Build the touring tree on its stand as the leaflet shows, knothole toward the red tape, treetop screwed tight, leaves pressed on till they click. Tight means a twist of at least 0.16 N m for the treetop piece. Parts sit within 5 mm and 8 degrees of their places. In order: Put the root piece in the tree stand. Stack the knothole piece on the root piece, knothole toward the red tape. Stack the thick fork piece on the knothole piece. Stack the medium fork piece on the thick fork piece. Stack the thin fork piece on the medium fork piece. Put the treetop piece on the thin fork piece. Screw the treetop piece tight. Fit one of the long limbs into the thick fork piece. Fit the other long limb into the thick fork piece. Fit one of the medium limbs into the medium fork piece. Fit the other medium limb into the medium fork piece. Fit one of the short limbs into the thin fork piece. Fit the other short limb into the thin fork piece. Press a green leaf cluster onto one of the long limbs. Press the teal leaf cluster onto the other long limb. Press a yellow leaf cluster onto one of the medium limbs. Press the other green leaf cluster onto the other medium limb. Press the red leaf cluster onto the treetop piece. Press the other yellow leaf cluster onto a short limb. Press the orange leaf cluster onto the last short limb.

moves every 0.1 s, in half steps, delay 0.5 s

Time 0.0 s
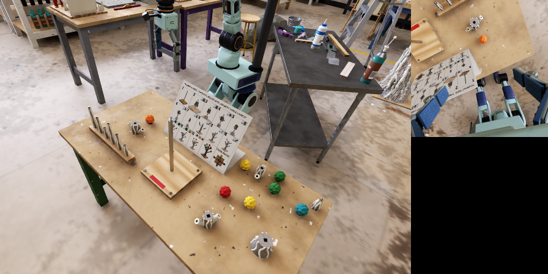C543 R466617502500600500438500579138e530534560

hold
B500501500
B501504501
B502508503
B504512504
B505516506
B506520507
B506523508
B507526509
B508528509
B509531510
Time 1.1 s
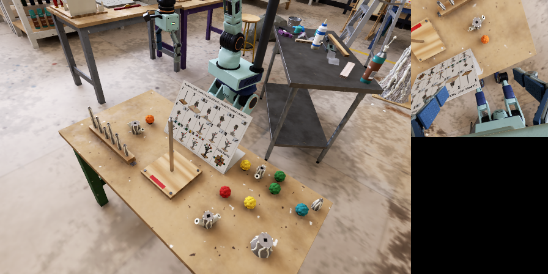C543 R467617499500600500438500578138e531534557

B510534511
B510536513
B510537513
B510537513
B511539513
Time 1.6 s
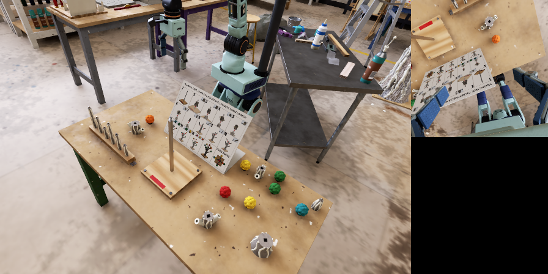C543 R476617482500600500435500576138e539534541

B511539513
B511539513
B510538513
B510537513
B510535512
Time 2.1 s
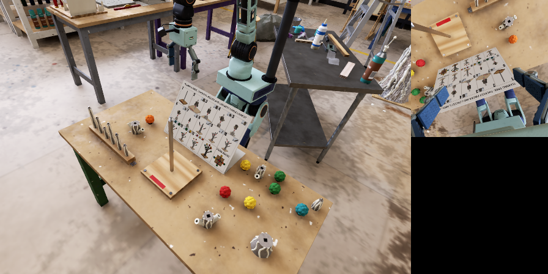C543 R487617462500600500432500573138e547534525

B510534511
B509532511
B508529510
B507525509
B506523508
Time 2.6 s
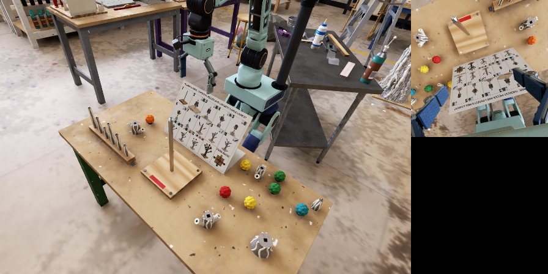C543 R503617437500600500428500570138e560534502

B505519506
B504515505
B504512504
B503508503
hold
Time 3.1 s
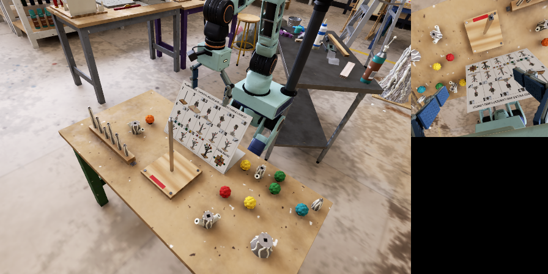C543 R514617421500600500426500567138e568534490

hold
hold
hold
hold
hold
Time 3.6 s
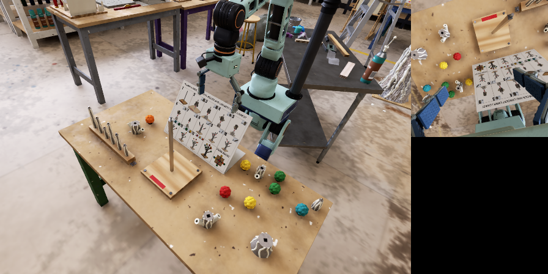C543 R520617413500600500425500566138e572534482

R511514484496492499460
R522530465492484497460
R531546449490478496460
R537556437488472498460
R543564428484468497460
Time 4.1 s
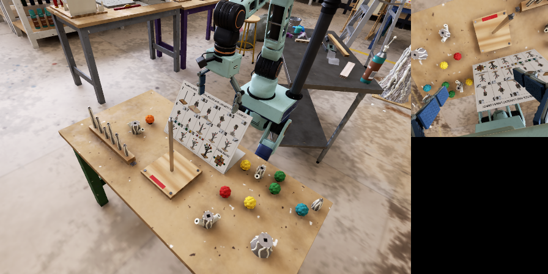C543 R520617413500600500425500566138e572534482

R543564426484468497472
R543566426484468497500
R544566422482470499500
R543564424482470501500
R543564424482470501500
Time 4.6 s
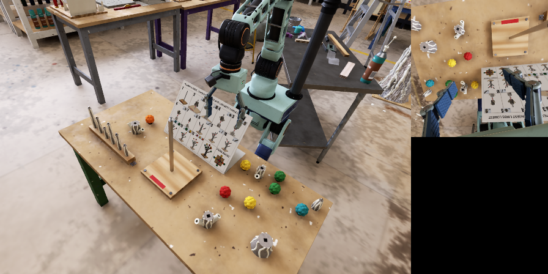C543 R529630399504600491412508547092e571535477

R541564424482472501500
R541566424483472503500
R543564424483472503500
R545564425481472503500
R541562424481474503500
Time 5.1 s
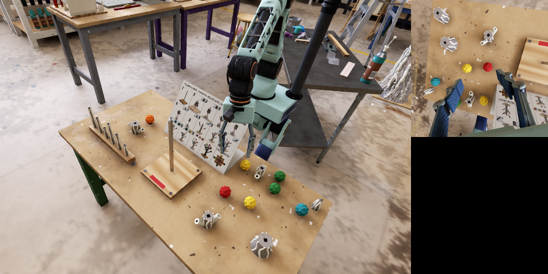C543 R541647379509597479403513519079e566540466

R544564422483476505500
R545564425483476505500
R547564425483476505500
R543560426483478505500
R545556429483480505500
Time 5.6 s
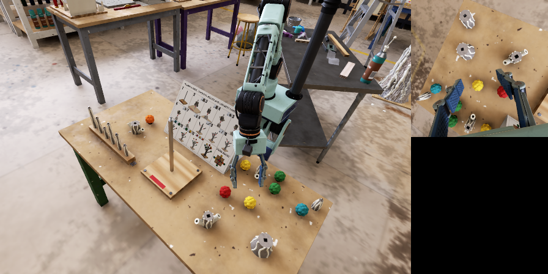C543 R551663361514594469401512493079e562548455

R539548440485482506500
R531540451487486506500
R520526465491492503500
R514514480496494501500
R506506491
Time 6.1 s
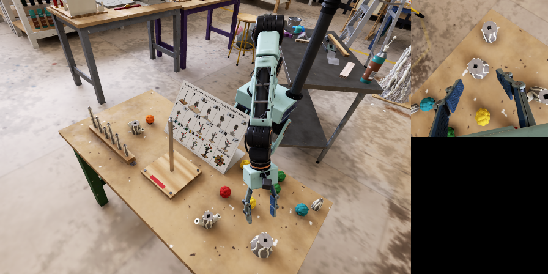C543 R564680341518590459405506471079e557562440

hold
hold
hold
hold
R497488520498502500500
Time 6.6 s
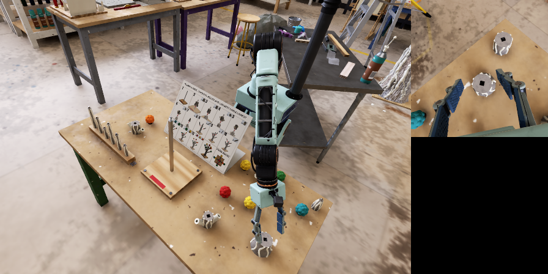C543 R570688331519587455408500461079e557572432

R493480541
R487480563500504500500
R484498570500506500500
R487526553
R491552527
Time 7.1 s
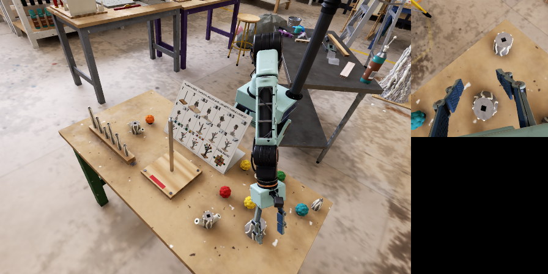C543 R570688333519587454408500462079e556571433

R497568508502500498500
R498564502
R500550500
R502538500
R500520500
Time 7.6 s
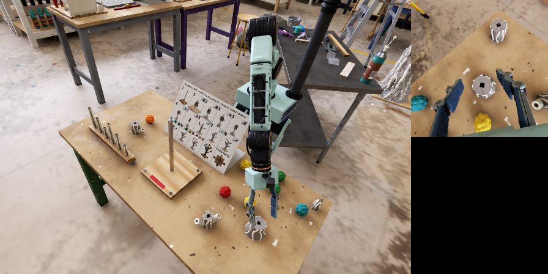C543 R567690346518586453407499465079e551566440

R500506500
hold
R500500500500500500460
R500500500500500500460
R500500500500500500460
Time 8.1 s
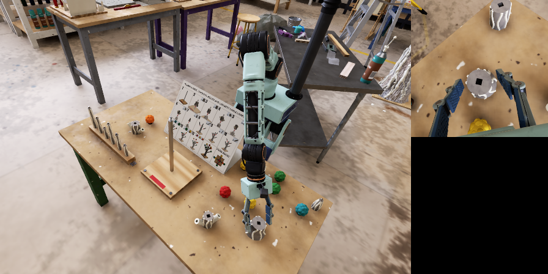C543 R567703347518586453407500465079e548574435

R500500500500500500460
R500500500500502500490
R500500500500500500490
R500496500500500500490
R500476500
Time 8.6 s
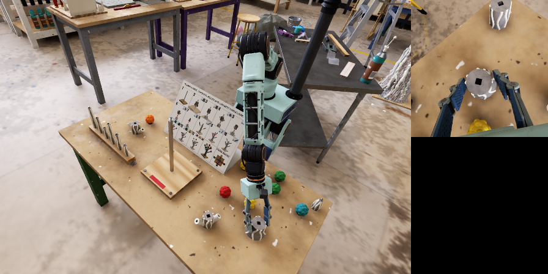C543 R567703346518586453406500465059e547575435

R500454500
R500440500
R500444500
R502466500
hold
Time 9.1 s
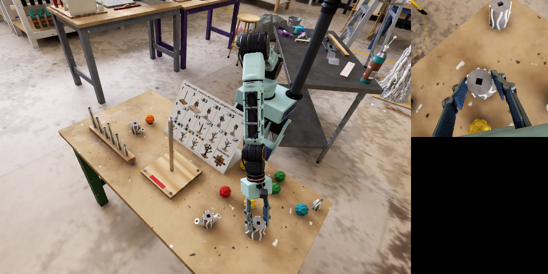C543 R567701347518586453406500465056e548573436

hold
hold
R484482509502504500500
R468464521502510500500
R454444533502516500500
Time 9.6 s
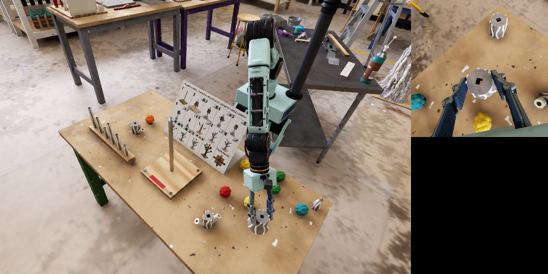C543 R567690347518586453406500465056e551566440

R445434539502518500500
R438428542504520501500
R434424543504520501500
R434424543502520500500
R433424545502520500500e527456555
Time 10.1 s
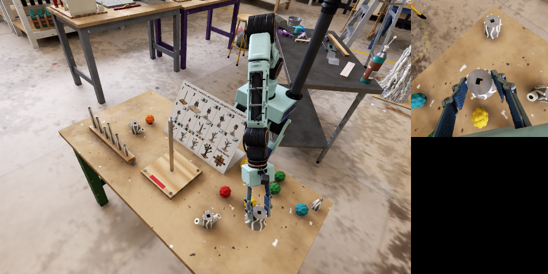C543 R561683351514587453404500472056e552560445

R433424545502518500500
R434424543500516500500
R431428545500516500500
R429428547500516502500
R427426544500516502500
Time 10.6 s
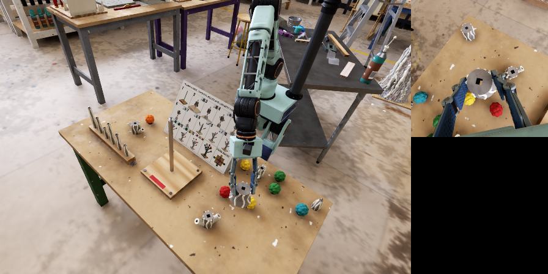C543 R543663362505588452400500490056e556546462

R429428545500514500500
R427430546500512500500
R427432546500512500500
R427434546500512500500
R422434550500512500500
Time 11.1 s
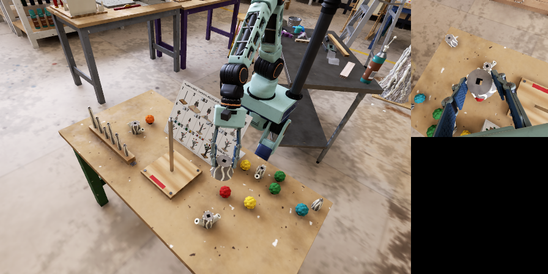C543 R526645373498588452400499504056e561539474

R420440551500510500500
R420446551500510500500
R418454555500510502500
R419460555498508502500
R431474549
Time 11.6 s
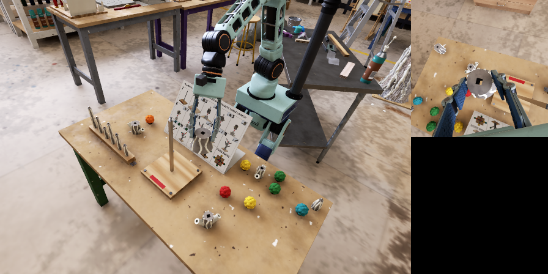C543 R504624387492587452401500517056e564535484

R444486541500504500500
R462494530
R479496517
R491500507
R498502502
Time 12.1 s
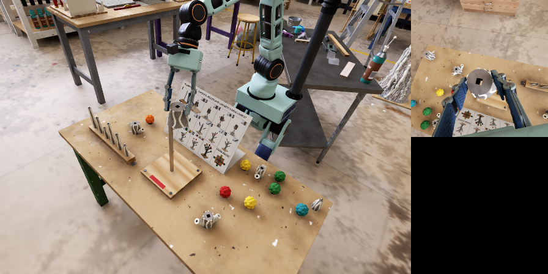C543 R485613400488587452403500524056e561535487

hold
hold
R505506509
R507512517
R507514519498502500500
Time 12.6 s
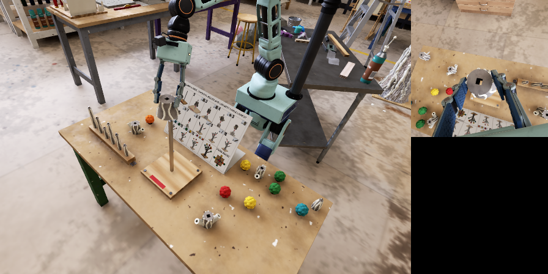C543 R478612406488587452403500525056e558536488

R505514517
R504514513
R505516509
R501526504
R500536500
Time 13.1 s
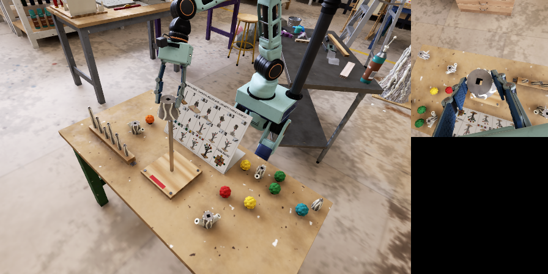C543 R479614408487587452403500525056e560535489

R500542500
R500544500
R500550500
R500562500
R500578500
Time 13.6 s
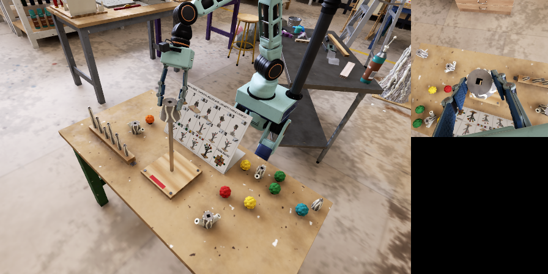C543 R479619410487587452403500526056e560535490

R500590500
R500602500
R500608500
R500610500
R500610498
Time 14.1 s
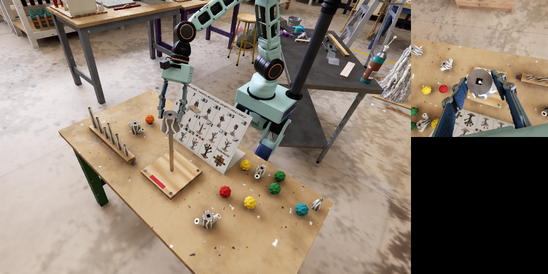C543 R480636410487587452403500526056e554537488

R500610498
R500608498
R500606498
R500594498
R500576498
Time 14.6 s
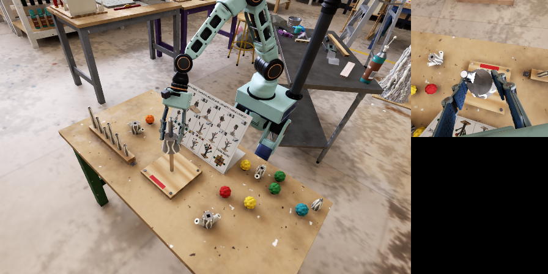C543 R480665410488587452403501525056e540546484

R500562498
R500546500
R500530500
R500516498
R500504498500500500515
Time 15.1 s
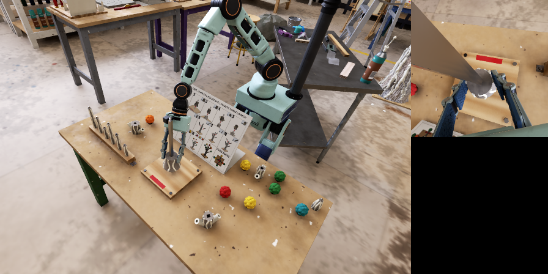C543 R480691410487587452403500526056e521560486

hold
R500502500
hold
hold
hold
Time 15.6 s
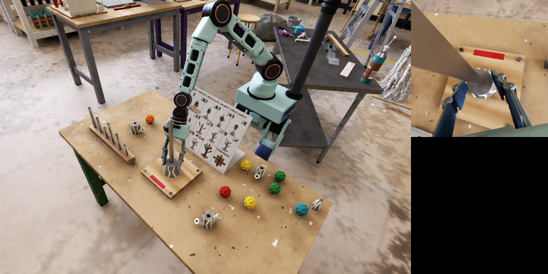C543 R480698410487587452403500526058e516566486

R502480513
R506458523
R509442532
R515440533
R529434533e559442520
R546428528500500500507e572436518
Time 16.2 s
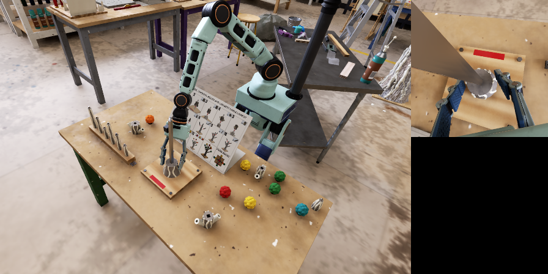C543 R480698410487587452403500526071e517565487

R563424513e584434508
R570426492e590440495
R576430470498498498500e594450486
R578434457e591460479
R577444444
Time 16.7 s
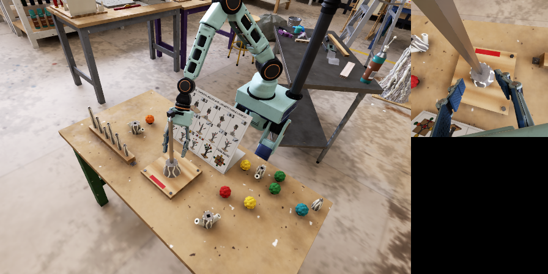C543 R485682419487587452403500526072e531549494

R572452433
R569462427498500500500
R568468420
R567476416
R562484409498498500500
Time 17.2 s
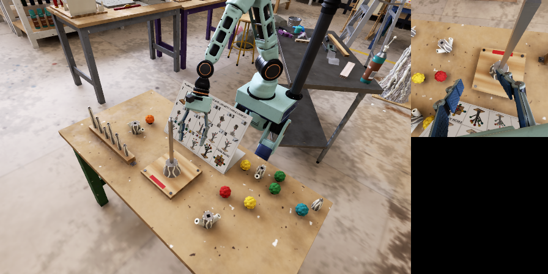C543 R502664415487586451403500526078e551538492

R559492407
R557498404496500501500
R555506404
R551512401496500501500
R548520401
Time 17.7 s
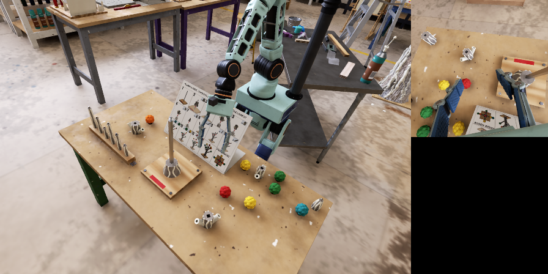C543 R523654393487586450403500525078e566535482

R545524402496500499500
R541528406496500501500
R536532407496500501500
R537538405494500501500
R533542404
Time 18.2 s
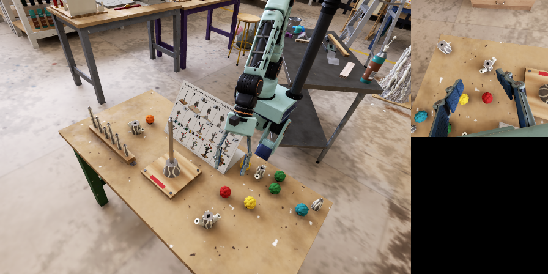C543 R536655370486585449403500525078e570539468

R531546404496498501500
R530548406494498501500
R526552407494500501500
R523552411494500501500
R522556410494500501500
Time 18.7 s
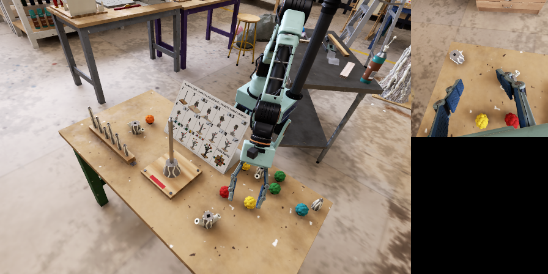C543 R548664342486583446403500525078e578553443

R519556414494500501500
R517552424
R513544437496500501500
R508534455
R501524470496500499500
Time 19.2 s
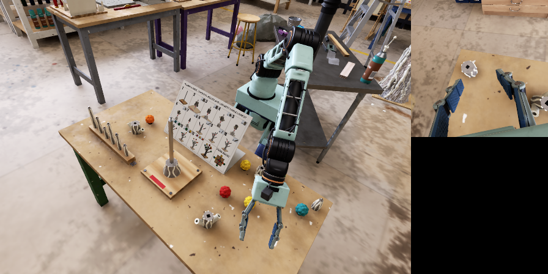C543 R556678316486581443403500525078e583574425

R498510486496500499500
hold
hold
hold
hold
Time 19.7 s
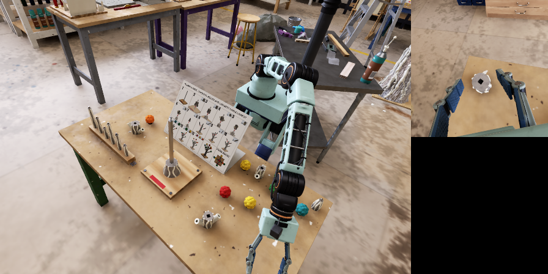C543 R560690299485580442403500525078e586594416

hold
R498524502
R498548502
R500562502
R500554502
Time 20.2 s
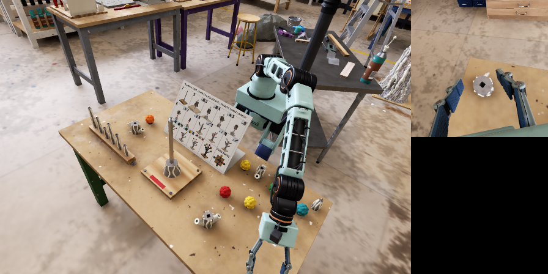C543 R560690298485579440403500525078e585594416

R500544502
R500532500
R502518500
hold
hold
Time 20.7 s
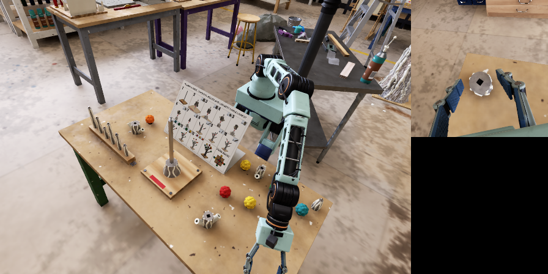C543 R560701299485579440403500525078e585601414

R500500500500502500460
R500500500500502500460
R500500500500500500460
R498500500500500500460
R498500500500500500460
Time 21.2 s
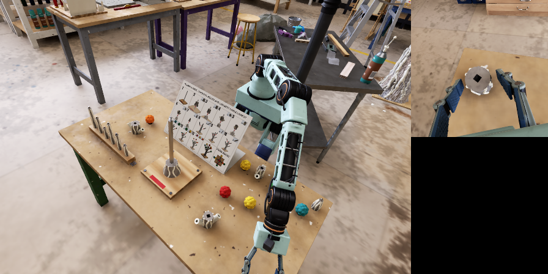C543 R560706299485579440403500525078e585604414

R500500500500500500490
R500496500500500500490
R500476500500500500490
R500452500
R502440500
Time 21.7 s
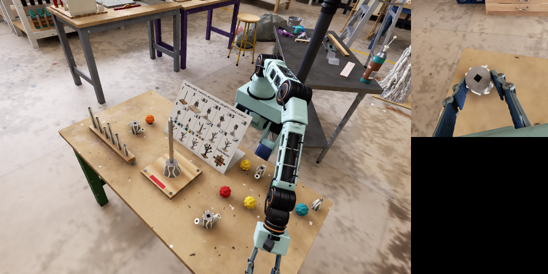C543 R559706299485579440403500525054e585604414

R502444500
R500468500
hold
hold
hold
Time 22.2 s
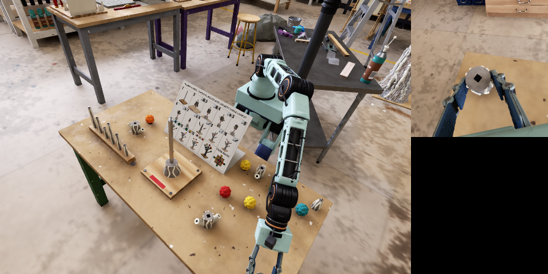C543 R560697299485579440403500525054e585598415

hold
R487484516500502498500e501478504
R472466532502506498500e498454514
R457448547502510498500e492434523
R452442557505512497500
R447434562507514497500
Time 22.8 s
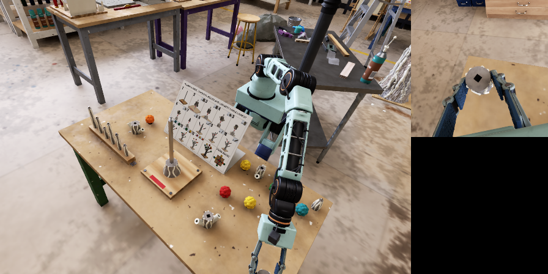C543 R560693299485579440403500525054e585596416

R446430566507516497500
R445432570507518497500
R445434570507518497500
R445432570504518499500
R445432572504520499500
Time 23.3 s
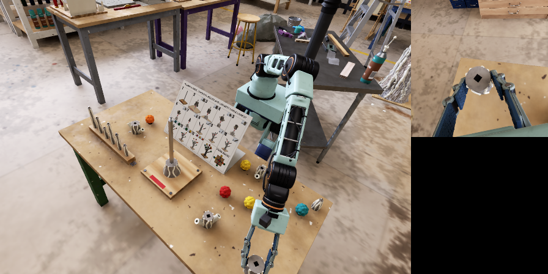C543 R552684308482580442405501531054e584582421

R447434572506522499500
R447438572506522499500
R446438576504522499500
R446440578504522499500
R446442576504524499500
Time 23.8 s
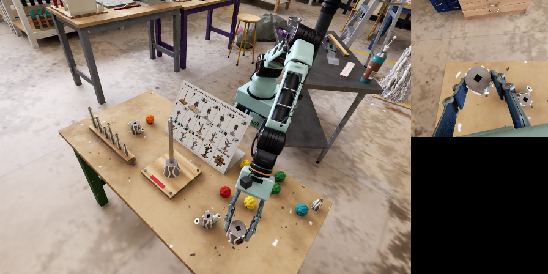C543 R537665326476582449411502545054e583564432

R446444578504526501500
R446444580504526501500
R446446580504526503500
R443450582504528503500e517480531
R445452584502528502500e515484529
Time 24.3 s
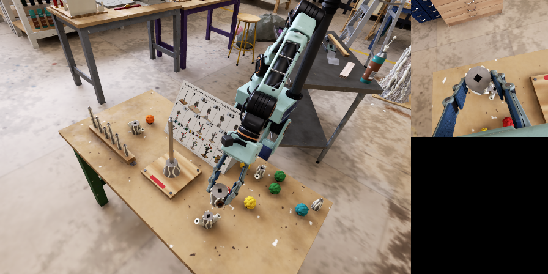C543 R521647348467585458423502564054e585549447

R445454586501528504500e511484530
R445456586501528504500
R444458588501530506500
R444460588499532506500
R446464588499532508500
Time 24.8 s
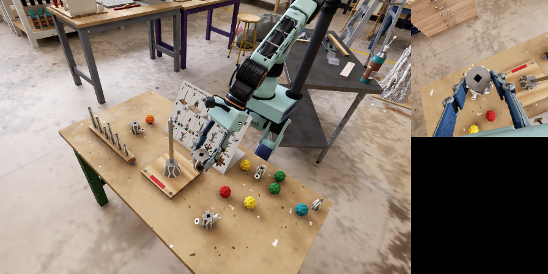C543 R506632370457585469441500580054e588542457

R447466584499530508500
R453472575499526508500
R463480561499522508500
R474488542499516506500
R486492524499510504500
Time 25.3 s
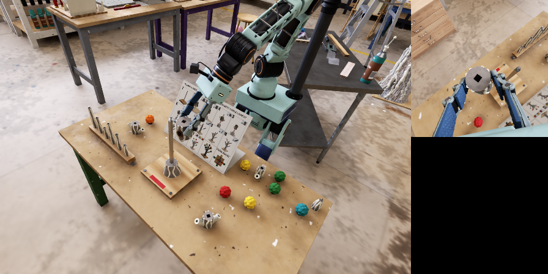C543 R493622391448583480462499592054e589539464

R492496513
hold
hold
hold
R500516498
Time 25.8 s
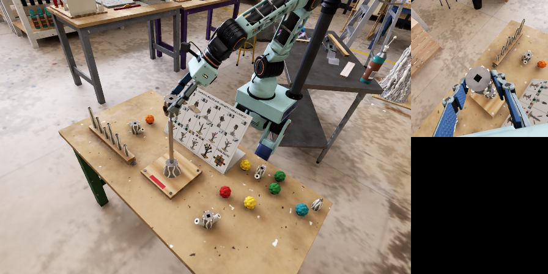C543 R482616409440579490483499598054e590537468

R500534500
R498544500
R500542500
R502540500
R500540500
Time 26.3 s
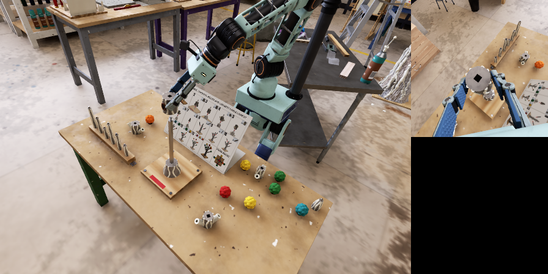C543 R481615410439579491485499599054e591537468

R500550500
R500560500
R500574500
R500586500
R500598500
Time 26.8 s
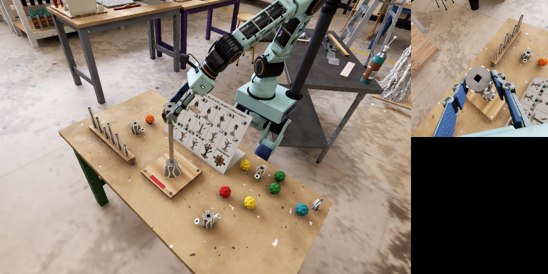C543 R481628410439579491485499599054e591540463

R500602500
R500604500
R500604500
R500600500
R500588500
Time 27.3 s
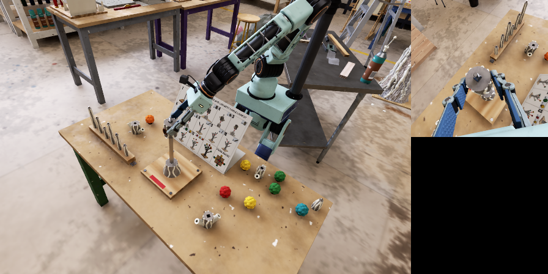C543 R481646410439579492485499599054e589544454

R500572500
R500560500
R500544500
R500530502
R500514500
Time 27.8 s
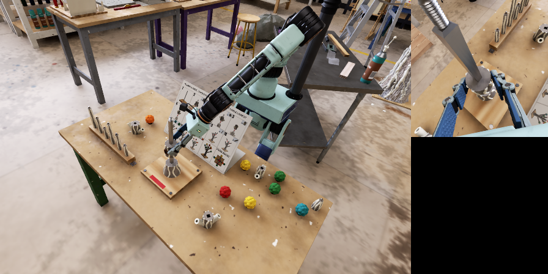C543 R481676411439578492485499599054e583559437

R500506500500500498516
hold
hold
hold
hold
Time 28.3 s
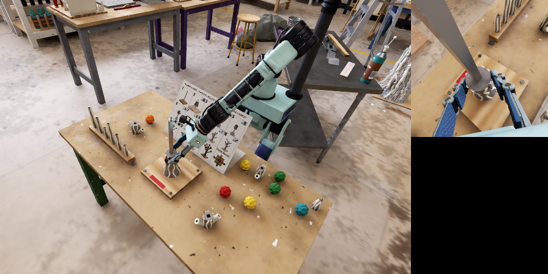C543 R481686411439579491485499599054e580565432

hold
R514480502
R530462505
R541448507
R540448513500502500500
R534452540498504500500
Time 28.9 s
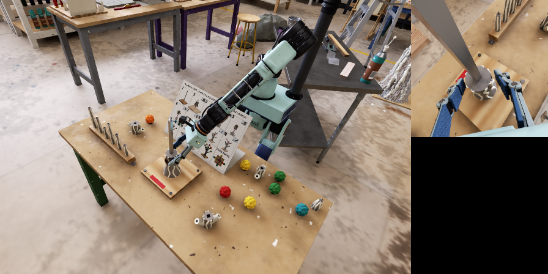C543 R481687411439579491485499599070e579565432

R522462571498506498504
R495482588501508496500
R469500596501512496500
R446514588499514494500
R435520582499514494500
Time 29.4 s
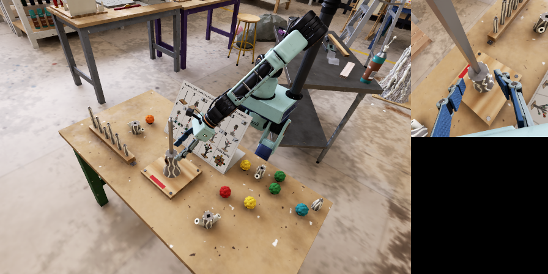C543 R488677412439579491485500599070e588558438

R426524577499514494500
R421528570499516494500
R418528565499518494500
R418530561499520494500
R417530559497522493500
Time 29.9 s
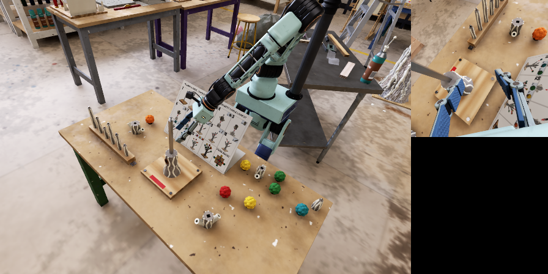C543 R485673434442581495493501600074e581549448

R411530558497522493500
R411528556499524494500
R414526554499524494500
R414524552501526496500
R416520554501528496500
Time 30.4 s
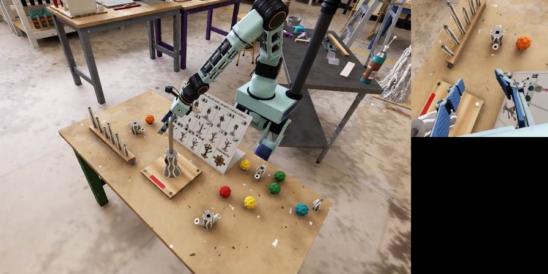C543 R461682454447585504512502599074e550554454

R427514546501524496500
R443506539500520498500
R461502526500514500500
R479500515500506502500
R492500509500502502500
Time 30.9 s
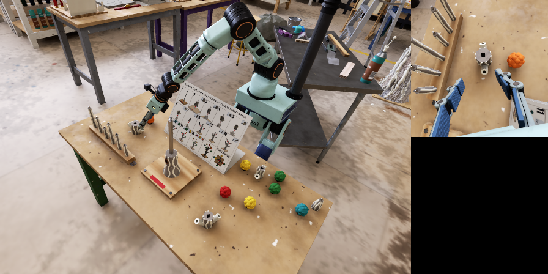C543 R437689469455588516535501594074e529567457

R498500502
hold
hold
R500522498
R498544498
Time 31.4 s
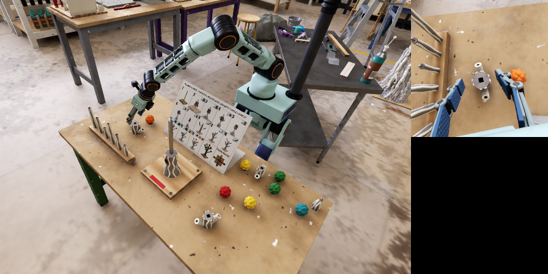C543 R426690477459589522548500588074e523573459

R498556498
R498554500
R500544500
R500532500
R500514500
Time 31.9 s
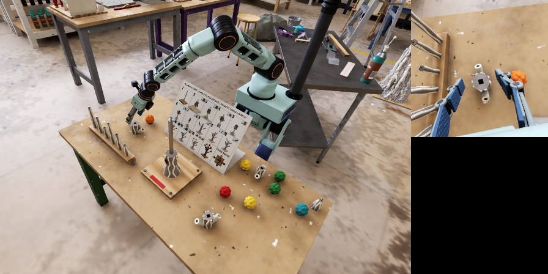C543 R426692477459589522548501588074e522574459

hold
hold
R500500500500500500460
R500500500500500500460
R500500500500500500460
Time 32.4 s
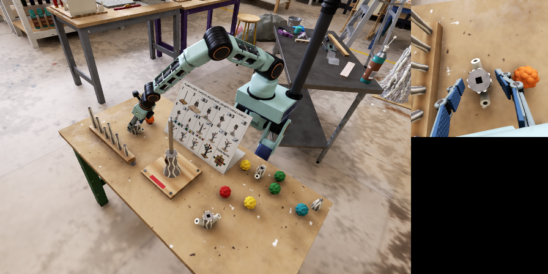C543 R425705477459589522548500588074e518583457

R500500500500500500460
R500500500500500500460
R500500500500500500490
R500496500500500500490
R500476500500500500490
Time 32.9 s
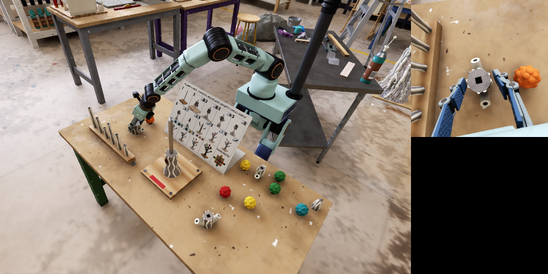C543 R425705477459588522548500588058e518583457

R500454500
R500442500
R500446500
R500464500
hold
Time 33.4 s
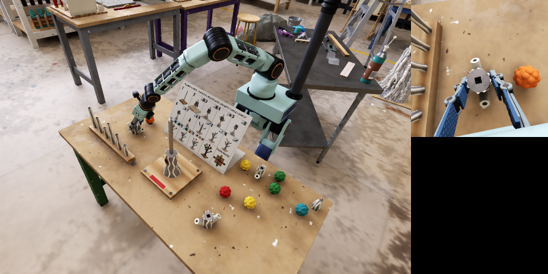C543 R425703477459588522548500588048e519582457

hold
hold
R508480489500502500500
R516460476
R525438464500504500500
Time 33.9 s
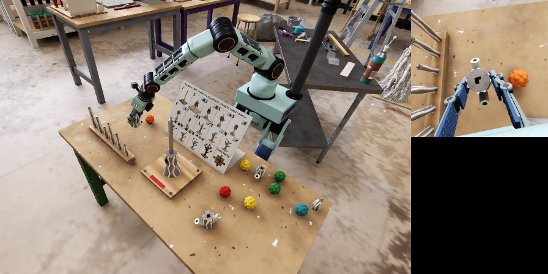C543 R425693477459589522548500588048e522575458

R530428456500506500500
R535418449502506500500
R537416450502506498500
R537416448500506498500
R538416446500506500500
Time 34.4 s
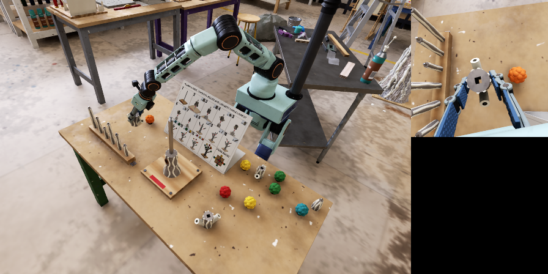C543 R428687473459588522548501588048e525572457

R538418446500506500500
R540418444500506498500
R542418444500506498500
R542422442502506500500
R543422440502506500500
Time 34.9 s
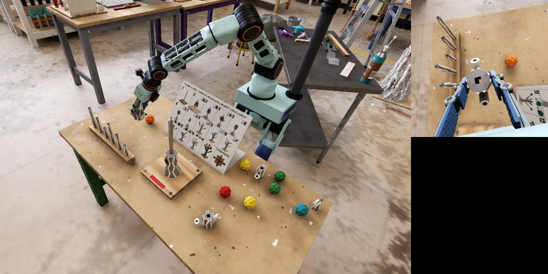C543 R439663458460588524553501585048e544560452

R545426441500508500500
R549426437500508500500
R552430436
R552436434500506498500
R554440432500506498500
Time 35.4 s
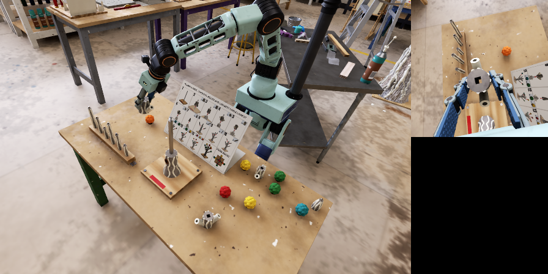C543 R449643445461588526557500582048e554554451

R559448431500506500500
R562458434500506500500
R554470444500506500500
R544484457
R529492471
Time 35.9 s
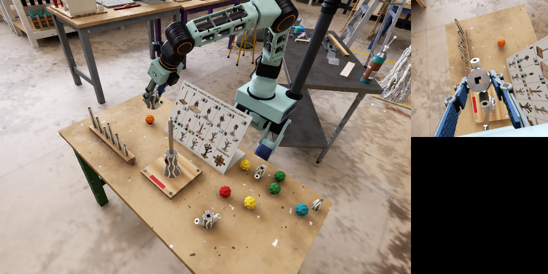C543 R464622426463588529562500578048e566551449

R519496481500502500500
hold
R500502498
hold
hold
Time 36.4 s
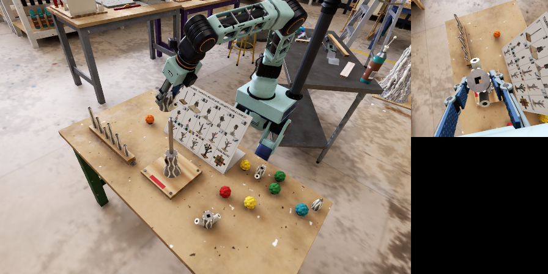C543 R477615413464588530565501576048e571552446

R503508494
R506516491
R508522491
R505522495
R503528496
R500534498
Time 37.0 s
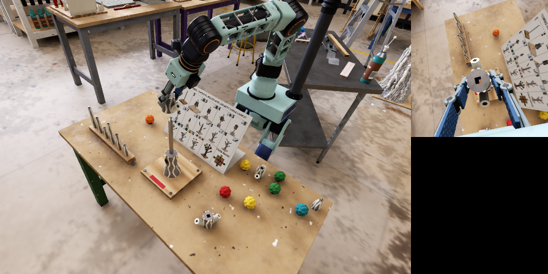C543 R478615411464588530566501575048e571552445

R500540500
R502542500
R502546498
R500554500
R498566500
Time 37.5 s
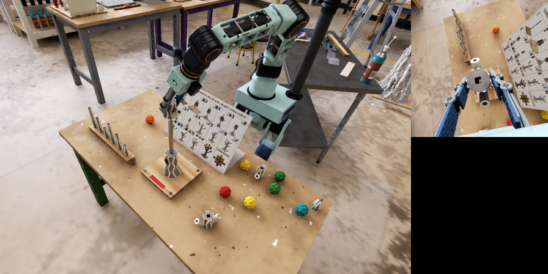C543 R480622409464588531566501575048e572554444

R498578500
R500592500
R498596498
R500590500
R500582500
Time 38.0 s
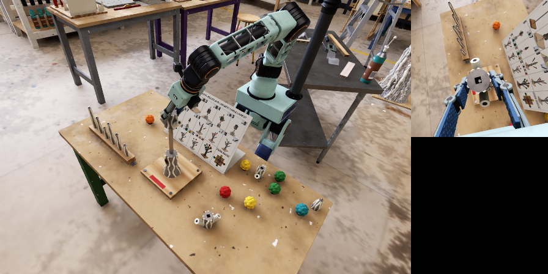C543 R480635409464588531566500575048e573556440

R500570500
R500556500
R500540500
R500528500
R500514500
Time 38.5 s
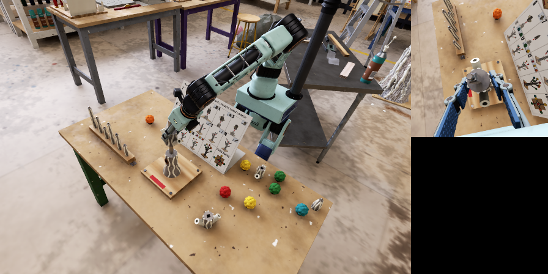C543 R480659410464588531566501575048e571564434

R500504500500500498518
hold
hold
hold
hold
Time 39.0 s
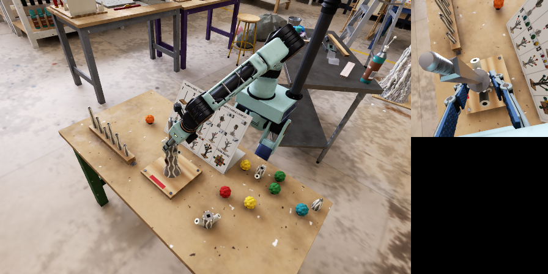C543 R480671410464588531566501575048e570568431

hold
R508478491
R517456485
R524444480500498500500
R526448476501494496500
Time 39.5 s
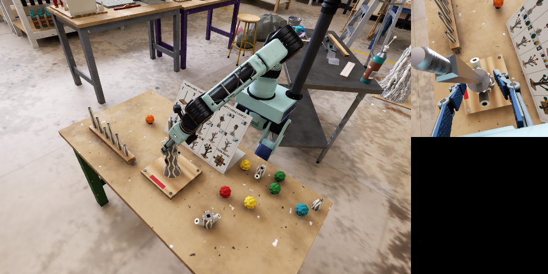C543 R480671410465588531566500575067e570569431

R532468465500486490500
R538490454501478484500
R542508446501472480500
R544518445500470478500
R542526444497470479500
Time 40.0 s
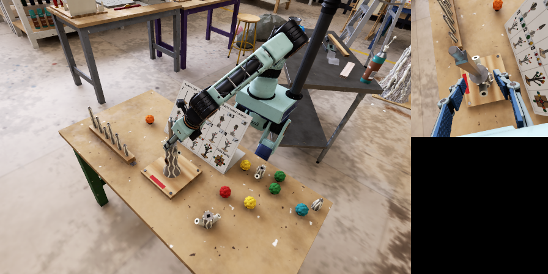C543 R485661405465589530564499577067e573564433

R542530442497468479500
R540536442495468481500
R539540440495468481500
R536544441495468483500
R537550439493468483500
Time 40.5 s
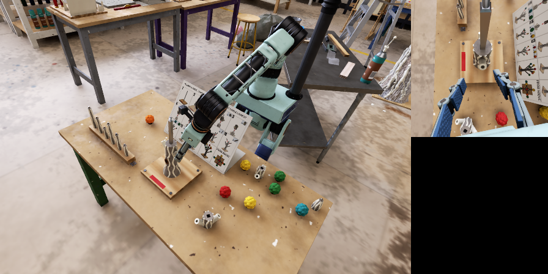C543 R496663391475594522542490590067e571564434

R535552437493468483500
R536554431491466482500
R535552429491466484500
R537548429490468486500
R536542435490474488500
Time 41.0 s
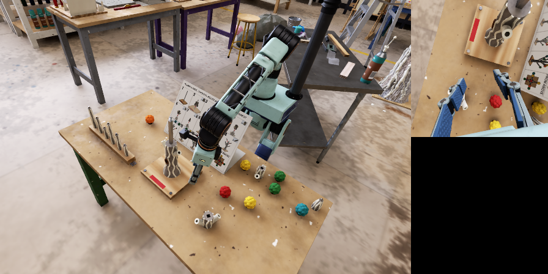C543 R505673377485598514514488598067e567569431

R530532444492478490500
R521518463493484495500
R512510476494492497500
R506504489
hold
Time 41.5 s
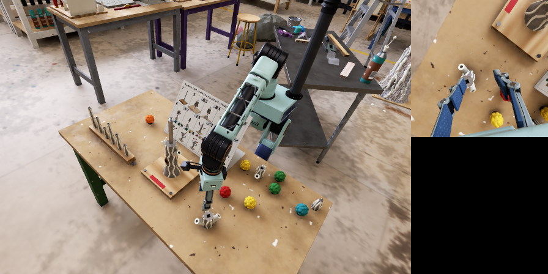C543 R516686359497600504483495598067e560581426

R500500500500500500500
hold
hold
R500524500
R500546500
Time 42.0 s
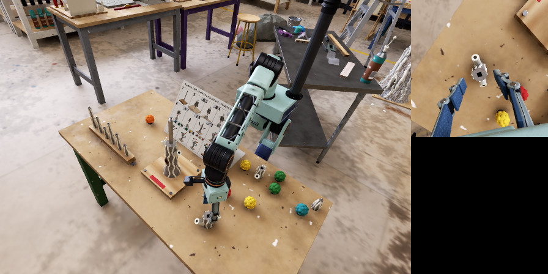C543 R520690351500600500473500596067e558588423

R500558500
R500552500
R500544500
R500530500
R500518500
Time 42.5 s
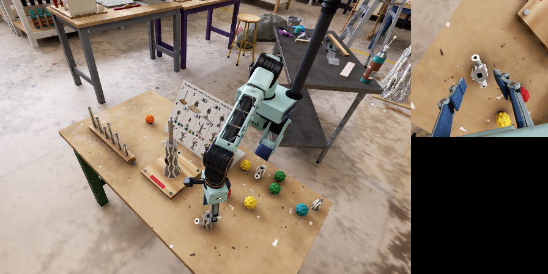C543 R520693351500600500473500596067e558589423

hold
hold
R500498500500498500460
R500498500500498500460
R500500500500500500460
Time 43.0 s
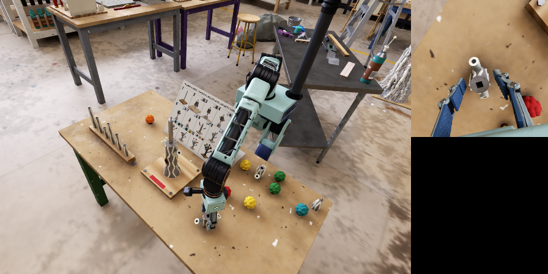C543 R520705351500600500473500596067e557596421

R500500500500500500460
R500500500500500500460
R500500500500500500490
R500496500500500500490
R500476500500500500490
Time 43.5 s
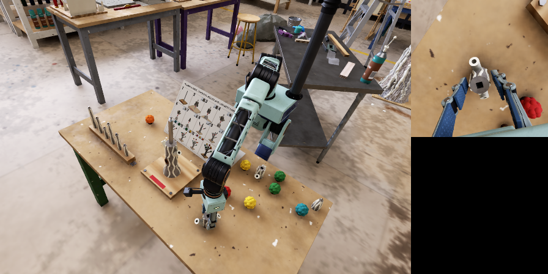C543 R520705351500600500472500596050e557596421

R500454500
R500440500
R500446500
R500468500
hold
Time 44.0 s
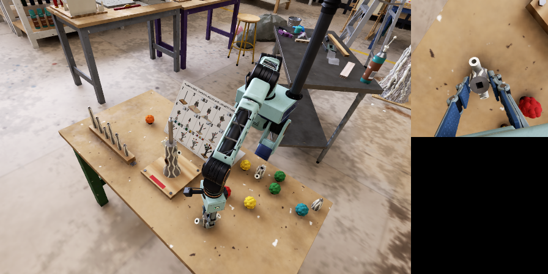C543 R520703351500600500472500596042e557595421

hold
R500500500
hold
R495488505500498500500
R487470516500494500500
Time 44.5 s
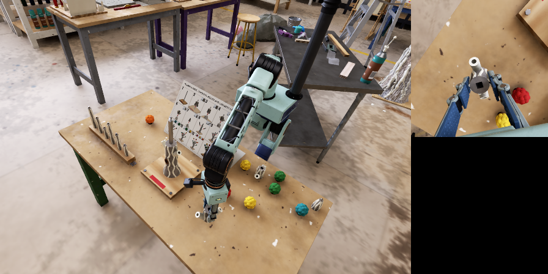C543 R520693351500600500472500596041e558589423

R477446527500488500500
R468426535500484500500
R462416542500482500500
R458412545502480500500
R455408547502480500500
R455410549502480500500
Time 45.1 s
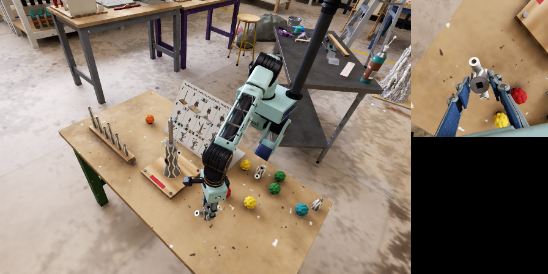C543 R518690353500600500470500596041e557586424

R457412549502482498500
R455412549502482498500
R453412551500482500500
R452414553500484500500
R452416555502486500500
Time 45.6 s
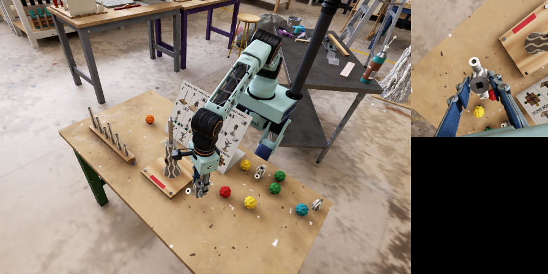C543 R508667364500600500454500589041e554571434

R450420556502486500500
R449422560500484500500
R448424564500486500500
R450430568502488500500
R451436575502488500500
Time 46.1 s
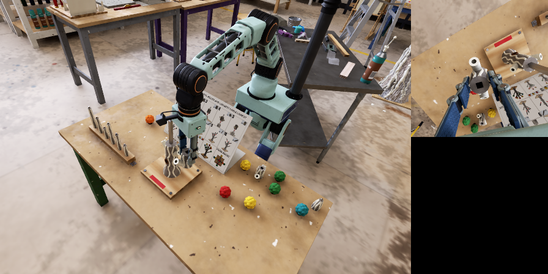C543 R494641379500600499439501579042e549560447

R457450576502488500500
R468468568500490500500
R481484552500494500500
R492494535
R497498518502498500500
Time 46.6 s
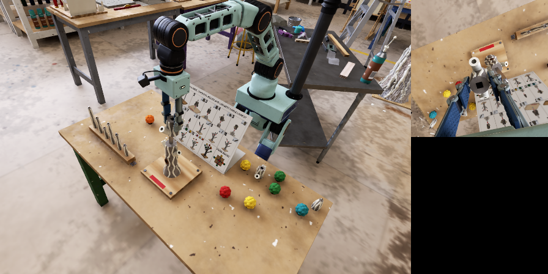C543 R482622394500600500430500571042e545556455

hold
hold
hold
hold
R508506499
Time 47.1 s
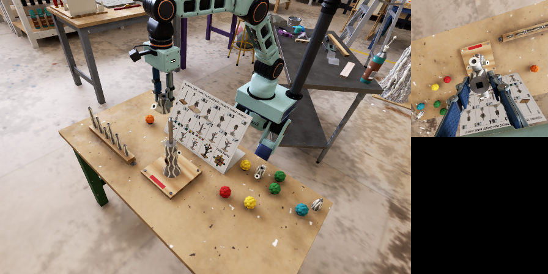C543 R474614410500600500425500566041e544551464

R519512497
R523512496
R519512497
R513514498
R508516499
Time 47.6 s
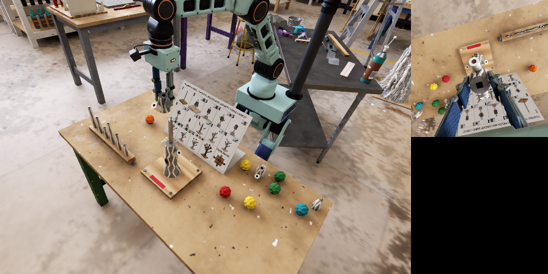C543 R474615410500600500424500565041e544551463

R504524499
R502532498
R500538500
R500538500
R500542500
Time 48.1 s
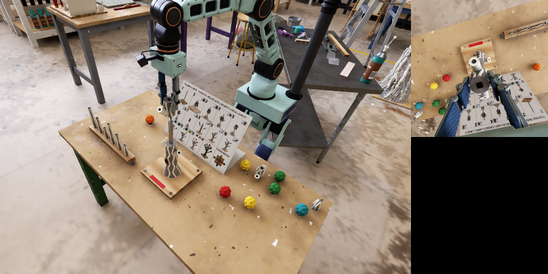C543 R479618410500600500424500565041e547549465

R500548500
R500558500
R500568500
R500572500e497512483
R500568500e495512483
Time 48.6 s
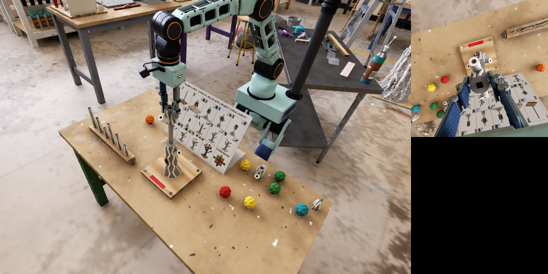C543 R479629410500600500424500565041e547549464

R500562500
R500550500
R500536500
R500526500
R500512500
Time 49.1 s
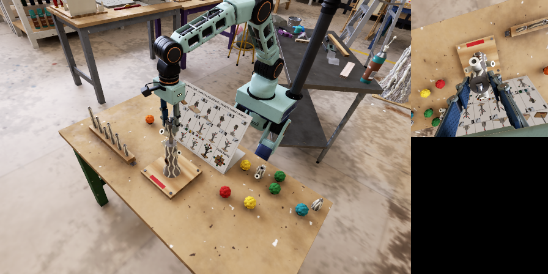C543 R479645410500600500424500565041e546551462

R500504500500500500518
hold
hold
hold
hold
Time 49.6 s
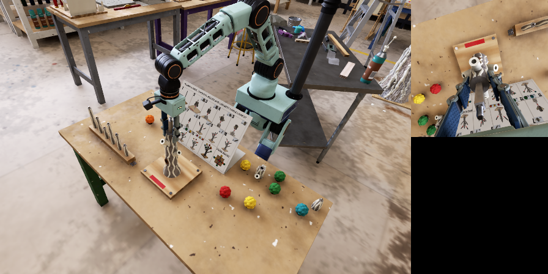C543 R479655410500600500424500565041e544553459

hold
R500476500
R500452500
R500438500
R504436503
R523438518
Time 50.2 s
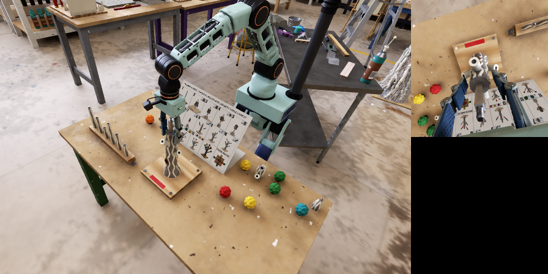C543 R479656410500600500424500565060e544553459

R551450533500500500504
R578478532500498500500
R592506518
R599528503502498498500
R596536496502498498497
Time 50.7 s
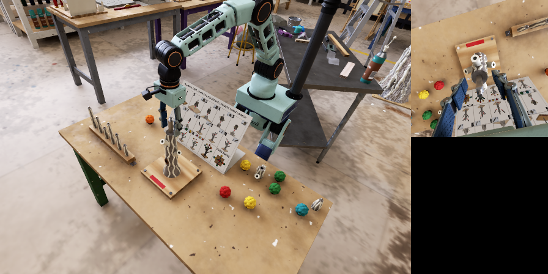C543 R479644410500600500424500565060e547550462

R593544492500498498500
R591548489500498498500
R591552487500498498500
R591554487500496500500
R589554489
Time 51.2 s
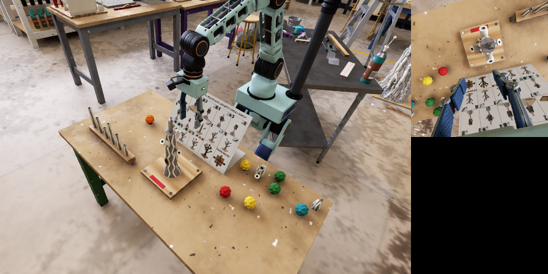C543 R503641416500600500423500564064e563539473

R587554491
R587554491500498498500
R588556493
R586556495
R586556496498498500500
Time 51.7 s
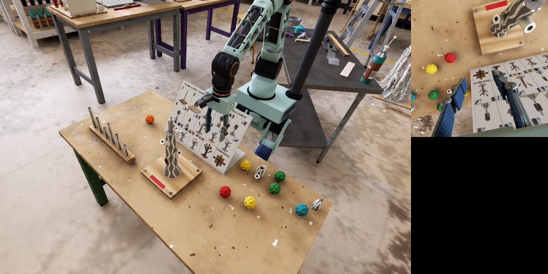C543 R527655413499600500422499562061e570537473

R590556497
R589556499500498498500
R587554501500496498500
R585552502
R572544506
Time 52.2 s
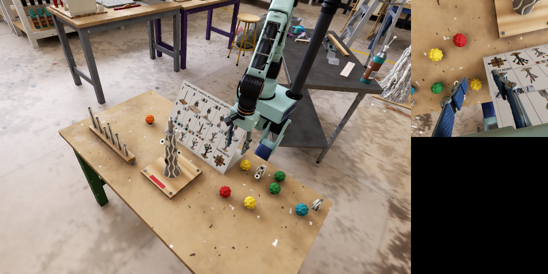C543 R551670411500600501421499561061e575538468

R556536506
R542526503
R526516502
R512506502
R504502501500498498500
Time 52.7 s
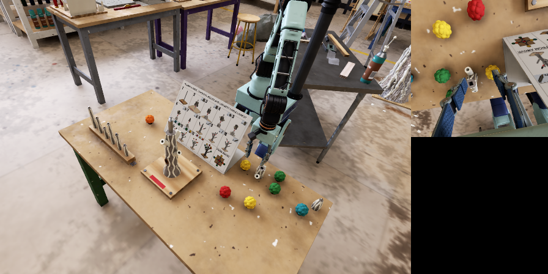C543 R574685412500600500419499559061e581542459

R500500500
R498500500500500500500
hold
hold
R500522500
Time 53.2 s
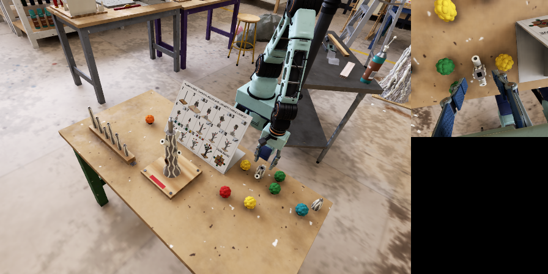C543 R582690413500600500420500559061e584543456

R500546500
R500556500
R500552500
R500542502
R500532500
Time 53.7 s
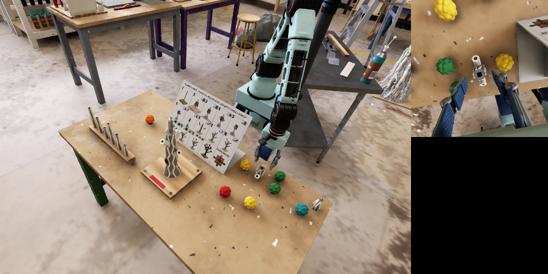C543 R582690413500600500419500559061e584543456

R500516500
hold
R500500500
R500500500500500500460
R500500500500500500460
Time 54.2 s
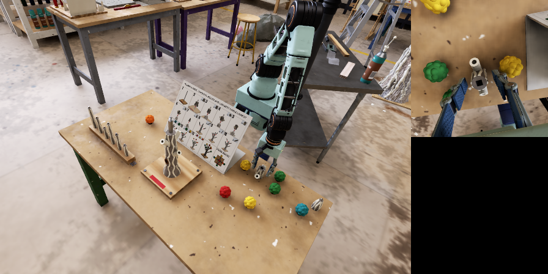C543 R582704413500600501419500559061e583552444

R500500500500500500460
R500500500500500500460
R500500500500500500460
hold
R500496500
R500476500
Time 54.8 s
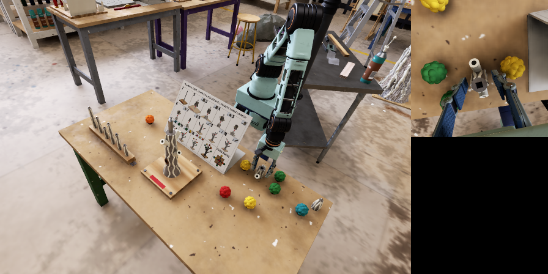C543 R582705413500600500419500559047e583553443

R500454500
R500442500
R500446500
R500468500
R500488500
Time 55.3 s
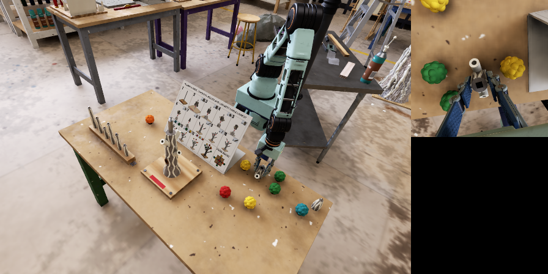C543 R582705413500600500419500559035e583552444

R500500500
hold
R498498500
R482484499500492500500
R462468498500484500500
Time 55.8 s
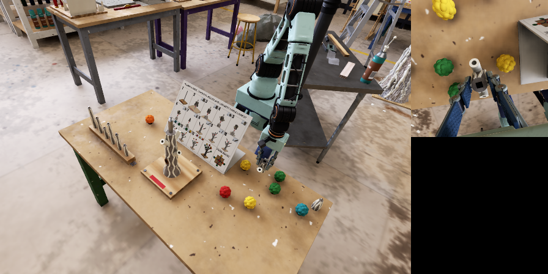C543 R582692413500600500419500559035e584545454

R444452494500476500500
R430442492500472500500
R422432493500468500500
R420430492500466500500
R418430492500466500500
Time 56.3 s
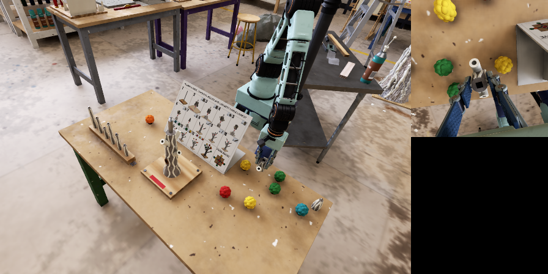C543 R578689412500600500416500554035e581543457

R418430492502464500500
R418428492502464502500
R420430492502466502500
R418430492500466502500
R418432492500466500500
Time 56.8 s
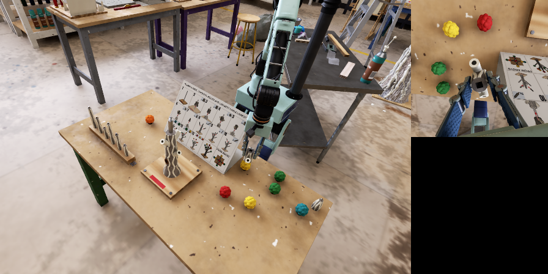C543 R560673410501600500405501530035e574538467

R416430492500464500500
R416432494500464500500
R418432494502466502500
R418434494502466502500
R414434493500464500500
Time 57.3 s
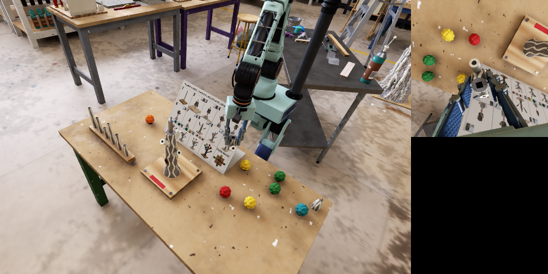C543 R538654408500600500400500498035e570536475

R414438495500466500500
R414440495500466502500
R410440495500464502500
R407446498500464500500
R411454501500466500500
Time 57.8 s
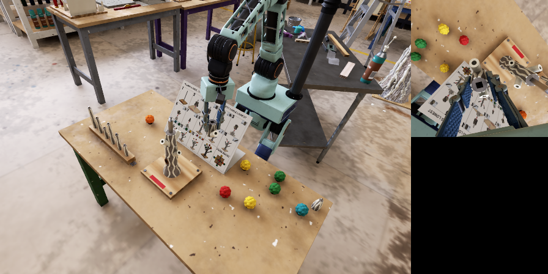C543 R513633406501600500408501462035e561538474

R423468501500472502500
R435480501500478502500
R455492500500486502500
R473498502500492500500
R490498500
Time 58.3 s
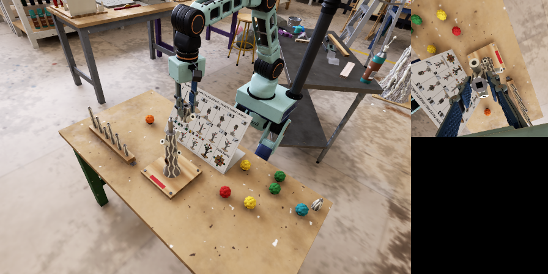C543 R489618405501600500425501434035e548546469

R496500499500498502500
hold
R502500500
hold
R503506509
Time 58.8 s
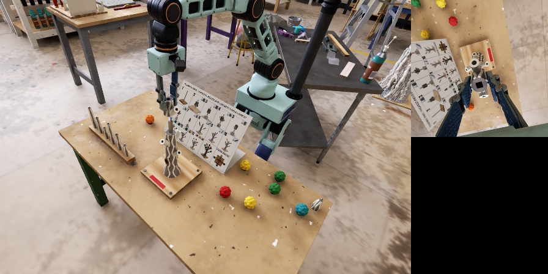C543 R478614405501600500434501425035e540552466

R505512517
R505514519
R504514515
R504514511
R503514507
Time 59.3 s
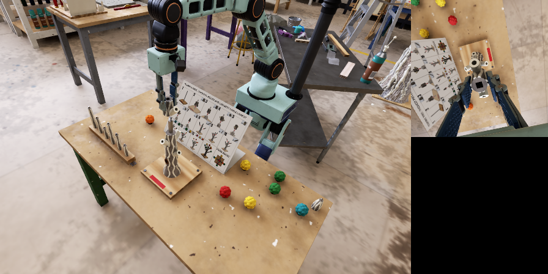C543 R478615406500600500434500425035e541551467

R501522504
R500534502
R500538500
R500540500
R500544500
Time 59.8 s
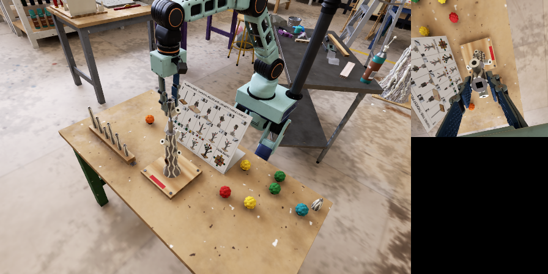C543 R479619410500600500434500425035e543548470

R500548500
R500548500
R500548500
R500538500
R500526500500500500500
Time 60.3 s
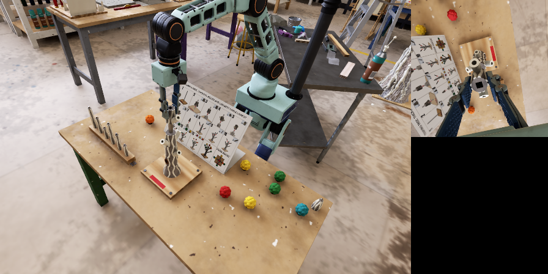C543 R479628410500600500434500425035e543548470

R500512500
R500504500500500500518
hold
hold
hold
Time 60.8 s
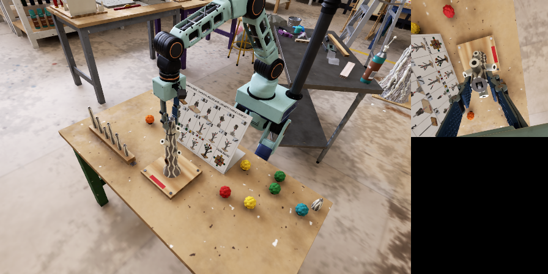C543 R479640410500600500434500425035e541550469

hold
hold
R500476500
R500450500
R502434500
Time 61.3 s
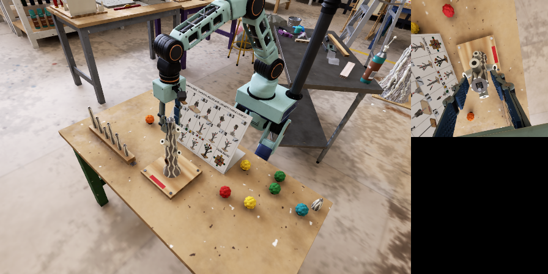C543 R479641410500600500434500425053e541550469

R509430495
R537440484
R570458473500498500506
R593488467
R599514464
R597534466
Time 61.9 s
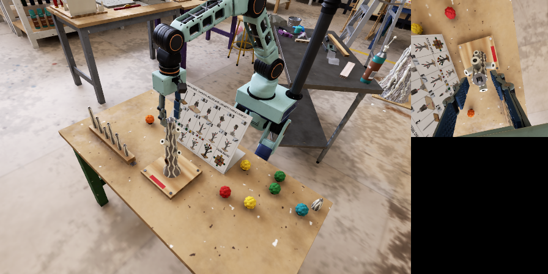C543 R479632410500600500434500425053e542549470

R597544468500498498500
R594548472
R594552472
R594554474
R596554474
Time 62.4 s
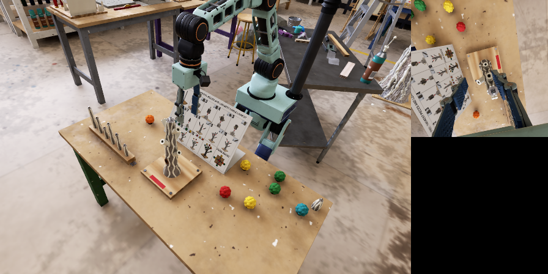C543 R500626402499600500435500424059e555542471

R595554476500498500500
R593554477
R593554477500498498500e524504476
R593552477
R595552478
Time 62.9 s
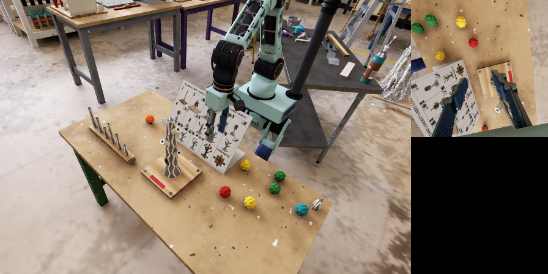C543 R523638396500600500435500424059e561540470

R595552480498498500500
R593550479
R597550480
R597546478500498500500
R599546480
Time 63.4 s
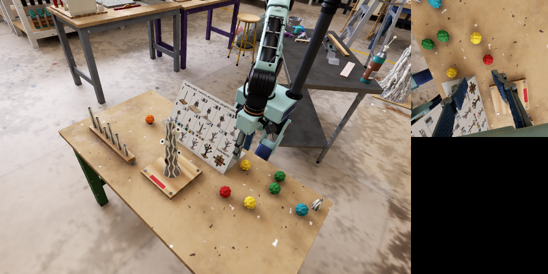C543 R552654389500600501436501423059e568542463

R599544480
R598544482
R603544479498498498500
R603540479
R600538483
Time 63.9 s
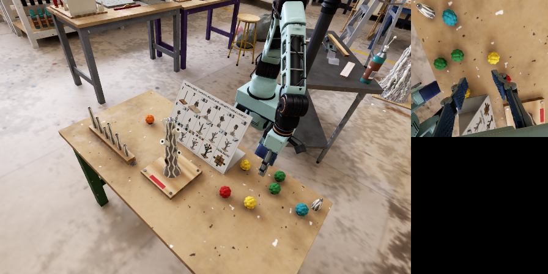C543 R575667384499600501437500422059e574545455

R602536483500498500500
R605536481
R602532483498498500500
R590526485
R573520488
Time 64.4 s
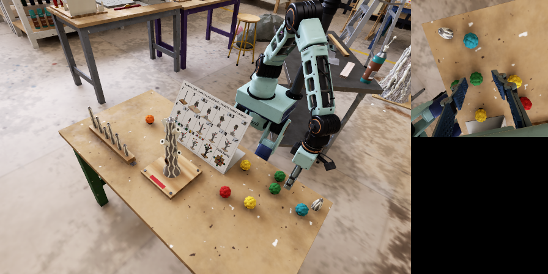C543 R605679379500600501438500421059e586554442

R552516491
R536510494
R517504497
hold
hold
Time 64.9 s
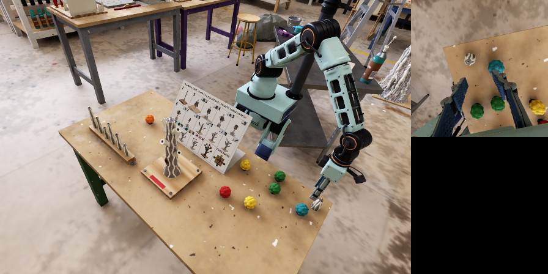C543 R631688375499600501439500421059e600563434

hold
R500530500
R500560500
R500574500
R500570500
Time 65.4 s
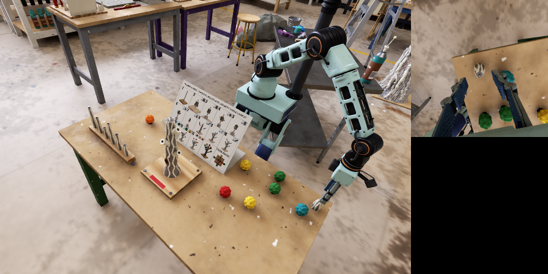C543 R638690374500600500439500421059e603565433

R500558500
R500542500
R500522500
hold
hold
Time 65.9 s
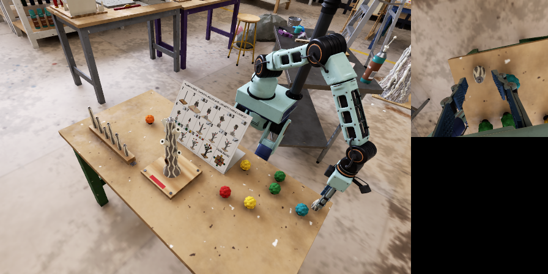C543 R638702374500600501439500421059e605573428

R500498502500500498460
R500500500500500498460
R498500500500500500460
R500500500500500500460
R500500500500500500460
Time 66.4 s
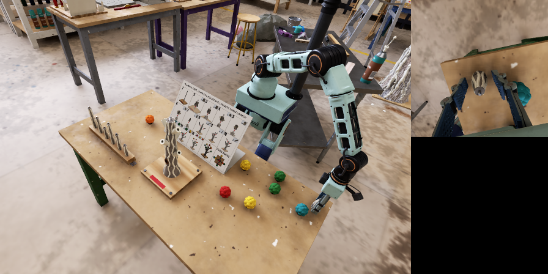C543 R638710374500600500439500421059e606577426

R500500500
hold
hold
R500496500
R500476500
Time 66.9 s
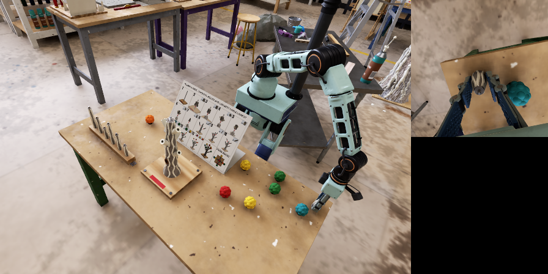C543 R638710374501600500439501421031e605577426

R500452500
R500440500
R500446500
R500468500
R500490500
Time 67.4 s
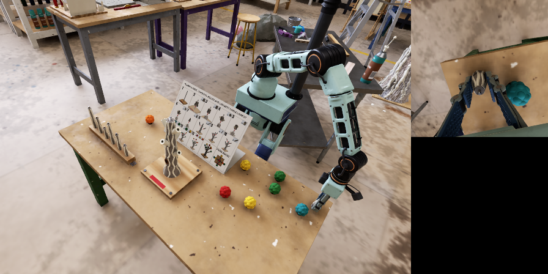C543 R638709374500600500439501421031e605575427

hold
R500500500
R496498501
R481488507500498500500
R459476513500496500500
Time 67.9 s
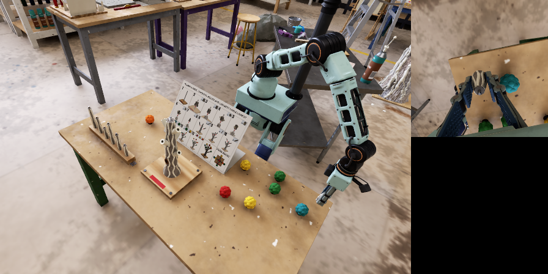C543 R638697374500600500439500421031e603569430

R438460520500496500500
R423452525500494500500
R414448528502492500500
R412448529502492500500
R408446529502494500500
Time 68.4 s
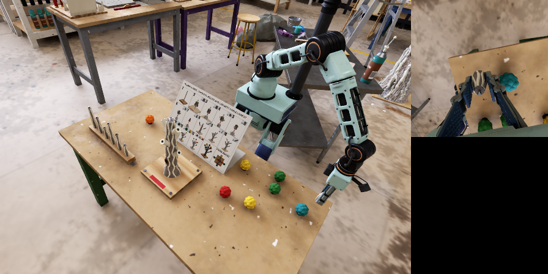C543 R635696375500600500440500420031e600566432

R408448529502492500500
R408448529502492500500
R408448529502492500500
R408448527502492502500
R408450527502490502500
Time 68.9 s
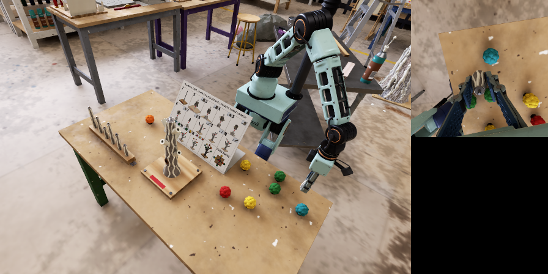C543 R615684381501600499445500417031e589555441

R406448528502490500500
R404450528502490500500
R406450525500490500500
R406452525500490502500
R404450526502490502500
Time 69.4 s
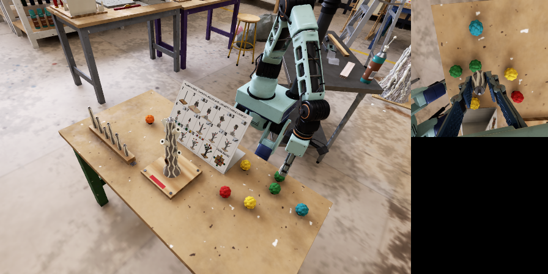C543 R590669388501600500451500413031e577544456

R405450524502488500500
R403450522502488500500
R403454522500488500500
R403454522500488502500
R401452522500488502500
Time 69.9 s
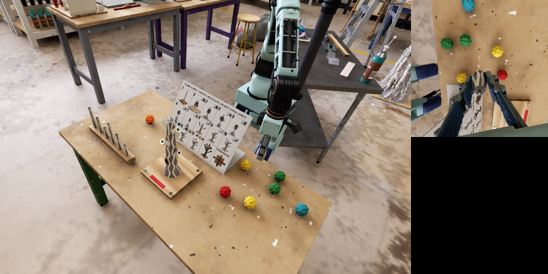C543 R565656395501600499460500408031e570538469

R399452519502488500500
R402456518502488500500
R402458518500486502500
R400456517500486502500e473510493
R400456515500486500500
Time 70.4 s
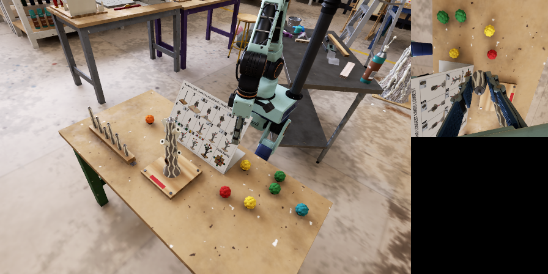C543 R539643401501600500470500404031e566536477

R403460512500486500500
R403460512500486502500
R409464511500486502500
R426472508500490502500
R444480505500492502500
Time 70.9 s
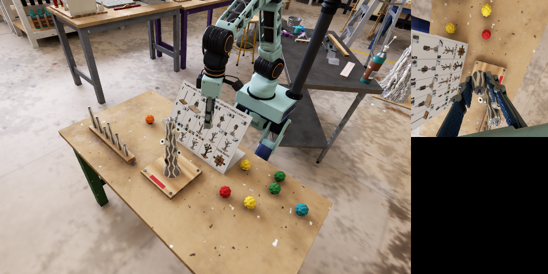C543 R511630406500600500483500402031e559539477

R465486502
R482492501
R494498501
hold
hold
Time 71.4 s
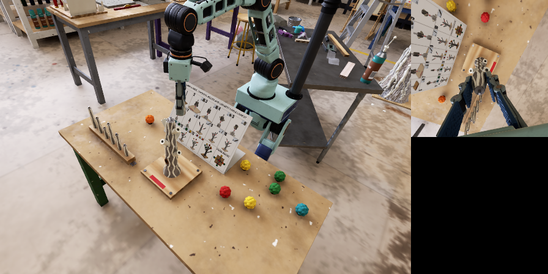C543 R486619409501600500495500400031e545546473

R491512503
R485526504
R485534504500500498500
R491532503
R496524501
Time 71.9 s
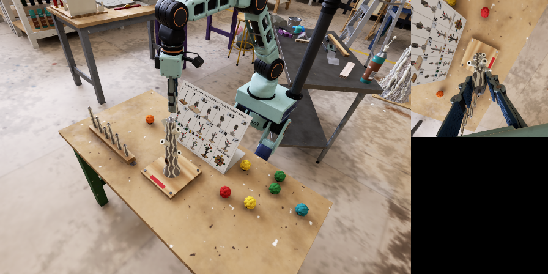C543 R482618409500600500497500400031e544547472

R498518500
R500514500
R502512500
R500512500
R500512500
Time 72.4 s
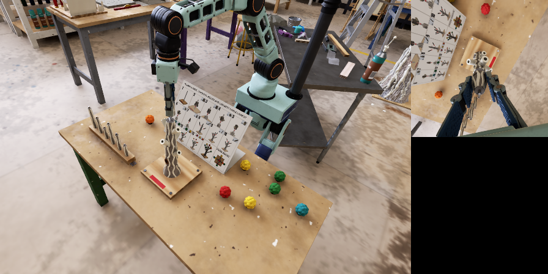C543 R479625410501600500497500400031e541549471

hold
hold
R500502500500544500500
R500502500502588500500
R500502500502604500500
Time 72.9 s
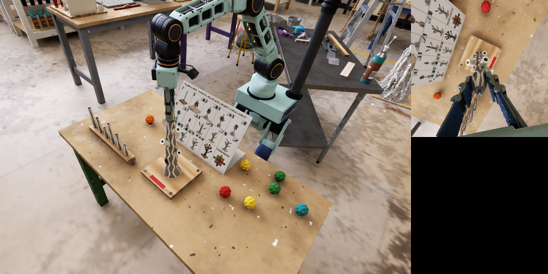C543 R479629410501600500497500400031e540549472

R500502500502606500500
R500502500502606500500
R500502500502608500500
R500502500502606500500
R500502500502606500500
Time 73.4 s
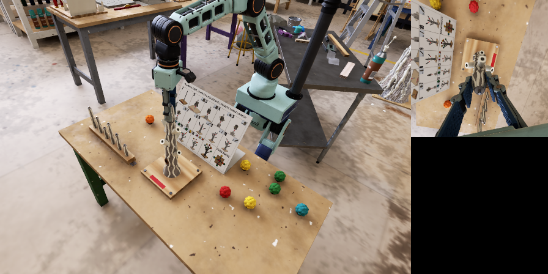C543 R479629410501600500456500410031e542549470

R500502500500608500500
R500502500500606500500
R500502500500608498500
R500500500500610498500
R500500500500610500500
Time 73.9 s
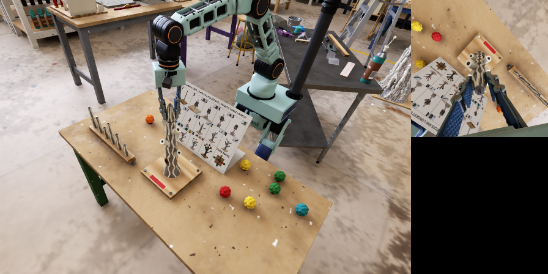C543 R479629410500600500401500489031e546548466

R500500500500606500500
R500500500500606498500
R500500500500608500500
R500500500500606500500
R500500500500604500500
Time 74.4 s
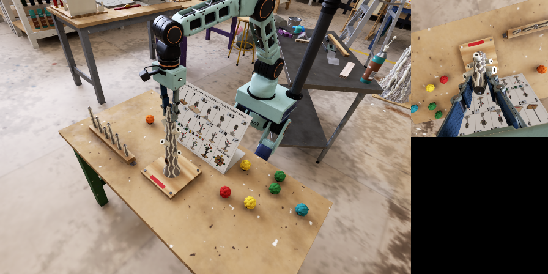C543 R479629410500600500438500578031e549549463

R500500500500606500500
R500500500500610500500e514508476
R500500500500608500500
R500500500500606500500
R500500500500606500500
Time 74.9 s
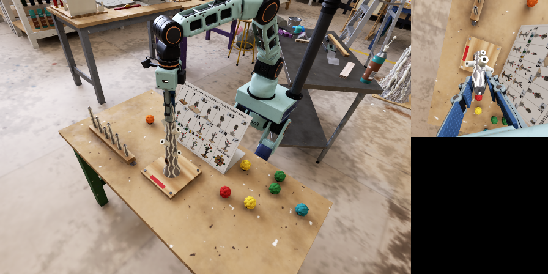C543 R479629410501600500523500597031e551549459

R500500500502606500500
R500500498502606500500
R500500498500606500500
R500500498500608500500
R500500498500602500515
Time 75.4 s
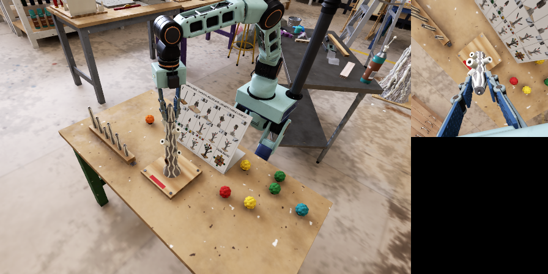C543 R479629410501600500597500524031e555551453

R500498498500564500500
hold
R500500502
R500502502500492500500
R500502502500454500500
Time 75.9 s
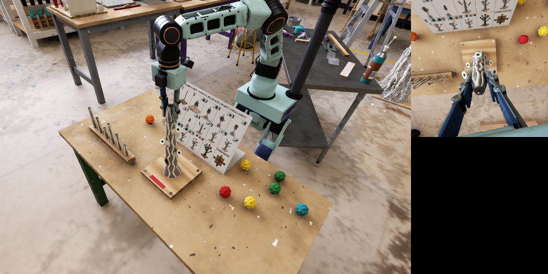C543 R479629410500600500579500438031e557554449

R500500500500412500500
R500500500500394500500
R500500500500390500500
R500500500500390500500
R500500500500390500500
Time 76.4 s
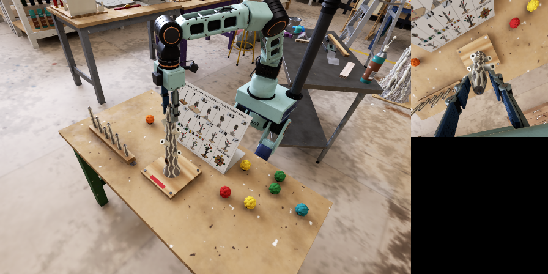C543 R479629410500600500560500420046e558554448

R500498502500392500500
R500500500500390500500
R500500500500390500500
R500500500500388500500
R500500502500390500500
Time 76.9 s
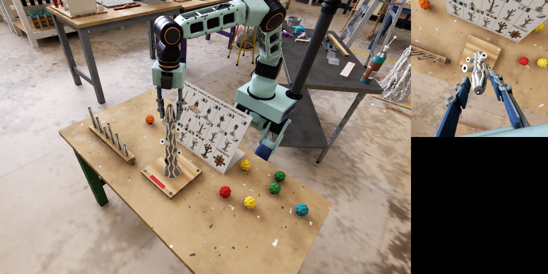C543 R479630410500600500600500501046e555552453

R500500500500392498500
R500500500500390498500
R500500500498390500500
R500500500498390500500e494498511
R500500500500390500500
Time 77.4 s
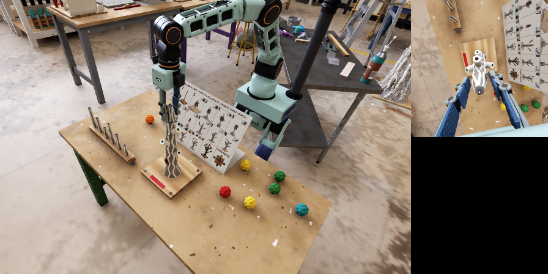C543 R479629410500600500542500591046e552549459

R498500500500390500500
R498500500500390500500
R500500502500390500500
R502500500500390500500
R500500500500392500500
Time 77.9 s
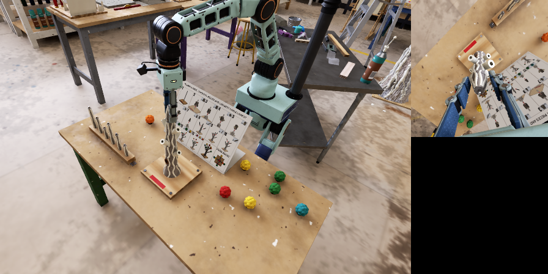C543 R479629410501600499452501588046e549549462

R500500500500392500500
R500502500500392500500
R500500500498390500500
R500500500498392500500
R500500500500388500500
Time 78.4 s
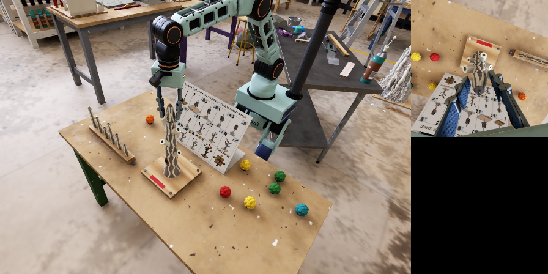C543 R479629410501600500400501503046e546549466

R500500500500390500500
R500500500500390500500
R500500502500390500500
R500500500500396500500
R500502500500434500500
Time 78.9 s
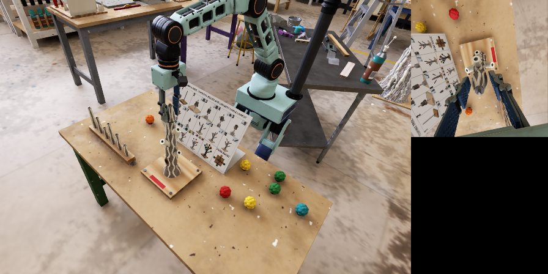C543 R479629410501600500454500411046e542549470

hold
hold
hold
R500500500500500500475
hold
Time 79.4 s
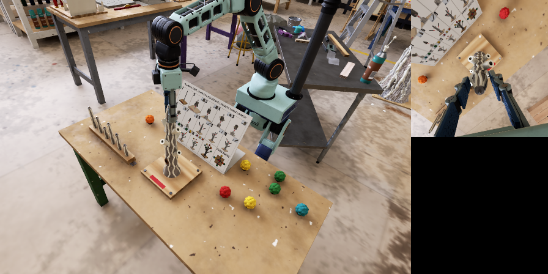C543 R479629410500600500548500412046e538550474

hold
hold
hold
hold
hold
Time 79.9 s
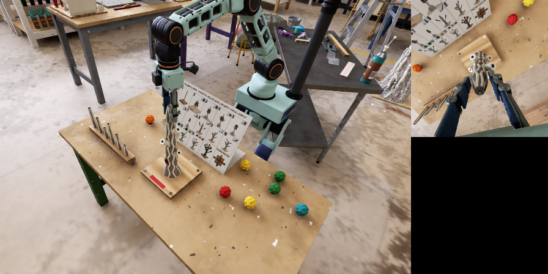C543 R479630410500600500552500414040e538550474

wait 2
R500500500500546500500
R500500500500592500500
R500500500500608502500
R500500500500608502500
R500500500500610500500
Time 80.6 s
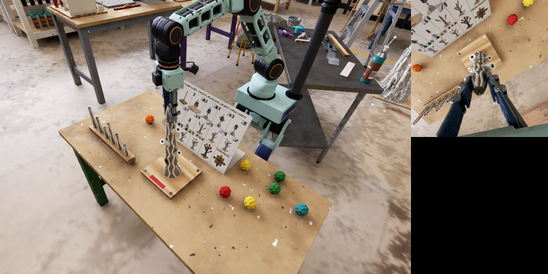C543 R479630410500600500552500414032e538550474

R500500500500612500500
R500500500500612500500
R500500500500608500500
R500500500500608500500
R500500500500610500500
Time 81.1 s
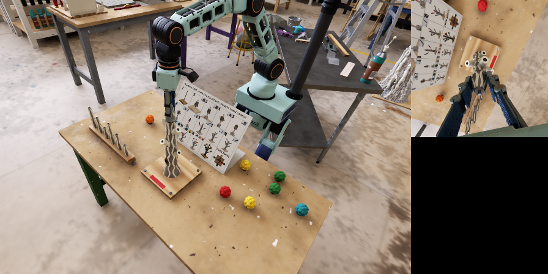C543 R479630410500600500470500404032e542549470

R500500500500612500500
R500500500500612500500
R500500500500610500500
R500500500500610500500
R500498500500610500500e516502478
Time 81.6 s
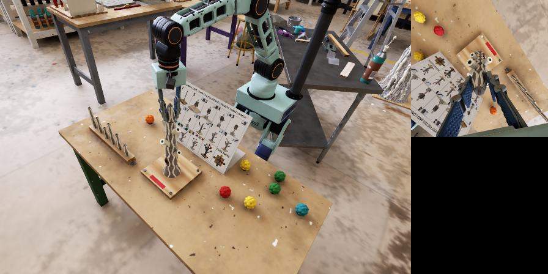C543 R479630410501600500406500466032e544549468

R500498500500612500500
R500498500500610500500
R500498500500608500500
R500498500500610500500
R500498500500608500500
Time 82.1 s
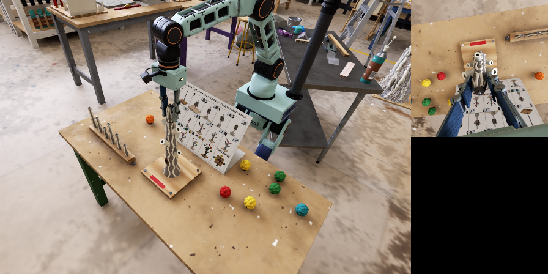C543 R479630410500600500423500564032e548549464

R500498500500610500500
R500498500500610500500
R500498500500612500500
R500498498500610500500
R500498498500610500500
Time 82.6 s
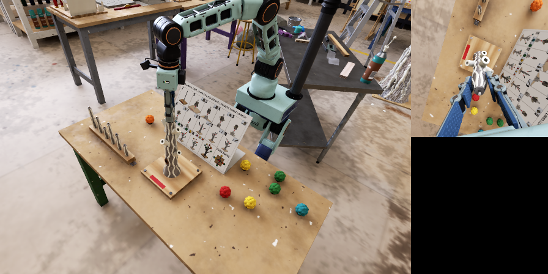C543 R479630410500600500526500597032e552550458

R500498498500612500500
R500498498500608500500
R500498498500608500500
R500498498500610500500
R500498498500604500515
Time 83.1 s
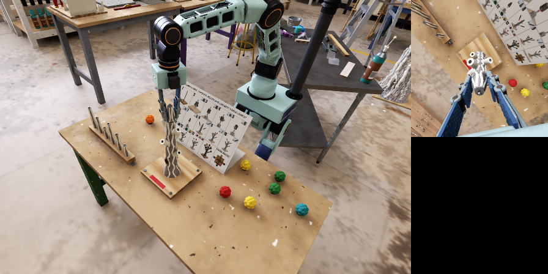C543 R479630410500600500596500527032e555551454

R500496498500564500513
R502498500500522500500
hold
R500502500500492500500
R500500500500454500500e498500502
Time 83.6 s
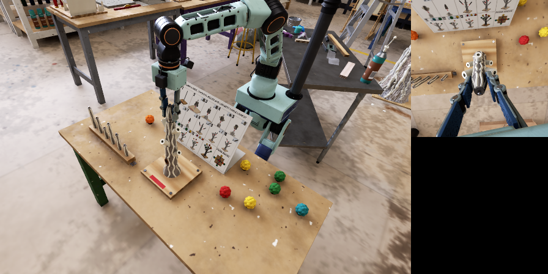C543 R479630410500600500573500432032e558554449

R500500502500412500500
R500500500500394500500
R498500500500392500500
R500500500500388500500
R500500502500390500500
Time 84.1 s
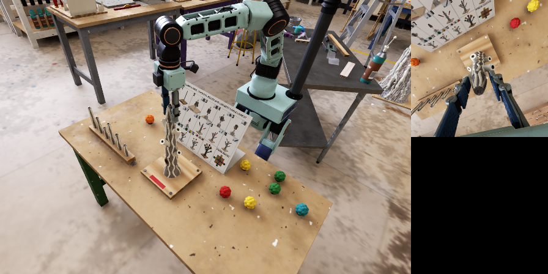C543 R479630410500600500561500420045e558554448

R500500500500392500500
R500500500500390500500
R500500500500392500500
R500498502500388500500
R500500500500390500500
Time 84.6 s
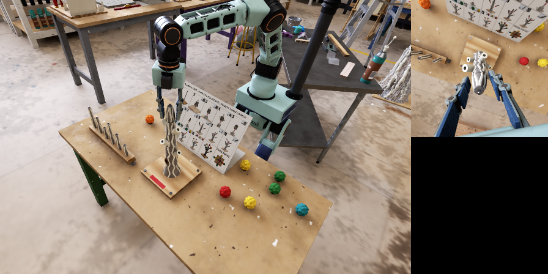C543 R479630410500600500600500502045e556552453

R500500500500392500500
R500500500500390500500
R500500500500390500500
R500500500500390500500
R500500500500388500500
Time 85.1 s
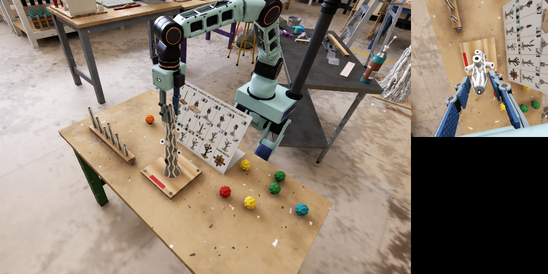C543 R479629410500600500541500591045e552550459

R500500500500392500500
R500500500500390500500
R500500500500390500500
R500500502500388500500
R500500500502390500500
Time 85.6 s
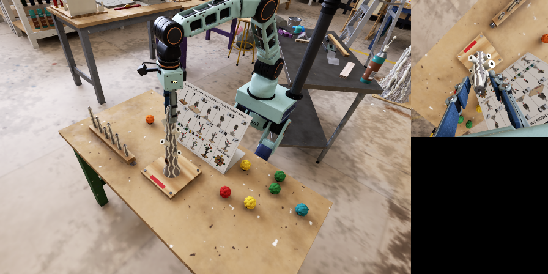C543 R479630410500600500451500587045e549549462

R500500500502390500500
R500502500500390500500
R500502500500390500500
R500500500500388500500
R500500500500392500500
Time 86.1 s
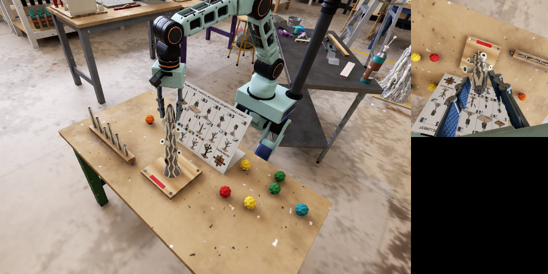C543 R479630410500600500400500492045e545548467

R498500500500392500500
R500500500500390500500
R500500500500392500500
R500500502500396500500e491502507
R500500500500434500500
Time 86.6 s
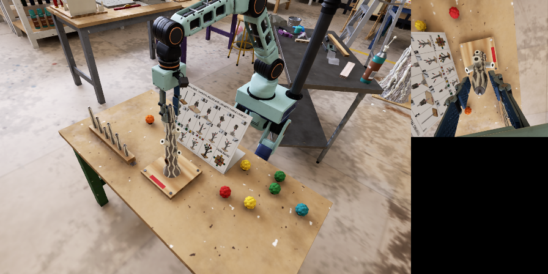C543 R479630410500600500447500415045e542549470

R500502498
hold
R500502500500500500500
R500500500500500500476
hold
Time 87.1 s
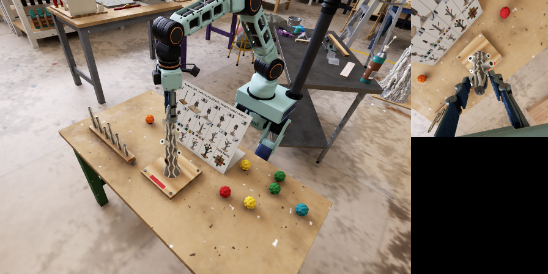C543 R479630410500600500543500410045e539549474

hold
hold
hold
hold
hold
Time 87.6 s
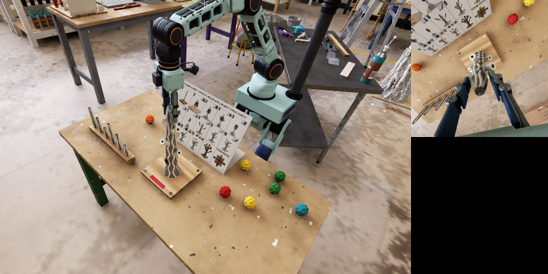C543 R479630410500600500552500415040e539549474

hold
hold
hold
R500500502
hold
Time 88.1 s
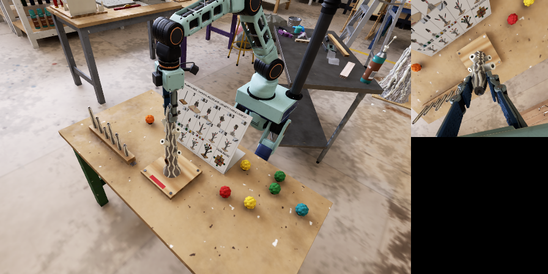C543 R479630410500600500552500415033e539549474

hold
R500500502500546500500
R500500502500592500500
R500500502500608500500
R500500502500612500500
R500500502500610500500
R500500502500612500500
R500498502500610500500
R500498502500612500500
R500498502500612500500
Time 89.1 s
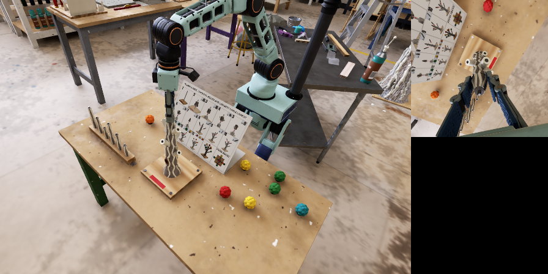C543 R479630410500600500481500402033e541549471

R500498502500610500500
R500498502500610500500
R500498502500608500500
R500498502500612500500
R500498502500610500500
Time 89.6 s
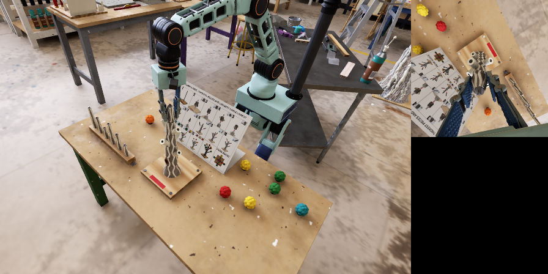C543 R479630410501600500406500467033e545549467

R500498502502612500500
R500498502500612500500
R500498502500610500500
R500498502500610500500
R500498502500612500500
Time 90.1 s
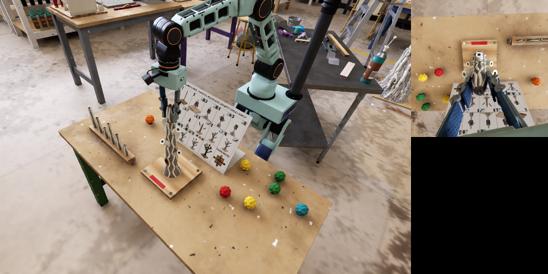C543 R479630410500600500417501556033e547549465

R500498502500608500500
R500498502500612500500
R500496502500612500500e515508474
R500496502502610500500
R500496500502612500500
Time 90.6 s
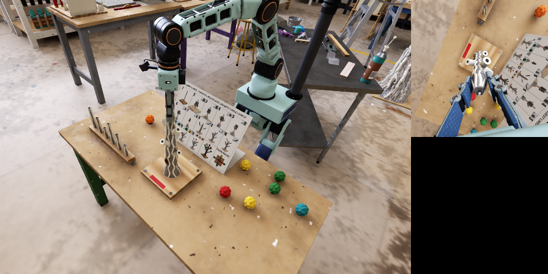C543 R479630410500600500515500599033e551549460

R500496502500610500500
R500496502500610500500
R500496500502608500500
R500496500502612500500
R500496500500610500500
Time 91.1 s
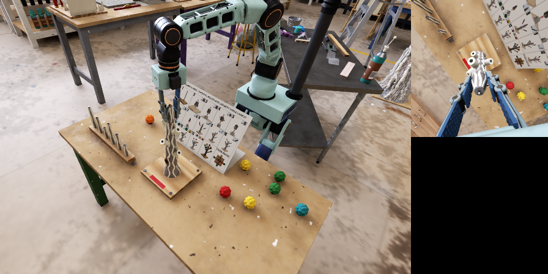C543 R479630410500600500589500546033e554551455

R500496500500604500514
R500496500500564500512
hold
hold
R502502500500492500500
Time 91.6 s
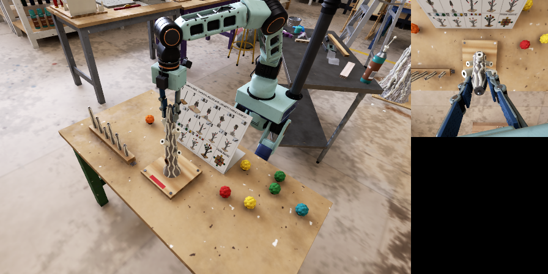C543 R479630410500600500585500447033e557553450

R500502500500454500500
R500500500500412500500
R498500502500392500500
R500500500500388500500
R500500500500390500500
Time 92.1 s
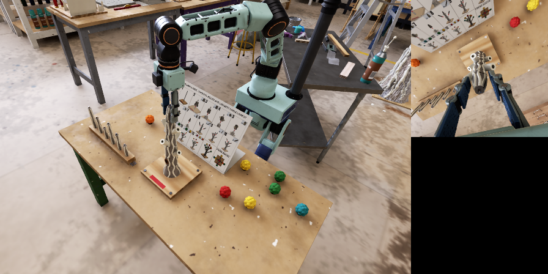C543 R479630410500600500559500419045e558555448

R500500500500390500500
R500498500500390500500
R500500500500392500500
R500500500500388500500
R500500502500390500500
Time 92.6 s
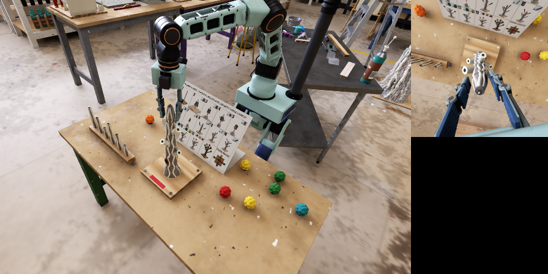C543 R479630410500600500600500490045e556552452

R500500500500388500500
R500500500500390500500
R500500500500390500500
R500500500500388500500
R500500500500388500500
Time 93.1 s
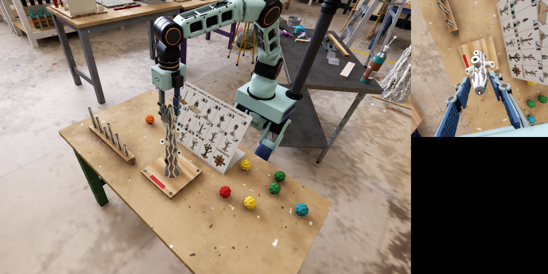C543 R479630410500600500559500580045e553550457

R500500500500390500500
R500500500500392500500
R500500500502390500500
R500500500502392500500
R500500500500392500500e492500509
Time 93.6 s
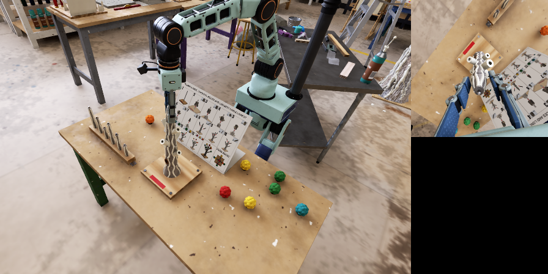C543 R479630410500600500461500592045e549549462

R500500502500390498500
R502500500500388498500
R500502500500390500500
R500500500500392500500
R500500500500390500500
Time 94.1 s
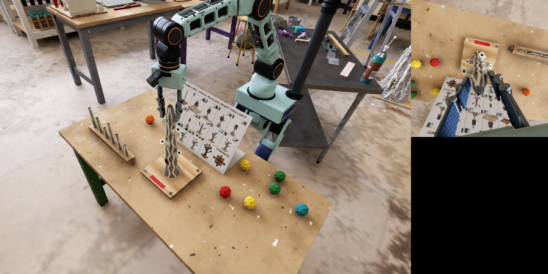C543 R479630410500600500401500515045e546549466

R498500500500388500500
R500500500500388500500
R500500500500390500500
R500500502500392500500
R500500500500396500500
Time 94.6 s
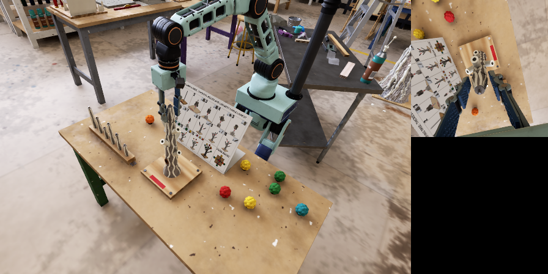C543 R479630410500600500445501416045e542549470

R500502500500434500500
hold
hold
R500500500498500500500
R500500500500500500476
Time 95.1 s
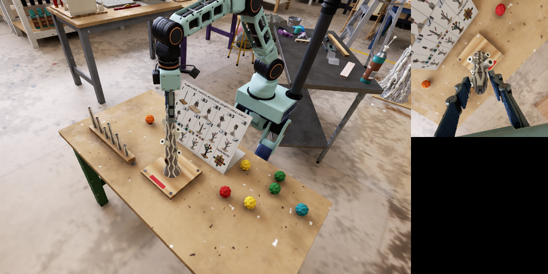C543 R479630410500600500543501410045e539550474

hold
hold
hold
hold
hold
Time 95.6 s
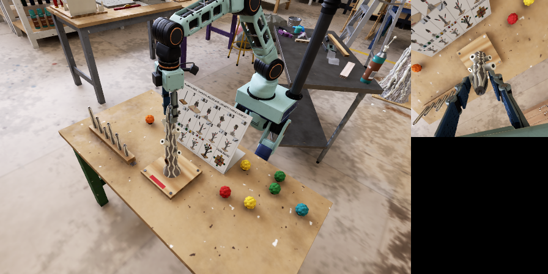C543 R479630410500600500552500414045e539550474

hold
hold
R498500502500546500500
R498500502500592500500
R498500502500610500500
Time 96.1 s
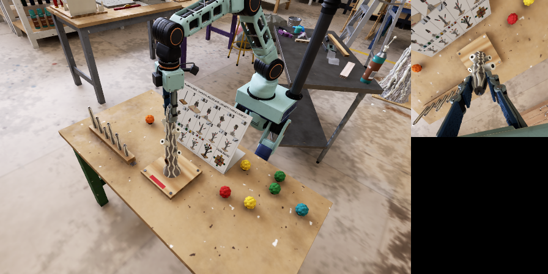C543 R479630410500600500551500414032e539550474

R500500502500610500500
R500500502500610500500
R500500502500610500500
R500498502500610500500
R500498502500610500500
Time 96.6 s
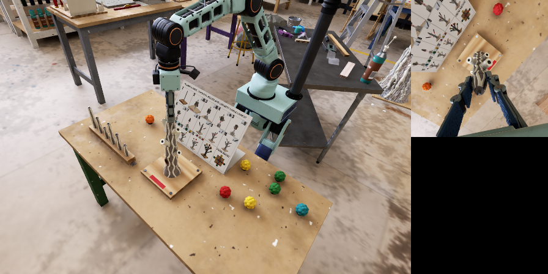C543 R479630410501600500500500400031e540549472

R500498502500608500500
R500498500500610500500
R500498500500610500500
R500498500500610500500
R498498500500610500500
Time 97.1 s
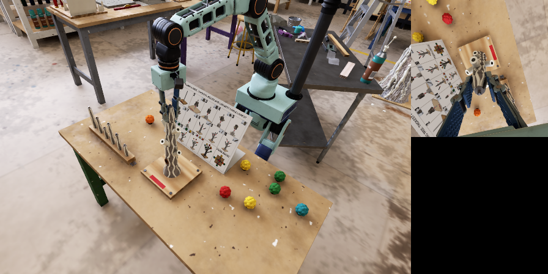C543 R479630410500600500420500440031e543549469

R498498500500612500500
R498498500500610500500e516502478
R498498500500608500500
R498498500500612500500
R498498502500610500500
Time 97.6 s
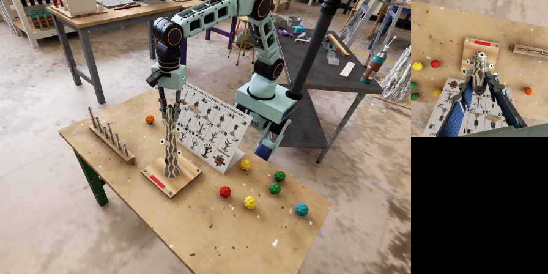C543 R479630410500600500412500547031e547549465

R498498502500610500500
R498498502500612500500
R498498502500608500500
R498498502500608500500
R500496502500610500500
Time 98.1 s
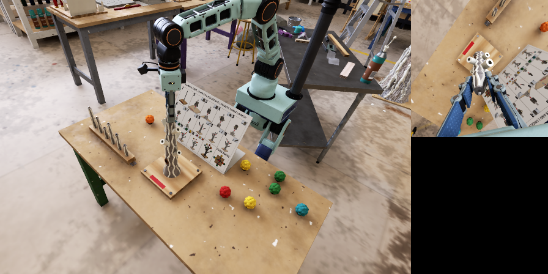C543 R479631410500600500495500600031e551549460

R500496502500612500500
R500496502500610500500
R500496502502608500500
R500496502502612500500
R500496502500610500500
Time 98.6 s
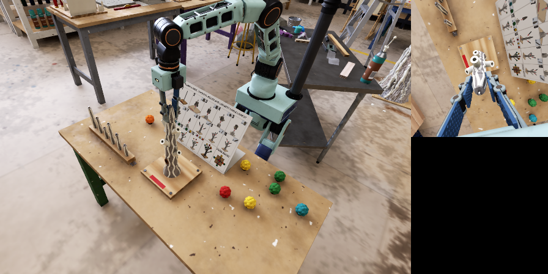C543 R479631410501600500583500555031e554551456

R500496502500610500500
R500496500500602500515
R500496500500566500500
R502498500500524500500
R502502500
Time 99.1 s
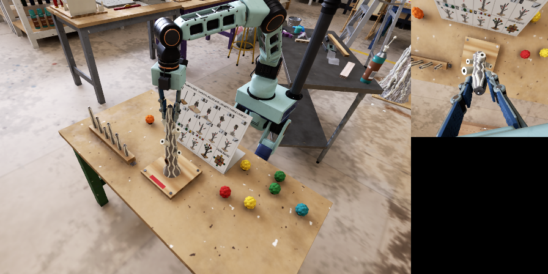C543 R479631410500600500594500466031e556552452

R500502500502492500500
R500500500502456500500
R500502500500416500500
R500500500500398500500e493492515
R500498502500396500500
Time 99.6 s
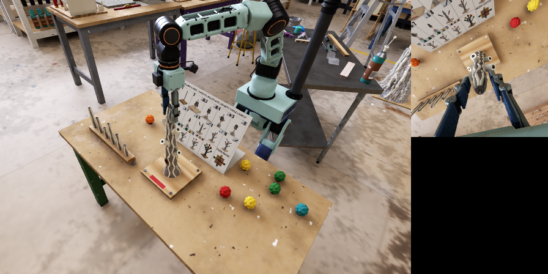C543 R479630410500600500559500419046e558554448

R500500498500394500500
R500500500500394500500
R500500500500394500500
R500500500500392500500
R500500502500392500500
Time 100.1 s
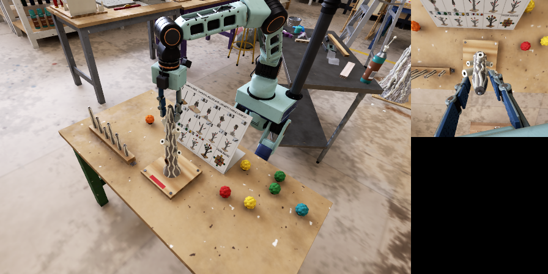C543 R479630410500600500598500478046e556553451

R500500502500396500500
R500500500500394500500
R500500500500396498500
R500500500500396500500
R500500500500394500500
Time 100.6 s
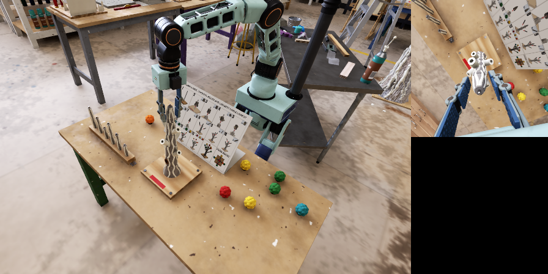C543 R479630410500600500571500570046e553550457

R500500500500392500500
R498500500500392500500
R500500500500392500500
R500498500500396500500
R500500500502394500500
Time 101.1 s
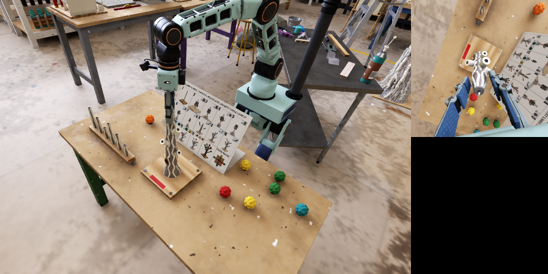C543 R479630410500600500480500598046e550549461

R500500500500402500500
R500502500500438500500
R500502502500478500500
hold
hold
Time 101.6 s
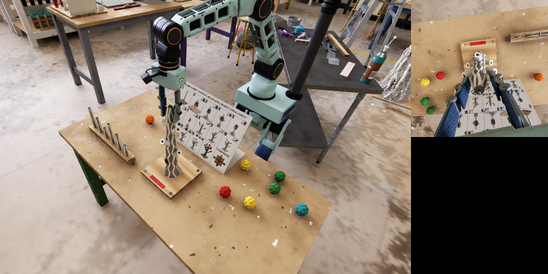C543 R479630410500600500411500545046e547549465

R500500500500502500475
hold
hold
hold
hold
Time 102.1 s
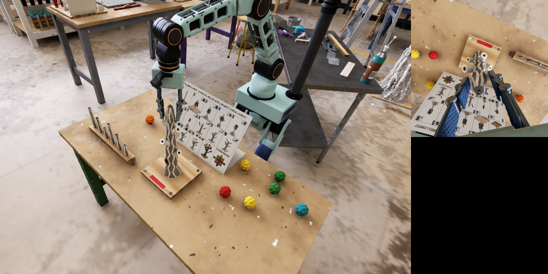C543 R479630410500600500400500509046e546549466

hold
hold
hold
R498500500500540500500
R498500500500580500500
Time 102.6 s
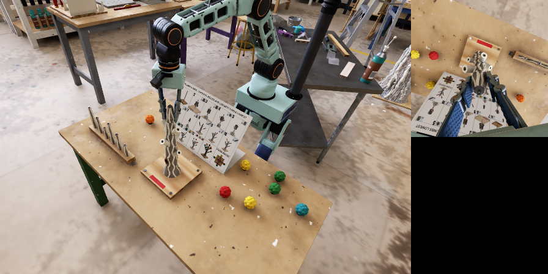C543 R479630410500600500400500510031e546549466

R498500500500596500500
R498500500500600500500
R498500500500598500500e516502480
R498500500500596500500
R498500500500596500500
R498500500500598500500
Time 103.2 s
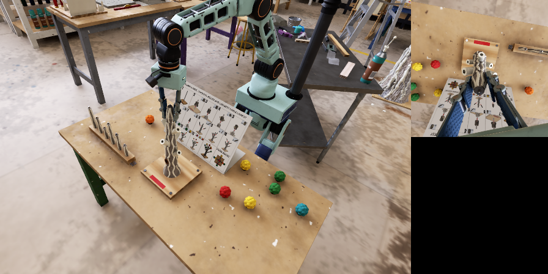C543 R479630410500600500407500537031e546549465

R498500502500600500500
R498500502500600500500
R498500502500600500500
R500500500500600500500
R504500499502580500500
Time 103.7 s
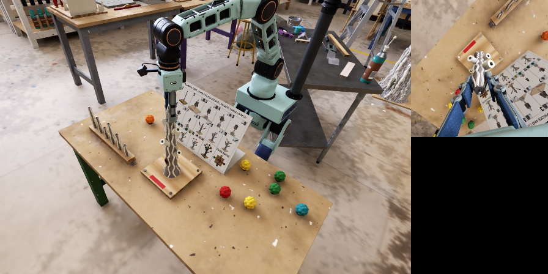C543 R479631410501600500480500598031e550549460

R502500498502554500500
R500500498502532500500
R500500500500520500500
hold
hold
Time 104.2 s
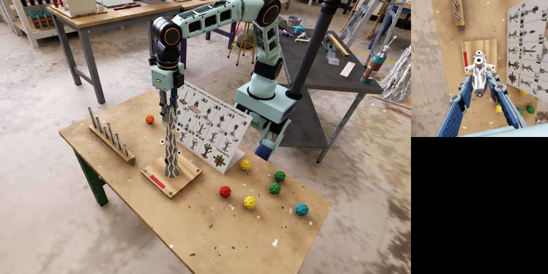C543 R479631410501600499558500582033e552550458

R500500500500506500500
hold
R500500500500506500520
hold
hold
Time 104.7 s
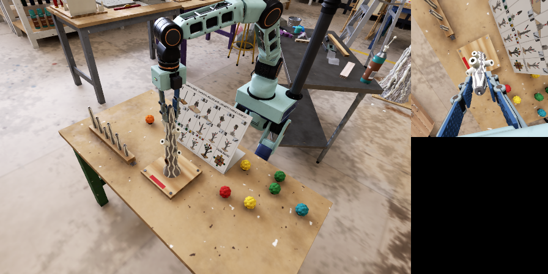C543 R479631410500600500578500563031e553551456

hold
hold
hold
hold
hold
R500476500
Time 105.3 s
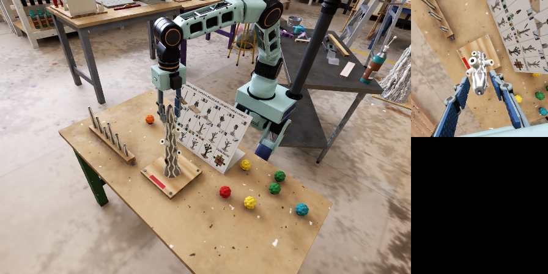C543 R479631410500600500579500561051e553551456

R500452500
R500436502
R498434502500498500500
R491434505500494502500
R480438511499488504486
R451462526501480506500
R424496540502472511500
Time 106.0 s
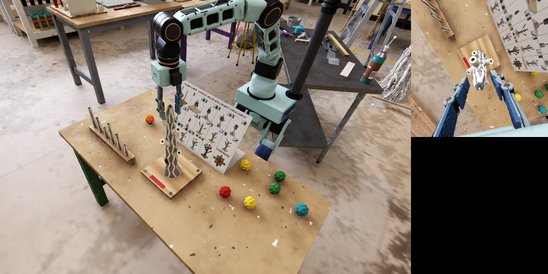C543 R479624410500600500580500560051e553550457

R411532546502468511500
R417552545502466513500
R424564540502468513500
R429568536502468513500
R429574534504470513500
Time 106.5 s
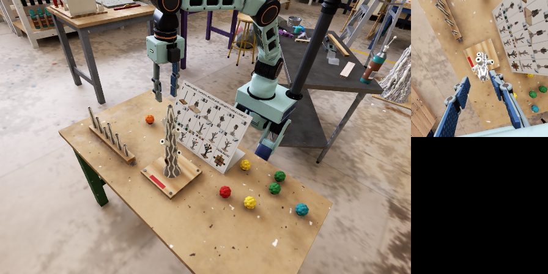C543 R474609413497600500574503567043e550550459

R429578534504470513500
R433576533504472511500
R433576533504472511500
R431574533504474511500
R429574534506474511500
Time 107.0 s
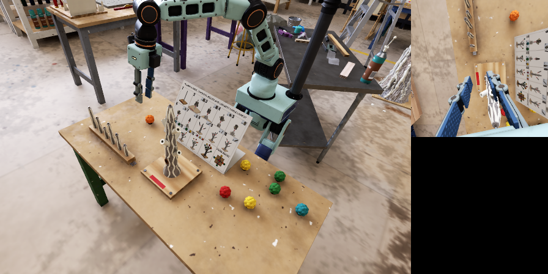C543 R450625425486599499547508588037e540555461

R429572534506476511500
R427570532506476511500
R425566534504476511500
R425560534504478511500
R434550531505482509500
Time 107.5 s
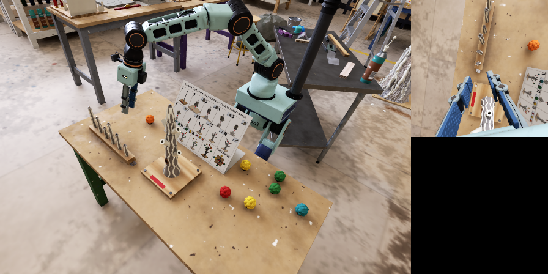C543 R433643433478598498524507597037e531562462

R448538521505486509500
R463524514503490507500
R476514510501494504500
R489506506
hold
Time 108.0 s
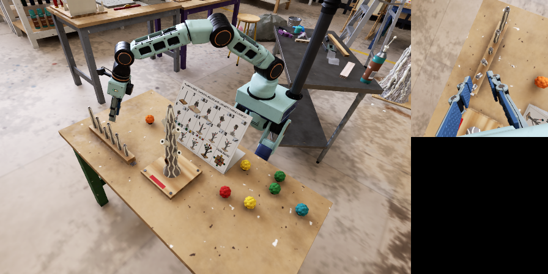C543 R413662443470595498502503600037e517575466

hold
hold
hold
R498530500
R498560498
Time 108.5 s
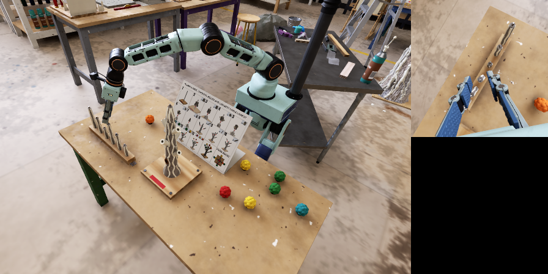C543 R404668447466594498493500600037e511583469

R500576498
R502572500
R502558500
R500542500
R498520500
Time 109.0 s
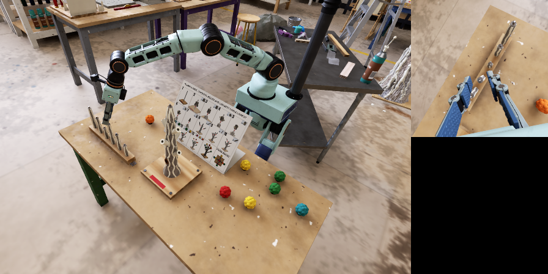C543 R404674447466594498494500600037e510585468

hold
R500500500
R502500500500500500463
hold
hold
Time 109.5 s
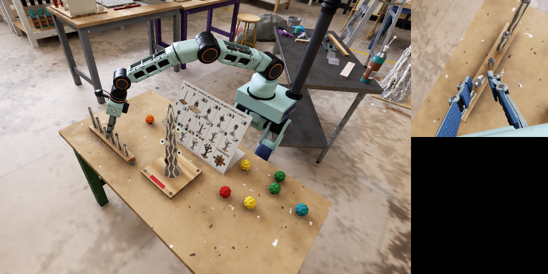C543 R405688446466594498494500600037e509591467

hold
hold
hold
R500496500
R500476500
R500454500
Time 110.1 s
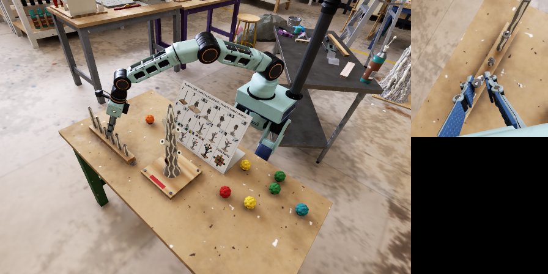C543 R405688446466594498494500600017e508591467

R500442500
R498444500
R500466500
R500488500
hold
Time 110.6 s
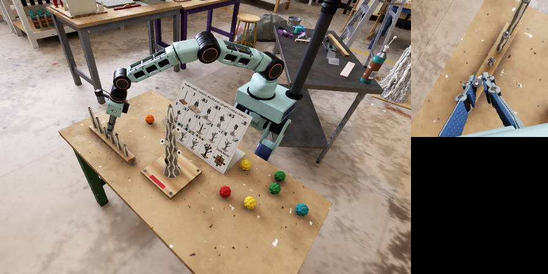C543 R404686446466594498494500600016e509590467

hold
R517486505500498500500
R537468508502496502500
R559448510504494503500e554416491
R575442513506492501500
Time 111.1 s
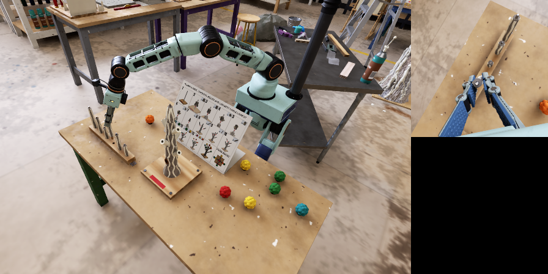C543 R404675446466594498494500600016e510585468

R583440512508490501500
R590440509508488501500
R592442506510486502500
R595444500510486504500
R596450494510486504500
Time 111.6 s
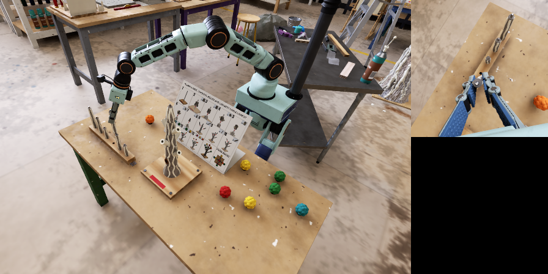C543 R412669448464593497491499600016e517574467

R599452491511484504500
R600456485514484502500
R599464478514484502500
R600468473513482504500
R599472468513480504500
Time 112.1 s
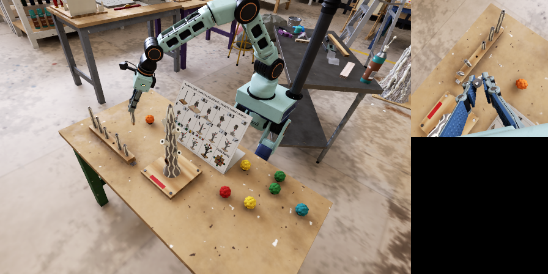C543 R438652450460592499478491597016e545547470

R598478460515480505500
R595482455517480505500
R592488447519478505500
R589494440519476505500
R585502433519476505500
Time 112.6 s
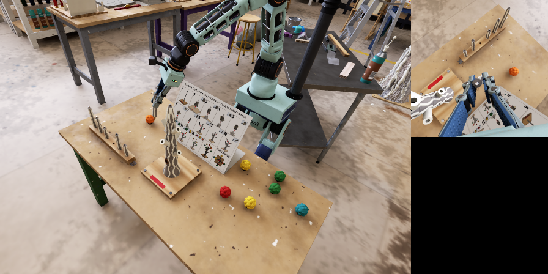C543 R463642445456590502464481591016e564537476

R580506424519476507500
R569512417521476508500
R558518411523474506500
R545524404523472506500
R528526405523474506500
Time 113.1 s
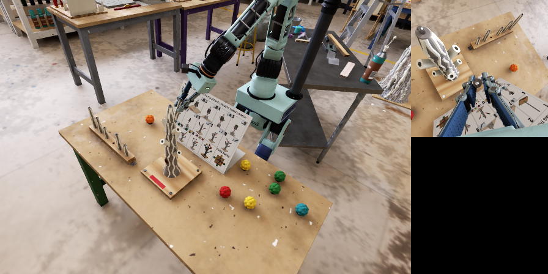C543 R491638431449586506446463576016e579533482

R510528406523474506500
R493526413521476506500
R485520434517480505500
R483514455511486504500
R486508473506490503500
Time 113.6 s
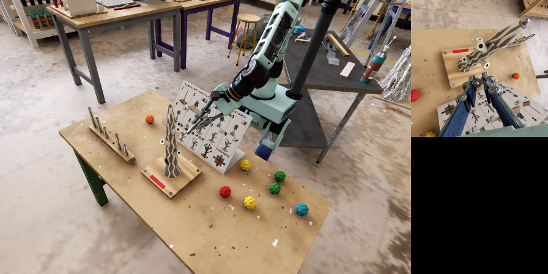C543 R506642411442581510435447555016e582537469

R492504486504494501500
R497500495
hold
hold
hold
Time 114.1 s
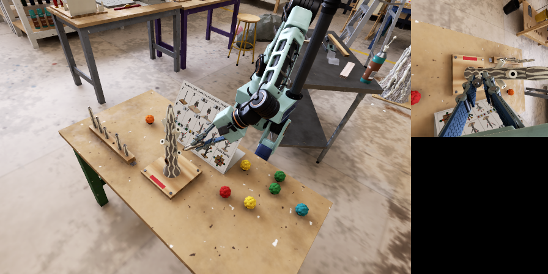C543 R505648389436576513430435529016e581549448

R495506505
R490514508
R490516508
R493512507
R495508505
R495508505
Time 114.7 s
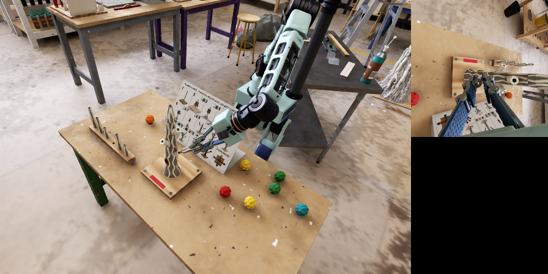C543 R505649388436576513429435527016e581549447

R495508505
R495508505
hold
hold
R500500500
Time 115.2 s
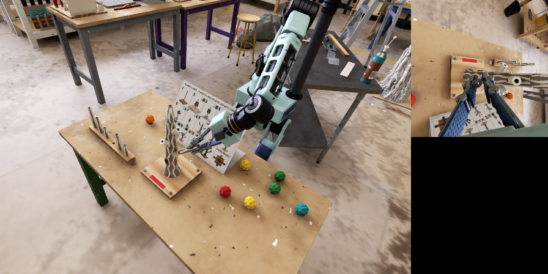C543 R502652390436576513429435528016e580550447

hold
hold
R495506503
R491512507
R490512508
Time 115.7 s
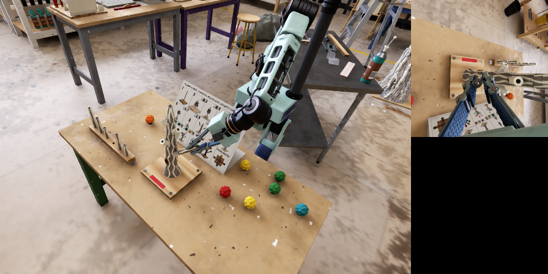C543 R502653391436576513429435528016e580550446

R493510507
R495506505
R495506503500498500515
hold
hold
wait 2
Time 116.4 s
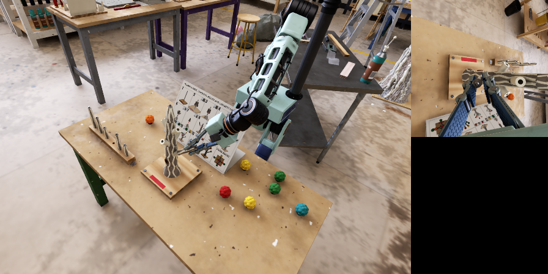C543 R500656393436576513429435528016e579551446

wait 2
R515480494
R529462487
R538450480
R540448482500502500500
R539446495496506501500
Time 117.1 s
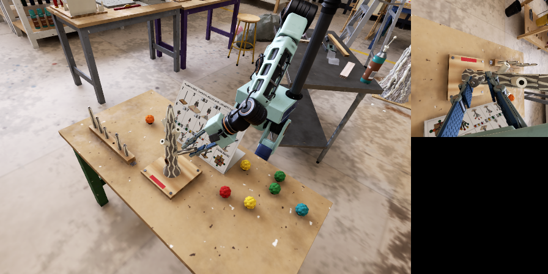C543 R499656393436576512429435527031e579551446

R534444514489512502506
R518446548485520504500
R503448578479526503500
R482458594477528502500
R461470597477528504500
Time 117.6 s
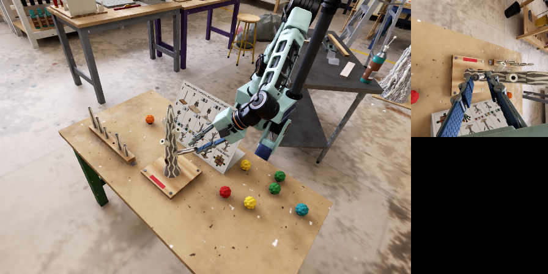C543 R508645389436576512429435528031e583546451

R442488587479528504500
R430500579479526504500
R421510572481526503500
R416518565481526503500
R409524557481524503500
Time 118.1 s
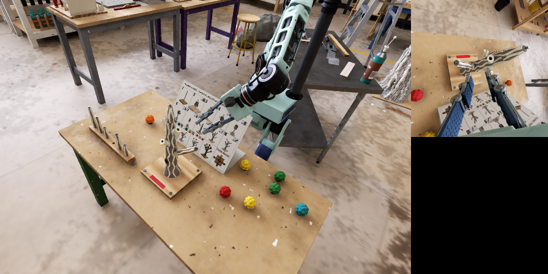C543 R510633404436576512438440550031e584538467

R406528551481522505500
R405530545481522505500e474516461
R406534541481522505500
R404534538483520505500
R402536536483520503500
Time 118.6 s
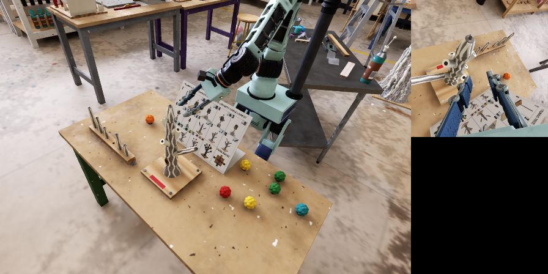C543 R488634426437577513457452576037e579535476

R403536534483518503500
R401536532483518505500
R401538532485518506500
R402538530485516504500
R400538529485514504500
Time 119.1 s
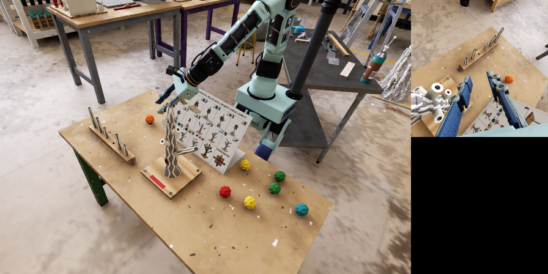C543 R462643438437577513476465591037e568541464

R400536529485514504500
R400536529487514504500
R402534530487512504500
R401534532489512502500
R401532536489512502500
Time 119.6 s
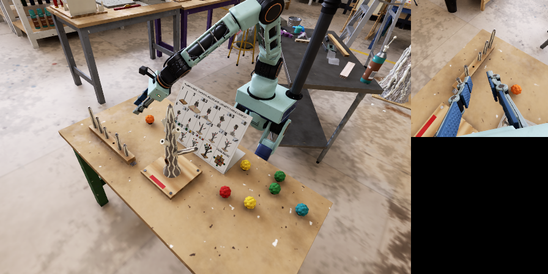C543 R438652446437577513492477597037e552549459

R402528536489510504500
R401524542489510504500
R403522542489508502500
R407518545491508503500
R420512543493506503500
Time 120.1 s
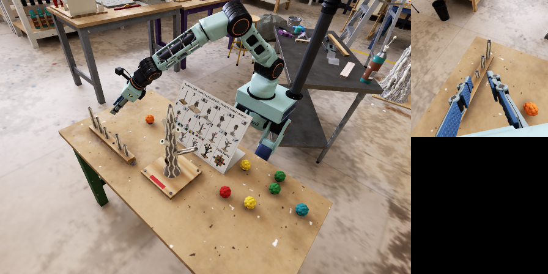C543 R411661455438577513506488599037e529563462

R435508536493504503500
R455502523495502503500
R473500516
R489498506500500502500
R495500503
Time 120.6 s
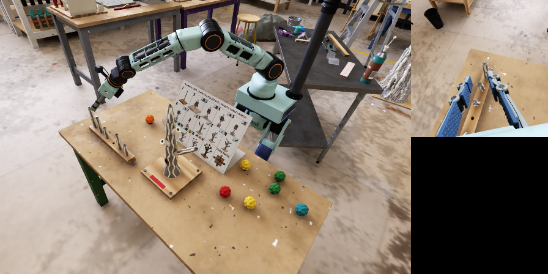C543 R383668468438577513517497598037e507587475

hold
hold
hold
hold
hold
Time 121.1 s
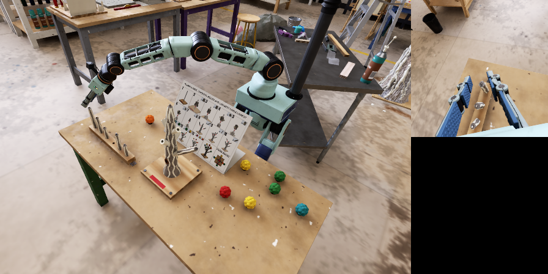C543 R374668473437577512519500598037e502595479

R502500498
hold
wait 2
R500530500
R500560500
R498576500
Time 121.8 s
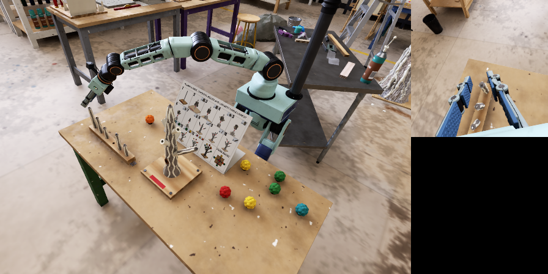C543 R374668473437577512519500598037e503595479

R498570500
R500558500
R502546502
R500522500
hold
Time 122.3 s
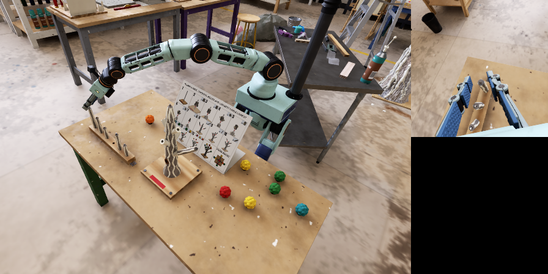C543 R374675473437577512519500598037e502598479

hold
R500500502500500500463
hold
R500500500
hold
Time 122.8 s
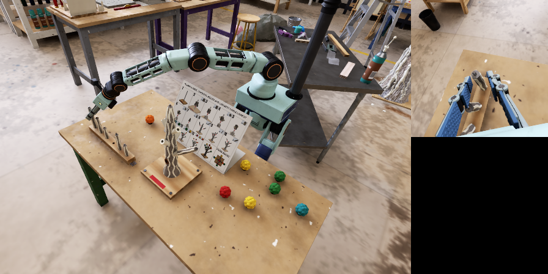C543 R374688473437577512519500598037e500606478

hold
hold
R500496500
R500476500
R500454500
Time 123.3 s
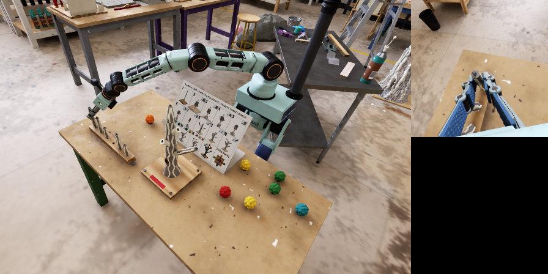C543 R374688473437577512519500598017e500606478

R500442500
R500446500
R500468500
R500490500
hold
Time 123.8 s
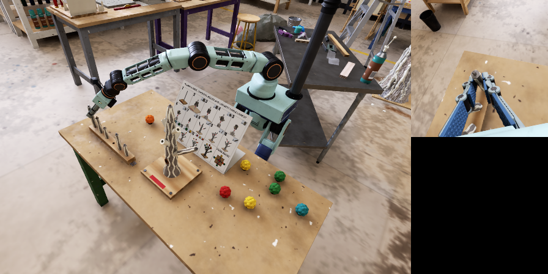C543 R374685473437577512519500598016e501605478

R500500500
R504496503498500500500
R519490507495502495500
R540482513492504490500
R565472511488506486500
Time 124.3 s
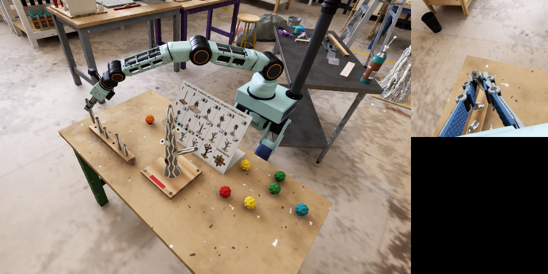C543 R374676473437577512519500598016e502599479

R581466504487506482500
R588464485486506477500
R591464467484508477500e534430516
R585468452484508477500
R583470443486508477500
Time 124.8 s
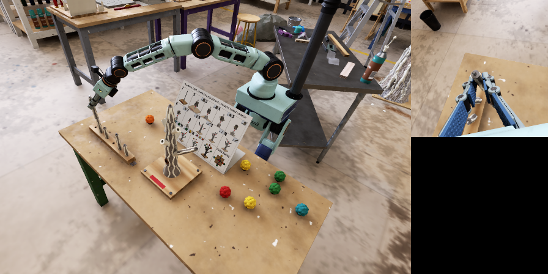C543 R380673475440580510521504598016e503592480

R580474439488508478500
R578474434488508478500
R579474432487508480500
R578476434487508480500
R580476435489508480500
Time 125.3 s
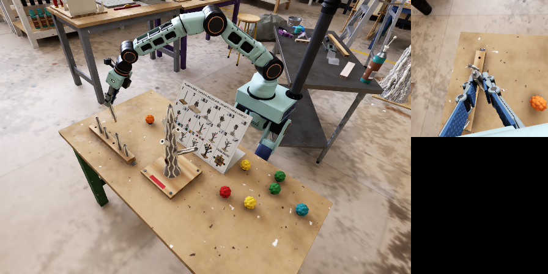C543 R403664468456590501529513595016e513571483

R582476437489508480500
R582478439489506480500
R583476443489506482500
R580478449491506482500
R575480456493506485500
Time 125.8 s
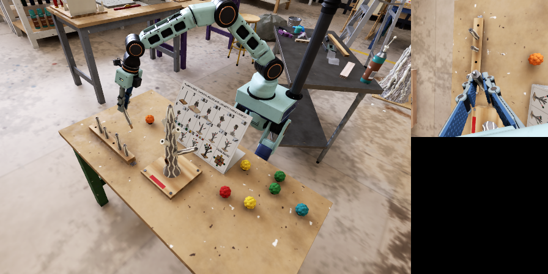C543 R427656449474596493540517590016e523560480

R561484466494504487500
R545488475497502491500
R527494486499502494500
R511496494
R504498499498500498500
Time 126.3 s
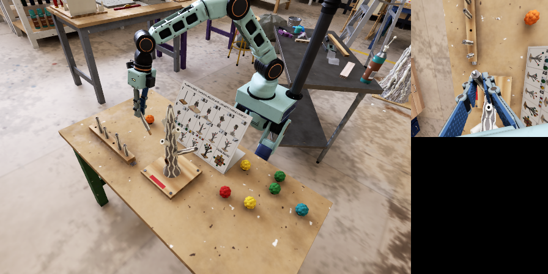C543 R446651436487598486547518586016e530554479

hold
hold
hold
hold
R505508495
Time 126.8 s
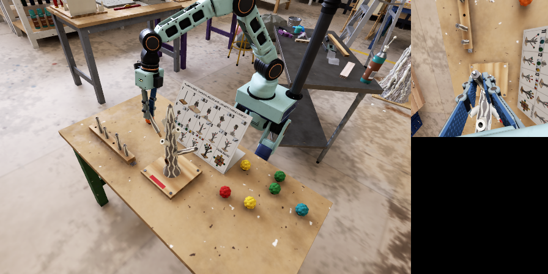C543 R455648432493599485550517585016e535550479

R510514492
R510514490
R509510493
R507510495
R505508495
R505508495
R505506497
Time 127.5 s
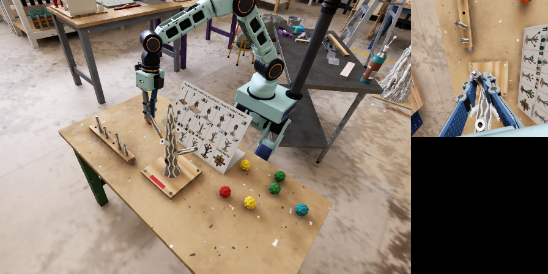C543 R456650430493599484550517585016e535550478

R502504498
hold
hold
R505506497
R509512493
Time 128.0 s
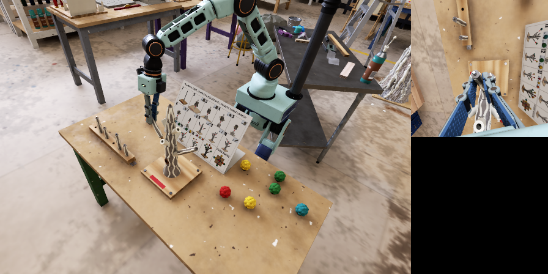C543 R458653429493599484550517585016e535550477

R510512492
R507510493
R505508495
R503506496500500502515
hold
R500500498500500500500
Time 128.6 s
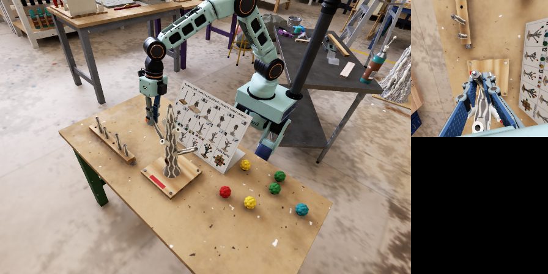C543 R459654428493599484550517585016e535550477

R500500500
hold
hold
hold
R494478509
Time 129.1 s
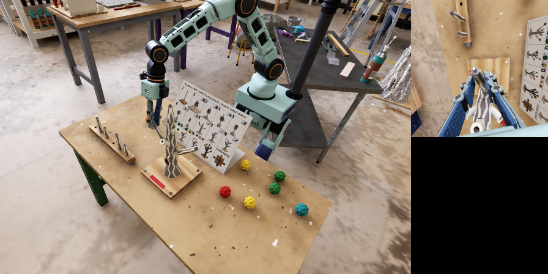C543 R460656427492598484550517585031e536550476

R489454516
R486438522
R486440522
R484444520499494504500
R484454520497488508506
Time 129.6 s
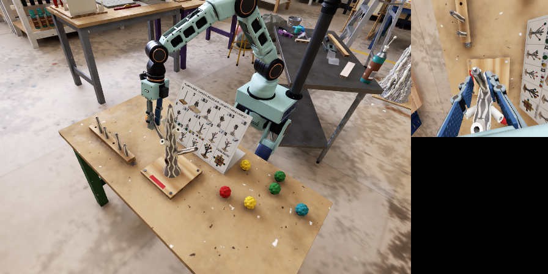C543 R460656427493599484550517585031e536551476

R484468520494480511500
R482480523493472515500
R478486525493468519500e508488538
R475494526493470519500e504490537
R471500527495470519500e500494533
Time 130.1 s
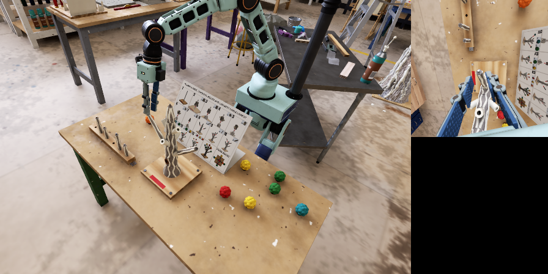C543 R456639433491598483545520587031e539547481

R470508523495470519500
R468516521496470522500
R468520519496472524500
R469524515496472524500
R467528513498472524500
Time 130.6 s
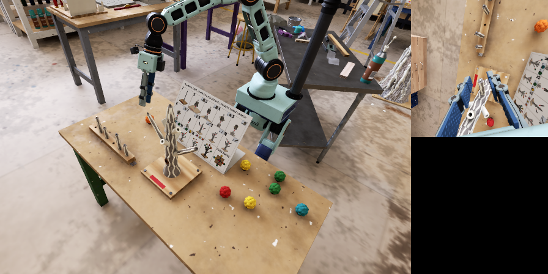C543 R451636439482595474519530593037e541544489

R466532510498472524500
R466536506498472524500
R467538504500472526500
R467540500500474526500
R466544498500474526500
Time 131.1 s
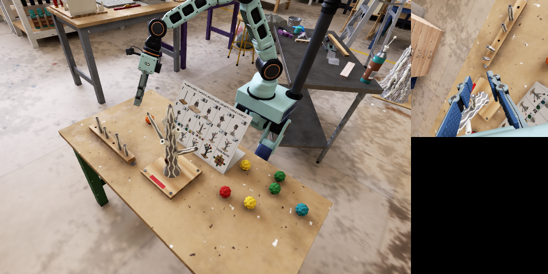C543 R441642444470588463483534593037e537545498

R464548496501474529500
R465552494501476529500
R463554490501476529500
R460558487503476529500
R456560482503478529500
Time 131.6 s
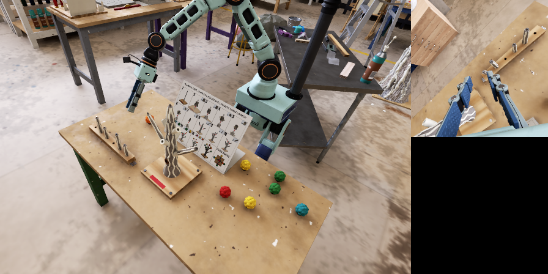C543 R433651445462580454456528585037e530550505

R459556479502482525500
R467550480501486520500
R476534486502492514500
R485522491501496508500
R493510493499498504500
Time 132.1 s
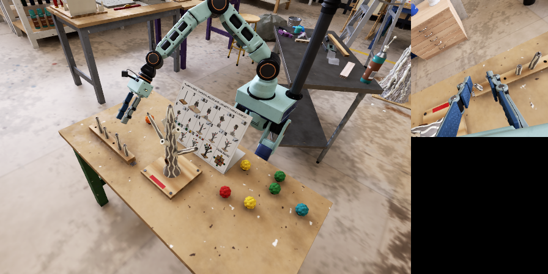C543 R421667441453569445431509571037e514569520

hold
hold
hold
R500528500
R500556500
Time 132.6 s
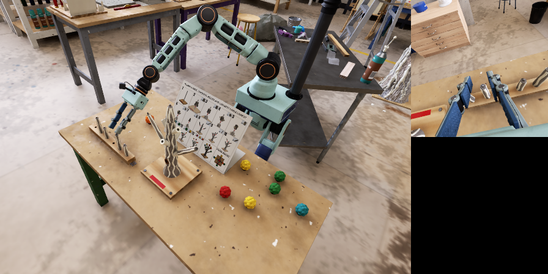C543 R415676438450564442425501566037e508582524

R500572500
R500566500
R502554500
R500538500
R500520500
hold
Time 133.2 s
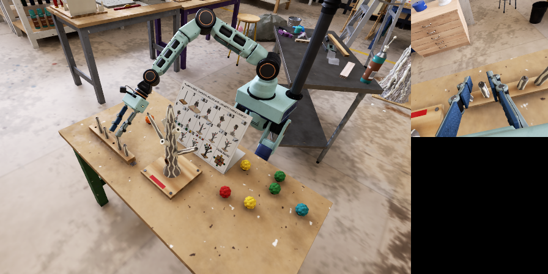C543 R415683438450564442425501566037e505589525

hold
R502500500502500500463
R500500500
R500498500500500500500
hold
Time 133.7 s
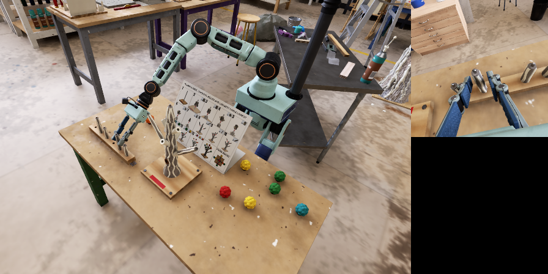C543 R415694438449564442425501566037e502597526

hold
hold
R500496500
R500476500
R500454500
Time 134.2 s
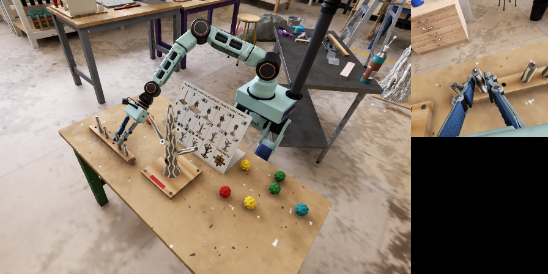C543 R415694438449564442425500566018e502596526

R500442500
R500446500
R500468500
hold
hold
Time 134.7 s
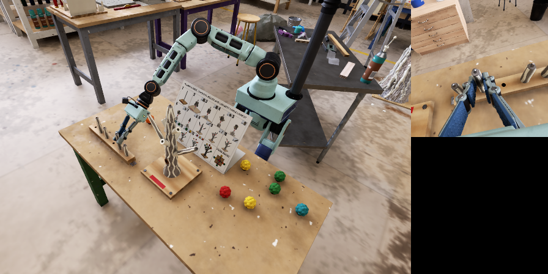C543 R415692438449564442425500566017e503595526

R500500500
R500496498
R501478494503500496500
R504456489507500493500
R512436476512500490500
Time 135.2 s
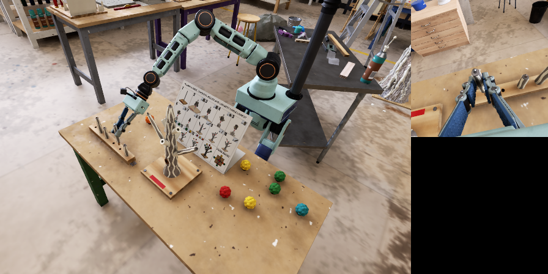C543 R415682438449564442425500566017e506586525

R521426463515500486500
R529422452517500485500
R536422443519500485500
R545430437519500485500
R550436434519500485500
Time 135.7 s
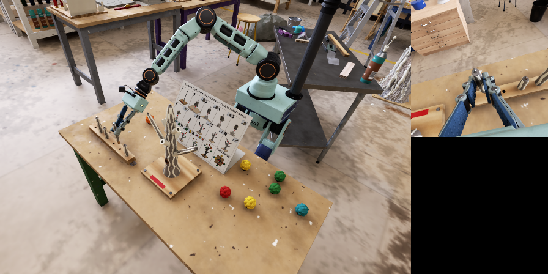C543 R416677437451566444425500566017e507580521

R552444434521500483500
R556450433521500483500
R561458429519500483500
R565460428519500483500
R569466431521500481500
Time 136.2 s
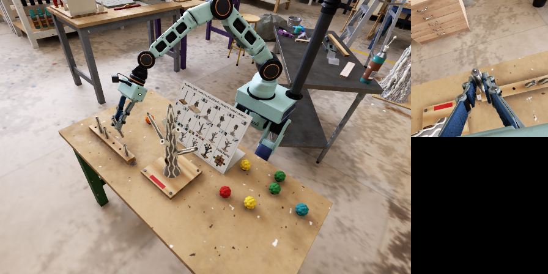C543 R425658424461580454425501566017e519560494

R570472435521500481500
R567478441519500483500
R564482448517500485500
R553490462514500488500
R541494475510500490500
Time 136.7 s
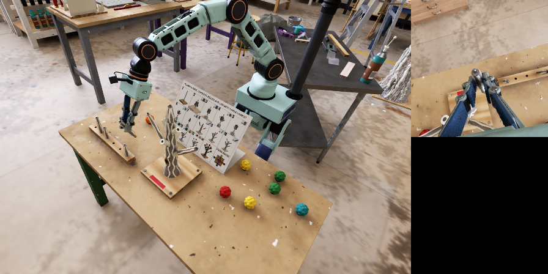C543 R440644406474592470425500566017e529557474

R525498486505500493500
R511500494503500496500
R504500499
hold
hold
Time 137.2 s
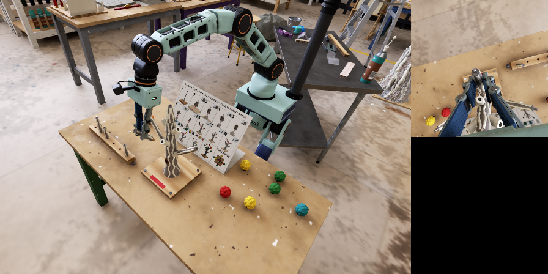C543 R458638391488598487425500566017e531563459

hold
R505506505
R508512510
R508512510
R507510509
R507508507
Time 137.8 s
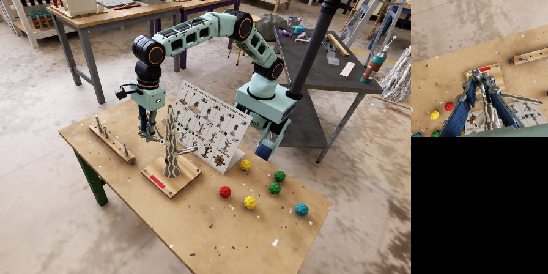C543 R461638389491599490425500566017e532565457

R505508505
R503508505
R503508505
hold
R502500502
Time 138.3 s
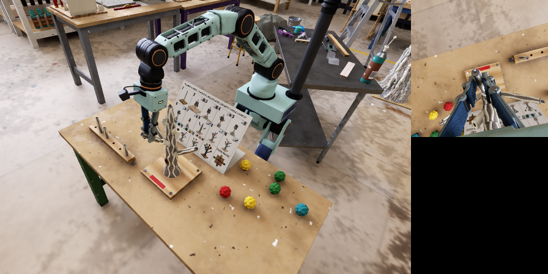C543 R463640391491599490425500566017e533562459

hold
R500500500
hold
R502504502
R507510507
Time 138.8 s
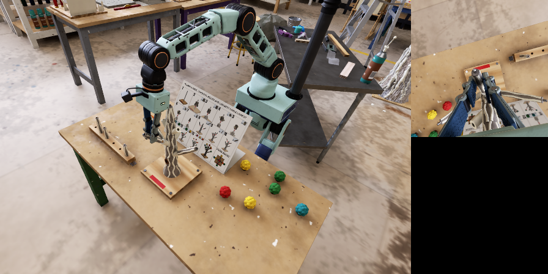C543 R464642393491599490425500566017e534561460

R508512510
R507512509
R505508505
R503506505500500500515
R502502502500500500514
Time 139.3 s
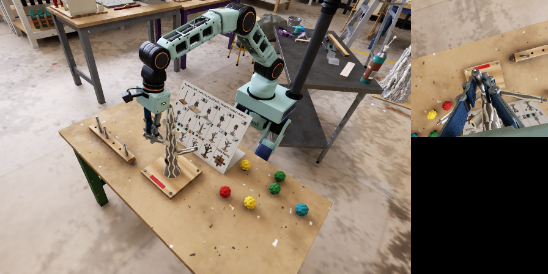C543 R465643393491599490425500566017e534561460

hold
hold
hold
hold
R497478495
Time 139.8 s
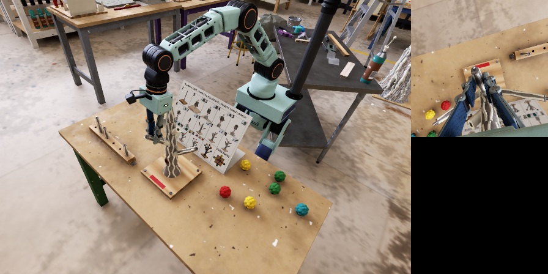C543 R466645395491599490425500566029e535559461

R492454490
R488438486
R486436485
R481440491504492503500
R478448500507484507506
R467458513510476510500
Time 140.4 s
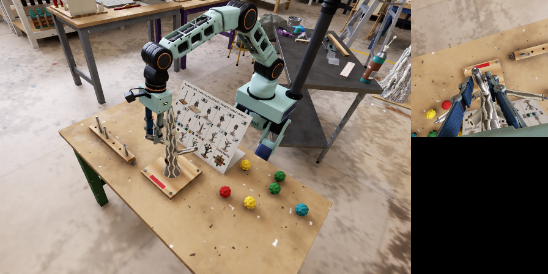C543 R465640394491599490425500566031e535559461

R457468525512470512500
R449480536512468512500
R446490541514466513500
R446500543516468513500
R448508544516468513500
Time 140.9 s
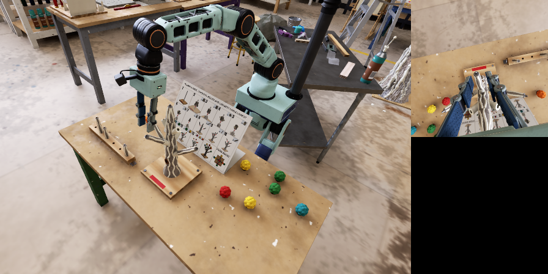C543 R459625393487599493418494557037e532564457

R450514544516468513500
R449518546516468511500
R449524546518470511500
R452528544518470511500
R454530545519470509500
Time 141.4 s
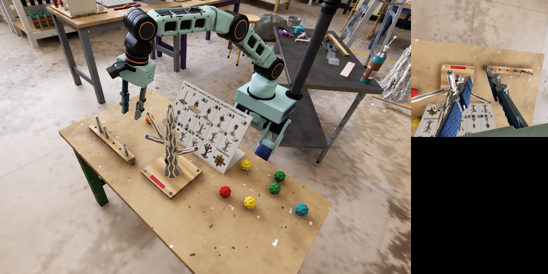C543 R445623403477597500407478528037e528567459

R453532547519470509500
R451538548521468508500
R453536547521470508500
R454540545521472508500
R451542548523472508500
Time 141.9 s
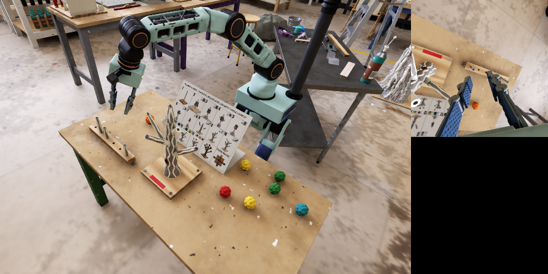C543 R433629415468594507405468499037e527567462

R451544548523470508500
R453546549523470506500
R453548549523472506500
R453550549523474506500
R453554551526474504500
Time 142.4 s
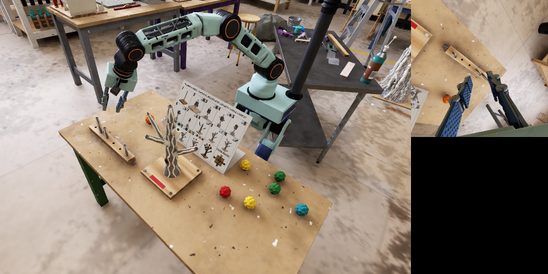C543 R420639427458590515413465466037e523568464

R448552552526474504500
R448554552526474504500
R448556554526474502500
R448556554526476502500
R446556556526476502500
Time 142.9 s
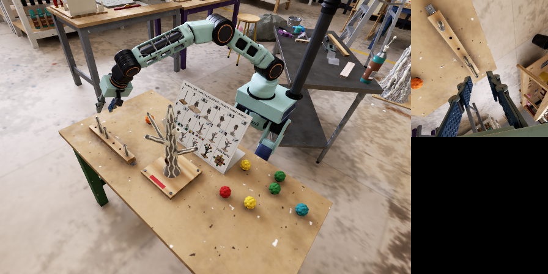C543 R407653441449583522428472437037e518573466

R453550547524478504500
R461538540520484503500
R471526527514490502500
R483514515508494501500
R493506507
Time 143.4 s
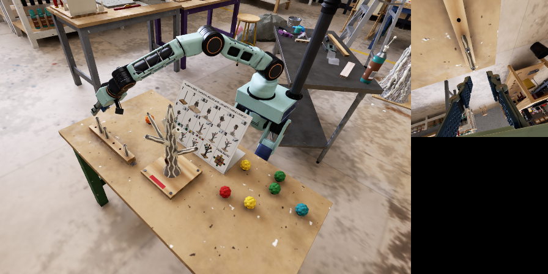C543 R391669457441575529448491415037e509587469

hold
hold
hold
R500526500
R500556500
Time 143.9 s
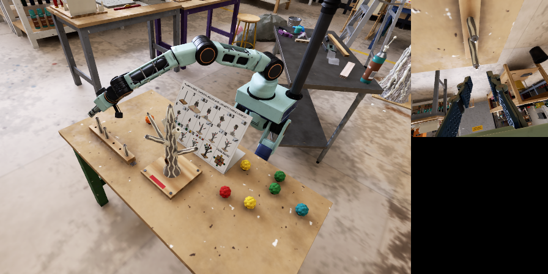C543 R385676463437571531456500410037e506595470

R500574500
R500568500
R502556500
R500542498
R498520498
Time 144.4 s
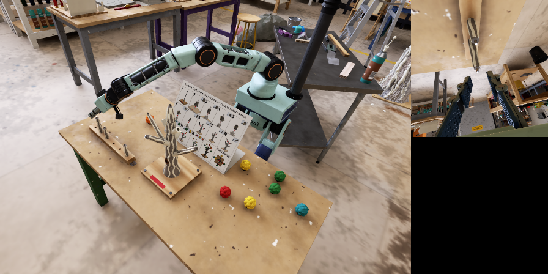C543 R385680464437571531455500410037e506596469

hold
hold
R502500500500500500463
hold
R500500500
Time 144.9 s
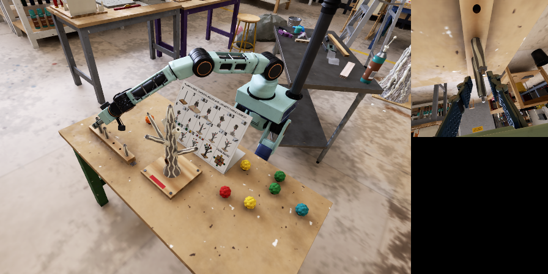C543 R385695463437571531455500410037e504607468

hold
hold
hold
hold
hold
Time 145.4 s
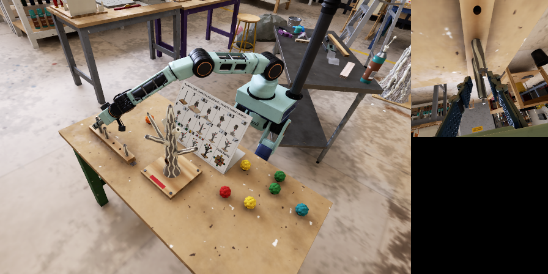C543 R385695464437571531456500410037e504607468

hold
hold
R500496500
R500476500
R500452500
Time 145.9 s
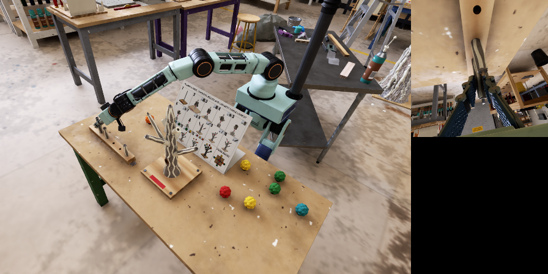C543 R385695464437571531455500410017e504607468

R500442500
R500446500
R500466500
hold
hold
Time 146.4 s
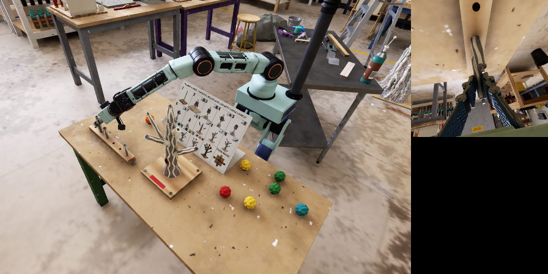C543 R385690463437571531456500410017e504603468

hold
R517482505496504501500
R539466509490510500500
R563450511486514502500
R580450508484518501500
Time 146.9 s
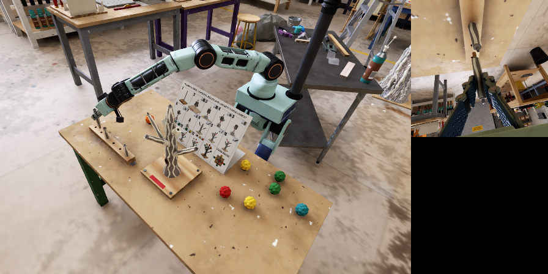C543 R385682464437571531455500410017e505598469

R593450502482522501500
R602452495482524501500e563406499
R605460490482524501500
R604466485482524501500
R603470481482524501500
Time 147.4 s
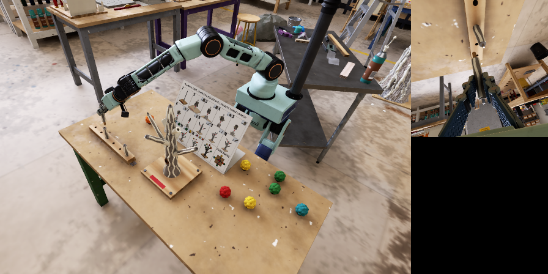C543 R394675465438572530449492414017e510585468

R605470478482524501500
R606474474482526501500
R602476471482526501500
R601476469484524499500
R603478467484526499500
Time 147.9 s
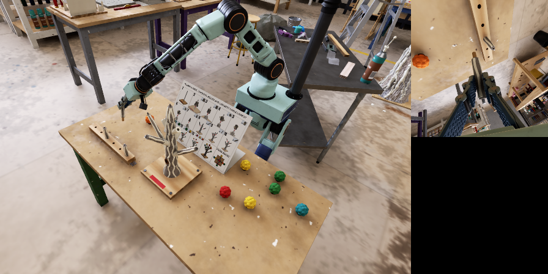C543 R422663463442576529434476429017e528561467

R604478463482526501500
R602478461482526501500
R602478459482526501500
R601478456484528501500
R597476456484528499500
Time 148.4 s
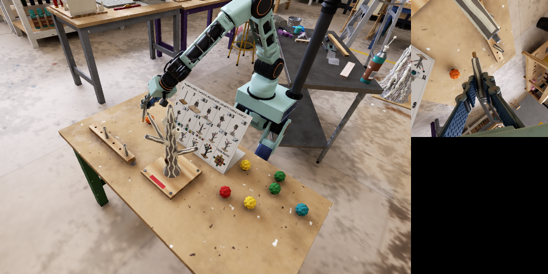C543 R450656456446580528421464451017e547547467

R596474451484528499500
R594472451484526501500
R583476453486524500500
R566478461490520500500
R548482468492516499500
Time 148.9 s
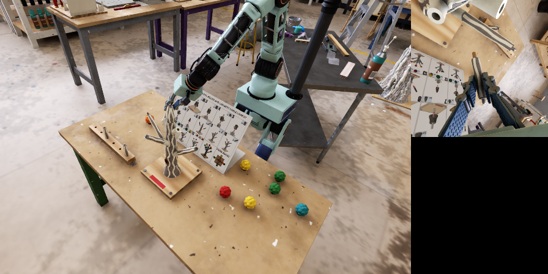C543 R477650446451583527413456478017e563539472

R530488481494510499500
R514494488496506499500
hold
hold
hold
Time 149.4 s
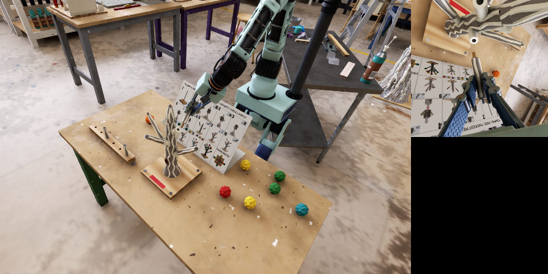C543 R500643434456586526412453504017e573535477

hold
R493494493
R484490487
R482492487
R484494487
R490496490
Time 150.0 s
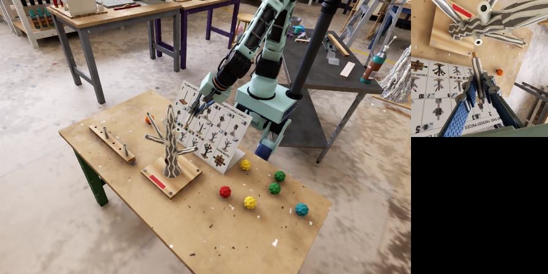C543 R502642433457586525412454507017e574535477

R491498492
R493504493
R493510491
R495510493
R495508495
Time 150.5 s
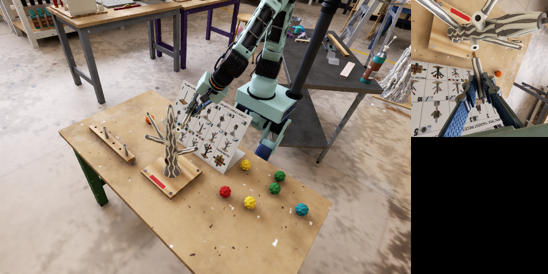C543 R498640430457587525412454507017e572536474

R495506495
R497506495
R498504498
hold
hold
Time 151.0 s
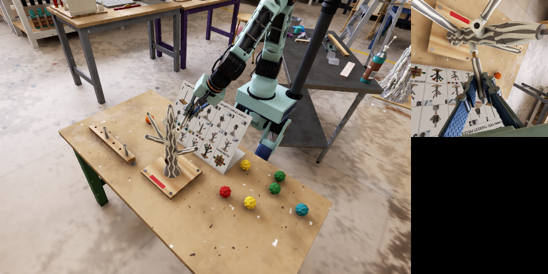C543 R496642427457586525412454507017e571537471

R497506495
R493512491
R492514490
R493510493
R495506495
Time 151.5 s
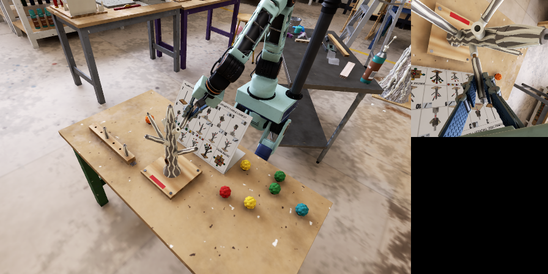C543 R496643427457586525412454507017e570538470

R496506497500500500514
hold
hold
hold
hold
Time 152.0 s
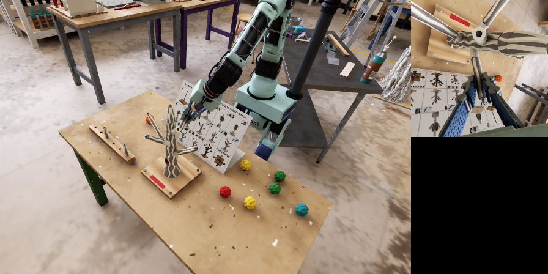C543 R494645425457586525412454507017e569539468

hold
R512478502
R523456506
R533442510
R531440509
R513434508496504497500
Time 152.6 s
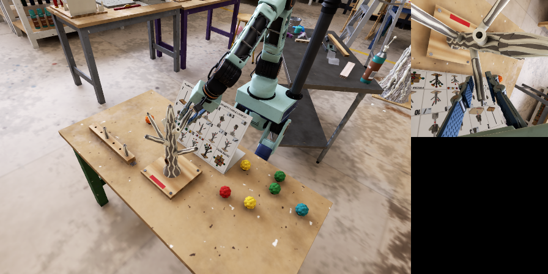C543 R494646425457586525412454507031e568539467

R486432510491506494506
R446442509485508491500
R414458504484508489500
R397484495484508489500
R394508490482508489500
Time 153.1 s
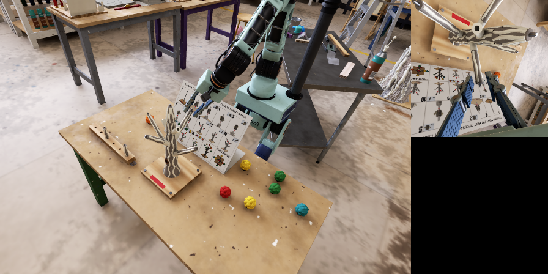C543 R500635426456586525412454507031e573535475

R396530488481508491500
R401546487483508491500
R407558486483508491500
R413568485483506491500
R419574488485506493500
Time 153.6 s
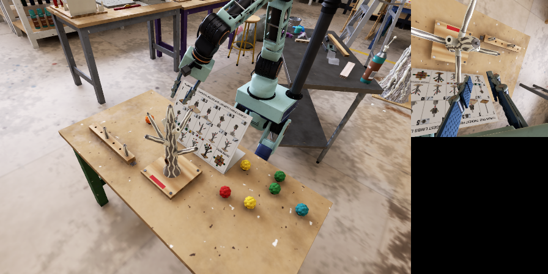C543 R481622427467593515409464520037e564538474

R422582491485508491500
R428586494485508491500
R431588498485506491500
R437592503487506494500
R440594506487506494500
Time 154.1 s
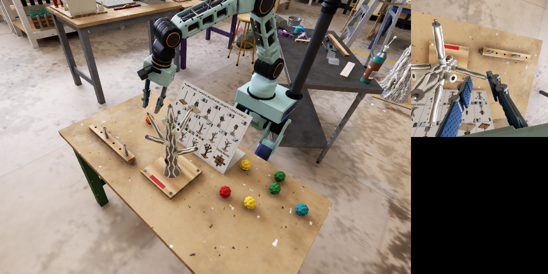C543 R458634424477597504408477530037e547547467

R443596511487506492500
R448594517489506492500
R458582521491506494500
R471564517492504497500
R481544515494502497500
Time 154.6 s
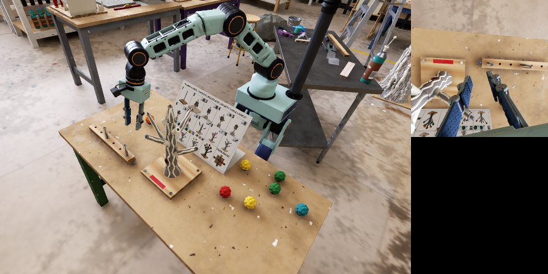C543 R439657423486599494408489538037e525565465

R488528510
R495512505
hold
hold
R500524500
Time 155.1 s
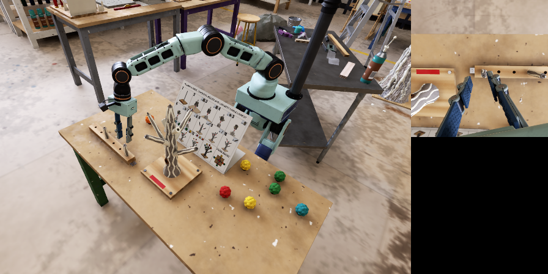C543 R426680427493599485410500544037e509587469

R500550500
R500564500
R498558498
R500548500
R500534500
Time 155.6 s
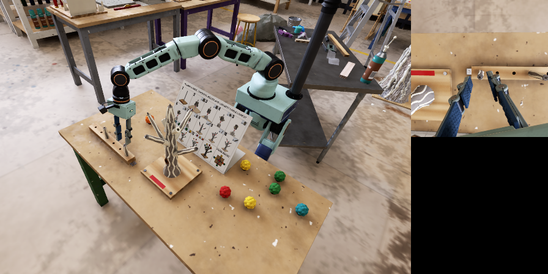C543 R425682428493598484410500544037e508588470

R500516500
hold
hold
R500500500500502500463
hold
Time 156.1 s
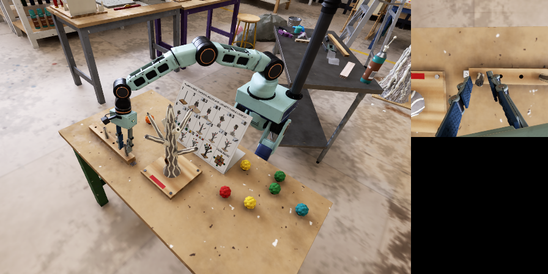C543 R425697428493599484410501544037e506596469

hold
hold
hold
hold
R500496500
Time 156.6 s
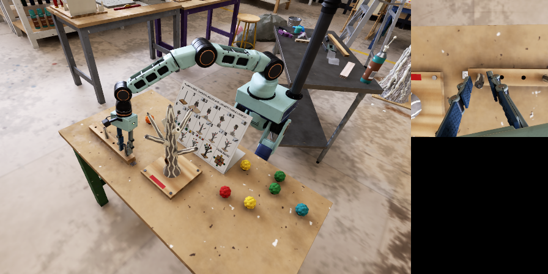C543 R425699428493598484410500544037e506597469

R500476500
R500452500
R500440500
R500446500
R500468500
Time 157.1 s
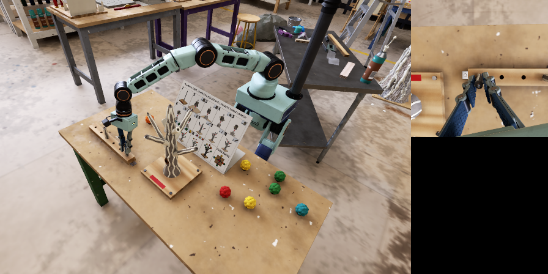C543 R425699428493598484411500545017e506596469

hold
hold
hold
R509478495502498502500
R518456489503496505500
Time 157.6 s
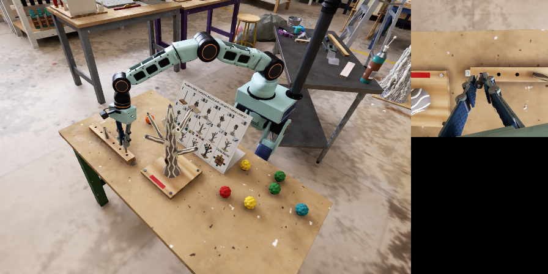C543 R425687428492598484411500545017e508590470

R530432479507496509500
R537424474510496510500
R544414467512496510500
R547412465512494510500
R547416461512494510500
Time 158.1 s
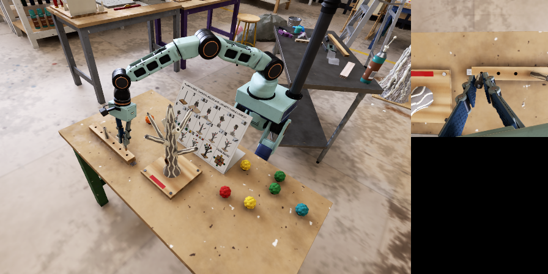C543 R427682427491598485410498543017e510585469

R550418460512494510500e567454467
R552420456514494513500e569458467
R557422453514494513500
R559424453516494513500
R561432454516494513500
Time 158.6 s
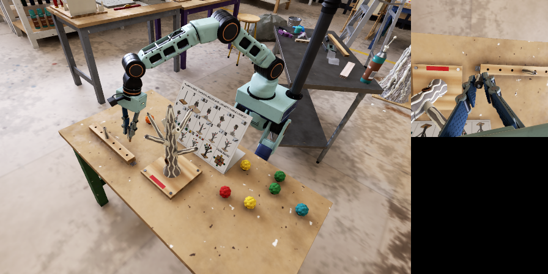C543 R437662420482598493409486539017e523569464

R565434450516494513500
R571438451516494513500
R573446454518494513500
R581452455518494513500
R590464461518494513500
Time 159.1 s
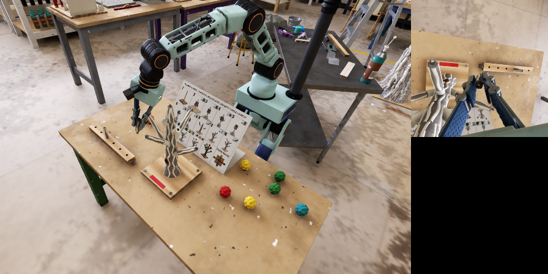C543 R452641408470595504410470531017e540558457

R593478467520494514500
R593494479520494514500
R585508488518494511500
R567514499515496509500
R548518504511496506500
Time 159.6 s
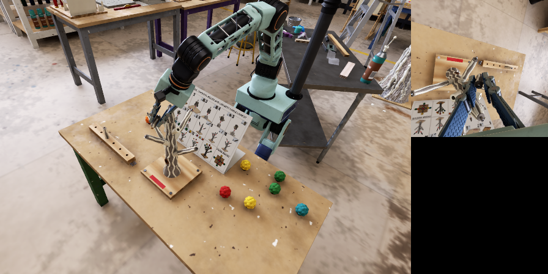C543 R472626395458589516413455520017e557553451

R528514505506498503500
R514508502
R504504501502500500500
hold
R500500500500500500500
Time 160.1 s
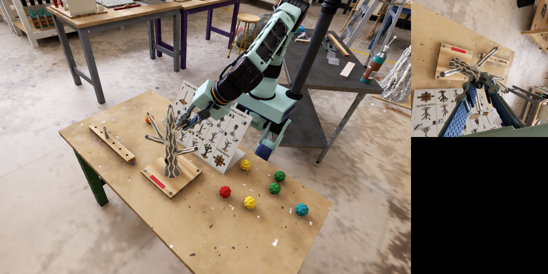C543 R495626392446580527418443506017e574550448

hold
hold
R499502506
R500504510
R498506512502500500500
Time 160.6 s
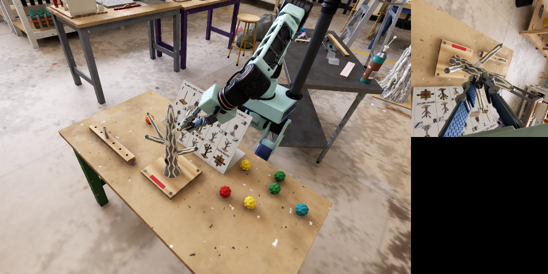C543 R497627392445579528419442505017e575550448

R496506510
R494510509500502498500
R494510509
R495510507500500500500
R495508503
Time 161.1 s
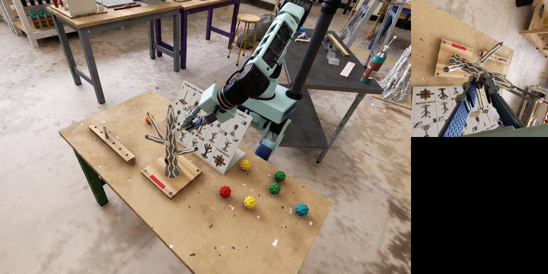C543 R497628394445579528419442505017e575549449

R495506503
R495506503
hold
R500502502
hold
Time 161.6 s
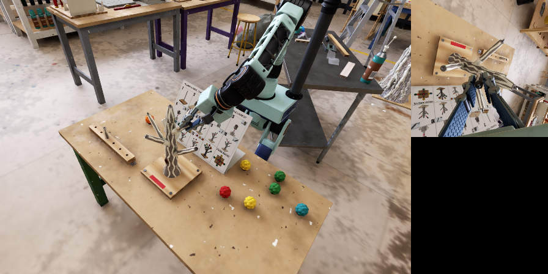C543 R495631396446579529419442505017e575549449

R500500500
hold
R495506503
R491512507
R490514508
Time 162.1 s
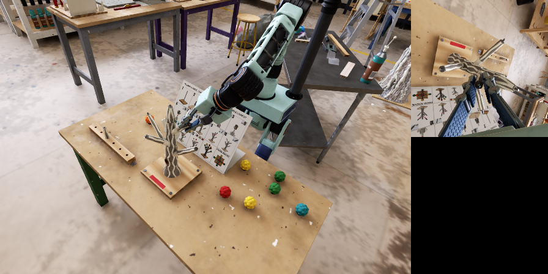C543 R495632397446579529419442505017e574549449

R493510507
R495506505
R495504503500500500515
R498502502500500500514
hold
hold
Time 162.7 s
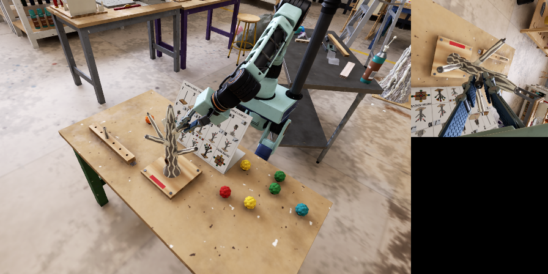C543 R493634398446579529419442505017e574549449

hold
hold
hold
hold
hold
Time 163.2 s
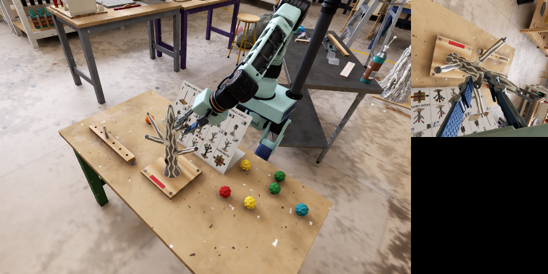C543 R492635399446579529419442505032e574549449

R514482490
R525462482
R537448476
R531446473
R503438470494504501500
R466438474490506500506
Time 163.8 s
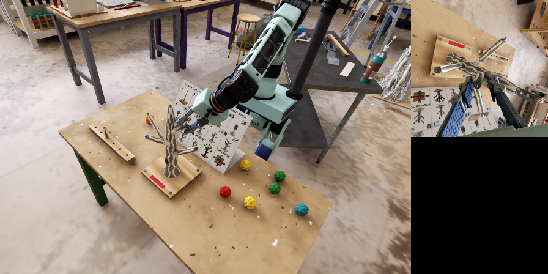C543 R493634399446579529419442505031e574549449

R428458494486508500500
R404488514484508501500
R397512531484508501500
R400528540484508501500
R405538545482510501500
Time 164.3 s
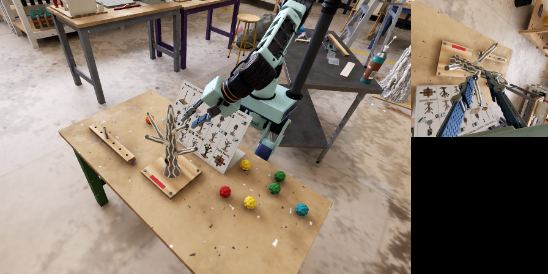C543 R497619391446580527419442508031e576548450

R411544548482510501500
R412548550482508501500
R416552551480508501500
R418552553480510501500
R422552554480512499500
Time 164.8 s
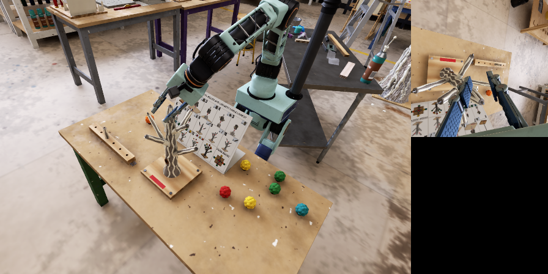C543 R470621398448584519420445525037e563550451

R422556554480512499500
R421560555478512498500
R425560556478510498500
R425560558478512498500
R427560557478512498500
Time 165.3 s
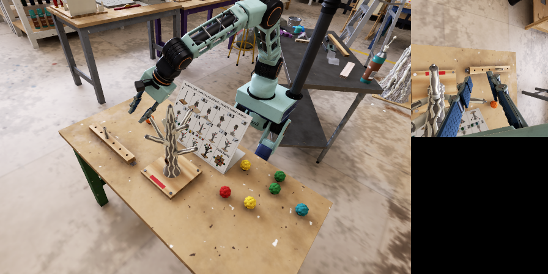C543 R449633410450586509423451540037e553551455

R427562557476512496500
R429564559476514496500
R431564559476514496500
R433566558476514496500
R433566559474514496500
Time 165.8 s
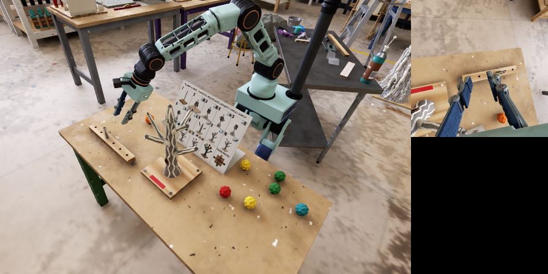C543 R428649425453588498428462558037e538556461

R437566558475514494500
R440564557475514494500
R448558552479512494500
R462548544483510495500
R477532528486508498500
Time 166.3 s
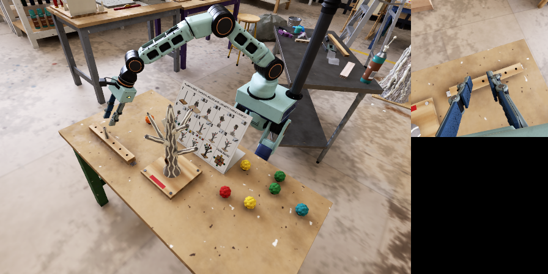C543 R407668442456588484436482575037e515571477

R487520518492504499500
R495508507
hold
hold
hold
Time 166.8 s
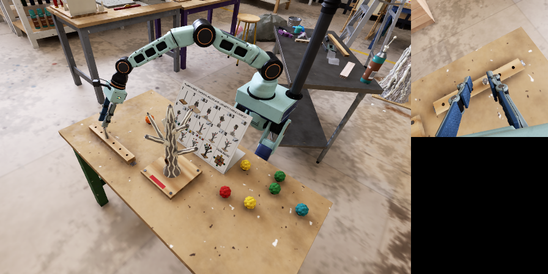C543 R396681454459587474443498582037e505584488

R498524500
R498550500
R500564498
R500558498
R500546500
R500536502
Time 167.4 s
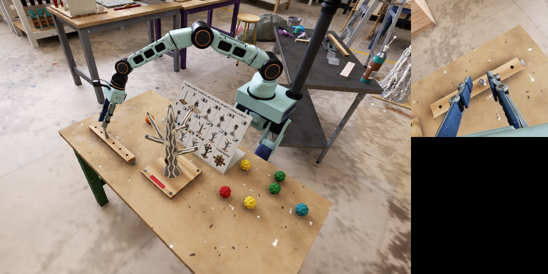C543 R395683456459587472444500583037e502588491

R500518500
hold
hold
R500500500498500500463
hold
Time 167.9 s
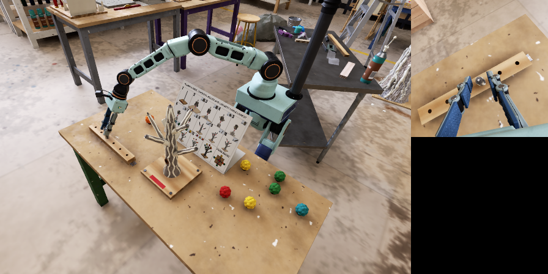C543 R394697456459587472444500583037e500596491

hold
hold
hold
hold
R500496500
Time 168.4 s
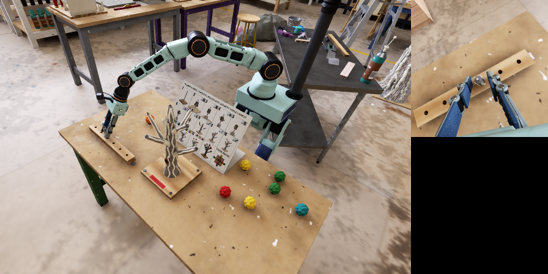C543 R394699456459587472444501583033e499597492

R500476500
R500454500
R500442500
R500446500
R500466500
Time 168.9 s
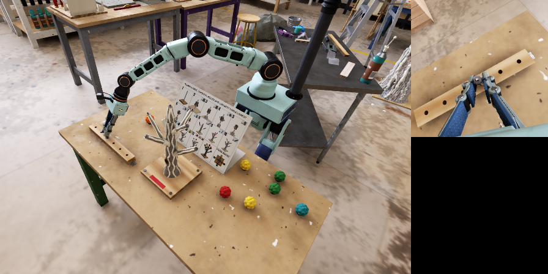C543 R394699456459587471444501583017e499597492

R500488500
hold
hold
R516482491498502498500
R534462479493504493500
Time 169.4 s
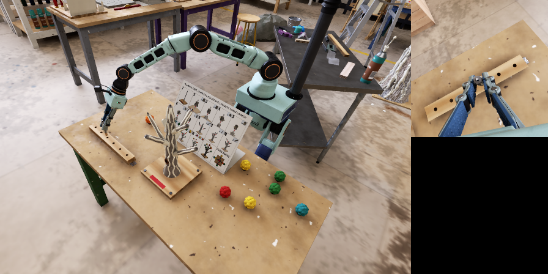C543 R394687456459586471444501583017e502590492

R550442468490506488500e528440489
R559436463489506484500
R566428459487506483500
R568426457487506482500
R571422455485508479500
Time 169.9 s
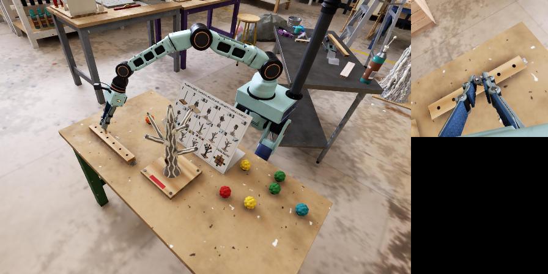C543 R396684454459587471445503584017e504585491

R571426455485508479500
R572426458485508479500
R574426458486506477500
R576428460486506477500
R580430461484508477500
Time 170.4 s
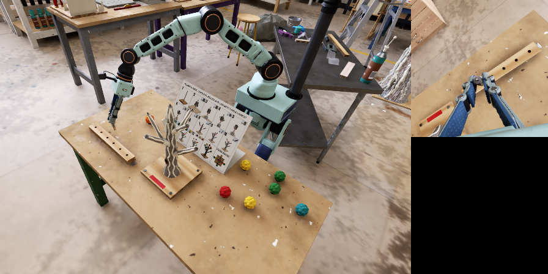C543 R413665444469588463452519586017e514567490

R583430464484508475500
R586434470486508475500
R585442478488508476500
R582448484488508476500
R566460491489506480500
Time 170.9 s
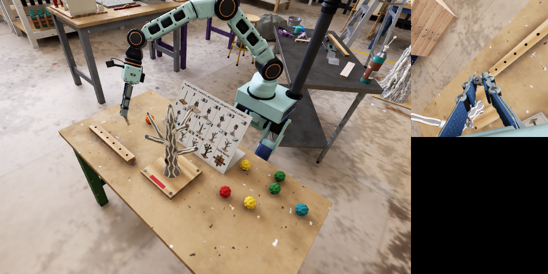C543 R433646433483587453464539585017e526554490

R549474496493504485500
R531486499495502491500
R516492499497500493500
R508496499
R502500500
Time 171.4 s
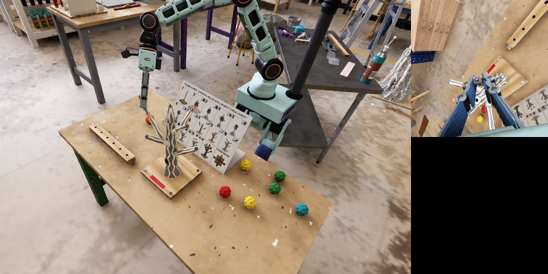C543 R456630427496583444481554582017e539544493

hold
hold
hold
R505508495
R508514491
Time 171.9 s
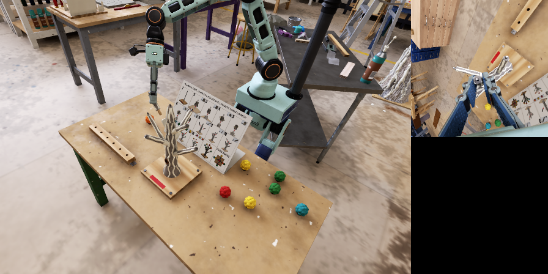C543 R462627426501581441486558580017e541543494

R510516490
R508512491
R507508493
R505508495
R505506497
R505506497
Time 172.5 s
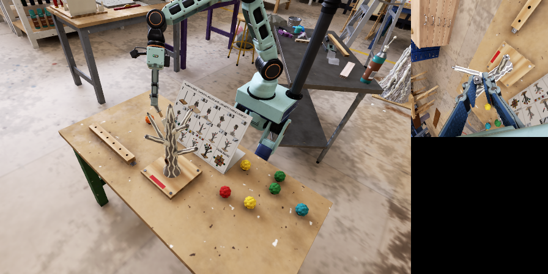C543 R463629425501581442486558580017e541543494

hold
hold
R500500500
hold
R500502500
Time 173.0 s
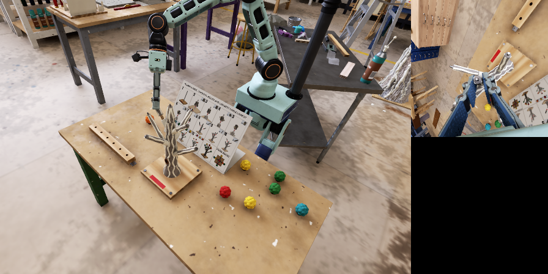C543 R465631424501581442486558580017e541543493

R505508497
R509512493
R510512492
R507510493
R505508497
R503506496500500500514
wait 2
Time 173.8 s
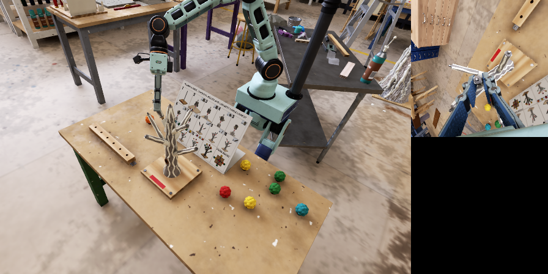C543 R466633423501581441486558580017e541543493

hold
hold
hold
R494480513
R487460526
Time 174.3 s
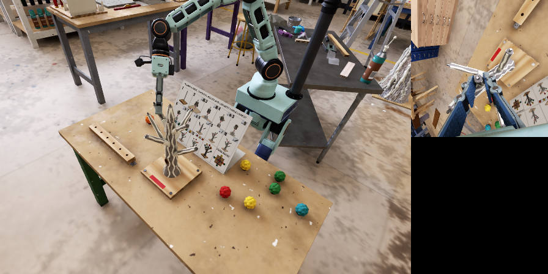C543 R467635422501581442486558580031e541543493

R484450536
R488446534
R512442526504498503500
R538438515507498507540
R566454485509498508540
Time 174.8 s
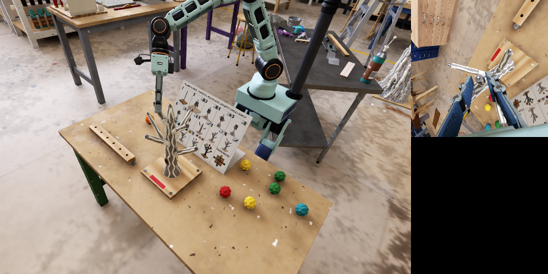C543 R466630424500581442486558580031e542542494

R582476457509498508540
R583500441511498508500
R584514435511498508500
R582526435509498506500
R578532438509498506500
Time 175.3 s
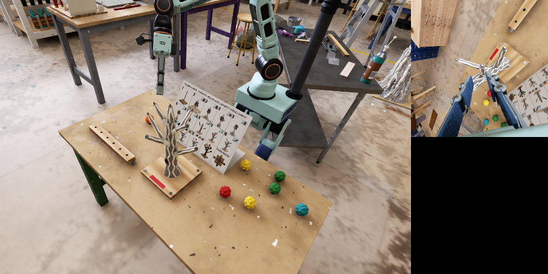C543 R472616429498583445483554582041e554536496

R577538440509496508500
R581544443509496508500
R582548447509498508500
R581550451509498508500
R582552457509498506500
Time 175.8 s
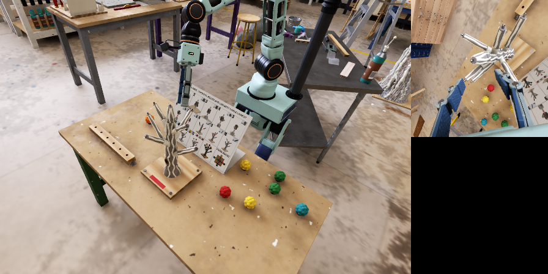C543 R494620413492588452478545587072e568532494

R584554462509498506500
R585558466509498508500
R582556471507496507500
R583558480507496505500
R586560484509498506500
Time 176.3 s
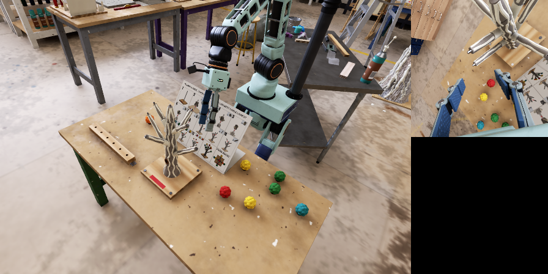C543 R516633399487591460473536589072e573532491

R589562489509498506500
R587558493507498505500
R587562501509498506500
R587560503509498506500
R588560509507500505500
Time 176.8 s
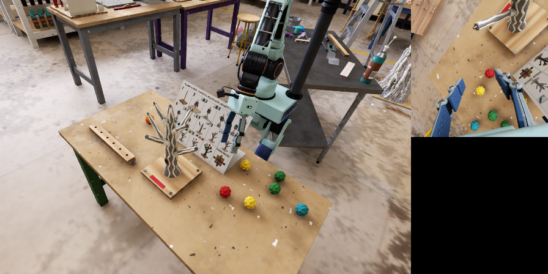C543 R539649392482593467468526591072e574533483

R587558515507500505500
R586558519509498506500
R586556521510498504500e528520454
R585556527508498503500e532522455
R584556531507498505500
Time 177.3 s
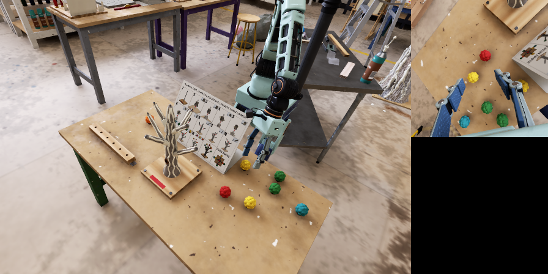C543 R561664392477594473465518592072e578535474

R586554533507498505500
R583554537510498504500
R571546535508498503500
R558536528506498503500
R543526522504498501500
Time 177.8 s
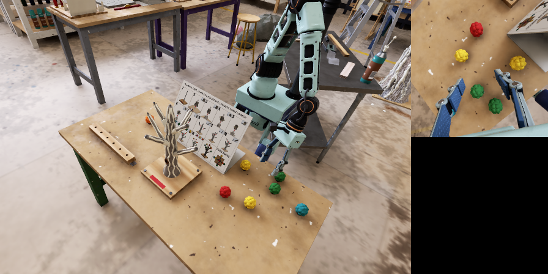C543 R584679399473594480463509593072e587540461

R530518515504500501500
R515508509
hold
hold
hold
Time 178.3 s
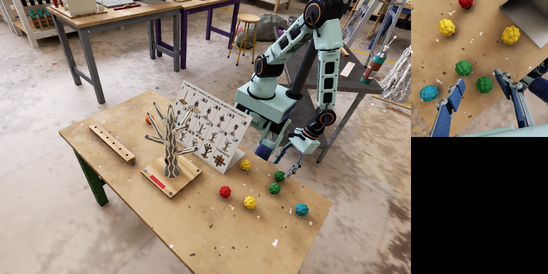C543 R603692407468594486461501592072e600548451

R500524500
R498546502
R498556500
R500552500
R500542500
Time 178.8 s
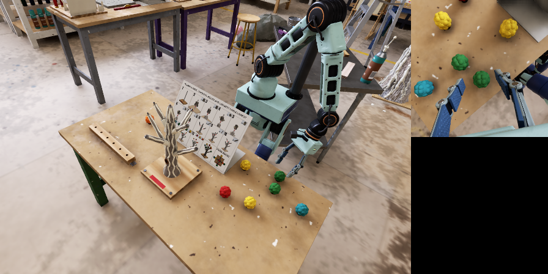C543 R605693409468594487462500592072e603549450

R500532500
R500516500
hold
hold
R500500500500498498460
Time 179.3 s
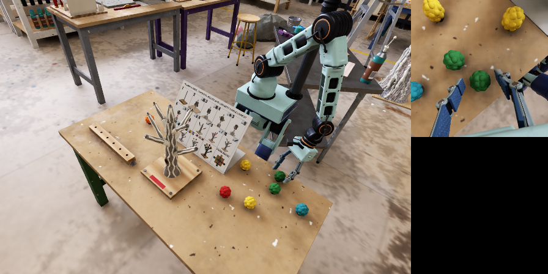C543 R605706409468594488462499592072e609558442

R500500500500500498460
R500500500500500500460
R500500500500500500460
R500500500500500500460
R500500500500500500490
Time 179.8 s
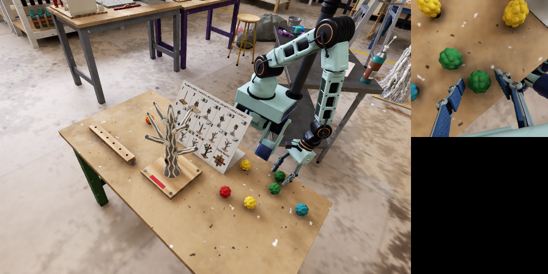C543 R605708409468594487462500592072e611559441

R500500500500500500490
R500500500500500500490e494500499
R500496500e492498501
R500476500e484482511
R500454500e475468526
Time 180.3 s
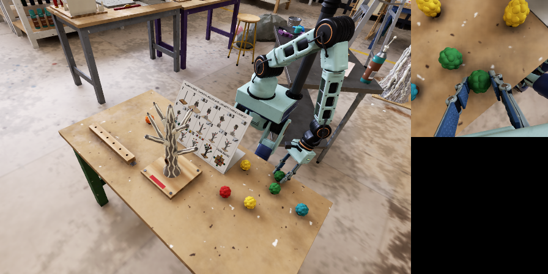C543 R605708409469594487461500592045e610559441

R500444500e470462531
R500446502e470466531
R498468502
R498490500
hold
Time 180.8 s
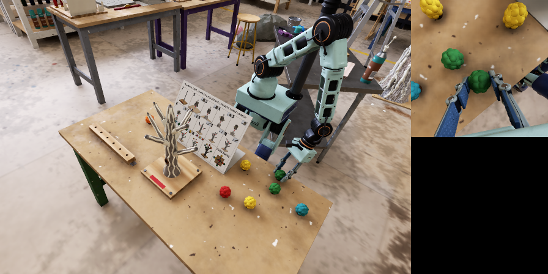C543 R605703409469594487461500592045e607555444

hold
R482488497504496503500
R461472491507490505500
R440456486511484508500
R426448483514480511500
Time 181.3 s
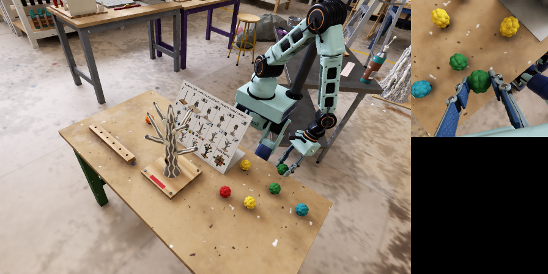C543 R605696409469594487461500592045e603551448

R420446482516478511500
R414442479516476511500
R415442477518476511500
R415442477518478511500
R415444475518478511500
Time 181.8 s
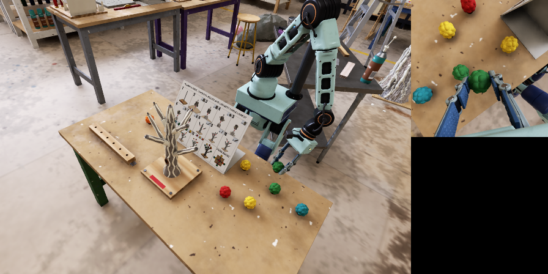C543 R594687406465593490451491587045e594547452

R415442473518476511500
R417444474521476510500
R418444472521476510500
R418444472521478510500
R418442470521478510500
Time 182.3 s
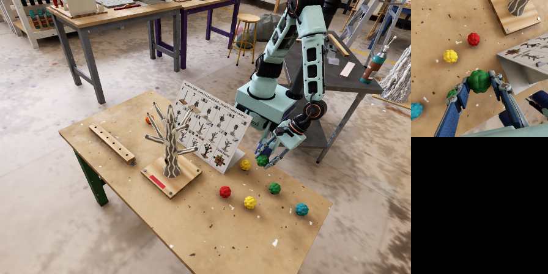C543 R570671400458591497436473571045e583542458

R418444468521476510500
R417444465521476510500
R417444465523476510500
R419444466523478508500
R427448467521480508500
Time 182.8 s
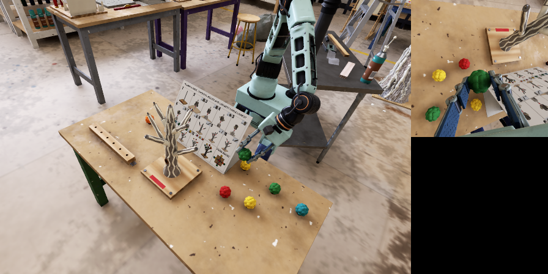C543 R550658393452588504426457552045e578542459

R430452470519480507500
R445462476515484505500
R459472481513488504500e480514486
R478482488508492503500
R487490494504496503500
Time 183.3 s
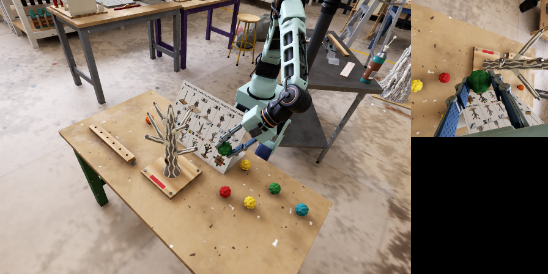C543 R528642383445583510421444525045e572545455

hold
hold
hold
R481528515
R465550528502500500500
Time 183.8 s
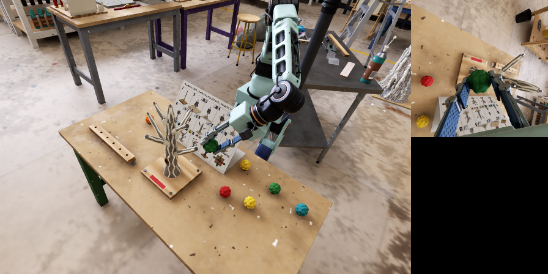C543 R517634378441579513421439508045e567549451

R469544525
R485522514
R493512507
R492512509
R490512508
R491510507
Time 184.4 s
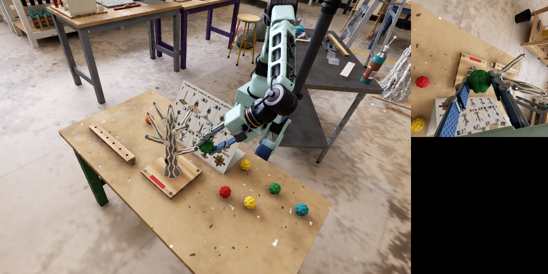C543 R513639381440579514421439508045e565549451

R495508505
hold
hold
hold
R498502502
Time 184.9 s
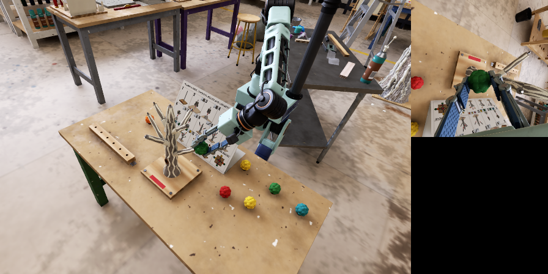C543 R509644384440579514421439508045e564549452

R498500502500500500519
hold
R500500500
hold
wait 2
R515482496
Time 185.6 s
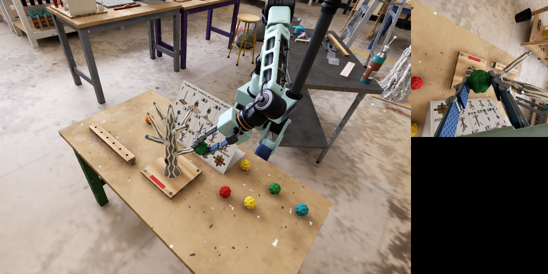C543 R509644384440579514422438507050e564549452

R530462493
R542452489498502500500
R551460488496504497500
R569488486490506496500
R588522485485510495508
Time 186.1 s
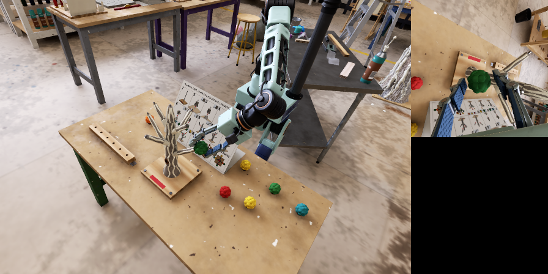C543 R510644384440579514421439507064e565549452

R596542482483512493500
R599548480481514493500
R596550482481514493500
R596550482481514491500
R596552482482514489500
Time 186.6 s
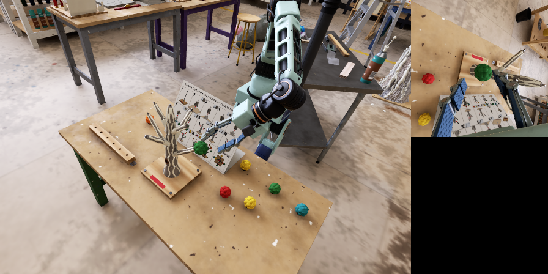C543 R522635381441580512421440512064e569546454

R596554482480516488500
R594556482481516491500
R592556481481516491500
R592558481482516489500e520518477
R592560481480516486500e520520477
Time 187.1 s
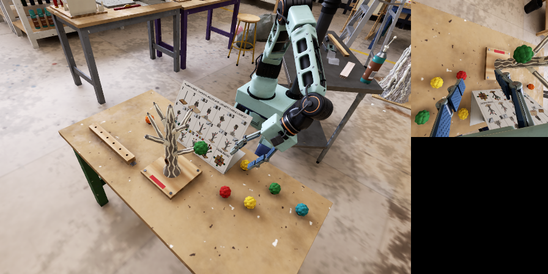C543 R551649376449586504420450534072e577548449

R590562483480516486500e526522476
R590564483480516486500
R588568485482516487500
R586568486482516487500
R587564491480516486500
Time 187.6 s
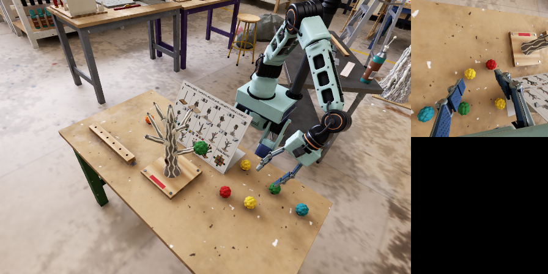C543 R574663372455589497423463552072e583552444

R586558495482516487500
R578548497486516487500
R563536497488512488500
R545522498492508490500
R527512498495504495500
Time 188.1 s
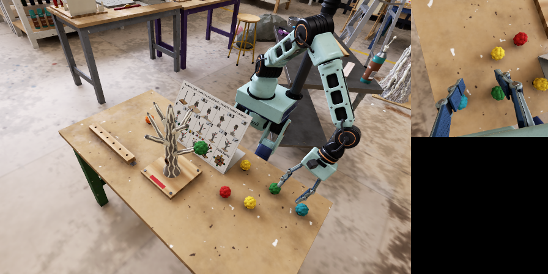C543 R598681368465593488429482569072e593559437

R511504498
hold
hold
R500500500
R500504500
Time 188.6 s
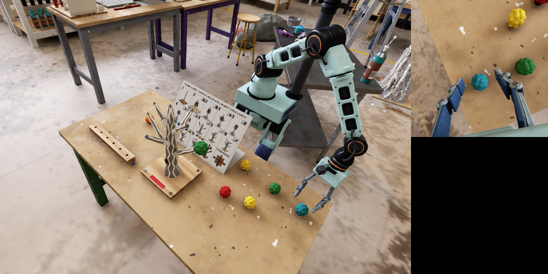C543 R617693367472594480438498579072e603565433

R500522500
R500544502
R500554502
R500554500
R498544500e505526483
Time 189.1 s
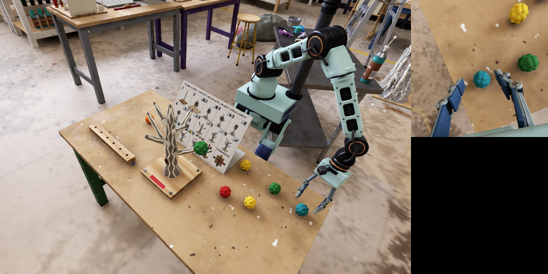C543 R618693367473594479439500579072e604565433

R500532500
R500516500
hold
hold
R500498500498500500460
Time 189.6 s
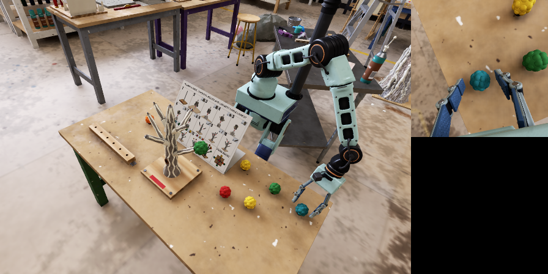C543 R618704367473594480439499579072e607571430

R500500500500500500460
R500500500500500500460
R500500500500500500460
R500500502500500500460
R500500500500500500490
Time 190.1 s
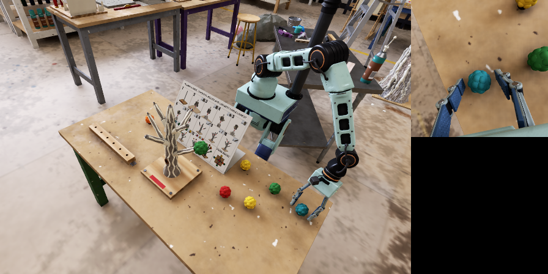C543 R618708367473594479439500579072e607574428

R500496500500500500490
R500476500500500500490
R500454500
R500442500
R500446500
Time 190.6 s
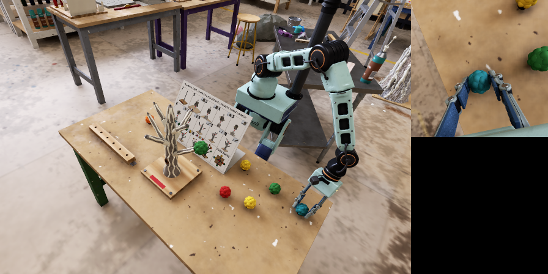C543 R618708367473594479439500579045e607574428

R500466500
hold
hold
hold
R483490505
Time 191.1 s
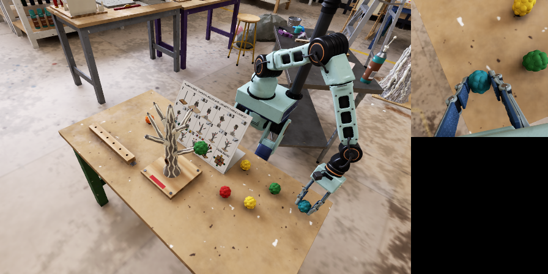C543 R618700367473594479438500579045e605569431

R463476512
R444462519500500498500
R431454525500500498500
R420448527498500498500
R416444530498498498500e443446551
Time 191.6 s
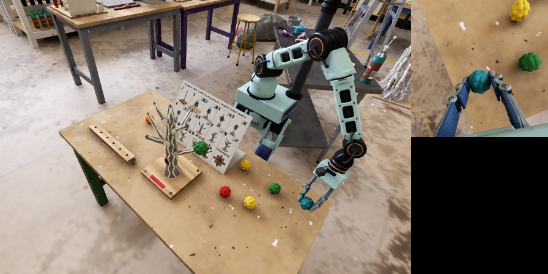C543 R618696367473594479439500579045e604566433

R415444532e444450555
R411444531498498498500e449454562
R413444532498498498500e454456567
R415444532498498498500e458460566
R413444534498498498500
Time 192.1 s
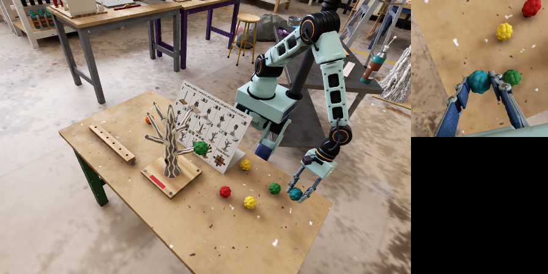C543 R603686372475594478438502579045e595555441

R415446534497498495500
R415446532497498495500
R415446532497496495500
R413444534495496495500
R415446536495496495500
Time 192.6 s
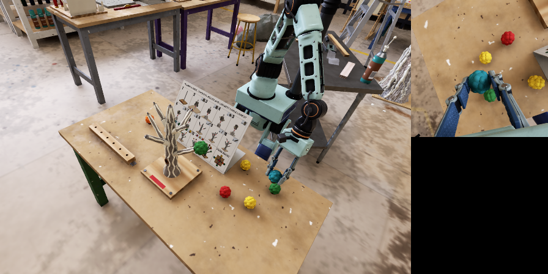C543 R580670381478594475436506577045e581542459

R414444538495494495500
R417446536495494495500
R412446538493494495500
R414448538493494495500
R414448538493494495500
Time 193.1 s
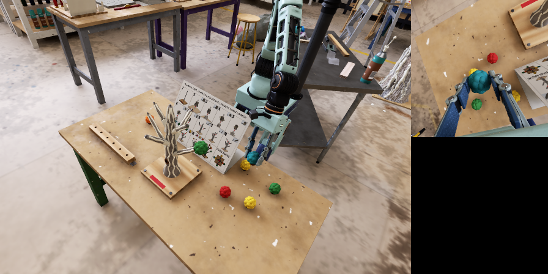C543 R554654390484594469434513574045e575533482

R414450540493494493500
R414450542491494492500
R414452542489494492500
R411452544489492494500
R415456544491492492500
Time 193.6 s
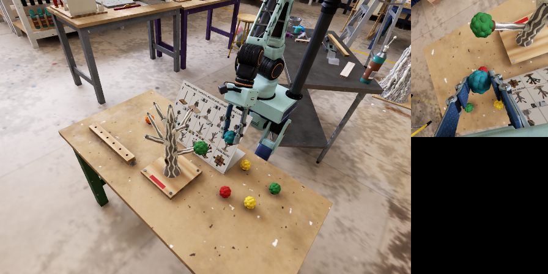C543 R533641399490592463432520570045e577531492

R413458548489492492500
R413464548487494492500
R412468550487494492500
R412474550487492492500
R412484552487492492500
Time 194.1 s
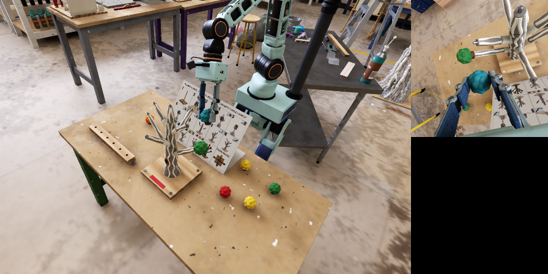C543 R510627410499589455430531564045e573532495

R410492553485492491500
R410506551485492491500
R410520550485492491500
R409538545484492489500e391574530
R412550538484494489500
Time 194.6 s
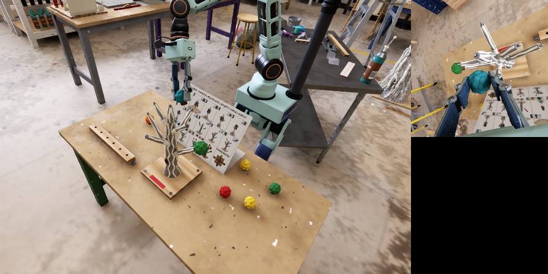C543 R486617423509583446429544555045e557535495

R420556531483494491500
R430554520483494493500
R443548515485496493500
R458538509489496494500
R477522504
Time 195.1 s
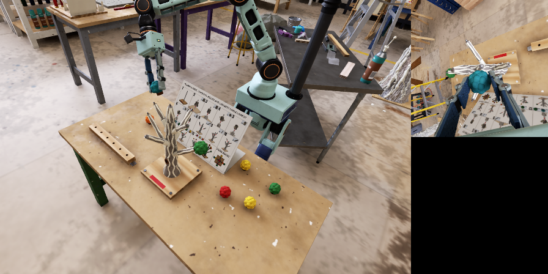C543 R459621438523573435430558541045e524555501

R488512500498500500500
R496504499
hold
R500500500
hold
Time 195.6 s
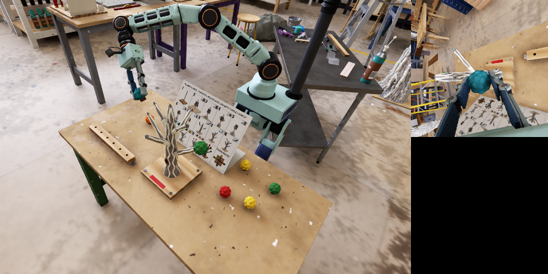C543 R444632443531562428432567529045e508575504

R502506498
R519528483498500500500
R534546469
R529538475
R517522487
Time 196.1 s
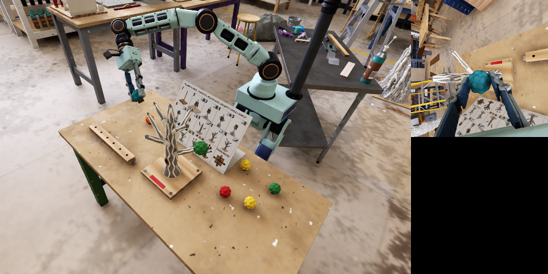C543 R442634443531562428432568529045e507577504

R509512493
R510512492
R508512491
R508512491
R507508495
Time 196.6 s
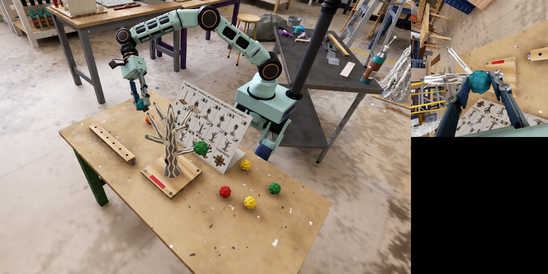C543 R448642438531561427432568528045e509573503

hold
hold
hold
R503504496
R500502498500500500519
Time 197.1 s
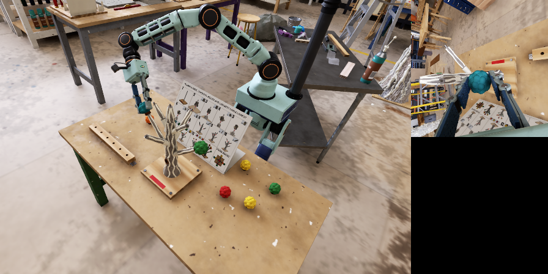C543 R450644437531561427432568528045e510572503

hold
hold
hold
hold
hold
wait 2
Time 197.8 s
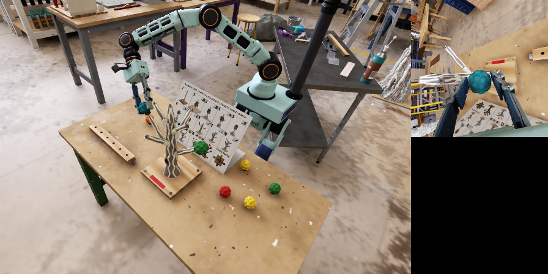C543 R450644436531561427432568528059e510572503

R493484519
R486470536
R482460546502500500500
R487456542504498503500
R510444524510494510500
R538434504517490519508
R564438483522486524500
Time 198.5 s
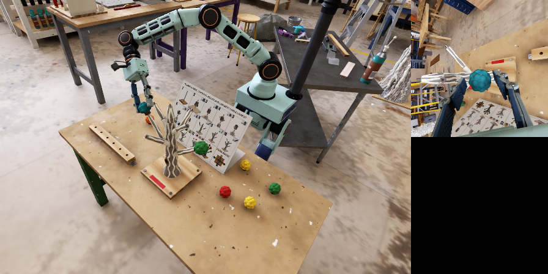C543 R448641440531561427432568528064e510572504

R576450468527486523500
R582468459527486523500
R585482456525484522500
R587496454525482521500
R587506452527482519500
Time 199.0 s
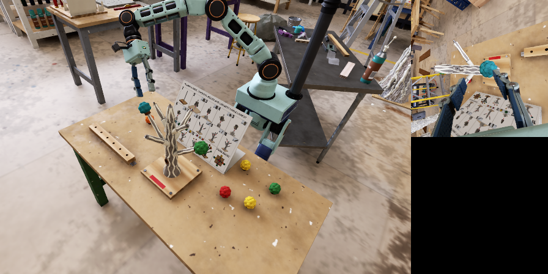C543 R454626445527572436422555531072e520559503

R588514450528482517500
R588522450528482517500
R583530453528482517500
R583536453528482517500
R583540453528482515500
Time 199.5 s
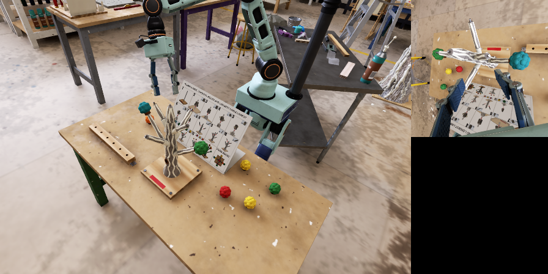C543 R475622434518588456410533529072e540543495

R585546456528482513500
R584552458528480513500
R582554461528480513500
R581558465529482511500
R583562468529482509500
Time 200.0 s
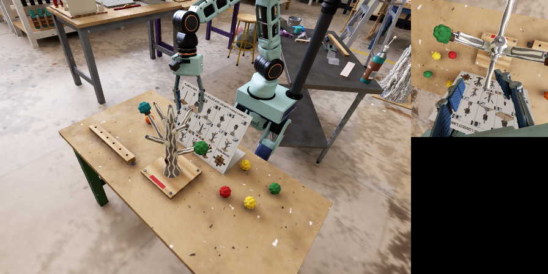C543 R498630422507598483402511519072e557536488

R578564473529482509500
R579568477529482507500
R576570481529484507500
R575572487527484507500
R576576495530482505500
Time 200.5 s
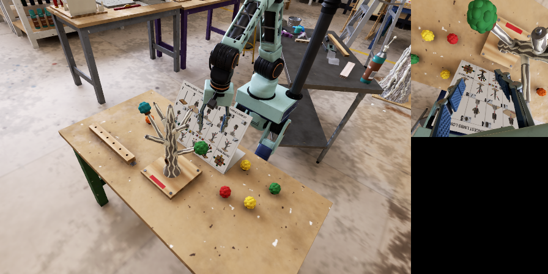C543 R521645411496599510400496502072e560538477

R573576502530484503500
R569576512528484503500
R569578522528484501500
R565578534530486501500
R556572540528488501500
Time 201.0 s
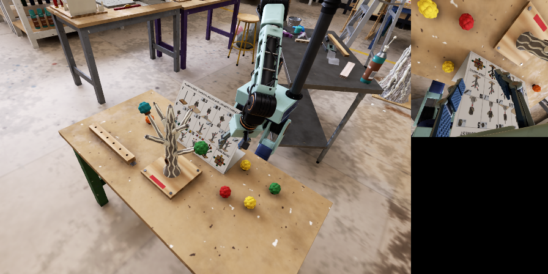C543 R544666407484591538402491481072e561551451

R545560544524490500500
R533544542520492499500
R521530532513494498500
R512518522508496499500
R506508511
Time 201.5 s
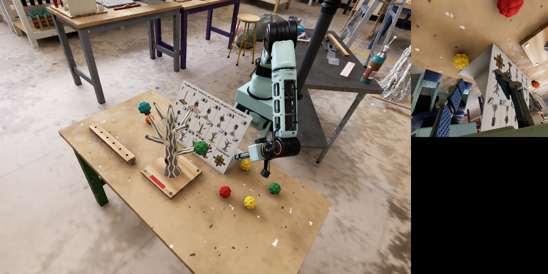C543 R560684412476578557406495467072e566564435

hold
hold
R500522500
R500546500
R500558500
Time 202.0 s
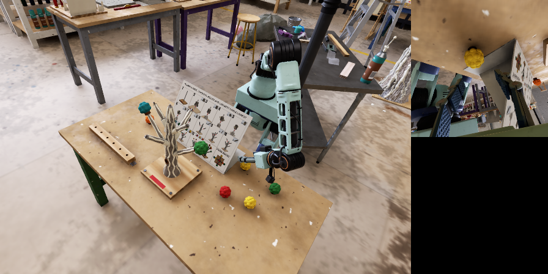C543 R567693421472569566408500461072e570575426

R500554498
R502544500
R500530500
R500516500
hold
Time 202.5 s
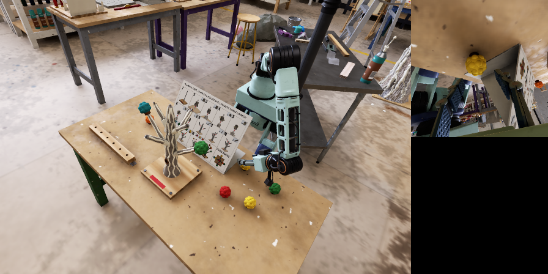C543 R567701421472569567408500462072e571581423

hold
R500498500500500500460
R500500500500500500460
R500500500500500500460
hold
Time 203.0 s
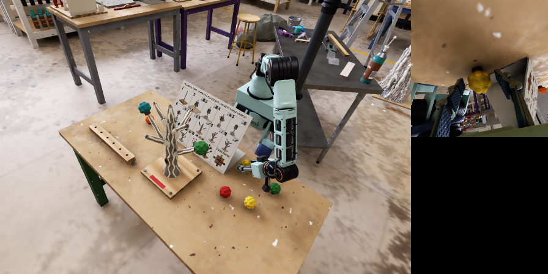C543 R567709421472569566408500461072e571587420

hold
R500500500500500500460
R500500500500500500460
R500500500500500500490
R500500500500500500490
R500500500500500500490
R500496500
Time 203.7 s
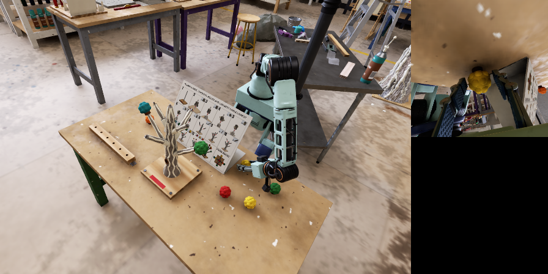C543 R567709421472569566408500461049e571586420

R500476500
R500454500
R500442500
R500446500
R500468500
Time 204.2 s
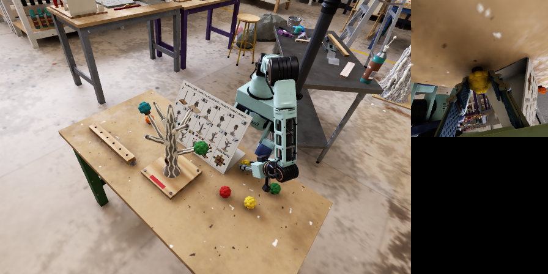C543 R567709421472569566408500461045e571586420

R500488500
hold
hold
R496480489496504501500
R489456480489508504500e490464525
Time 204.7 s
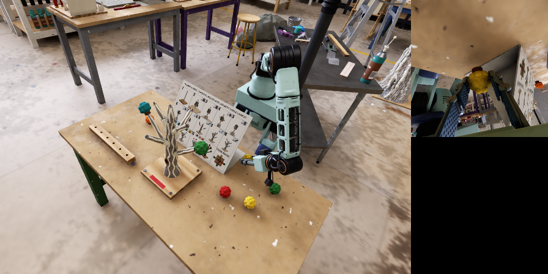C543 R567698421472570566408500461045e571578425

R480432474485512507500
R472420475482514509500
R460412483480516511500
R448410495480518513500
R440416508480520511500
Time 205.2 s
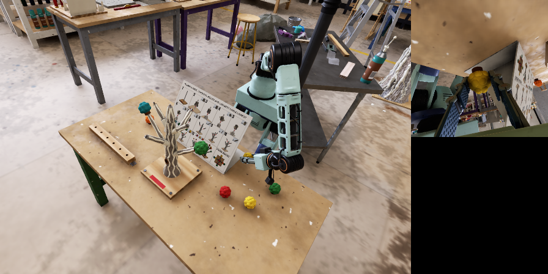C543 R566693420473571565407498463045e570573427

R435426521480518509500
R429430533478520510500
R428434540478520510500
R429438545478522508500
R429440547479522506500
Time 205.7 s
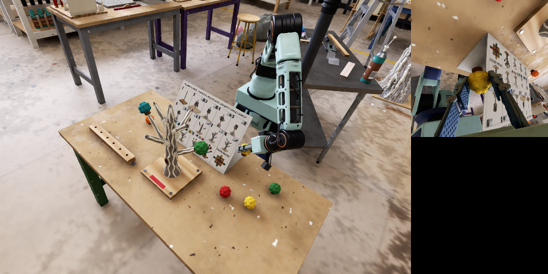C543 R556671416475580555404484479045e568554444

R429438549477522506500
R431440547479522506500
R429438547479524506500
R429438547477526506500
R435440546479524504500
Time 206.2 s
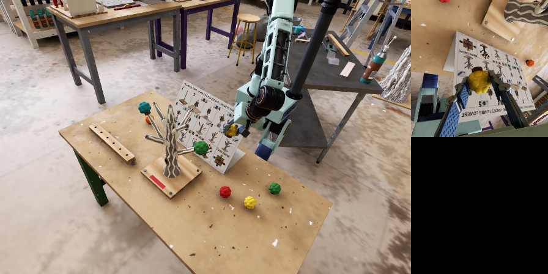C543 R539655424477587543403475499045e568541464

R440442540481522503500
R452454530486518502500
R466466523487514502500
R479480515493508503500
R488488508498504502500
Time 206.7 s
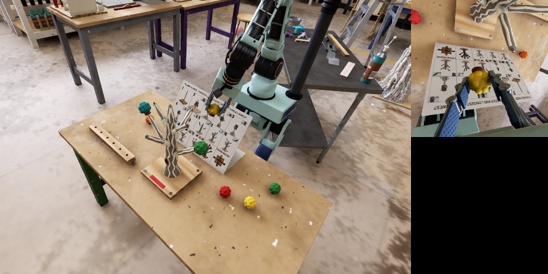C543 R518636438481595526408473529045e575532488

R494496501500502500500
hold
hold
hold
hold
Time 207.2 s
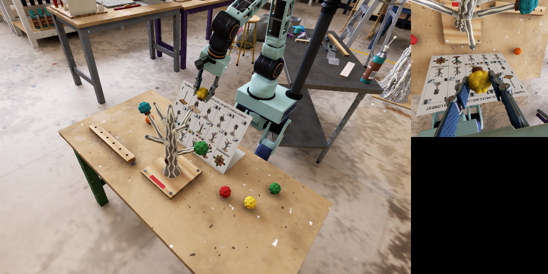C543 R508627444482597517413477544045e577531493

R496506489
R490510476498500502500
R487514471
R486514473
R488516478
R487518480
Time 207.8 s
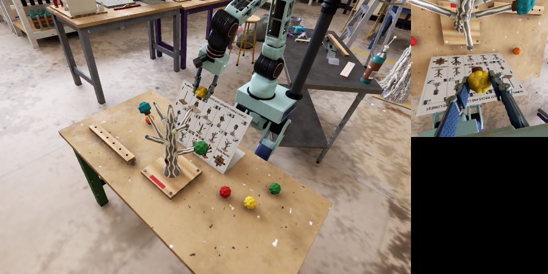C543 R507626444482597517414477544045e577531493

R488514486
R492512490
R493510493498500502500
R493512491
R493514491
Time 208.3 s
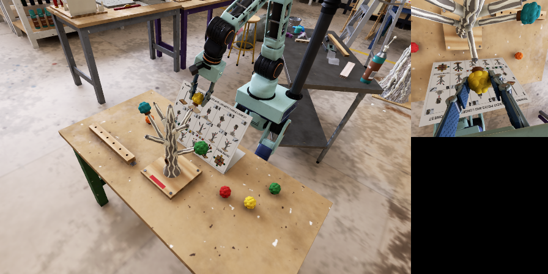C543 R504631437482597516414477545045e571533487

R492512490
R493508493
R495506495
hold
hold
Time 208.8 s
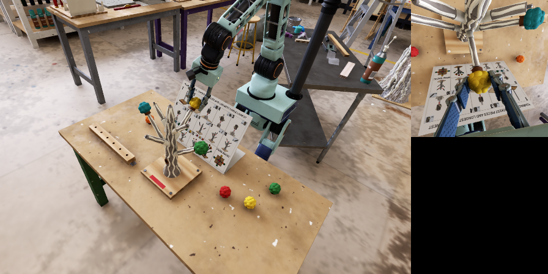C543 R502634434482597516414476545045e569534484

R496504497
R498502500500498500519
hold
R500500498
hold
R500498500
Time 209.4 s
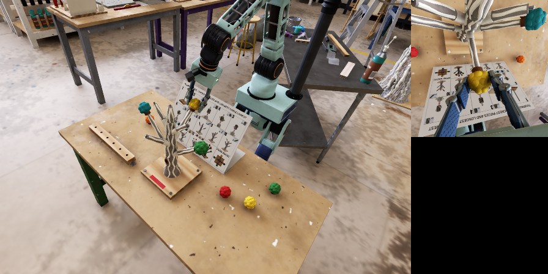C543 R501634434482597516414476545045e569534484

hold
hold
hold
R505478497
R509454493
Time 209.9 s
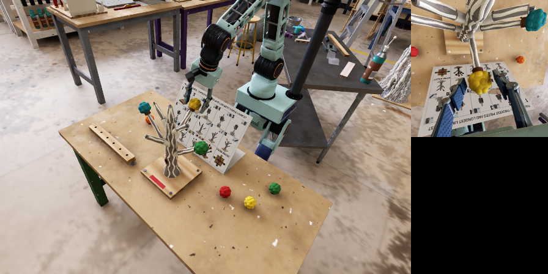C543 R501634434482597516413476544064e569534484

R514440490498502500500
R514440488498504498500
R523446482493512491500
R535458474489520484508
R548472470487526480500
R560482470488528478500
R566494473490526478500
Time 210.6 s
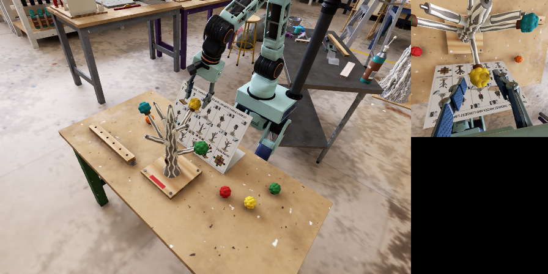C543 R503626433482597515414477545064e571533486

R571502476490526478500
R570512480490528476500
R572518482492528476500
R568524483492526476500
R570528482492526474500
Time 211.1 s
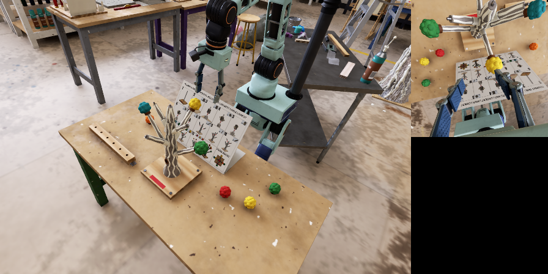C543 R514616426497600508421493562072e572533487

R568534483495526473500
R568540483497526473500
R566544485498526473500
R564546485498524473500
R562550482498524473500
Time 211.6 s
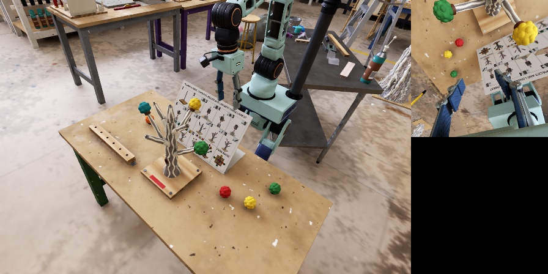C543 R533619421519598498440513579072e574532489

R560552482500524474500
R560556482501524472500
R558560480501522470500
R556562479503522470500
R553564477505522472500
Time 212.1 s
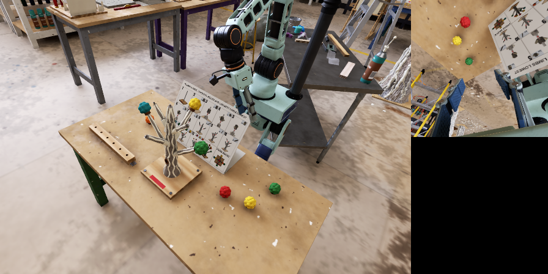C543 R551630417541591488466527590072e573533488

R553570477505520470500
R551574474505520468500
R546574471505518470500
R546576471507518471500
R544580469507516469500
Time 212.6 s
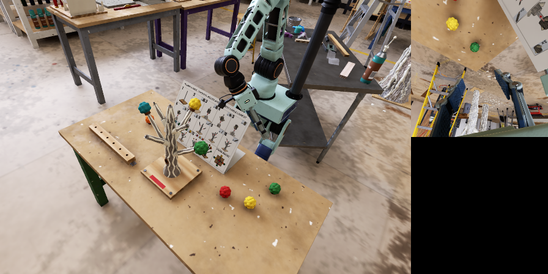C543 R569647411561576478497530595072e564537478

R540582466507516469500
R537584462509516471500
R535584463509514471500
R530576467509512473500
R521560471506508479500
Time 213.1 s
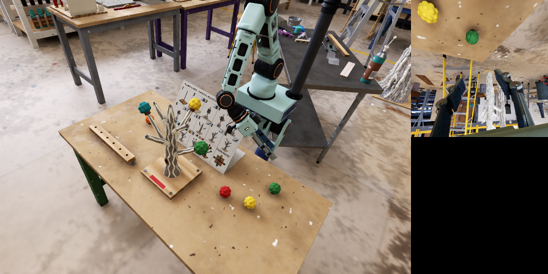C543 R583668403576558471521520596072e546552459

R514544480504506487500
R508528487503504492500
R503512492
hold
R500500500
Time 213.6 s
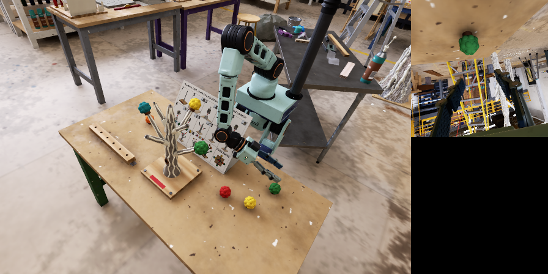C543 R592687395585540466535505594072e533576445

hold
R500504502
R500522502
R500544500
R500554500
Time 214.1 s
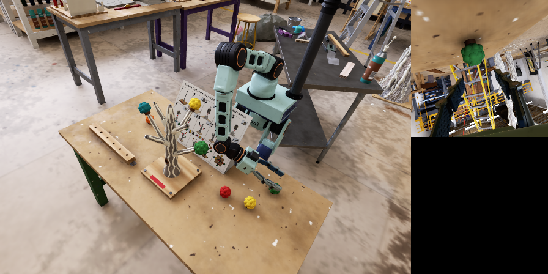C543 R594694391587534465538500593072e530586441

R500554500
R500544502
R500532502
R498518500
hold
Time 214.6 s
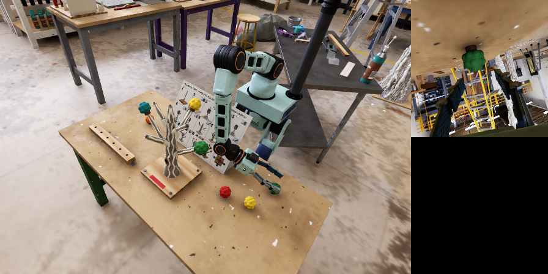C543 R594699392587534465538500593072e528590440

hold
R500500500500500500460
R500500500500500500460
R500500500500500500460
R500498500500500500460
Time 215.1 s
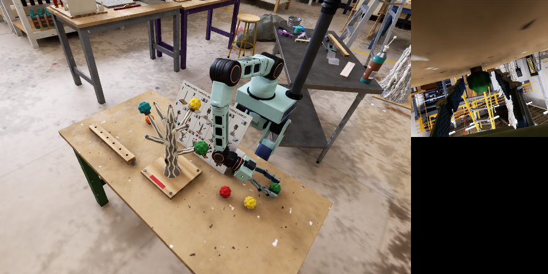C543 R594709392587534465538500593072e527600438

R500500500500500500460
R500500500500500500490
R500496500500500500490
R500476500500500500490
R500454500
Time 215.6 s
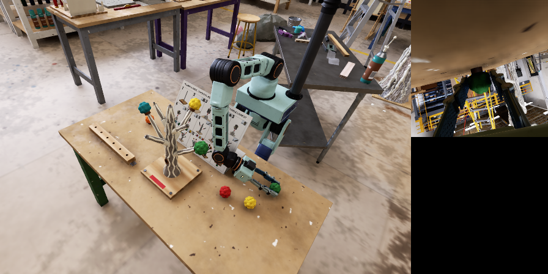C543 R594709392587534465538500593046e527600438

R500442500
R502446500
R502466500
hold
hold
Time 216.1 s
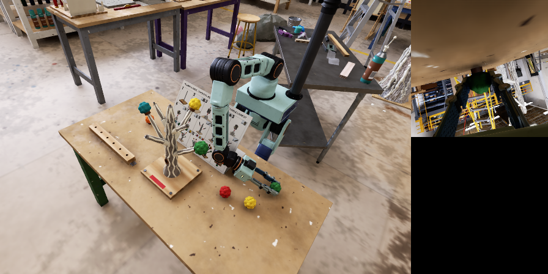C543 R594706392587534464538500593045e527595439

hold
R488480500506504501500
R474458498513508504500
R460436497519512507500
R454424496523514508500
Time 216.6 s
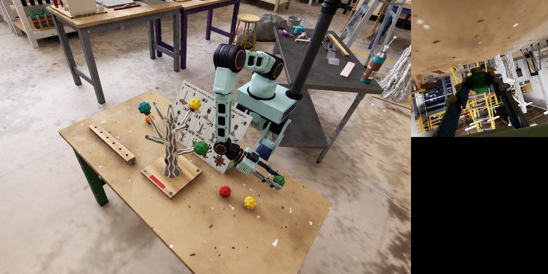C543 R594696392587534465538500593045e529588441

R444412494525516508500
R442412496525516508500
R438412495525520506500
R436414495523522506500
R432414492523522508500
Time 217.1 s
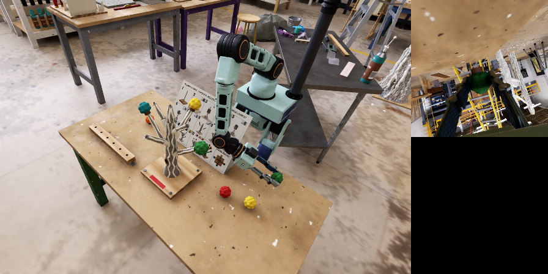C543 R589689391584540463543493590045e532577445

R432418492523522508500
R428420494521524508500
R426424493519524505500
R420424492519524505500
R419428490519526507500
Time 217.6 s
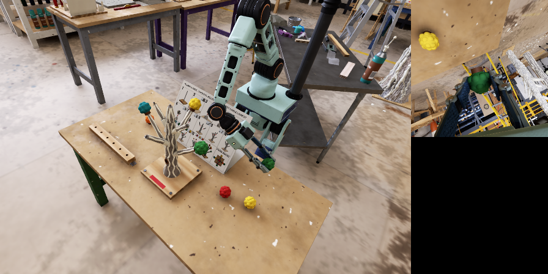C543 R572665390573556460560477577045e547552459

R416432492517528507500
R414436491515528507500
R410442491515528507500
R408446490515528507500
R404450492513530506500
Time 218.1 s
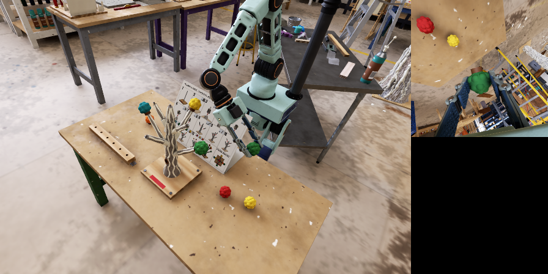C543 R552643388559569458577469556045e557542470

R398454491511532508500
R398464491509532508500
R394470490509532508500
R392478490507532507500
R392486490507532507500
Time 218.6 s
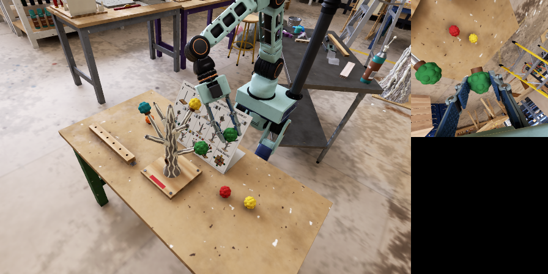C543 R525625385541580456591468526045e558541472

R388494491505532507500
R388500489503532509500
R392510492501532508500
R394518492501534508500
R396526492499532508500
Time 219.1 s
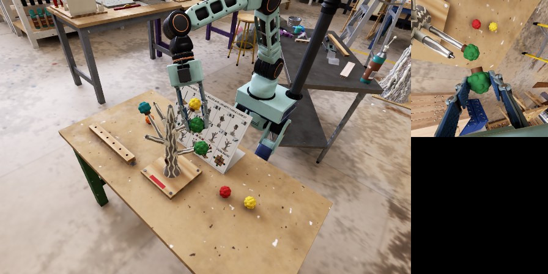C543 R500616383524585454596472499045e553545467

R408530492499528506500
R426526495497524506500
R446524497497518506500
R468514499499512504500
R484508499500506502500
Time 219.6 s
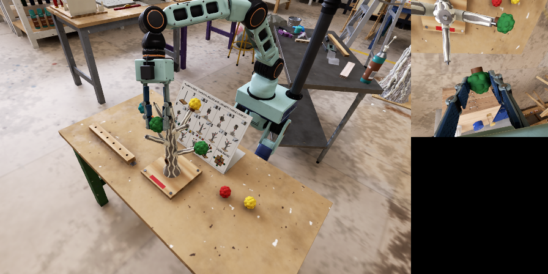C543 R470617381505588453593478469045e541555460

R494504499
hold
R500500500
hold
R503504505
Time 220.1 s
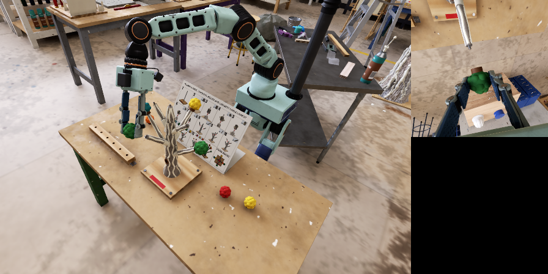C543 R452624379492588453585481451045e534564456

R517528519
R531548532
R528538527
R516518515
R508514510
R507514509
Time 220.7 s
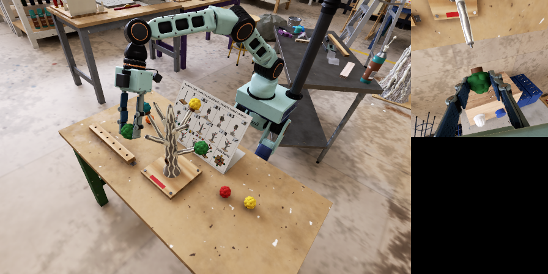C543 R452625380492588452585481451045e535562457

R508512510
R509510508
R507508505502500498500
hold
hold
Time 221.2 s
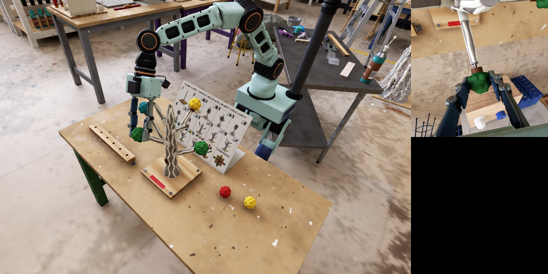C543 R457634386492588452585482451045e540556459

hold
R502506502
R500504500502500498519
hold
R498502500
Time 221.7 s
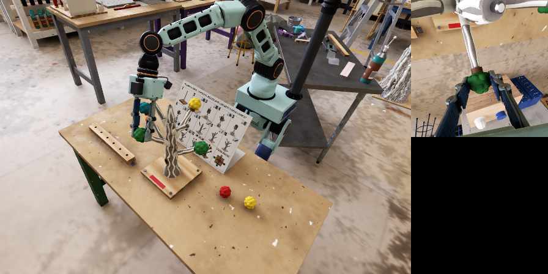C543 R458634386491587452585482451045e541555460

R498498500
hold
hold
R502480513
R504458523
R507440532500498502500
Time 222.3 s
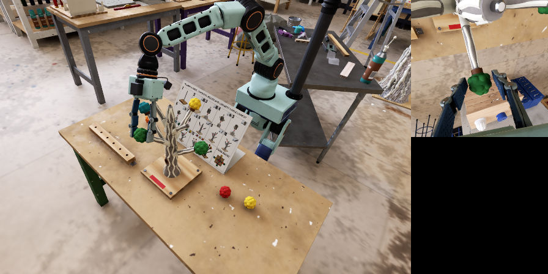C543 R458635386492588453585482451064e540556459

R516440527504496503500
R543452507509490506500
R574464484516482511508
R590486463520476514500
R590508450522474514500
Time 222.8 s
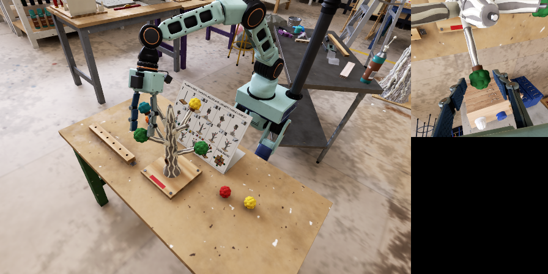C543 R459629390492588453585482451064e541554461

R583532443522474512500
R579546441523474510500
R573558443523474510500
R568568447523474510500
R564574456523474510500
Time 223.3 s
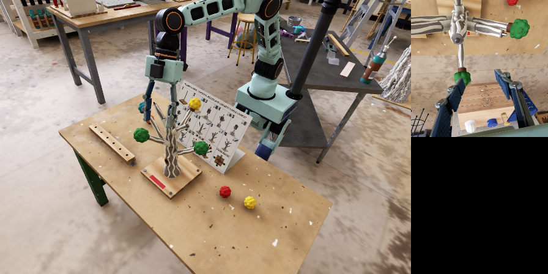C543 R477620386489593464594497465072e556546462

R563580462523472508500
R562584470523472506500
R558588480523472506500
R559590488523472506500
R557588498522472504500
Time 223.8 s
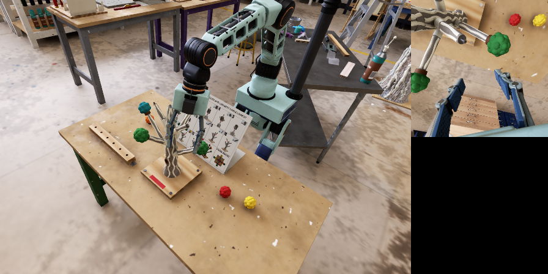C543 R497636372486597481599512490072e563551450

R559588508522472502500
R560586514524472502500
R563584523524472500500
R560580531524472500500
R558576540524474500500
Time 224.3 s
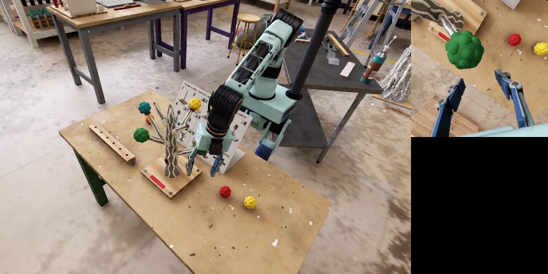C543 R513660367484599499597516520072e569561437

R560570543523474498500
R554560542521476496500
R542546538517482497500
R528530527513488498500
R517518517508492499500
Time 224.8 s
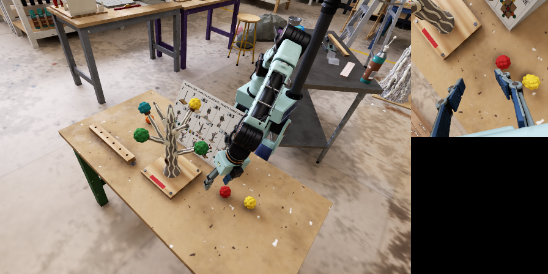C543 R527680373481597515589511545072e575567431

R508508510504496499500
hold
R500500500
hold
hold
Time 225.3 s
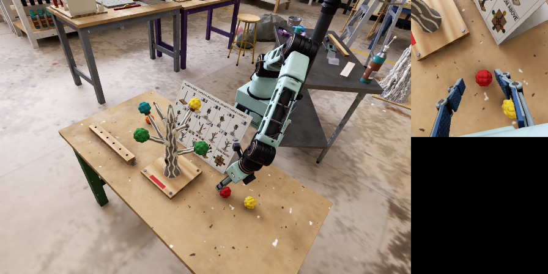C543 R539693383479594527579500561072e582572427

hold
R500522500
R500546500
R500558500
R500552500
R500544500
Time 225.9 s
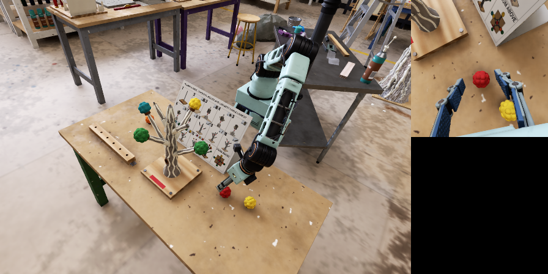C543 R539693383479594527579500561072e582572427

R500532500
R500516500
hold
hold
R500498500500500500460
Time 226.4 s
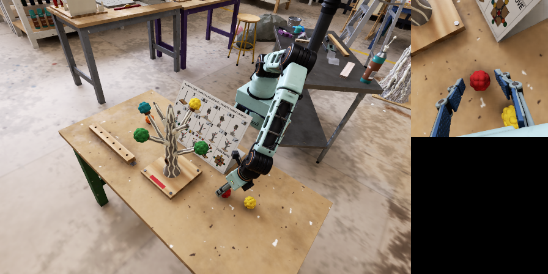C543 R539705384479594528579499561072e581580422

R500500500500500500460
R500500500500500500460
R500500500500500500460
R500500500500500500460
R500500500500500500490
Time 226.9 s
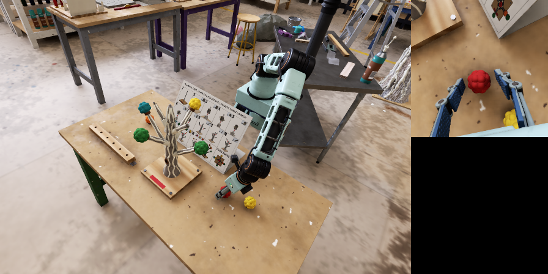C543 R539708384479594527579500561072e581581421

R500496500500500500490
R500476500500500500490
R500454500
R500444500
R500446498
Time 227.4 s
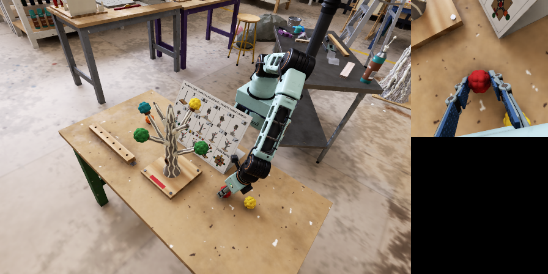C543 R539708384479594527579500561045e581581421

R500466500
hold
hold
hold
hold
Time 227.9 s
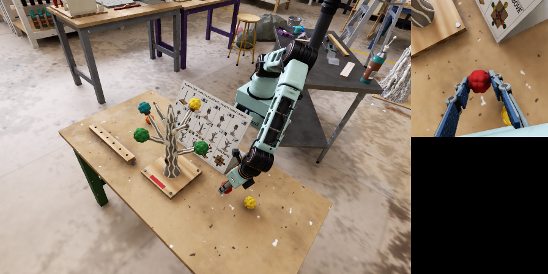C543 R539697383479594527579500561045e582574425

hold
R496480511500494500500
R490460523498486498500
R484438534497478495500
R479426541499474496500
R476418543498474498500
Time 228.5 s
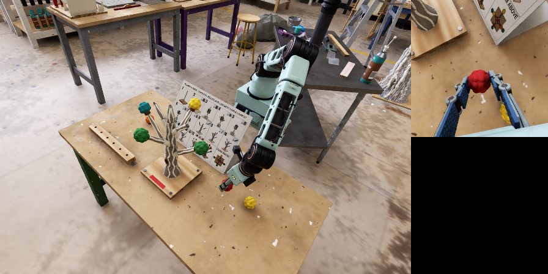C543 R539696383479594527579500561045e582574426

R471414542500472498500
R467412541500472498500
R465410539500472498500
R463410536500472500500
R460410534500472500500
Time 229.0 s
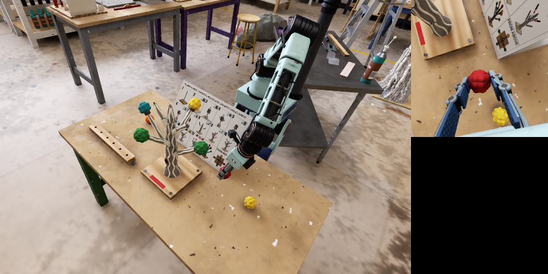C543 R535679392477595520565500576045e581556439

R456410531500472500500
R455412527502472500500
R451412524502472500500
R448414521500474502500
R444416519500476502500
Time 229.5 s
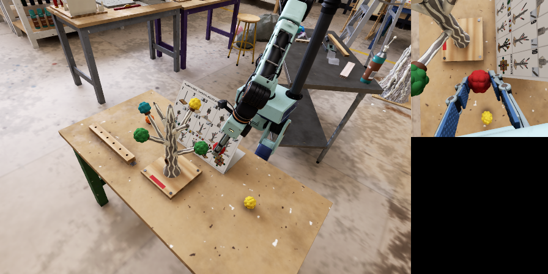C543 R525655402473596512542501591045e578541460

R441414514500474502500
R437418512502474502500
R434420509501476504500
R432426507499478504500
R430428504499476504500
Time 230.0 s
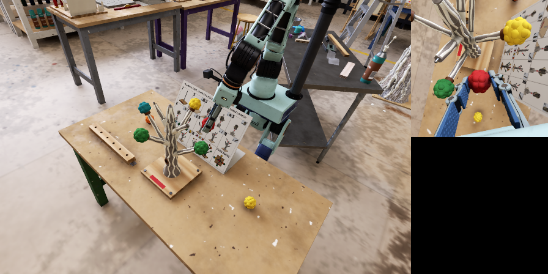C543 R513634408471596505520501598045e577536473

R429436502501478504500
R431444498501480504500
R446462497499486504500
R460474497499490504500
R476484498
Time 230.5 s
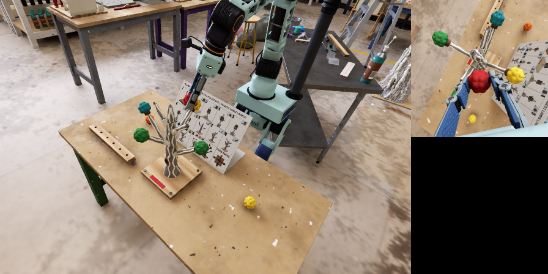C543 R496612411469595498497501600045e574534479

R488492498500496502500
R496496499
hold
hold
hold
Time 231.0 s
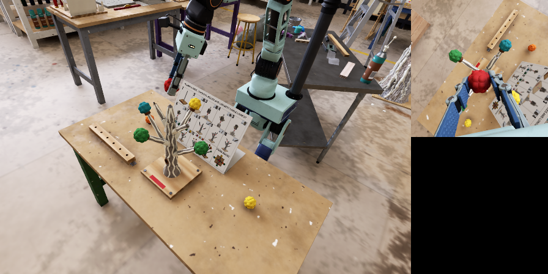C543 R481600410467594494483501598045e568537475

R500538500
R500570500
R498560498
R500528498
R500514500
R500518500
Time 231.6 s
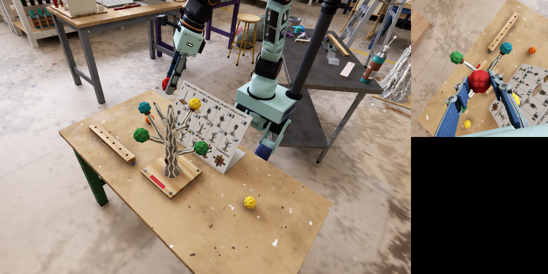C543 R480600410466594493481501598045e568537475

R500518500
R500516500
R500512500
R500510500
R500510500500500498500
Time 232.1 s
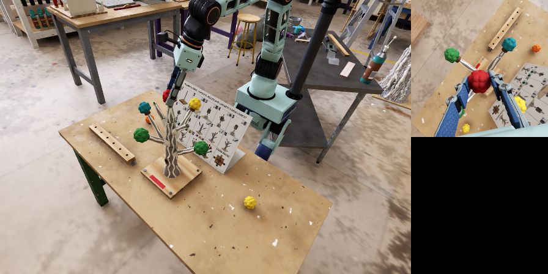C543 R480612410466594493481501598045e567537474

hold
hold
R500506500
R500502500500500498519
hold
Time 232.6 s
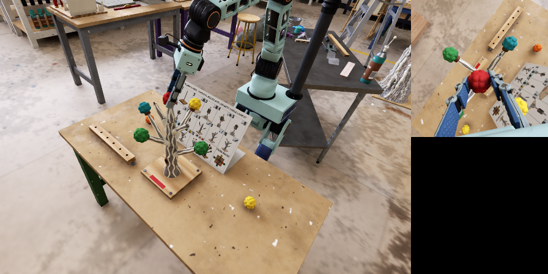C543 R480613410466594493481501598045e567537474

R500500500
hold
hold
hold
R508478501
R516456503
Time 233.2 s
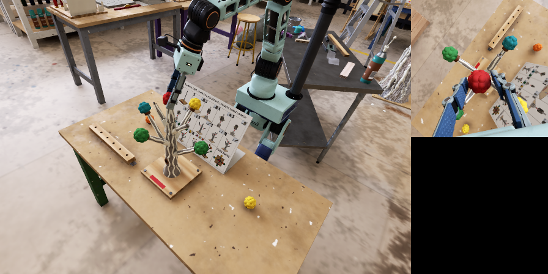C543 R480614410467594493481501598064e567537474

R522440504
R528442503
R550456490
R575480478500500500508
R587514468
R583542466502502500500
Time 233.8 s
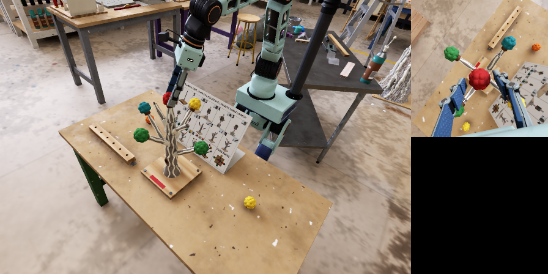C543 R481609410467594493481501598064e568536476

R577560465
R573570464
R567576467
R564580468
R560582468500502498500
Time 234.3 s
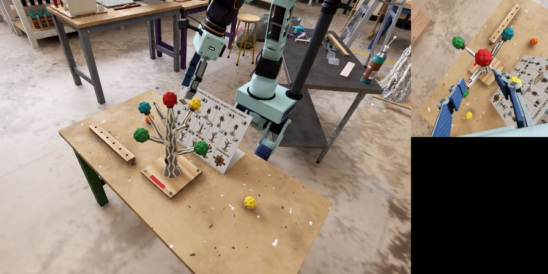C543 R497601407467594492481502598072e575534481

R560584468
R556584469
R556586471
R552586470
R554590469498502500500
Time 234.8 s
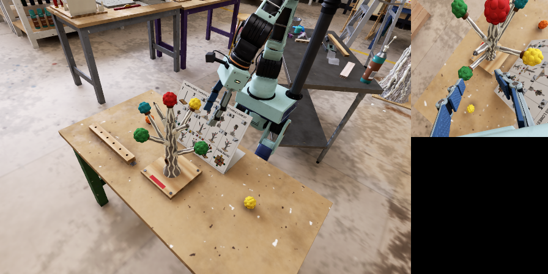C543 R516620398466594494482500598072e578534479

R554588469
R554588471
R552588470500500500500
R552588470
R556588469
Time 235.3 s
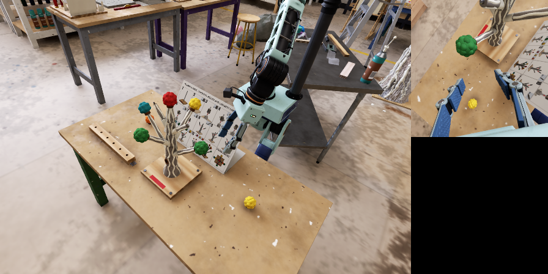C543 R531643390467594494484500599072e580538468

R556586471498502500500
R554580471
R554576471
R551566474500500498500
R544552481
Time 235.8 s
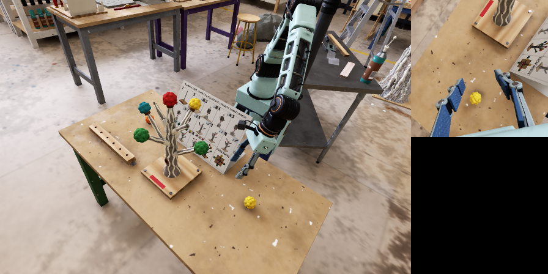C543 R547670381466594495485500599072e586548448

R531534487
R518518491
R507506495
hold
hold
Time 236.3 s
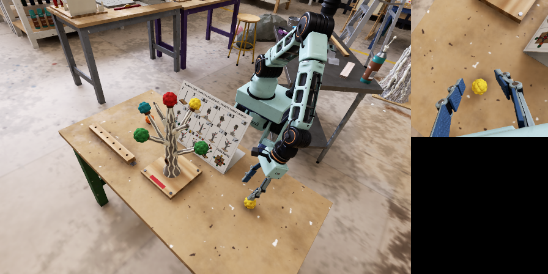C543 R561690374466594496487499599072e594561435

hold
hold
R500524500
R500546502
R500558502
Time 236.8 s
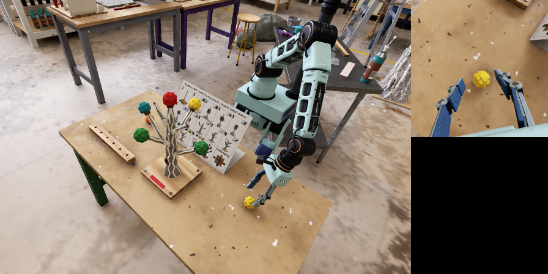C543 R565693372467594496486500599072e595563434

R500552500
R500542500
R500530500
R500514498
R500506500
hold
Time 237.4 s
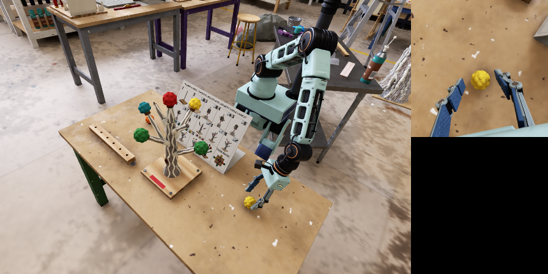C543 R565701372467594496486500599072e596567430

R500500500500500500460
R500498500500500500460
R500500500500500500460
R500500500500500500460
R500500500500500500460
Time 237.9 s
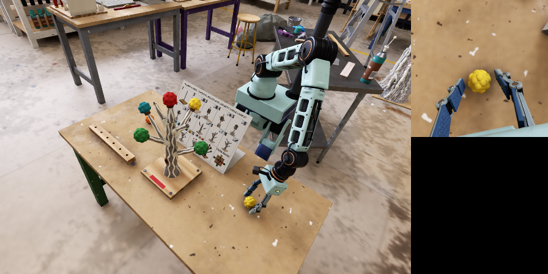C543 R565708372467594496486500599072e597572427

R500500500500500500490
R500496500500500500490
R500476500500500500490
R500454500
R500442500
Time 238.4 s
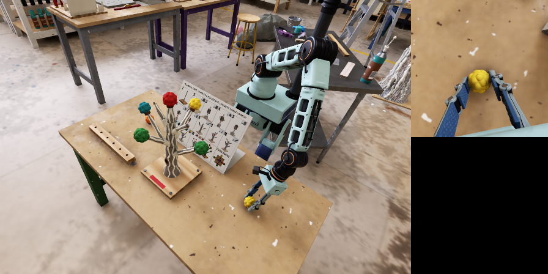C543 R565708372467594496486500599046e597572427

R500446502
R500468500
hold
hold
R500500500
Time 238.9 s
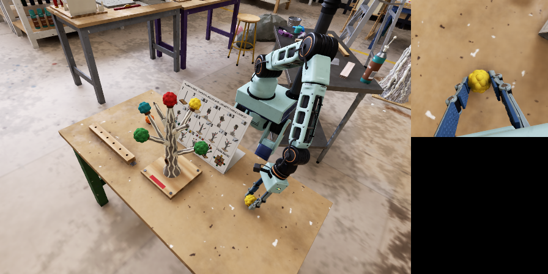C543 R565701372467594495486500599045e596566431

R498496502
R485484507496500497500
R469468515493500495500
R453448526490500490500
R442436533490500486500
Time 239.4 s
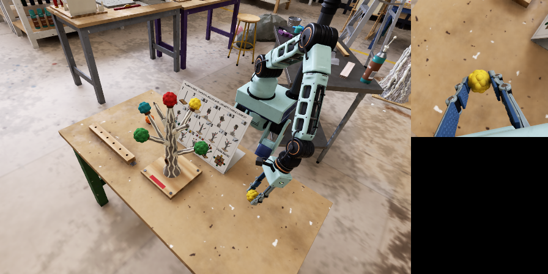C543 R565696372467594496486500599045e596564433

R435426537488500486500
R434424539488500486500
R434420543488498486500
R436424544488498486500
R436422544488500486500
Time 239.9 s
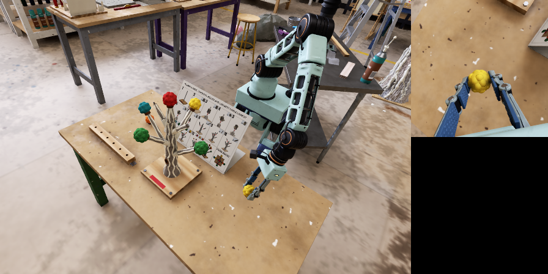C543 R557687376472595490486506599045e586553443

R435420546488500486500
R439424546490498486500
R441424549490498488500
R441420551490500488500
R443422551490500488500
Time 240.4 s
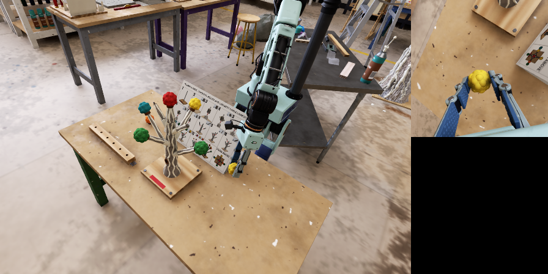C543 R541669386483596479487519597045e574541462

R444424551492498488500
R444424553492498488500
R443424557492498490500
R443428559492500490500
R439430561492500490500
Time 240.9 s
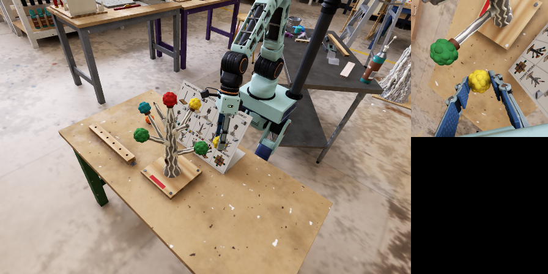C543 R523645401496595468490532594045e570533486

R437436560492498488500
R429442559494498489500
R421450557493500491500
R410464553493500493500
R401480546493500493500
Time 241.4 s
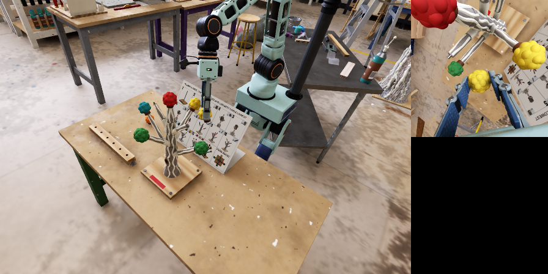C543 R508624416505591459492541591045e571532493

R395496533493500491500
R393508520493500493500
R394518512493500493500
R402522505495502495500
R417522500496502497500
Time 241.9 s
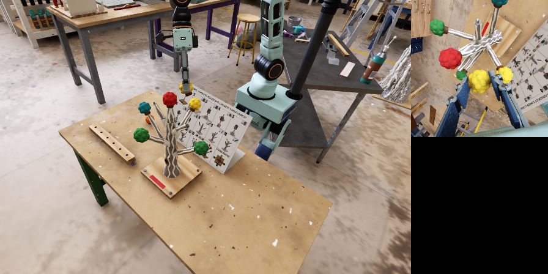C543 R489611429513588454495547588045e561534492

R440518498496500497500
R462512496
R480506497498502500500
hold
R498502500
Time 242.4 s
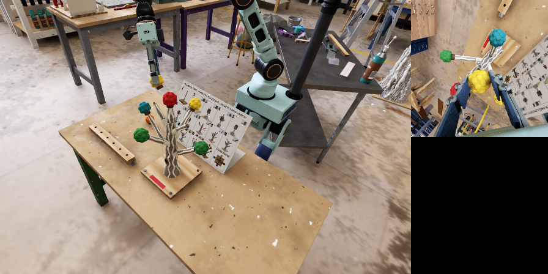C543 R459612435520583448499553585045e530552488

hold
hold
R519528483
R534550467
R531544471
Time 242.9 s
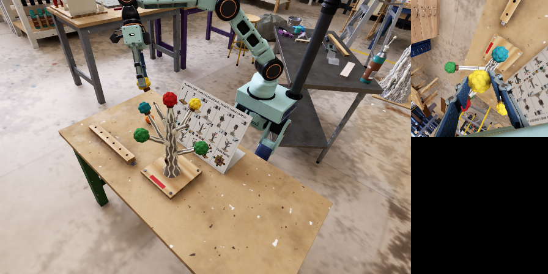C543 R452614435521582447499555584045e524557488

R514520488
R507512495
R510512492
R510512490
R507510493
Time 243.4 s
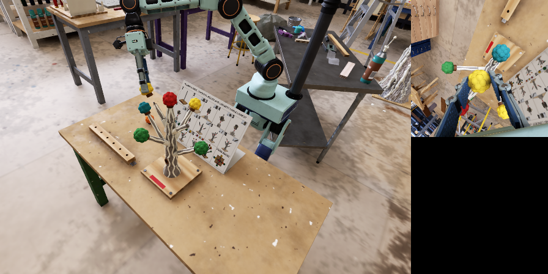C543 R456621430521582447499555584045e528554486

R507508495
R505508495
hold
hold
R503504496
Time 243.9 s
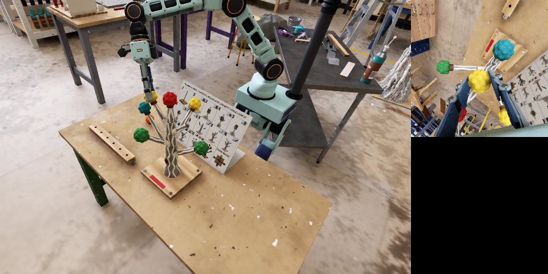C543 R459624428520582447499554584045e529553486

R500502498500498498519
R500500498
hold
R500498502
hold
hold
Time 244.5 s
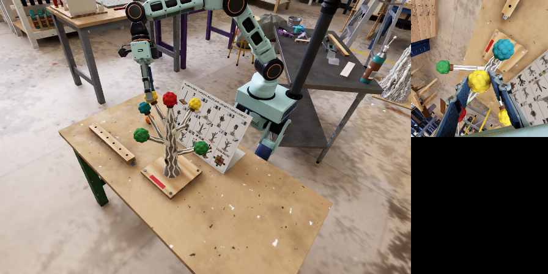C543 R459625428520582447499554584045e529553486

hold
R494480513
R489460527
R486448536500500502500
R484450544501498504500
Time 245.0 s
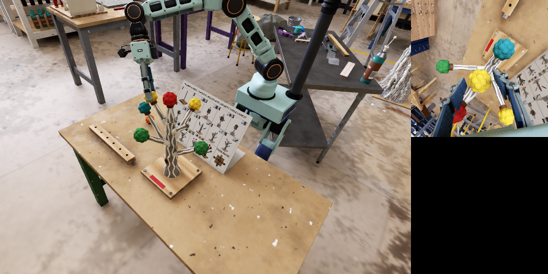C543 R459625428521582447499554584064e529553486

R479476565504494511500
R474508583505490519508
R473542585506490521500
R475566577508488522500
R478582569510486522500
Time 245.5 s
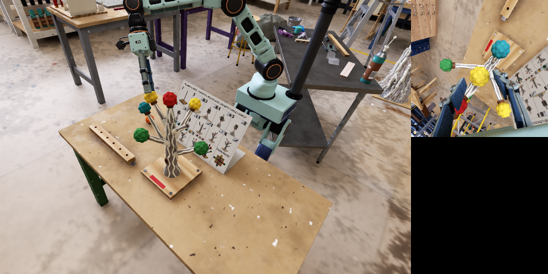C543 R457617433521582447499554584064e528553488

R481590566512488524500
R484592560512488524500
R486596556512488522500
R485598552513488520500
R488598549513488520500
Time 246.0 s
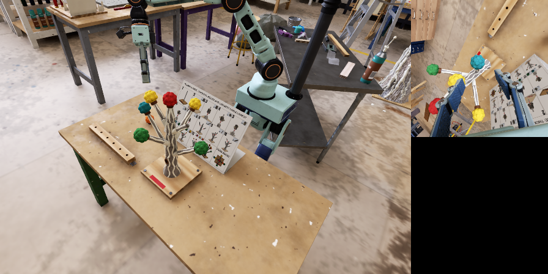C543 R450624455510588453481548586072e530551494

R490598549513486520500
R489598553512486522500
R487596555513488520500
R489592555513488518500
R488592557515488519500
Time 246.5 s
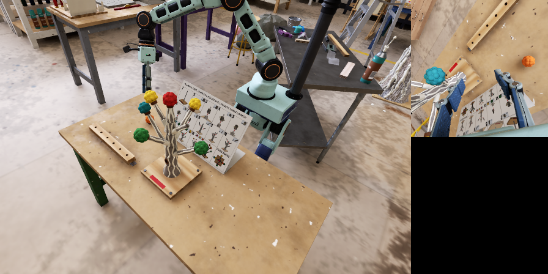C543 R445650470496593463462533586072e529551497

R490590559515488519500
R491574551511490516500
R492556545508492514500
R495536532507496509500
R497524520505498505500
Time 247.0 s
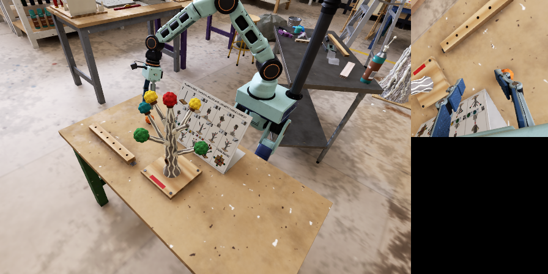C543 R442676485483595472446515583072e522557502

R499510508
hold
R500500500
hold
R500504500
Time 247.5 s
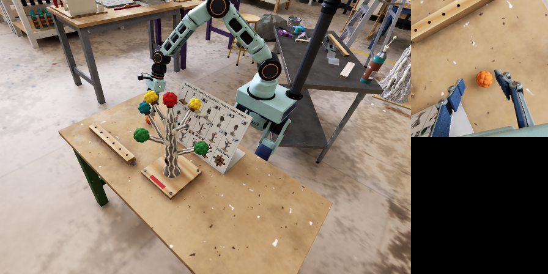C543 R440692496474594478439502580072e518562508

R500522500
R500544500
R500554500
R500554498
R500542500
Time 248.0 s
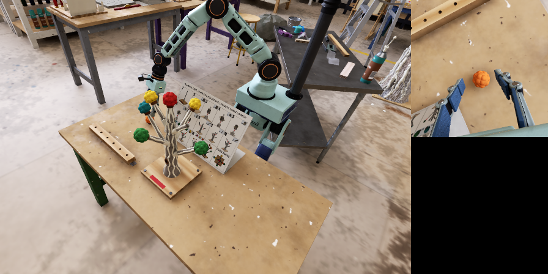C543 R440693497473594479439500579072e518562509

R500532500
R500516500
hold
hold
R500500500500500500460
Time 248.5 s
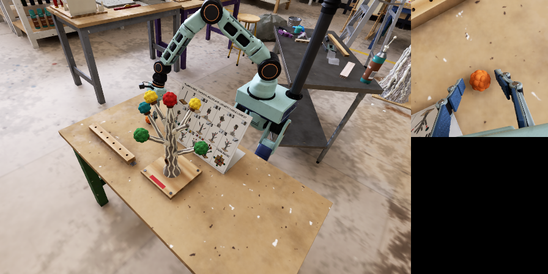C543 R440705497474594479439501579072e513569511

R500500500500500500460
R500500500500500500460
R500500500500500500460
R500500500500500500460
R500500500500500500490
R500496500500500500490
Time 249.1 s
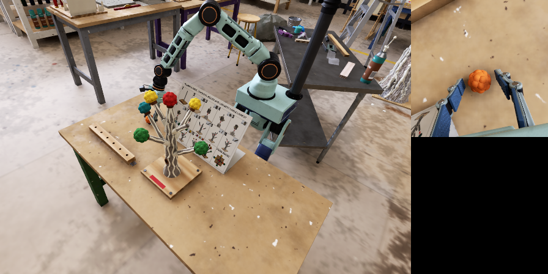C543 R440708497473594479439501579065e511572512

R500476500500500500490
R500454500
R500442500
R500446500
R500466500
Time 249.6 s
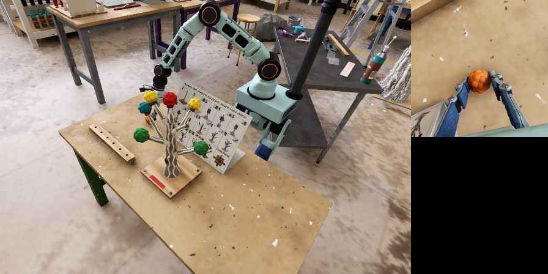C543 R440708497473594479439501579045e511571512

R500490500
hold
hold
R504482489
R511460473502500502500
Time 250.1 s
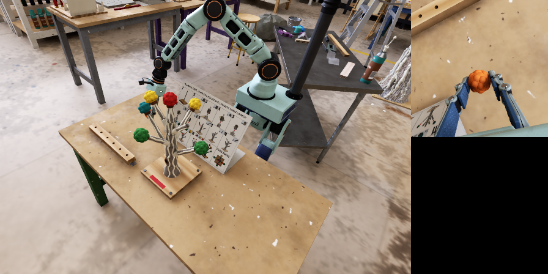C543 R440696497473594479439500579045e516564510

R519438459504500503500
R523428451504500503500
R526420446504500503500
R531416440503498505500
R535418439505498505500
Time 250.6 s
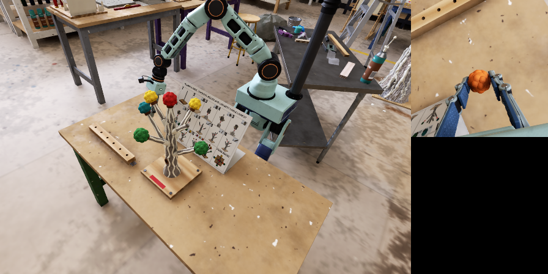C543 R440693495473594479439500579045e519560508

R537418437505500505500
R537420435507500505500
R539422436507500507500
R542424434507500507500
R546426435507500507500
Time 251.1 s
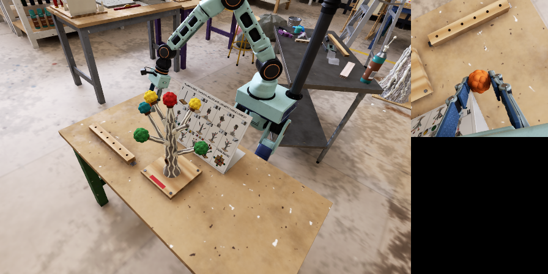C543 R448673481469593482439495579045e536546496

R548430435509500508500
R550432434508500510500
R553434430508500510500
R555438428510500510500
R557442429510500510500
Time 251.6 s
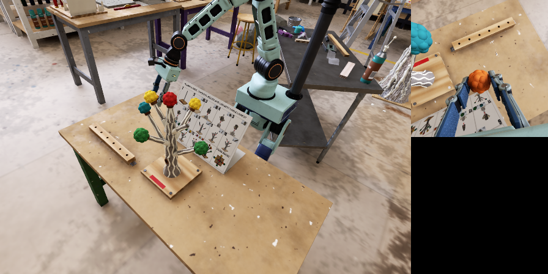C543 R459651464462592488440486578045e558536488

R559448429510500510500
R561452427512500512500
R562456423512500512500
R562462421512500512500
R565468420512500514500
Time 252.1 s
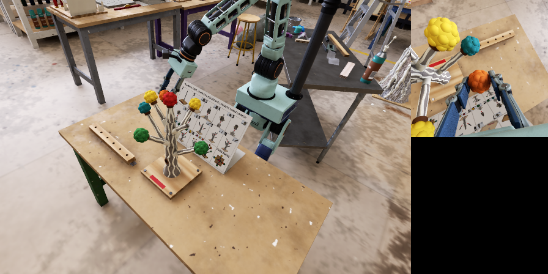C543 R473633446454589495441473576045e574532490

R563474417514500515500
R562478413514500515500
R554484410516500515500
R549488405515500517500
R539494403516500515500
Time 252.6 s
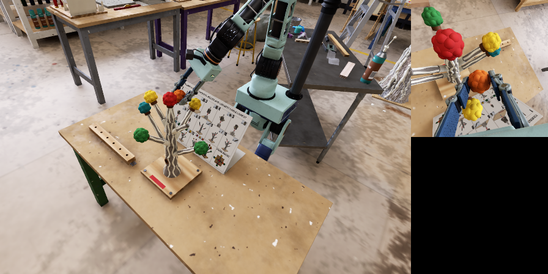C543 R489622428445583504444460573045e578532489

R526496409514500515500
R510498429512500512500
R504498444508498510500
R498500467505498507500
R497500483
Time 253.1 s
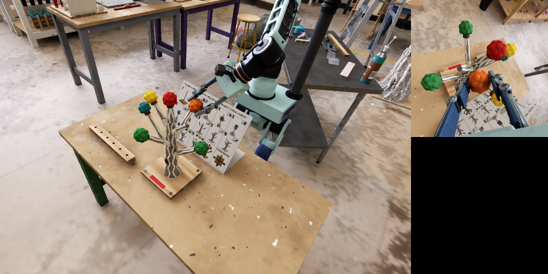C543 R505616401432572516452441565045e579538467

R499500494
hold
R500500500
hold
hold
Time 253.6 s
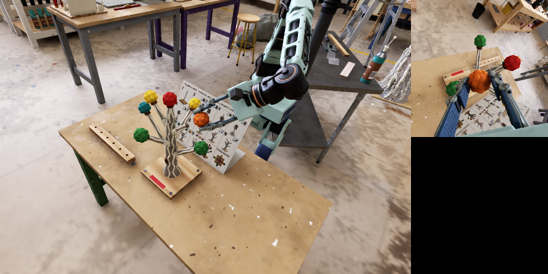C543 R508615386426564522458432560045e579546453

hold
R481526519
R466548535500498502500
R468542531
R485520514498498500500
R493512507
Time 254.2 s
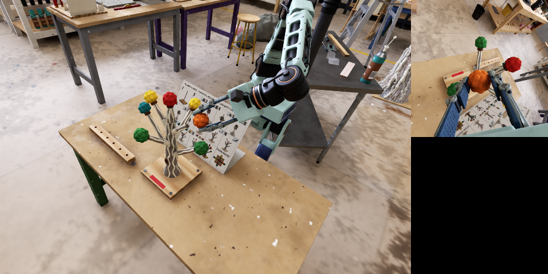C543 R508615385426564521458432560045e579546453

R490512508
R490512508
R493512507
R495508505
hold
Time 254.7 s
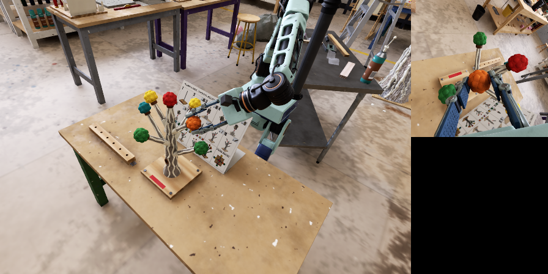C543 R502624391426564520458432560045e578545455

hold
R498504502
R498502500500502500519
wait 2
R500498500
hold
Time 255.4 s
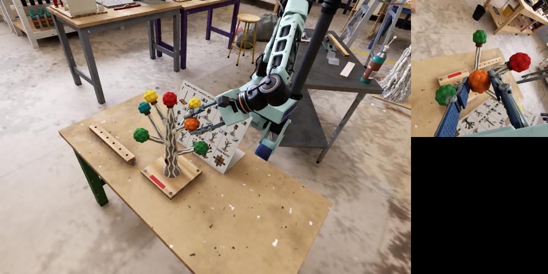C543 R501625392425564519457432560045e577545455

hold
hold
hold
R517488497500500500536
R532472491
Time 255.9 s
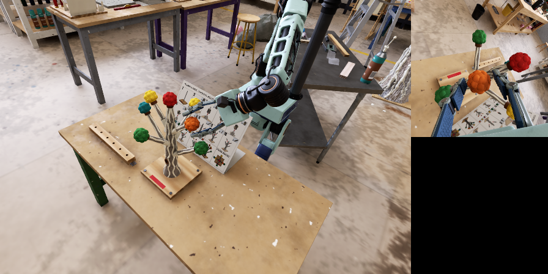C543 R500625392426564520458432560064e577545454

R544454489
R544444491
R533436500
R519432507
R510440510
R507454507
R504476503
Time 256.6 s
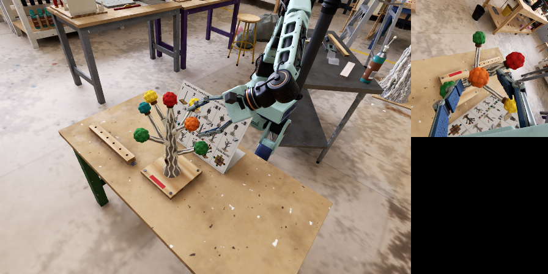C543 R506620391425564520458432560085e579543456

hold
hold
hold
hold
hold
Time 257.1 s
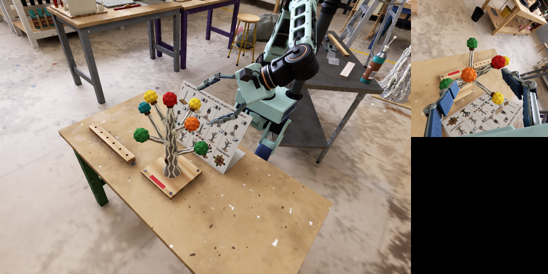C543 R512603392426564520458432560100e582540462

hold
hold
hold
hold
hold
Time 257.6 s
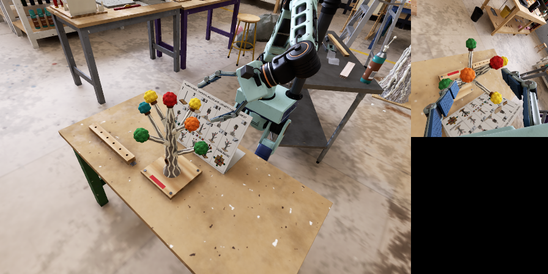C543 R512603392425564520458432560100e582540462

hold
hold
hold
hold
hold
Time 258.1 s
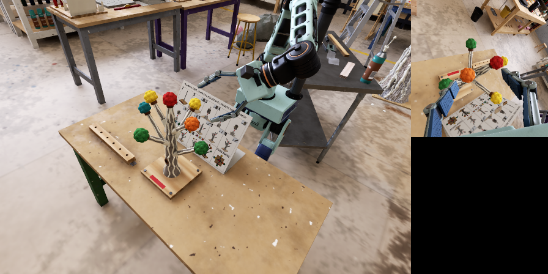C543 R512603392425564520458432560100e582540462

done
